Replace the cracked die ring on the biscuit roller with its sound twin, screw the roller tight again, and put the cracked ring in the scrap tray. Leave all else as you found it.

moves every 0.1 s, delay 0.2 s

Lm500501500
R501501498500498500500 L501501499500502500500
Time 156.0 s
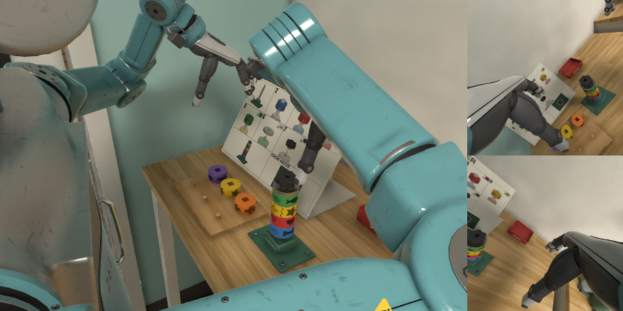C531 R541569365501600500594499535096t515488623i521606624m504606625e539543289 L498567430500600500407500464096t515512623i521394624m504394625e437569457

R501502495500495500500e502498490 L503502498500505500500e495498501
R503504492500491500500t500503501i500498501m500499500 L505503497500508500500t500497501i500502501m500501500e491495503
R504505489500488500500t500509503i500494502m500497501 L507504495500512500500t500491503i500506502m500503501e490493503
R505507486500485500500t500502500i500499500m500499500 L508504494500515500500t500499500i500501500m500501500e491494503
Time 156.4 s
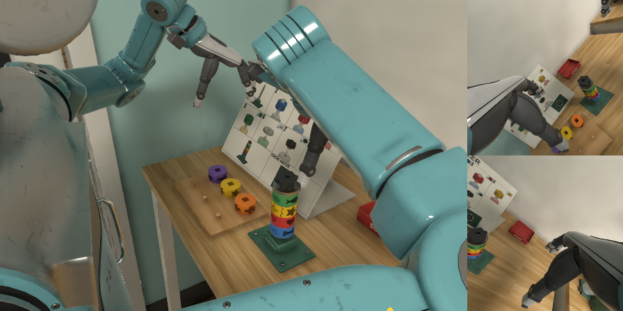C531 R541570364501600500592499540096t515488623i521606624m504606625e539543287 L499568430500600500405500469096t515512623i521394624m504395625e436569457

R506507484500482500500t500512502i500492502m500494500 L509505493500516500500t500489502i500508502m500506500e491494503
R506508482500481500500t500499500i500499500m500499500 L510506493500517500500t500501500i500501500m500501500
R506508482500481500500t500504501 L510505493500518499500t500496501
R507508483500482501500t500508501i500501500m500499500 L510506492499518499500t500491501i500499500m500502500
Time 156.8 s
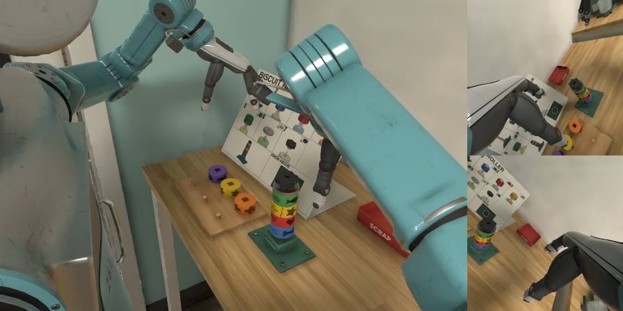C531 R544573356501600500578499563086t515497625i521595627m504602626e541547273 L503570427499600501400499493086t515503625i521405627m504399625e432566459

R507508483500482501500t500500499i500504498m500496499 L509505492499518500500t500500499i500496498
R507508482500481500500 L509506493500518500500t500502499m500504500
R507508481500481500500t500495498m500496500 L510506493500517500500t500505498
R507508481500481500500t500499499m500497500 L510507493500517500500t500501499m500503500
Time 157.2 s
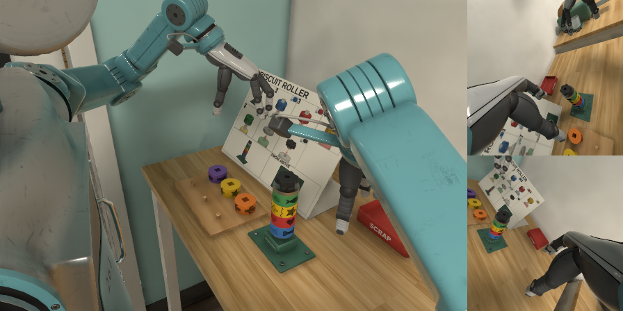C531 R547576349501600500558499582084t515498625i521596627m504599625e540552260 L507573424500600500402500520084t515502625i521404627m504401626e435569458

R507508481500482500500t500501500m500497500 L511506493500518500500t500499499
R506508483500483500500t500502500i500505498 L510506494500517500500t500498500i500495498m500503500
R506507485500484500500t500510501i500502499m500497500 L508505495500515500500t500490501i500498500
R503505488500488501500t500502500i500506498m500498500e496498486 L506504496500511500500t500499500i500494498
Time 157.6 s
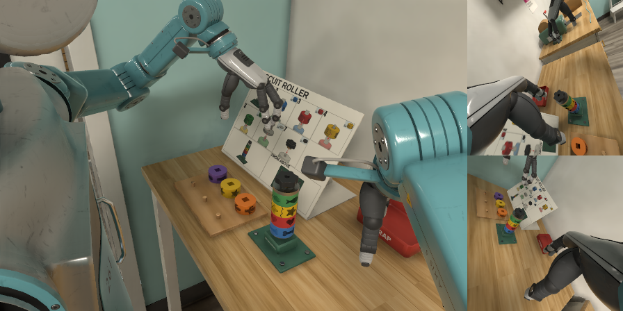C531 R549580341501600501534499594083t515498624i521595627m504596625e537556250 L511575421500600500410500544083t515502624i521405627m504404626e440572456

R501504491500492500500i500501498e496489487 L504503497500508500500i500500498
R500503494500496500500t500503500i500504499m500498500 L502502498500505500500t500497501i500499500m500502500
Rt501515500i500496500m500494500 L501500499t501485501i500506502m500506500
Rt500498500i500501499m500501500 Lt500501500i500503500m500500499
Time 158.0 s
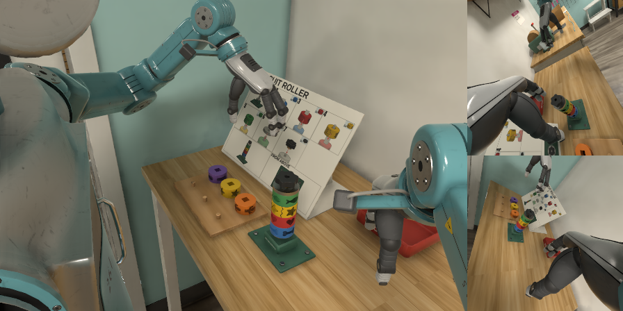C531 R550581337501600501521499598079t515501625i521596626m504594625e536554245 L513577419500600500417500556081t515499625i521403626m504405626e443573455

Ri500499499 Li500501499m500498500
Ri501500498 Li500498498m500497500
Ri500499499m500501500 Lt500501499i500494498m500501500
Ri500499500 L500500500500501500500t501488501i500497500m500504500
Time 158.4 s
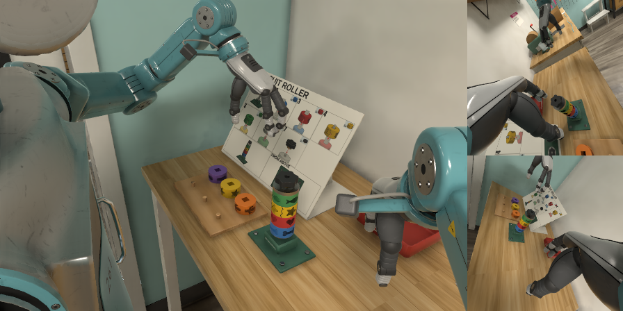C531 R550582337500600501521499598079t515501625i521595626m504594625e536554245 L513577419500600500417500556077t515499625i521408628m504406625e443573455

L501502499500503500500t501477500i500504501m500508500
L503503498500506500500t500504500i501492498m500499500
L505505496500510500500i501496498
L507505495500514500500t499515499i500500498
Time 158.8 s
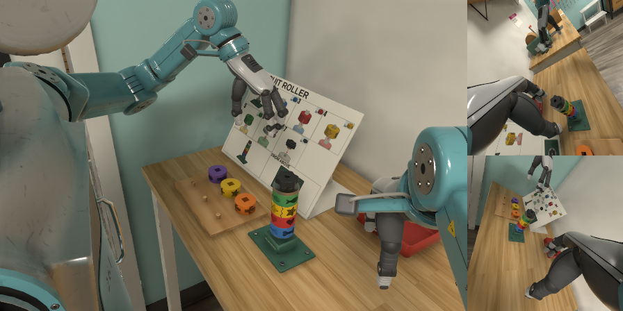C531 R550582337500600501521499598080t515499625i521595625m504594625e536554245 L514577419500600500419500558061t516485625i521408628m504411625e443573454

L508506495500516500500
L509507495500517500500t500501499i500498499m500501500
L509507494500518500500i500501500m500501500
L509507494500518500500t500496500m500502500
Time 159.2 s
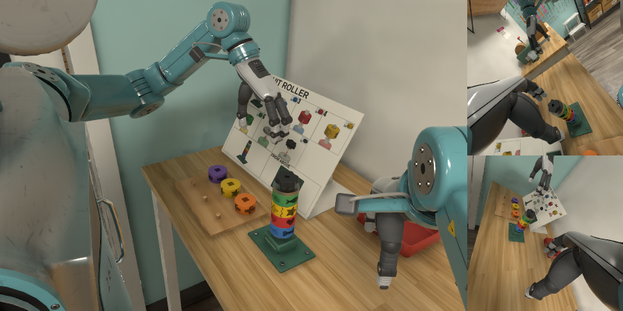C531 R550582337500600501521499598080t515499625i521594625m504594625e536554245 L517580417500600500435500576078t515500624i521406626m504407625e450575452

L509507494500517500500t500499500i500502500m500501500
L509507494500517500500t500497501m500501500
L509506494500518499500t500501500i500502499
L509507494500518500500t499500500i500502500e515493494
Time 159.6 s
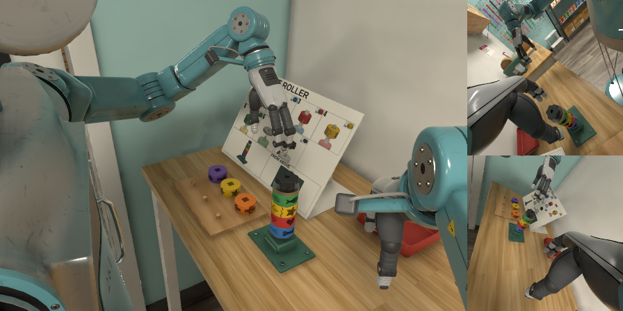C531 R550582337500600501521499598080t515499625i521594625m504594625e536554245 L521583414500600500457500590075t515497624i521407626m504408625e457575448

L509507494500518500500t500497500i501500500m500501500e514489496
L509507495501517500500t500492500i500502501m500503500e513488496
L509507495501517500500t501500500i500501500m500501500e514488495
Re500496499 L509507495500518500500t500502500i500502500e515487494
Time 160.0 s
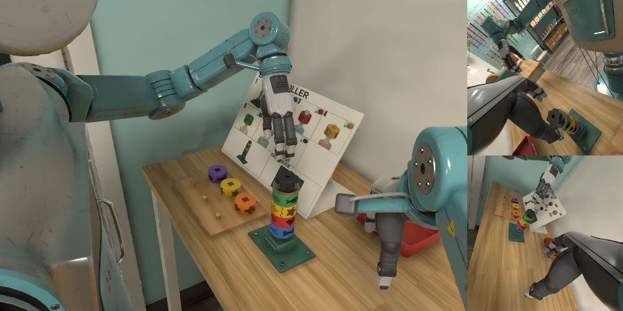C531 R550582337500600501521499598080t515499625i521594625m504594625e536554245 L525586412500600500482500598071t515494625i521408626m504409625e463571446

L510507495500518500500e516487492
L510506494500517500500t500501500m500501500e516487491
L508505494500515500500e514487491
L506505496500513500500e511489493
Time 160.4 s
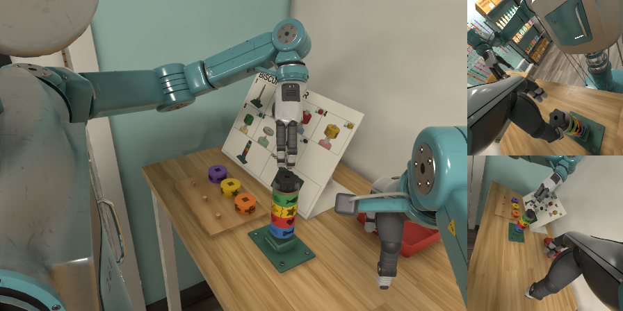C531 R550582337500600501521499598080t515499625i521594625m504594625e536553245 L529589409500600500508500600071t515496625i521410626m504410625e470566442

L504504497500510499500
L503503498500507499500e506494496
hold
R500500500
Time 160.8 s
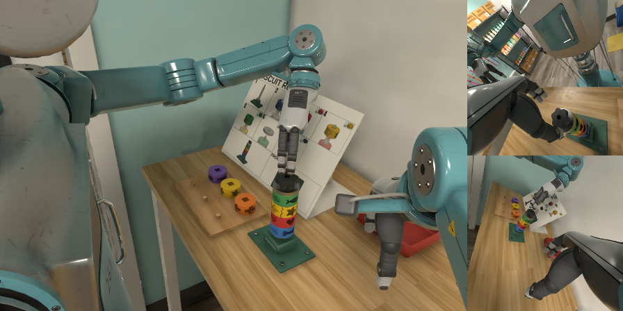C531 R550582337500600501521499598080t515499625i521594625m504594625e536553245 L531590408500600500524500597070t515496625i521410626m504411625e474562440

hold
hold
L500501500500503500500
L500502500500507500500i500501500e504494497
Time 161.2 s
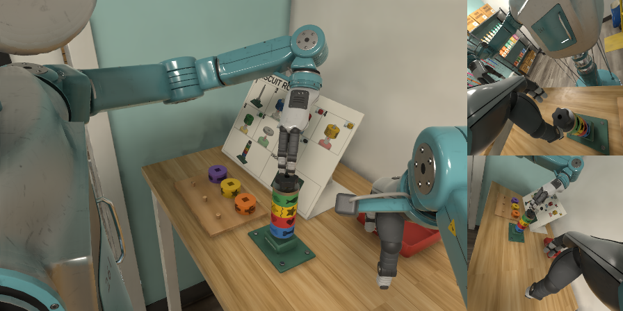C531 R550582337500600501521499598080t515499625i521594625m504594625e536553245 L531590408501600500524500597070t515496625i521410626m504411625e474562440

L501503500500510500500t500497500m500501500
L501503501500513500500t500499500e508489495
L500505500500516501500t500497500i500501500m500501500e510488493
L500506500501517500500t500500499e510488491
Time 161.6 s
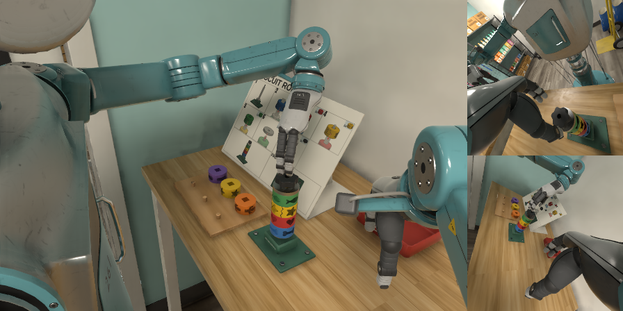C531 R550582337500600501521499598080t515499625i521594625m504594625e536553245 L531592408501600499538500593068t515494625i521411626m504411625e477559438

L500507500501518500500t500497500i500501500m500501500e510490490
L500508500500518500500t500501500i500501500e510491489
L500510501500518500500
L500509500500518500500t500501500i500502500m500501500e508493490
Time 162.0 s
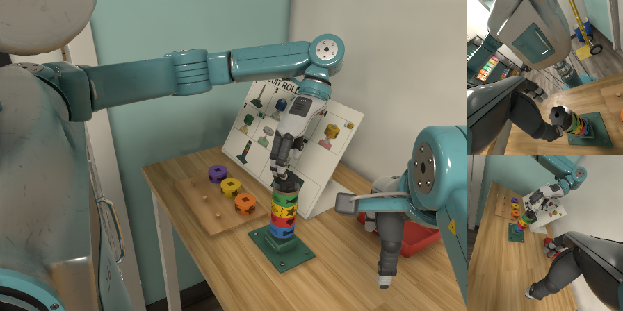C531 R550582337500600501521499598080t515499625i521594625m504594625e536553245 L531595408500600500560500580066t515493624i521412626m504412625e481555434

L499510500500518500500e509492490
L500510501500518500500t500498500m500502500e508492489
L500510500500517500500t500496500
L500510500501514500500t500491500i500504500m500503500e506495491
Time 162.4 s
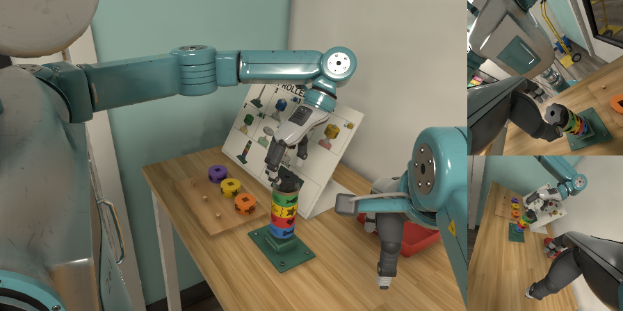C531 R550582337500600501521499598080t515499625i521594625m504594625e536553245 L531599408500600499579500561065t515494624i521413626m504413625e485552429

L500509500501510500500t500498500i500501500m500501500
L500506500500507500500t500502500
L500504500500504500500e501498498
L500501500
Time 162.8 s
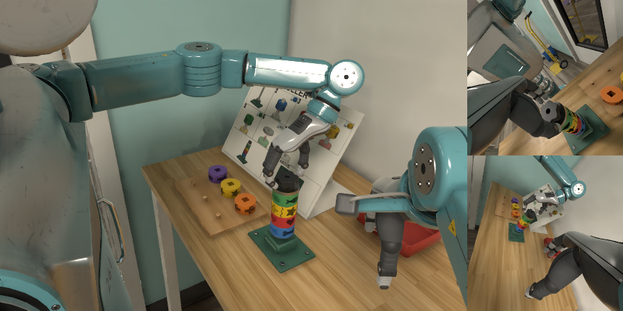C531 R550582337500600501521499598080t515499625i521594625m504594625e536553245 L531602408500600500588500547059t515489624i521415626m504415625e487551426

Lt500501500
hold
Lt500497500i500502500m500503500
Lt500495500i500504500m500505500
Li500504500m500505500
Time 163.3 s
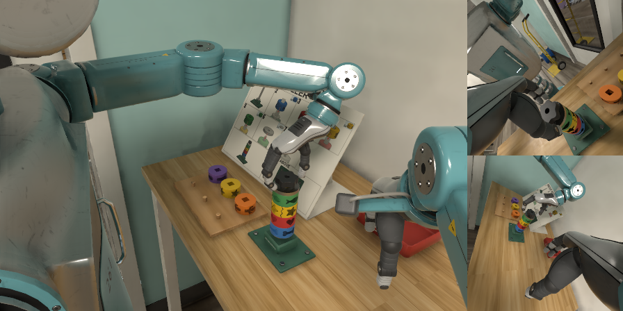C531 R550582337500600501521499598080t515499625i521594625m504594625e536553245 L531603408500600500589500546062t515492624i521415626m504415625e487550426

Lt500496500i500505500m500505500
Lt500496500i500505500m500505500
Lt500496500i500505500m500505500
Lt500496500i500505500m500505500
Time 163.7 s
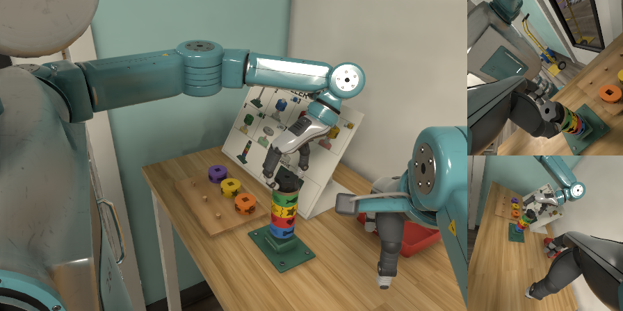C531 R550582337500600501521499598080t515499625i521594625m504594625e536553245 L531603408500600500589500546051t515487624i521420626m504421625e487550426

Lt500496500i500506500m500505500
Lt500496500i500506500m500505500
Lt500496500i500506500m500505500
Lt500499500i500502500m500501500
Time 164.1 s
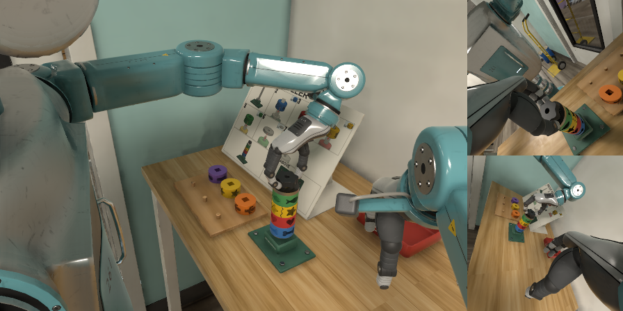C531 R550582337500600501521499598080t515499625i521594625m504594625e536553245 L531603408500600500589500546041t515482625i521426626m504427626e487550426

Lt501487497i500509497m500504498
Lt502473493i499517495m500509497
Lt503465488i499523492m500512495
Lt503467489i499523493m500512496
Lt503466489i499524493m500513496
L500499500500496500500
L500500500500492500500e497497504
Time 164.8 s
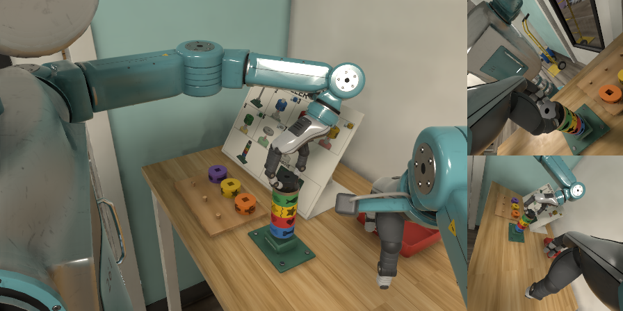C531 R550582337500600501521499598080t515499625i521594625m504594625e536553245 L531603408500600500589500546035t515479624i521429625m504429625e487550426

L501500500500488500500
L501500500500485500500e494496509
L500500500500481500500
L501500500500479500500
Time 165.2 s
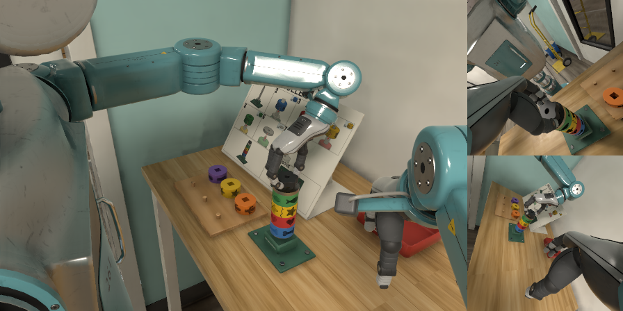C531 R550582337500600501521499598080t515499625i521594625m504594625e536553245 L531603408500600500580500560035t515479624i520429625m504429625e485549429

L501500500500476500500
L501500500500474499500
L501500500499473499500
L501499501499472500500
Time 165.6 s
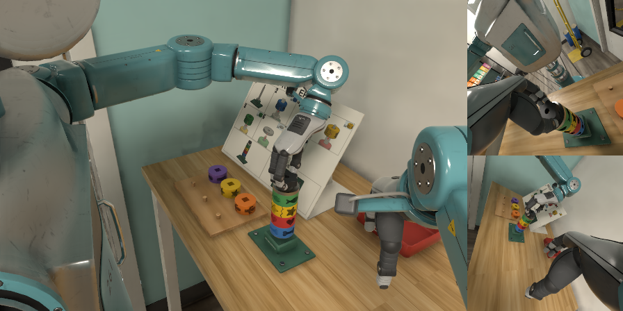C531 R550582337500600501521499598080t515499625i521594625m504594625e536553245 L531603408500600501556499583035t515479624i520429625m504429625e479550436

L501500501500472500500
L501500501500473500500
L501500501500478500500
L501500501500484500500
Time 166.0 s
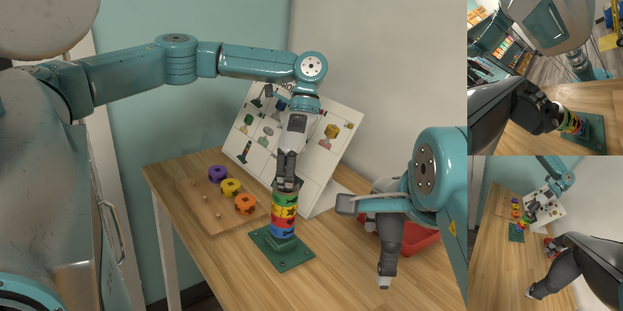C531 R550582337500600501521499598080t515499625i521594625m504594625e536553245 L531603408500600500520500598035t515479624i520429625m504429625e471550444

L501500501500491499500
hold
hold
L501500501500493500500e494496503
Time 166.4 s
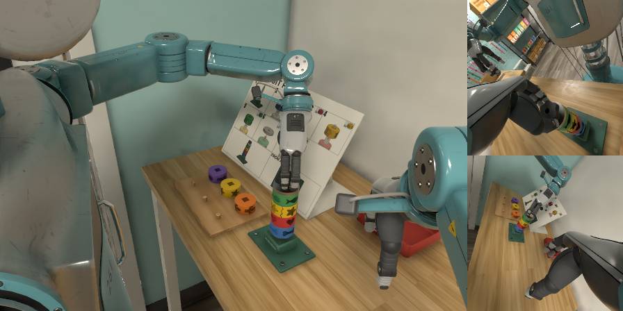C531 R550582337500600501521499598080t515499625i521594625m504594625e536553245 L531603408500600500505500600035t515479624i520429625m504429625e468551447

L500500501500484500500
L500500501500475500500
L501500502500468500500
L500500502500462500500e472490515
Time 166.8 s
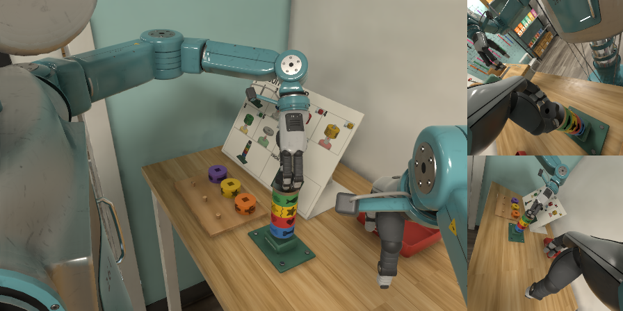C531 R550582337500600501521499598080t515499625i521594625m504594625e536553245 L531603408500600500484500599035t515479624i520429625m504429625e463549450

L500501502500458500500
L500501502500457500500
L500501502500459499500
L500501502500460500500
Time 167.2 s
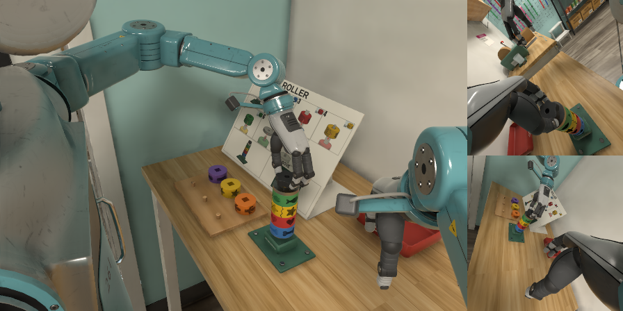C531 R550582337500600501521499598080t515499625i521594625m504594625e536553245 L531603408500600500433500574035t515479624i520429625m504429625e452545455

L499501502500461500500
L499501502501460500500e500497500
L499501502501458500500
L499501502500456500500
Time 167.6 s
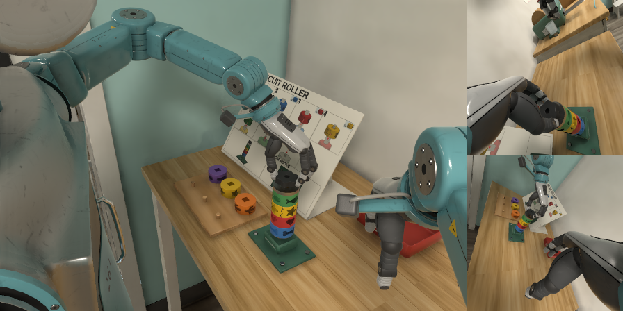C531 R550582337500600501521499598080t515499625i521594625m504594625e536553245 L531603408500600500406500533035t516479624i520429626m504429625e449541456

L499501501500455500500
L499501501501455500500
L499501501501455501500
L499501501501455501500e535496478
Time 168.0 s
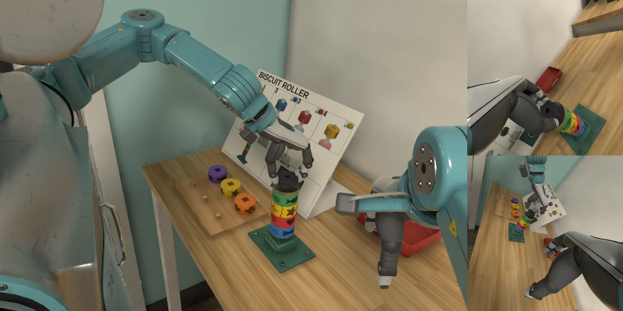C531 R550582337500600501521499598080t515499625i521594625m504594625e536554245 L531602408500600500407500463035t516479624i520429625m504429625e458541452

L499501501500456500500t501467488i500524492e534493475
L498501501501459500500
L498501501501463501500e526500477
L499501500500469501500
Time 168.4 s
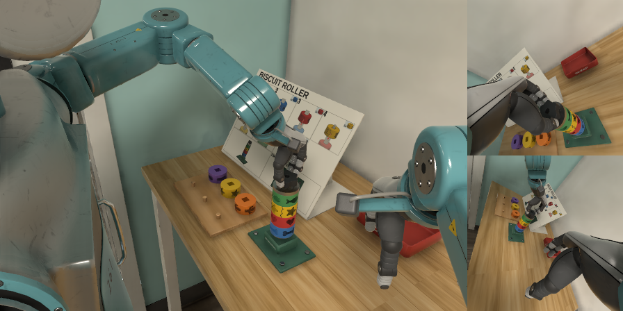C531 R550582337500600501521499598080t515499625i521594625m504594625e536554245 L531602408501600500447500415035t516479624i521429625m504429625e472539442

L498502500500477500500e514499486
L498502500500486500500
hold
hold
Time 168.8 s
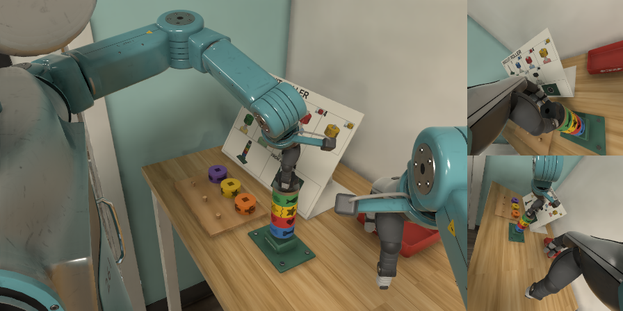C531 R550582337500600501521499598080t515499625i521594625m504594625e536554245 L531603408501600500480500402035t515479624i521429625m504429625e478539436

hold
hold
Lt501482496i500512497m500507498
Lt501500500i500501500m500501500
Lt500501500i500499500m500499500
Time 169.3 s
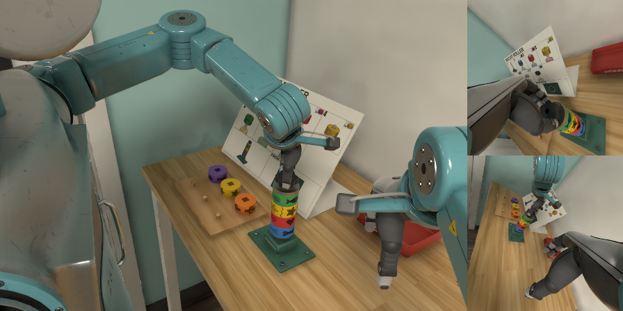C531 R550582337500600501521499598080t515499625i521594625m504594625e536553245 L531603409500600500481500402037t515480624i522429625m504428625e478539436

Lt500501500i500498500m500498500
Lt499501500i500498500m500498500
Lt499502500i500498500m500498500
Lt499508500i499492500m500492500
Lt500510500i499489500m500489500
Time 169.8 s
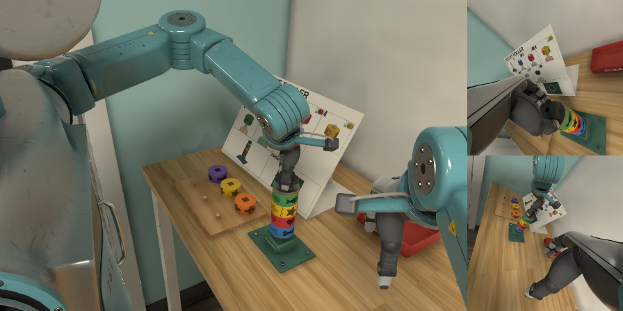C531 R550582337500600501521499598080t515499625i521594625m504594625e536553245 L530603408500600500481500402041t515482624i522426626m504426626e478539436

Lt500507500i500491500m500492500
Li500496500
hold
hold
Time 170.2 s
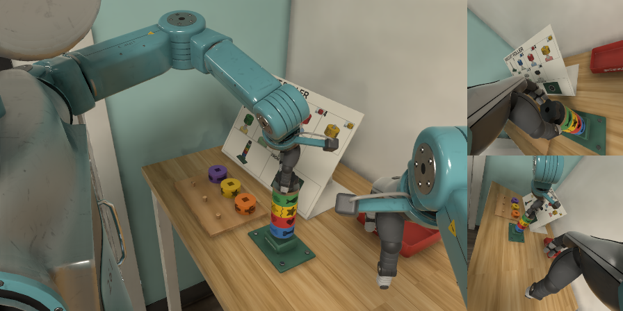C531 R550582337500600501521499598080t515499625i521594625m504594625e536553245 L530603408500600500481500402060t515491624i521416626m504416626e478539436

L501500500500505500500
L501500500500513500500
L500500500500524500500e486494512
L499499500500534500500
L499499500500543500500
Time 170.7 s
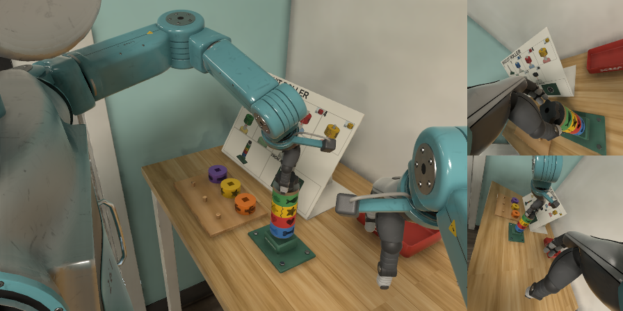C531 R550582337500600501521499598080t515499625i521594625m504594625e536553245 L531603408500600500468500405060t515491624i521416626m504416626e475538439

L499501500500549500500e463500528
L501501500499553500500
L500500500499554500500
L499500500500552500500
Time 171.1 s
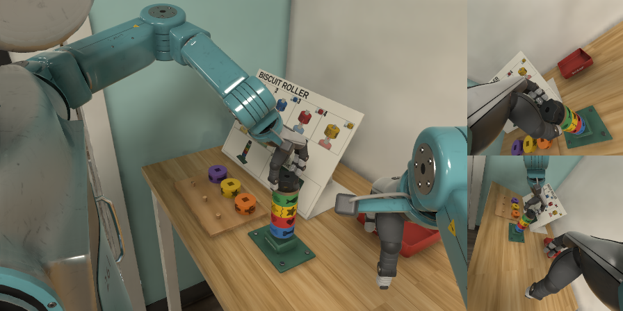C531 R550582337500600501521499598080t515499625i521594625m504594625e535552245 L531603409500600501417500444060t515491624i521416626m504416626e461537449

L500499501499547500500e475496511
L501499500499543500500
L501499500499539499500
L501499501499537499500
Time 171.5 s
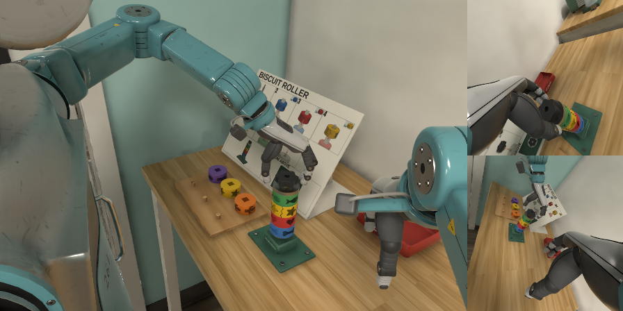C531 R550582337500600501521499598080t515499625i521594625m504594625e536553245 L531603409499600501401499513060t515491624i521416626m504416626e450537455

L501499501499532500500
L501500500500525500500
L500500499500515500500
L500500500
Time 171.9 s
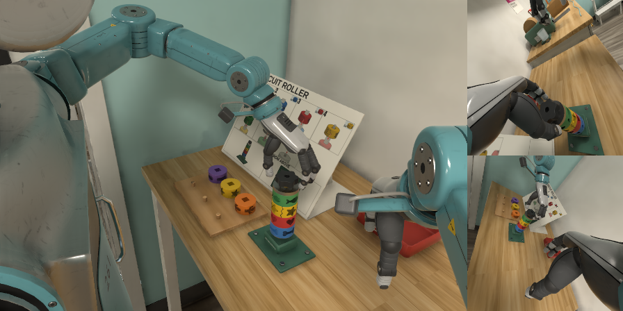C531 R550582337500600501521499598080t515499625i521594625m504594625e536552245 L531603409500600500419500559060t515491624i521416626m504416626e450541455

hold
hold
L500500500500509500500
L500500500500519500500
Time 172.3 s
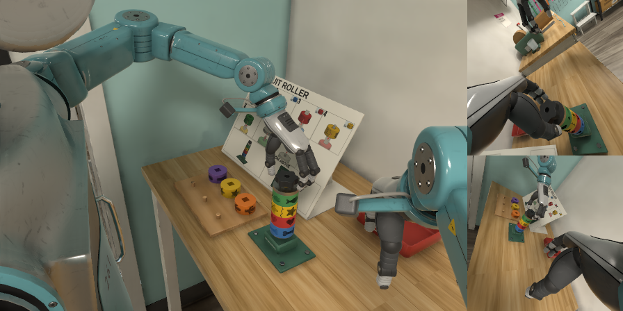C531 R550582337500600501521499598080t515499625i521594625m504594625e536552245 L531603409500600500425500566060t515491624i521416626m504416626e451541455

L500501500500530500500
L500500500500539500500e523511490
L500500500500547500500
L501500500500552500500
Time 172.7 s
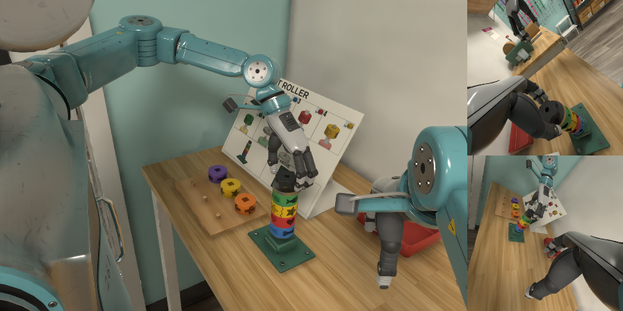C531 R550582337500600501521499598080t515499625i521594625m504594625e536553245 L531603409500600500449500586060t515491624i521416626m504416626e456546453

L501501500500554500500e544506471
L500501500501554500500
L500500500501554500500
L500499500501553500500e537497459
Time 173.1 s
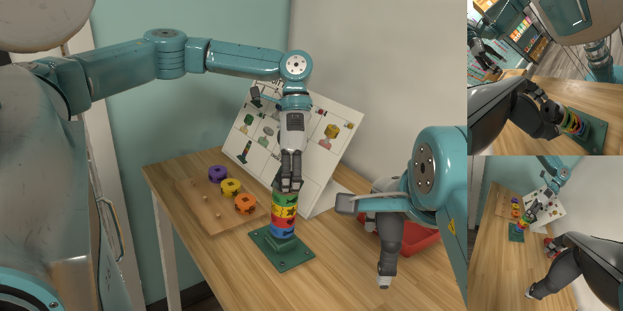C531 R550582337500600501521499598080t515499625i521594625m504594625e536554245 L531603408500600499522501598060t515491624i521416626m504416626e474549442

L500500500501549500500
L500500500502543500500
L500501500502533500500
L500500501502522500500
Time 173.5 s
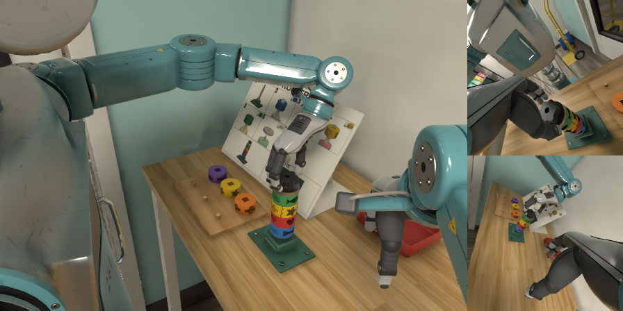C531 R550582337500600501521499598080t515499625i521594625m504594625e536553245 L531603408500600498582501557060t515491624i521416626m504416626e486549427

L500500501501512500500
hold
hold
Lt501496500i500502500m500503500
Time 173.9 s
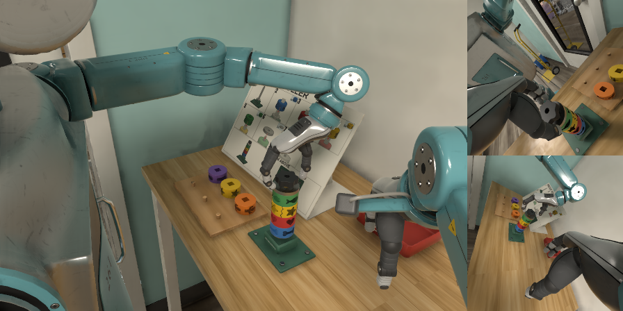C531 R550582337500600501521499598080t515499625i521594625m504594625e536553245 L531603408500600499595500532060t515491624i521416626m504416626e488549424

Lt501494500i500504500m500505500
Li500504500m500505500
Lt500495500i500505500m500505500
Lt500496500i500505500m500506500
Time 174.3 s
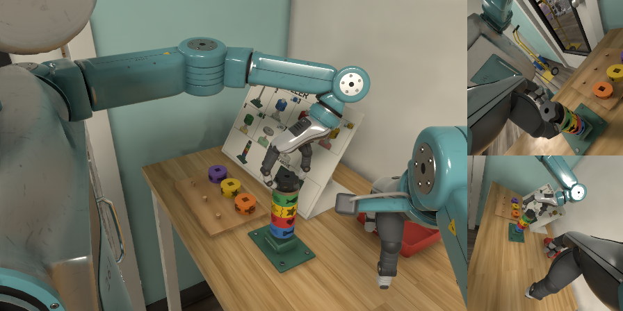C531 R550582337500600501521499598080t515499625i521594625m504594625e536553245 L531603408500600500595500532052t515486624i521419626m504420626e488549424

Lt500496500i500505500m500506500
Lt500496500i500506500m500506500
Lt500496500i500506500m500506500
Lt500496500i500506500m500501500
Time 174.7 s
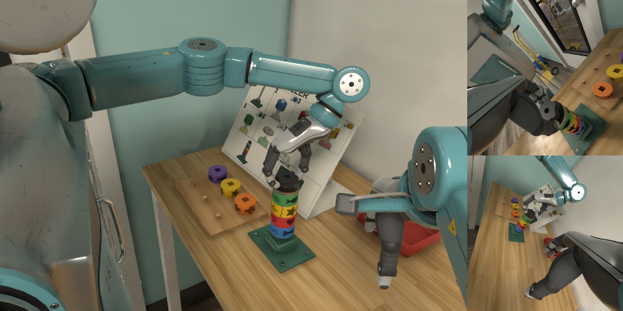C531 R550582337500600501521499598080t515499625i521594625m504594625e536553245 L531603408500600500595500532041t516482624i521425626m504426626e488549424

Lt500496499i500504499m500503498
Lt501482496i500512497m500507497
Lt502470491i500520494m500512496
Lt503466489i499522493m500513496
Li499523493m500514496
hold
Lt503467489m501514496
hold
L500499500500498500500
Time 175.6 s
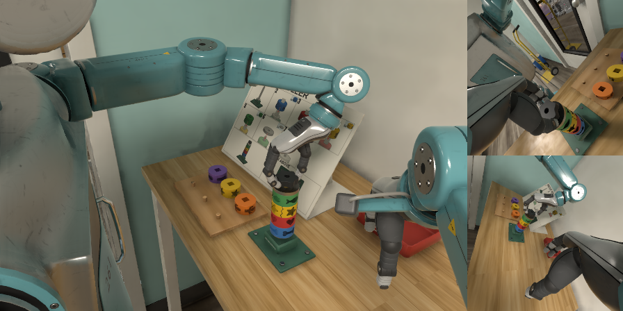C531 R550582337500600501521499598080t515499625i521594625m504594625e536553245 L531603408500600500595500532035t515479624i521429625m504428625e488549424

L500498500500492500500
L500498500500483500500
L500498500500468500500e488498519
L500498500500454500500
L500498501500448500500
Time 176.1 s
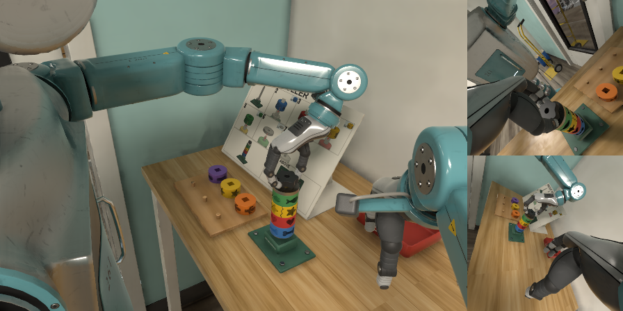C531 R550582337500600501521499598080t515499625i521594625m504594625e536553245 L531603408500600500588500548035t515479624i521429625m504428626e485549428

L500498501500446500500e463498539
L500498501500446500500
L500498501499446499500
L500498501499446499500e455492530
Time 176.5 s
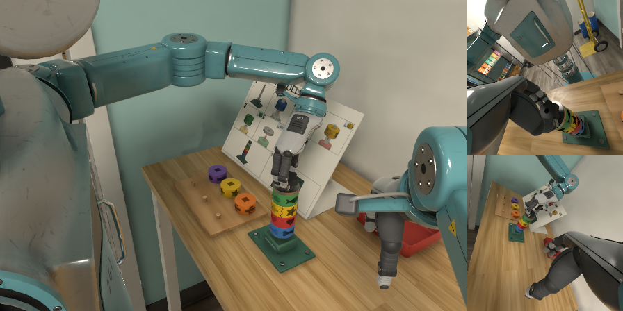C531 R550582337500600501521499598080t515499625i521594625m504594625e536553245 L531603408500600501531499595035t515479624i521429625m504428626e472549443

L500498501500446500500
L500499501500450500500
L500499501499454499500e472480512
L499499502500458499500
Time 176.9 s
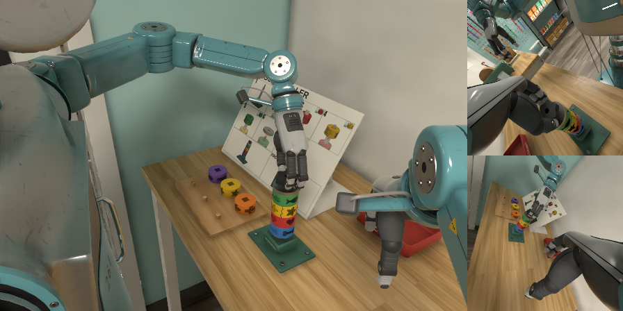C531 R550582337500600501521499598080t515499625i521594625m504594625e535552245 L531603408499600501456499590035t515479624i521429625m504428626e455545453

L499499502500461500500t505466488
L499499502500464500500
L499499501500463500500e498492499
Re499499500 L499499501500462500500
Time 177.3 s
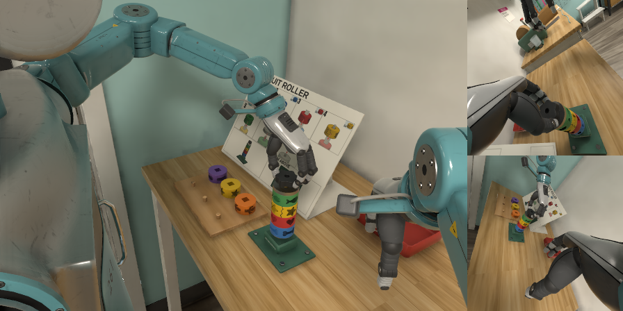C531 R551582337500600501521499598080t515499625i521594625m504594625e536553245 L531603408500600500413499550035t516478624i521429625m504428626e450536455

L499499501500460500500e510499496
L499499500501455500500
L499499500501450500500
L500499500501447500500t502468489e537494478
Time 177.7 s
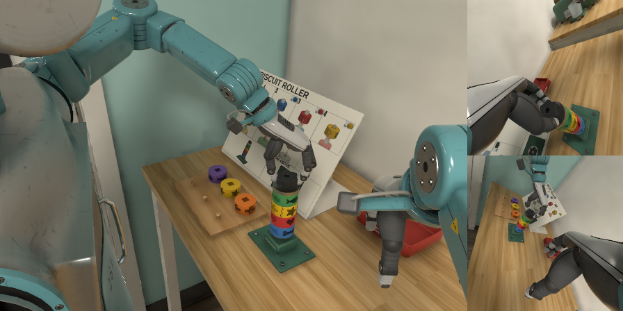C531 R550582337500600501521499598080t515499625i521594625m504594625e536553245 L531602408500600500400499496035t517478624i521428625m504428626e454535453

Re500499500 L499500500501446500500
L499499500501446500500
L499499500501447500500
L499499500501457500500
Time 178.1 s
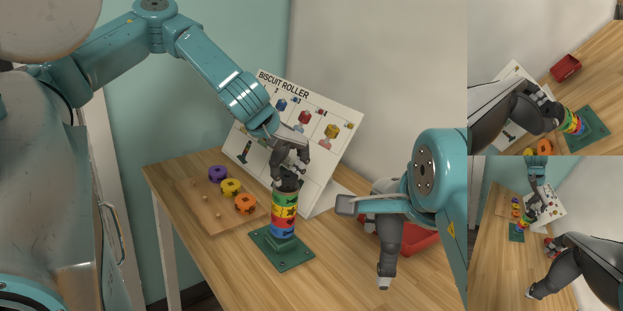C531 R550581337500600501521499598080t515499625i521594625m504594625e536553245 L531602408500600499431499428035t516478624i521429625m504428626e470533442

L499499500500471501500
L499499500500485501500
hold
hold
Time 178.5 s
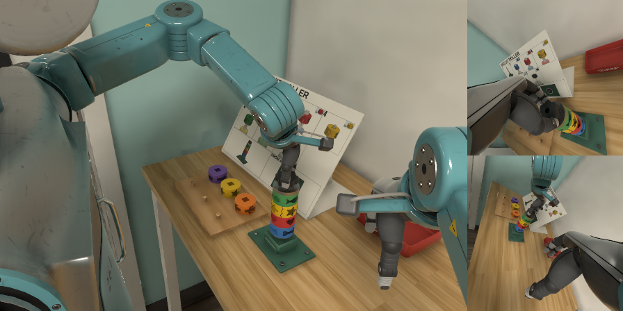C531 R550582337500600501521499598080t515499625i521594625m504594625e536553245 L531602408500600499478499402035t516478624i521429625m504428626e478535435

Lt502472491i499520494m500512496
L499499500500500500500t501488498i500508499m500505499
Lt500501500i500499500m500499500
Lt500501500i500499500
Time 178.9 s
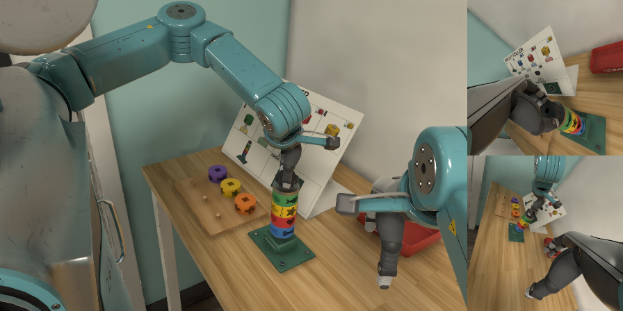C531 R550582337500600501521499598080t515499625i521594625m504594625e536553245 L531602408500600500481500402036t516479624i521428626m504428626e478535435

Lt500501500i500498500m500498500
Lt500501500i500498500m500498500
L500500500t500504500i500496500m500496500
Lt499510500i500491500m500491500
Lt499509500
Lt499506500m500494499
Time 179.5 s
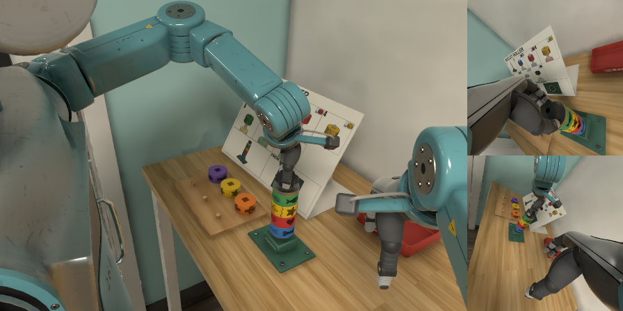C531 R550582337500600501521499598080t515499625i521594625m504594625e536553245 L531602408500600500481500402044t517483624i521423626m504424626e478535435

Lm500498499
hold
Lt500499500
L500501500500506500500t500499500
L500501500500515500500
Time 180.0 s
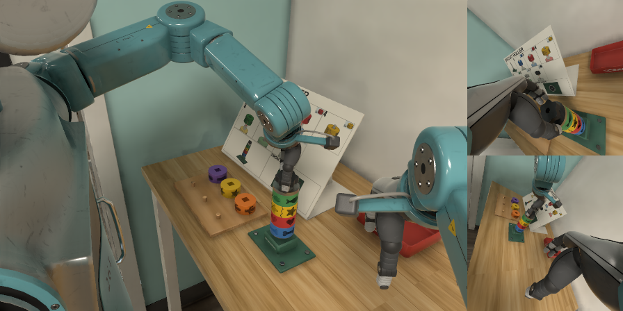C531 R550582337500600501521499598080t515499625i521594625m504594625e536553245 L531602408500600500481500402059t515491624i521417626m504417625e478535435

L500501501500529500500e482494516
Re500500500 L500500501500543500500
L499500500500551500500e463497530
L499502500500554500500
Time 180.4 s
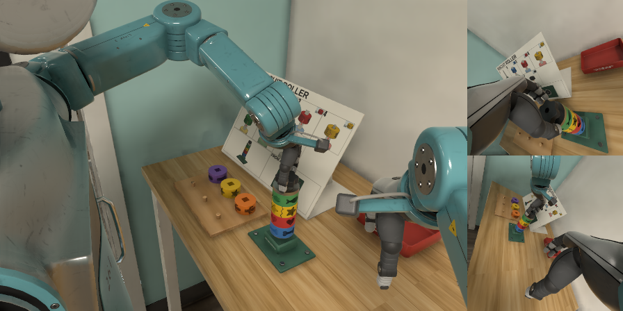C531 R550582337500600501521499598080t515499625i521594625m504594625e535552245 L531603409499600500459500409058t515490624i521417626m504417625e475534438

L501498499499554499500
L499499499499553500500e462504522
Re500500501 L499499500499549500500
L500500501499543500500e480496508
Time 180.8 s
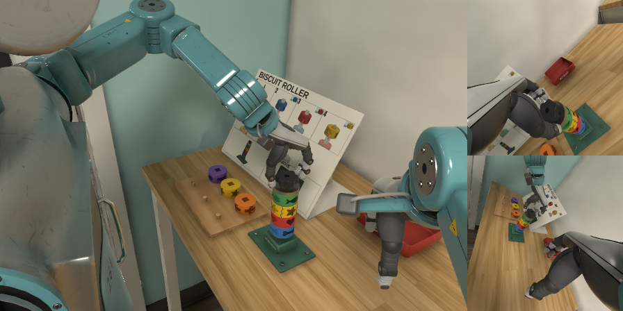C531 R550582337500600501521499598080t515499625i521594625m504594625e536553245 L531603408499600500404499471058t515490624i521417626m504417625e455535452

Re501502501 L501502501499539500500
L502498501499536499500e495499502
Re502504501 L500501501499535500500
L502497501500535499500e505508499
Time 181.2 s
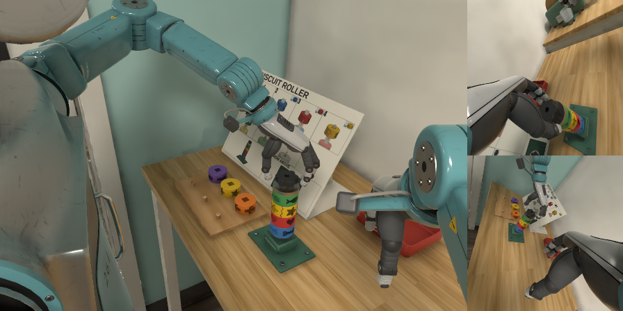C531 R550582337500600501521499598080t515499625i521594625m504594625e535553245 L531603408499600501405499533058t515490624i521417626m504417625e450536455

Re502504501 L500503500500538500500
L501498499500541499500e517515495
L498503499500545501500
L501498500500549500500
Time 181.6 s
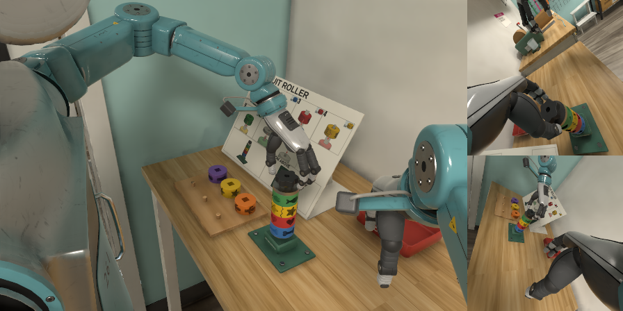C531 R550582337500600501521499598080t515499625i521594625m504594625e536553245 L531603409500600501435500576058t515490624i521417626m504417625e454542454

L499501499500553500500e540512477
L500500499500554500500
L500500499500554500500
L500501500501554500500e542502462
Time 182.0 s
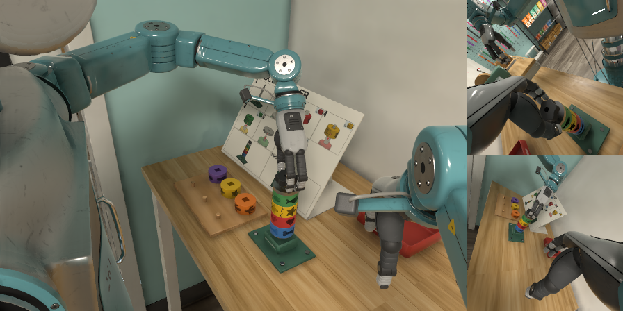C531 R550581337500600501521499598080t515499625i521594625m504594625e536553245 L531602408501600500502500600058t515490624i521417626m504417625e469547445

L500501500502554500500
L500500500502554500500
L500500500502547501500
L500500501502534501500e515495478
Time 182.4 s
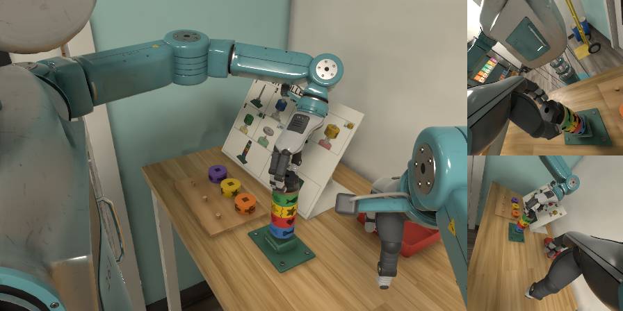C531 R550582337500600501521499598080t515499625i521594625m504594625e536553245 L531603408501600499572500570058t515490624i521417626m504417625e484548430

L500500501502520500500
L500499501501509500500
hold
hold
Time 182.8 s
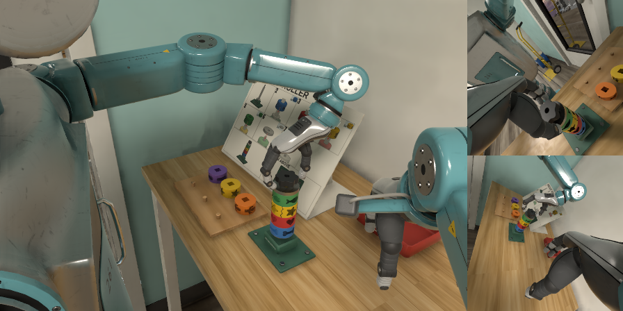C531 R550582337500600501521499598080t515499625i521594625m504594625e536553245 L531603408500600499594500533058t515490624i521417626m504417625e488547424

Lt500495500i500505500m500505500
L501501500
Lt500495500m500505500
L500500500t500496500i500505500m500505500
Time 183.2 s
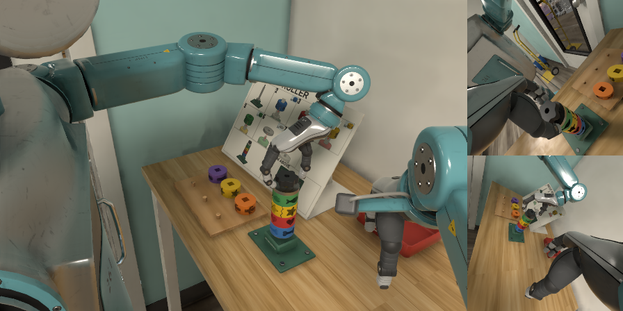C531 R550582337500600501521499598080t515499625i521594625m504594625e536553245 L531602408500600499595500532052t515487624i521420626m504420625e488547423

Lt500496500i500505500m500505500
Lt500496500i500506500m500505500
Lt500496500i500506500m500505500
Lt500496500i500503500m500505500
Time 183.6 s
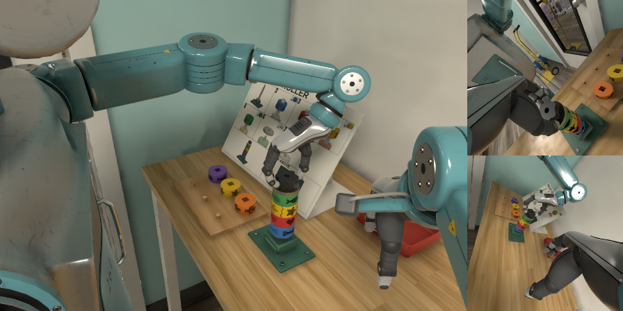C531 R550582337500600501521499598080t515499625i521594625m504594625e536553245 L531603408500600500595500532043t516483624i521425626m504425625e488547423

Lt499500500m499500500
Lt500489498i500509498m500503499
Lt502476493i499518495m500508497
Lt503465488i499524492m501512496
Lt503467489
Lt503467489i499525492m500513496
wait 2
L500498500500492500500
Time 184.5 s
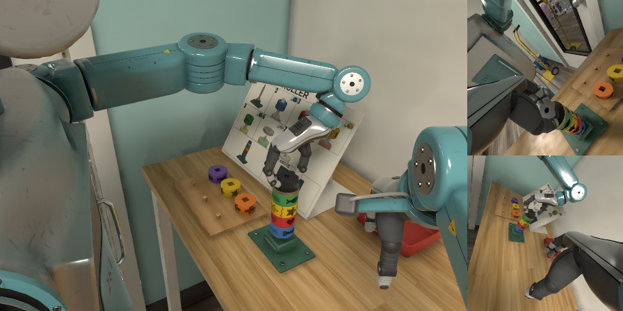C531 R550582337500600501521499598080t515499625i521594625m504594625e536553245 L531603408500600500595500532035t515478624i520428625m504428625e488547423

L501497500500482500500
L501498500500467500500
L500498500500455499500e478499530
L500498500500448499500
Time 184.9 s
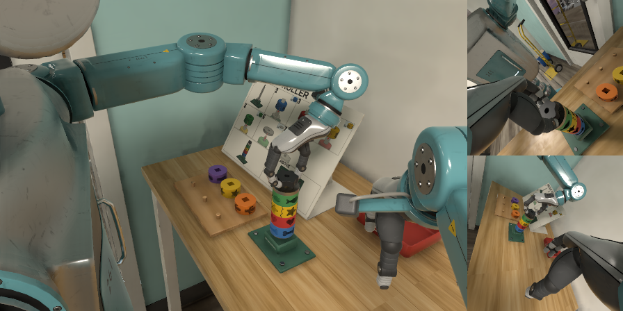C531 R550582337500600501521499598080t515499625i521594625m504594625e536553245 L531602408500600500587500549035t515478624i520428625m504428625e486548428

L501498501500446500500
L501498501499445500500e460496538
L500498501499445500500
L500498501499446499500
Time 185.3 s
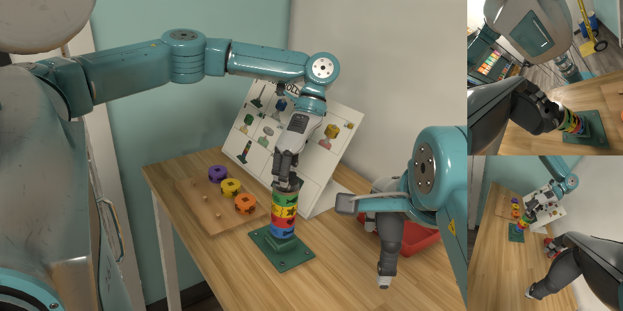C531 R550582337500600501521499598080t515499625i521594625m504594625e536553245 L531602408500600501532499595035t515478624i520428625m504428625e472547443

L500498502500447499500e458487524
L500498502500450500500
L500499502499454500500e473476510
L500499502499458499500
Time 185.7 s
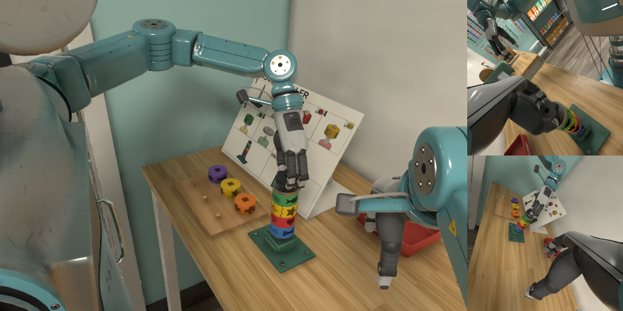C531 R550581337500600501521499598080t515499625i521594625m504594625e536553245 L531602408500600501456499590035t515478624i520428625m504428625e456542453

L500499502500462499500
L499499501500465500500
L499499501500466500500e497490498
Re501501501 L499499501500464500500e500503500
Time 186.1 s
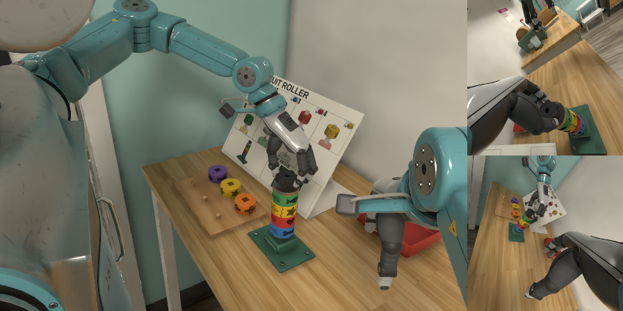C531 R550582337500600501521499598080t515499625i521594625m504594625e536553245 L531602408500600500414500551035t516478624i520428625m504428625e450532454

L499499502500462500500
L499499502500457500500
L499500501501451500500
L499499501501447500500e535494479
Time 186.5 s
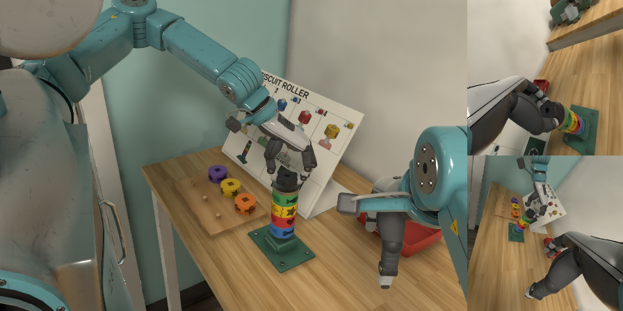C531 R550582337500600501521499598080t515499625i521594625m504594625e536553245 L531602408499600499400499500035t516478624i520428625m504428625e453533452

Re500500500 L499499501501446500500t501467488
L499499501501446500500
L499500501501446500500
L499500500501454500500
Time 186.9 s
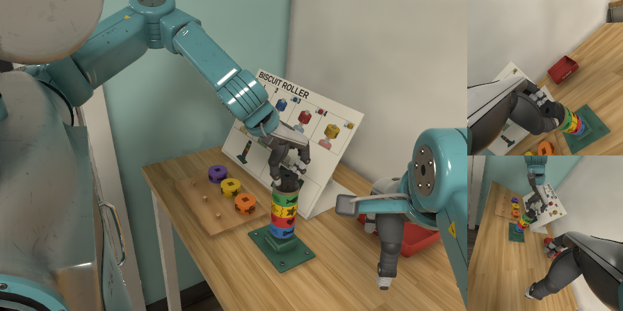C531 R551582337500600501521499598080t515499625i521594625m504594625e536553245 L531602408500600499427499431035t516478624i520428625m504428625e469530442

L499499500501468501500
L499499500500482501500
L499499500500492500500
hold
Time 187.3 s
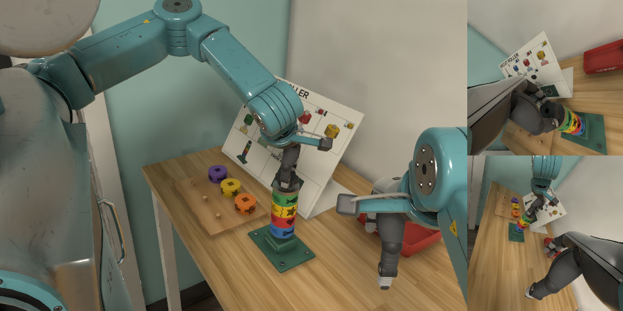C531 R551582337500600501521499598080t515499625i521594625m504594625e536553245 L531602408500600500477500403035t515478624i520429625m504428625e478532434

hold
Lt502474492i500518495m501509497
Lt500491498i500506499m500503499
Lt500501500i500499500m500499500
Lt500501500i500499500
Lt500501500i500498500m500498500
L499500500t500502500i500498500m500498500
Lt500506500i500495500m500494500
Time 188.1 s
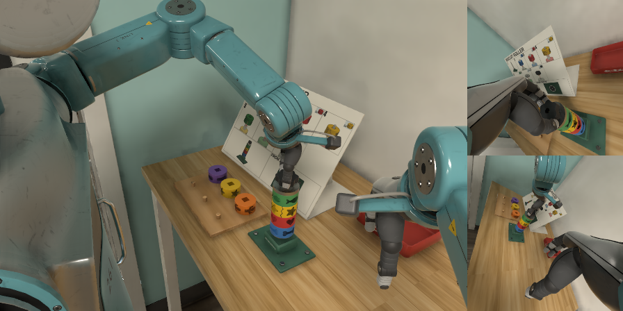C531 R550582337500600501521499598080t515499625i521594625m504594625e536553245 L531602408500600500481500402040t515481624i520426626m504426625e478533434

Lt500511500i500490500m500490500
Lt500508500i500492500m500493500
Lt500504500
hold
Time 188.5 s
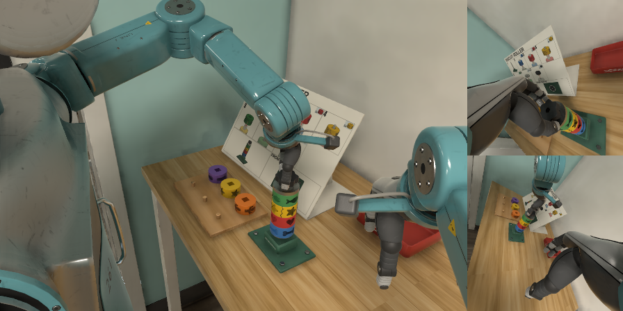C531 R550582337500600501521499598080t515499625i521594625m504594625e536553245 L531602408500600500481500402050t515486624i520421626m504421625e478533434

hold
L500500500500502500500i501500500
L500501500500508500500
L500501500500517500500e491495508
L500501500500532500500
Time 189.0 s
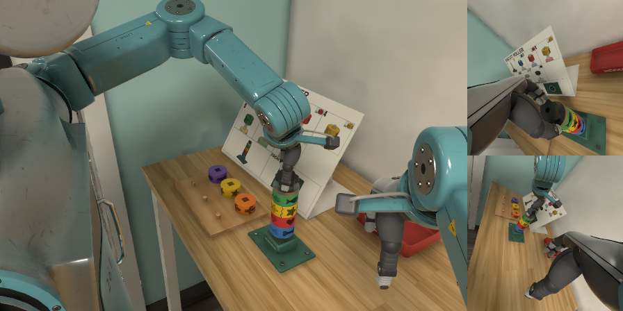C531 R550582337500600501521499598080t515499625i521594625m504594625e536553245 L531602408500600500479500402058t515490624i521416626m504417625e478532435

L500500501500545500500
L499501500499552500500e462500531
L499500500499554500500
L500500500500554500500e459504527
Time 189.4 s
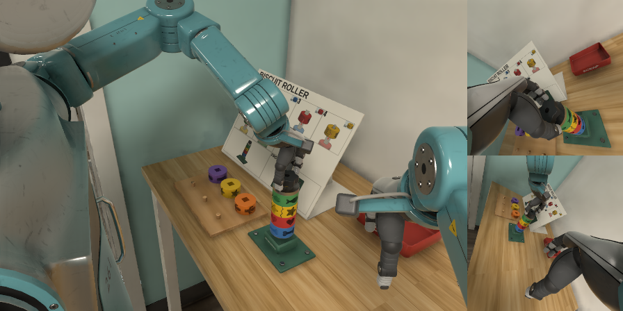C531 R550582337500600501521499598080t515499625i521594625m504594625e536553245 L531602409500600500433500426058t515490624i521417626m504417625e467531444

L500499500500552500500
L499499500499547500500e473501513
L500501501499541500500e482498507
L502500501499537500500
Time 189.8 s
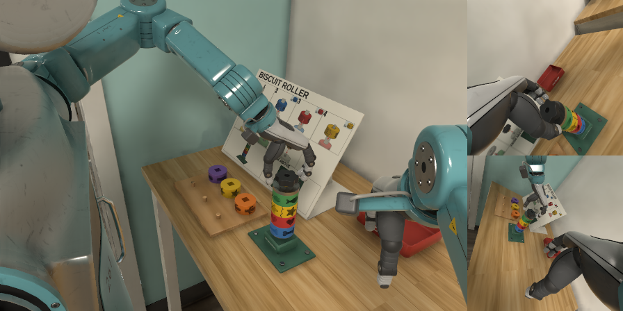C531 R550581337500600501521499598080t515499625i521594625m504594625e536553245 L531602408499600501400499493058t515490624i521417626m504417625e452532453

L501499501499535500500
L501499501500535499500e499519505
L501500500500535499500e503529505
Re499498500 L501501500500540500500e509537502
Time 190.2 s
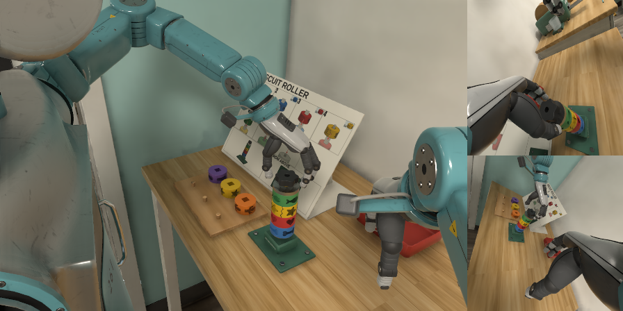C531 R550582337500600501521499598080t515499625i521594625m504594625e536554245 L531602409499600501411499545058t515490624i521417626m504417625e450535454

L500500500500545500500
L499500500499548500500
L499502499500551500500
L501500500500554500500
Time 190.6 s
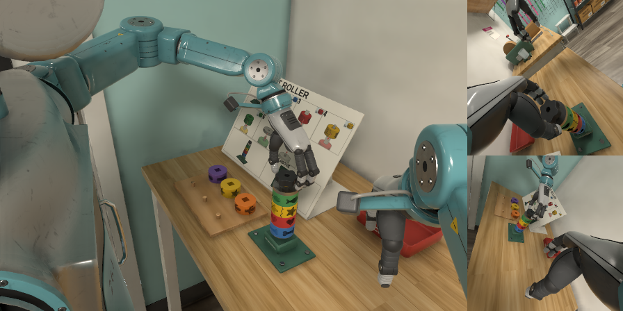C531 R551581337500600501521499598080t515499625i521594625m504594625e536553245 L532602409500600501444499583058t515490624i521417626m504417625e454545454

L501500500501554500500
L500500499501554500500e544499463
L500500499501554500500
L500499500501554500500e536493460
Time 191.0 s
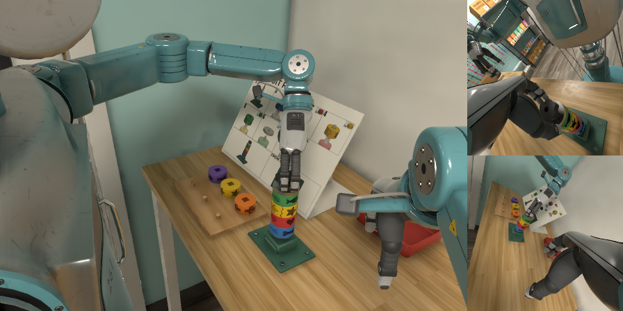C531 R550582337500600501521499598080t515499625i521594625m504594625e536553245 L531602408501600499526501596058t515490624i521416626m504417625e474551441

L500500500502553500500
L501499500502544500500e521492471
L500499500502530500500e512490480
L500499501502516500500
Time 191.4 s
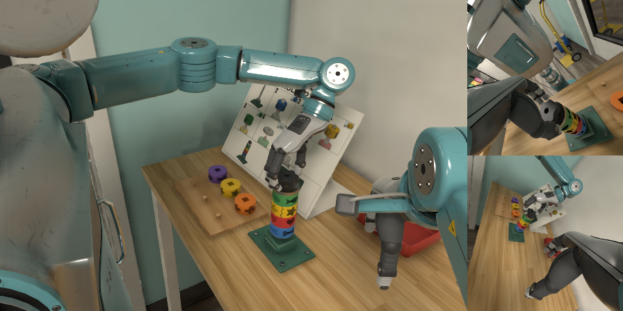C531 R550582337500600501521499598080t515499625i521594625m504594625e536553245 L531603408500600498586501551058t515490624i521416626m504417625e487549426

hold
L500501501501502500500
Lt500498500i500501500m500501500
Lt500495500i500505500m500505500
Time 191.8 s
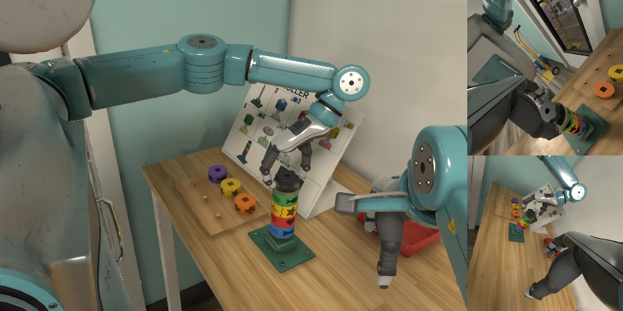C531 R550582337500600501521499598080t515499625i521594625m504594625e536553245 L531602408500600499595501533058t515490624i521416626m504417625e488547423

Lt500495500
Lt500495500i500505500m500505500
Lt500496500i500505500m500505500
Lt500496500i500506500m500505500
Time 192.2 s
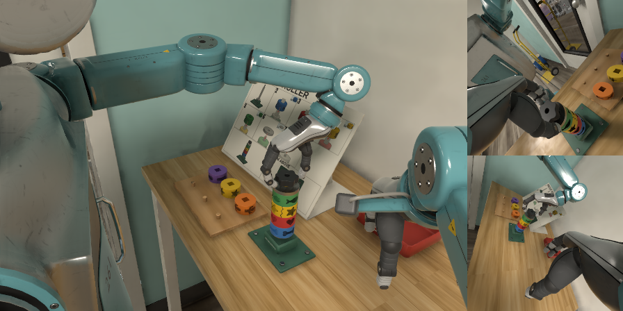C531 R550582337500600501521499598080t515499625i521594625m504594625e536553245 L531602408500600499595500532050t515486624i521421626m504421625e488547423

Lt500496500i500506500m500505500
Lt500496500i500506500m500505500
Lt500496500i500501500m500505500
Lt500493499i499506499m500502499
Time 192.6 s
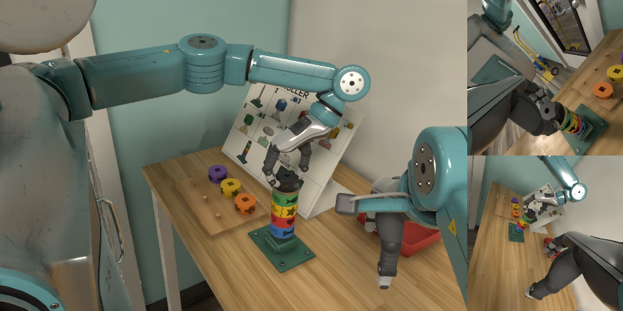C531 R550582337500600501521499598080t515499625i521594625m504594625e536553245 L531602408500600500595500532040t515482624i521427626m504427625e488547423

Lt502479495i499515496m500506497
Lt503468490i499523493m501511496
Lt503467489i499523492m501512496
Lt503466488i499525492m501513496
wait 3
L500498500500492500500
L500497500500482500500
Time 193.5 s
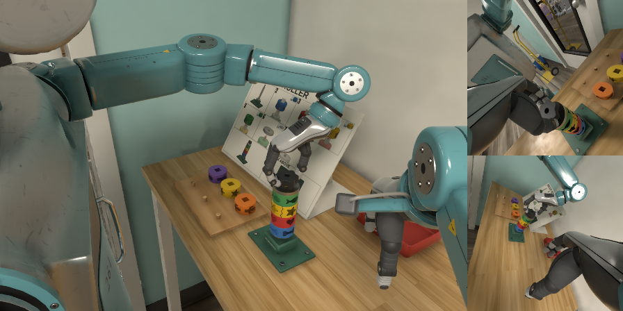C531 R550582337500600501521499598080t515499625i521594625m504594625e536553245 L531602408500600500595500532035t515479624i521429625m504428625e488547423

L500498500500467500500e487499520
L500498500500454499500
L500498500500448500500
L500498501500446500500e464497538
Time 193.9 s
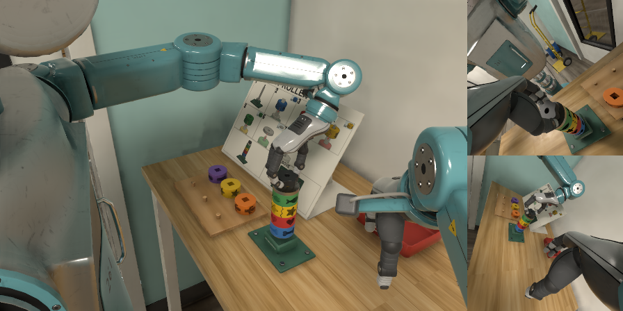C531 R550582337500600501521499598080t515499625i521594625m504594625e536553245 L531602408500600500572499570035t515479624i521429625m505428625e483548432

L500499501500446500500
L500499501499446499500e456493535
L500499501499446499500
L500499502500447499500
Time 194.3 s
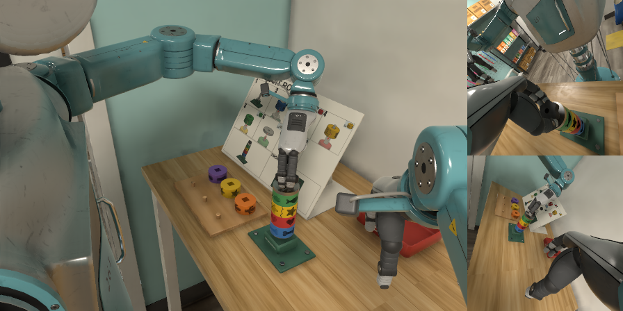C531 R550582337500600501521499598080t515499625i521594625m504594625e536553245 L531602408500600501502499600035t514479624i521429625m505428625e467546447

L500499502500451500500e465485517
L500499502500454500500e474476509
Re500500501 L500499502500458499500
L499499502500463499500e489472499
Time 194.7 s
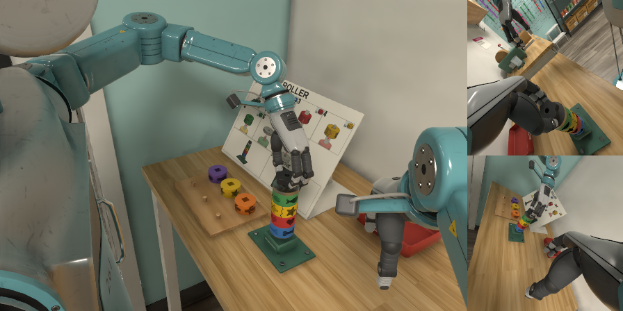C531 R550582337500600501521499598080t515499625i521594625m504594625e536552245 L531602408499600501435499576035t515478624i521429625m505428625e453540454

L499500502500466500500e495477497
L499500501500466501500e498491499
L498500501501463500500e501505501
L499499502501461500500
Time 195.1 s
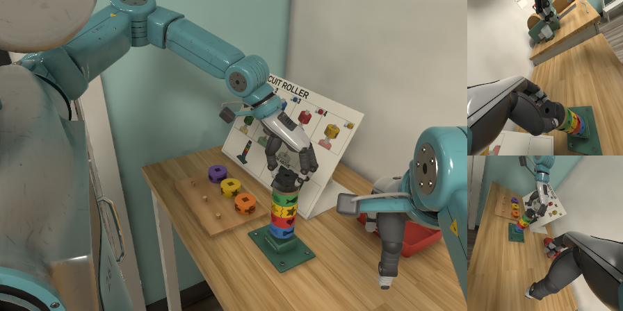C531 R550582337500600501521499598080t515499625i521594625m504594625e535552245 L531602408499600500406499534035t515478624i521428625m505428625e450532454

L499499502501456500500t505468489m499514496
L499499501501451500500e527495485
Re501501501 L499500501501447500500
L499500501501446500500
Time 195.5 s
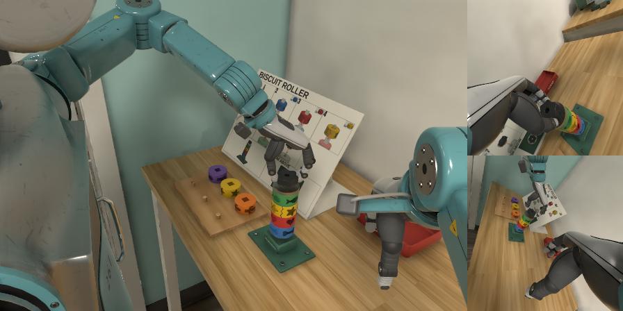C531 R550582337500600501521499598080t515499625i521594625m504594625e536553245 L531602408500600499404499472035t516478624i521428625m504428625e456533451

L499500501501446500500
L499500500501446501500
L499500500501455501500t501467489m501512496
L499500500501469501500e520502481
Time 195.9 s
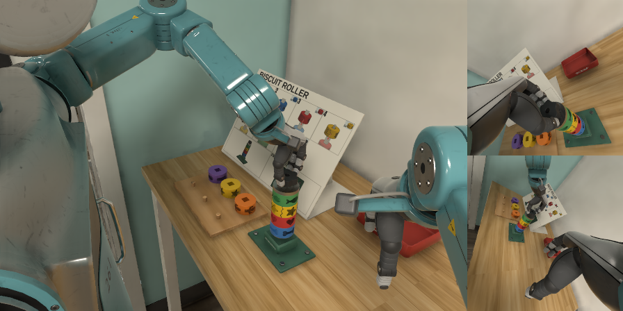C531 R550582337500600501521499598080t515499625i521594625m504594625e536553245 L531602409500600499452499412035t517479624i520429625m503429625e473532439

L499500500500483500500
hold
hold
hold
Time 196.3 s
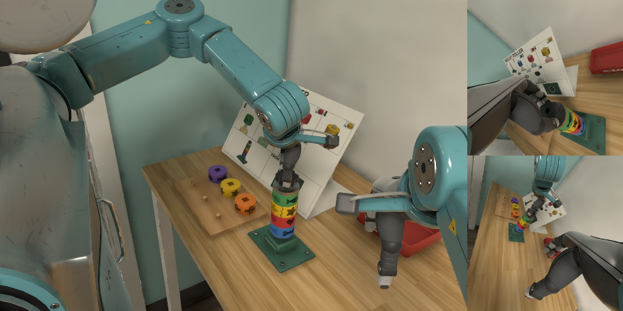C531 R550582337500600501521499598080t515499625i521594625m504594625e536553245 L531602408500600500481500402035t517479624i520429625m504429625e478532434

L499499500
L499498500t500467488
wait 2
L499497500t500482496i500513497m500506498
Lt501500500i500501500m500501500
Lt500501500i500499500m500499500
L499498500500500500500t500501500i500498500m500498500
Lt499501500i500498500m500498500
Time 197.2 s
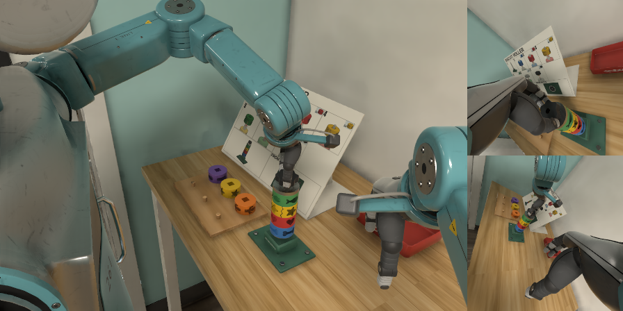C531 R550582337500600501521499598080t515499625i521594625m504594625e536553245 L531601409500600500481500402039t517481624i521427626m504428625e478532434

Lt500502500i500498500m500498500
Lt499508500i500493500m500492500
L501500500t499509500i500491500m500491500
Lt499507500
Lt499503500
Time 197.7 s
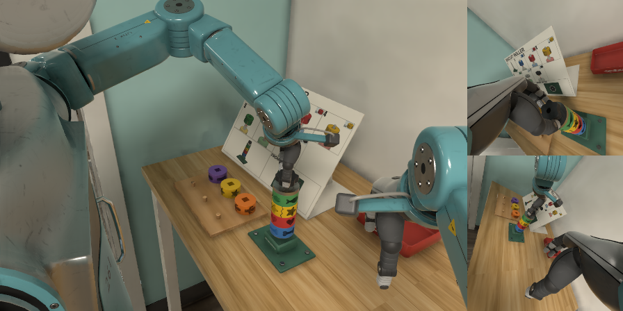C531 R550582337500600501521499598080t515499625i521594625m504594625e536553245 L530601409500600500481500402049t516486625i521422626m504422626e478532434

Lt499500500
hold
L499501500500504500500
L499503500500512500500
L500503500500525500500
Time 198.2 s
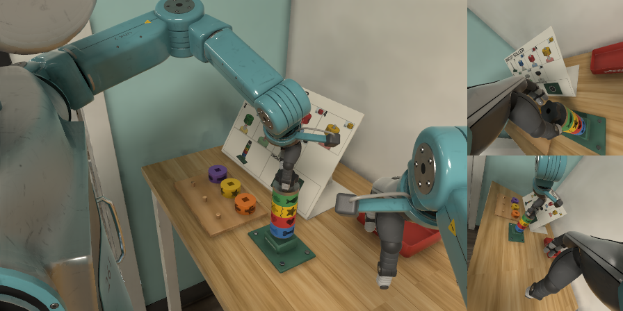C531 R550582337500600501521499598080t515499625i521594625m504594625e536553245 L531601408500600500480500402058t515490625i521417626m504417625e478532434

L500502500500540500500e476496522
Re501501501 L500500500500549500500
L499500500500553500500e461500530
L499501500500554500500
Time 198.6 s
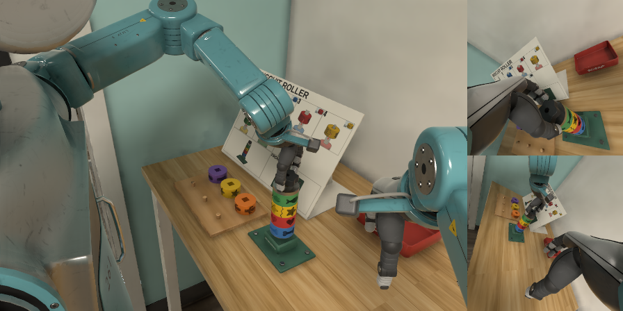C531 R550581337500600501521499598080t515499625i521594625m504594625e536552245 L531602409499600500440500420058t515490625i521417626m504417625e469531443

L500498500499554499500
L499501500499550500500
L501500501499543500500e479497509
Re501503501 L501500501499538500500
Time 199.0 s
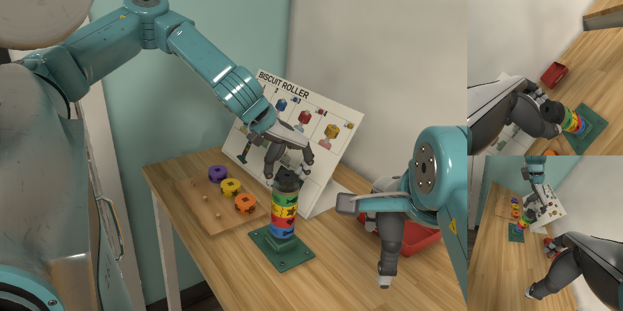C531 R550582337500600501521499598080t515499625i521594625m504594625e535552245 L530602408499600501401499485058t515490625i521417626m504417625e453534453

L500499501499536500500e493499502
L500500501500535500500e497511503
Re500498500 L503497501500535499500e500523504
L500500500500537500500e506536504
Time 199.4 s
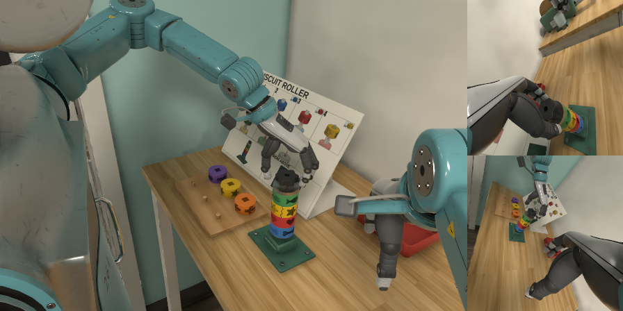C531 R550582337500600501521499598080t515499625i521594625m504594625e536554245 L531602409499600501408499540058t515490625i521417626m504417625e450534454

L499499500500542500500e514535498
L500502499500547500500
L501500499499550500500
L500501499500553500500
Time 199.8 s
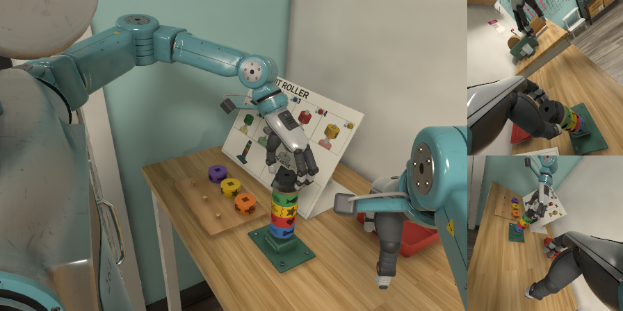C531 R550581337500600501521499598080t515499625i521594625m504594625e536553245 L531602409500600501444499583058t515490625i521417626m504417625e455548454

L500500499500554499500e543504472
L501501499500554500500
L501500500501554500500e543495462
L500500501502554500500
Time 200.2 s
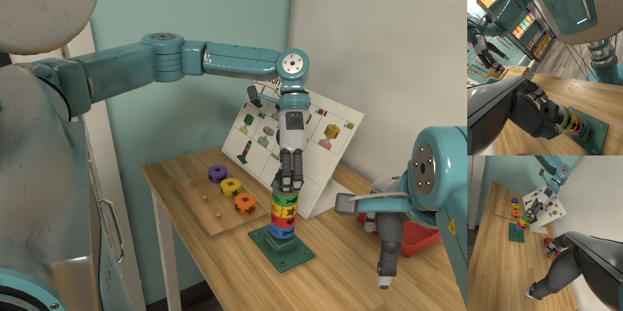C531 R550582337500600501521499598080t515499625i521594625m504594625e536553245 L531602408500600499507501600058t515490625i521417626m504417625e468551446

L501499501502553499500
L500499501502549500500e525493466
L500500500502537500500
L501499501502523500500e509489485
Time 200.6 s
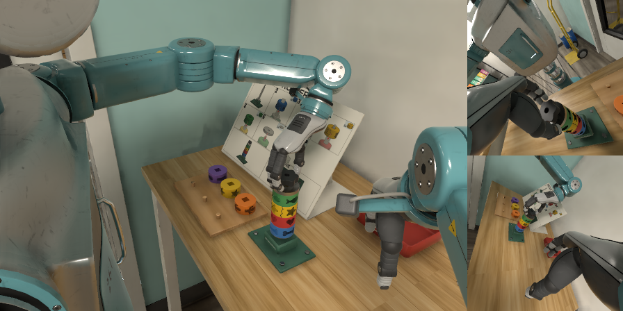C531 R550582337500600501521499598080t515499625i521594625m504594625e536553245 L531602408501600498581501559058t515490625i521417626m504417625e486550427

L501500501502511500500
hold
hold
Lt500496500i500503500m501504500
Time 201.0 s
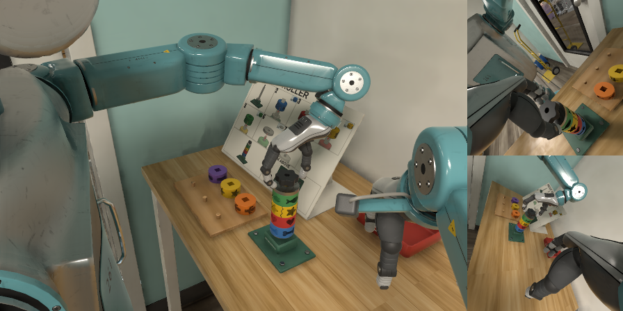C531 R550582337500600501521499598080t515499625i521594625m504594625e536553245 L531602408500600499594500533058t515490625i521417626m504417625e488547424

Lt500495500i500504500m501505500
Lt500495500i500504500m500505500
Lt500496500i500505500m500505500
Lt500496500i500505500m500505500
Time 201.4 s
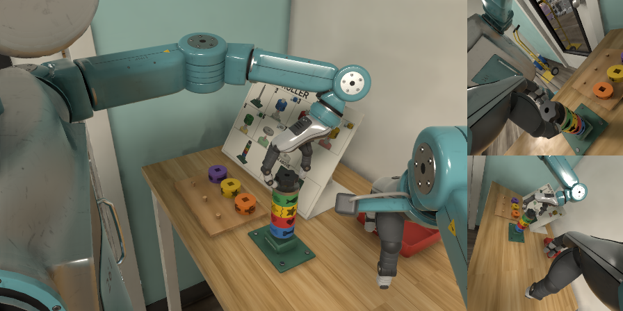C531 R550582337500600501521499598080t515499625i521594625m504594625e536553245 L531602408500600500595500532051t515486625i521419626m504421626e488547423

Lt500496500i500505500m500505500
Lt500496500i500506500m500505500
Lt500496500i500506500m500506500
Lt500496500i500501500m500500499
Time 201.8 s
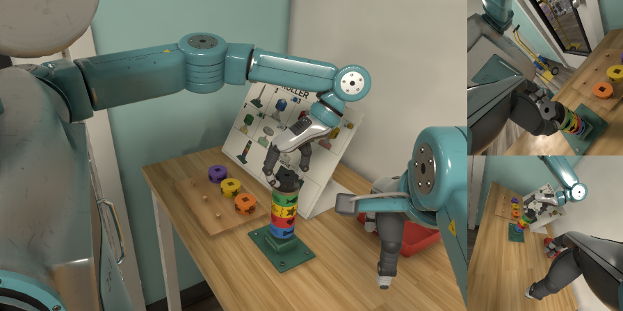C531 R550582337500600501521499598080t515499625i521594625m504594625e536553245 L531602408500600500595500532041t515482625i521425626m504426626e488547423

Lt500492499i500507499m500503499
Lt501478495i500515496m500508497
Lt503467489i500523493m500513496
Lt503466488i499524492
Lt503466488i499525492m500514496
hold
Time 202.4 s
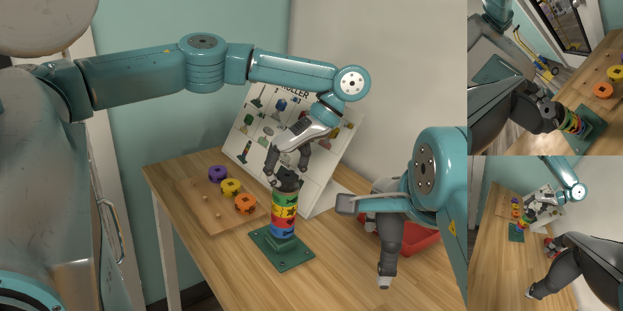C531 R550582337500600501521499598080t515499625i521594625m504594625e536553245 L531602408500600500595500532035t515478624i520428625m504428625e488547423

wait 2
L500498500500492500500
L500497500500482500500
L500497500500467499500
L500497500500455499500e478499530
L500497501499448500500
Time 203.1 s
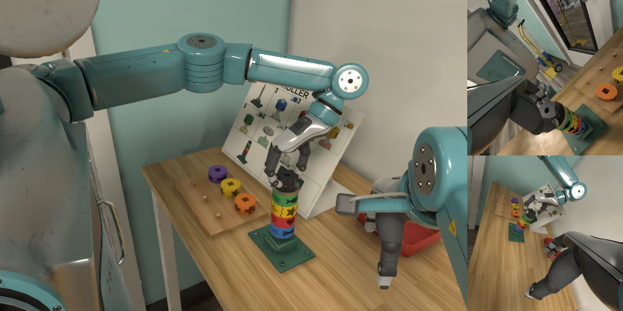C531 R550582337500600501521499598080t515499625i521594625m504594625e536553245 L531602408500600500587500549035t515478624i521428625m504428626e485548428

L500497501499446500500e464497539
L500497501500446500500
L500498501500446500500
L500498501499446499500e455491530
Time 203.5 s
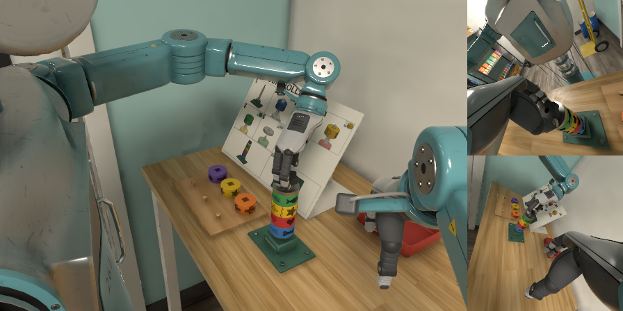C531 R550582337500600501521499598080t515499625i521594625m504594625e536553245 L531602408500600501531499595035t515478624i521428625m503428626e472547443

L500498501499447499500
L500498501500450499500
L500498501500454499500e473477510
Re501502501 L500498501500458499500
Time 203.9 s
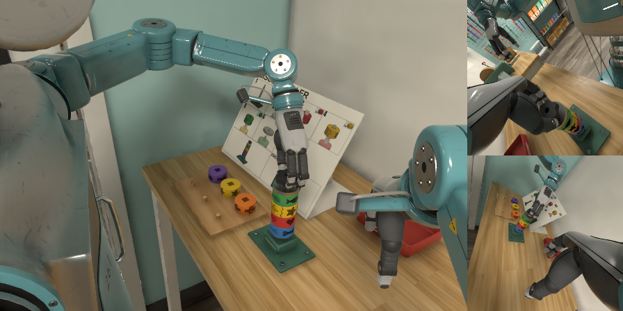C531 R550582337500600501521499598080t515499625i521594625m504594625e535552245 L531602408500600501456499590035t515478624i521428625m503428626e455543453

L499498501500462499500e489472500
Re502504501 L499498501500465500500e493481499
L499498501500465500500e497494500
L499498501500462500500
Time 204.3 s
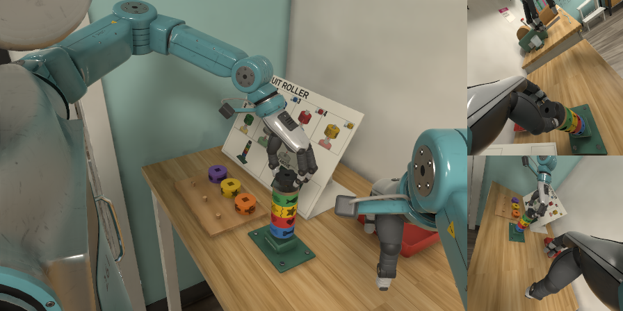C531 R551581337500600501521499598080t515499625i521594625m504594625e535552245 L531602408500600501413499550035t515478624i521428626m503428626e450533454

L499498501500460500500
L499498500500456500500
L499498500501451500500
L499498500501447500500e537492478
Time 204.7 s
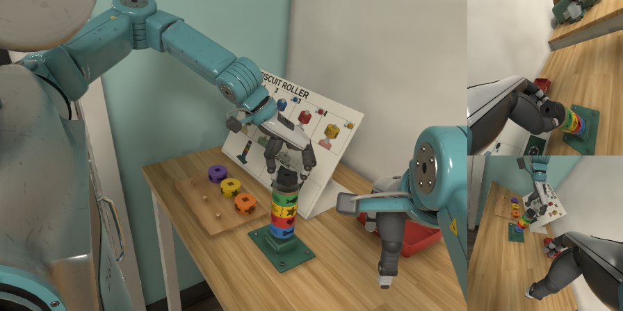C531 R550582337500600501521499598080t515499625i521594625m504594625e536553245 L531602408499600500400499497035t515478624i521428625m503428626e454534453

L499498500501446500500
L500499500501446500500e541495469
L500499500501447500500
L499498500501456501500
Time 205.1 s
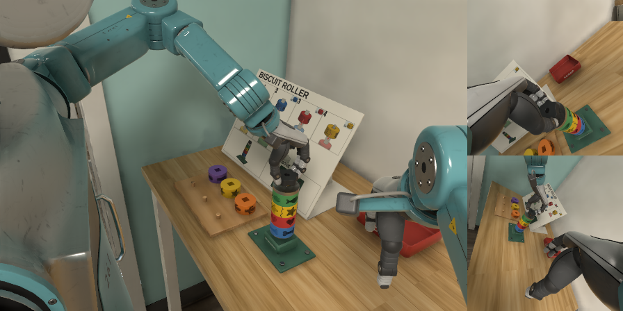C531 R550582337500600501521499598080t515499625i521594625m504594625e535552245 L531602408500600499430500429035t515478624i521428625m503428626e469532442

L499498500500470501500e518502482
Re502503501 L499498500500484500500
Le504499496
hold
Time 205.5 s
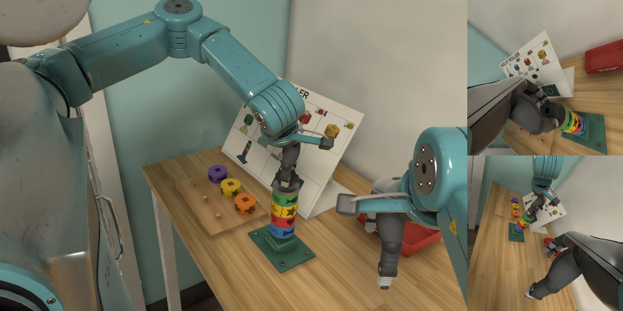C531 R551582337500600501521499598080t515499625i521594625m504594625e535552245 L531602408500600499478499402035t515478624i521428625m503429626e478533434

hold
L499498500500500500500t502469490i500522493m501513495
Lt501485497i500510498m501506498
Lt500501500i499500500m499500500
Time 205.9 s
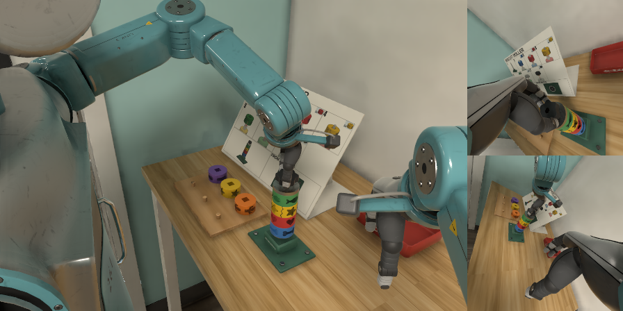C531 R550582337500600501521499598080t515499625i521594625m504594625e536553245 L531602408500600500481500402035t516478624i521428625m503429626e478533434

Li499499500m499499500
Lt500501500i500498500m500498500
Lt500501500i500498500m500498500
L500500500t500503500i500497500m500496500
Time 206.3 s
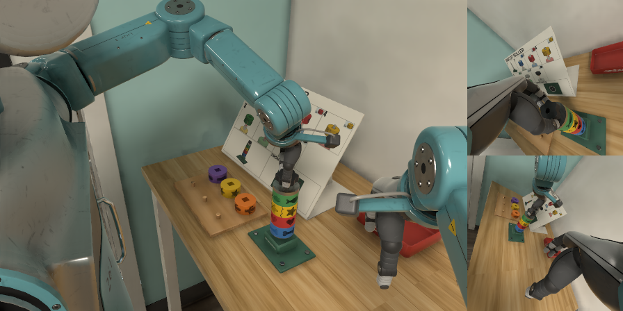C531 R550582337500600501521499598080t515499625i521594625m504594625e536553245 L531601408500600500481500402040t516481625i521426626m503427626e478533434

Lt500509499i500492499m500492499
Lt500509500i500491500m501491500
Li500494500m501494500
Lt500502500
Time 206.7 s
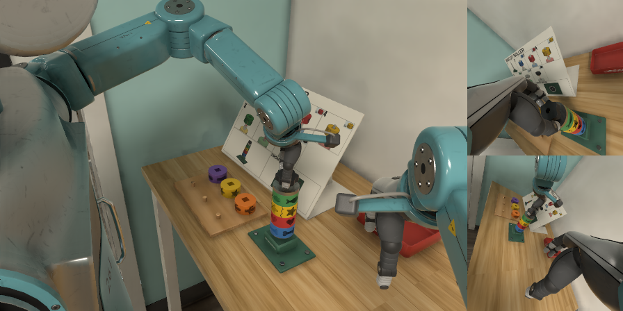C531 R550582337500600501521499598080t515499625i521594625m504594625e536553245 L531601408500600500481500402054t516488624i521419625m504419625e478533434

hold
hold
L500501500500506500500
L500502500500514500500
L500502501500527500500
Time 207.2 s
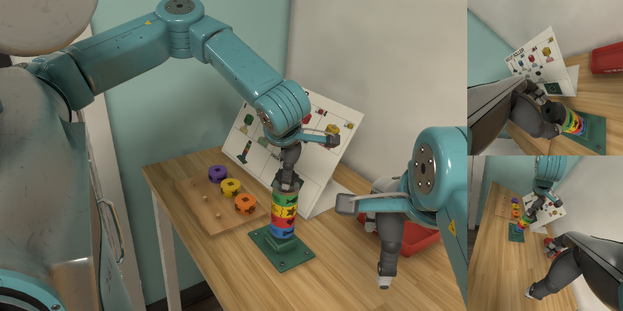C531 R550582337500600501521499598080t515499625i521594625m504594625e536553245 L531601408500600500477500403058t516490624i521417626m504417626e478533434

L500501501500542500500e473496524
L500500500500551500500
L499500499499553500500e460501530
L499499500499553500500
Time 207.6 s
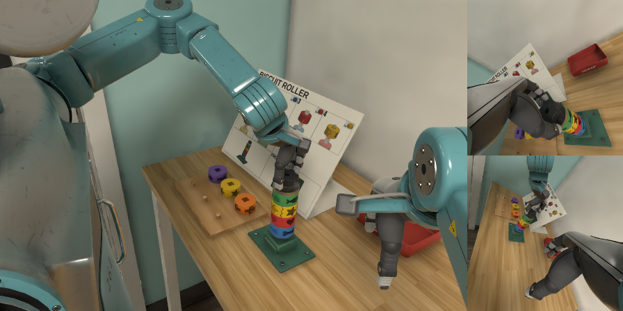C531 R550582337500600501521499598080t515499625i521594625m504594625e536553245 L531602409499600500430500429058t516490624i521417626m504417626e468532443

L499500500499553500500
L500500500499549499500e469504516
L500500501499543499500e480496508
Re501500501 L500499501500539500500
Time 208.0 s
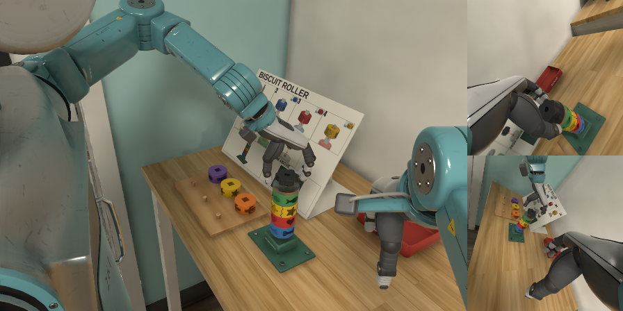C531 R550582337500600501521499598080t515499625i521594625m504594625e536553245 L531602408499600501401499488058t516490624i521417626m504417626e456534452

L500500501500537500500e495502502
L501501501499536500500
L503497501499535499500
L500499500500537500500e510517499
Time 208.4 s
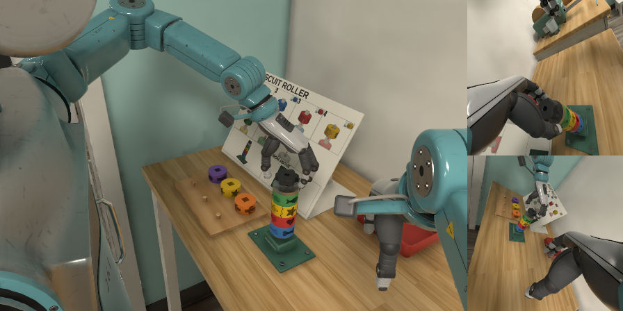C531 R551582337500600501521499598080t515499625i521594625m504594625e536553245 L531602409500600501413499549058t516490624i521417626m504417626e450534454

L500500500500541500500
L500500500500544500500
L500502500500549500500
L501500499500552500500e540511478
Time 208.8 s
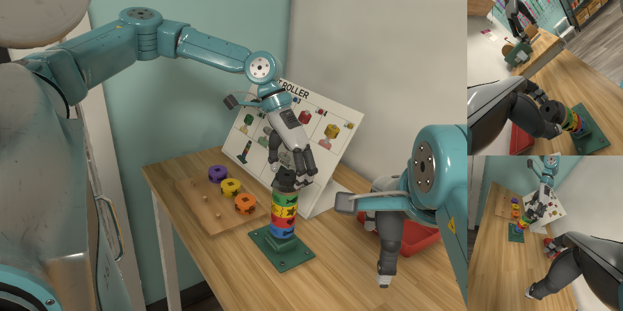C531 R550582337500600501521499598080t515499625i521594625m504594625e535552245 L531602409500600501454499589058t516490624i521417626m504417626e456542453

L500500499500554500500
L500499499501554500500
L500500500501554500500e542501462
L500501500501554500500
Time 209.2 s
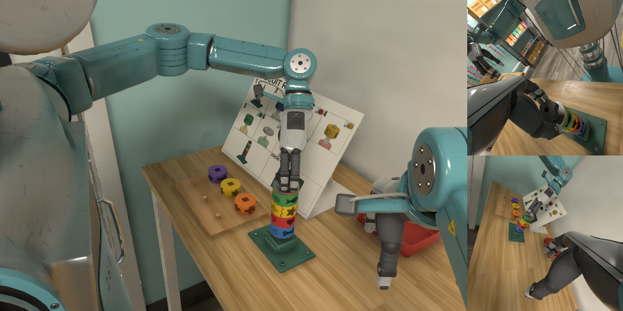C531 R550582337500600501521499598080t515499625i521594625m504594625e536553245 L531602408501600499528501596058t516490624i521417626m504417626e473547442

L501500500501554500500
L500500500502548500500
L500499501502535500500e515494477
L500499501502522500500
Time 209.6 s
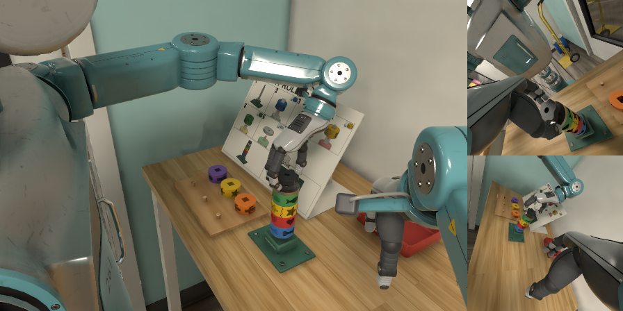C531 R550582337500600501521499598080t515499625i521594625m504594625e536553245 L531602408500600498582501557058t516490624i521417626m504417626e484548430

L500499501502510500500
hold
L501500500
Lt500495500i500504500m500505500
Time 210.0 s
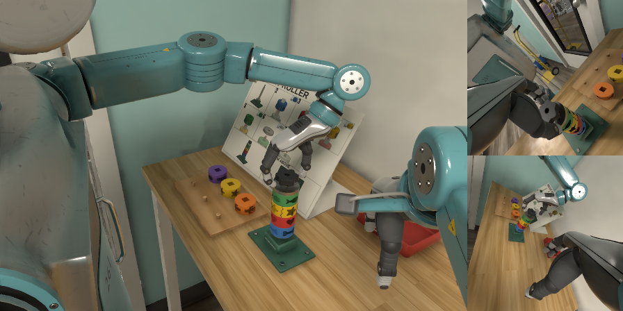C531 R550582337500600501521499598080t515499625i521594625m504594625e536553245 L531602408500600500595500532058t516490624i521417626m504417626e488546423

L500500500500500500500t500494500
Li501505500m500506500
Lt499496500i501505500m500506499
Lt499496500i500505500m500506499
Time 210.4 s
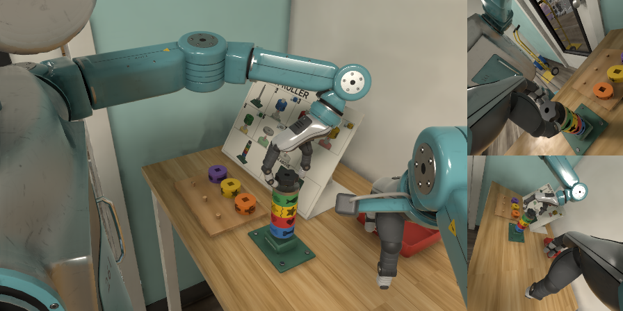C531 R550582337500600501521499598080t515499625i521594625m504594625e536553245 L531602408500600500595500532049t516485624i521421626m504422626e488546423

Li500506500m500506500
Lt500496500i500506500m500505500
Lt500496500i500506500m500499500
Lt501500500i500502500m500501500
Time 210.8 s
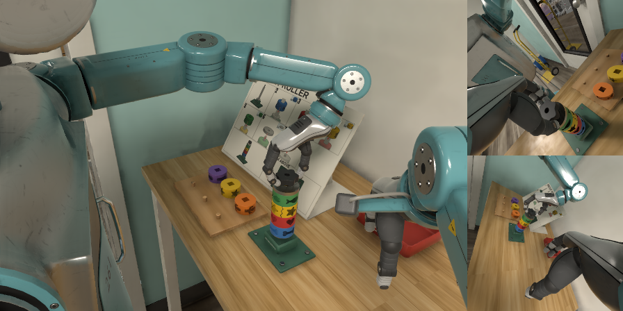C531 R550582337500600501521499598080t515499625i521594625m504594625e536553245 L531602408500600500595500532040t515482624i521426626m504427626e488546423

Lt501490498i500508498m500505498
Lt502477494i499516495m500510497
Lt503466488i499524492m500514495
Lt503467489m500513496
Lt503467489i499524493m500514496
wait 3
L501499500500492500500
L501497500500482500500
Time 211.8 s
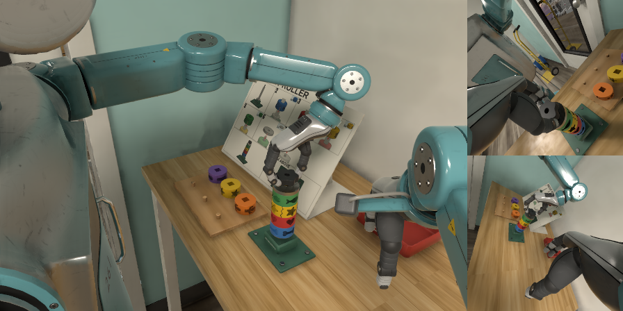C531 R550582337500600501521499598080t515499625i521594625m504594625e536553245 L531602408500600500595500532035t515479624i521428625m503429625e488546423

L500498500500467499500
L500498500500454499500e478499532
L500498500500447500500
L501498500499446500500
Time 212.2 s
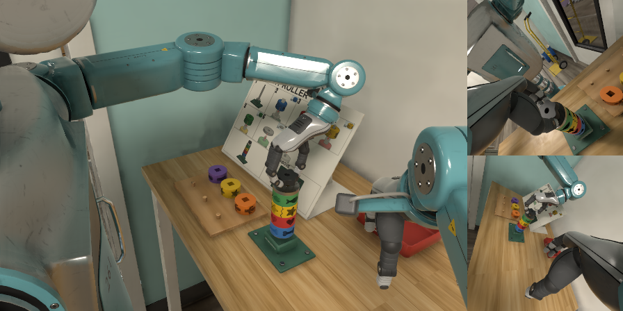C531 R550582337500600501521499598080t515499625i521594625m504594625e536553245 L531602408501600500578499562035t515479624i521428625m503429625e483547431

L501498501499446500500e460495538
L501498501499445500500
L501498501500445500500
L500498502500446499500e457487524
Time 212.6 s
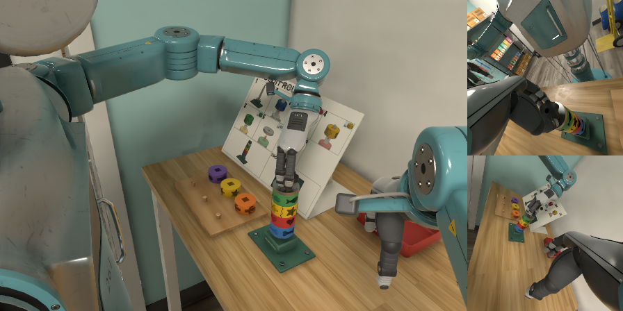C531 R550582337500600501521499598080t515499625i521594625m504594625e536553245 L531602408500600501513499599035t515479624i521428625m503429625e467545446

L500498502499450499500
L500498502499454499500e473476509
Re501503501 L500499502500458499500t502467489
L500499502500463499500e489469498
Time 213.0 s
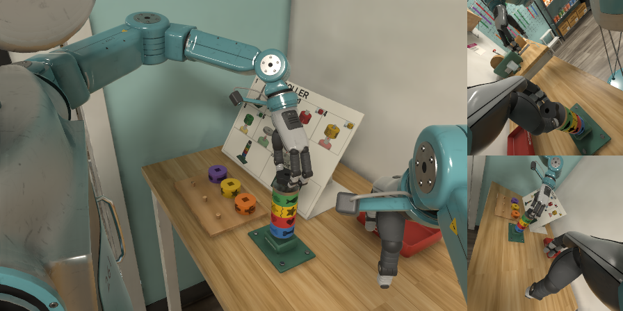C531 R550582337500600501521499598080t515499625i521594625m504594625e535552244 L531602408500600501442499581035t515478624i521428626m503429625e453539454

L499499502499466500500e495473495
L499499501500466501500e497486497
Re500497500 L498499501500464500500e500506502
L499499501500462500500e505517503
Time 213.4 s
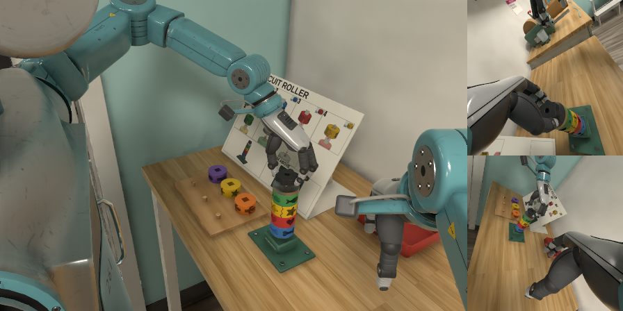C531 R551582337500600501521499598080t515499625i521594625m504594625e536554245 L531601408500600500409499541035t515478624i521428626m504428626e450530453

L499499501500458500500
L499499501500452500500
L499499501500448500500
L499499501501446500500e539495475
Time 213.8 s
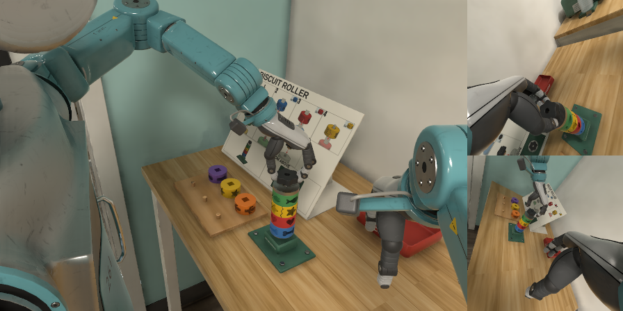C531 R550582337500600501521499598080t515499625i521594625m504594625e536553245 L531601408499600500401499485035t515478624i521428626m503428626e456534452

Re501502501 L499499501501445500500
L499499501501445501500
L499499501501452500500e532497470
L498499500501466500500
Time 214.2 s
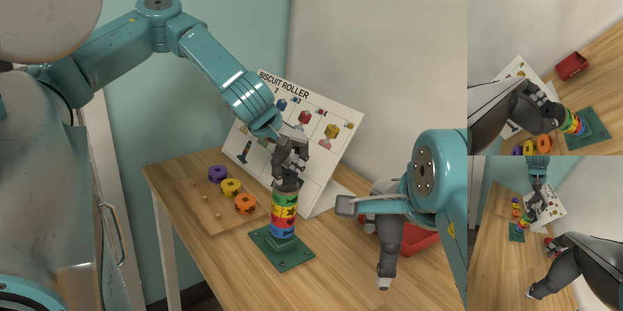C531 R551582337500600501521499598080t515499625i521594625m504594625e536553245 L531601408500600499440499420035t515479624i521429626m504429626e472532440

L499499500500480500500
hold
hold
Lt501467488m501513495
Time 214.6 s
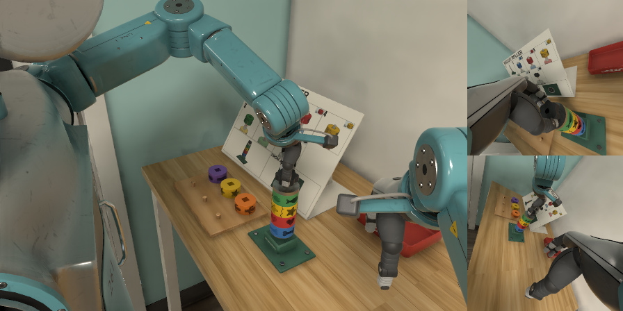C531 R551582337500600501521499598080t515499625i521594625m504594625e536554245 L531601408500600500480500402035t515479624i521429626m503429625e478532434

hold
Lt500481496i500513497m501507498
Lt500498500i500501500m500501500
Lt500501500i500499500m499499500
Lt500501500i500498500m499498500
Lt500501500i500498500m500498500
Lt500502500i500498500m500498500
Lt500507500i500493500m500493500
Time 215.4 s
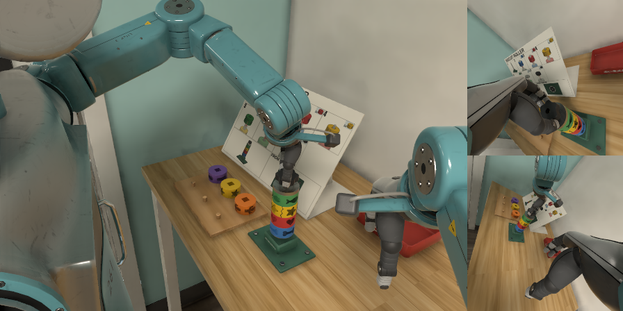C531 R550582337500600501521499598080t515499625i521594625m504594625e536554245 L531601408500600500480500402041t515482625i521426626m504426626e478532434

Lt500509500i500490500m500490500
Lt500507500i500493500
hold
Lt500501500m501499500
hold
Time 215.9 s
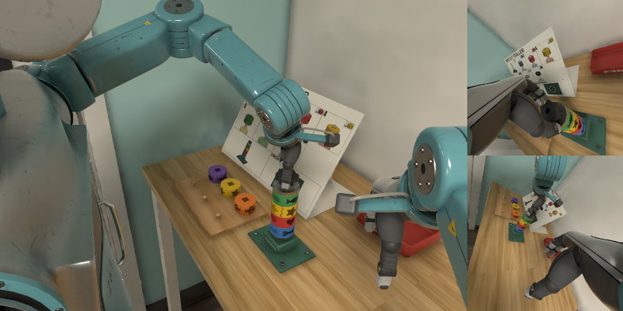C531 R550582337500600501521499598080t515499625i521594625m504594625e536554245 L531601408500600500480500402058t515490625i521417626m504416626e478532434

L500501500500503500500
L499502500500510500500
L499502500500523500500
L500501500500538500500
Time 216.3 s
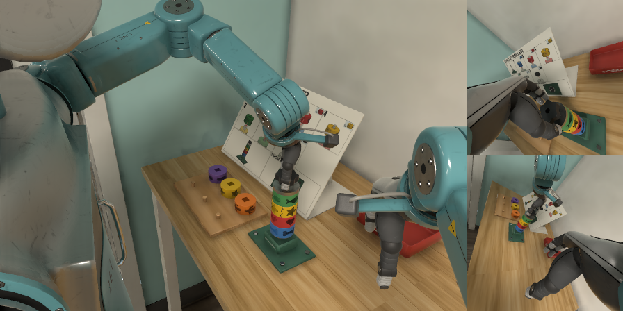C531 R550582337500600501521499598080t515499625i521594625m504594625e536554245 L531601408500600500474500403059t515490625i521417626m504416626e477532435

L500500500500549500500e467497528
Re500500500 L500499500500553500500
L500499500500554500500e459504528
L500501500500553500500
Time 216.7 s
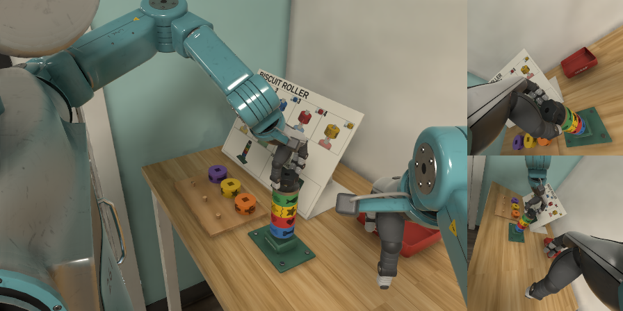C531 R550581337500600501521499598080t515499625i521594625m504594625e536553245 L531601408500600500421500439059t515490625i521417626m504416626e465532446

L501498501499551500500e465504519
L499499500499545500500e476499511
L499500500499540500500
L501501501499537500500
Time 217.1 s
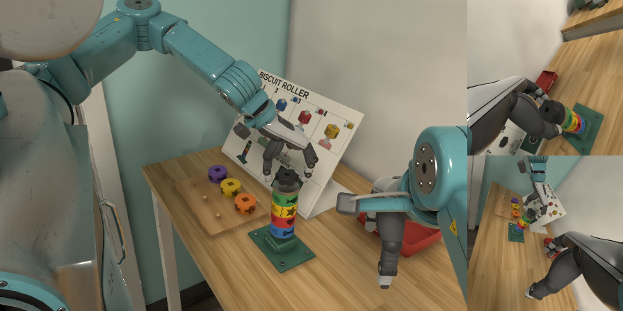C531 R550581337500600501521499598080t515499625i521594625m504594625e536553245 L531601408499600501400499507059t515490625i521417626m504416626e451533454

L502500502499535500500e498504502
Re501502501 L501499501499535499500
L500499500500537499500e508516500
L500502500500541500500
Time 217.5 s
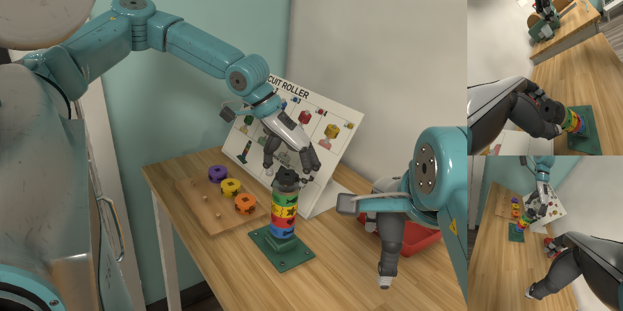C531 R551581337500600501521499598080t515499625i521594625m504594625e535552245 L531601409499600500414499550059t515490625i521417626m504416626e450535454

L502497499500545500500
L499500499500549500500
L500500499500552500500e538512480
L501500500500554500500
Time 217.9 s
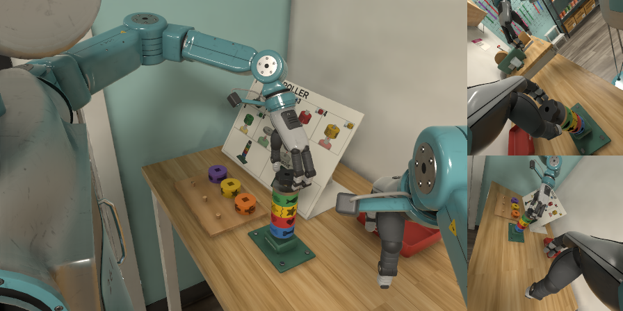C531 R550582337500600501521499598080t515499625i521594625m504594625e536554245 L531601409500600500467500594059t515490625i521417626m504416626e459545452

L501500500500554500500e544504467
L500500500501554500500
L499500499501554500500
L500500500502554500500e534500461
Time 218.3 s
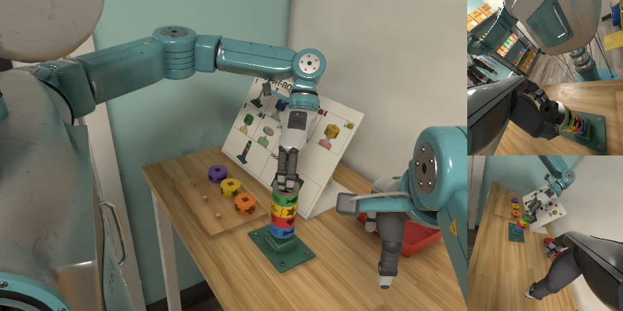C531 R550581337500600501521499598080t515499625i521594625m504594625e536554245 L531601408501600499543501590059t515490625i521417626m504416626e476547439

L501500501502550500500
L500499501502538500500
L500499501502525500500
L500500501502512500500
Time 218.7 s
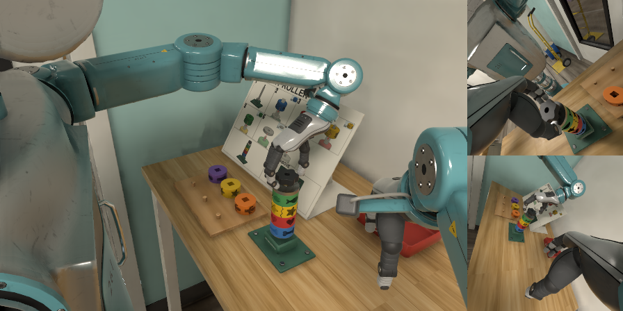C531 R550582337500600501521499598080t515499625i521594625m504594625e536554245 L531602408500600498591501542059t515490625i521417626m504416626e487548426

hold
hold
Lt500497500i500503500m500504500
Lt500495500i500504500m500505500
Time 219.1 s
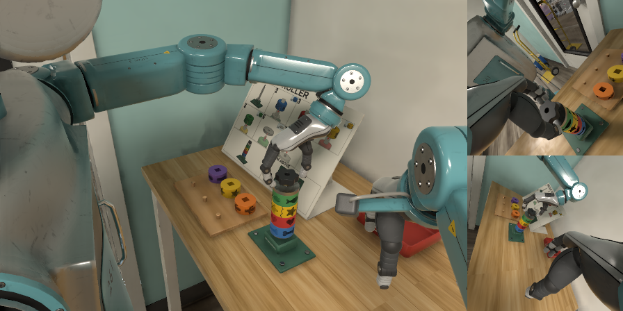C531 R550582337500600501521499598080t515499625i521594625m504594625e536554245 L531602408500600500595500532059t515490625i521417626m504416626e488548424

Li500504500m500506500
Lt500496500i500505500m500506500
Lt500496500i500506500m500506500
Lt500496500i500506500m500506500
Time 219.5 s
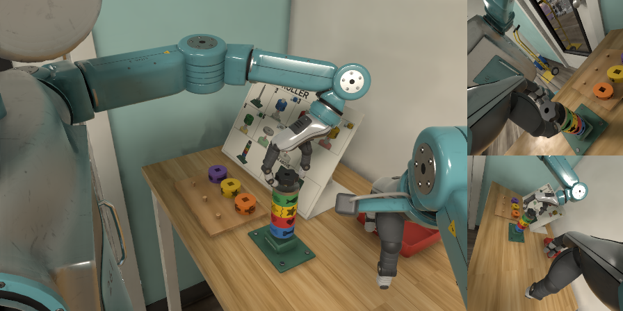C531 R550582337500600501521499598080t515499625i521594625m504594625e536554245 L531602408500600500595500533049t515486625i521422626m505423626e488548424

Lt500496500i500507500m500506500
Lt500496500i500507500m500501500
Lt500496500i500501499
Lt500499500i500504499m500503499
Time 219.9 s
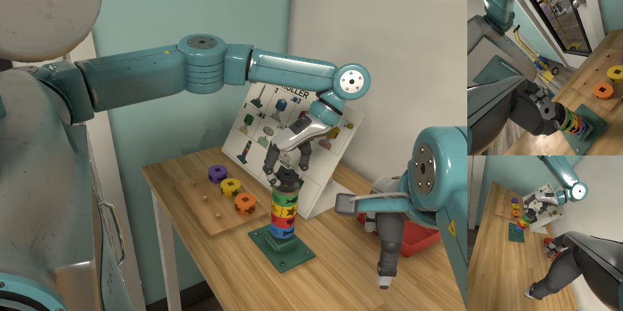C531 R550582337500600501521499598080t515499625i521594625m504594625e536554245 L531601408500600500595500533039t515482625i521428626m505427626e488547424

Lt501485497i500513497m500508498
Lt502473492i499522494m500512496
Lt503466489i499526492m500514495
hold
Lt503466488i499526491m500515495
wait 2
L501498500500493500500
L501497500500483500500e495496508
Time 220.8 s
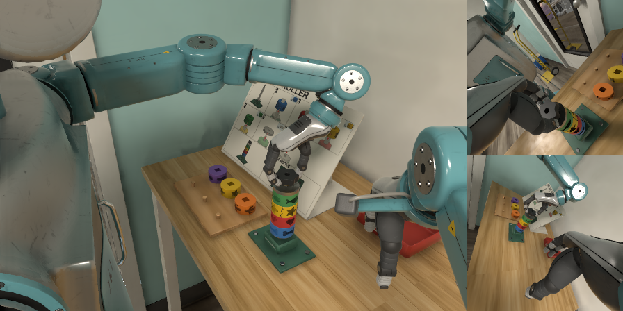C531 R550582337500600501521499598080t515499625i521594625m504594625e536554245 L531602408500600500595500533035t515479624i521429626m504429626e488548424

L501497500500467499500
L501497500500454499500
L501497500500447499500e470499536
L500499501499446500500
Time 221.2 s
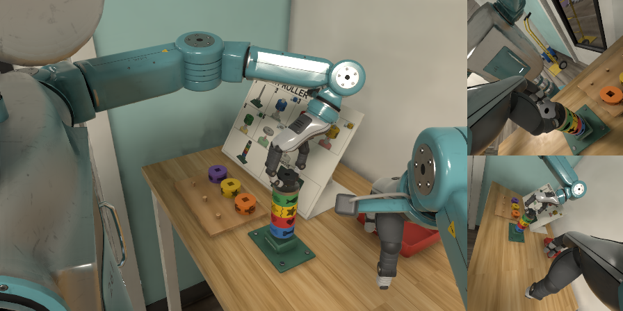C531 R550582337500600501521499598080t515499625i521594625m504594625e536554245 L531601408500600501578499562035t515479624i521429626m504429626e483547432

L500499501499446500500e459495537
L500501501499446500500
L500501501499445500500
L499501500499446500500e458489524
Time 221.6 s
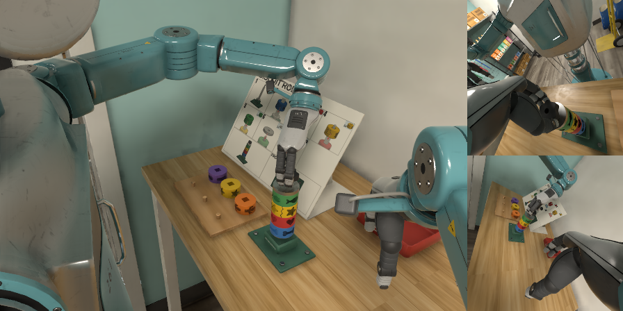C531 R550582337500600501521499598080t515499625i521594625m504594625e536554245 L531601408500600501512499599035t515479624i521429625m504429626e467546447

L499501500499450499500
L500501499499455499500e473477509
Re501501501 L500501499499459500500
L499501499500463500500e489472498
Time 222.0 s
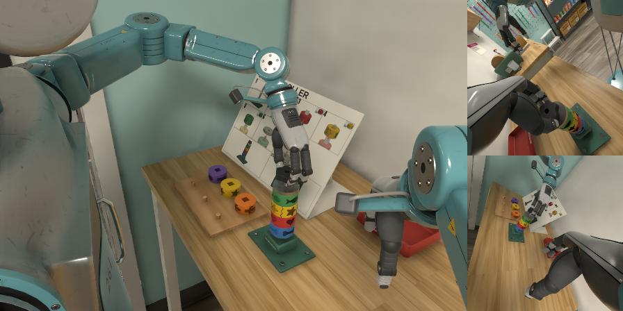C531 R550582337500600501521499598080t515499625i521594625m504594625e535553245 L531601409500600501441499581035t515480624i521430625m504430625e453539454

Re503504501 L499502500500466500500e493480498
L499500500500466500500e496493500
L499501500500463500500
L500501500500460500500
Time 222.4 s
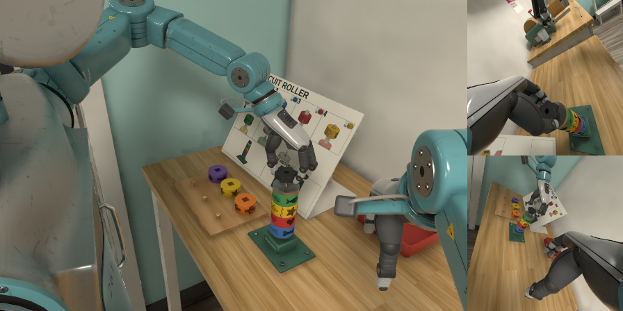C531 R551582337500600501521499598080t515499625i521594625m504594625e536553245 L531601409499600501408499540035t514480624i521430625m504430625e449532454

L502501500500456500500
L502501500500451500500i499524493m501513496
L500501500500448499500e535494479
L500501500500446500500
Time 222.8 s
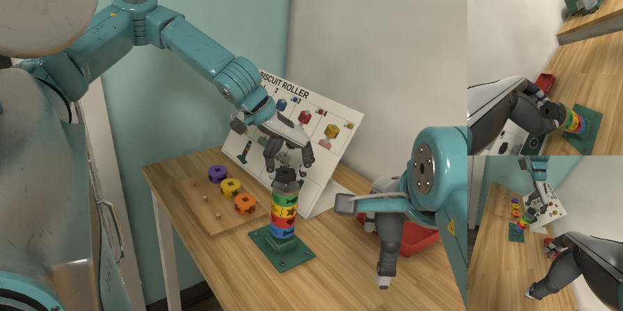C531 R550582337500600501521499598080t515499625i521594625m504594625e536553245 L531601409499600500402499481035t514480624i521430625m504430625e457531450

L500501500501446500500e541495468
L499502500501446501500
L499501500501455501500
L498499499500468501500
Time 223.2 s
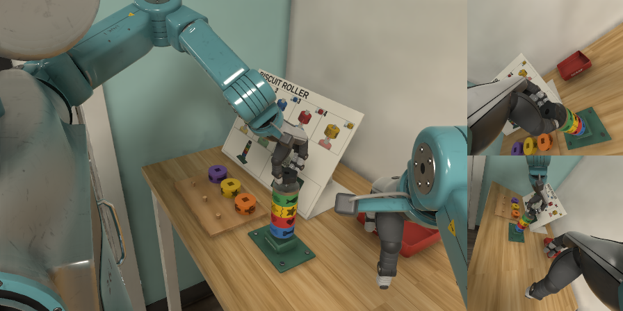C531 R550582337500600501521499598080t515499625i521594625m504594625e536554245 L531601409501600500443500418035t514480624i521430626m505430626e472529438

L498499499500482501500
L499500499500493501500
hold
hold
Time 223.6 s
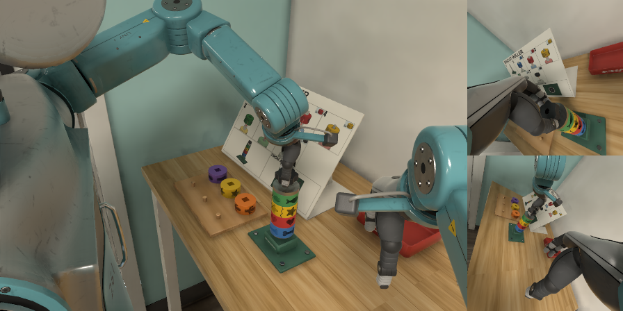C531 R550582337500600501521499598080t515499625i521594625m504594625e536554245 L531601409500600500481500402035t515480624i521430626m505430626e478531433

hold
L499497499
L499495499
L499495499
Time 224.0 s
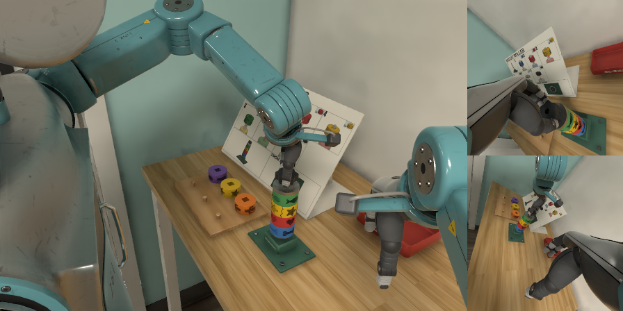C531 R550582337500600501521499598080t515499625i521594625m504594625e536554245 L531601409500600500481500402035t515480624i521430626m505430626e478531433

L500498500t505465488
hold
hold
L500494500
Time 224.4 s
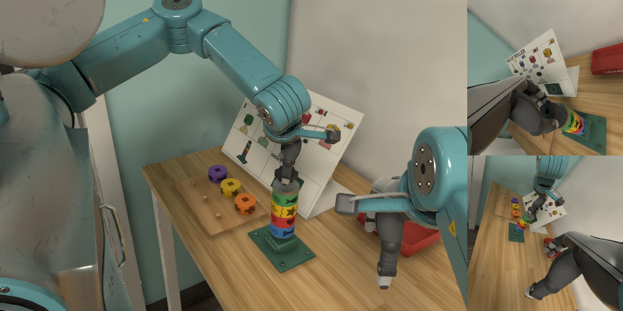C531 R550582337500600501521499598080t515499625i521594625m504594625e536554245 L531599408500600500481500402035t515480624i521430626m505430626e478530433

L498489500
L492488499
L485490497500501500500
L477495495500503500500
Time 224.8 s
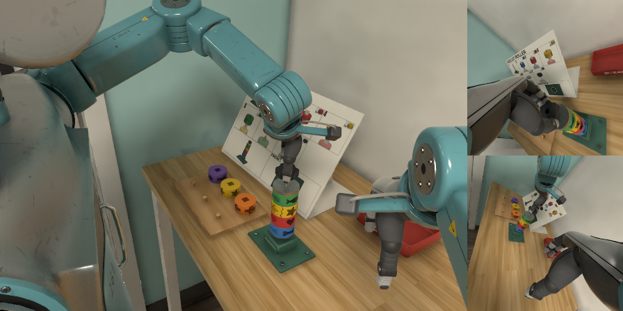C531 R550582337500600501521499598080t515499625i521594625m504594625e536554245 L530597408500600500480500402035t516480624i521430626m505430626e476528434

L471501494500504500500
L469505493500505500500
R500500501 L470508493500505500500e491498507
R500501507499499500500 L473515494500505501500
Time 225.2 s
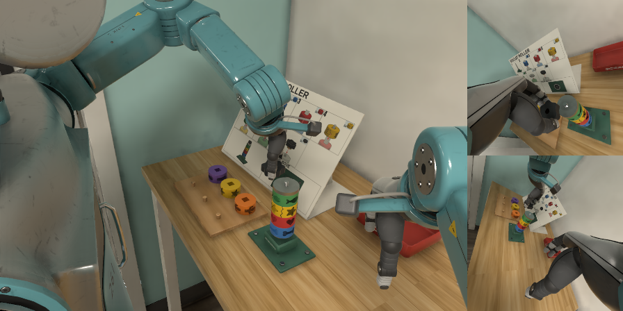C531 R550582337500600501521499598080t515499625i521594625m504594625e536554245 L520595406500600500476500403035t516480624i521430626m505430626e472527438

R498502514t500499500 L476522494500505501500
R494504523500501500500t500500499 L480527495500504501500
R491505530500503500500t500499500 L483529496500504501500
R490506535500504500500t500504500i500497500m500498500 L487531497500504500500
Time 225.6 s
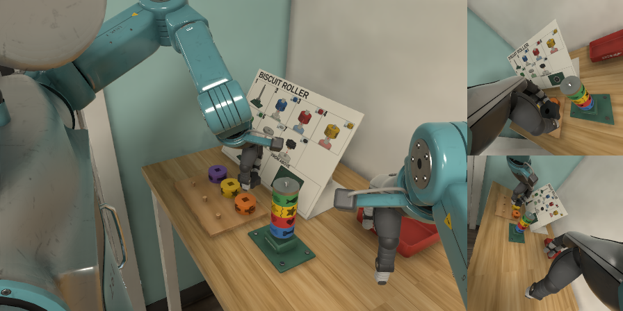C531 R550582341500600500521500598080t515499625i521594625m504594625e538554250 L509603404500600500469500405035t516480624i521430626m505430626e471530440

R490506539500504500500t500501500i500501500m500499500 L489532499499504500500
R489506541501503500500i500499500 L492533499499504500500e507517499
R488506541501503499500e503498537 L494533499500504500500
R488508540500504499500 L496532499500503500500e507520497
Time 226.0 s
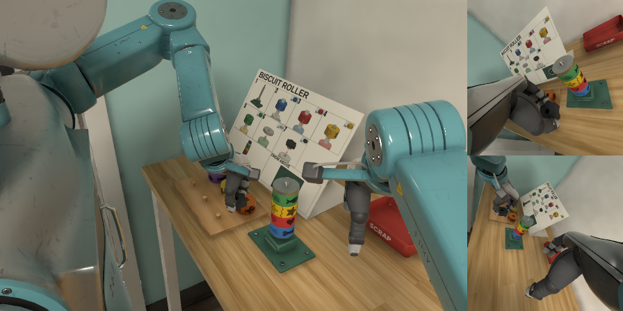C531 R546585356500600500526500597077t515501624i521594626m504593625e542555265 L503616403500600500463500407035t516480624i521430626m505430626e474538440

R487505541501504499500 L497531500500503500500
R487509541500504500500 L496535501500503500500e501534503
R490507541500504500500 L499533501500503500500e497539505
R490505541501503500500 L500529500e495537505
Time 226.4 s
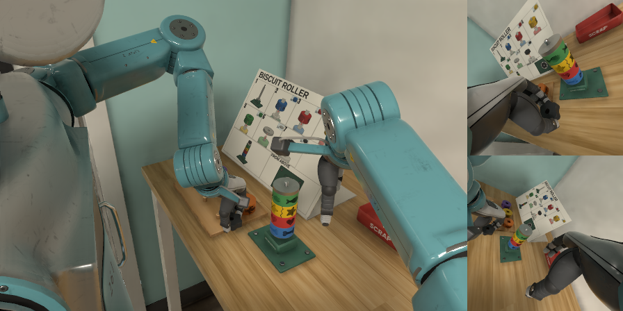C531 R541587371500600500530500595078t515500624i521593625m504593625e541553278 L502628402499600500459500409035t516480624i521430626m505430626e476544439

R488505541501503500500t500501500m500499500 L500525499500501500500t502465488
R488505540501504500500 L500519499
R489506539500504499500 L500513499e498514500
R490505535501503499500 L500507500
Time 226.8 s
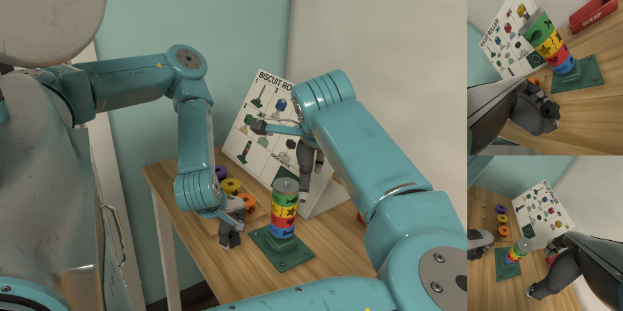C531 R536590391500600500536500593077t515501624i521593625m504593625e537553299 L501642402499600500457500410035t515480624i521430626m505430626e475560440

R491504531501503500500e486491528 L500502501500501499500
R493504523e488485521
R495502516e491486514
R498501508501501499500
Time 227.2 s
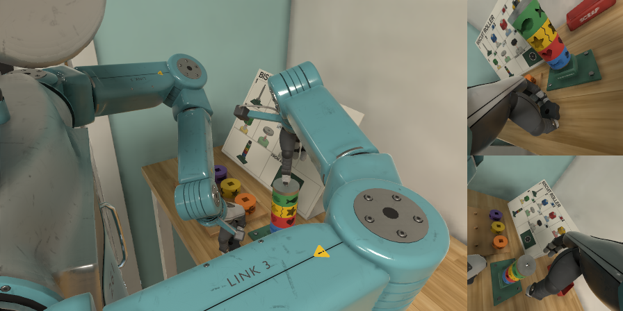C531 R532592406500600500540500592077t515501624i521593625m504592625e531550312 L501645402500600500456500410035t515480624i521430626m505430626e474562441

hold
R500500500500500500500
hold
hold
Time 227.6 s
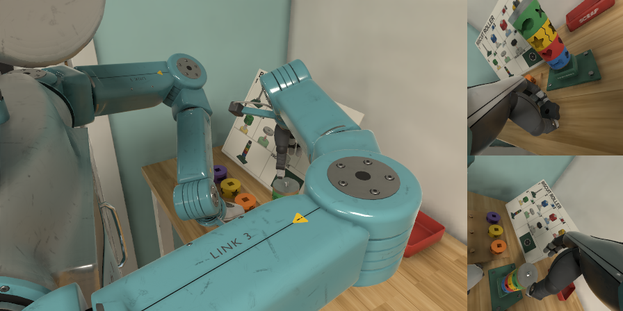C531 R531593409501600501541499591077t515501624i521593625m504592625e530548314 L502644402500600500456500410035t515480624i521430626m505430626e474562441

R501506499t500502500i500498500m500498500 L500502500
R501512498t500504500 L500504500
R501517498t500511500i500494500m500496500 L500505500
R500520499t500503500i500499500m500499500 L500504499
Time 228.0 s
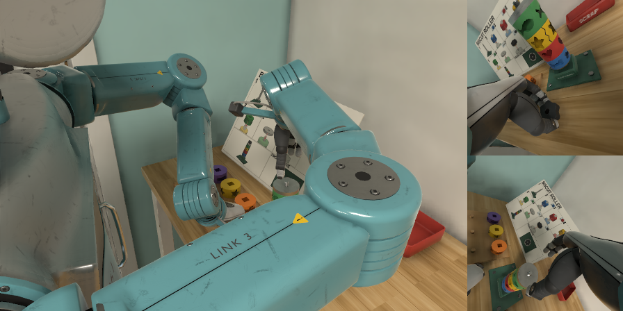C531 R531594408500600500541500591075t515502624i521592625m504592625e530549313 L501645402500600500456500410035t515480624i521430626m505430626e474563440

R500520500t500498500 L500503499
R500518499 L500502500
R500515499 L500501500
R499512500
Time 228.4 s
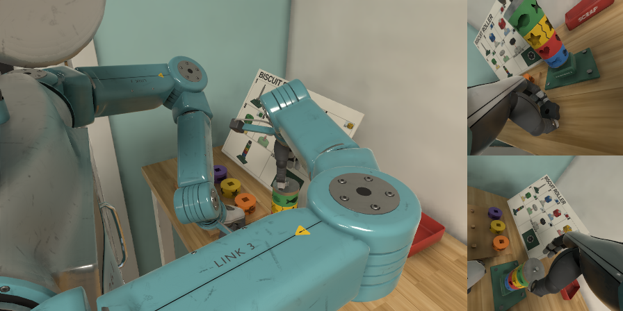C531 R531602408500600500541500591069t515506624i521590626m504590625e530553313 L502647402500600500456500410035t515480624i521430626m505430626e475564440

R499508500
R500505500
R500503500
hold
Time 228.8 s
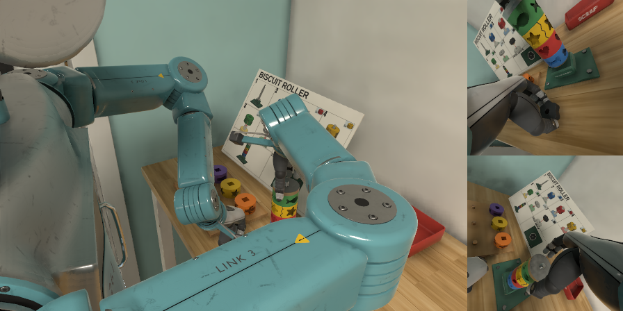C531 R531607408500600500541500591071t515504624i521590625m504590625e530555313 L502647402500600500456500410035t515480624i521430626m505430626e475564440

hold
hold
R500499501t500501500 Lt502481496i500513497m500507498
R501499501t500506500i500497500m500498500 Lt501500500i500501500m500501500
Rt500503500i500498500 Lt500501500i500499500m500499500
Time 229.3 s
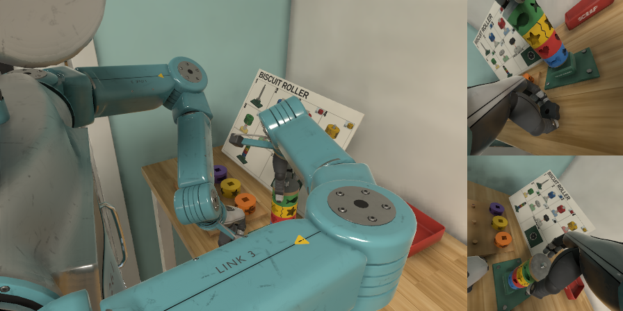C531 R531607408500600500541500591071t515504624i521590625m504590625e530555313 L502647402500600500456500410035t515480624i521430626m505430626e475564440

Rt500505500i500496500m500495500 Lt500501500i500498500m500498500
Rt500505500i500495500m500495500 Lt500501500i500498500m500497500
Rm500495500 Lt500501500i500498500m500497500
Rt500504500i500495500m500495500 Lt500506499i500492499m500493499
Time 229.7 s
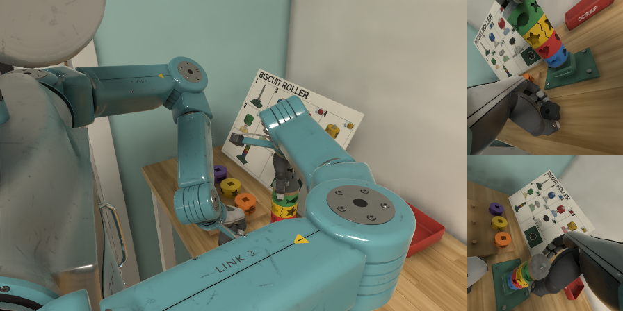C531 R531607408500600500541500591064t515508624i521587625m504587625e530555313 L502647402500600500456500410040t515483624i521428626m505428626e475564440

Rt500504500i500495500m500495500 Lt500508499i500489499m500490499
Rt500504500i500495500m500495500 Lt500506500
Rt500499500i500495500m500495500 L500501500
Ri501500500m500495500 Li500499500m499498500
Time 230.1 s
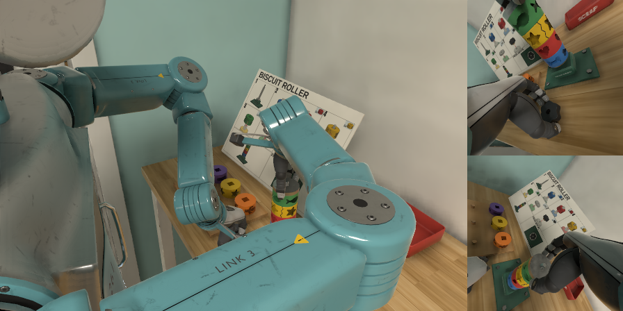C531 R531607408500600500541500591052t515513624i521580625m504580625e530555313 L502647402500600500456500410057t515490624i521418625m505418625e475564440

Rt500503500i500498500m500499500 Lt500499500
Rt501512499i500495499m500499500
Rt501520497i500489498m500497499
Rt501519497i500488498m500495499
Rt501519497i500487498m500493498
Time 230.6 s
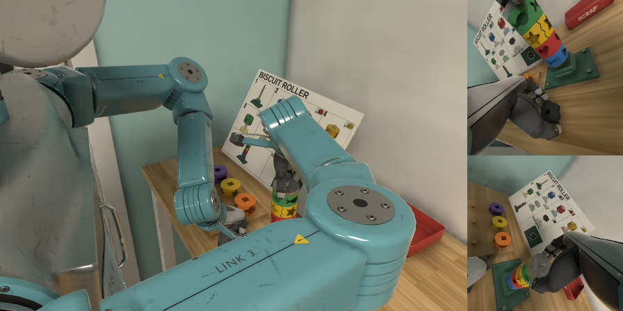C531 R531607408500600500541500591048t515515624i521579625m504578625e530555313 L502647402500600500456500410058t515490624i521417625m504416625e475564440

R500499500t501519497i499486498 L500499500t500502500i500498500m500498500
R500498500 L500496500
R500497500i499487498 L501491499
R500496500 L501486499
R500495500 L501483500
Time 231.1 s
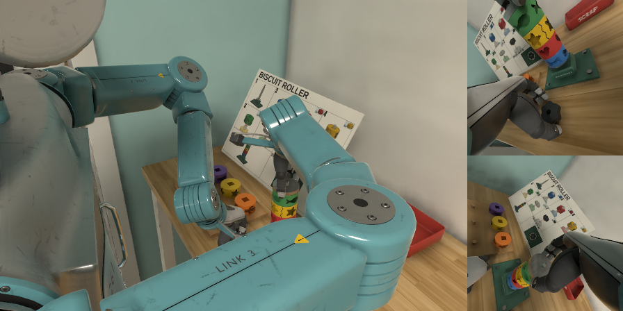C531 R531607408500600500541500591048t515515624i521578625m504577625e530555313 L502645402500600500456500410062t515491624i521415625m504415625e475563440

R500495500 L500482501
R500496501 L500483501
R500497501 L500489501e500491501
R500498500
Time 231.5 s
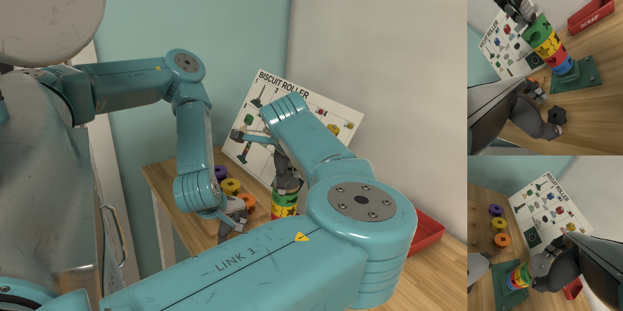C531 R531605408500600500541500591048t515515624i521578625m504577625e530554313 L502638402500600500456500410062t515491624i521415625m504415625e473559442

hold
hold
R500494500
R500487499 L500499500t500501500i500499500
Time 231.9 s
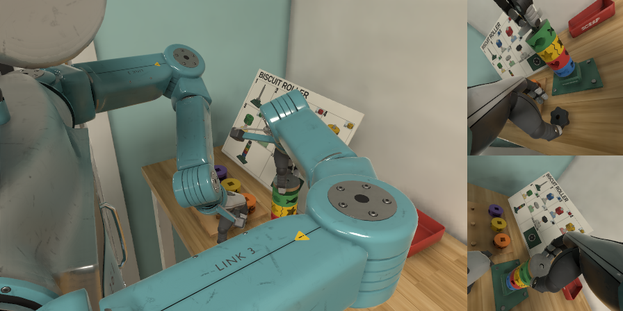C531 R531604408500600500541500591048t515515624i521578625m504577625e530554313 L502637402500600500456500410062t515491624i521415625m504415625e474558442

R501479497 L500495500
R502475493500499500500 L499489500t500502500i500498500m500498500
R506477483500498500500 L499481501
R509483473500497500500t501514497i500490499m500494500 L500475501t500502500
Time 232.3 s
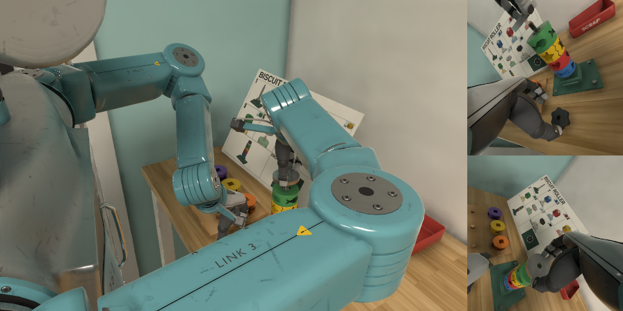C531 R531598407500600501541499591046t515515624i521578625m504575624e531551313 L502635402500600500456500410063t515492624i521414625m504415625e474557442

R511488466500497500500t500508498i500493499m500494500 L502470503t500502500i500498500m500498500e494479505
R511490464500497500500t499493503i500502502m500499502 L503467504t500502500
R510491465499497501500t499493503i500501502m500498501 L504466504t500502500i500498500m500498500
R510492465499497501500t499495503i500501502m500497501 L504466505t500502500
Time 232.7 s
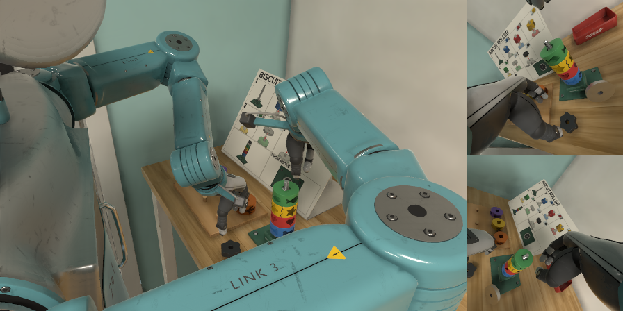C531 R536591394501600501537498593014t516536621i521562623m504567624e537547298 L502622403500600500456500410068t515494624i521412625m504412625e471549445

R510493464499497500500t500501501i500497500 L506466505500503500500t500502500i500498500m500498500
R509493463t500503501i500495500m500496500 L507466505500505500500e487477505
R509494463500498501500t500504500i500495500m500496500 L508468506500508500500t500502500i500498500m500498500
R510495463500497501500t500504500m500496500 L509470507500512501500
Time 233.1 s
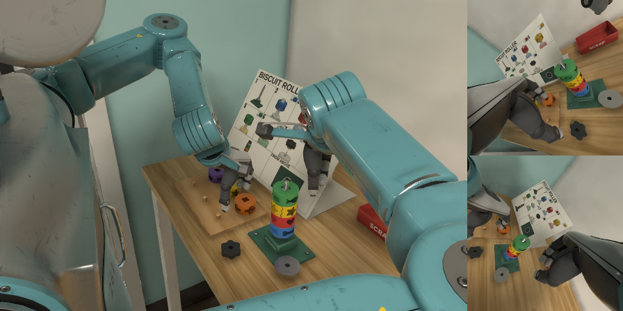C531 R540587379501600501533499594017t515531624i521562625m504564625e541546283 L505608405500600500452500412071t515496624i522410625m504410625e466540447

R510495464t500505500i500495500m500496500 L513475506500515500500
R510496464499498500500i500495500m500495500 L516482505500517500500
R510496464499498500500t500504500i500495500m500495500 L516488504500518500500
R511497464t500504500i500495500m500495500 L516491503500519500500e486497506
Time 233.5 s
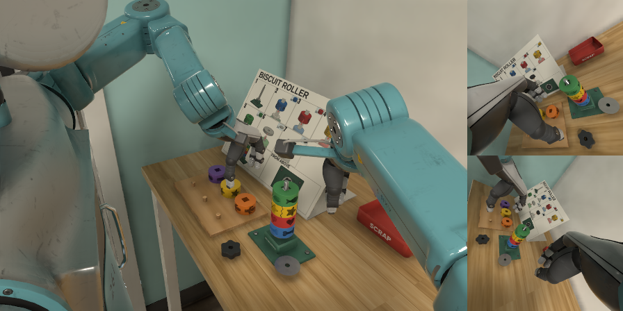C531 R544585363501600501530499595007t515536624i521557626m504559625e541547268 L510597408500600500435500424074t515497624i522409625m504409625e458535451

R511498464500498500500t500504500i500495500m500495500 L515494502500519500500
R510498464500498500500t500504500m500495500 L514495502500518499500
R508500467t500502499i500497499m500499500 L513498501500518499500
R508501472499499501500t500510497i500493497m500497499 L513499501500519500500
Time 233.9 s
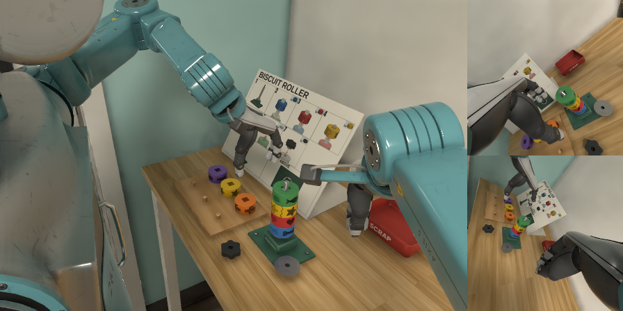C531 R548584347501600501527499596000t516540625i521552626m504553625e539548252 L516594409499600500417500444074t515497624i522409625m504409625e452534453

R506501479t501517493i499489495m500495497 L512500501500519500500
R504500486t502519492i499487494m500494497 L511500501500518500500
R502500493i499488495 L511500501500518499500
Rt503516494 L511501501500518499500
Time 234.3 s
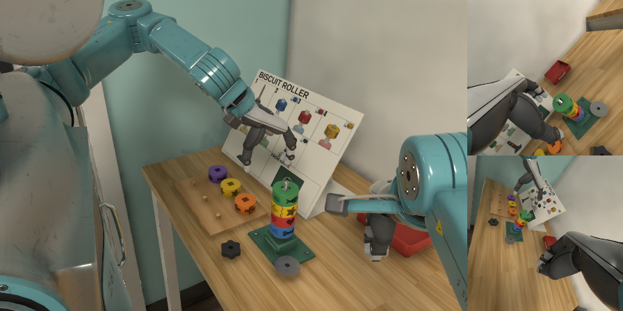C531 R551584338500600501526499596000t514544623i521550625m504550624e536549244 L522594409499600501405500469074t515497624i522409625m504409625e449537455

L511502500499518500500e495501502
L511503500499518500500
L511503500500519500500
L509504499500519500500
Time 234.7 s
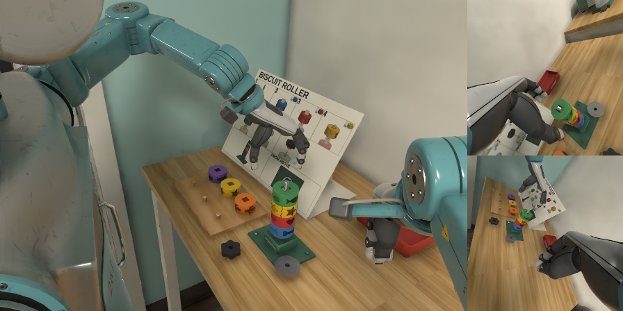C531 R551584337500600500526500596000t515545623i523550625m504550624e536549244 L527595409500600500400500495074t515498624i522409625m504409625e447538456

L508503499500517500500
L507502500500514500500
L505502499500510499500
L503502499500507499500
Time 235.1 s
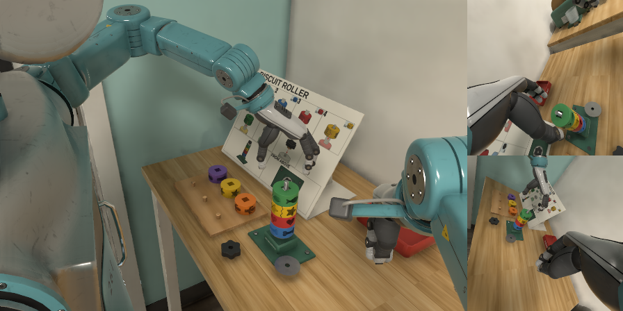C531 R551584337500600500526500596000t515545623i523550625m504550624e536549244 L530596409500600500402499520074t515498624i522409625m504409625e448539456

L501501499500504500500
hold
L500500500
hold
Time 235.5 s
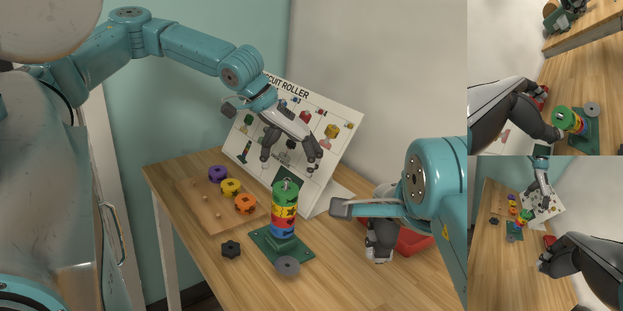C531 R551584337500600500526500596000t515545623i523550625m504550624e536549244 L531597409500600500404500527074t515498624i522409625m504409625e448540456

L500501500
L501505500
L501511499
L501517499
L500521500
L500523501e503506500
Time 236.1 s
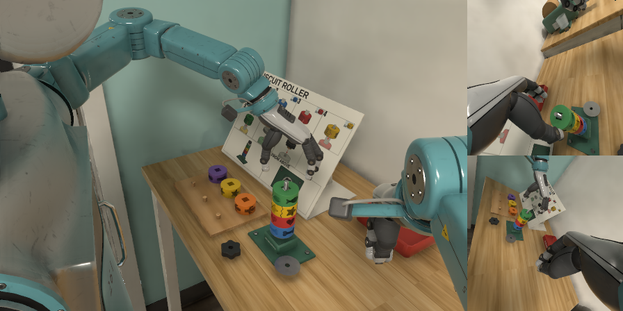C531 R551584337500600500526500596000t515545623i523550625m504550624e536549244 L531600408500600500404500527074t515498624i522409625m504409625e449542456

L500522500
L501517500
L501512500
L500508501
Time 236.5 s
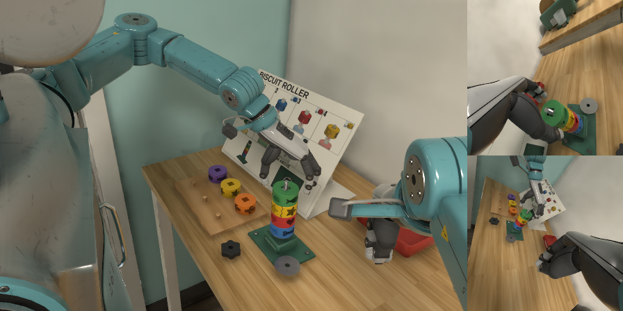C531 R551584337500600500526500596000t515545623i523550625m504550624e536549244 L531609408500600500404500527074t515498624i522409625m504409625e450545456

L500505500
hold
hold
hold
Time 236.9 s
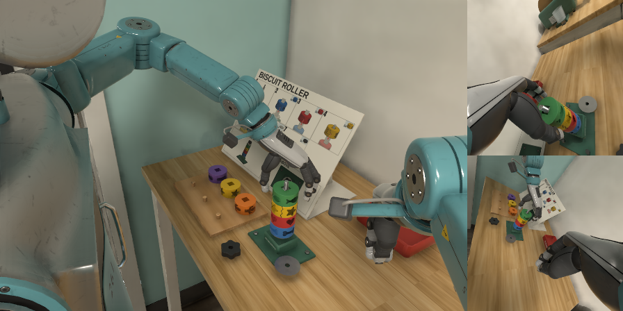C531 R551584337500600500526500596000t515545623i523550625m504550624e536549244 L531612409500600500404500527074t515498624i522409625m504409625e451546456

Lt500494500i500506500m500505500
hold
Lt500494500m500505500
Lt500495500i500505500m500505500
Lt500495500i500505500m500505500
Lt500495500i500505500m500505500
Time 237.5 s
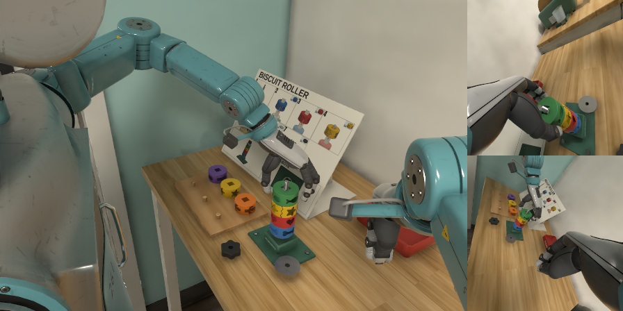C531 R551584337500600500526500596000t515545623i523550625m504550624e536549244 L532612409500600500404500527063t515492624i521415625m504414625e451546456

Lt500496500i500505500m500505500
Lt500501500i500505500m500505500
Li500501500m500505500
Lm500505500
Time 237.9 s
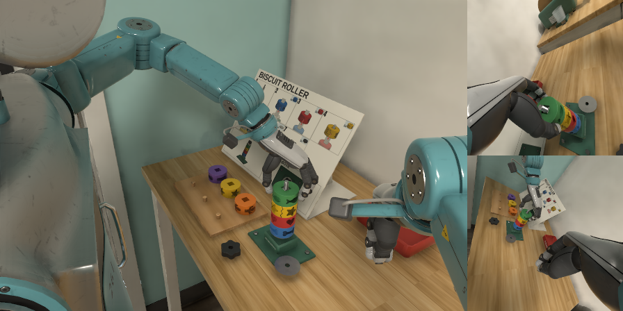C531 R551584337500600500526500596000t515545623i523550625m504550624e536549244 L531612409500600500404500527054t515488624i521420625m504419625e451546456

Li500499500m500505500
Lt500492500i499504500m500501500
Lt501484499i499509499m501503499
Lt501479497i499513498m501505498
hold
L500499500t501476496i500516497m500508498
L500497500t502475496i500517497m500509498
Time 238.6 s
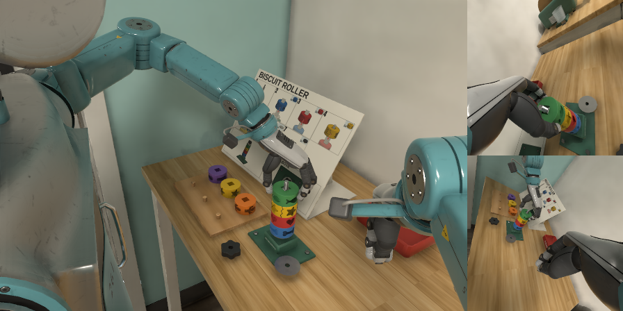C531 R551584337500600500526500596000t515545623i523550625m504550624e536549244 L531612409500600500404500527049t515487624i521422625m504423625e451546456

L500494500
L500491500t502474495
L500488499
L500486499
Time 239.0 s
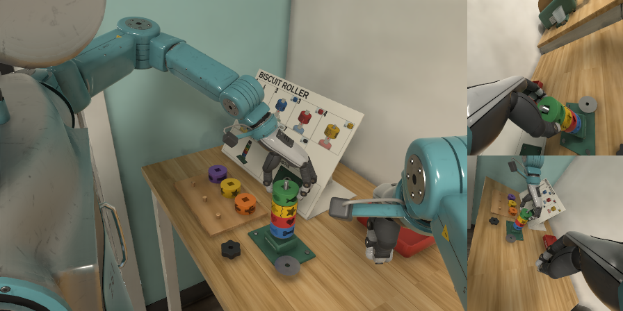C531 R551584337500600500526500596000t515545623i523550625m504550624e536549244 L531610409500600500404500527049t515487624i522422625m504424625e450545456

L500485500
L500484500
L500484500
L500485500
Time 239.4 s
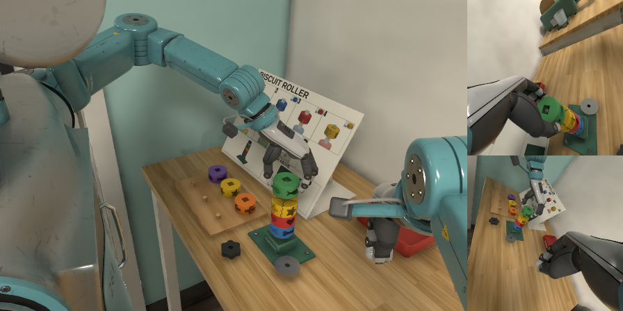C531 R551584337500600500526500596000t515545623i523550625m504550624e536549244 L531605408500600500404500527049t515487624i522422625m504424625e450543456

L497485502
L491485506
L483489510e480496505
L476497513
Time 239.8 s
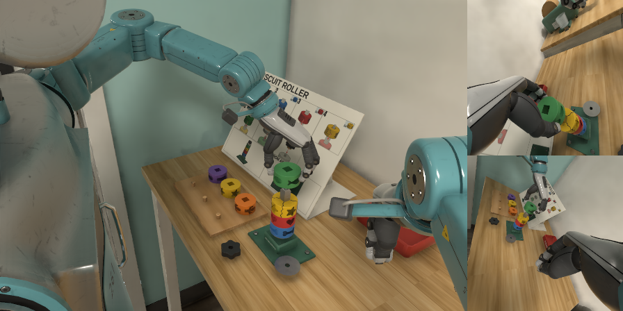C531 R551584337500600500526500596000t515545623i523550625m504550624e536549244 L531599409500600500404500527049t515487624i522422625m504424625e448541456

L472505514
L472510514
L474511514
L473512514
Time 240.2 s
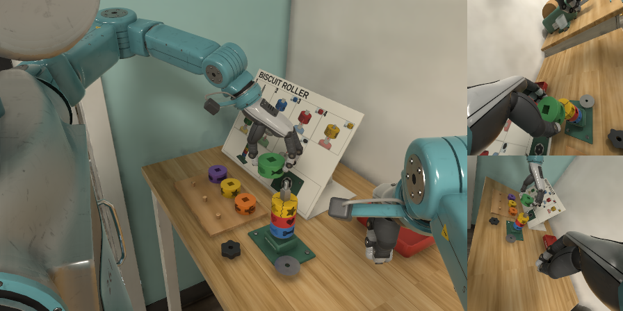C531 R551585337500600500526500596000t515545623i523550625m504550624e535548244 L520598414500600500404500527049t515487624i522422625m504424625e434543460

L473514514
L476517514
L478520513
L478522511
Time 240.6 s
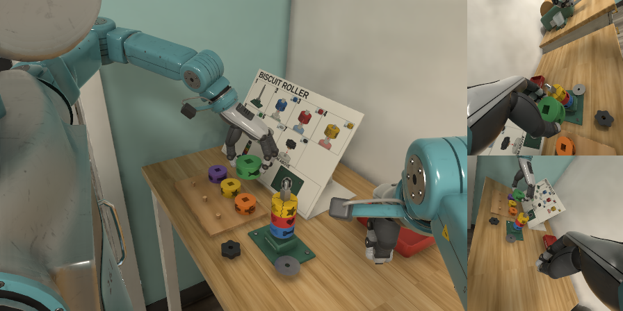C531 R551584337500600500526500596000t515545623i523550625m504550624e535548244 L509603420500600500404500527049t515487624i522422625m504424625e421547461

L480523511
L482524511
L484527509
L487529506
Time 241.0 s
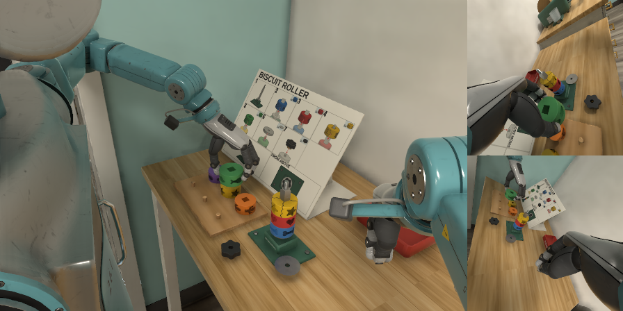C531 R551584337500600500526500596000t515545623i523550625m504550624e535548244 L500613426500600500404500527049t515487624i522422625m504424625e411551460

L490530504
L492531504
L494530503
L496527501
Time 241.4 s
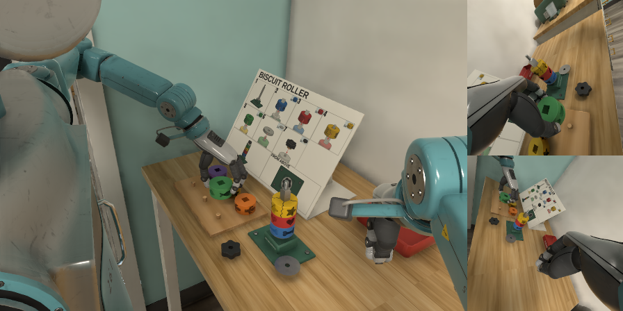C531 R551584337500600500526500596000t515545623i523550625m504550624e535548244 L495625428500600500404500527049t515487624i522422625m504424625e409554460

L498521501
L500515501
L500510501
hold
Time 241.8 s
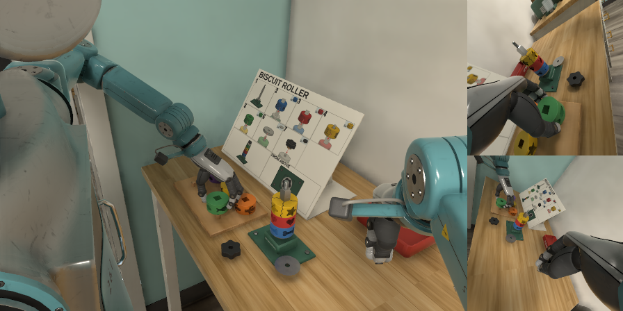C531 R551584337500600500526500596000t515545623i523550625m504550624e536548244 L494636429500600500404500527049t515487624i522422625m504424625e411556460

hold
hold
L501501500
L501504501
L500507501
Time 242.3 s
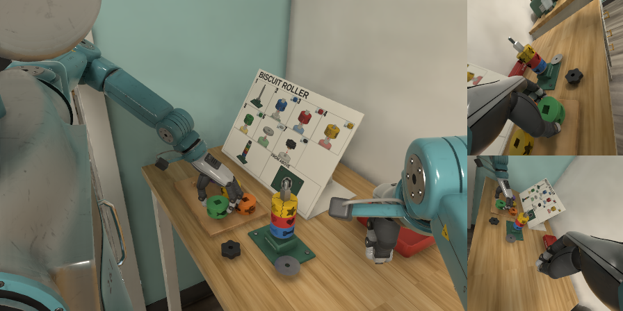C531 R551584337500600500526500596000t515545623i523550625m504550624e535548244 L494638429500600500404500527049t515487624i522422625m504424625e412556460

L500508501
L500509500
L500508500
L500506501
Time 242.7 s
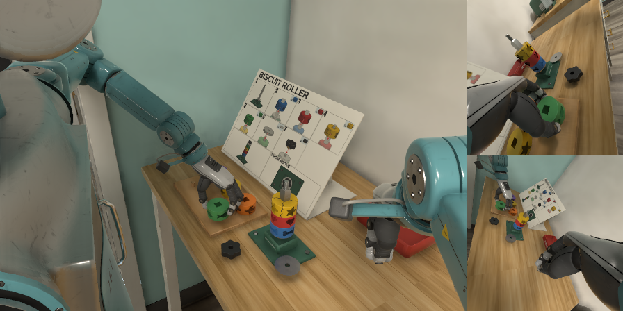C531 R551584337500600500526500596000t515545623i523550625m504550624e536548244 L494641429500600500404500527049t515487624i522422625m504424625e413557460

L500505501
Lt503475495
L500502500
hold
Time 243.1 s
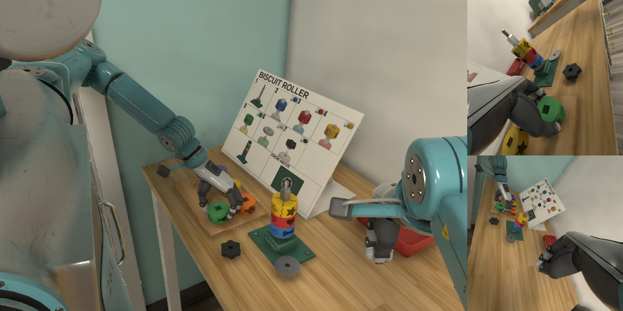C531 R551584337500600500526500596000t515545623i523550625m504550624e535548244 L494644430500600500404500527049t515487624i522422625m504424625e414557460

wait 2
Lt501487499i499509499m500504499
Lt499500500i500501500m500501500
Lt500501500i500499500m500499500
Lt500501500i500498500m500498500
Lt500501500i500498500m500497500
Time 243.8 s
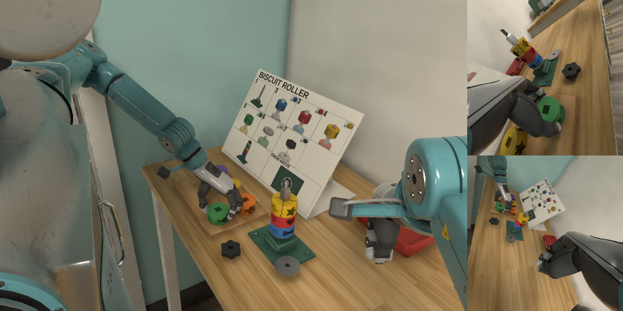C531 R551584337500600500526500596000t515545623i523550625m504550624e535548244 L494644430500600500404500527053t516489624i522421625m504422625e415557460

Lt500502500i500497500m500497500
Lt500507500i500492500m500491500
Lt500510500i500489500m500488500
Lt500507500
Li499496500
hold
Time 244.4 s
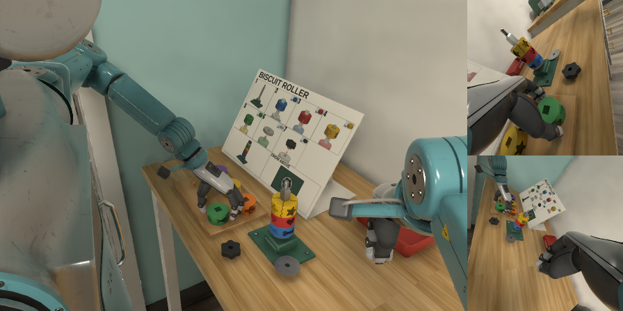C531 R551584337500600500526500596000t515545623i523550625m504550624e535548244 L494644430500600500404500527071t516497625i522411626m504412626e415557460

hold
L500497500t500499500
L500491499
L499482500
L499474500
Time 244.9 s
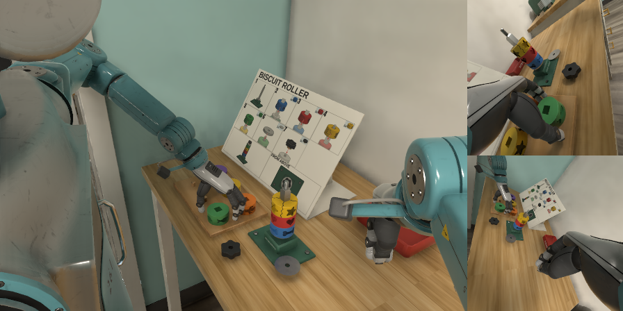C531 R551584337500600500526500596000t515545623i523550625m504550624e535548244 L494643430500600500404500527075t516498624i521409626m504409625e414557460

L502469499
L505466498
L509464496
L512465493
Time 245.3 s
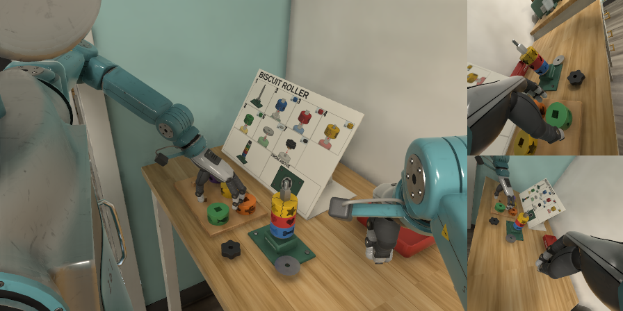C531 R551584337500600500526500596000t515545623i523550625m504550624e535548244 L494632429500600500404500527074t516498624i521409626m504409625e409554460

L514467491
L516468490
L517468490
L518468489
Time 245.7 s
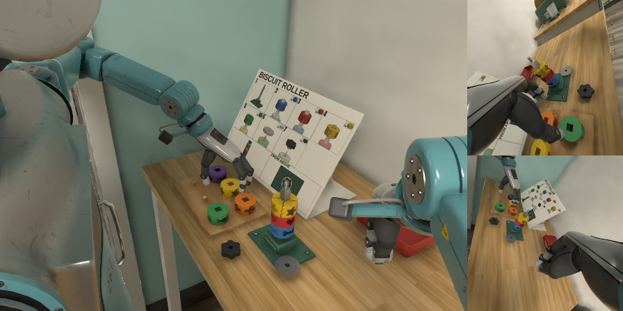C531 R551584337500600500526500596000t515545623i523550625m504550624e536548244 L499617426500600501404500527074t516498624i521409626m504409625e412552460

L520470488e523487502
L522472486
L526478485
L530488483
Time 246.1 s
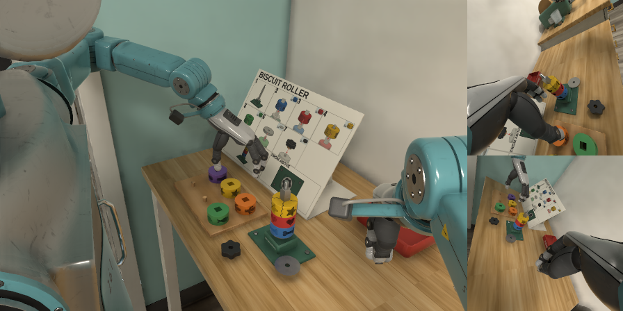C531 R551584337500600500526500596000t515545623i523550625m504550624e535548244 L508604421500600500404500527074t516498624i521409626m504409625e422547461

R500500500 L534495483
L534499482e540492493
Re500501500 L532503484
L528511486e533499492
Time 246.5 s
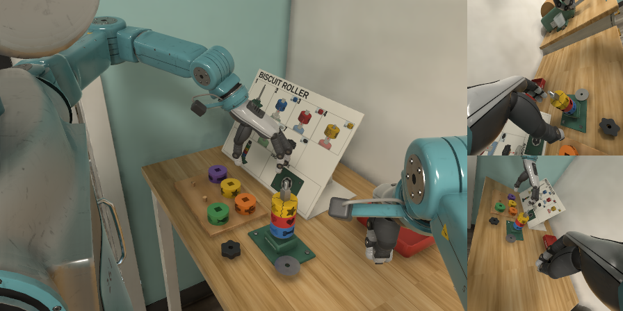C531 R551584337500600500526500596000t515545623i523550625m504550624e535548244 L521599414499600500404499527074t516498624i521409626m504409625e438544459

Re501503500 L521522490
L513528494e515510495
L504531497
L499534499
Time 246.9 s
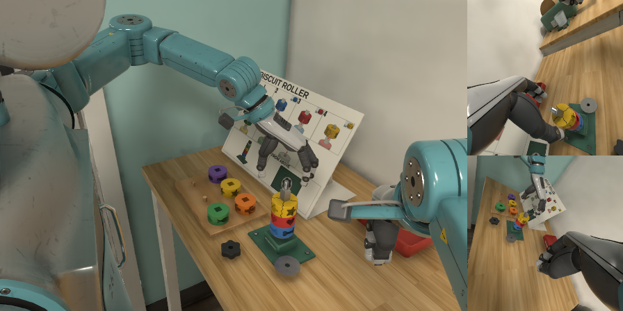C531 R551585337500600500526500596000t515545623i523550625m504550624e536549244 L531604409499600500404499526074t516498624i521409626m504409625e448544457

L501528501
L501520501
L499512500
hold
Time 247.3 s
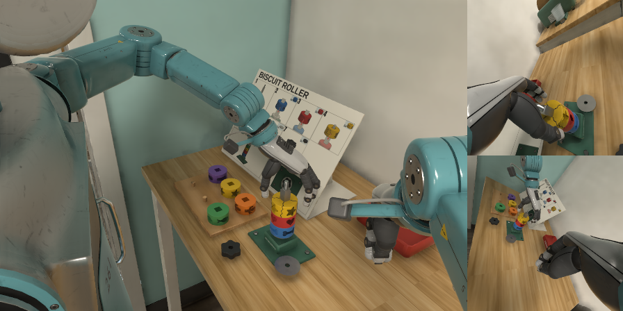C531 R551585338500600500526500596000t515545623i523550625m504550624e535548244 L532617409500600500404500527074t516498624i521409626m504409625e451551456

hold
hold
Lt500495500i500504500m500505500
hold
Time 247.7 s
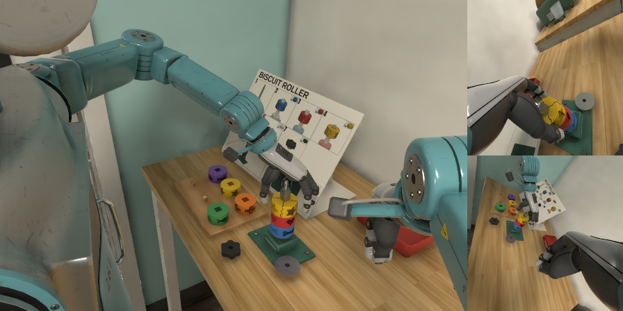C531 R551584337500600500526500596000t515545623i523550625m504550624e535548244 L532619408500600500404500527074t516498624i521409626m504409625e451552456

Li500504500m500505500
Lt499496500i500504500m500505500
Lt499496500i500504500m500505500
Lt500496500i500504500m500505500
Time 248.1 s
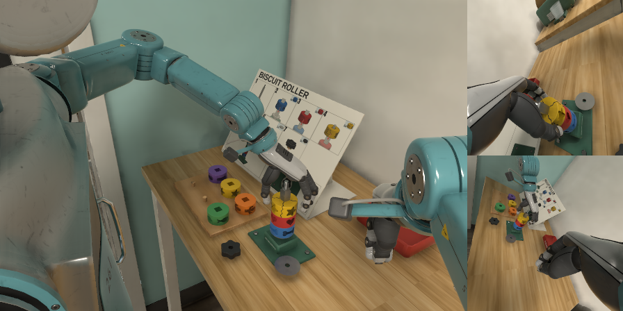C531 R551584337500600500526500596000t515545623i523550625m504550624e535548244 L532619408500600500404500527064t516493624i521414626m504415625e451552456

Lt500496500i500504500m500505500
Lt500496500i500505500m500505500
Lt500501500i500505500m500505500
Li500505500m500505500
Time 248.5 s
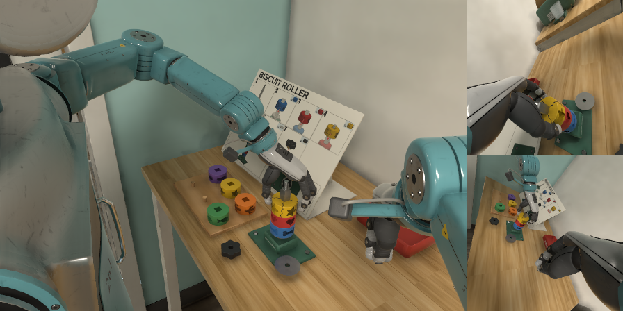C531 R551584337500600500526500596000t515545623i523550625m504550624e535548244 L532619409500600500404500527054t515489624i521419626m504421626e451552456

Lt500500499i500501500m500501500
Lt501488499i500505499m500502499
Lt501477497i500511498m500505498
Lt502471496i500516497m501508498
Lt502473496
Lt502472495i499518497m501511498
hold
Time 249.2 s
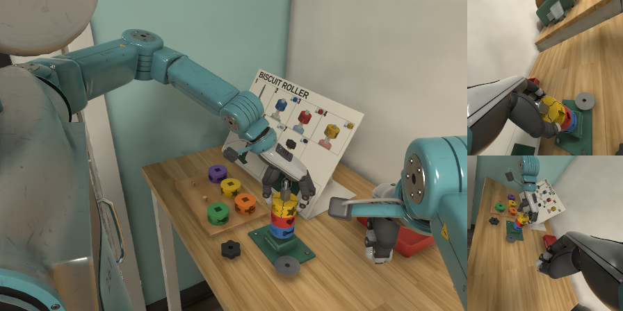C531 R551584337500600500526500596000t515545623i523550625m504550624e535548244 L532619409500600500404500527049t515487624i521423625m504424626e451552456

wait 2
L500498500
L500496500
L500492500
L499490500
L499487499
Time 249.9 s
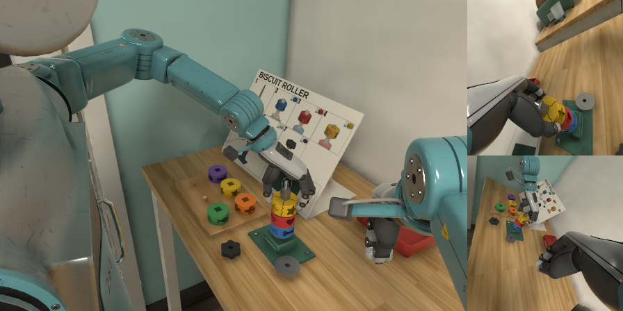C531 R551584337500600500526500596000t515545623i523550625m504550624e535548244 L532618409500600500404500527049t515487624i521423626m504424626e451551456

L500484499
L499482500
L499481500e498489501
L499481501
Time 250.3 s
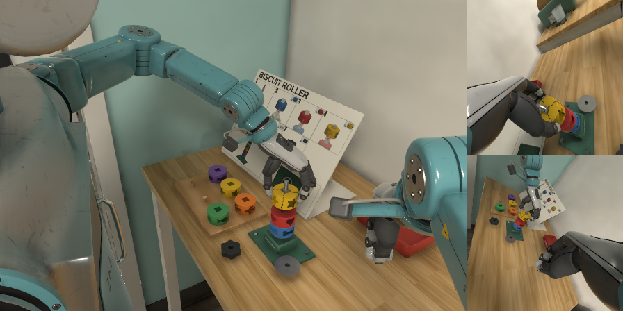C531 R551584337500600500526500596000t515545623i523550625m504550624e535548244 L531612409500600500404500527049t515487624i521423626m504424626e450549456

L500481500
L500479500
L500481500
L501482501
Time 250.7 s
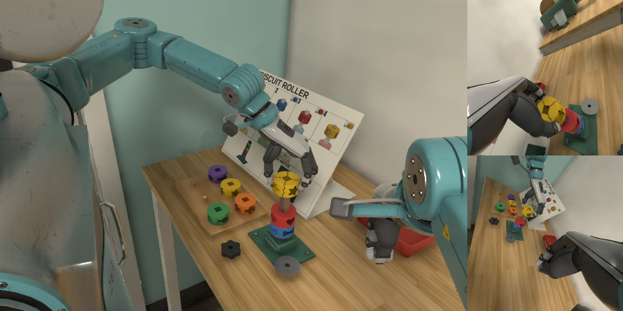C531 R551584337500600500526500596000t515545623i523550625m504550624e536548244 L531603409500600500404500527049t515487624i521422626m504424626e449545456

L499484502
L489486510
L478489518
L472496523
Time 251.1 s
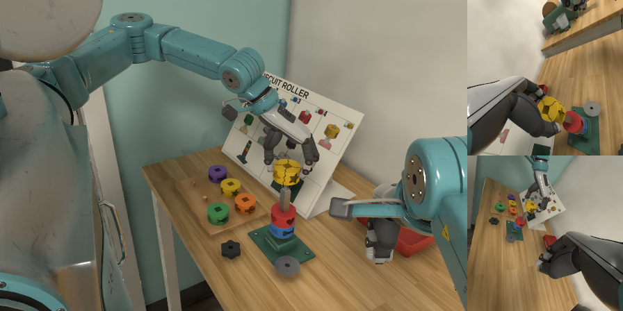C531 R551584337500600500526500596000t515545623i523550625m504550624e535548244 L530597410500600500404500527049t515487624i521422626m504424626e446543457

L471503524e462504508
L471509524
L472511523t503472494
L471513522
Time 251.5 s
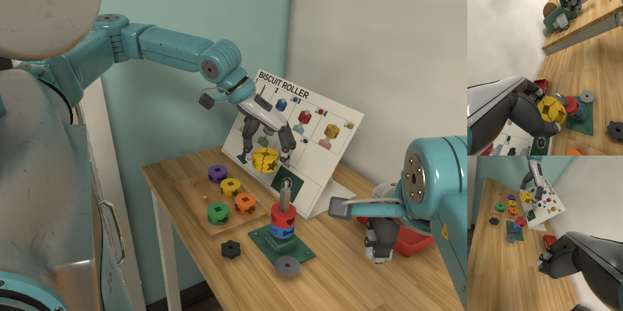C531 R551584337500600501526499596000t515545623i523550625m504550624e535548244 L518597420501600500404500527049t515487624i521422626m504424626e430545461

L472513522
L472514521
L472515521
L473516520
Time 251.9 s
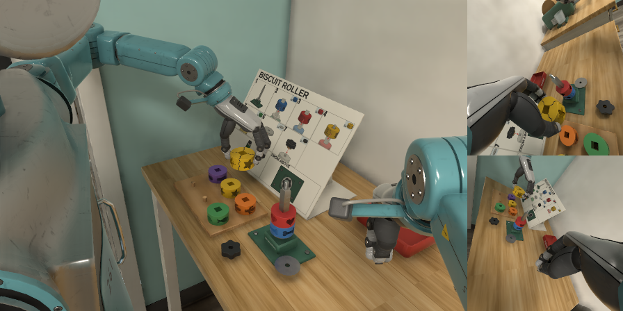C531 R551584337500600500526500596000t515545623i523550625m504550624e535548244 L506603430500600500404500527049t516487624i521422626m504424626e415549461

L474518520
L475521521
L476523521
L478527518
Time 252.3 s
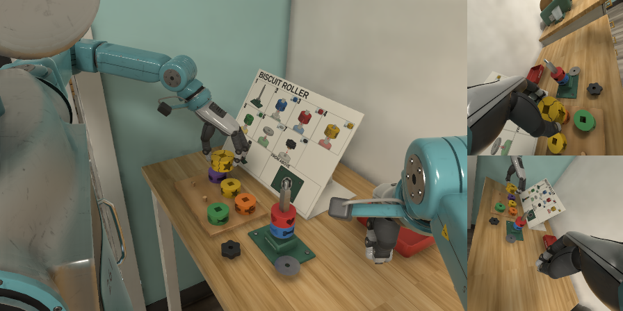C531 R551584337500600500526500596000t515545623i523550625m504550624e535548244 L495611438500600500404500527048t516486624i521422626m504424626e402552458

L481531515e486506495
L486534512
L489535509
L493532505
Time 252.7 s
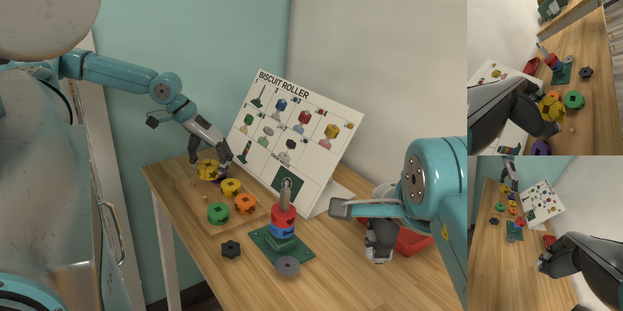C531 R551585337500600500526500596000t515545623i523550625m504550624e536549244 L486624445500600500404500527048t516486624i521422626m504424626e395554456

L495529502
L497522501
L498516502
L500508501
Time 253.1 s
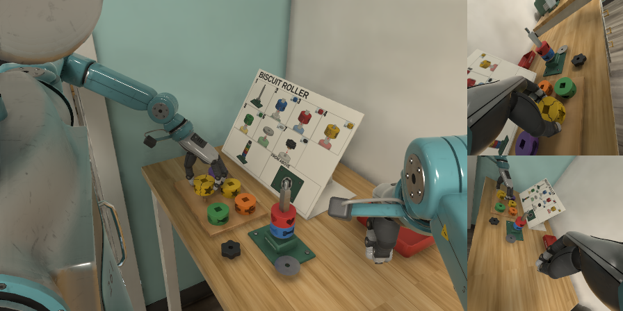C531 R551584337500600500526500596000t515545623i523550625m504550624e536549244 L484636447500600500404500527048t516486624i521422626m504424626e398555457

hold
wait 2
L500501500
L500503500t501473494
L500506500
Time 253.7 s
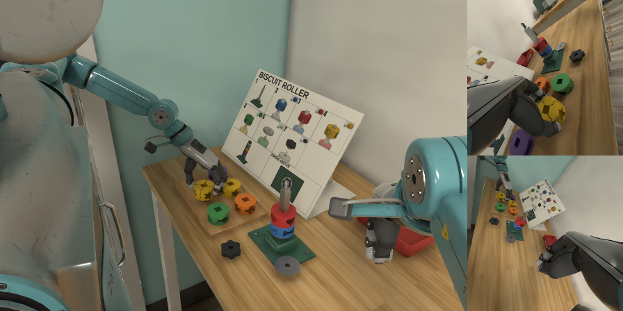C531 R551584337500600500526500596000t515545623i523550625m504550624e536549244 L484638447500600500404500527048t516486624i521422626m504424626e399555457

L500508500
L500509500
L500508500
L500506500
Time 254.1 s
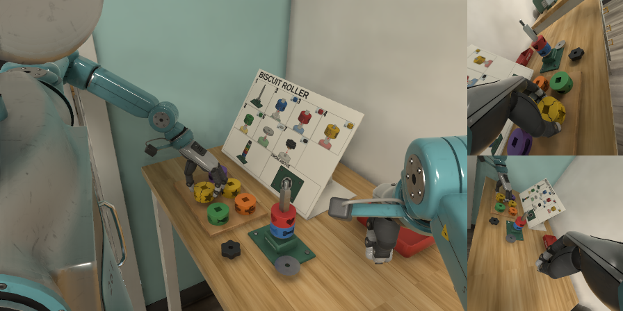C531 R551584337500600500526500596000t515545623i523550625m504550624e536549244 L484641447500600500404500527048t516487624i521422626m504424626e400555458

L500505500
hold
L500501500
hold
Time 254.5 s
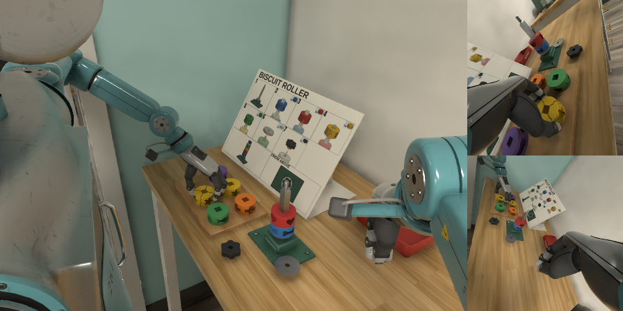C531 R551584337500600500526500596000t515545623i523550625m504550624e536549244 L484643447500600500404500527048t516487624i521422626m504424626e402556458

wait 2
Lt500486499i500509499m500505499
Lt500501500i500501500m500501500
Li500499500m500499500
Lt500501500i500498500m500498500
Lt500501500i500497500m500497500
Lt500502500i500497500m500497500
Lt500506500i500492500m500491500
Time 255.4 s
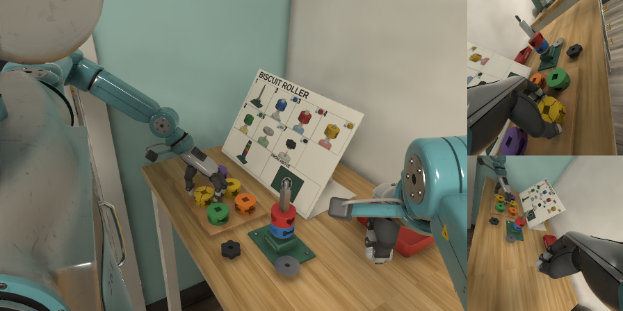C531 R551584337500600500526500596000t515545623i523550625m504550624e536549244 L484644447500600500404500527054t516490624i521420626m504422626e402556458

Lt500507500i500491500m500489500
Lt500505500
Li500497500
L500499500
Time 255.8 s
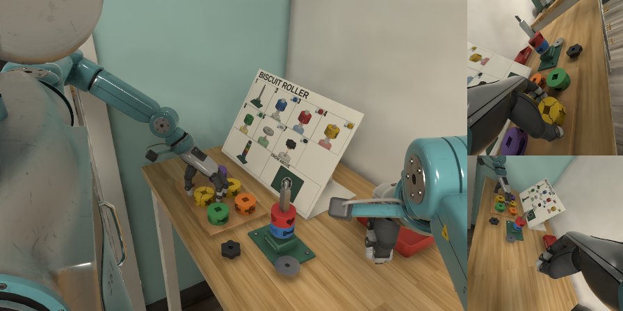C531 R551584337500600500526500596000t515545623i523550625m504550624e536549244 L484643447500600500404500527070t516496625i521411626m504411626e402556458

L500495500
L501489500t500499500
L501484500
L505483503
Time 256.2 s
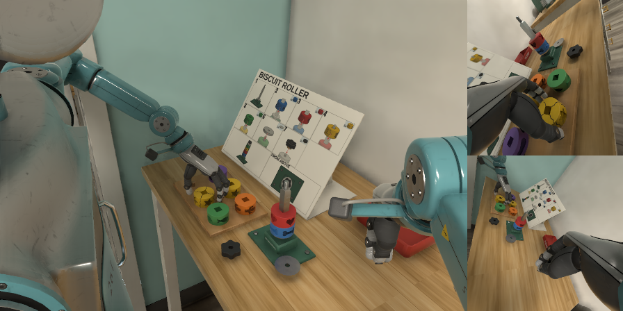C531 R551584337500600500526500596000t515545623i523550625m504550624e536549244 L484641447500600500404500527071t516496624i521410626m504410626e401555458

L511484506
L517489509
L520494511
L521498512
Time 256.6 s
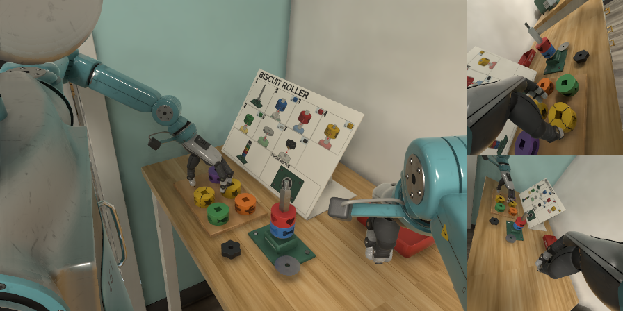C531 R551584337500600500526500596000t515545623i523550625m504550624e536549244 L488635449500600500404500527071t516496624i521410626m504410626e402555458

L521499512
L519502511
L517505509
L514506507
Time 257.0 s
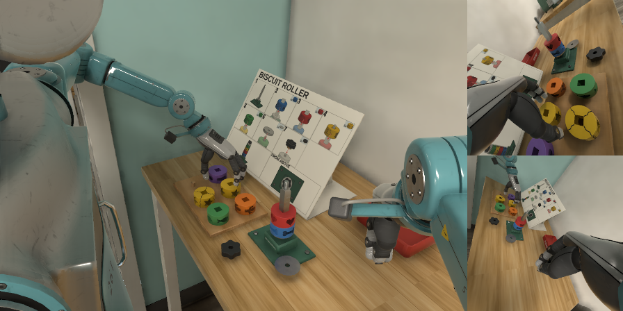C531 R551584337500600500526500596000t515545623i523550625m504550624e536549244 L497634454500600500404500527071t516496624i521410626m504410626e410556460

L510506506
L505504504
L502502501
hold
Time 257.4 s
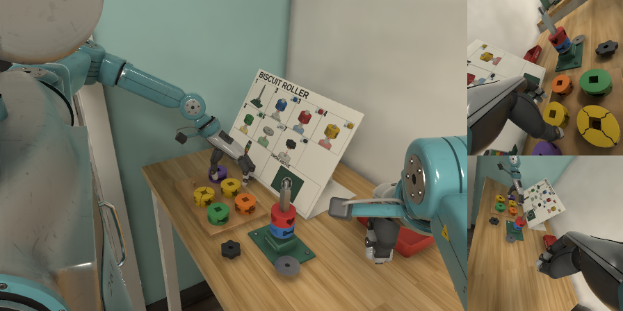C531 R551584337500600500526500596000t515545623i523550625m504550624e536549244 L501637456500600500404500527071t516496624i521410626m504410626e415557461

L500500500
hold
L500502500
L500507500
L499511500
L499513500
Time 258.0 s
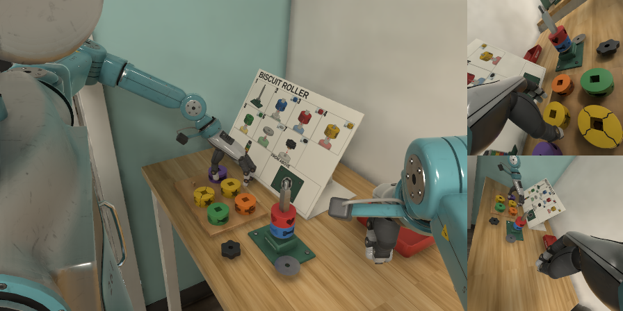C531 R551584337500600500526500596000t515545623i523550625m504550624e536549244 L502638457500600500404500527071t516496624i521410626m504410626e416557461

L499512500
L499510500
L500506500
hold
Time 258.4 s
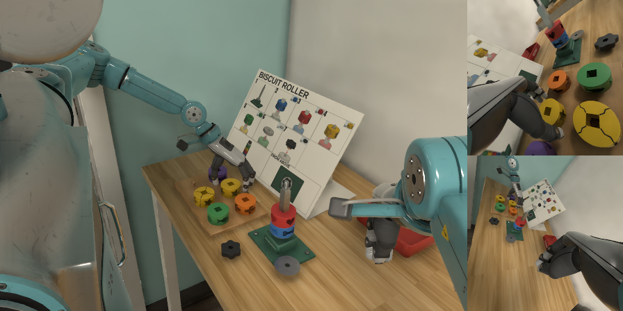C531 R551584337500600500526500596000t515545623i523550625m504550624e536549244 L501643457500600500404500527071t516496624i521410626m504410626e417558461

hold
Lt500498500i500501500m500503500
Lt500495500i500503500m500505500
hold
Lt499496500i500503500m500505500
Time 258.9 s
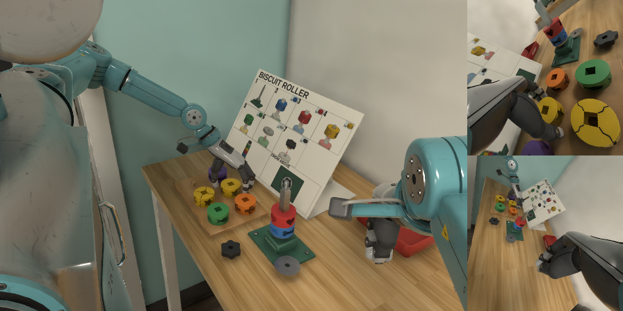C531 R551584337500600500526500596000t515545623i523550625m504550624e536549244 L501644456500600500404500527067t516494624i521411626m504412626e418559461

Lt499496500i500503500m500505500
Lt500496500i500503500m500506500
Lt500496500i500503500m500506500
Lt500496500i500503500m500506499
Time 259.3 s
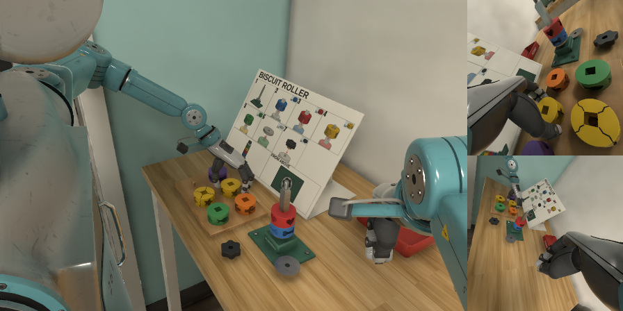C531 R551584337500600500526500596000t515545623i523550625m504550624e536549244 L501644456500600500404500527057t515489624i521415626m504419626e418559461

Lt500501500i500504500m500501499
Li500504500
Li500504500
Li500505500
Li500506500
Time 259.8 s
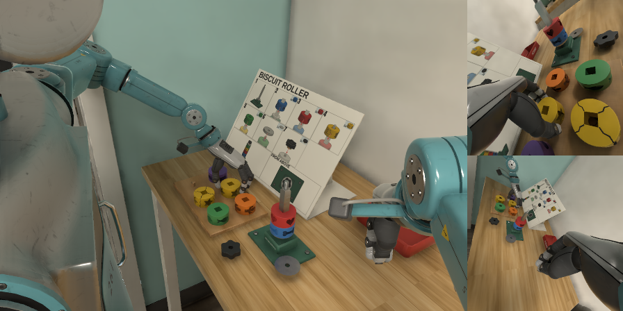C531 R551584337500600500526500596000t515545623i523550625m504550624e536549244 L501644457500600500404500527054t515489625i521420626m504421625e418559461

Lt500494500i500503499m500502500
Lt501483498i500508498m500505499
Lt502473495i499514497m500508498
L500498500t502473495i499516497m500508498
L500495500t502473495i499519497m501510498
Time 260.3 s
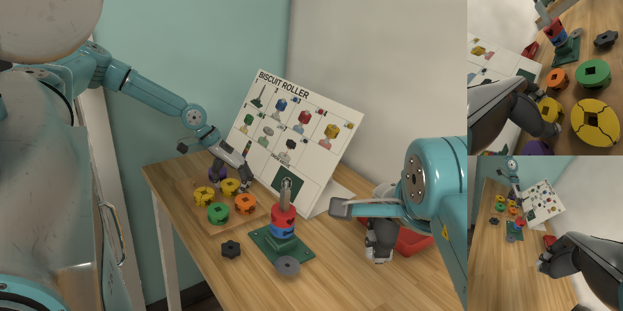C531 R551584337500600500526500596000t515545623i523550625m504550624e536549244 L501644457500600500404500527050t515487624i521422625m504422625e418559461

L500490499
L500487499
L500484500
L501480500
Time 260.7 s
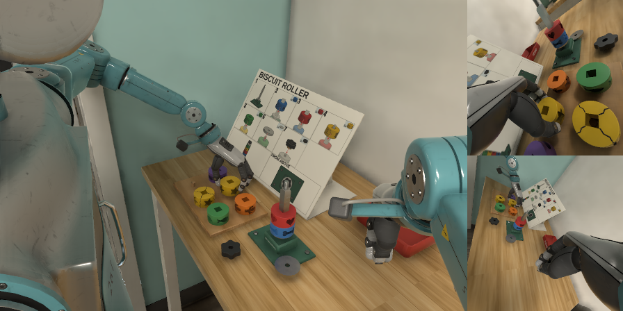C531 R551584337500600500526500596000t515545623i523550625m504550624e536549244 L501640456500600500404500527049t515487624i521423626m504423625e416558461

L502474497
L504468494
L506466491
L508467489
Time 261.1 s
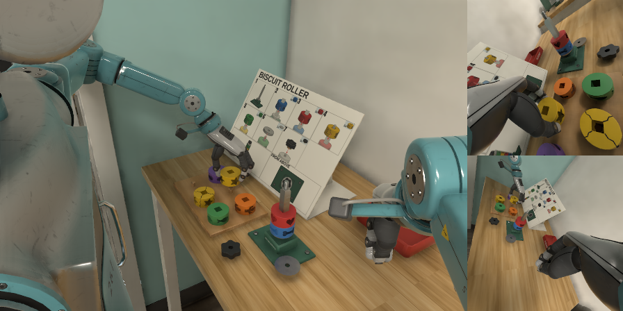C531 R551584337500600500526500596000t515545623i523550625m504550624e536549244 L502630455500600500404500527049t515487624i521423626m504423625e413555460

L509469486
L510470483e505492501
L512472480
L513474478
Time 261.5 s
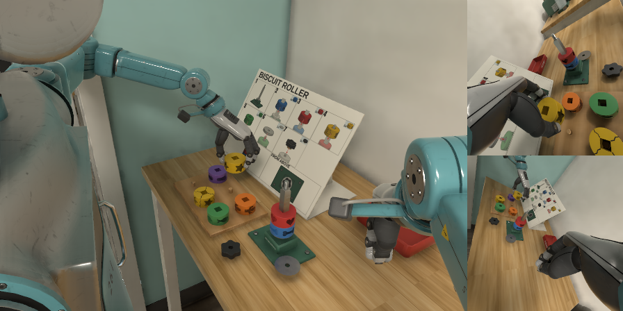C531 R551584337500600500526500596000t515545623i523550625m504550624e536548244 L506616449500600501404500527049t515487624i521423626m504423625e413553460

L513477477
L514478477
L515480475
L516482473e521491501
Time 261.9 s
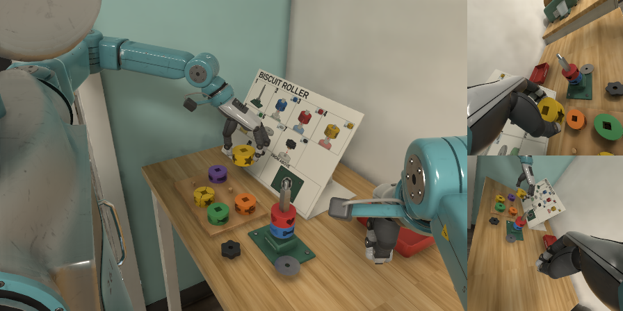C531 R551585337500600500526500596000t515545623i523550625m504550624e535548244 L510607441500600501404500526049t515487624i521423626m504423625e417551461

L517483473
L518484473
L518487472
L518489472
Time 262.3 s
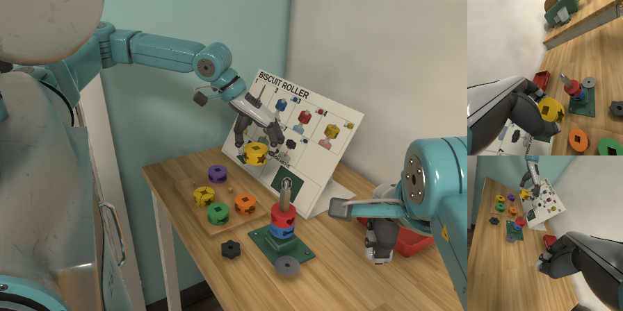C531 R551584337500600500526500596000t515545623i523550625m504550624e536549244 L517600430500600501404500527049t515487624i521423626m504423625e425548461

L519493472
L520497472
L517502474e527494493
L514504478
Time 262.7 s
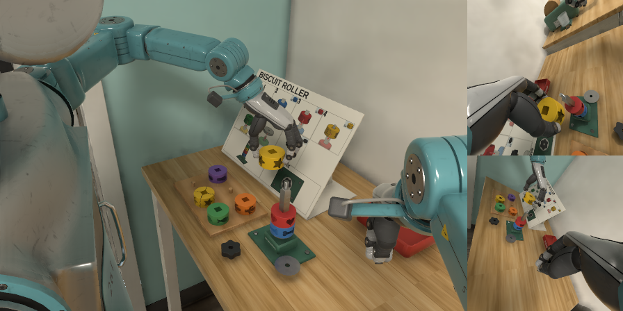C531 R551584337500600500526500596000t515545623i523550625m504550624e536549244 L526596417500600500404500527049t515487624i521423626m504423625e440545459

L510505484
L507506489
L504503494
hold
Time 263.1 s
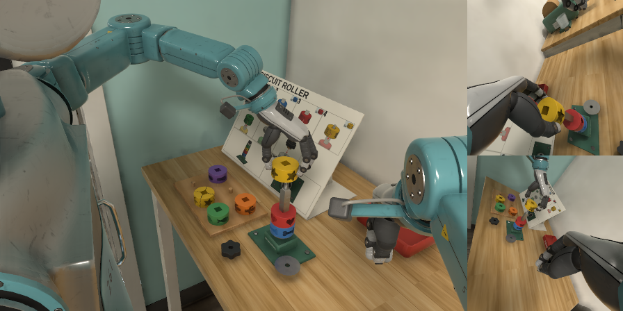C531 R551585337500600500526500596000t515545623i523550625m504550624e535548244 L531598409500600500404500527049t515487624i521423626m504423625e448544457

hold
hold
L499502499500499500500
L499503498500498500500
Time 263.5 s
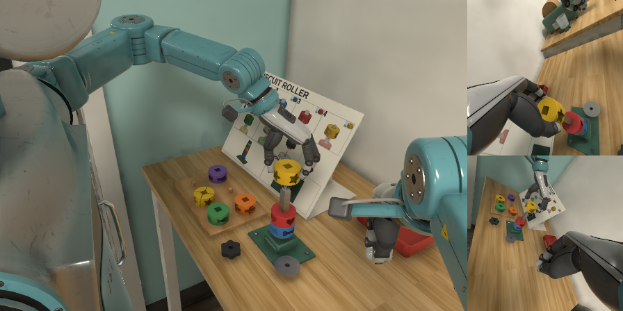C531 R551584337500600500526500596000t515545623i523550625m504550624e535548244 L531598409500600500404500527049t515487624i521423626m504423625e448544456

L499506498
L500508499
L500509500
L500509500
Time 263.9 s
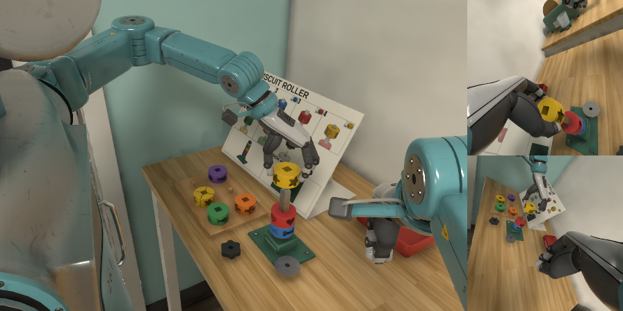C531 R551584337500600500526500596000t515545623i523550625m504550624e535548244 L531601408500600500403500525049t515487624i521423626m504423625e449545456

L500507500
L500505500
hold
hold
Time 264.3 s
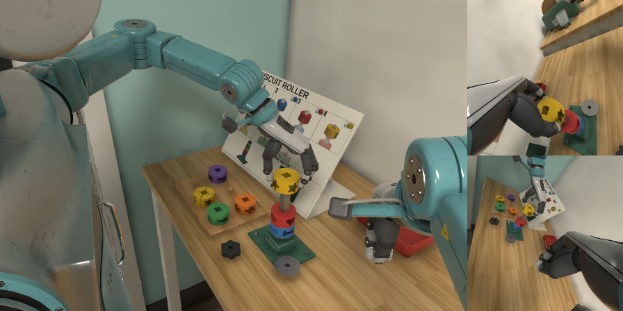C531 R551584337500600500526500596000t515545623i523550625m504550624e535548244 L531604408500600500403500525049t515487624i521423626m504423625e449546456

hold
L501500500
L502502500
L501503500
L500504500
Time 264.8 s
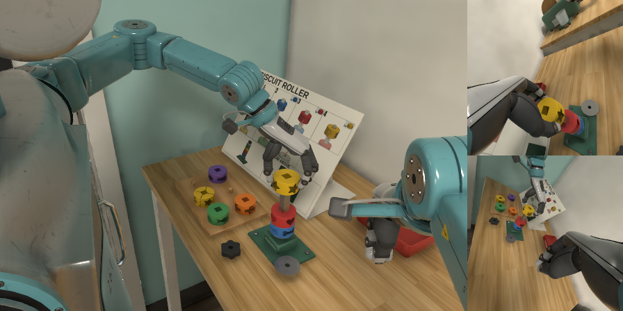C531 R551584337500600500526500596000t515545623i523550625m504550624e535548244 L531604408500600500403500525049t515487624i521423626m504423625e449547456

L500504500
L500505500
L500504501
L500504501
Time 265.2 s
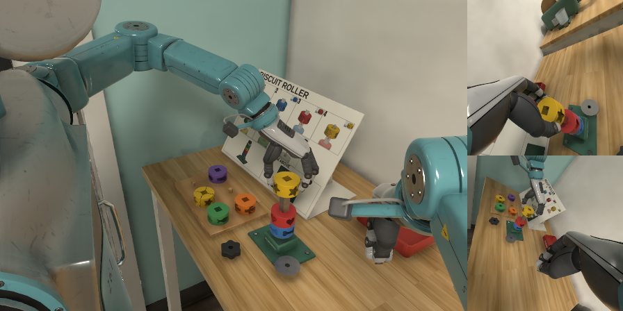C531 R551584337500600500526500596000t515545623i523550625m504550624e535548244 L532606408500600500403500525049t515487624i521423626m504423625e449547456

hold
hold
hold
L500502500
L500505499
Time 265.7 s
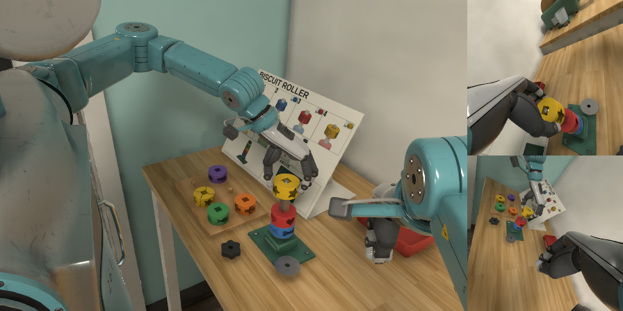C531 R551584337500600500526500596000t515545623i523550625m504550624e535548244 L531607408500600500403500525049t515487624i521423626m504423625e449548456

L500509499
L500512500
L500513500
L500513500e502502500
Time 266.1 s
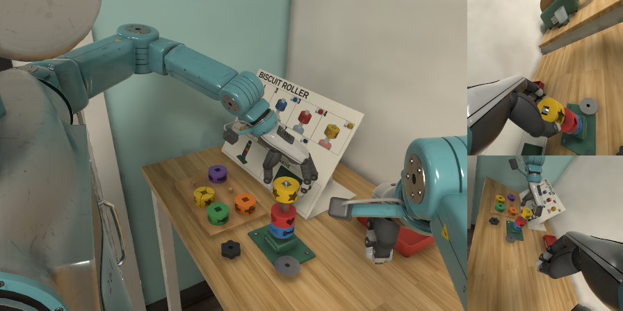C531 R551584337500600500526500596000t515545623i523550625m504550624e535548244 L531611408500600500403500525049t515487624i521423626m504423625e450549456

L500513500
L500513500
L500511500
L499509500
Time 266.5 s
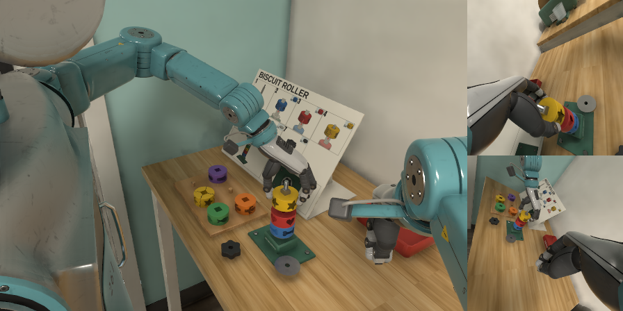C531 R551584337500600500526500596000t515545623i523550625m504550624e536549244 L532616408500600500403500525049t515487624i521423626m504423625e451551456

L500506500
L500504500
hold
hold
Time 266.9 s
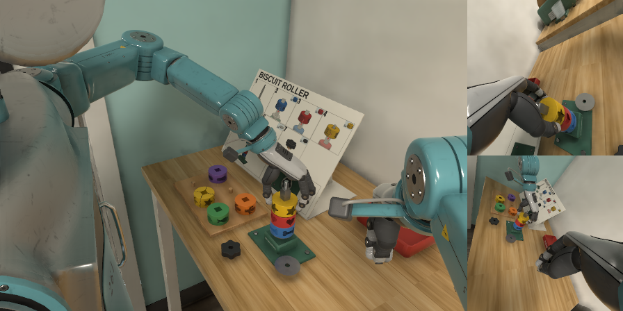C531 R551584337500600500526500596000t515545623i523550625m504550624e536549244 L531619408500600500403500525049t515487624i521423626m504423625e451553456

hold
L500501500t501486498i500509499m500505499
Lt500499500i500501500m500501500
Lt500501500i500499500m500499500
Lt500501500i500498500m500498500
Lt500501500i500498500m500497500
Lt500502500i500497500m500497500
Lt500507500i500491500m500492500
Lt500509500i500489500m500490500
Lt500506500
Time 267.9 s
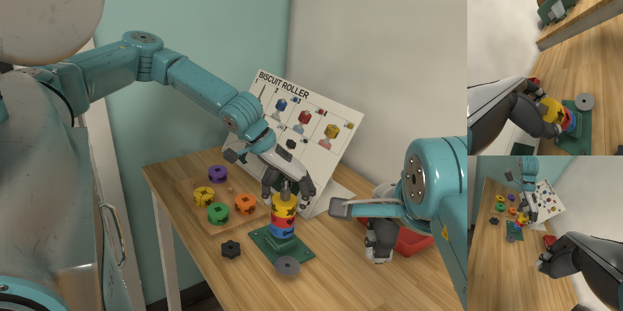C531 R551584337500600500526500596000t515545623i523550625m504550624e536549244 L531619408500600500403500525056t515490624i522419626m504419625e451553456

hold
Li499499500
hold
L500496500t500499500
L500490500
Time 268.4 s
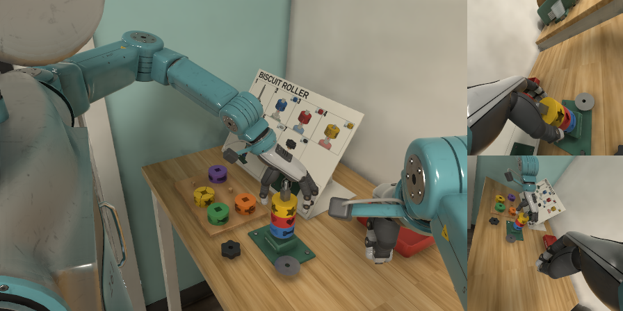C531 R551584337500600500526500596000t515545623i523550625m504550624e536549244 L531619408500600500403500525073t515497624i521409626m504410625e451553456

L500483500500501500500
L500476500500502500500
L499469501
L497465502
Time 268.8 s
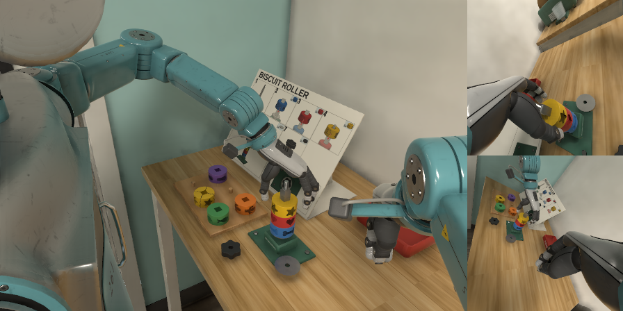C531 R551584337500600500526500596000t515545623i523550625m504550624e536549244 L531616408500600500403500525072t515497624i521409626m504410625e451551456

L491469505e487485503
L482477510
L473487515
L468496517
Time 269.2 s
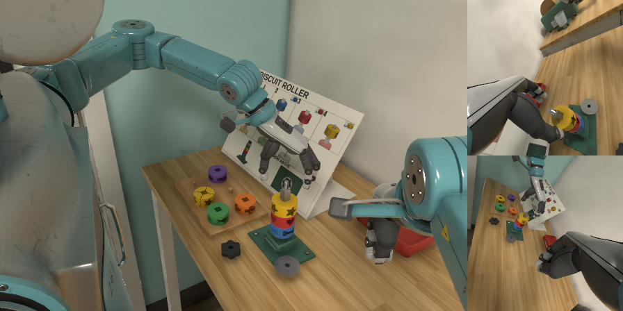C531 R551584337500600500526500596000t515545623i523550625m504550624e535548244 L529601410500600501404500527072t515497624i521409626m504410625e444544458

L466501518
L467504518
L469510518
L473519516
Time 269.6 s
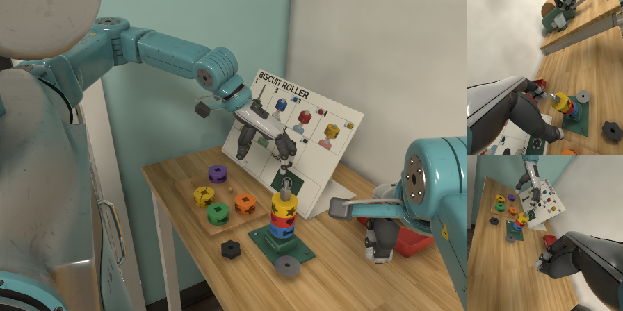C531 R551585337500600500526500596000t515545623i523550625m504550624e535548244 L517599416501600500404500527072t515497624i521409626m504410625e432546460

L477526514
L480530513
L482531511
L483533509
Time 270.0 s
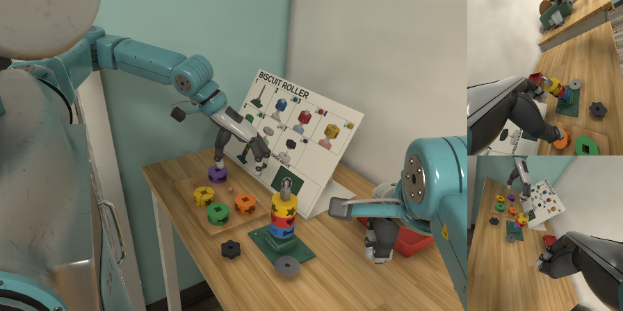C531 R551584337500600500526500596000t515545623i523550625m504550624e535548244 L504608424500600500404500527072t515497624i521409626m504410625e415551461

L483533508
L484533509
L487534508
L491536505
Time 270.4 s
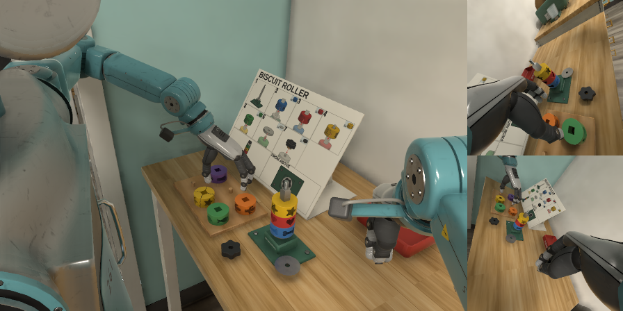C531 R551584337500600500526500596000t515545623i523550625m504550624e535548244 L497622427500600500404500527072t515497624i521409626m504410625e409554460

L495535502
L498532500
L500526499
L500519499
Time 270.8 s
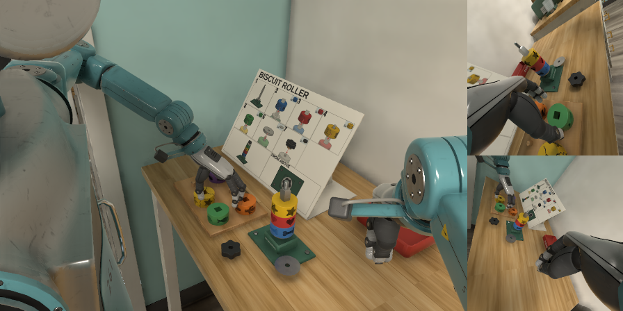C531 R551584337500600500526500596000t515545623i523550625m504550624e535548244 L494635429500600500404500527072t515497624i521409626m504410625e410556460

L500511500
hold
L500501500
hold
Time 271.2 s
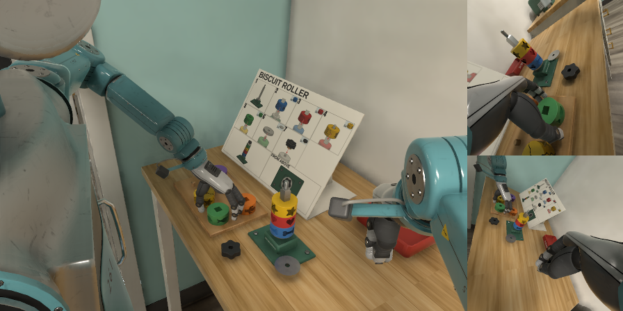C531 R551584337500600500526500596000t515545623i523550625m504550624e535548244 L494644429500600500404500527072t515497624i521409626m504410625e413558460

hold
Lt500495500i500503500m500505500
hold
Lm500505500
Lt500496500i500503500m500505500
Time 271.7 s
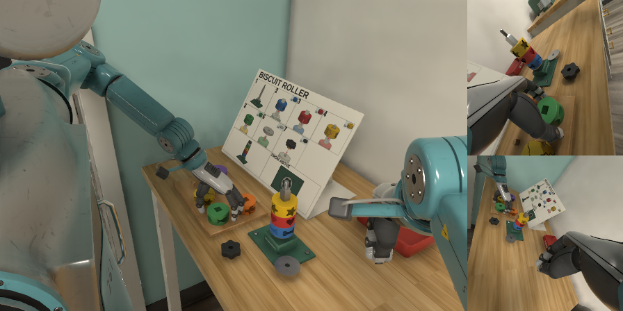C531 R551584337500600500526500596000t515545623i523550625m504550624e535548244 L493644429500600500404500527066t515493624i521411626m504414625e413558460

Lt500496500m500505500
Lt500496500i500503500m500505500
Lt500496500i501503500m500505500
Lt500496500i501503500m500505500
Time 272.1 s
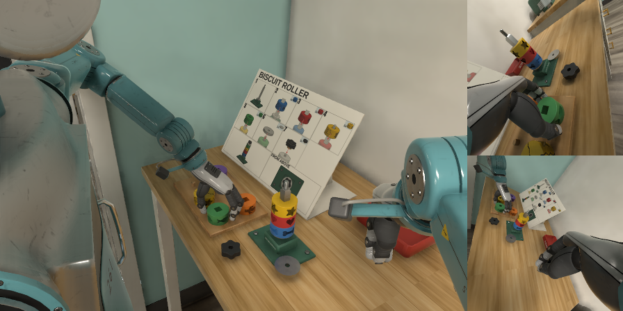C531 R551584337500600500526500596000t515545623i523550625m504550624e535548244 L493644429500600500404500527057t515489624i521415626m504420625e413558460

Lt500496500i500503500m501500500
Lt500501500i500504500m500499500
Li500504500
Li500504500
Li500505500
Lt500494499i500503499m500502499
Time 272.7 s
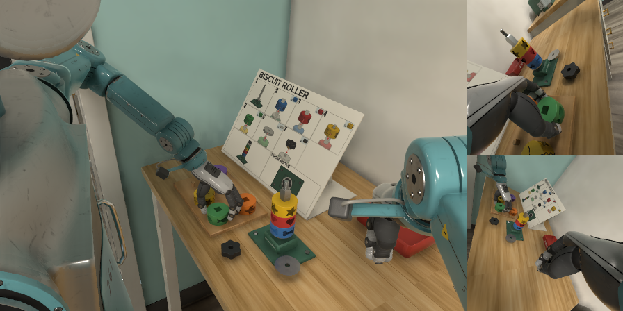C531 R551584337500600500526500596000t515545623i523550625m504550624e535548244 L494644429500600500404500527054t515489625i521420626m504420626e413558460

Lt501483498i500509498m500506499
L500499500t502474495i499514497m500509498
L500496500t502474495i499516497
L500492500t502473495i499518497m500510498
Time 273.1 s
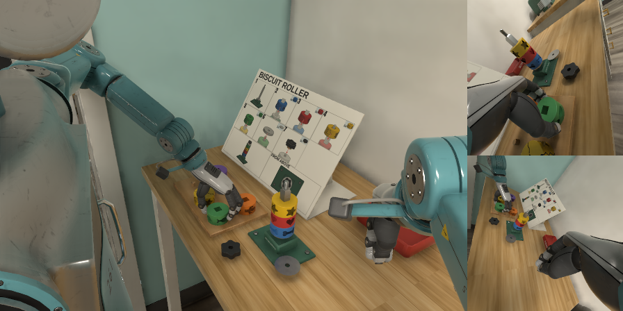C531 R551584337500600500526500596000t515545623i523550625m504550624e535548244 L493644429500600500404500527050t515486624i521421625m504421625e413558460

L500490500
L501486500
L500483500
L501477500
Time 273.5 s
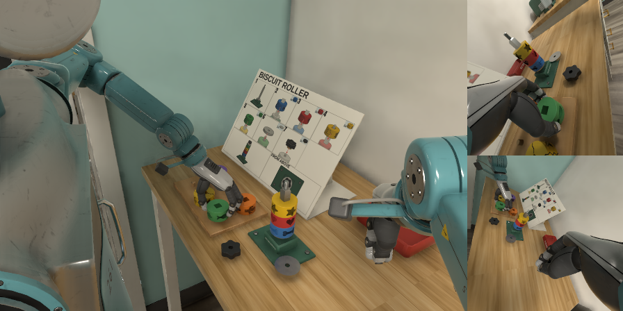C531 R551584337500600500526500596000t515545623i523550625m504550624e535548244 L494640429500600500404500527049t515486624i521422625m503422625e412557460

L503470498
L505466497
L507466496
L510467495
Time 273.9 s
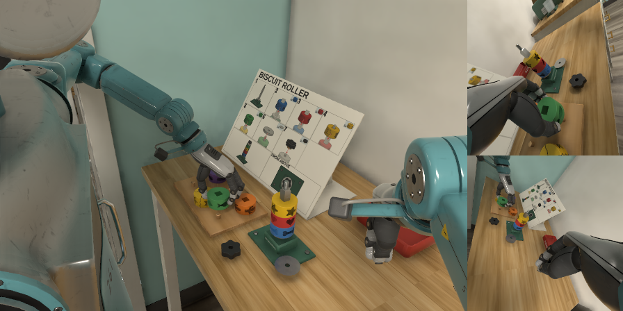C531 R551584337500600500526500596000t515545623i523550625m504550624e535548244 L495628429500600501404500527049t515486624i521422625m503422625e408555460

L512469494
L513470493
L515470491
L518471490e520490503
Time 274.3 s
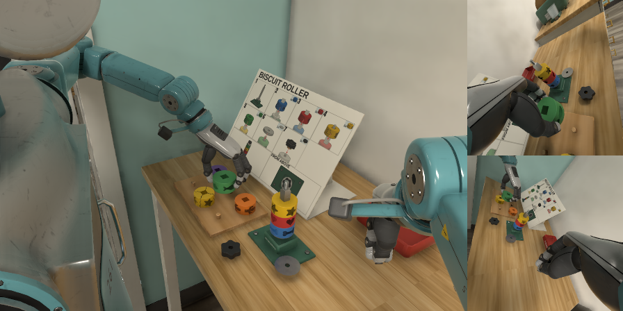C531 R551584337500600500526500596000t515545623i523550625m504550624e535548244 L499614426500600500404500527049t515486624i521422625m503422625e410553460

L520473489
L522476488
L524480486e530489501
L527482486
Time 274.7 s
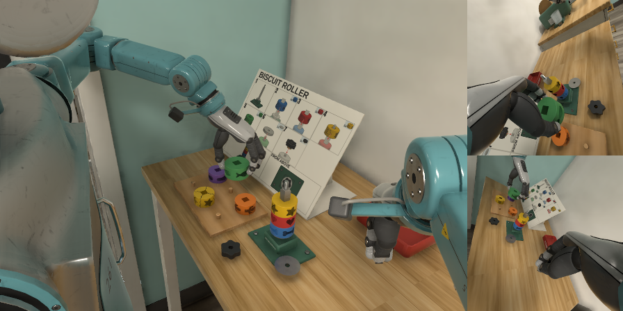C531 R551584337500600500526500596000t515545623i523550625m504550624e535548244 L507603421500600500404500527049t515486624i521422625m503422625e420549461

L528485486
L528488484t501473494
L529490483
L528495484
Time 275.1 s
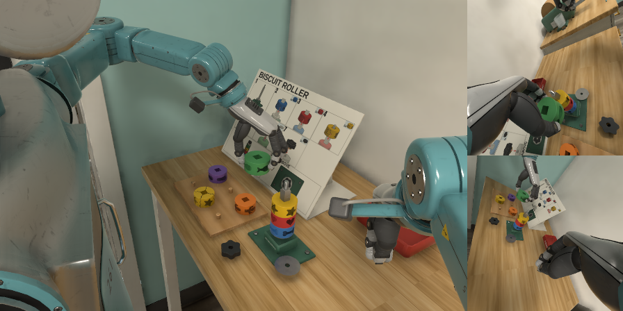C531 R551584337500600500526500596000t515545623i523550625m504550624e535548244 L519597415500600500404500527049t515486624i521422625m503422625e434545460

L525501486e528494492
Re501502500 L519505489
L513507493e515499496
L508506497
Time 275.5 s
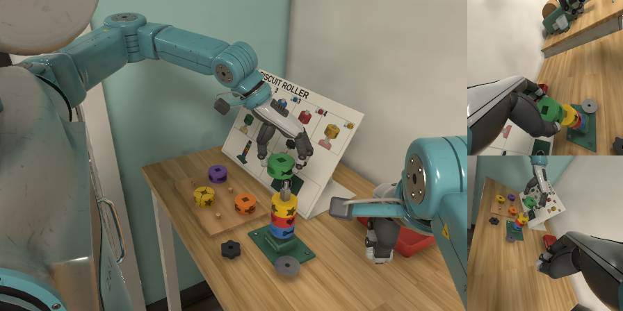C531 R551584337500600500526500596000t515545623i523550625m504550624e535548244 L529596410500600500404500527049t515485624i521422625m503422625e444543458

L504500499
L499499499
hold
hold
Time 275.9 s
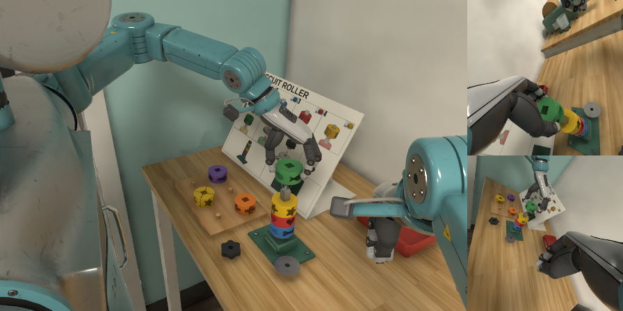C531 R551584337500600501526499596000t515545623i523550625m504550624e536549244 L531598408500600500404500527049t515485624i521422625m503422625e449543456

hold
L500502500
L500505500
L500509500500499500500
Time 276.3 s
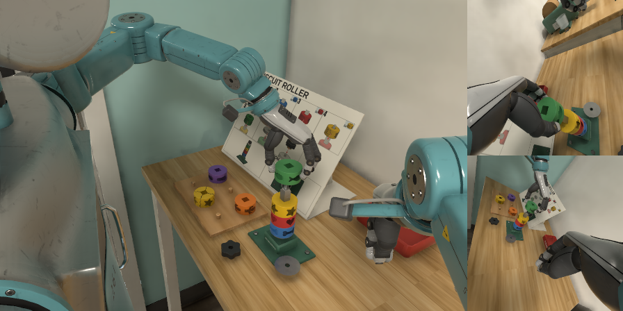C531 R551584337500600500526500596000t515545623i523550625m504550624e536550244 L531598408500600500404500527049t515485624i521422625m503422625e449543456

L500511500
L500511500
L500510500
L500509500
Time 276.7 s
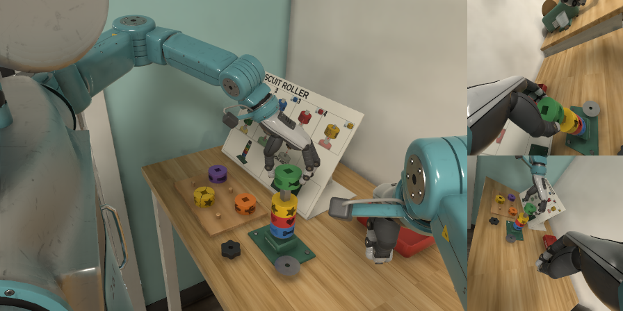C531 R551584337500600500526500596000t515545623i523550625m504550624e536550244 L532602408500600500403500526049t515485624i521422625m503422625e449545456

L500508500
L500506500
L500506500
L500505500
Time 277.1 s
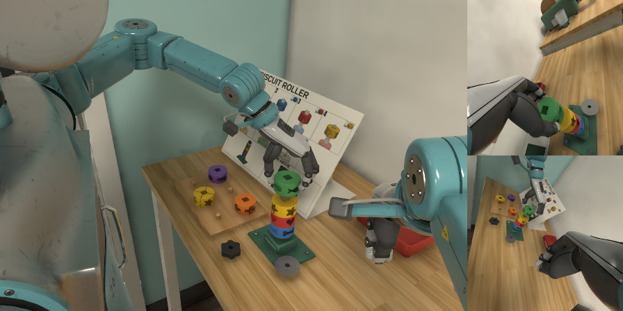C531 R551584337500600500526500596000t515545623i523550625m504550624e536550244 L532606408500600500403500526049t515486624i521422625m503422625e449546456

L500506500
hold
hold
hold
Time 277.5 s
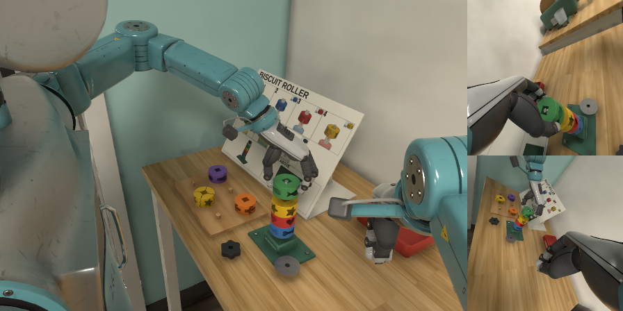C531 R551584337500600500526500596000t515545623i523550625m504550624e536550244 L531608408500600500403500526049t515486624i521422625m503422625e450547456

L501501500
L500504501
L500506501
L500508500
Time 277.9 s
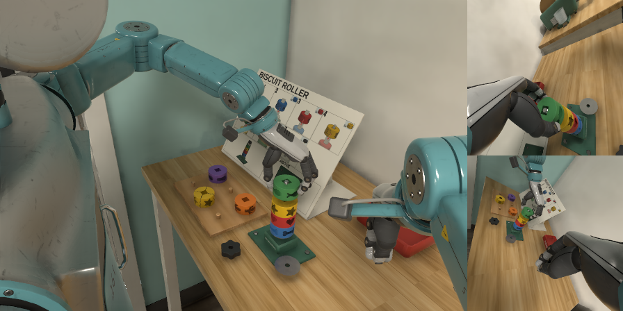C531 R551584337500600500526500596000t515545623i523550625m504550624e536550244 L531608408500600500403500526049t515486624i521422625m503422625e450548456

L500508500
L501507501
L500504500
L500503500
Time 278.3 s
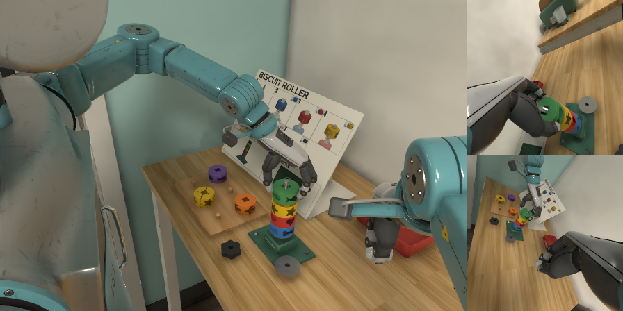C531 R551584337500600500526500596000t515545623i523550625m504550624e536550244 L531611408500600500403500526049t515486624i521422625m503422625e450549456

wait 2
Lt501479496i499513498m501507498
Lt500493500i500504500m500503500
Lt500501500i500499500m500499500
Lt500501500i500499500m500499500
Lt500501500i500498500m500498500
Lt500502500i500498500m500498500
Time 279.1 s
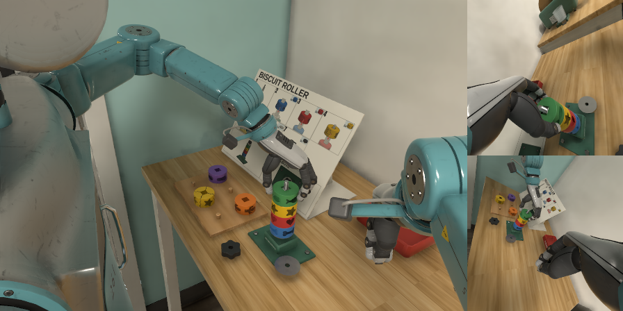C531 R551584337500600500526500596000t515545623i523550625m504550624e536550244 L531612408500600500403500526053t515488624i521420625m503421625e450549456

L500501500t500505500i500494500m500494500
Lt500510500i500489500m500489500
hold
Lt500505500m501494500
hold
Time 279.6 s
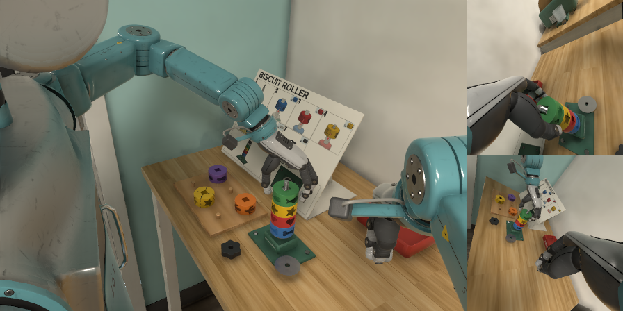C531 R551584337500600500526500596000t515545623i523550625m504550624e536550244 L531612408500600500403500526068t515495624i521412626m503413625e450550457

hold
hold
L498499496
L497499491
L496499485
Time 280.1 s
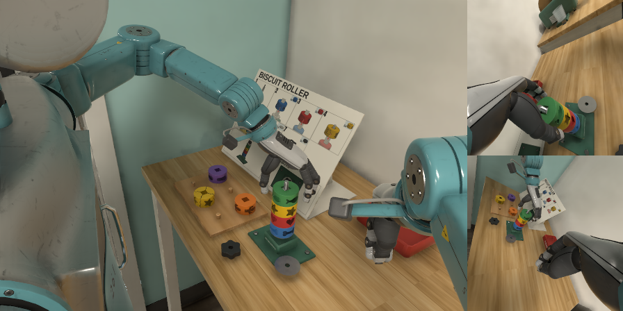C531 R551584337500600500526500596000t515545623i523550625m504550624e536550244 L531612408500600500403500526074t515498624i521409625m504409625e450549456

L495499480500499500500
L495500477500498500500e512497495
L497502475500497500500
L499505474500496500500
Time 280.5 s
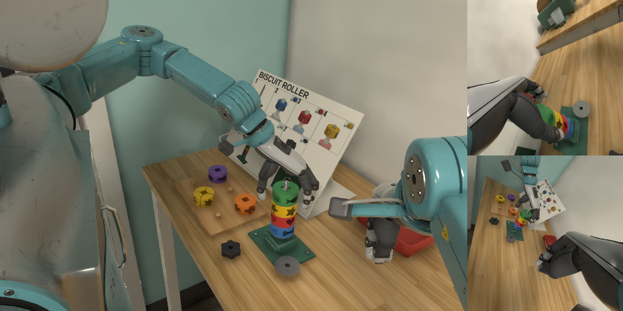C531 R551584337500600500526500596000t515545623i523550625m504550624e536550244 L529612400500600500403500524074t515498624i521409625m504409625e453549455

L501508474500494500500
L502514478500493500500
L503519482499493500500
L504523488499494500500
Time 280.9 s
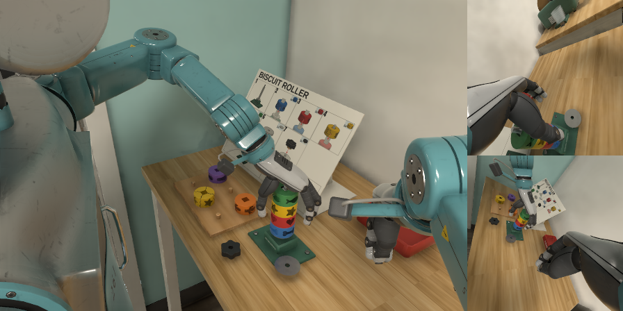C531 R551584337500600500526500596000t515545623i523550625m504550624e536550244 L529615390500600501401500516074t515498624i521409625m504409625e462552451

L504525494500495500500
L504527497501497500500
L504527499500498500500e506514494
L503527500500498500500
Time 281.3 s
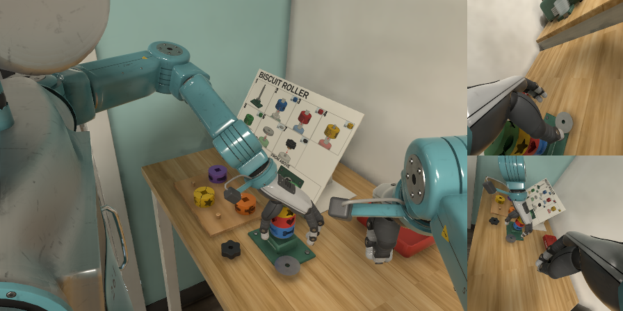C531 R551584337500600500526500596000t515545623i523550625m504550624e536550244 L531626386500600500400499509074t515498624i521409625m504409625e467559448

L503527502t500499500
L502524504i500501500
L502520507
L501515507
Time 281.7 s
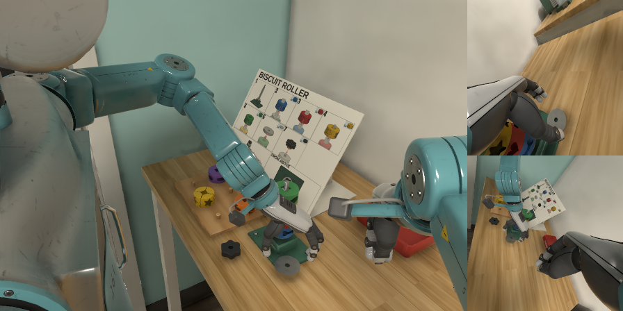C531 R551584337500600500526500596000t515545623i523550625m504550624e536550244 L532637387499600500400499507074t515497624i521409625m504409625e468565446

L500510506
L500505503
hold
hold
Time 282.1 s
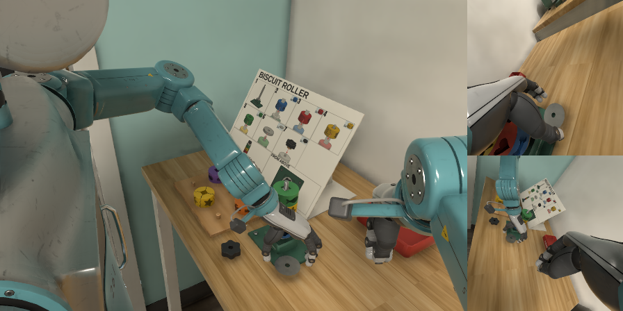C531 R551584337500600500526500596000t515545623i523550625m504550624e536550244 L532642389499600500400499507073t515497624i521409625m504409625e467567446

L500504501
L500508502t500495500i500503500m500502500
L500511502t500498500i500501500m500501500e500503499
L500511501t500494500i500504500m500502500
L501511500t500501500i500499500m500501500
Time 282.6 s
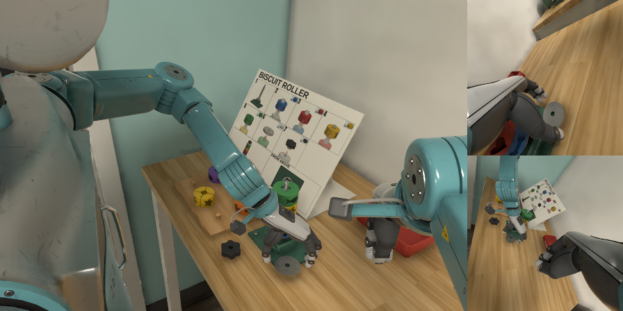C531 R551584337500600500526500596000t515545623i523550625m504550624e536550244 L532644390499600500400499507070t515495624i521411625m504410625e467569446

L500510500i500499500
L500506500
L500504500
hold
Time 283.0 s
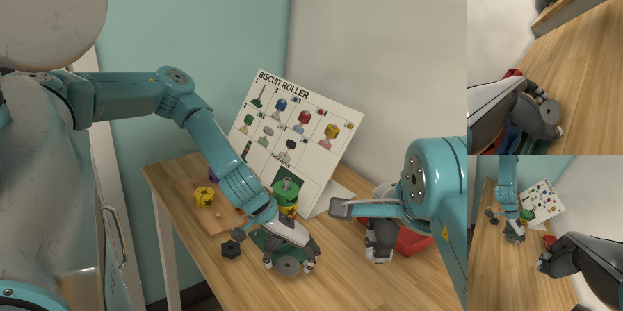C531 R551584337500600500526500596000t515545623i523550625m504550624e536549244 L533648390499600500400499507069t515495624i521411625m504411625e467571445

hold
Lm500499500
hold
Lt500499500i500502500m500501500
L500500499t500495500i500503500m500502500
Lt501490500i499506500m500504500
Lt501485500i499509500m500506500
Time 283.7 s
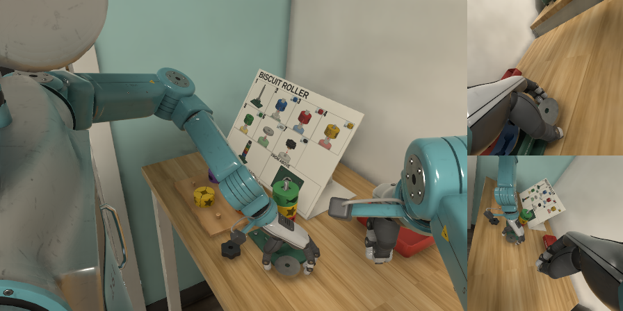C531 R551584337500600500526500596000t515545623i523550625m504550624e536549244 L533649390500600500400500507067t515494624i521412625m504412625e467571445

Lt501484499i500511500m500507500
Lt500486498i500510499m500508499
Lt500487498i500511499m500508499
Lt501487498i500512499
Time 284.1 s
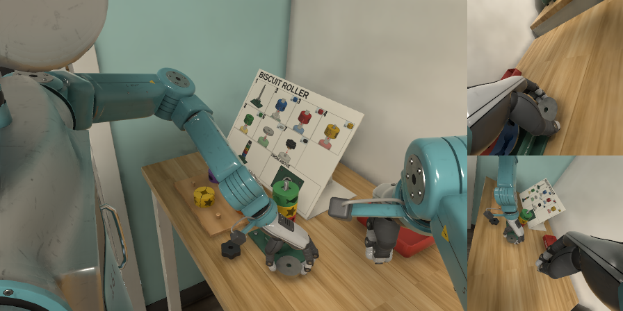C531 R551584337500600500526500596000t515545623i523550625m504550624e536549244 L533649389500600500400500507051t516483624i521418626m504417625e467571445

Lt501486498
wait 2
L500499500
L500497500
L500496499
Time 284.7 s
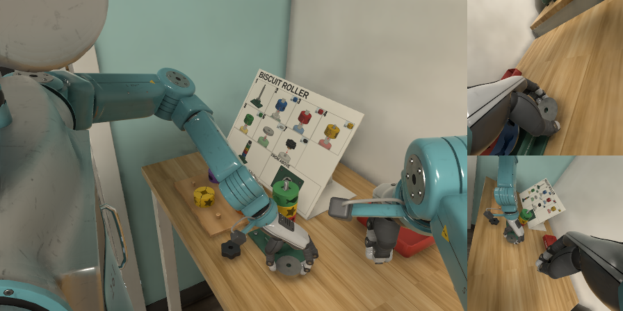C531 R551584337500600500526500596000t515545623i523550625m504550624e536549244 L533649389500600500400500507049t515484625i521420626m504419625e467571445

L500495499
L500494499
L500495499
L500496499
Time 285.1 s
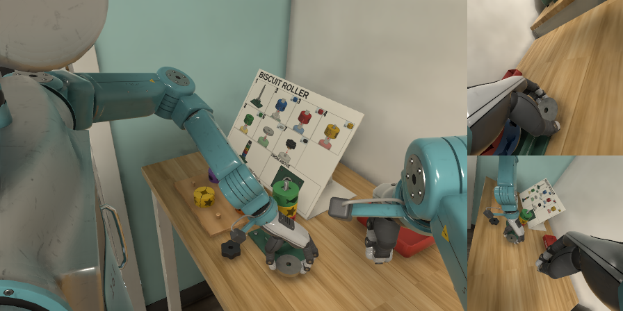C531 R551584337500600500526500596000t515545623i523550625m504550624e536549244 L533647389499600500400499507049t515484625i522420626m504419625e467570445

hold
L500499500
hold
hold
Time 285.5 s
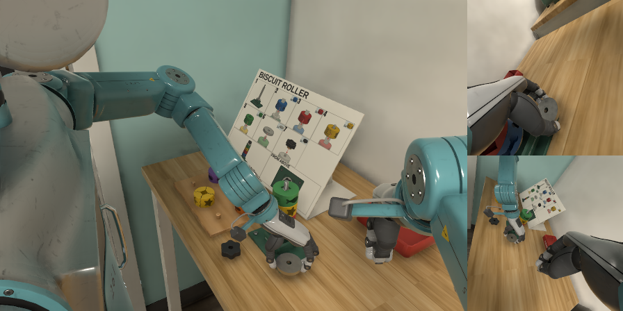C531 R551584337500600500526500596000t515545623i523550625m504550624e536549244 L532646389499600500400499507049t515484625i522420626m504419625e467570445

Lt502485497i499511498
hold
hold
hold
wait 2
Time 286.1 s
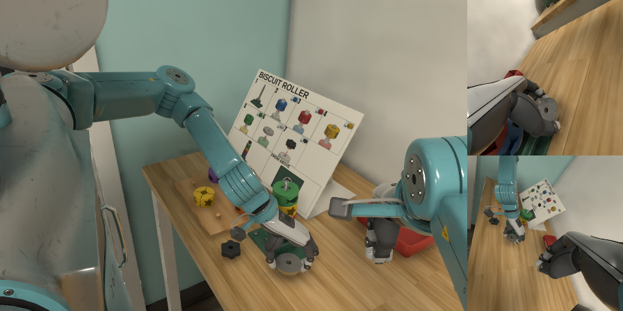C531 R551584337500600500526500596000t515545623i523550625m504550624e536549244 L532646389499600500400499507049t516484624i521420625m504420625e467570445

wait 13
L500496499
L500492498
L500487497
L500484497
L499481498e501487502
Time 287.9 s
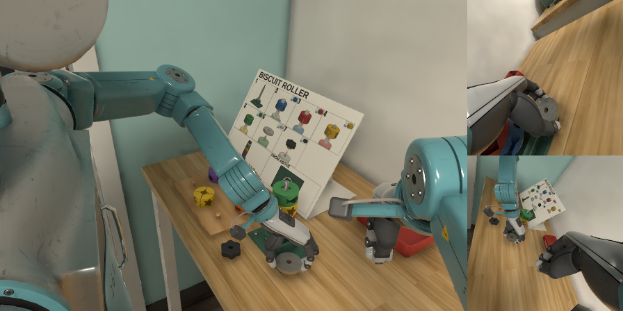C531 R551584337500600500526500596000t515545623i523550625m504550624e536549244 L532644388500600500400500507049t516484624i521420625m504420625e468569445

L499479498
L500478499
L500478500
L500478500
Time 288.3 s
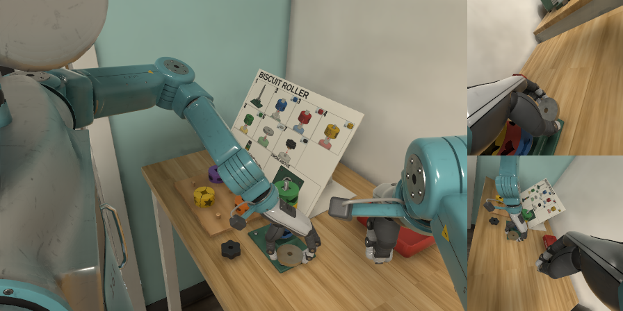C531 R551584337500600500526500596000t515545623i523550625m504550624e536549244 L532636387500600500400500507049t516484624i521420625m504420625e468563446

L500477500
L500477500e499484502
L499478500t500484497i499510499
L500478500
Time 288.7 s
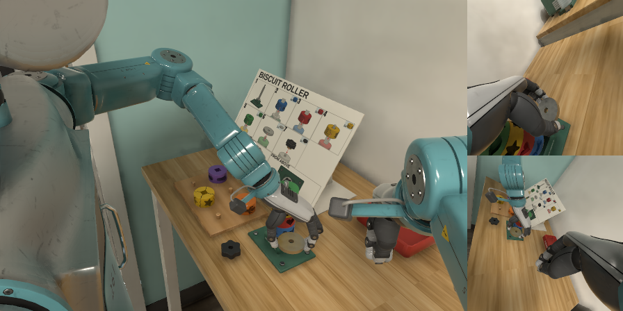C531 R551584337500600500526500596000t515545623i523550625m504550624e536549244 L532626387500600500400500507049t516484624i521420625m504420625e467558447

L500478500
L501478501
L500478502
L500478503
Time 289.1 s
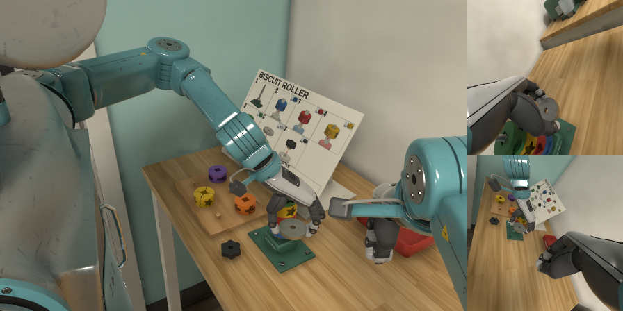C531 R551584337500600500526500596000t515545623i523550625m504550624e536549244 L532617387500600500400500507049t516484624i521420625m504420625e466553448

L500478504e495485503
L500479506
L500480508
L500482512
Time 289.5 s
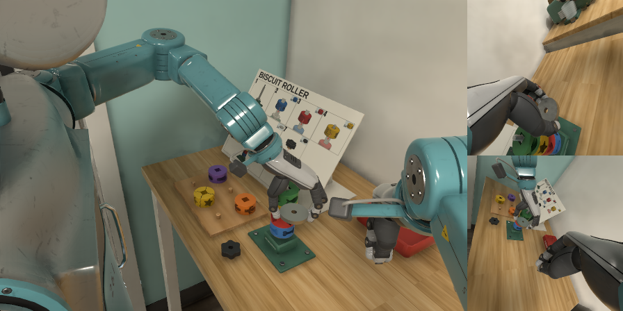C531 R551584337500600500526500596000t515545623i523550625m504550624e536549244 L532608389500600500400500507049t516484624i521420625m504420625e464547449

L500484516
L498489519
L498493521
L498496522
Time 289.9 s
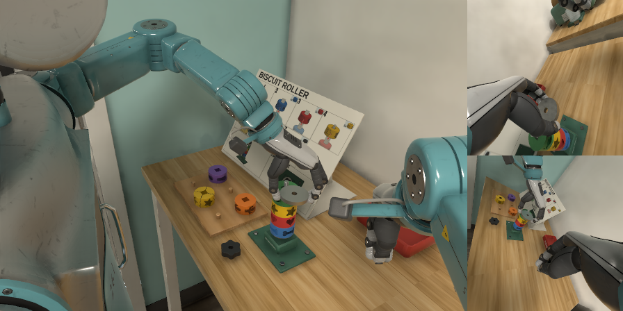C531 R551584337500600500526500596000t515545623i523550625m504550624e536549244 L532602394500600500400500507049t516484624i521420625m504420625e461545451

L498498521
L498500519
L498502516e488499505
L499503512
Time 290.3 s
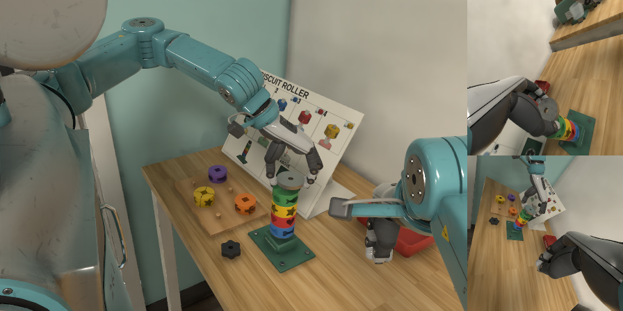C531 R551584337500600500526500596000t515545623i523550625m504550624e536549244 L531600404500600500400499507049t516484624i521420625m504420625e452545455

L499503508
L499502504
hold
hold
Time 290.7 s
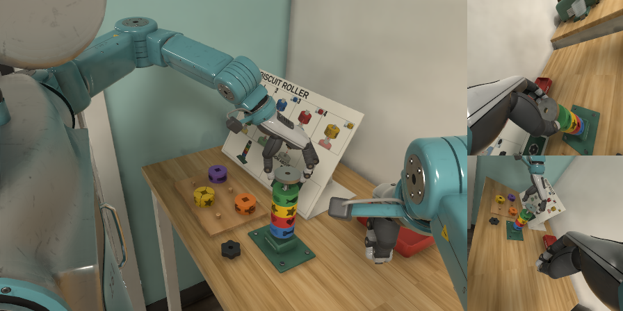C531 R551584337500600500526500596000t515545623i523550625m504550624e536549244 L531601408499600500400499507049t516484624i521420625m504420625e450545456

hold
L500501500
L500503500
L500505500
L500505500
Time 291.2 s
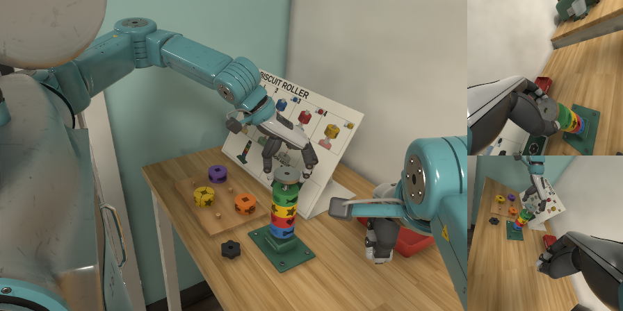C531 R551584337500600500526500596000t515545623i523550625m504550624e536549244 L530602408499600500400499507049t516484624i521420625m504420625e450546456

L500504500
L500502500
hold
hold
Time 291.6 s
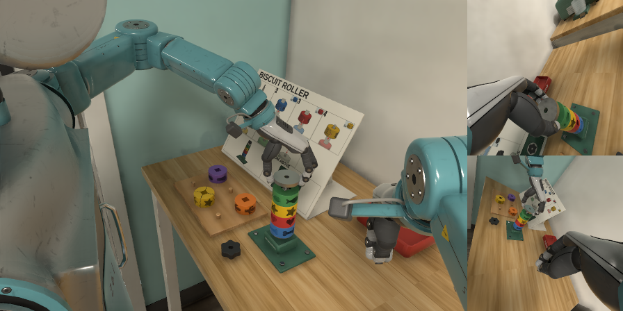C531 R551584337500600500526500596000t515545623i523550625m504550624e536549244 L531604408499600500400499507049t516484624i521420625m504420625e450547456

L500500499
L500500498
L500501498
L500502499
L500503500
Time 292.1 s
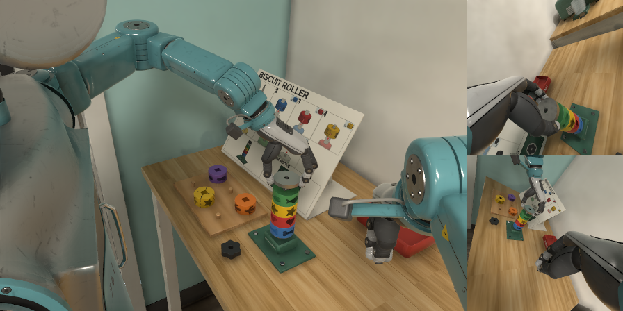C531 R551584337500600500526500596000t515545623i523550625m504550624e536549244 L531604408499600500400499507049t516484624i521420625m504420625e450547456

L500503500
L500502500
L500502500
hold
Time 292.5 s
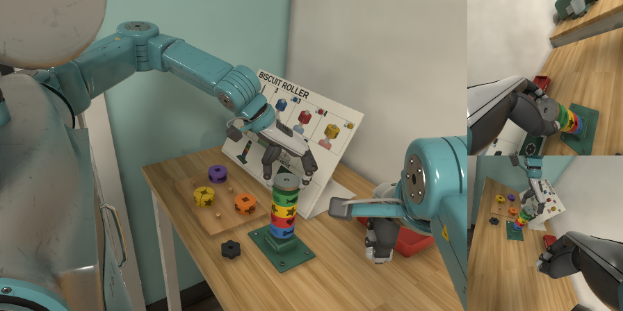C531 R551584337500600500526500596000t515545623i523550625m504550624e536549244 L531605408499600500400499507049t516484624i521420625m504420625e451547456

hold
hold
L500501500
L500503500
L500504501
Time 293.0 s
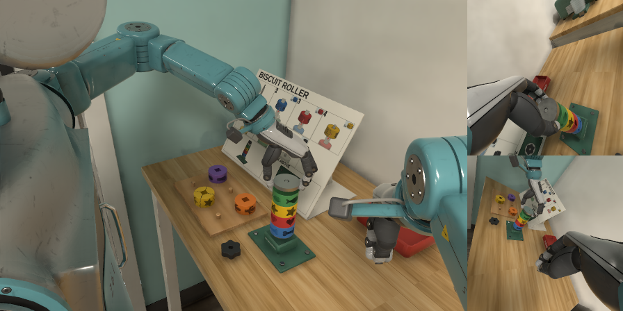C531 R551584337500600500526500596000t515545623i523550625m504550624e536549244 L531606408499600500400499507049t516484624i521420625m504420625e451548456

L500504501
L500504500
L500504500t500489498i500508499m501504499
Lt500496500i500503500m500502500
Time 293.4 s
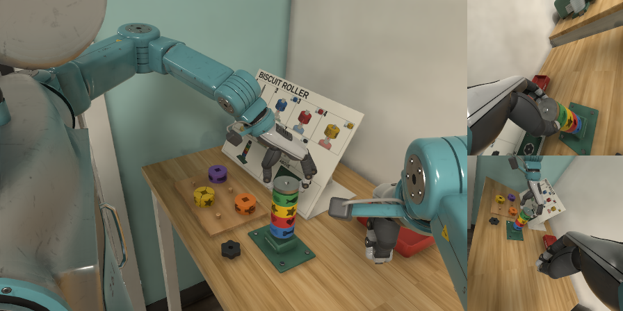C531 R551584337500600500526500596000t515545623i523550625m504550624e536549244 L531608408500600500400500507049t516484624i521420625m504420625e451549456

Lt500501500i500499500m500499500
Lt500502500i500498500m500498500
Lt500502500i500498500m500498500
Lt500502500i500497500m500497500
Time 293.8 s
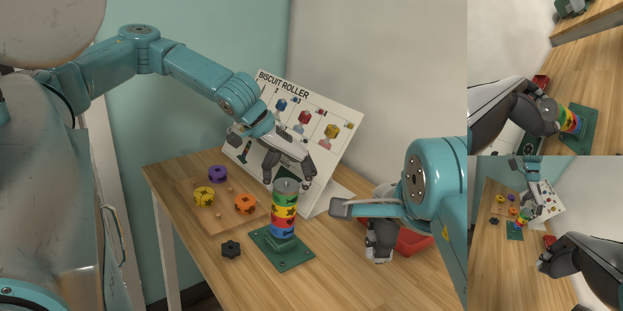C531 R551584337500600500526500596000t515545623i523550625m504550624e536549244 L531608408500600500400500507053t516486624i521418625m504418625e451549456

Lt500507500i500495500m500495500
Lt500510500i500491500m500491500
Li500494500m500494500
hold
hold
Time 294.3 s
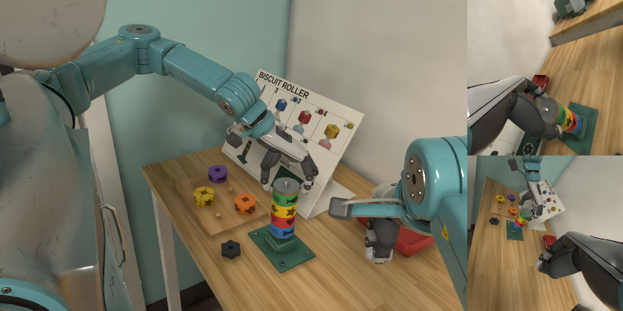C531 R551584337500600500526500596000t515545623i523550625m504550624e536549244 L531608408499600500400499507069t515494624i521410625m504410625e451549456

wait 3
L500494500500499500500
L499487500500497500500m500501500
L498479500500495499500
L497475500500492499500t500499500i500501500m500502500
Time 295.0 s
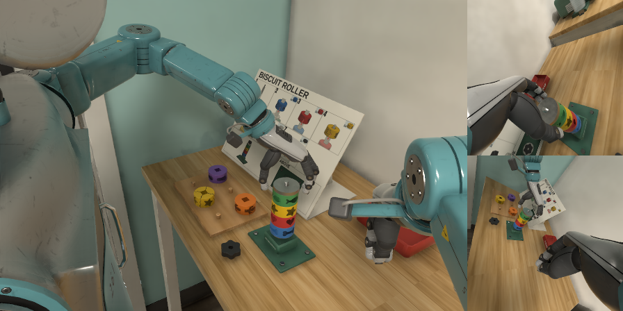C531 R551584337500600500526500596000t515545623i523550625m504550624e536549244 L531607408499600500400499506071t515496624i521410625m504410625e451548456

L495481500500488500500m500501500e501488499
L492490499500484500500t500498500i500502500m500502500
L490495498500482501500m500501500
L488495497500481500500i500501500
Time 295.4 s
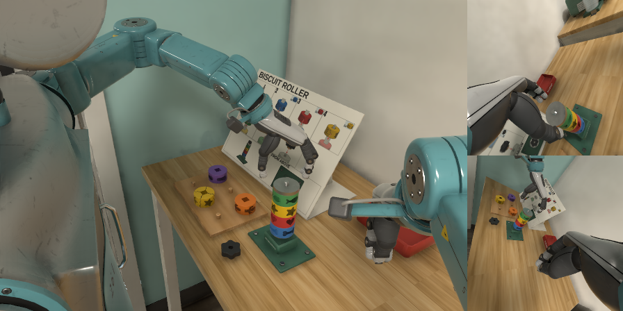C531 R551585337500600500526500596000t515545623i523550625m504550624e536551244 L529599408500600500400500492070t515496624i521411625m504411625e451544456

L485497497500481500500t500499500i500501500m500501500
L485498497500481500500t500498500
L485499497500482500500i500501500m500501500
L485500497500482501500
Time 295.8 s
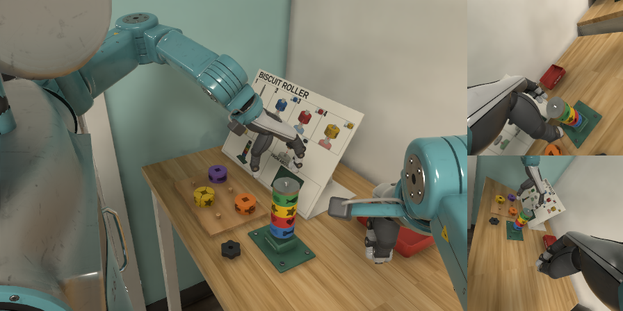C531 R551584337500600500526500596000t515545623i523550625m504550624e536550244 L523597407500600500406500465067t516494624i521412625m504412625e453542455

L485501497500481501500i500501500m500501500
L485504497501481501500t499499500m500501500
L484510496500482500500i500501500e515499492
Re499497499 L484517496500482500500t500498500
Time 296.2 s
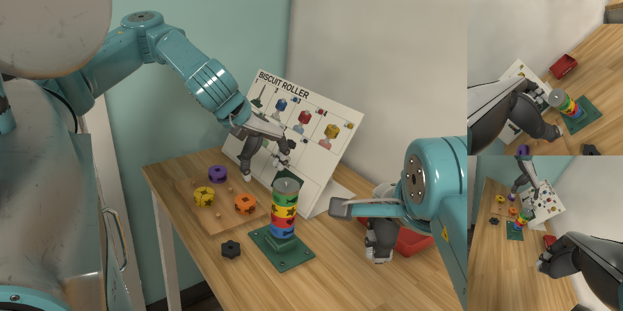C531 R551584337500600500526500596000t515545623i523550625m504550624e536550244 L517597406500600500420500440065t516493624i521413625m504413625e458542452

L484523498500482501500t500499500i500501500m500501500e516510492
L483527497500482501500
L483534496500485501500e516514491
Re499500500 L487535497500489500500e515509491
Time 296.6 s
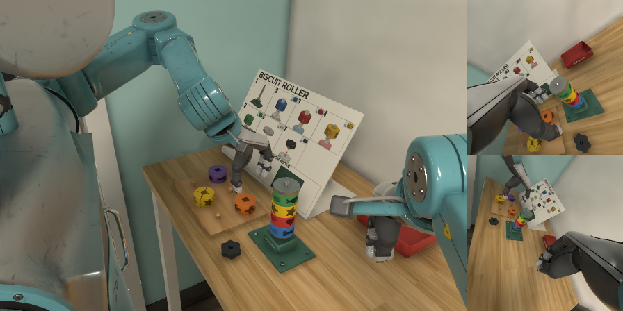C531 R551584337500600500526500596000t515545623i523550625m504550624e536550244 L510605404500600500438500421063t515492624i521414625m504414625e464545449

L488535496500492500500
L489536496500494500500
L493534497
L494536498500498500500e506522494
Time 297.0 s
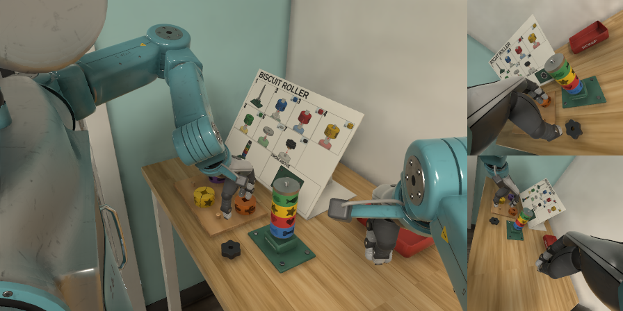C531 R551585337500600500526500596000t515545623i523550625m504550624e536550244 L504619403500600500451500413063t515492624i521414625m504414625e470552446

L496537499
L498536499500499500500
L500533500
L501528501
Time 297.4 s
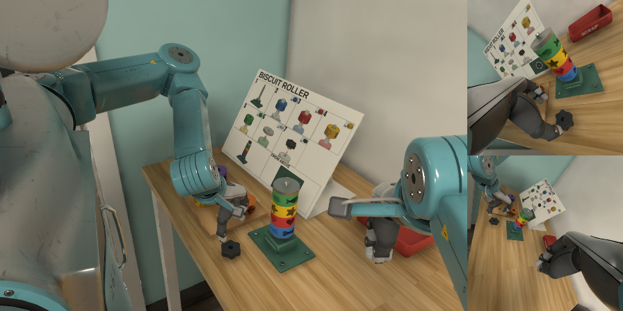C531 R551584337500600500526500596000t515545623i523550625m504550624e536549244 L502633402500600500454500411063t515492624i521414625m504414625e471559444

L500522501
L499515500
L499508500
hold
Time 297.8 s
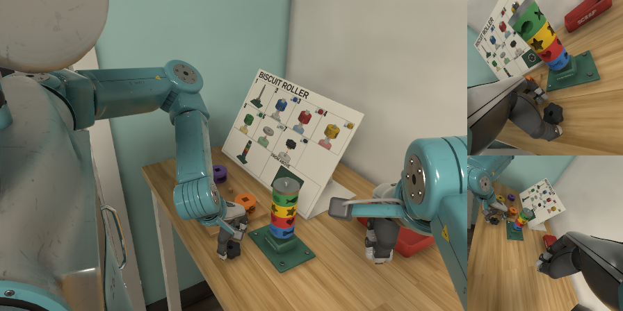C531 R551584337500600500526500596000t515545623i523550625m504550624e536549244 L502646402500600500454500411063t515492624i521414625m504414625e472568442

hold
hold
L501501500t500497500i500502500m500501500
L501502500t500491500i500506500m500503500
Lt500494500i500505500m500505500
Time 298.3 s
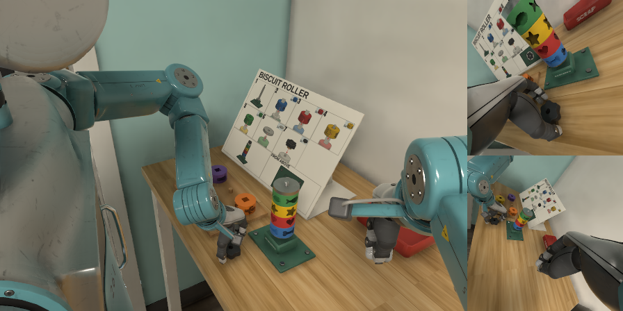C531 R551584337500600500526500596000t515545623i523550625m504550624e536549244 L502647402500600500454500411062t515491624i521415625m504415625e472568442

Lt500495500i500505500m500505500
Lt500496500i500505500m500505500
Li500505500m500505500
Lt500497500i500505500m500505500
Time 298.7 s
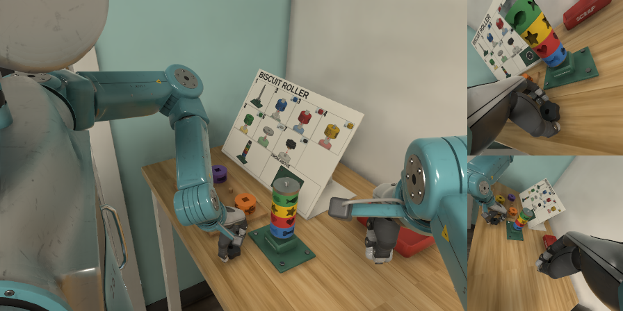C531 R551584337500600500526500596000t515545623i523550625m504550624e536549244 L502648402500600500454500411049t515484624i521421625m504420625e472569442

Lt500497500i500505500m500505500
Lt500497500i500505500m500505500
Lt500496500i500505500m500505500
Lt500501500i500499500m500505500
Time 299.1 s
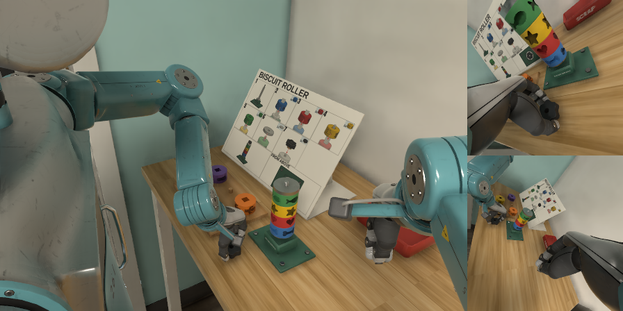C531 R551584337500600500526500596000t515545623i523550625m504550624e536549244 L502648402500600500454500411040t515481624i521427625m504426625e472569442

Lt500494499i500504499m500502499
Lt501480496i500512497m500505498
Lt503467490i500520494m500509496
Lt503465489i499522494m500511497
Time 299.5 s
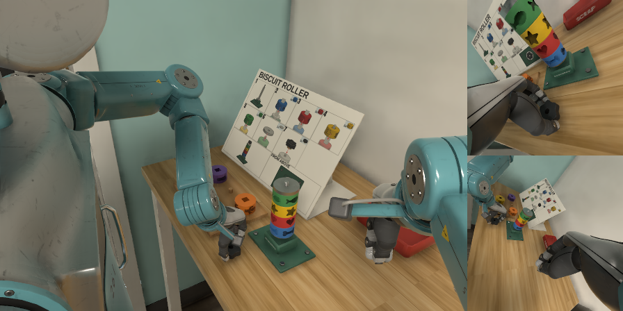C531 R551584337500600500526500596000t515545623i523550625m504550624e536549244 L502648402500600500454500411037t515481624i521428625m504428625e472569442

Li499523493m500512496
L500499500
L500494500
L500489501
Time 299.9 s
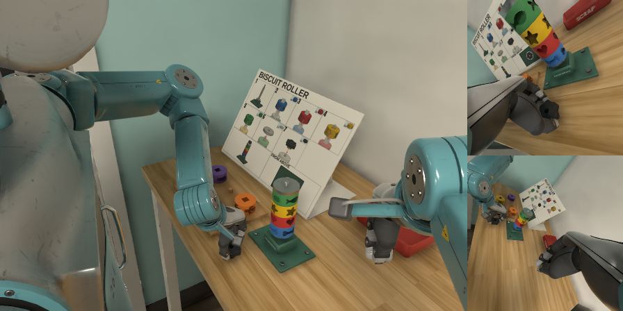C531 R551584337500600500526500596000t515545623i523550625m504550624e536549244 L502648402500600500454500411036t515479624i521429625m504429625e472569442

L500482501500499500500
L500475501
L501470500500498500500
L501469499500498500500
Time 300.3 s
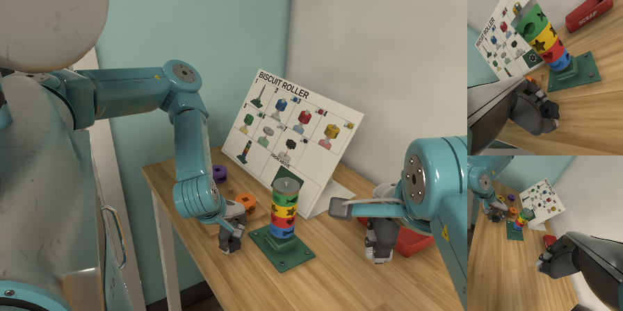C531 R551584337500600500526500596000t515545623i523550625m504550624e536549244 L502640403500600500455500411036t515479624i521429625m504429625e471565444

L502468500500497501500e501481502
L502468501500496501500
L503467501500496500500e501476500
L504466501500496500500e503467497
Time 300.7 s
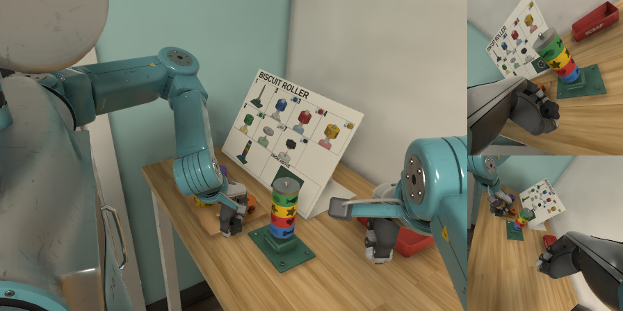C531 R551584337500600500526500596000t515545623i523550625m504550624e536550244 L502627402500600500459499409036t515479624i521429625m504429625e471558445

L506466500500496500500e504460494
L507467500500496500500e503458492
Re500500500 L510468501500496500500e500461492
L512469503500495501500
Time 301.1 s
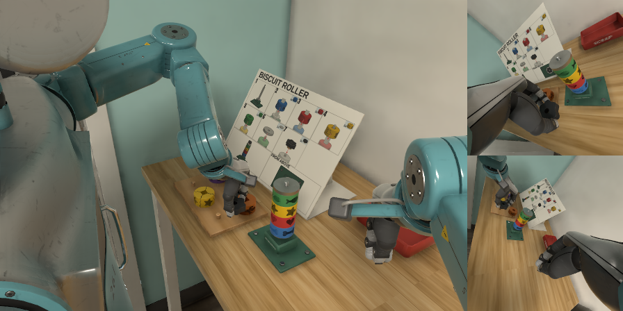C531 R551584337500600501526499596000t515545623i523550625m504550624e536550244 L505612403500600500464500407035t515479624i521429625m504429625e472542443

L516469503500495500500e498470492
Re500502500 L517475504500496500500
L524480505501496500500e502483491
L527488507500495501500
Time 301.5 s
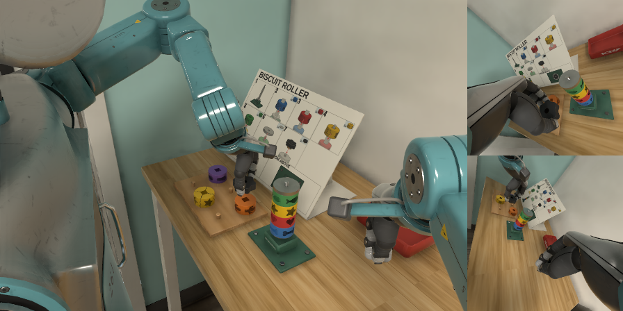C531 R551584337500600501526499596000t515545623i523550625m504550624e536549244 L511600404500600500471500404035t515479624i521429625m504429625e471530440

L531490507500495500500
L530495507500495499500
L528499507501496499500
L525502506
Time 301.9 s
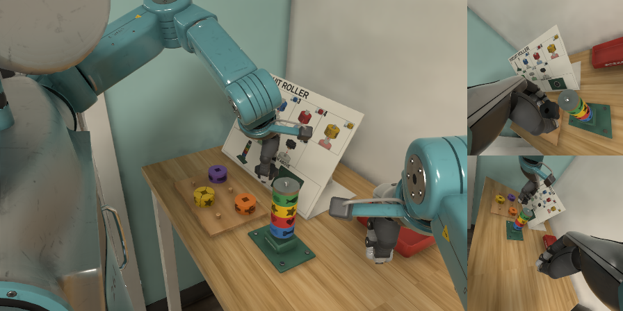C531 R551584337500600500526500596000t515545623i523550625m504550624e536550244 L523596407499600500478499402035t515479624i521429625m504429625e474529437

L517506504500499500500
L509508502
L504505501500499499500
L501502500
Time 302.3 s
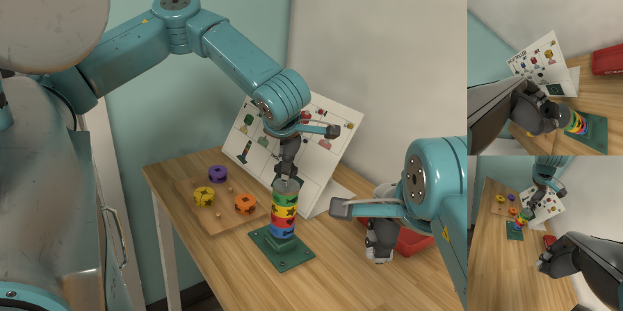C531 R551584337500600500526500596000t515545623i523550625m504550624e536550244 L531598408499600500480500402035t515479624i521429625m504429625e477531434

L500500500
hold
hold
L500502500e500497499
L500504500
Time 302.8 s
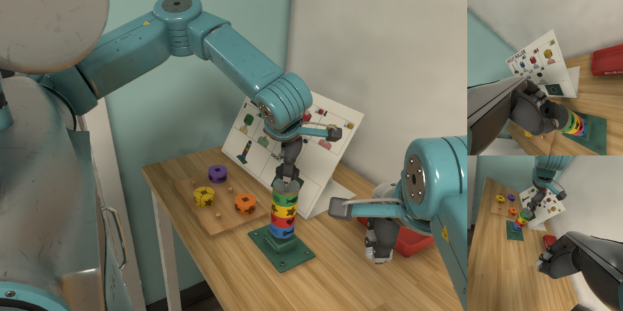C531 R551584337500600500526500596000t515545623i523550625m504550624e536550244 L531598409500600500481500402035t515479624i521429625m504429625e478532434

L500505500
L500506500
L500504500
L499503500
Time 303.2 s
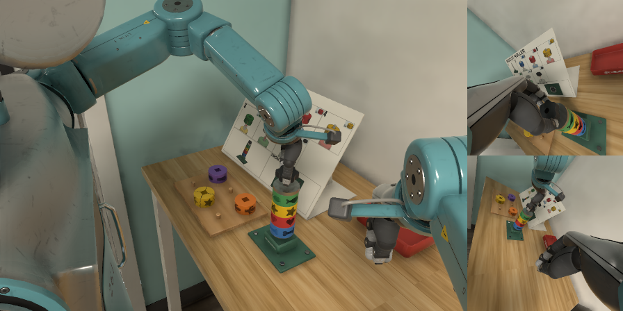C531 R551585337500600500526500596000t515545623i523550625m504550624e536549244 L531600409500600500481500402035t515479624i521429625m504429625e478532434

L499503500
L500503500
hold
L500501501
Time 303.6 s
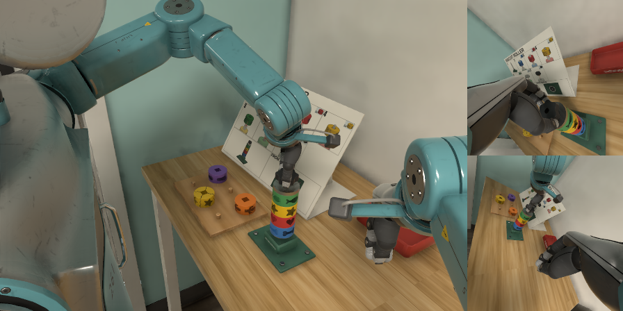C531 R551584337500600500526500596000t515545623i523550625m504550624e536549244 L531602408500600500481500402035t515479624i521429625m504429625e478532434

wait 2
L500501500500508500500
L500502500500518500500
L499502500500533500500
L499501500500546500500e469498527
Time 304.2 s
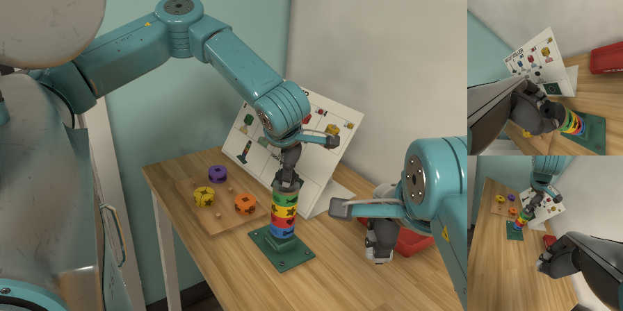C531 R551584337500600500526500596000t515545623i523550625m504550624e536549244 L531602408500600500473500404035t515479624i521429625m504429625e476532436

L499502501500553500500
L499502500500554501500e459505530
L499502500500554501500
L499502500500553500500e463508522
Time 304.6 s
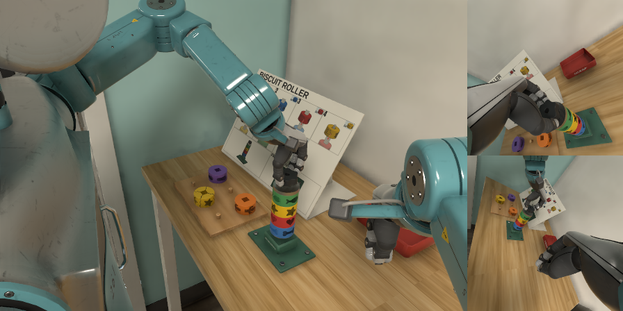C531 R551584337500600501526499596000t515545623i523550625m504550624e536550244 L531602409500600500420500440035t516479624i521429625m504429625e462533447

L499502501500549500500
L498502501500544500500
L499502501499540500500
L499501501499538500500
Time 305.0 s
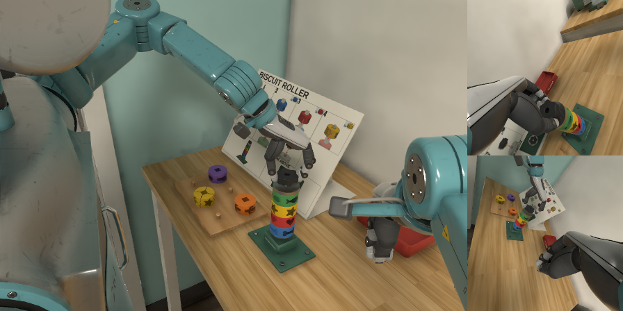C531 R551584337500600501526499596000t515545623i523550625m504550624e536550244 L531602408499600501400499509035t516479624i521429625m504429625e450535454

L499501501500538500500
L500502501500539500500
L500502502500542500500t501466488m501511497
L499502502500545500500
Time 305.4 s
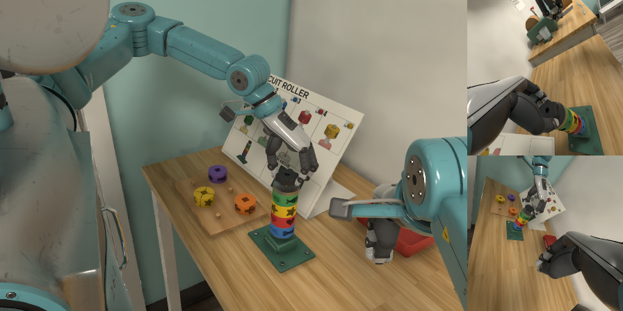C531 R551584337500600500526500596000t515545623i523550625m504550624e536550244 L531602408500600501420499560035t516479624i521429625m504429625e451541455

L500502502500549500500
L500501501500552500500e538511480
L500501501500554500500
L500501501500554500500
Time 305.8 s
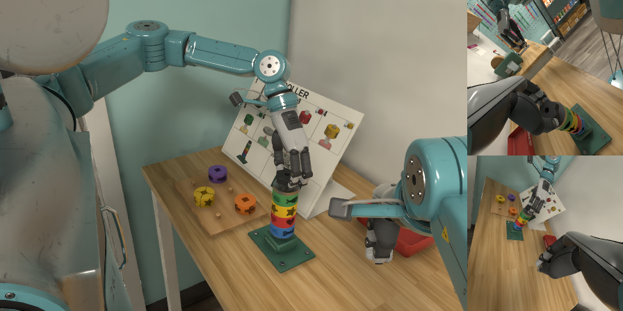C531 R551584337500600500526500596000t515545623i523550625m504550624e536550244 L531602408500600500474500597035t516478624i521428625m504428625e463548450

L500501501500554500500e543502464
L501501501501554500500
L501501501501554500500
L501501501501552500500e529497464
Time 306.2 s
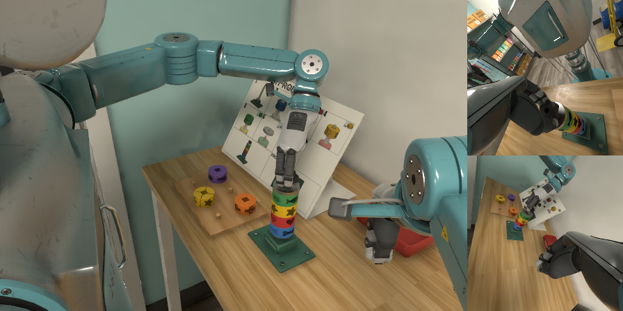C531 R551584337500600500526500596000t515545623i523550625m504550624e536549244 L531602408501600499550500587035t515478624i521428625m504428625e480550436

L501501500501540500500
L501501500501526500500
L501501500501513500500
L501501500501505500500
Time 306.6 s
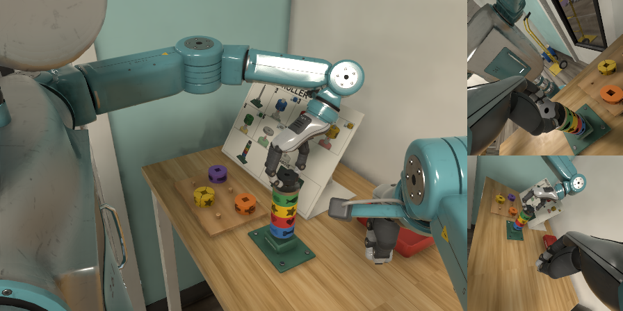C531 R551584337500600500526500596000t515545623i523550625m504550624e536549244 L531602408500600499592500540035t515478624i521428625m504428625e488549426

hold
hold
Lt501483496i500512497m500507498
Lt501500500i500501500m500501500
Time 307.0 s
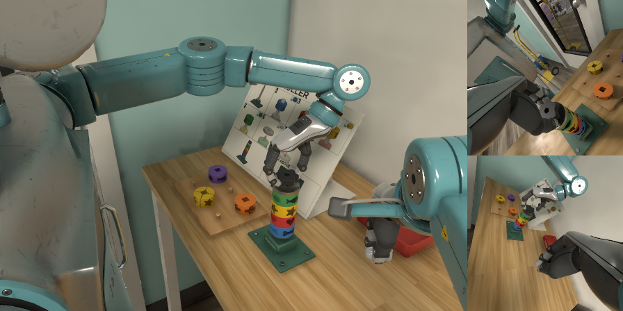C531 R551584337500600500526500596000t515545623i523550625m504550624e536549244 L531602408500600500595500532035t514478624i521428625m504428625e488549425

Lt500501500i500499500m500499500
Lt500501500i500499500m500498500
Lt500501500i500498500m500498500
Lt500502500i500498500m500498500
Lt500509500i500492500m500492500
Lt500510500i500489500m500490500
Lt500507500i500493500m500493500
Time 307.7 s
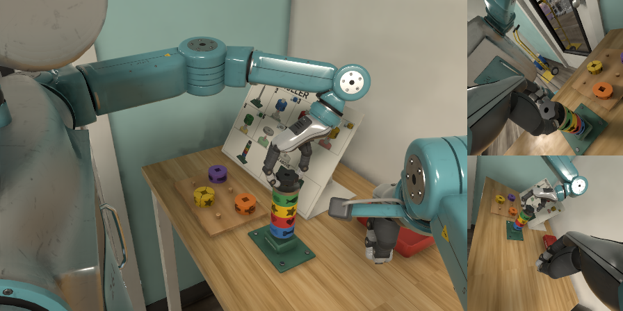C531 R551584337500600500526500596000t515545623i523550625m504550624e536550244 L531602408500600500595500532042t515481624i521424625m504424626e488549425

Li500498500
hold
hold
L500500500500496500500e499497501
L500500501500489500500
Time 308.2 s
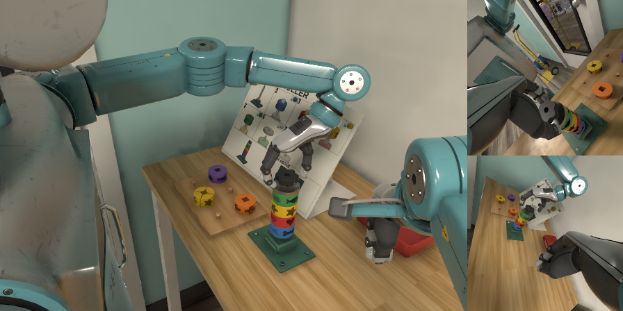C531 R551584337500600500526500596000t515545623i523550625m504550624e536549244 L531602408500600500595500532059t515490624i521416625m504416626e488549425

L500500501500475500500
L500500501500460500500
L500500501500450500500e474499534
L500499501499447500500
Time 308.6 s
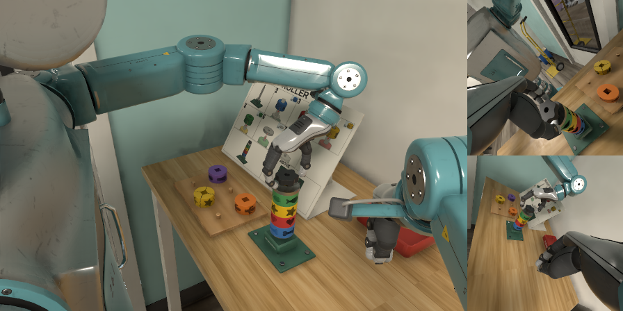C531 R551584337500600500526500596000t515545623i523550625m504550624e536549244 L532602408500600500583500556059t515490624i521417625m504416626e485549430

L499499500499447500500
L499499500499447500500e457495536
L499500500500446499500
L500500500500446499500
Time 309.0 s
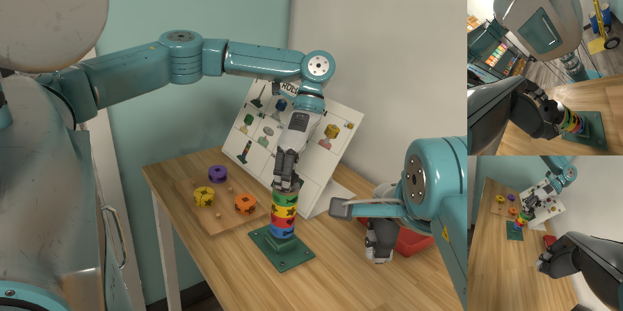C531 R551584337500600500526500596000t515545623i523550625m504550624e536550244 L532602409500600501522499598059t515490624i521417625m504416626e470548446

L500500500499449499500e461487520
L500500500499453499500
L500499500499457499500e477475506
Re500499500 L500499500499461500500
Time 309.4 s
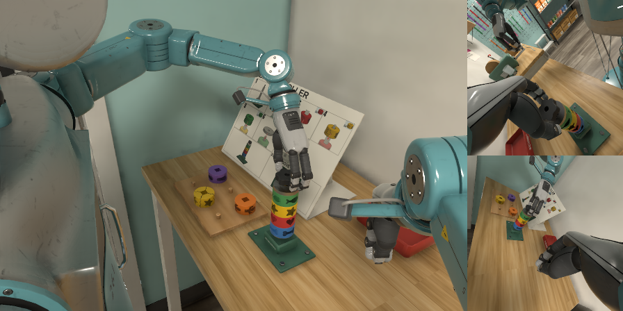C531 R551584337500600500526500596000t515545623i523550625m504550624e536550244 L531602409500600501456499590059t515490624i521417625m504416626e457544453

L499499499500465500500e492473496
L499503499500466500500e497483496
L501498499500465500500e499495499
L499498499499463500500
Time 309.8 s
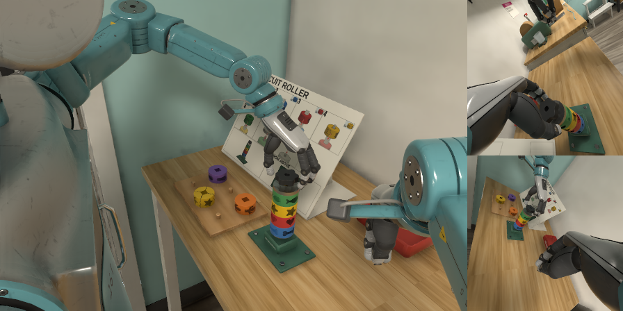C531 R550585337500600500526500596000t515545623i523550625m504550624e536550244 L531603409499600501414499551059t515490624i521417625m504416626e450535454

L500500501500460499500
L503500501500455499500
L502501500500450500500
L501500499500447500500
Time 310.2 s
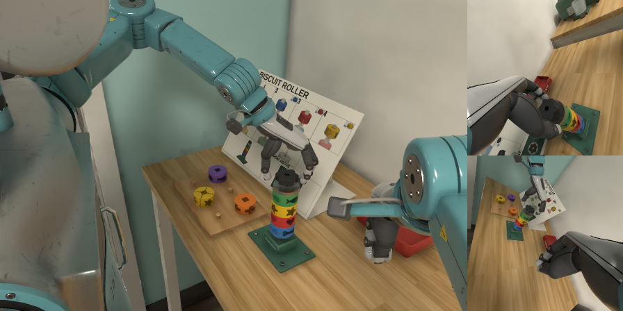C531 R551584337500600500526500596000t515545623i523550625m504550624e536550244 L531602409499600500400499492059t515490624i521417625m504416626e454532452

L500500499500446500500e542493471
L500500500501446500500
L499500500501448500500e537499467
L499502499500460501500
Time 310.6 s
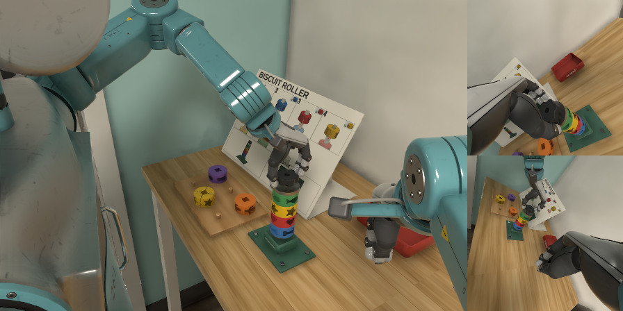C531 R551584337500600500526500596000t515545623i523550625m504550624e536549244 L531602409500600499427499432059t515490624i521417625m504416626e466531444

L501501500500474501500
L500499500500487501500
hold
hold
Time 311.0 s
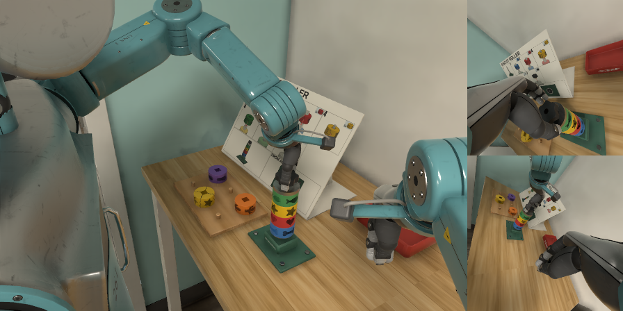C531 R551584337500600500526500596000t515545623i523550625m504550624e536550244 L531602409500600500479500402059t515490624i521417625m504416626e478531433

Lt501496500i500503500m500503500
Lt501494500i500505500m500505500
Li500505500m500505500
Lt500495500i500505500m500505500
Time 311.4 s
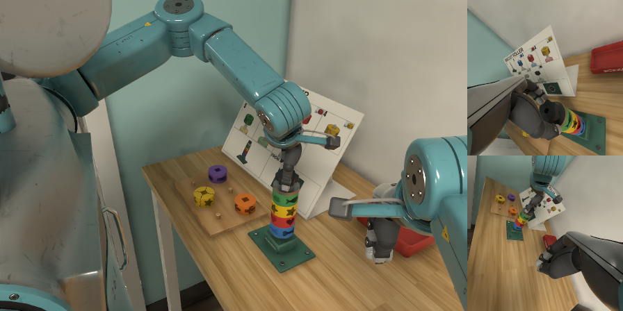C531 R551584337500600500526500596000t515545623i523550625m504550624e536550244 L531602409500600500480500402056t515488624i521418625m504417626e478532433

L500500500t500496500i500505500m500506500
Lt500496500i500505500m500506500
Lt500497500i500505500m500506500
Lt500496500i500505500m500506500
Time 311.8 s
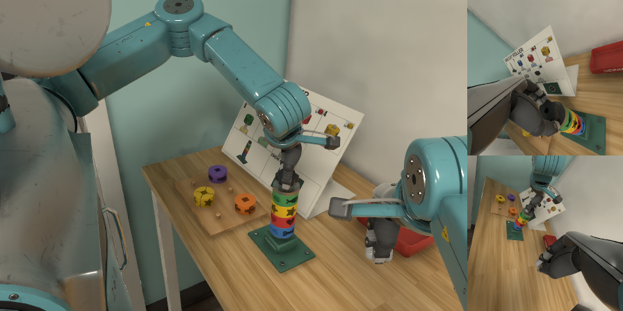C531 R551584337500600500526500596000t515545623i523550625m504550624e536550244 L531602408500600500480500402043t515482624i521424626m504424626e478531433

Lt500501500i500506500m500501500
Lt500488498i500508498m500504498
Lt502475494i500515496m500508497
Lt503464489i499521493m500512496
Lt503466489
Lt503465488i499523493m500513496
hold
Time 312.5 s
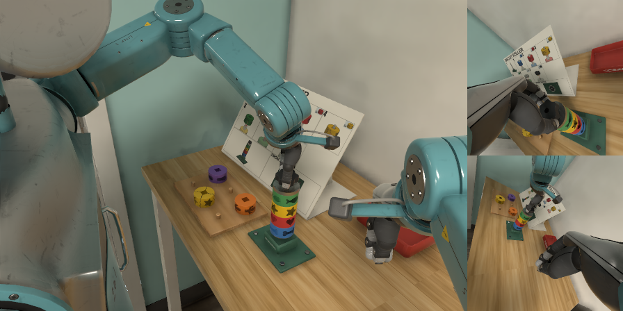C531 R551584337500600500526500596000t515545623i523550625m504550624e536550244 L531602408500600500480500402036t515479624i521429625m504429625e478532433

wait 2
L500500500500507500500
L500501500500517500500
L500501501500533500500
L500501501500546500500e469498527
L499501501500552500500
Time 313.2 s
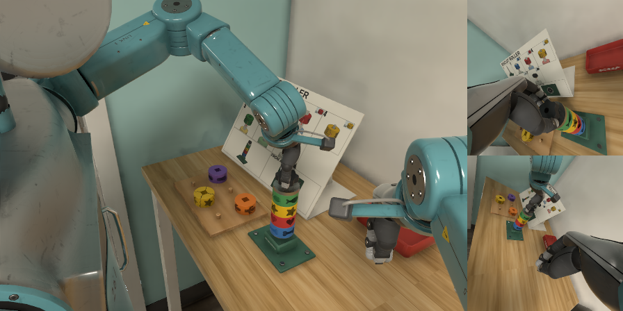C531 R551584337500600500526500596000t515545623i523550625m504550624e536550244 L531602408499600500464500407035t516479624i521429625m504429625e474531438

L499501500500553500500e459506531
L499501500499554500500
L499501500499553500500e463508522
L499501501500548500500
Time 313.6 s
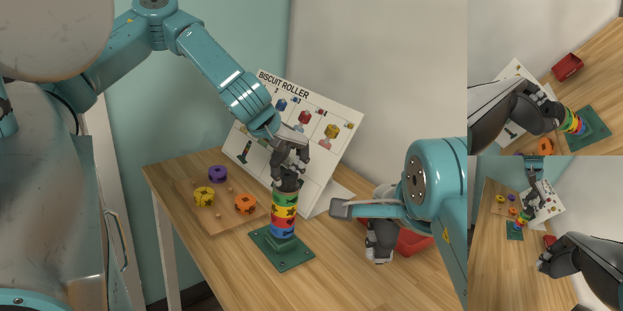C531 R551584337500600500526500596000t515545623i523550625m504550624e536551244 L531602409499600501410500456035t516479624i521429625m504429625e458533450

L499501501500542500500
L499501501499539500500
L499501501499537500500
L499501501500537500500
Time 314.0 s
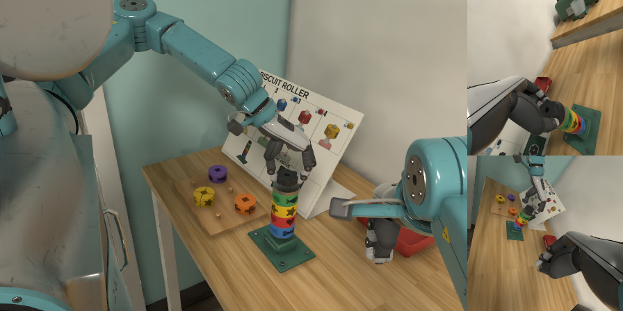C531 R551584337500600500526500596000t515545623i523550625m504550624e536551244 L531602409500600501402500522035t517479624i521428626m504429625e449536454

L499501501500539500500t501467488i499524492e507531504
Re499498499 L500501501500543501500e515539500
L500501502500547501500
L500501502500551501500
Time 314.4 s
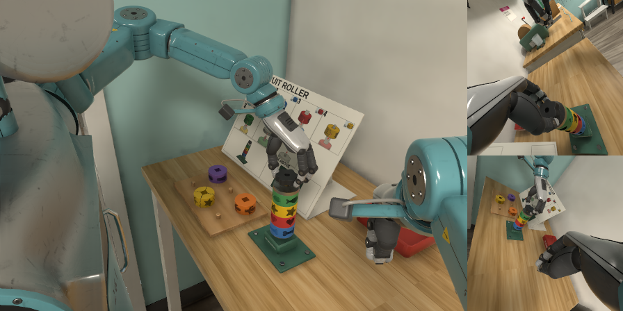C531 R551585337500600500526500596000t515545623i523550625m504550624e537551244 L531602408501600501429500570035t517478624i521428626m504429625e452547456

L500501502500553501500
L500500502500554501500t500468489i500525492m501514495e543506473
L500500501500554501500
L500500501500554500500e543496463
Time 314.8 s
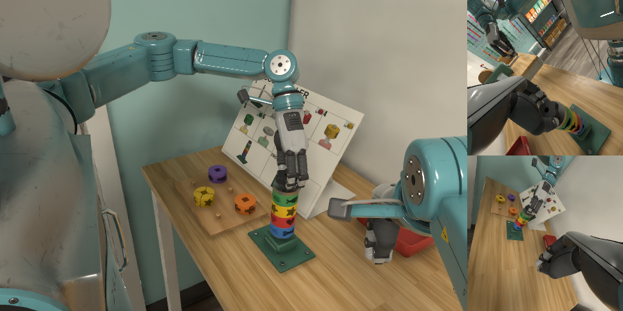C531 R551584337500600500526500596000t515545623i523550625m504550624e536550244 L532602408501600500495500600035t517478624i520428626m504428626e467553448

L501500502500554500500
L501500501501554500500
L501500501501550501500e527490464
L501500501501538501500
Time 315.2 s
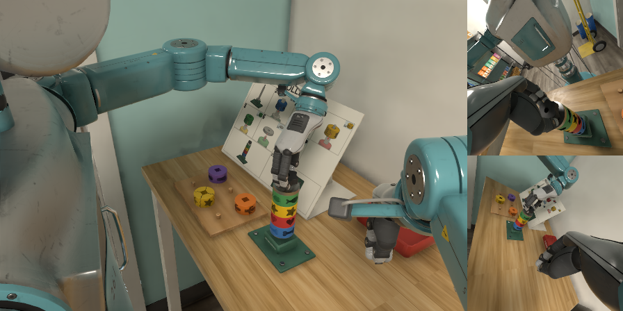C531 R551584337500600500526500596000t515545623i523550625m504550624e536549244 L531602408501600499567500574035t515478624i521428626m504428626e483552432

L500500501501524500500
L500500501501512500500
hold
hold
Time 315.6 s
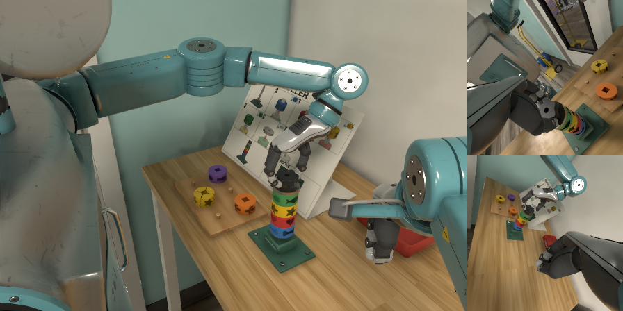C531 R551584337500600500526500596000t515545623i523550625m504550624e536550244 L531602408500600499594500534035t515478624i521428625m504428626e488550426

Lt501477493i499517495m501510497
Lt500493499i500505499m500503499
Lt500501500i500499500m500499500
Lt500501500i500499500m500499500
Lt500501500i500498500m500498500
Lt500502500i500498500m500498500
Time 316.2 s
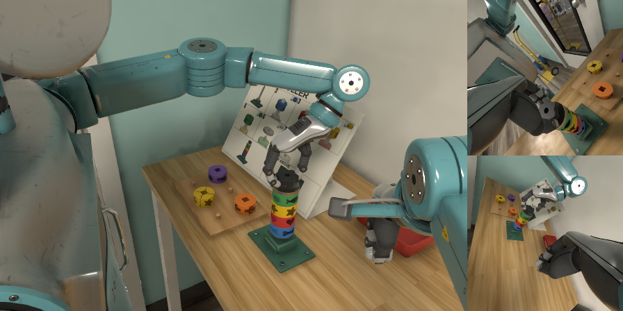C531 R551584337500600500526500596000t515545623i523550625m504550624e536550244 L531602408500600500595500532039t514480624i521427626m504426626e488550425

Lt501506500i500494500m500494500
Lt501510500i500490500m500490500
Li500492500m500493500
Lt500505500i500496499
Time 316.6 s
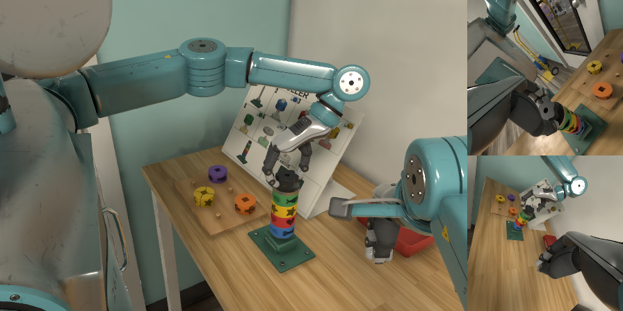C531 R551584337500600500526500596000t515545623i523550625m504550624e536550244 L531602408500600500595500532047t515484624i521422626m504422626e488550425

Lt500501500i500500499
Li500501500
L500500500500498500500
L500500500500492500500
L500500500500482500500e494498509
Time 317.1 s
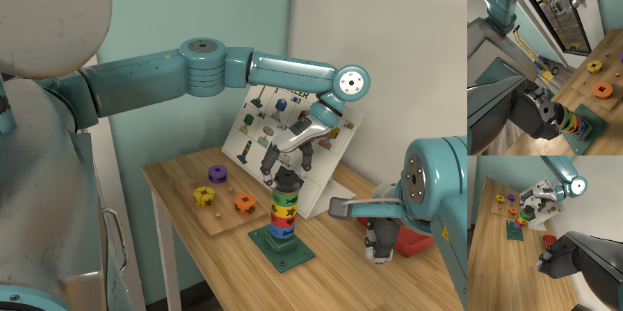C531 R551584337500600500526500596000t515545623i523550625m504550624e536550244 L531602408500600500595500533058t515490624i521417625m504417626e488550425

L500500500500466499500
L500499500500453499500
L500500501500448500500e470500535
L500500501499446500500
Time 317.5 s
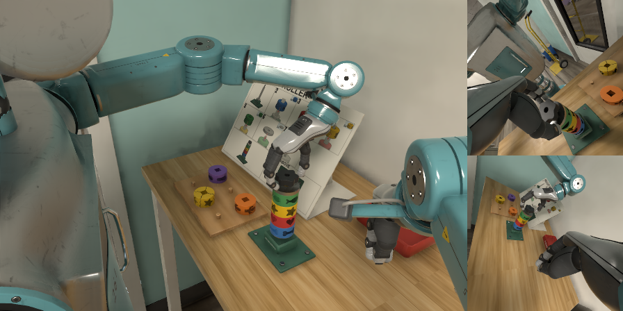C531 R551584337500600500526500596000t515545623i523550625m504550624e536550244 L532602408501600501577499564058t515490624i521417625m504417626e483550433

L500500500499446500500e459496536
L499500500499446500500
L500499500499446499500
L500500500499447499500e459488523
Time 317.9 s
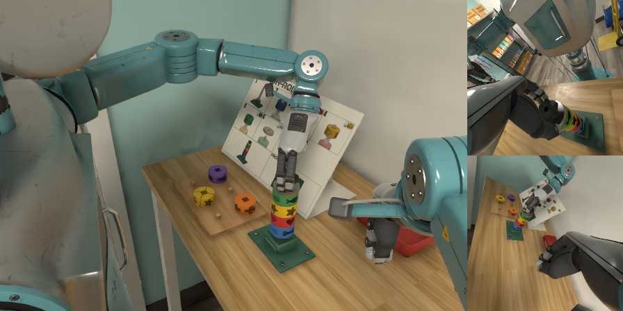C531 R551584337500600500526500596000t515545623i523550625m504550624e536550244 L532603409500600501519499598058t515490624i521417625m504417626e471549444

L500499500499450499500
L500499500499454499500e473477508
Re499499500 L500498499499459499500
L499499499499463500500e490472497
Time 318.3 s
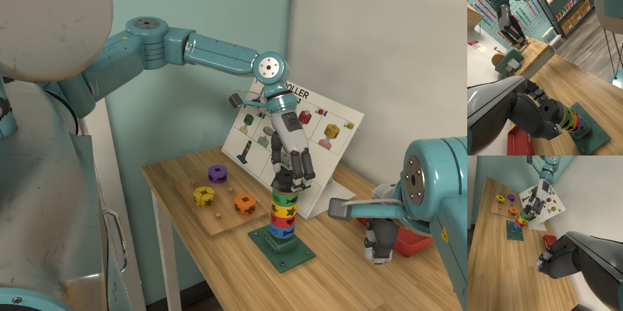C531 R551585337500600500526500596000t515545623i523550625m504550624e536549244 L532603409500600501439499579058t515490624i521417625m504417626e452541455

L499503500500465500500e495482497
L501499500500464500500e498495499
L499499499500462500500e504503499
Re499498499 L500500500500459500500
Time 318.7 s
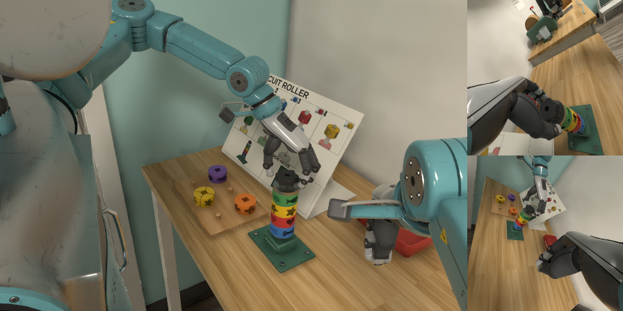C531 R551584337500600500526500596000t515545623i523550625m504550624e536550244 L531602409500600501407499537058t515490624i521417625m504417626e450534454

L502499500500455499500e521495490
L501499499500450499500
L500502500500446500500e538496477
Re500501499 L501500501500446500500
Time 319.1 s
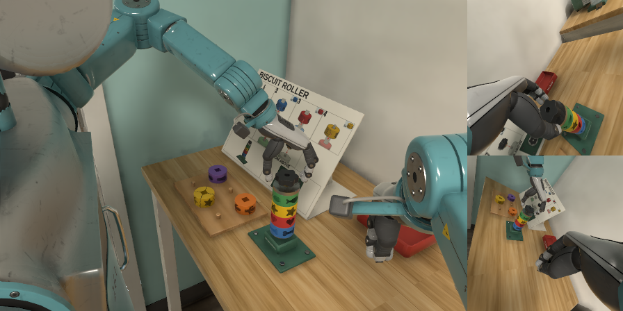C531 R551584337500600500526500596000t515545623i523550625m504550624e536550244 L531602409499600500403499476058t515490624i521417625m504417626e458533450

L501500500500446500500
L500498499501448500500
L498502499501459501500
L500501500500472501500
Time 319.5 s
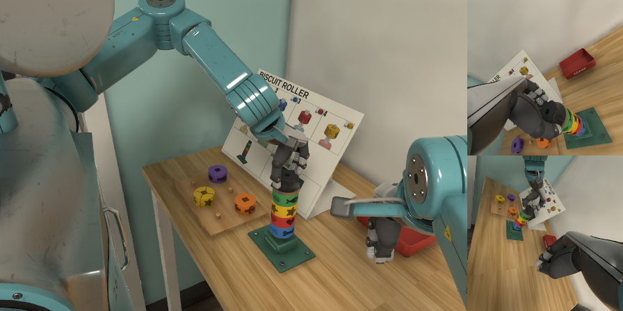C531 R551584337500600500526500596000t515545623i523550625m504550624e536550244 L531602409501600499448500415058t515490624i521417625m504417626e474531438

L500501500500486501500
L499501500500495501500
hold
L500500500500500500500t500497500i500502500m500503499
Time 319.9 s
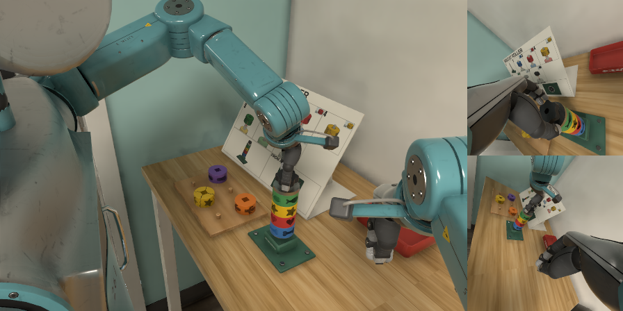C531 R551584337500600500526500596000t515545623i523550625m504550624e536550244 L531602409500600500480500402058t515490624i521417625m504417626e478532434

Lt500494500i500505500m500506499
Lm500505500
Lt500495500i500505500m500505500
Lt500496500i500505500m500505500
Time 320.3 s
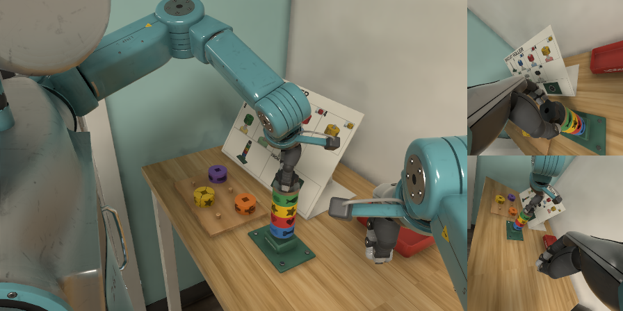C531 R551584337500600500526500596000t515545623i523550625m504550624e536550244 L531602409500600500481500402051t515486624i521420625m504421625e478532434

Lt500496500i500505500m500505500
Li500505500m500505500
Lt500496500i500505500m500505500
Lt500501500i500505500m500501500
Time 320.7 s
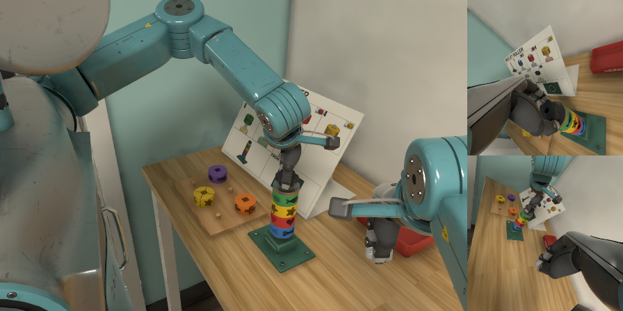C531 R551584337500600500526500596000t515545623i523550625m504550624e536550244 L531602409500600500481500402042t515482624i521425625m504426625e478532434

Lt501489499i500507499m500503499
Lt502476494i500514496m500507497
Lt503464489i500521493m500511496
Lt503466489
L500500500500501500500t503465488i499523492m501513496
L500500500500507500500i499523493
L501501500500516500500
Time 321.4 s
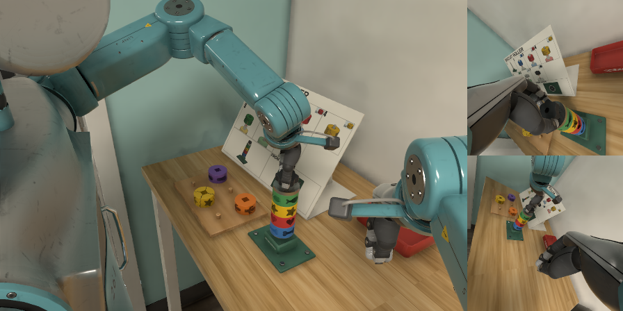C531 R551584337500600500526500596000t515545623i523550625m504550624e536550244 L531602408500600500480500402036t515479624i522429625m504428625e478532434

L501501500500531500500e482495516
L501501500500545500500
L500501500500552500500
L500501500499553500500e459505531
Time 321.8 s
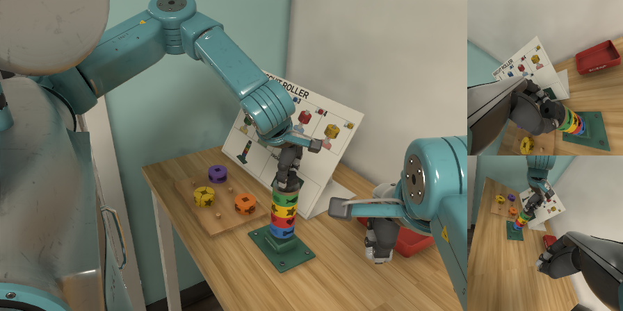C531 R551584337500600501526500596000t515545623i523550625m504550624e536550244 L531602409499600500442500419035t515479624i522429625m505428625e471531440

L500501500499553500500
L500501500500553500500
L499501500500548500500e471507515
Re500499500 L499501500499542500500
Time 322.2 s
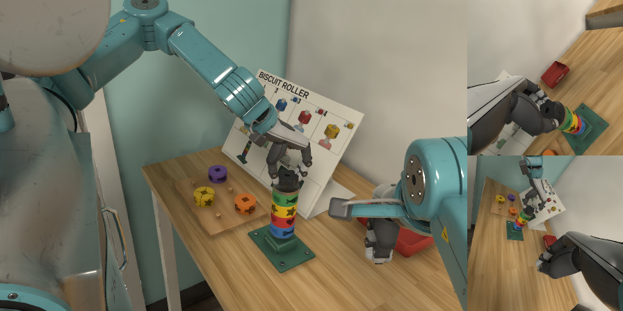C531 R551584337500600500526500596000t515545623i523550625m504550624e536550244 L531602409499600501402500483035t515479624i522429625m505428625e455534452

L499501501499539501500
L499501501500537500500
L500501500500536500500e500523505
Re500500500 L500501500500538501500t504466488e505535505
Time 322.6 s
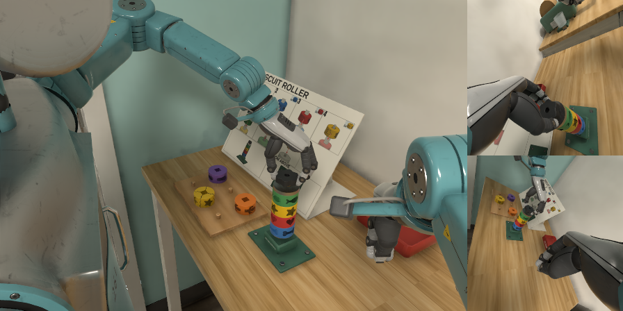C531 R551584337500600501526500596000t515545623i523550625m504550624e536550244 L531602409500600501409500540035t515478624i522429625m505428625e449536455

L499501501500543501500e513540501
L499501501500547501500
L498501501500551501500
L499501501500553501500
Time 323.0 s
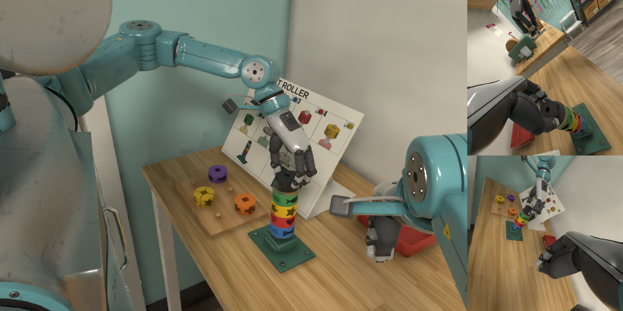C531 R551584337500600501526499596000t515545623i523550625m504550624e536550244 L532602408501600501448500585035t516478624i522428626m505428625e455549455

L499501501500554501500
L499501501500554501500e545502468
L499501501501554501500e544495464
L500501502501554501500
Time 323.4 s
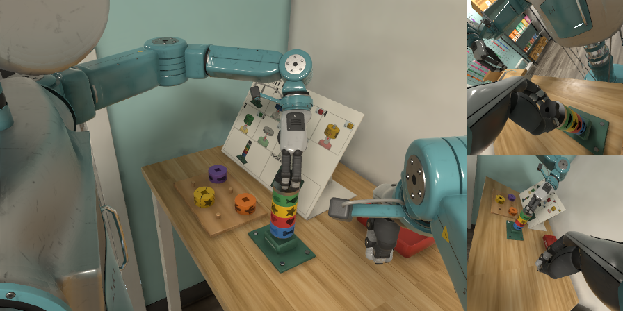C531 R551584337500600500526500596000t515545623i523550625m504550624e536550244 L532602408501600499522500597035t516478624i522428626m505428625e471553444

L500501502501554501500
L500501502501552501500e528490464
L500501502502540500500
L500501502502526500500
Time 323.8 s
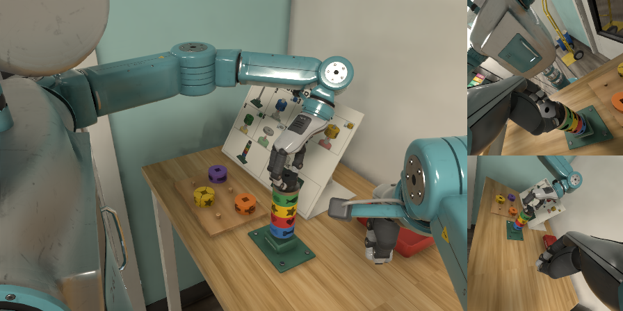C531 R551584337500600500526500596000t515545623i523550625m504550624e536550244 L531603408501600498584500554035t516478624i522428626m505428625e486551429

L500501502501513500500
hold
hold
Lt503475493i498519495m500510497
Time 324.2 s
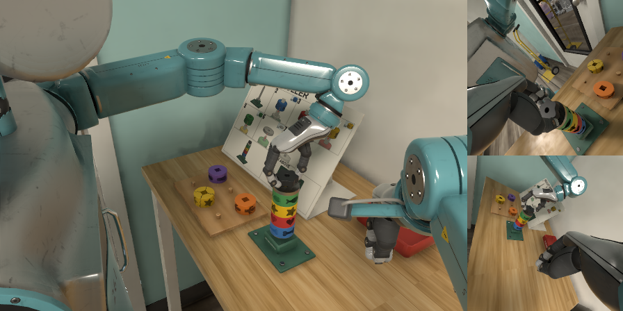C531 R551584337500600500526500596000t515545623i523550625m504550624e536550244 L531603408501600498595500532035t516478624i522429626m505428625e488550426

Lt501491499i499506499m500504500
Lt500501500i500499500m500499500
Lt500501500i501499500m500499500
Lt500501500i501498500m500498500
Lt500502500i501498500m500498500
Lt500506500i500495500m500495500
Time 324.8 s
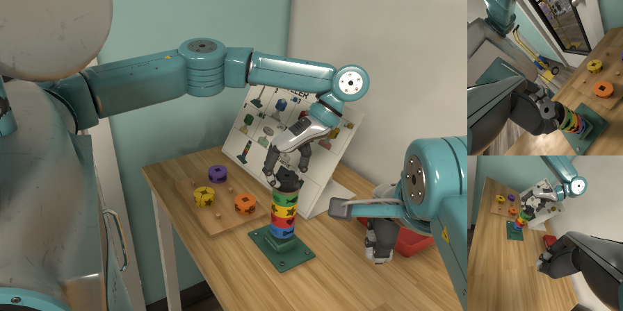C531 R551584337500600500526500596000t515545623i523550625m504550624e536551244 L531603408500600499595500532040t515480624i522426626m505426626e488550426

Lt500510500i499490500m500488500
Lt500508500i499492500m500491500
Lm500496500
Li500500499
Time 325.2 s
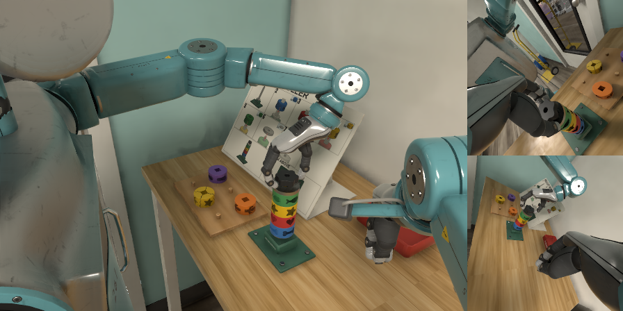C531 R551584337500600500526500596000t515545623i523550625m504550624e536551244 L531603408500600499595500533057t515488624i521417626m504416626e488550426

hold
L500500500500499500500
L500499500500492500500
L500499500500483500500e495498506
L500500500500468500500
L500500500500455500500
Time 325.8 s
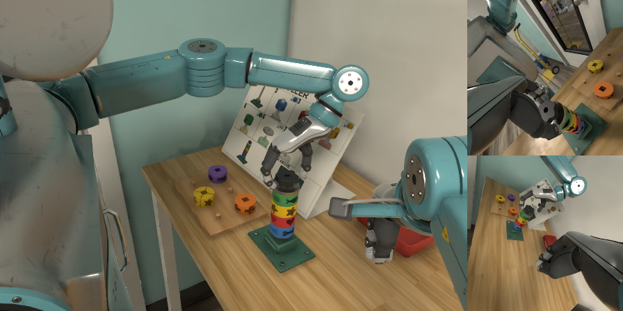C531 R551584337500600500526500596000t515545623i523550625m504550624e536550244 L531603408500600500593500537059t515490624i521417625m504416626e488550426

L499502500500448500500e471501537
L500500501500446500500
L500499500499446500500
L500499500499446500500e457494534
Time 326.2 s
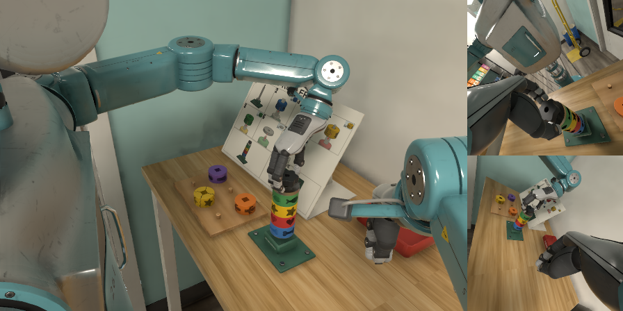C531 R551585337500600500526500596000t515545623i523550625m504550624e536550244 L532603408501600501549499587059t515490624i521417625m504416626e476550440

L499500500499446499500
L499500500499447499500
L499498500499450499500e464485516
L499499499499453499500e473476508
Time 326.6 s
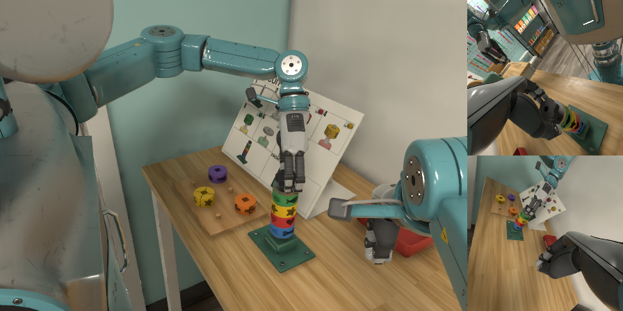C531 R551585337500600500526500596000t515545623i523550625m504550624e536551244 L532603409500600501473499596059t515490624i521417625m504416626e459547453

L500500499499458499500
L500501499499463499500e489474498
L499502500499465500500e494482498
L499500500500464501500e497496500
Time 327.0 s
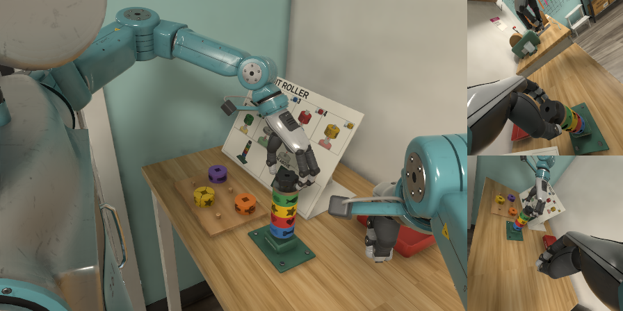C531 R551584337500600500526500596000t515545623i523550625m504550624e536550244 L531603409500600501420499560059t515490624i521417625m504416626e450537454

L499497499500462500500e503503500
L500501500500460500500
L503498500500456499500
L501500500500450499500e530492483
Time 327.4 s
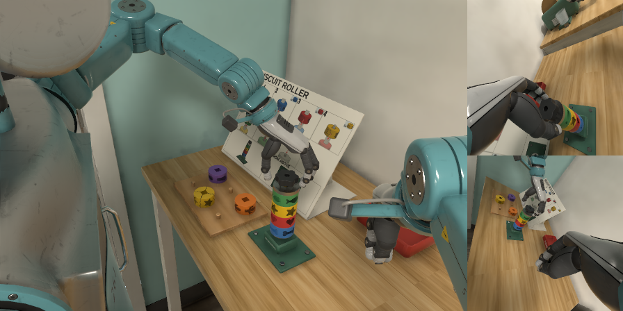C531 R551584337500600500526500596000t515545623i523550625m504550624e536550244 L530603409499600500401499511059t515490624i521417625m504416626e451536454

L501499500500447499500
L500500500501446500500
L500500500501446501500e542494468
L500500500500447501500
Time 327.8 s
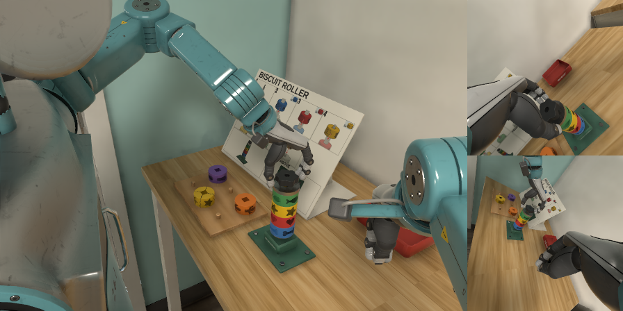C531 R551585337500600500526500596000t515545623i523550625m504550624e536550244 L531603409500600499413500451059t515490624i521417625m504416626e461534448

L500500499500457500500
L500500499501471501500
L500501500501485501500
hold
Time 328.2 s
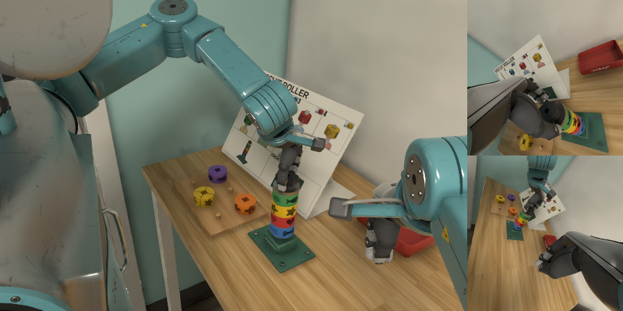C531 R551584337500600500526500596000t515545623i523550625m504550624e536550244 L531603408500600500472500404059t515490624i521417625m504416626e478534435

hold
Lt500498500i500502500m500502499
L500500500t500494500i500506500m500505499
Lm500505500
Lt500495500i500505500m500505500
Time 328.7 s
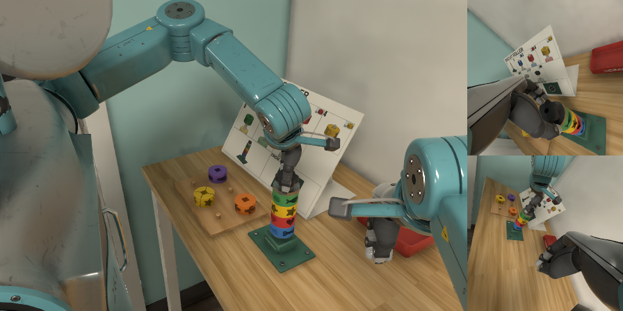C531 R551584337500600500526500596000t515545623i523550625m504550624e536550244 L531603408500600500481500402057t515489624i521418625m505417625e479534434

Lt500496500i500505500m500505500
Lt500496500m500505500
Lt500496500i500504500m500505500
Lt500496500i500504500m500505500
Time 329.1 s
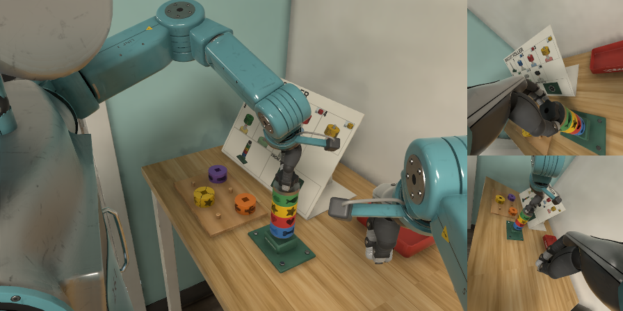C531 R551584337500600500526500596000t515545623i523550625m504550624e536550244 L531603408500600500480500402044t515483624i521425625m505424625e478534434

Lt500501500m500505500
Lt500497500i500501500m500501500
Lt501483497i499509499m500504499
Lt502470492i499516496m500508497
Lt503465488i499521494m500511496
hold
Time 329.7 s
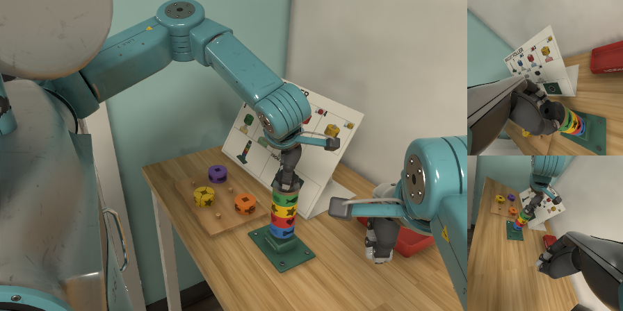C531 R551584337500600500526500596000t515545623i523550625m504550624e536550244 L531603408500600500480500402037t515480624i521428625m505428625e478534434

Lt503465488i499523493m500513496
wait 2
L500500501500507500500e495496503
Re499499499 L500501501500517500500
L500501501500533500500
L499501501499546500500
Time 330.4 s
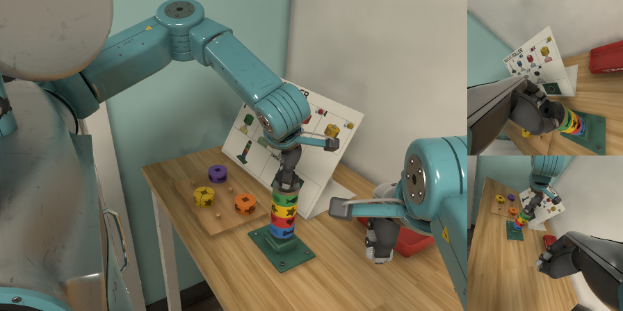C531 R551585337500600500526500596000t515545623i523550625m504550624e537551244 L531603408500600500473500404035t515479624i520429625m504429625e477532435

L499501501499552500500
L500501501500554501500
L500501500500554500500e459509527
Re500500500 L499501501500553500500
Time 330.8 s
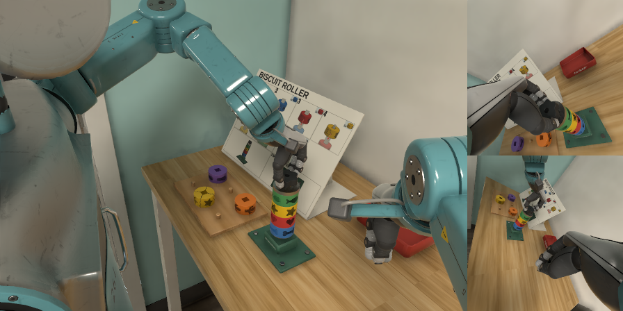C531 R551585337500600500526500596000t515545623i523550625m504550624e536550244 L531603409499600500420499440035t516479624i520429625m504429625e462534448

L499501501500549500500
L499501501499544500500
L499501502499540500500
L500501502500538500500
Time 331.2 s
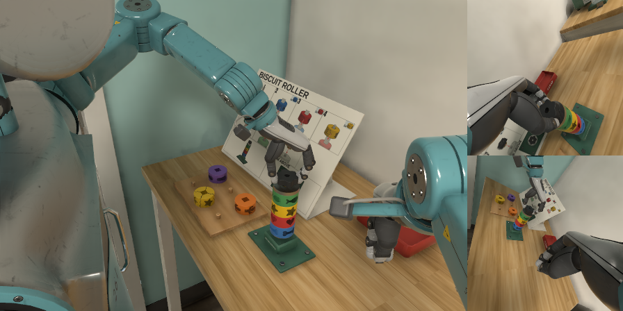C531 R551584337500600501526499596000t515545623i523550625m504550624e536550244 L531603408499600501400499509035t516479624i520429625m504429625e451536454

L500501502500537500500t500466488
L499501502500539500500
L500501502500542500500
L500501502500545500500
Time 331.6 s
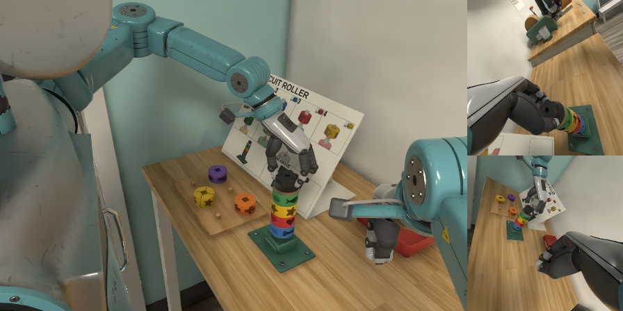C531 R551584337500600500526500596000t515545623i523550625m504550624e536550244 L531603408500600501420499560035t517479624i520428625m504429625e451542455

L500501502500548500500
L500501502500552501500
L500501502500554501500e543508474
L501501502500554500500
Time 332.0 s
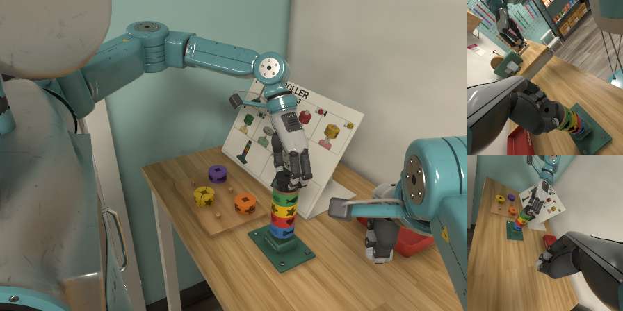C531 R551584337500600500526500596000t515545623i523550625m504550624e536550244 L531603408501600501474500597035t516478624i520428625m504429625e463549451

L501501502500554500500
L501501502501554500500e540500461
L501501502501554500500
L501501501501552500500
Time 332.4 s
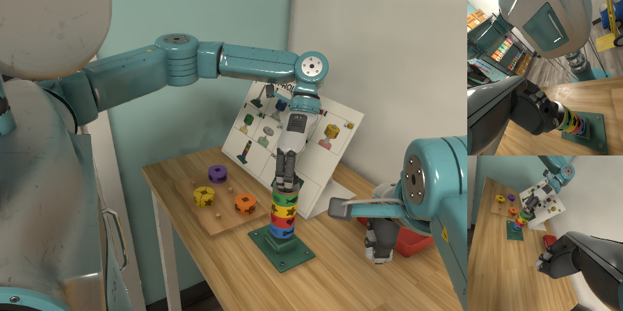C531 R551584337500600500526500596000t515545623i523550625m504550624e536550244 L531603408501600499550500587035t515478624i520428625m504428625e480551437

L501500501501540501500e519494473
L501500501501526500500
L501500501501513500500
hold
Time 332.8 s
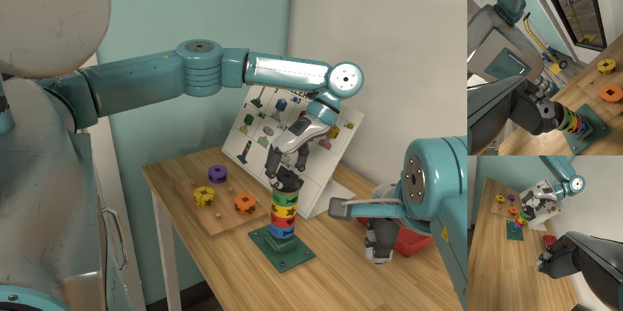C531 R551585337500600500526500596000t515545623i523550625m504550624e536550244 L531603408500600499592500539035t514478624i520428625m504428625e488549426

hold
Lt501474493i500518495m500510497
Lt500491498i500506499m500504499
Lt500501500i500499500m500499500
Lt500501500i500499500m500499500
Lt500502500i500499500m500499500
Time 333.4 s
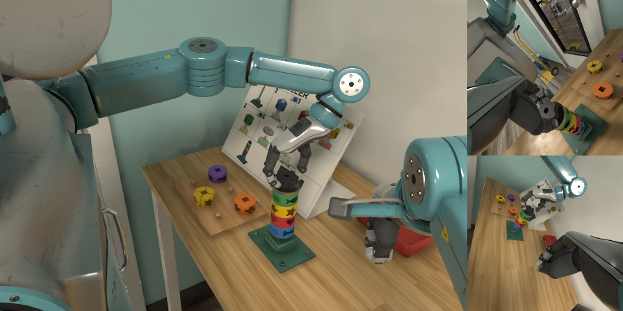C531 R551584337500600500526500596000t515545623i523550625m504550624e536550244 L531603408500600500595500532036t514479624i520428625m504427625e488549425

Lt500502500i500498500m500498500
Lt501506500i500495500m500495500
Lt501510500i500489500m500489500
Lt501508500i501491500m500491500
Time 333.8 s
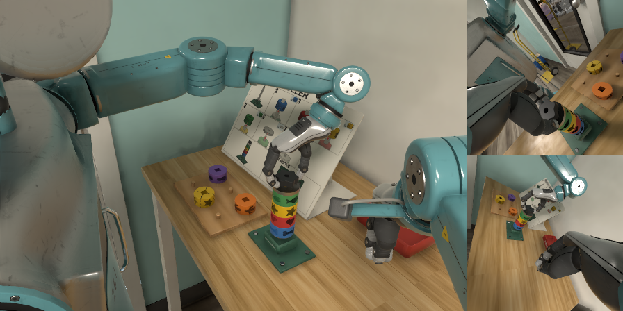C531 R551584337500600500526500596000t515545623i523550625m504550624e536550244 L531603408500600500595500532043t514482624i520424626m504424626e488549425

Li501496500m500496500
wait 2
L500500500500499500500
L500500500500492500500
L500500500500483500500
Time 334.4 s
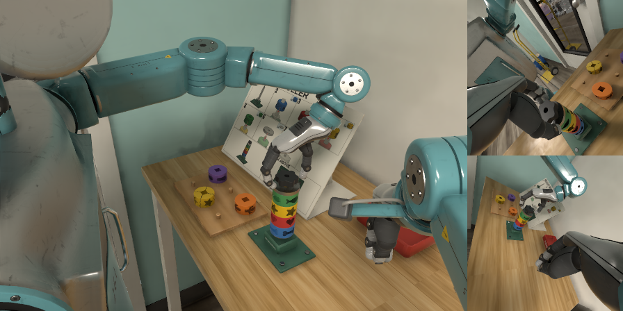C531 R551584337500600500526500596000t515545623i523550625m504550624e536550244 L531603408500600500595500533059t515490624i521416626m504416626e488549425

L500500500500468500500e487500518
L500501500500455499500
L500500500500448500500
L499500500499446500500e464498538
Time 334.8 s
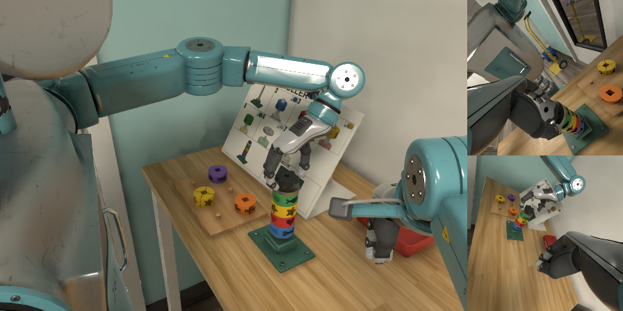C531 R551584337500600500526500596000t515545623i523550625m504550624e536550244 L532603408500600501578499562059t515490624i521416626m504416626e483550432

L500500500499446500500
L499499501499446499500
L500499501499446499500e455492530
L500499501499447499500
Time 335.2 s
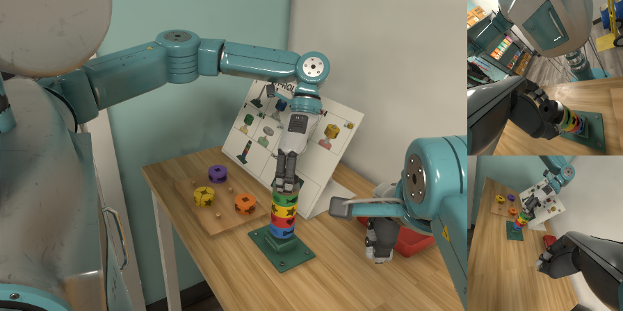C531 R551584337500600501526499596000t515545623i523550625m504550624e536550244 L532603408500600501522499598059t515490624i521416626m504416626e472549444

L500500500499451500500
L499500499499455500500e473478509
Re500501500 L500500499500459499500
L500499499500463499500e489471498
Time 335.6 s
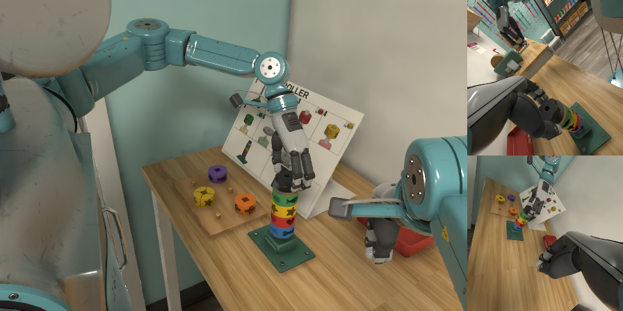C531 R551584337500600500526500596000t515545623i523550625m504550624e536550244 L532603409499600501448499586059t515490624i521416626m504416626e455545454

L499501500499465500500
L500498500499466500500e497490498
L499500499500464500500e502505501
L500500500500462500500
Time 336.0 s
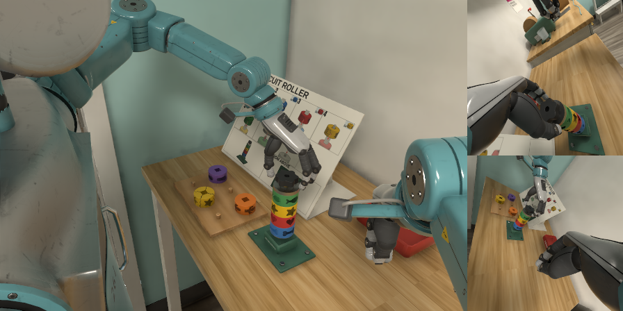C531 R551584337500600500526500596000t515545623i523550625m504550624e536550244 L531603409500600501408499540059t515490624i521416626m504416626e450533454

L501499500500458499500
L500501500500452500500e527494485
L501500500500448499500
L501500500501446500500e540491472
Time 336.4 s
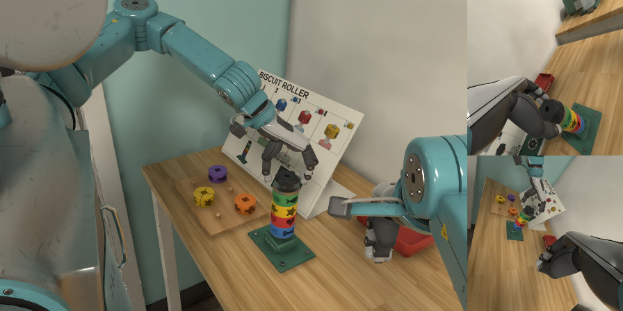C531 R551584337500600500526500596000t515545623i523550625m504550624e536550244 L531603409499600500400499492059t515490624i521416626m504416626e453534453

Re499498499 L501499500501446500500
L500499500500446500500
L500498499500454500500
L498502499500467501500
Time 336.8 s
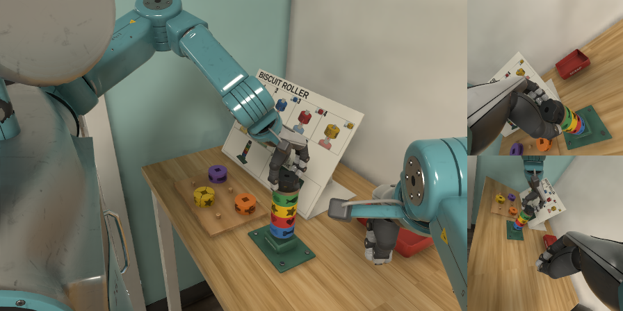C531 R551584337500600500526500596000t515545623i523550625m504550624e536550244 L531603409500600500442500419059t515490624i521416626m504416626e472530439

L501500500501481501500
hold
hold
L499500500500500500500
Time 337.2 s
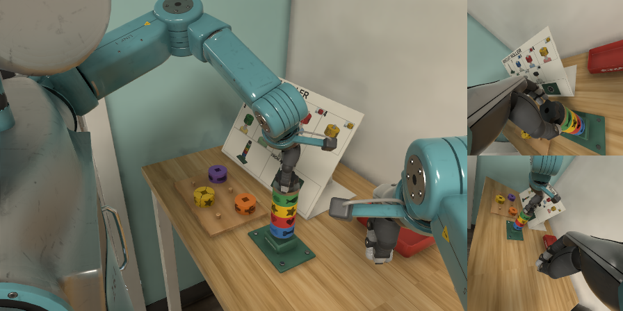C531 R551585337500600500526500596000t515545623i523550625m504550624e536550244 L531603409500600500479500402059t515490624i521416626m504416626e478532434

Lt500494500i500505500m500505500
hold
Lt500494500m500506500
Lt500496500i500505500m500506500
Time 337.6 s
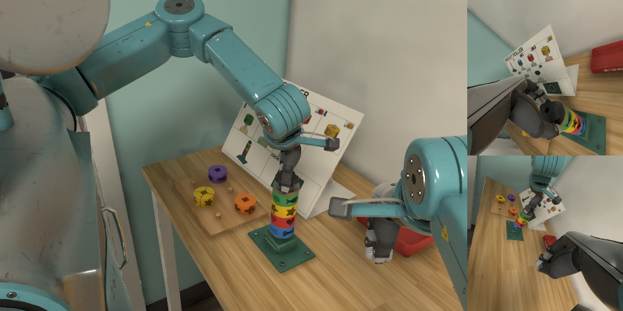C531 R551584337500600500526500596000t515545623i523550625m504550624e536550244 L531603408500600500481500402054t515488624i521419626m504419626e478532433

Lt500496500i500505500m500506500
Li500506500m500506500
Lt500496500i500506500m500506500
Lt500496500i500506500m500501500
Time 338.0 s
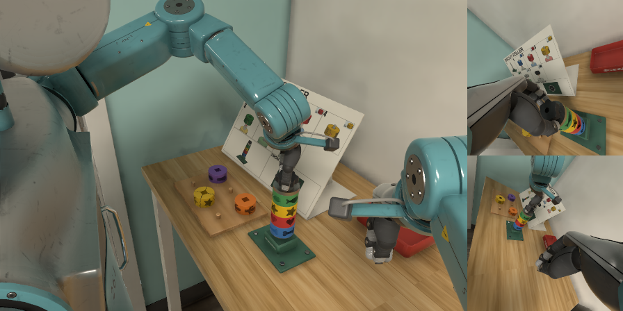C531 R551584337500600500526500596000t515545623i523550625m504550624e536550244 L531603408500600500480500402042t515482624i521425626m504426626e478532433

Lt500495499i500504499m500503499
Lt501482496i499512497m501507497
Lt503470491i499520494m501512496
Lt503466489i499522493m501513496
Lt503466489i499523493m500514496
L501500500500504500500
L501501500500511500500
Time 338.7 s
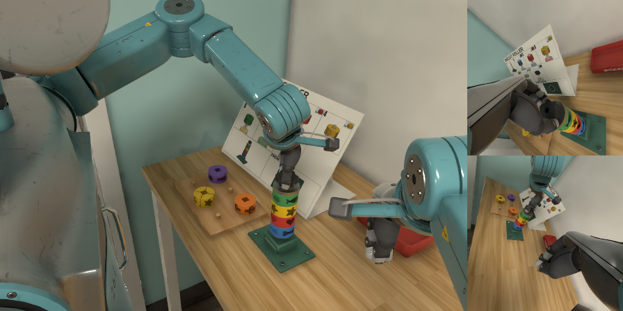C531 R551584337500600500526500596000t515545623i523550625m504550624e536550244 L531603408500600500480500402036t515479624i521429625m504429625e478532433

L500501500500524500500
L500501500500540500500
L500501500499550500500e465500530
L499501500499553500500
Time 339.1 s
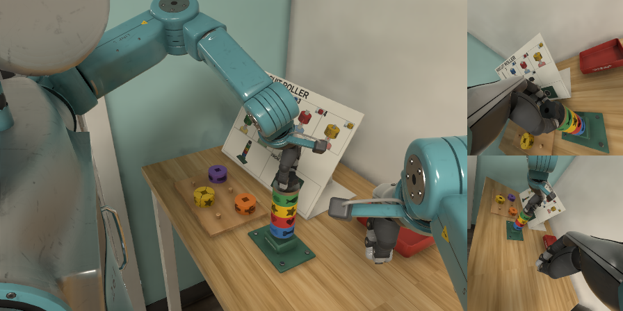C531 R551584337500600500526500596000t515545623i523550625m504550624e536550244 L531603409500600500449500414035t515479624i520429625m504429626e473531439

L499501500500554500500e458507530
L499501500500554500500
L499501500500550500500
L499501500499544500500e477505511
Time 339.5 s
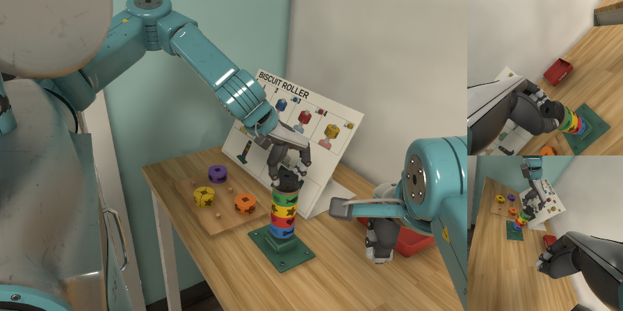C531 R551584337500600500526500596000t515545623i523550625m504550624e536550244 L531603409499600501403500475035t516479624i520429625m504429626e456534451

Re500499500 L498501500499540501500
L499501500499538501500
L499501500500536500500e498519506
L500501501499536500500e502533507
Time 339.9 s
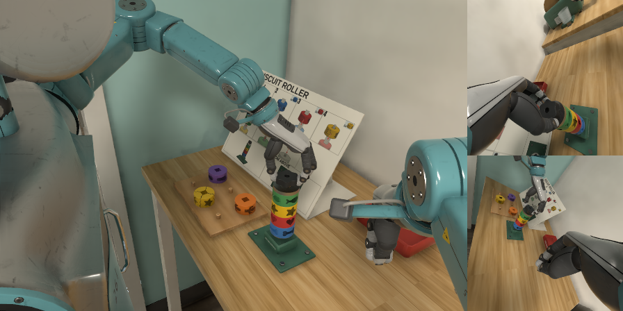C531 R551584337500600501526499596000t515545623i523550625m504550624e536550244 L531603409499600501406499535035t516479624i520429625m504429626e450535454

Re500500500 L500501501499539501500e508538503
L499501501500545501500
L499501501500549500500t500466488
L499501501500552501500
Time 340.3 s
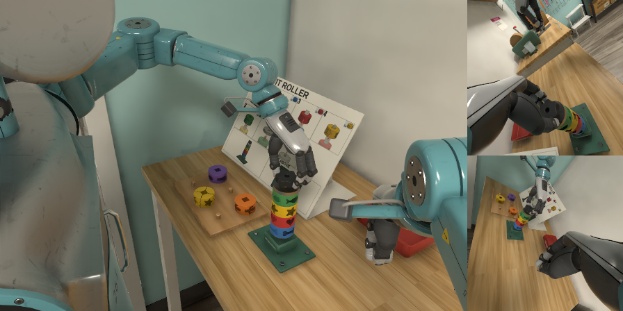C531 R551584337500600501526499596000t515545623i523550625m504550624e536550244 L532603408500600501441499581035t517479624i520428625m504429626e453548455

L500501502500553501500
L500501502500554501500e544505471
L500501502500554501500
L500501502501554501500e542496462
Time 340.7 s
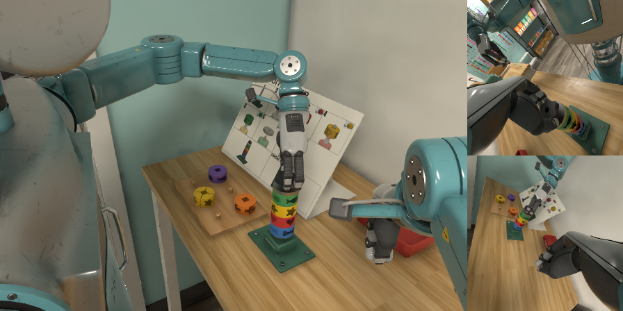C531 R551584337500600500526500596000t515545623i523550625m504550624e536550244 L532603408501600500513500599035t516478624i520428626m504429626e469553446

L500501501501554501500
L500501501501553500500e532494461
L501501501501546501500e523491469
L500501501501533501500
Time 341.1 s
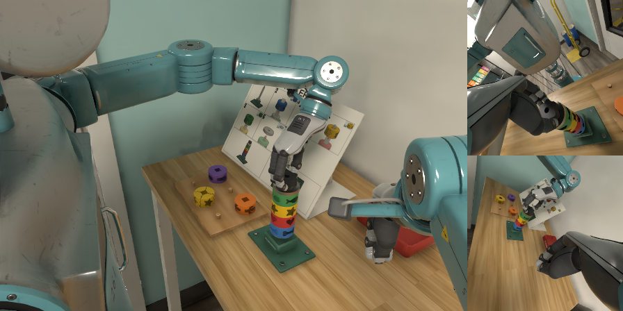C531 R551584337500600500526500596000t515545623i523550625m504550624e536550244 L531603408501600499573500568035t515478624i520428626m504428626e482552435

L501500501501519501500
L501500501501508500500
hold
hold
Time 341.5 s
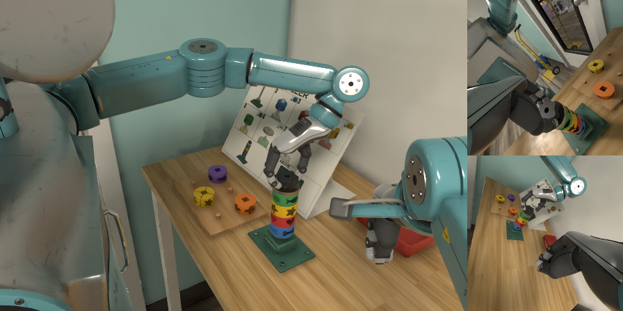C531 R551584337500600500526500596000t515545623i523550625m504550624e536551244 L531603408500600499595500532035t514478624i520428626m504428626e488550426

hold
Lt501483496i500513497m500508498
Lt500501500i500501500m500501500
Li500499500m500499500
Lt500501500i500499500m500499500
Lt500501500i500498500m500498500
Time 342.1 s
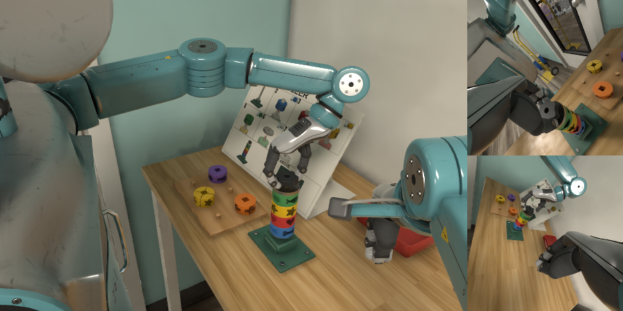C531 R551584337500600500526500596000t515545623i523550625m504550624e536551244 L531603408500600499595500532037t514479624i520428626m503428626e488550425

L500501500t500502500i500498500m500498500
Lt501508500i500493500m501493499
Lt501510500i500490499m501490499
Lt501508500i501493499m501493499
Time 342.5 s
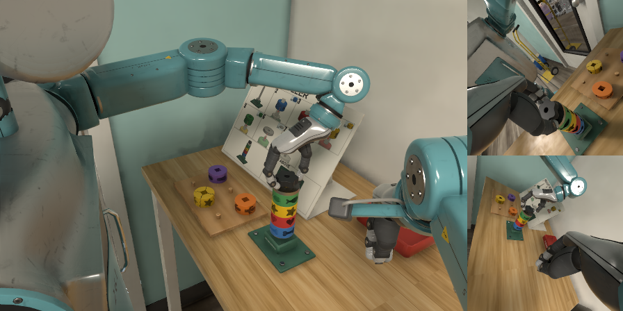C531 R551584337500600500526500596000t515545623i523550625m504550624e536551244 L531603408500600500595500532042t514481624i520424626m503424626e488550425

Lt500504500i501497500
Lt500501500
hold
L500500500500496500500
L500499500500488500500e497498503
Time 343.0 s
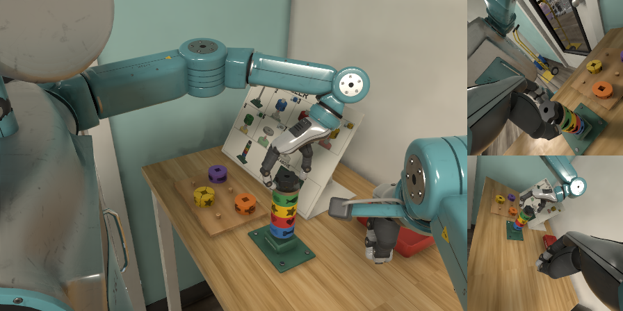C531 R551584337500600500526500596000t515545623i523550625m504550624e536551244 L531603408500600500595500532059t515490624i521416625m504416625e488550426

L500499500500475500500
L500500500500461500500
L500502500500451500500e474501534
L500499501500447500500
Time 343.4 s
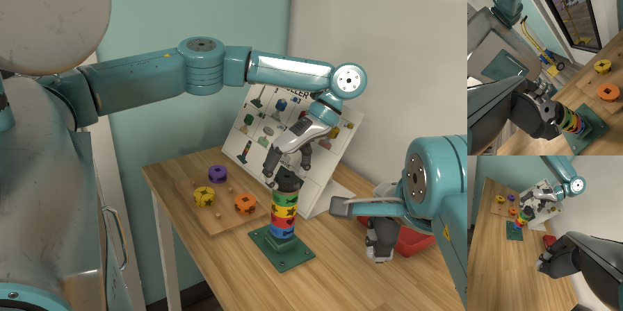C531 R551584337500600501526499596000t515545623i523550625m504550624e536550244 L531603408500600500583500556059t515490624i521416626m504416625e485550430

L499499501499446500500
L500498501499446499500e457495536
L500500501499446499500
L500499500499447499500e457489526
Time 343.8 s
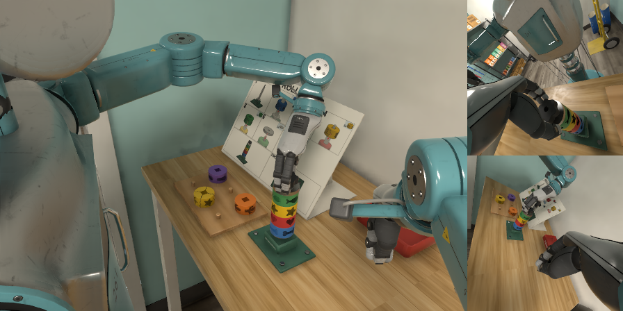C531 R551584337500600500526500596000t515545623i523550625m504550624e536550244 L532603408500600501521499598059t515490624i521416626m504416625e470549446

L499499500499449500500
L499499500499453499500
L500500499500457499500e477475506
Re499499499 L500500499500461500500
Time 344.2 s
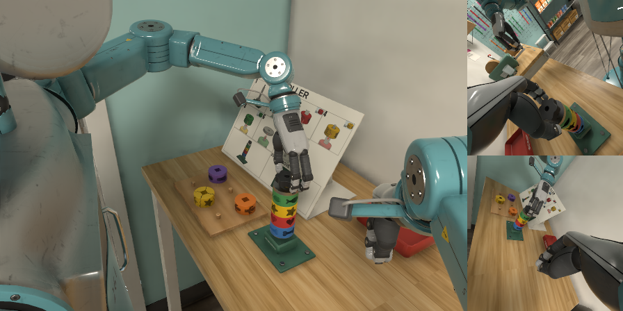C531 R551584337500600500526500596000t515545623i523550625m504550624e536550244 L532603409499600501448499585059t515490624i521416626m504416625e454544455

L499499499499465500500e492472496
Re501503500 L498502499499466500500e495485497
L500499500500465500500e498498500
L500498500500462500500
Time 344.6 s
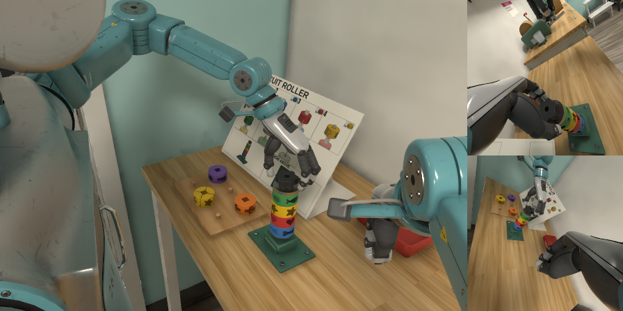C531 R551585337500600500526500596000t515545623i523550625m504550624e536551244 L531604409499600500411499545059t515490624i521416626m504416625e450534454

L500500500500459500500
L502498500500454499500
L501500500500449499500
L501500500500446500500
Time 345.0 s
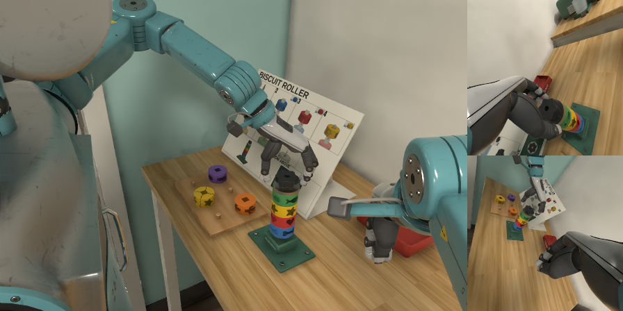C531 R551584337500600500526500596000t515545623i523550625m504550624e536550244 L531603409499600500400499490059t515490624i521416626m504416625e455534452

L501500500500446500500e543493470
Re499499499 L500500499501446500500
L499500499501449500500e537499468
Re501504500 L499502499500461501500
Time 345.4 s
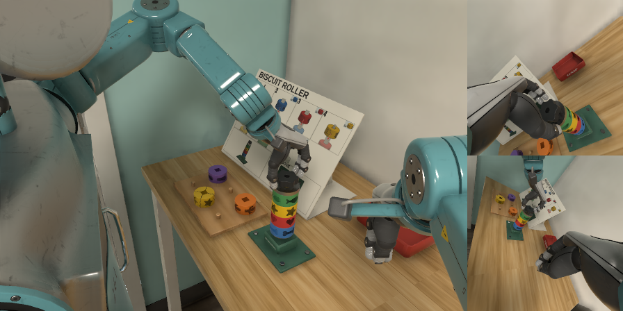C531 R551584337500600500526500596000t515545623i523550625m504550624e536550244 L531603409500600499428499430059t515490624i521416626m504416625e467532444

L501500500500475501500e515501484
Re501503500 L499502500500488501500
hold
hold
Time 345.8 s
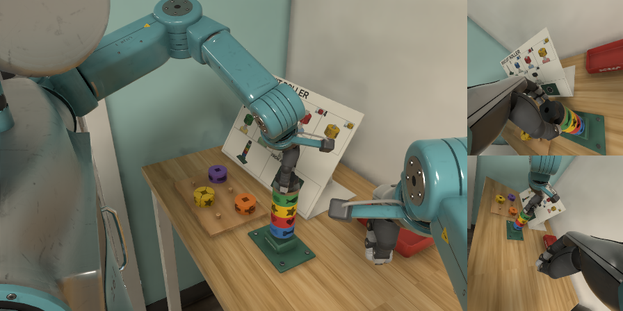C531 R551585337500600500526500596000t515545623i523550625m504550624e536551244 L531603409500600500480500402059t515490624i521416626m504416625e478532433

Lt500496500i500503500m500503500
Lt500494500i500504500m500505500
Li500505500
Lt500495500i500505500m500505500
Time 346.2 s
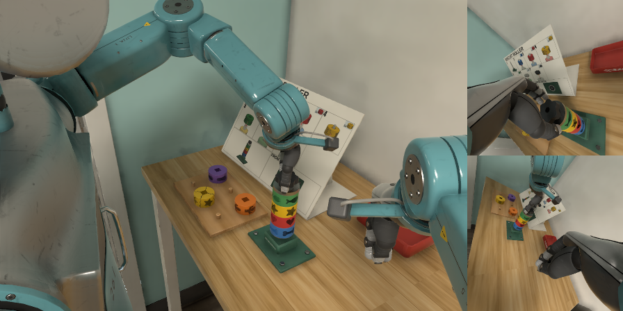C531 R551584337500600500526500596000t515545623i523550625m504550624e536550244 L531603408500600500481500402056t515489624i521418626m504418625e478532433

Lt500496500i500505500m500505500
Lt500496500i500506500m500505500
Lt500496500i500506500m500505500
Li500506500m500505500
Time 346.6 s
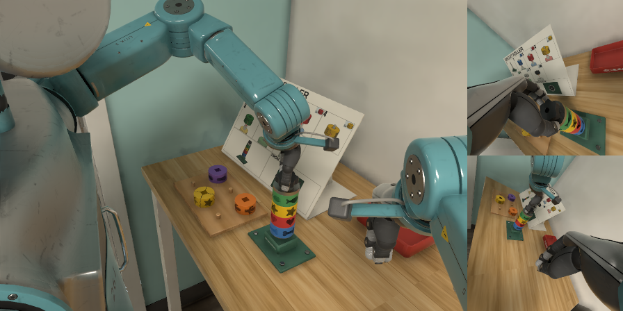C531 R551584337500600500526500596000t515545623i523550625m504550624e536550244 L531603408500600500481500402044t515483624i521424626m505424625e478532433

Lt500501500i500501500m500505500
Lt501493499i500506498m500502499
Lt502479495i499514496m500505498
Lt503467490i499521493m500509496
Lt503466489i499522493m500511496
Lt503466489i499523493m500512496
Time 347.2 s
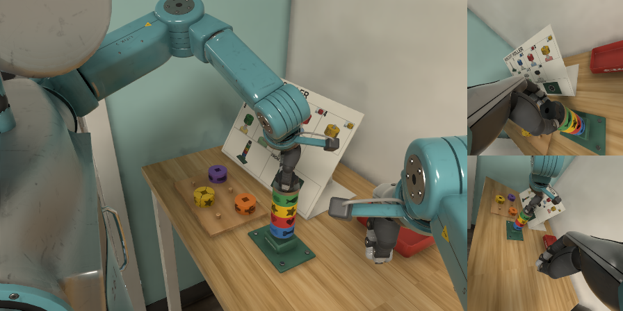C531 R551584337500600500526500596000t515545623i523550625m504550624e536550244 L531603408500600500481500402036t515479624i521429625m504428625e478532433

Lm500511497
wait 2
L500500500500508500500
L500500500500518500500
L500500501500533500500
L500500501500545500500
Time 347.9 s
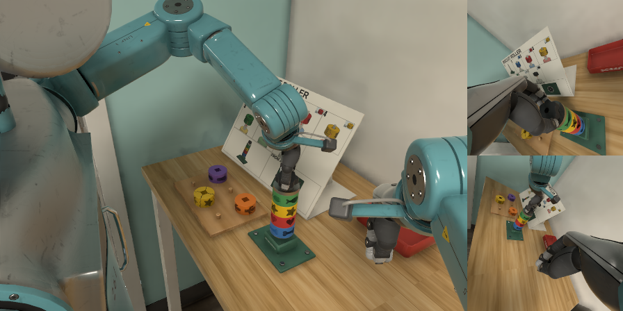C531 R551584337500600500526500596000t515545623i523550625m504550624e536550244 L531603408500600500469500405036t515479624i521429625m504428625e476531435

L500500500500551500500
L500500500500553500500e460505530
L500501500500554500500
L499500500500553500500
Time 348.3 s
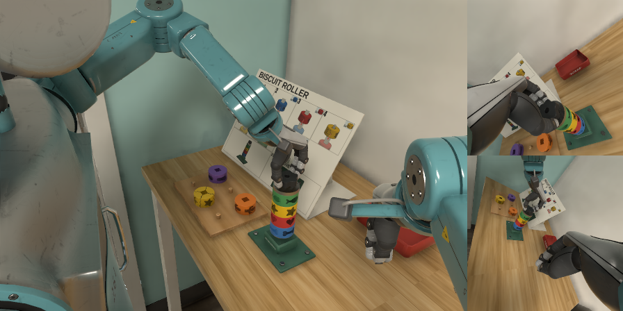C531 R551584337500600500526500596000t515545623i523550625m504550624e536550244 L531603409499600500415500447035t515479624i521429625m504429625e463533447

L499501501499548500500e471506515
L499501500499542500500
L499501500500539500500
L499501501500538500500
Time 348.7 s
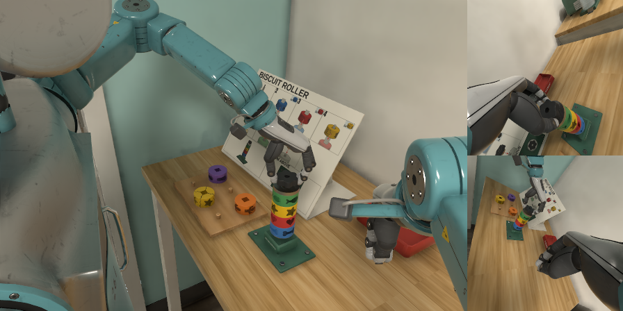C531 R551585337500600500526500596000t515545623i523550625m504550624e536550244 L531603409500600501401500515035t516479624i521428625m504428625e451535454

L499501501499537500500
L499501501499538501500
L499501502500541501500t501467489i500524493m500512496
L499501501500544500500
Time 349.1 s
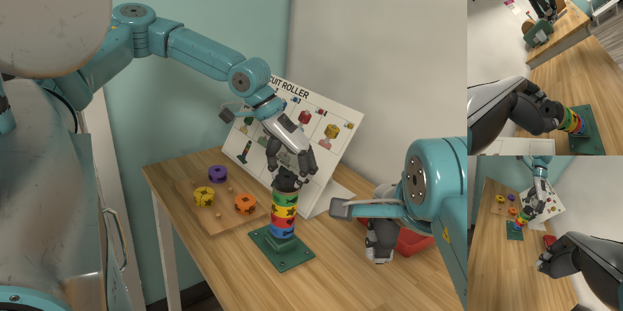C531 R551584337500600500526500596000t515545623i523550625m504550624e536550244 L531603409500600501419500559035t516478624i521428625m504428625e450539455

L499501502500548501500
L500501502500552501500e538513481
L500501501500553501500
L500501501500553501500
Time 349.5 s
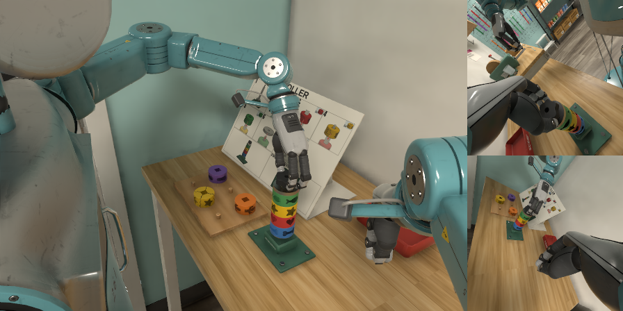C531 R551584337500600500526500596000t515545623i523550625m504550624e536550244 L531603408501600501482499598035t515478624i522428625m504428625e462548451

L500501502500553501500e543503465
L500501502500551501500
L500501501501540500500
L501500501501526500500
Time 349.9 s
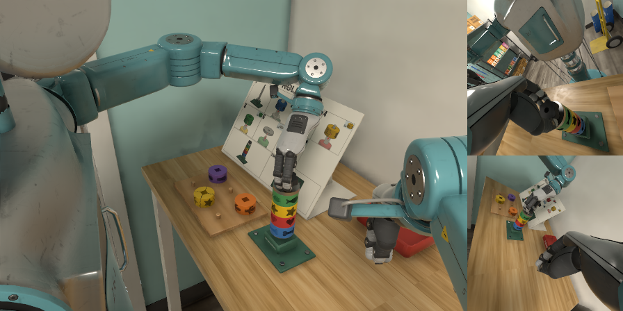C531 R551584337500600500526500596000t515545623i523550625m504550624e536550244 L531603408501600499555500584035t514478624i522428625m504427625e479550437

L501500501501513500500
hold
hold
L501501501500506500500
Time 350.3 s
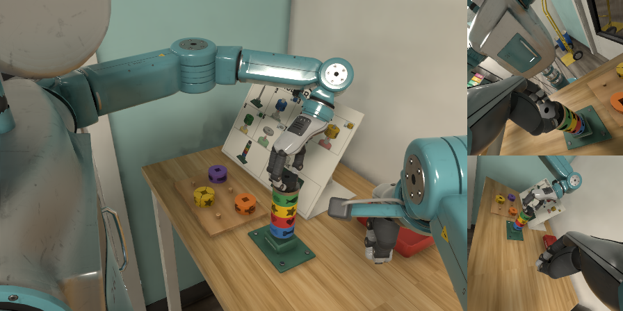C531 R551584337500600500526500596000t515545623i523550625m504550624e536550244 L531603408501600500573500568035t514478624i522428625m504428625e483551433

L501501501500512500500
L501501501501514500500t504468489
L501501501501514500500e507496490
L501500501500512500500
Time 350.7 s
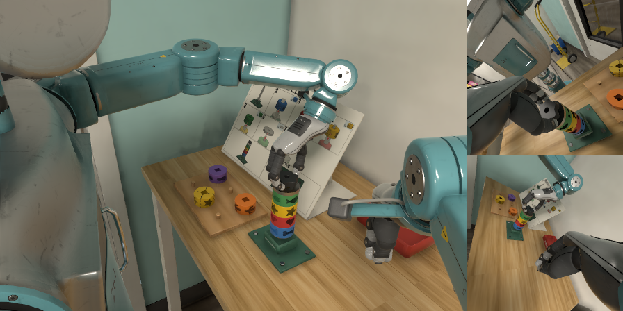C531 R551584337500600500526500596000t515545623i523550625m504550624e536550244 L531603408501600499582500558035t514478624i522428625m504428625e485551430

L500500501500510500500
L500501501501506500500
hold
hold
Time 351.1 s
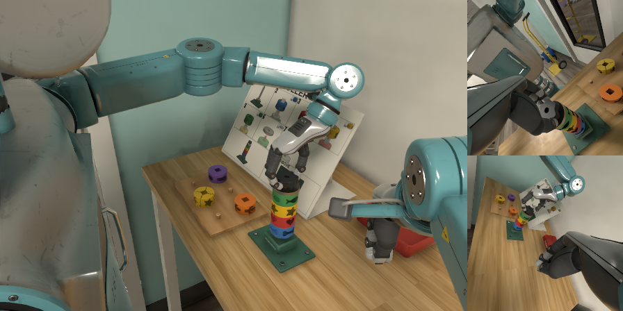C531 R551584337500600500526500596000t515545623i523550625m504550624e536550244 L531603408501600499589500545035t514478624i522428625m504428625e487550427

L501500501500504500500
L500500501500508500500
L500500501500509500500
L500500501500509500500e503495494
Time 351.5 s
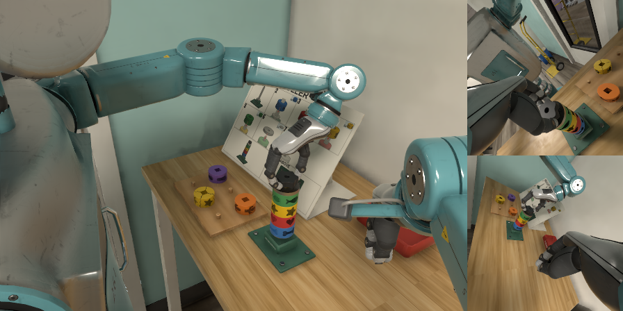C531 R551584337500600500526500596000t515545623i523550625m504550624e536550244 L531603408501600499592500540035t514478624i522428625m504428625e487550427

L500500501501507500500
L501500501501505500500
L501500501500503500500e502496497
hold
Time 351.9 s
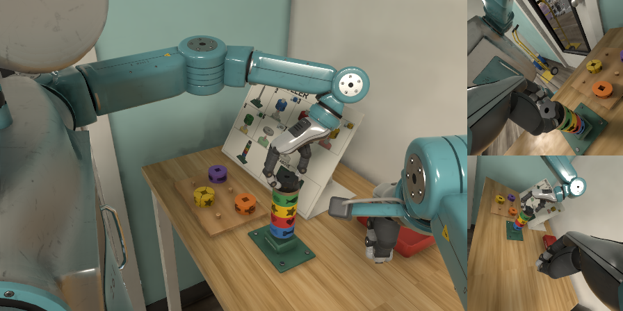C531 R551584337500600500526500596000t515545623i523550625m504550624e536550244 L531603408500600500595500530035t515478624i522428625m504428625e488549425

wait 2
Lt502483496i499513497m501507498
Lt500501500i500501500m500501500
Li500499500m500499500
Lt500501500i500499500m500498500
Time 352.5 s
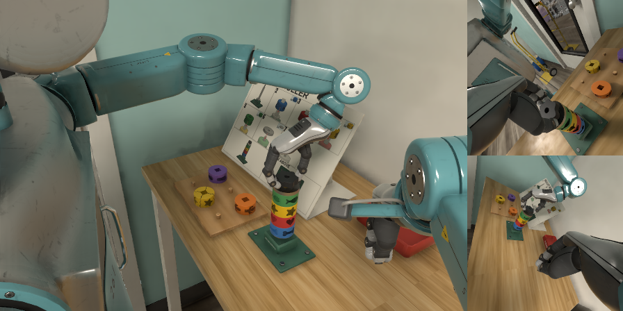C531 R551584337500600500526500596000t515545623i523550625m504550624e536550244 L531603408500600499596500529037t515479624i522428626m504427625e488548424

Lt500501500i500498500m500498500
Lt500502500i500498500m500498500
Lt500508500i500492500m500492500
Lt500510500i499490499m500490499
Lt501508500i499493500m500493500
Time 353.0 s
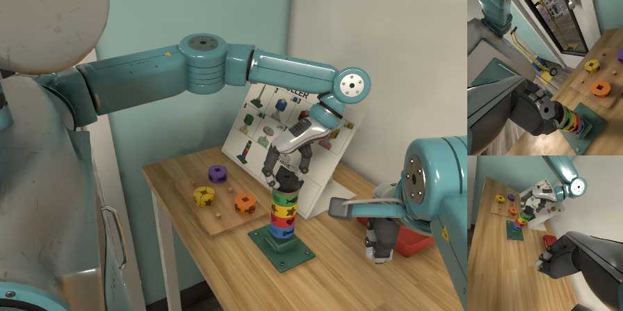C531 R551584337500600500526500596000t515545623i523550625m504550624e536550244 L531603408501600500596500529042t515481624i522424626m504424626e489548424

Lt501504500i499498500m500498500
hold
hold
L500500500500496500500
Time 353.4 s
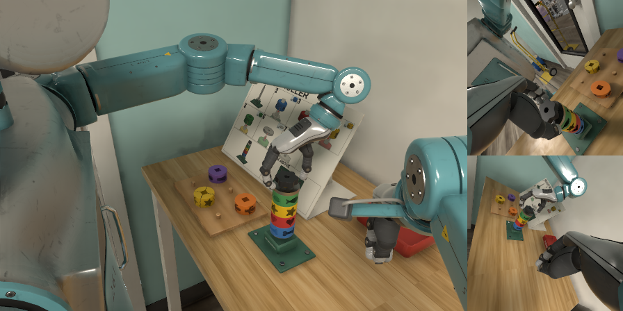C531 R551584337500600500526500596000t515545623i523550625m504550624e536550244 L531603408501600500596500529059t515490624i521416626m504416625e489548424

L500500500500489500500
L500500501500477500500
L500500500500463500500
L500500500500453500500e478499531
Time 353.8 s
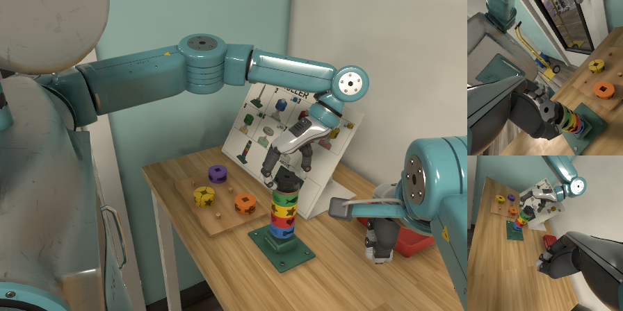C531 R551584337500600500526500596000t515545623i523550625m504550624e536550244 L531603408501600500589500545059t515490624i521417626m504416625e487548427

L499500500499450500500
L500499501499450500500
L500498501499451500500e462494533
L499500500499450500500
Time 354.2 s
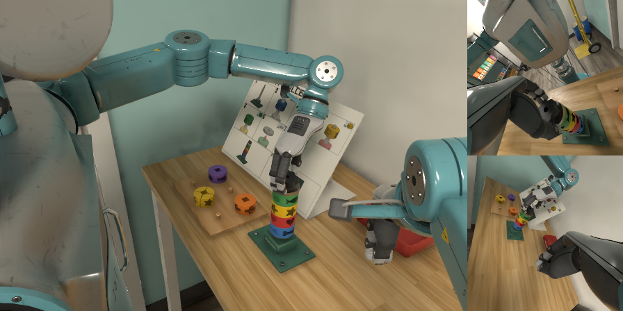C531 R551584337500600500526500596000t515545623i523550625m504550624e536550244 L532603409500600501539499592059t515490624i521417626m504416625e476548441

L499500500500450499500
L500501500500450499500e461489522
L500499500499450499500
L500499499499457499500e473481510
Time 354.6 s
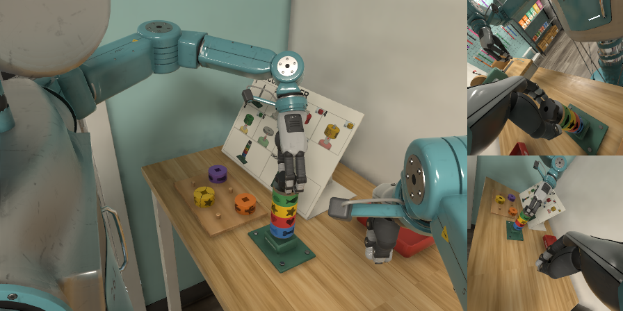C531 R551584338500600500526500596000t515545623i523550625m504550624e536550244 L532604409500600501468499595059t515490624i521417626m504416625e460545452

L500500499499469499500
L501500500499482500500
hold
L499500500
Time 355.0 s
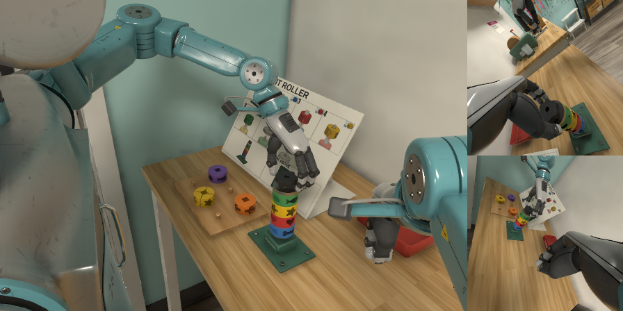C531 R551584337500600500526500596000t515545623i523550625m504550624e536549244 L532603409500600500428500569059t515490624i521417626m504416625e452538454

hold
Lt500494500i500504500m500505500
hold
Lt500494500i500504500m500505500
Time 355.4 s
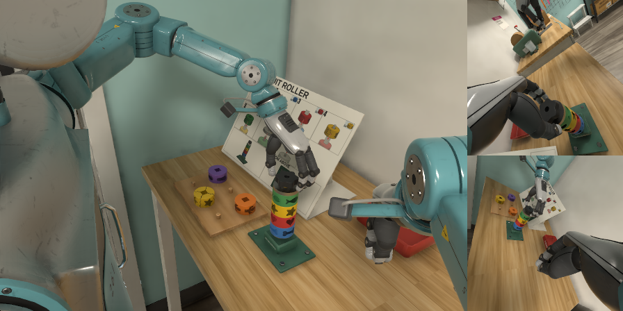C531 R551584337500600500526500596000t515545623i523550625m504550624e536549244 L531603409500600500427500568057t515489624i521417626m504417625e452538454

Lt500496500i500505500m500505500
Lt500496500i500505500m500505500
Li500506500m500505500
Lt500496500i500506500m500505500
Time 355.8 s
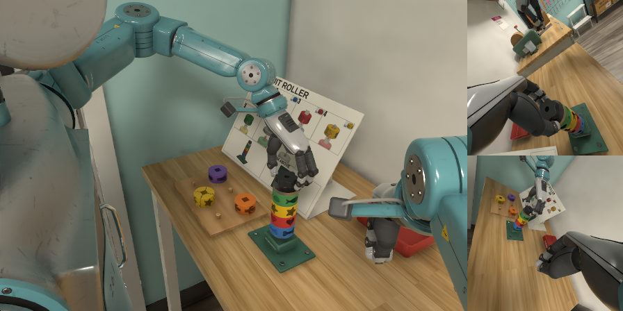C531 R551584337500600500526500596000t515545623i523550625m504550624e536549244 L531603409500600500427500569044t516483624i521423626m504424625e452538454

Lt500496500i500502500m500500499
hold
Lt500495499i500506499m500503499
Lt501483496i500515496m500509498
Lt502471491i499524493m500513497
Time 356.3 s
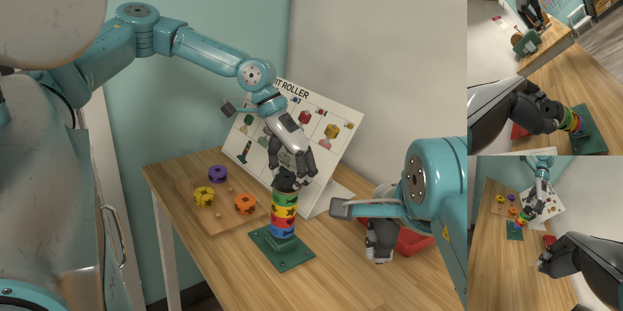C531 R551584337500600500526500596000t515545623i523550625m504550624e536549244 L531603409500600500427500569040t516480624i521425626m504425625e452538454

Lt503468489i499525492m501514496
Lt503467489i499525493
Lt503468489
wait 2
L500500500500505499500
L500500500500509499500
L500500500500511500500
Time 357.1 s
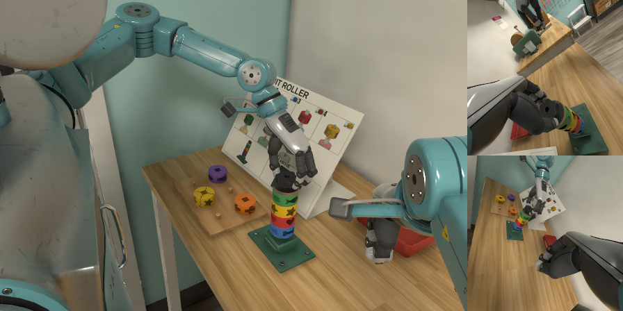C531 R551584337500600500526500596000t515545623i523550625m504550624e536549244 L531603409500600500429500570035t516478624i521428626m504428625e452539454

L500500500500512500500
L500500500500510500500
L500500500500506500500
L500500500500503500500
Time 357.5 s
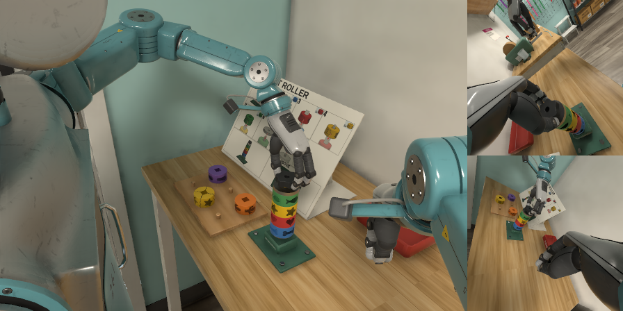C531 R551584337500600500526500596000t515545623i523550625m504550624e536549244 L532603409500600500441500581035t517478624i520428626m504428625e454542454

hold
hold
L500500500500504500500t499468489i500525492m500511497
L499500500500508500500
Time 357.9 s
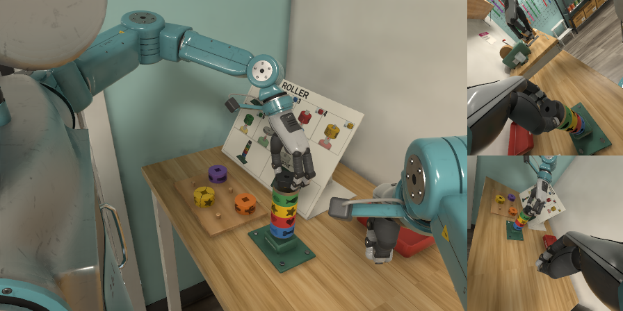C531 R551584337500600500526500596000t515545623i523550625m504550624e536549244 L532603409500600500443500582035t518478624i520428626m504428625e454542454

L499500500500510500500
L500500500500510500500
L500500500500508500500
L500500500500505500500
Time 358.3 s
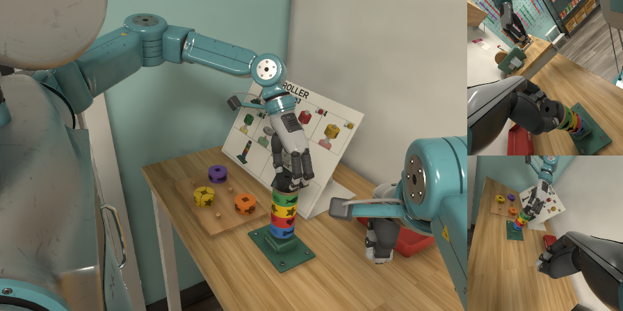C531 R551584337500600500526500596000t515545623i523550625m504550624e536549244 L532603409500600500452500588035t516478624i521428626m504428625e456543453

L500500500500503500500
hold
hold
L500500500500506500500
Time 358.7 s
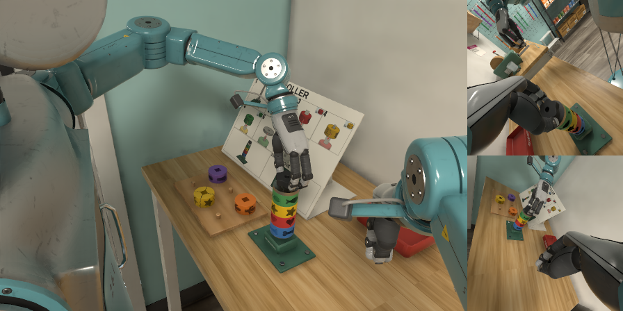C531 R551584337500600500526500596000t515545623i523550625m504550624e536549244 L532603409500600500458500591035t517478624i521428626m504428625e457544453

L499499500500512500500e508500496
L499500500500515500500
L499500500500514500500
L499500500500512500500
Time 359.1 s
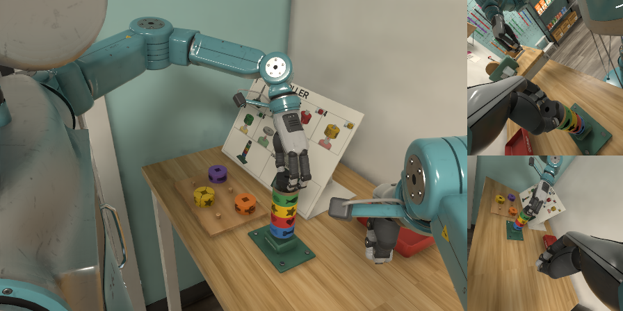C531 R551585337500600500526500596000t515545623i523550625m504550624e536549244 L532603408500600500470500595035t516478624i521428626m504428625e460545452

L499500500500509500500
hold
hold
hold
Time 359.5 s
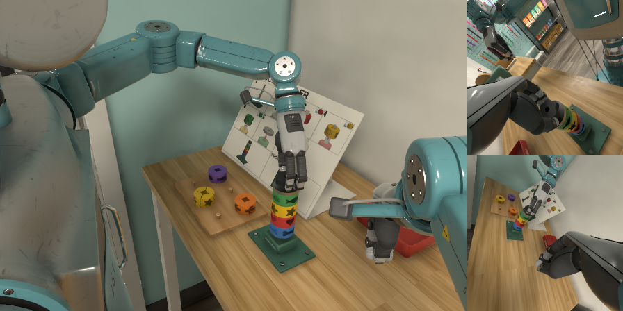C531 R551584337500600500526500596000t515545623i523550625m504550624e536549244 L532603408501600500482500598035t516478624i521428626m504428625e462546450

L499500500500507500500
L499500500500512500500
L499500500501514501500
L499499500501514500500
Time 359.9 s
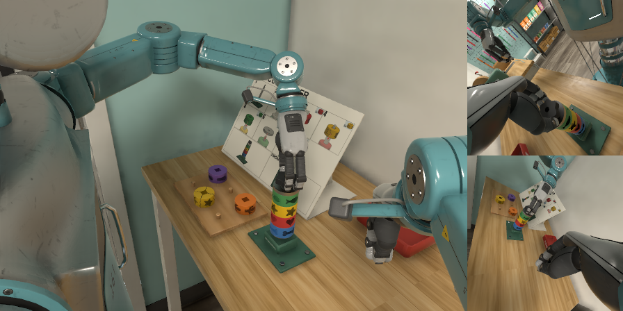C531 R551584337500600500526500596000t515545623i523550625m504550624e536549244 L532603408501600500490501600035t516478624i521428626m504428625e464547449

L499499501500512500500t499468488m501512496
L499500501500509500500
L499500501500505500500e505497496
hold
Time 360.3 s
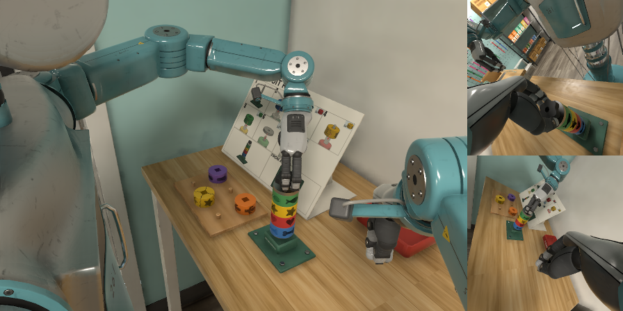C531 R551584337500600500526500596000t515545623i523550625m504550624e536549244 L532603408500600500507500600035t516478624i521428626m504428625e468548447

hold
hold
L500499501501506500500
L500499501501512500500
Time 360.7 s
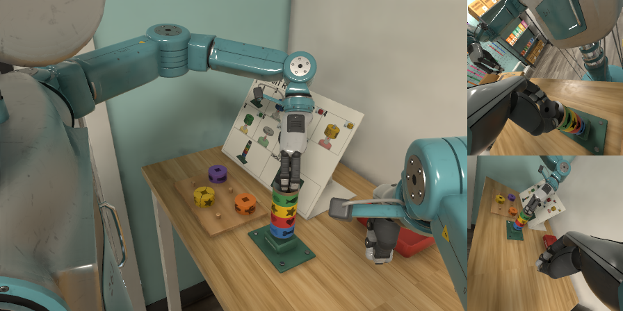C531 R551585337500600500526500596000t515545623i523550625m504550624e536549244 L532603408500600500509500600035t515478624i521428626m504428625e469547446

L499499501500515500500
L499500501500514500500
L499500501501512500500
L499499501501509500500
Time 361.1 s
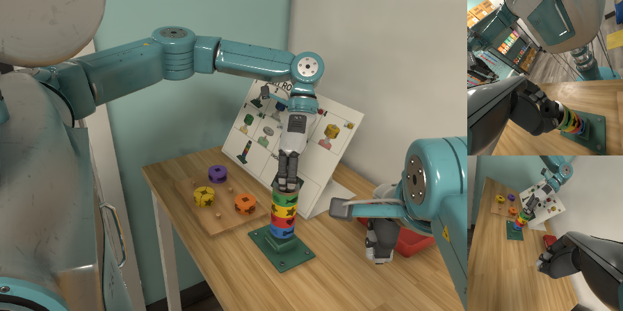C531 R551584337500600500526500596000t515545623i523550625m504550624e536549244 L532603408500600499526501596035t515478624i521428626m504428625e473548443

hold
L500500501500502500500
hold
hold
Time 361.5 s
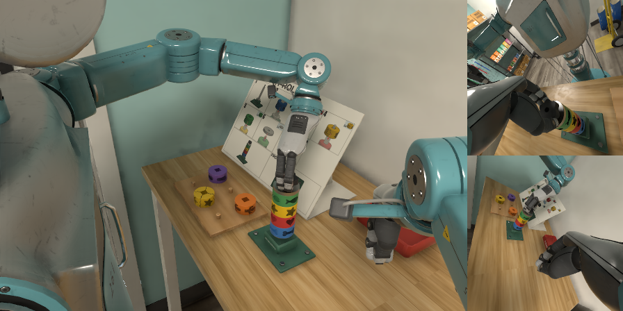C531 R551584337500600500526500596000t515545623i523550625m504550624e536549244 L532603408500600500534500594035t515478624i521428626m504428625e475548441

L499499501501506500500
L499499501501512500500
L500499501500515500500
L500499501500514500500
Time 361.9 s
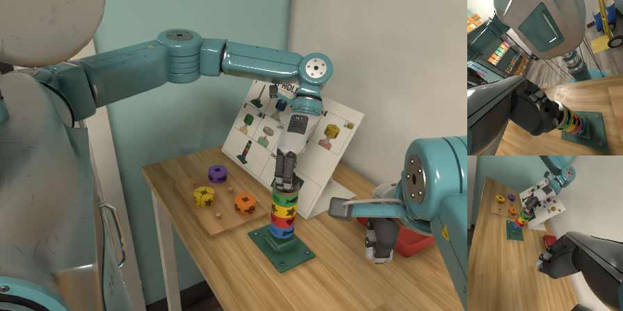C531 R551584337500600500526500596000t515545623i523550625m504550624e536549244 L532603408500600500541500591035t515478624i521428626m504428625e476549440

L500499501501512500500
L500499501501509500500
hold
L500499501500502500500
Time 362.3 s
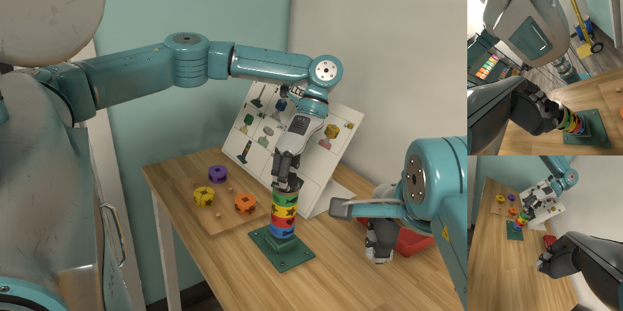C531 R551584337500600500526500596000t515545623i523550625m504550624e536549244 L532603408500600500556500583035t515478624i521428626m504428625e480549436

hold
hold
L500499501501506500500e504495496
L500499501501512500500
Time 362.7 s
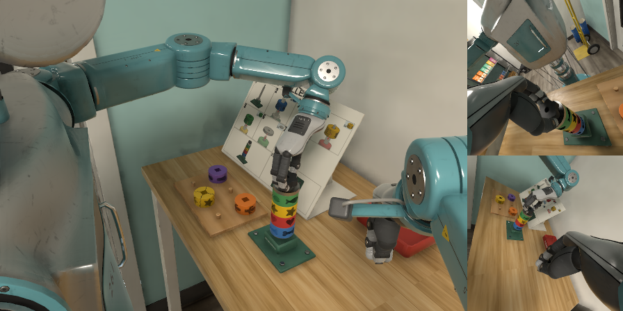C531 R551584337500600500526500596000t515545623i523550625m504550624e536549244 L532603408500600499557501582035t515478624i521428626m504428625e480549435

L500499501500515500500t501468489
L500499501500515499500
L500500501500512499500
L500500501501509500500
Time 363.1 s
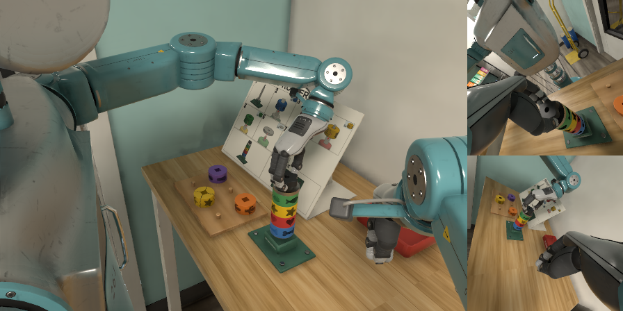C531 R551584337500600500526500596000t515545623i523550625m504550624e536550244 L532603408500600499571500570035t516478624i521428626m504428625e483549432

L500499502501505500500
hold
hold
L500500502500506500500
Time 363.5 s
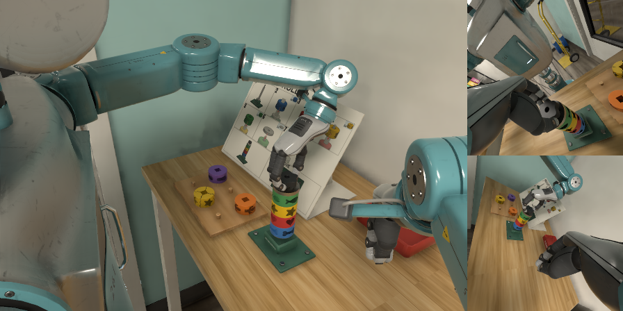C531 R551584337500600500526500596000t515545623i523550625m504550624e536550244 L532603408500600500576500564035t516478624i521428626m504428625e485549430

L500500502500512500500
L500500502501515500500
L500500502501515500500
L500500502501512500500e504496493
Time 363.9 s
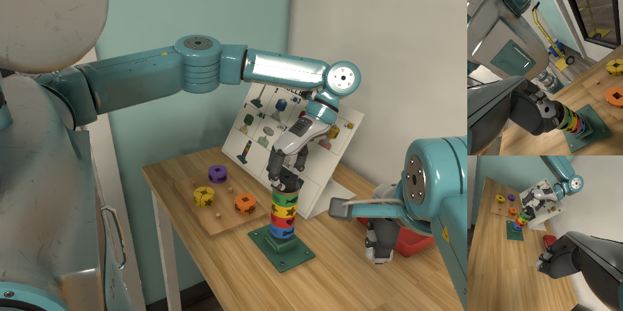C531 R551584337500600500526500596000t515545623i523550625m504550624e536550244 L532603408500600499583501556035t516478624i521428626m504428625e486549429

L500500502500509500500
hold
hold
L500500502501501499500
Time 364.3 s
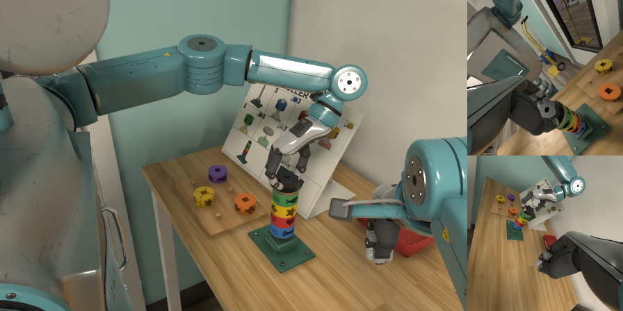C531 R551584337500600500526500596000t515545623i523550625m504550624e536550244 L531603408500600499590501543035t516478624i520428626m504428625e488548426

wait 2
Lt499475493i500519495m500508498
Lt499491499i500507499m500503500
Lt500501500i500499500m500499500
Lt500501500i500499500
Lt500502500i500498500m500498500
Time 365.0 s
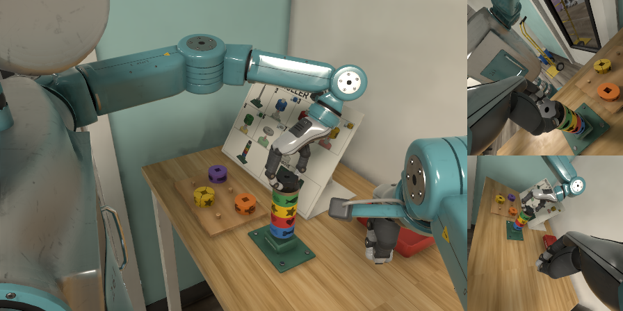C531 R551584337500600500526500596000t515545623i523550625m504550624e536550244 L531603408500600499590500543037t516479624i520427626m504427626e488548426

L500500501t500502500i500499500m500498500
Lt500506500i500496500m500495500
Lt499510500i501490500m500490500
Lt499508500i501491499m500492500
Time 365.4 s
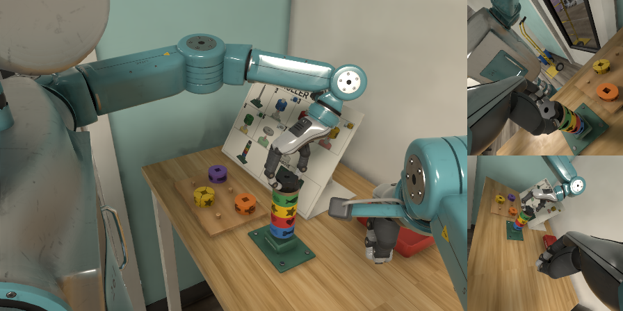C531 R551584337500600500526500596000t515545623i523550625m504550624e536550244 L531603408500600500591500542042t516481624i520424626m504425626e487548426

Li501496499
Lm500499500
Li500501500
L500500500500499500500
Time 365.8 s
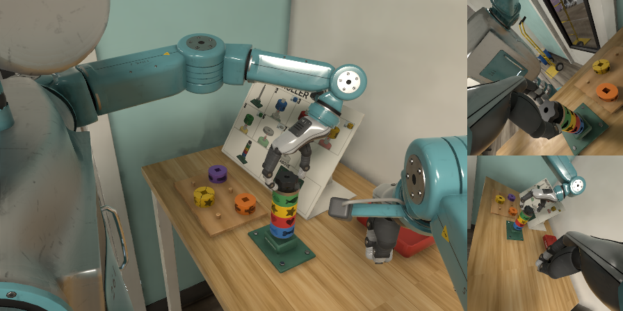C531 R551584337500600500526500596000t515545623i523550625m504550624e536550244 L531603408500600500591500542059t515490624i521416625m504416626e487548426

L500500500500493500500
L500500500500483500500
L500500500500469500500
L500500501500458500500e478499527
L500500501500452500500
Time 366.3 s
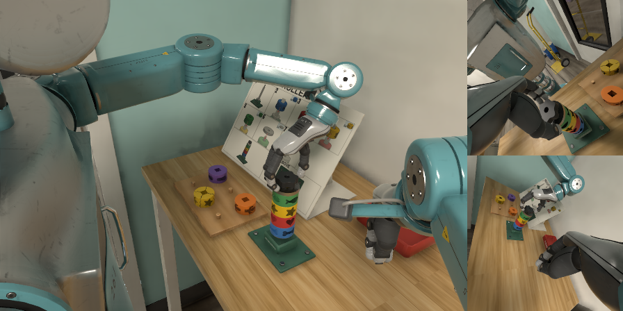C531 R551584337500600500526500596000t515545623i523550625m504550624e536550244 L532603408501600500582499557059t515490624i521416625m504416626e486548428

L500499500499450500500e465496535
L499500500499450500500
L500499500499450500500
L500499500499451499500e459491527
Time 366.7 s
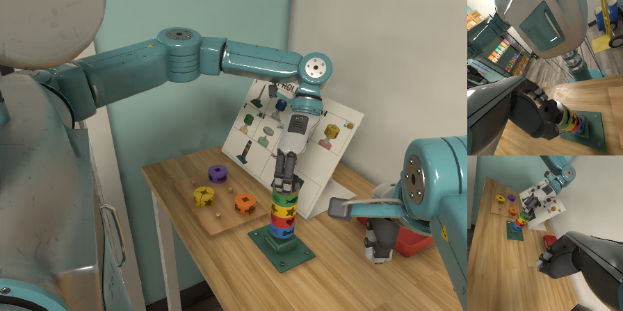C531 R551585337500600500526500596000t515545623i523550625m504550624e536549244 L532603409500600501518499598059t515490624i521416625m504416626e471547444

L500500500500451499500
L500500500500451499500
L500500499499453499500e472478509
Re500499500 L499499499499459499500
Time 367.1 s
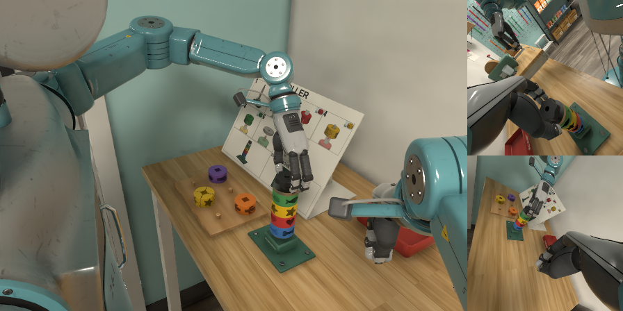C531 R551584337500600500526500596000t515545623i523550625m504550624e536549244 L532603409500600502448498586059t515490624i521416625m504416626e456543453

L499499499499465499500e490473498
L499502500499467500500e495478496
L501497500500468500500e497488498
L498501499500467501500e500508502
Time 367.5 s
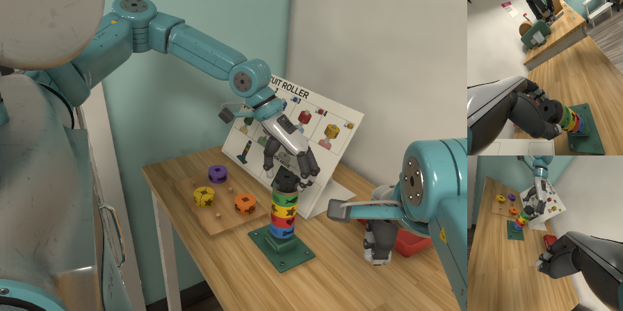C531 R551584338500600500526500596000t515545623i523550625m504550624e536549244 L532603409500600500411500546059t515490624i521416625m504416626e450532453

L500500500500465500500e504518503
L501500501500459499500e512517500
L502499501500455499500
L501498499500462499500
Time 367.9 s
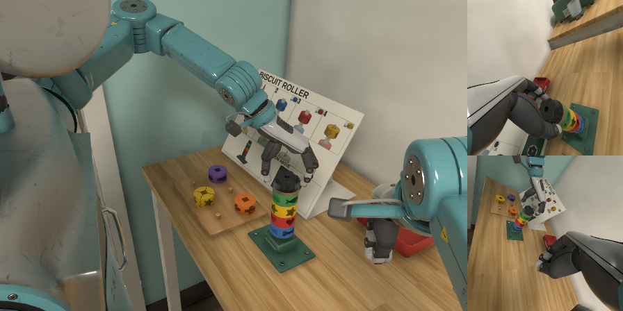C531 R551585338500600500526500596000t515545623i523550625m504550624e536549244 L531604409499600500400499496059t515490624i521416625m504416626e452538454

L500502499500474500500
L501501500500486500500
hold
hold
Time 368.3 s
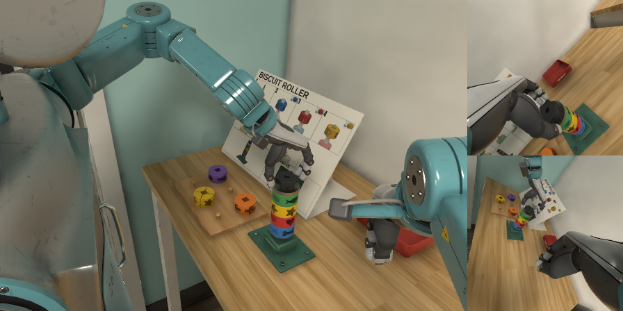C531 R551585337500600500526500596000t515545623i523550625m504550624e536549244 L531603409500600500410500456059t515490624i521416625m504416626e460537450

Lt500497500i500503500m500503500
Lt500494500i500505500m500505500
Li500505500m500505500
Lt500495500i500505500m500505500
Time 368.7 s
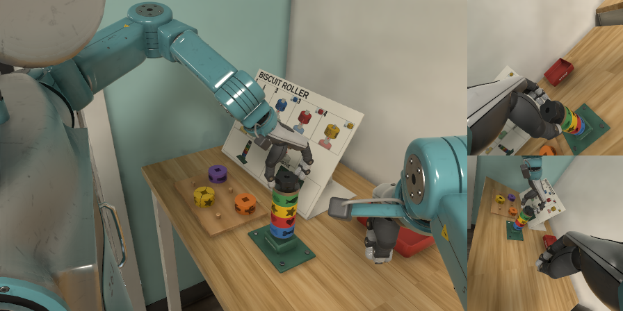C531 R551584337500600500526500596000t515545623i523550625m504550624e536549244 L531603409500600500410500455054t515488624i521419625m504419626e460537450

Lt500496500i500505500m500506500
Lt500496500i500505500m500506500
Lt500496500i500505500m500506500
Lt500496500i500504500m500506500
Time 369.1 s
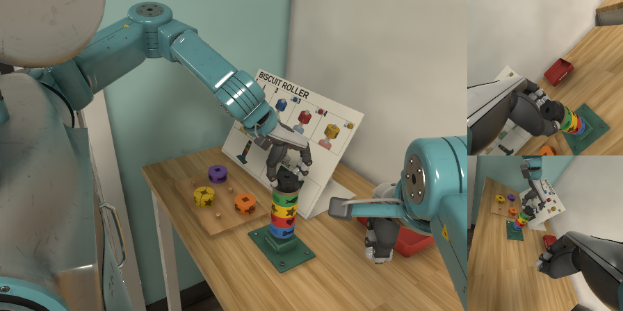C531 R551584337500600500526500596000t515545623i523550625m504550624e536549244 L531603409500600500410500456042t515482624i521425625m504426626e460537450

Lt500501500i500499500m500503500
Lt500489498i500507499m501504498
Lt502476494i500515497m501508497
Lt503465489i499522494m501512496
Lm500512496
L500500500500501500500t503466489i499523493m500514496
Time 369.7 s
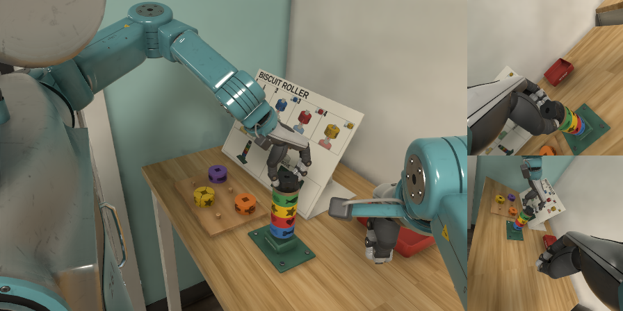C531 R551584337500600500526500596000t515545623i523550625m504550624e536549244 L531603409500600500410500456036t516479624i521428625m504429625e460537450

L500500500500505500500
L500500500500511500500
L500500500500516500500
L500500500500518500500e488499506
L500500499500518500500t498465488m501511496
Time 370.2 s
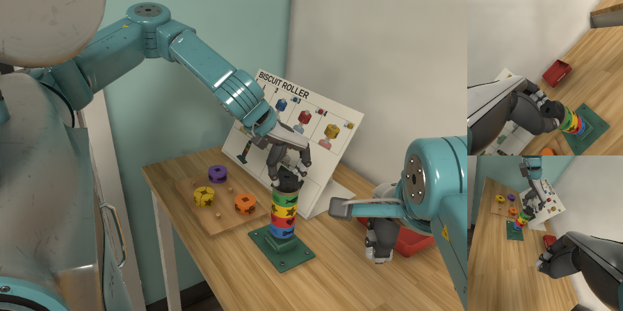C531 R551584337500600500526500596000t515545623i523550625m504550624e536549244 L531603409500600500406500465035t518479624i520428625m504430625e457538452

L500500499500518500500
L500500499500515500500
L500500498500512500500t495466488
hold
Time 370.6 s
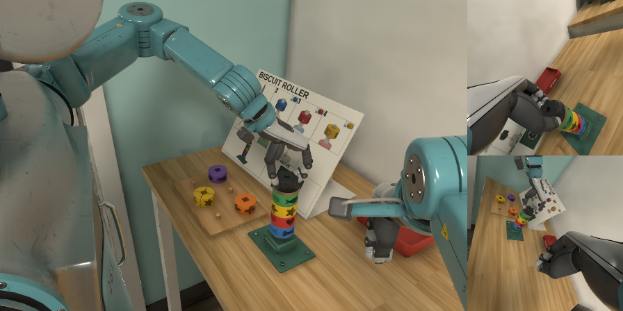C531 R551584337500600500526500596000t515545623i523550625m504550624e536548244 L531603409500600500401500486035t521479624i520428625m504431625e453538454

Lt494466488
L499500498500502500500
Lt493466488
hold
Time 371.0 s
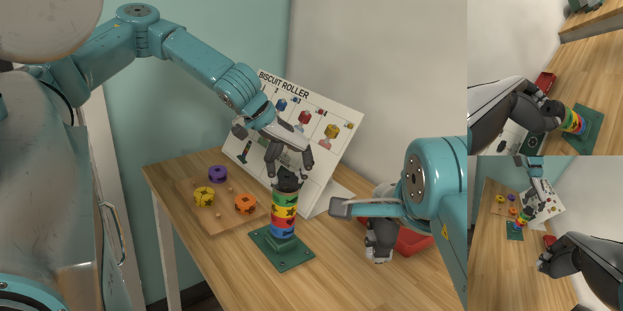C531 R551584337500600500526500596000t515545623i523550625m504550624e536548244 L531603409500600500400500496035t521479624i520428625m504431625e452538454

Lt497473492i500519495m501509497
Lt497489498i500507499m500504499
Lt501500500i500499500m500499500
Lt500501500
Lt500502500i500499500m500499500
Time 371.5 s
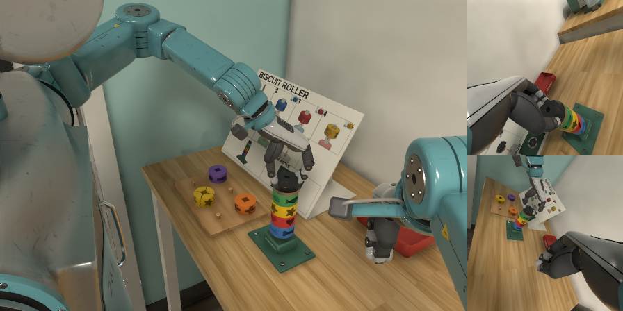C531 R551584337500600500526500596000t515545623i523550625m504550624e536548244 L531603409500600501400500497036t520479624i519427625m504430626e452538454

Lt500502500i500499500m500498500
L500500500t500505500i500496500m500494500
Lt497509500i501489500m501487499
Lt496511500i502485500m501486500
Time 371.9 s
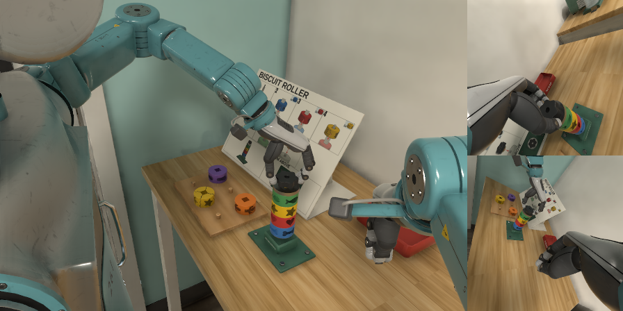C531 R551584337500600500526500596000t515545623i523550625m504550624e536548244 L531603409500600500400500498043t520483624i519424626m503427626e452538454

Lt496508500i501492500m500491500
Li501499500
Lt498501500
Lt499501500i500501500m500499500
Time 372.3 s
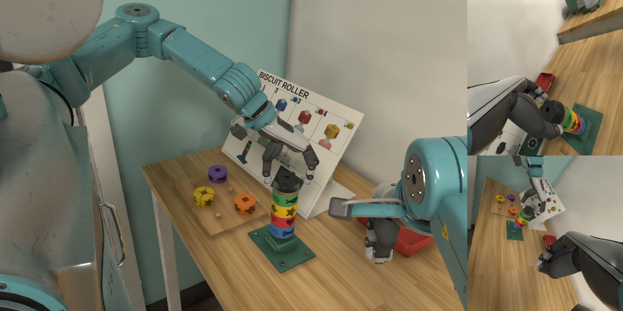C531 R551584337500600500526500596000t515545623i523550625m504550624e536548244 L531603409500600500400500498065t516493625i521413626m504414626e452538454

L500495500
L499489501500501500500t500502500i500498500m500498500
L497483502500503500500
L494481505500504500500i500498500m500498500
L485487511500505500500
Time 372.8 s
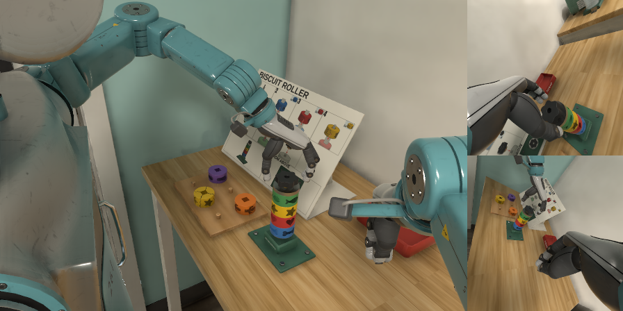C531 R551584337500600500526500596000t515545623i523550625m504550624e536548244 L531600409500600501400500499067t515494625i521413626m504413626e450537455

L476496518500506500500
L471502522500506500500
L470503522500505500500t500501500
L470503522500505500500
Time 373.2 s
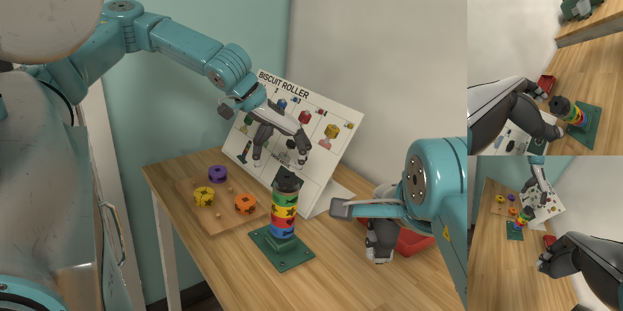C531 R551584337500600500526500596000t515545623i523550625m504550624e536548244 L523596415500600501400500507069t515495625i521411626m504411626e438539459

L470503522499505501500
L472507523500505501500
L474512522500505501500
L475516522500505501500
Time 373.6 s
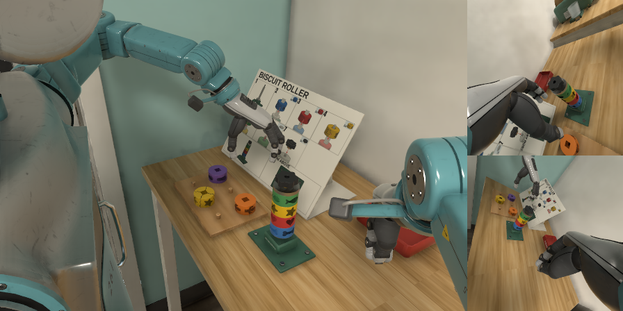C531 R551584337500600500526500596000t515545623i523550625m504550624e536548244 L511597424500600500401500514070t515496625i521411626m504411626e420545461

L475519522500505500500
L476520522500505500500
L477521521500504500500
L479522519500504500500
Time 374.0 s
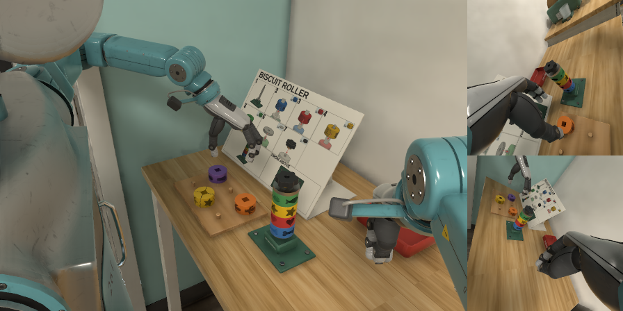C531 R551584337500600500526500596000t515545623i523550625m504550624e536548244 L500604433500600500402500521070t515496625i521411626m504411626e406551459

L480524517500503501500
L482526515
L483528513500501500500
L485531511
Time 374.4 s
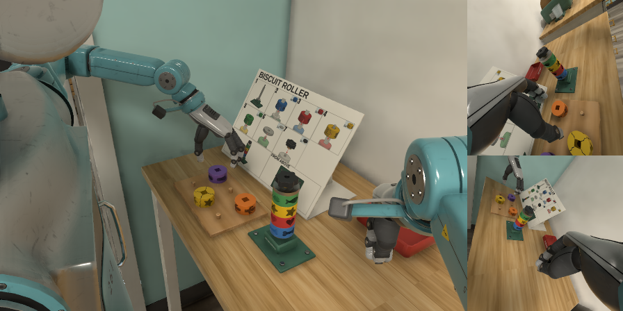C531 R551584337500600500526500596000t515545623i523550625m504550624e536548244 L492613441500600500403500526070t515496625i521411626m504411626e399554457

L487533509
L490535507
L493536505
L496533502
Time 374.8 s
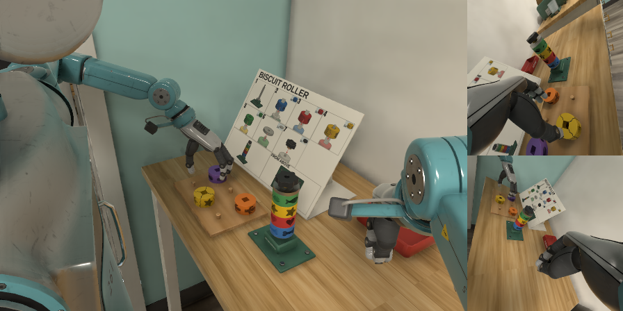C531 R551584337500600500526500596000t515545623i523550625m504550624e536548244 L485627446500600500404500527070t515496625i521411626m504411626e395556456

L498529500
L499522499
L500515500
L500508500
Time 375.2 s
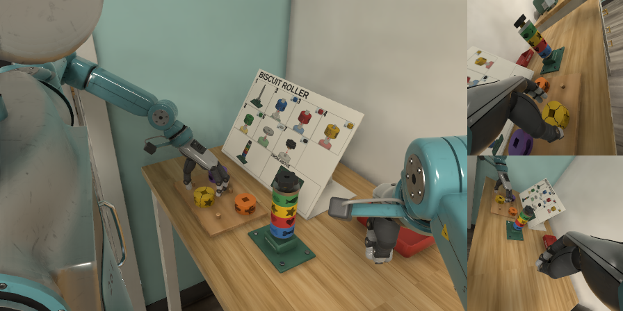C531 R551584337500600500526500596000t515545623i523550625m504550624e536548244 L484641447500600500404500527070t515496625i521411626m504411626e400556458

hold
L500500500
hold
Lt500498500i500501500m500502500
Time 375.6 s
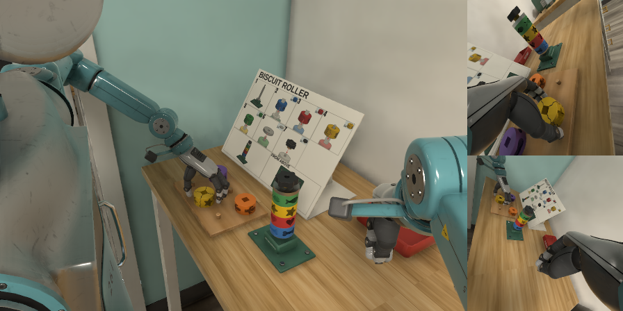C531 R551584337500600500526500596000t515545623i523550625m504550624e536548244 L484644447500600500404500527069t515495625i521411626m504411626e402556458

Lt500496500i500504500m500505500
Lt500496500
Lt500496500i500504500m500505500
Lt500496500i500504500m500505500
Lt500496500i500504500m500505500
Lt499496500i500504500m500506500
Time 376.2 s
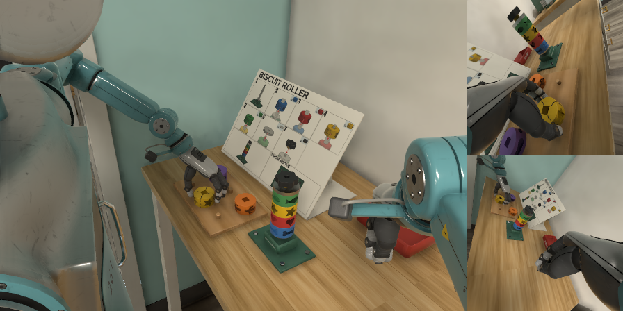C531 R551584337500600500526500596000t515545623i523550625m504550624e536548244 L484644447500600500404500527060t516491625i521416626m504417626e402556458

Lt499496500i500505500m500506500
Lt500501500i500505500m500506500
Lt500501500i500505500m500500499
Lt500491499i500504499m500503498
Lt501479497i500509498m501506498
Lt502470495i500515497m501509498
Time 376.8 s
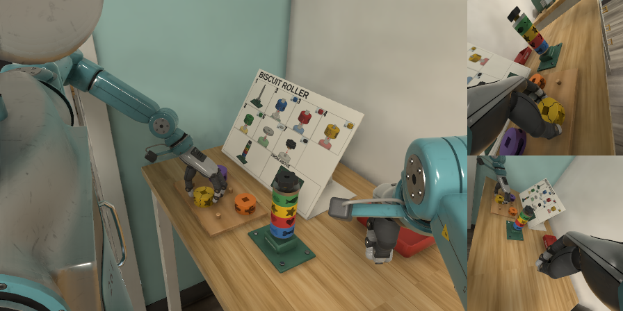C531 R551584337500600500526500596000t515545623i523550625m504550624e536548244 L484644447500600500404500527053t515490625i521422626m504423626e402556458

Lt502473495
Lt502472495i499517497m500512498
hold
hold
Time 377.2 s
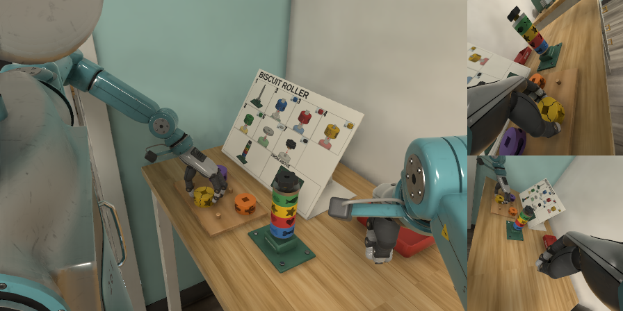C531 R551584337500600500526500596000t515545623i523550625m504550624e536548244 L484644447500600500404500527049t515487624i522423625m504423625e402556458

L500498500
L501496500
L501492500
L501488501
L500484500
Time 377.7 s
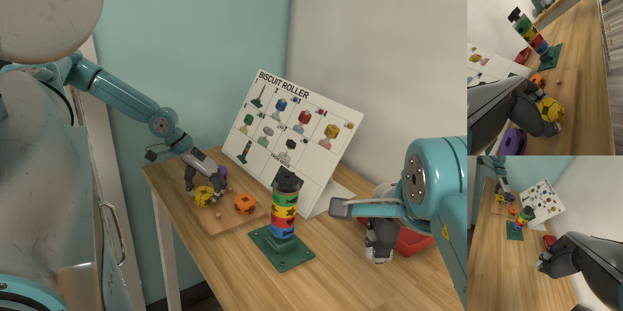C531 R551584337500600500526500596000t515545623i523550625m504550624e536548244 L484643446500600500404500527049t515487624i521423625m504424626e401556458

L501480499
L503473497500499500500
L505467496500497500500
L508465494500496500500
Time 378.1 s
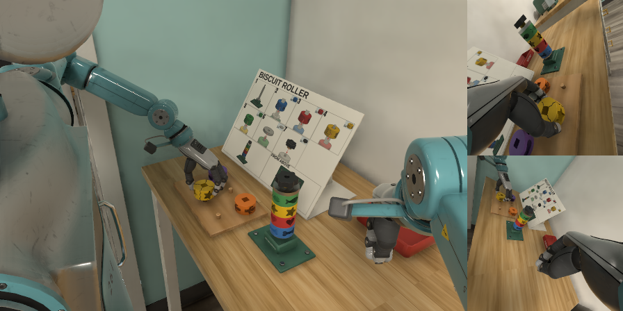C531 R551584337500600500526500596000t515545623i523550625m504550624e536548244 L484635446500600500404500527049t515487624i521423625m504424626e397555456

L511465493500495500500
L514465491500494500500
L515466489500493500500
L517468488500493500500
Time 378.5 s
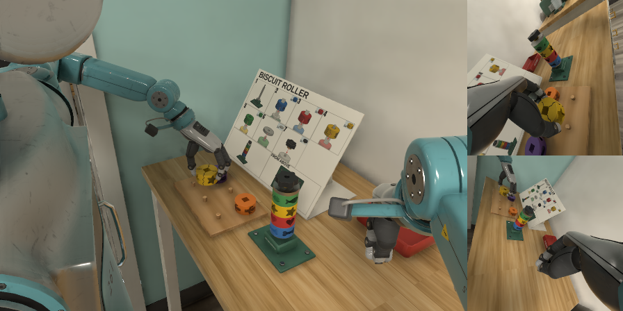C531 R551584337500600500526500596000t515545623i523550625m504550624e536548244 L488620444500600500402500520049t515487624i521423625m504424626e396555456

L519470488500493500500
L521471487500492500500
L522472486500491500500
L523474486500490500500
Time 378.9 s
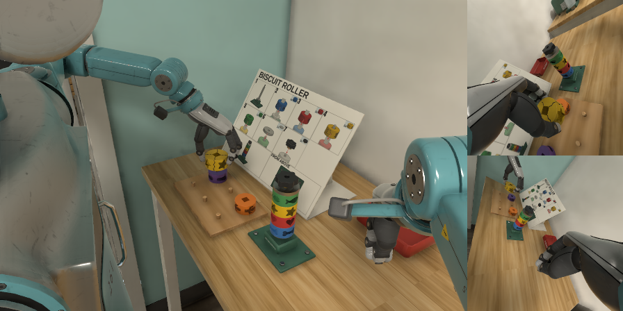C531 R551584337500600500526500596000t515545623i523550625m504550624e536548244 L495607439500600500400500510049t515487624i521423625m504424626e403552458

L524476485500490500500
L526477485500490500500
L527479485500489500500
L525483486500490500500
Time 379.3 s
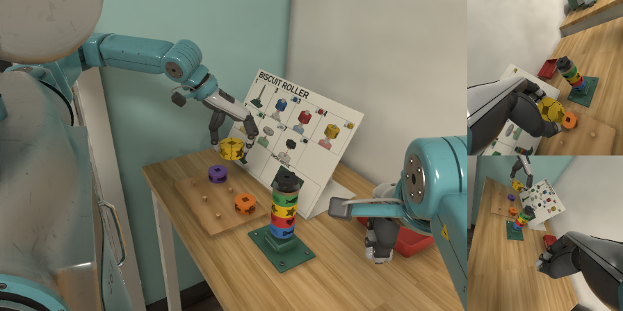C531 R551584337500600500526500596000t515545623i523550625m504550624e536548244 L505596433500600500400500496049t515487624i521423625m504424626e416548461

L523486487500491499500
L517490489500493499500e525488497
L512493493500495500500
L506496496500497500500
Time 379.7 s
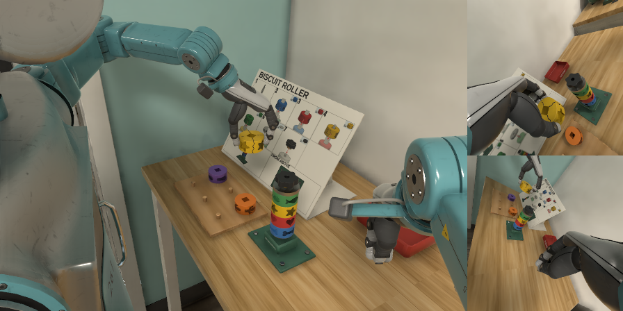C531 R551584337500600500526500596000t515545623i523550625m504550624e535548244 L515590427500600500402500481049t515487624i521423625m504424626e430543460

hold
hold
hold
B501500500
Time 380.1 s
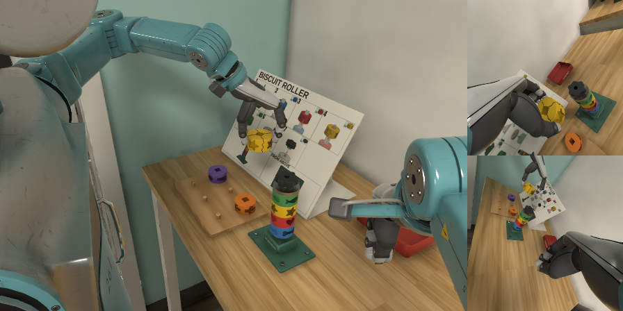C531 R551585337500600500526500596000t515545623i523550625m504550624e535548244 L518588425500600500403500478049t515487624i521423625m504424626e432542460

B509500500
B524500500
B539500500
B549500500
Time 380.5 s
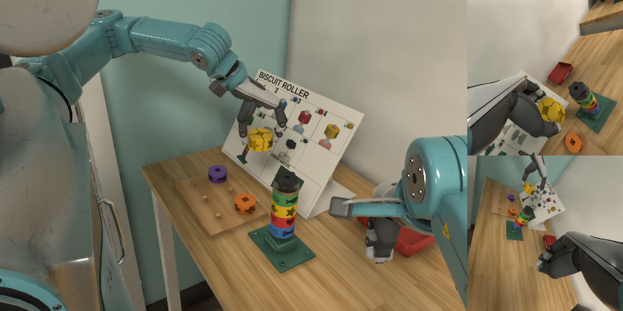C531 R552584338500600501526499596000t515545623i523550625m504550624e540547245 L519588426501600501403501478049t515487624i521423625m504424626e436542462

B552500500
B547500500
B536500500
B521500500
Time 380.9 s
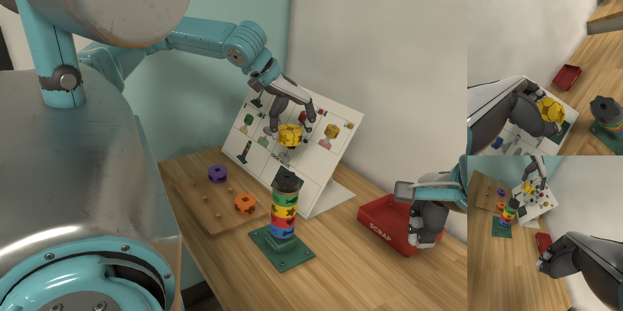C531 R573585346500600500526500596000t515545623i523550625m504550624e560548253 L540588434500600500403500478049t515487624i521423625m504424626e457542469

hold
hold
hold
hold
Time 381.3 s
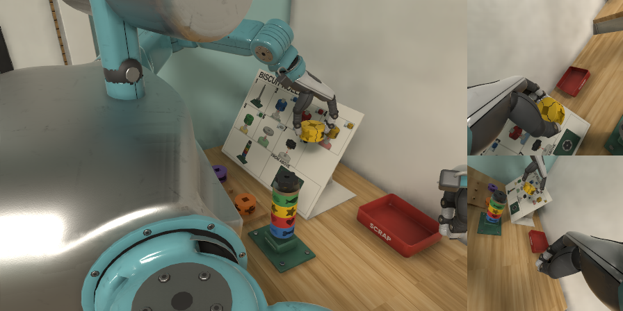C531 R581585349500600500526500596000t515545623i523550625m504550624e565548255 L548588437500600500403500478049t515487624i521423625m504424626e462542471

hold
hold
hold
hold
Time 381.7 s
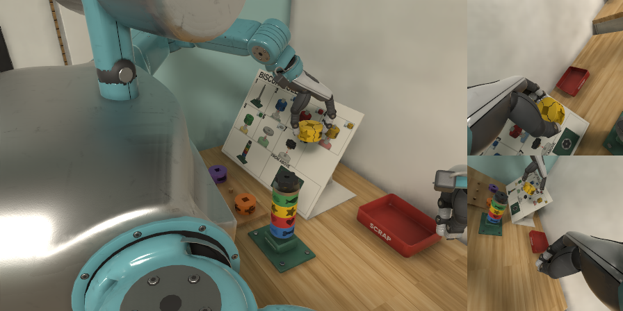C531 R580585349500600500526500596000t515545623i523550625m504550624e564548255 L547588436500600500403500478049t515487624i521423625m504424626e461542471

hold
L505500496500499500500
L509500491500498500500
L516500486500496500500
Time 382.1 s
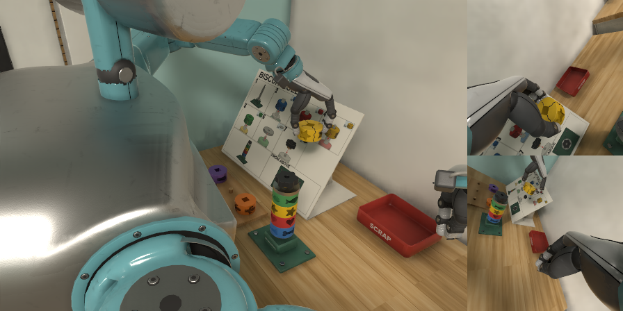C531 R580584349500600500526500596000t515545623i523550625m504550624e565548255 L547588436500600500403500478049t515487624i521423625m504424626e461542471

L521500482500495500500
L526501479500495500500
L529501479500494500500
L532502480500494500500
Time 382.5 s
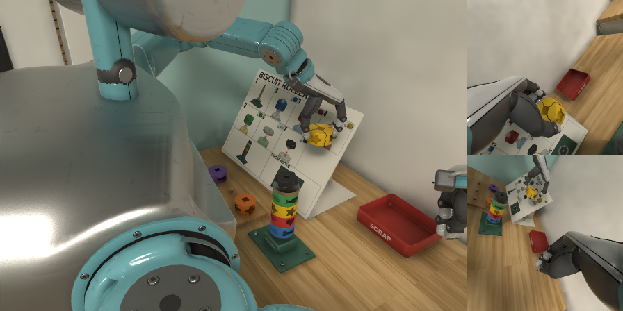C531 R580584349500600500526500596000t515545623i523550625m504550624e565548255 L555588430500600500404500472049t515487624i521423625m504424626e475540468

L534502483500494499500e537495482
L535505487500495499500
L535509490500496500500
L534513493500496500500
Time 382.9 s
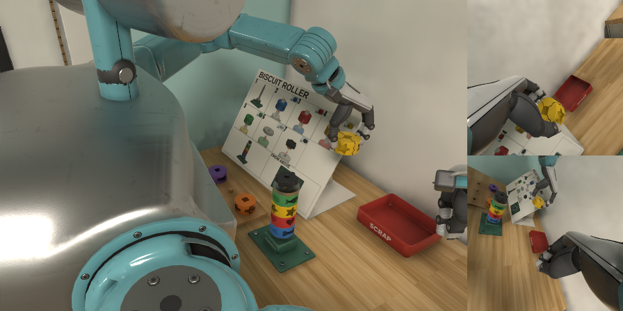C531 R580585348500600500526500596000t515545623i523550625m504550624e565548255 L568590422500600500407500464049t515487624i521423625m504424626e491538460

L533516494500496499500
L532519496500497499500
L531521498501497499500
L530523501501497499500e520511481
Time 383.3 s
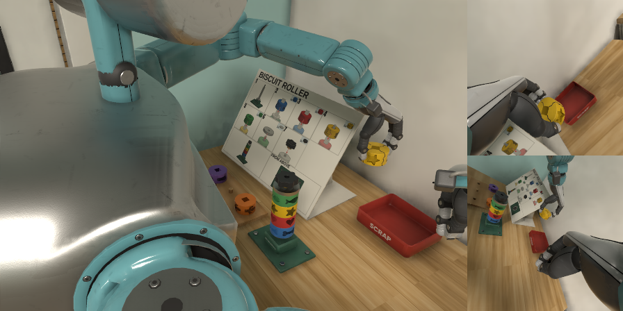C531 R580584349500600500526500596000t515545623i523550625m504550624e565548255 L583595419500600500409500458049t515487624i521423625m504424626e503542452

L528525504500497499500
L526526505500497499500
L523528506500497500500
L521530506500498500500
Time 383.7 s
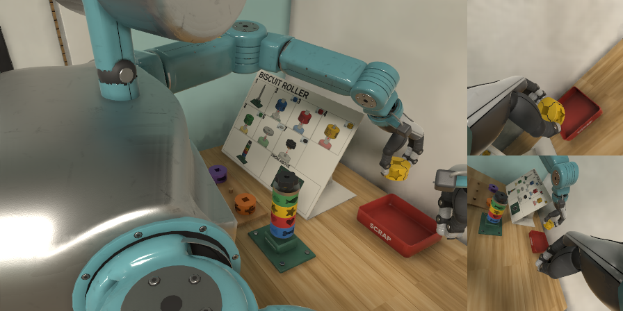C531 R580584349500600500526500596000t515545623i523550625m504550624e565548255 L595605419500600500411500454049t515487624i521423625m504424626e511548444

L518532505500498499500
L513534503
L509535501e507518486
L505533501
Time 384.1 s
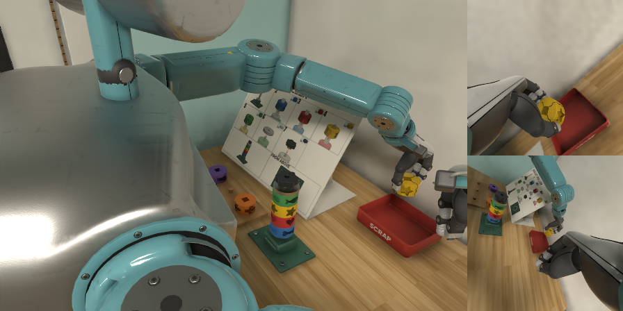C531 R580584349500600500526500596000t515545623i523550625m504550624e565548255 L604618421500600500413500451049t515487624i521423625m504424626e516557437

L502529501
L500523501
L500515501
L500507500
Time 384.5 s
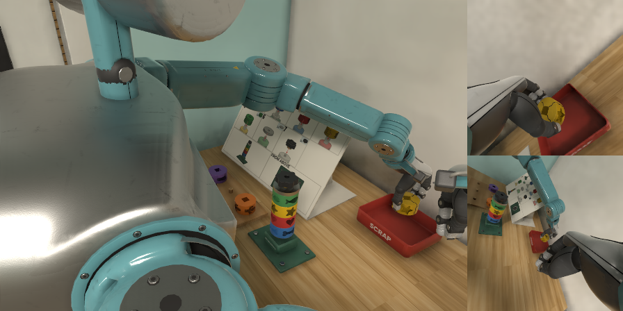C531 R580584349500600500526500596000t515545623i523550625m504550624e565547255 L606631421500600500413500451049t515487624i521423625m504424626e517563433

hold
hold
hold
L499503500
L498508499
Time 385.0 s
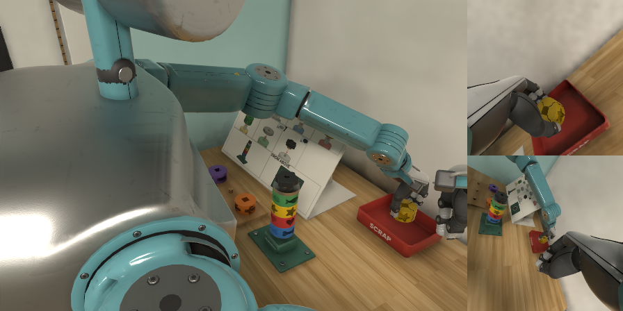C531 R580584349500600500526500596000t515545623i523550625m504550624e565547255 L606634421500600500413500451049t515487624i521423625m504424626e518564432

L498513499
L500516500
L500518500
L500517499
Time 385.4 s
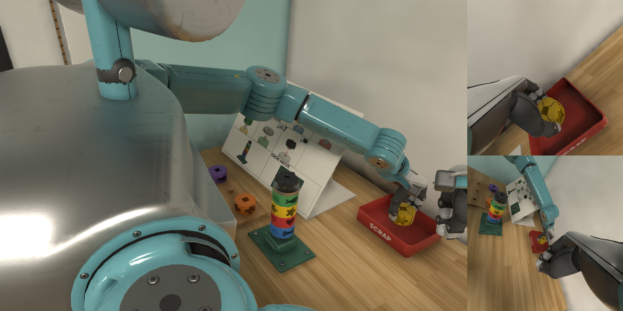C531 R580584349500600500526500596000t515545623i523550625m504550624e565547255 L605638421500600500413500451049t515487624i521423625m504424626e517567431

L499513500
L499509500
L500505500
L500504500
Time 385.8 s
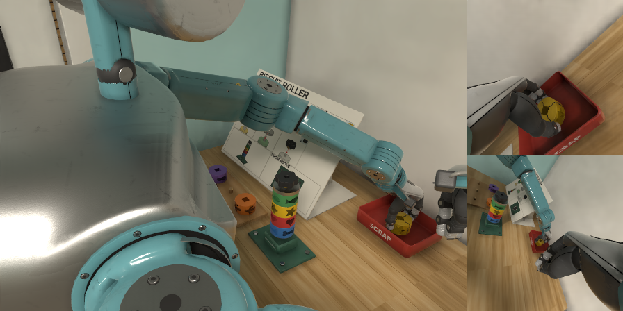C531 R580584349500600500526500596000t515545623i523550625m504550624e565547255 L605645421500600500413500451049t515487624i521423625m504424626e517571429

hold
hold
Lt501479496i499513498m501508498
Lt500493499i500504499m500503499
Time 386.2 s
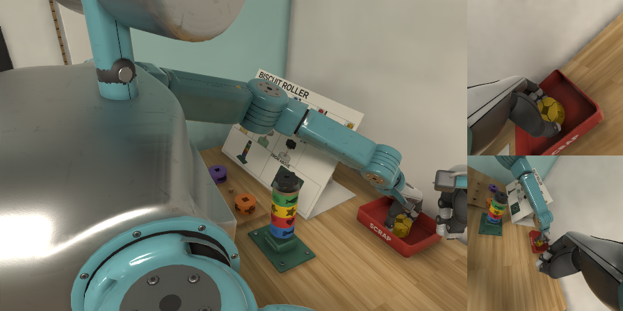C531 R580584349500600500526500596000t515545623i523550625m504550624e565547255 L605646421500600500413500451051t515488624i521422625m503423626e518571428

Lt500501500i500499500m500499500
Lt500501500m500499500
L500501500t500501500i500498500m500498500
Lt500502500i500498500m500498500
Lt500505500i500494500m500493500
Lt500507500i500492500m500491500
Lt500504500
Lt500501500
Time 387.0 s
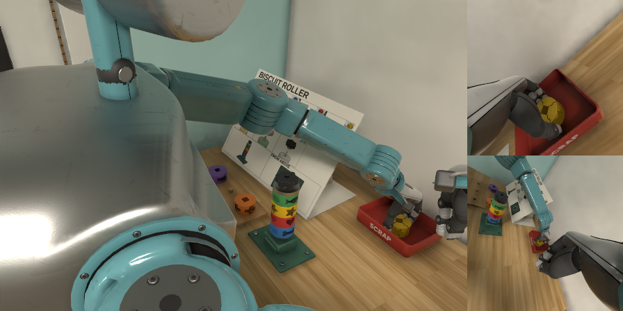C531 R580584349500600500526500596000t515545623i523550625m504550624e565547255 L605646421500600500413500451057t515491624i521419625m503420626e518572428

Lt500499500m501499500
hold
hold
Rt502509496i497493497m500502500 L500494500
Rt500483504i500514503m499520505 L501486500e502489505
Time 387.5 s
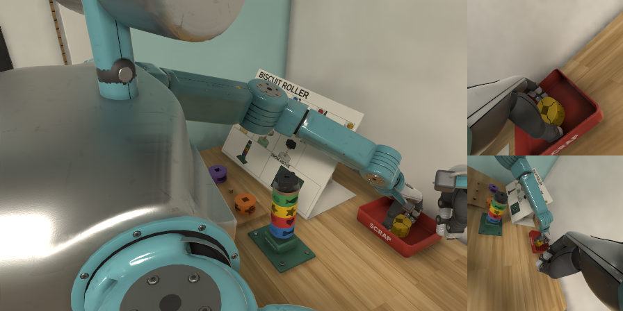C531 R580584349500600500526500596000t515545623i523550625m504550624e565547255 L605646421500600500413500451067t515494624i521413625m504413626e518572428

Rt500456503i501542503m500547504 L501478500
Rt499451501i500551499m501547501 L500472500
Rt501457496i498538496m501532498 L500466500
Ri497520495m501517496 L499463500t500502500i500498500m500498500
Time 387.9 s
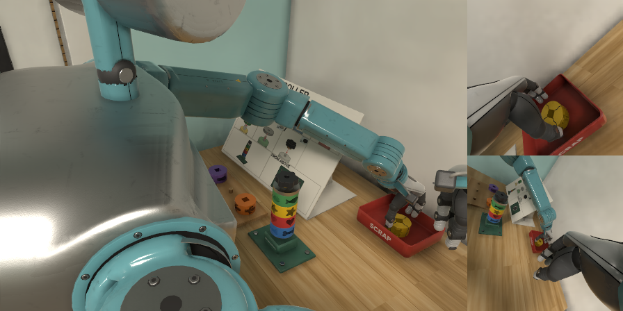C531 R580584349500600500526500596044t514520628i524576630m503581629e565548255 L605639421501600500413501451067t515494624i521413625m504413626e518568430

Rt501489497m500508498 L498463499e498477510
L495464499500501501500t500502500i500498500m500498500
L492465498t500505500i500496500m500495500
L489466496500501500500t500502500i500498500m500497500
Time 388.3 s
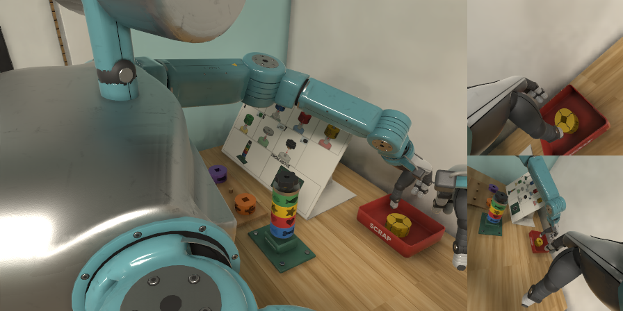C531 R580584349500600500526500596096t515488623i521603625m504606625e565548255 L604622421500600500412500452070t515496624i521411625m504411626e516557436

L487466495500502500500t500507500i500493500m500493500
L484465494t500502500i500497500m500498500
L482466494500502501500t500507500i500493500m500493500e489478513
L481468494500503501500t500503500i500497500m500497500
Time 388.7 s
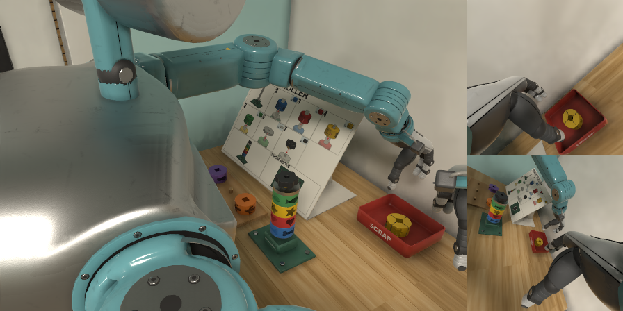C531 R580584349500600500526500596096t515488623i521604625m504606625e565548255 L599608419501600500411501453082t515501624i522405625m504405626e512549442

L481469494500503501500t500507500i500494500m500493500
L480470493500503500500t500503500i499498500m500497500
L478472493500503500500t500505499i499496499m500495499
L475473494500503501500t500502500i500498500e485483511
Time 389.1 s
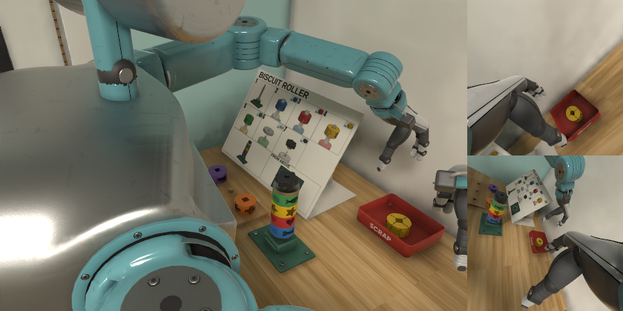C531 R580584349500600500526500596096t515488623i521604625m504606625e565548255 L590594416501600501410501457094t515508624i521399625m504399626e507541448

L473474495500503501500t500503499i500496499m500496499
L473475495499503501500t500501500i500499500m500499500
L475480495499503501500t500502499i500498499m500498500
L478483496500503501500t500501500i500499500
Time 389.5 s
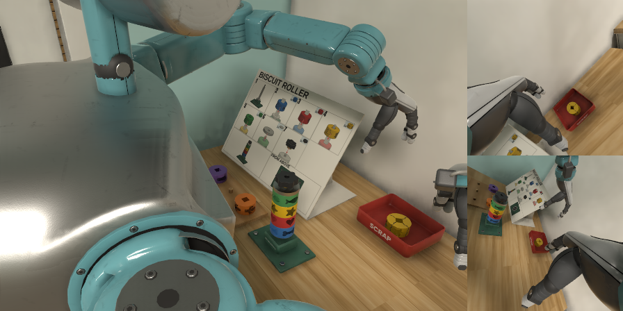C531 R580584348500600500526500596096t515488623i521604625m504606625e564547255 L579583414501600500408501461096t515511623i521396625m504395625e501535453

L482487496
L487491497500501500500t500501500
L494496498500501500500
hold
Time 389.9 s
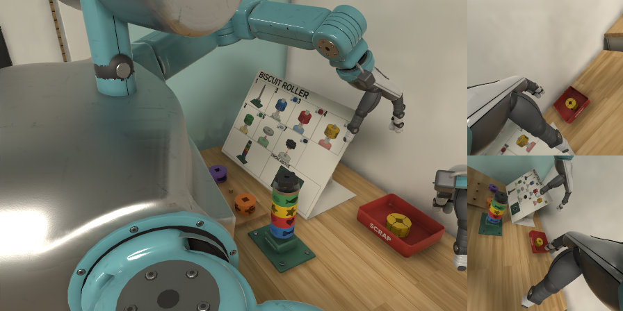C531 R580584349500600500526500596096t515488623i521604625m504606625e564547255 L571577412501600500407501464096t515512623i521394624m504394625e496533455

hold
hold
hold
hold
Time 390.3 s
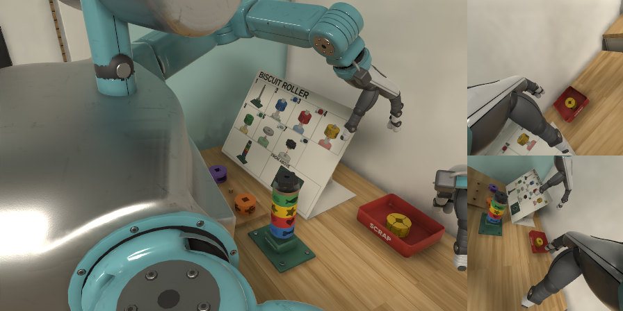C531 R580584349500600500526500596096t515488623i521604625m504606625e564547255 L571577412500600500406501465096t515512623i521395624m504394625e496532456

hold
hold
hold
hold
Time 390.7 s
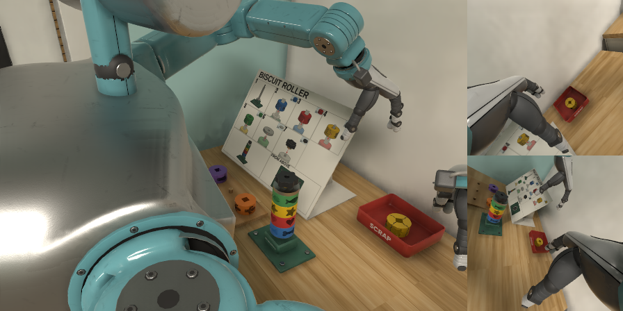C531 R580584349500600500526500596096t515488623i521604625m504606625e564547255 L571577412500600500406500465096t515512623i521395624m504394625e496532456

hold
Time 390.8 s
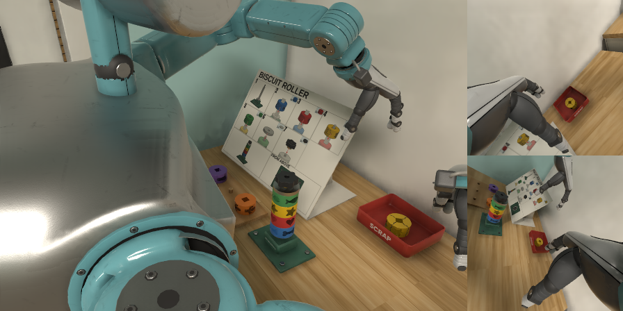C531 R580584349500600500526500596096t515488623i521604625m504606625e564547255 L571577412500600500406500465096t515512623i521395624m504394625e496532456

hold
hold
hold
hold
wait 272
done
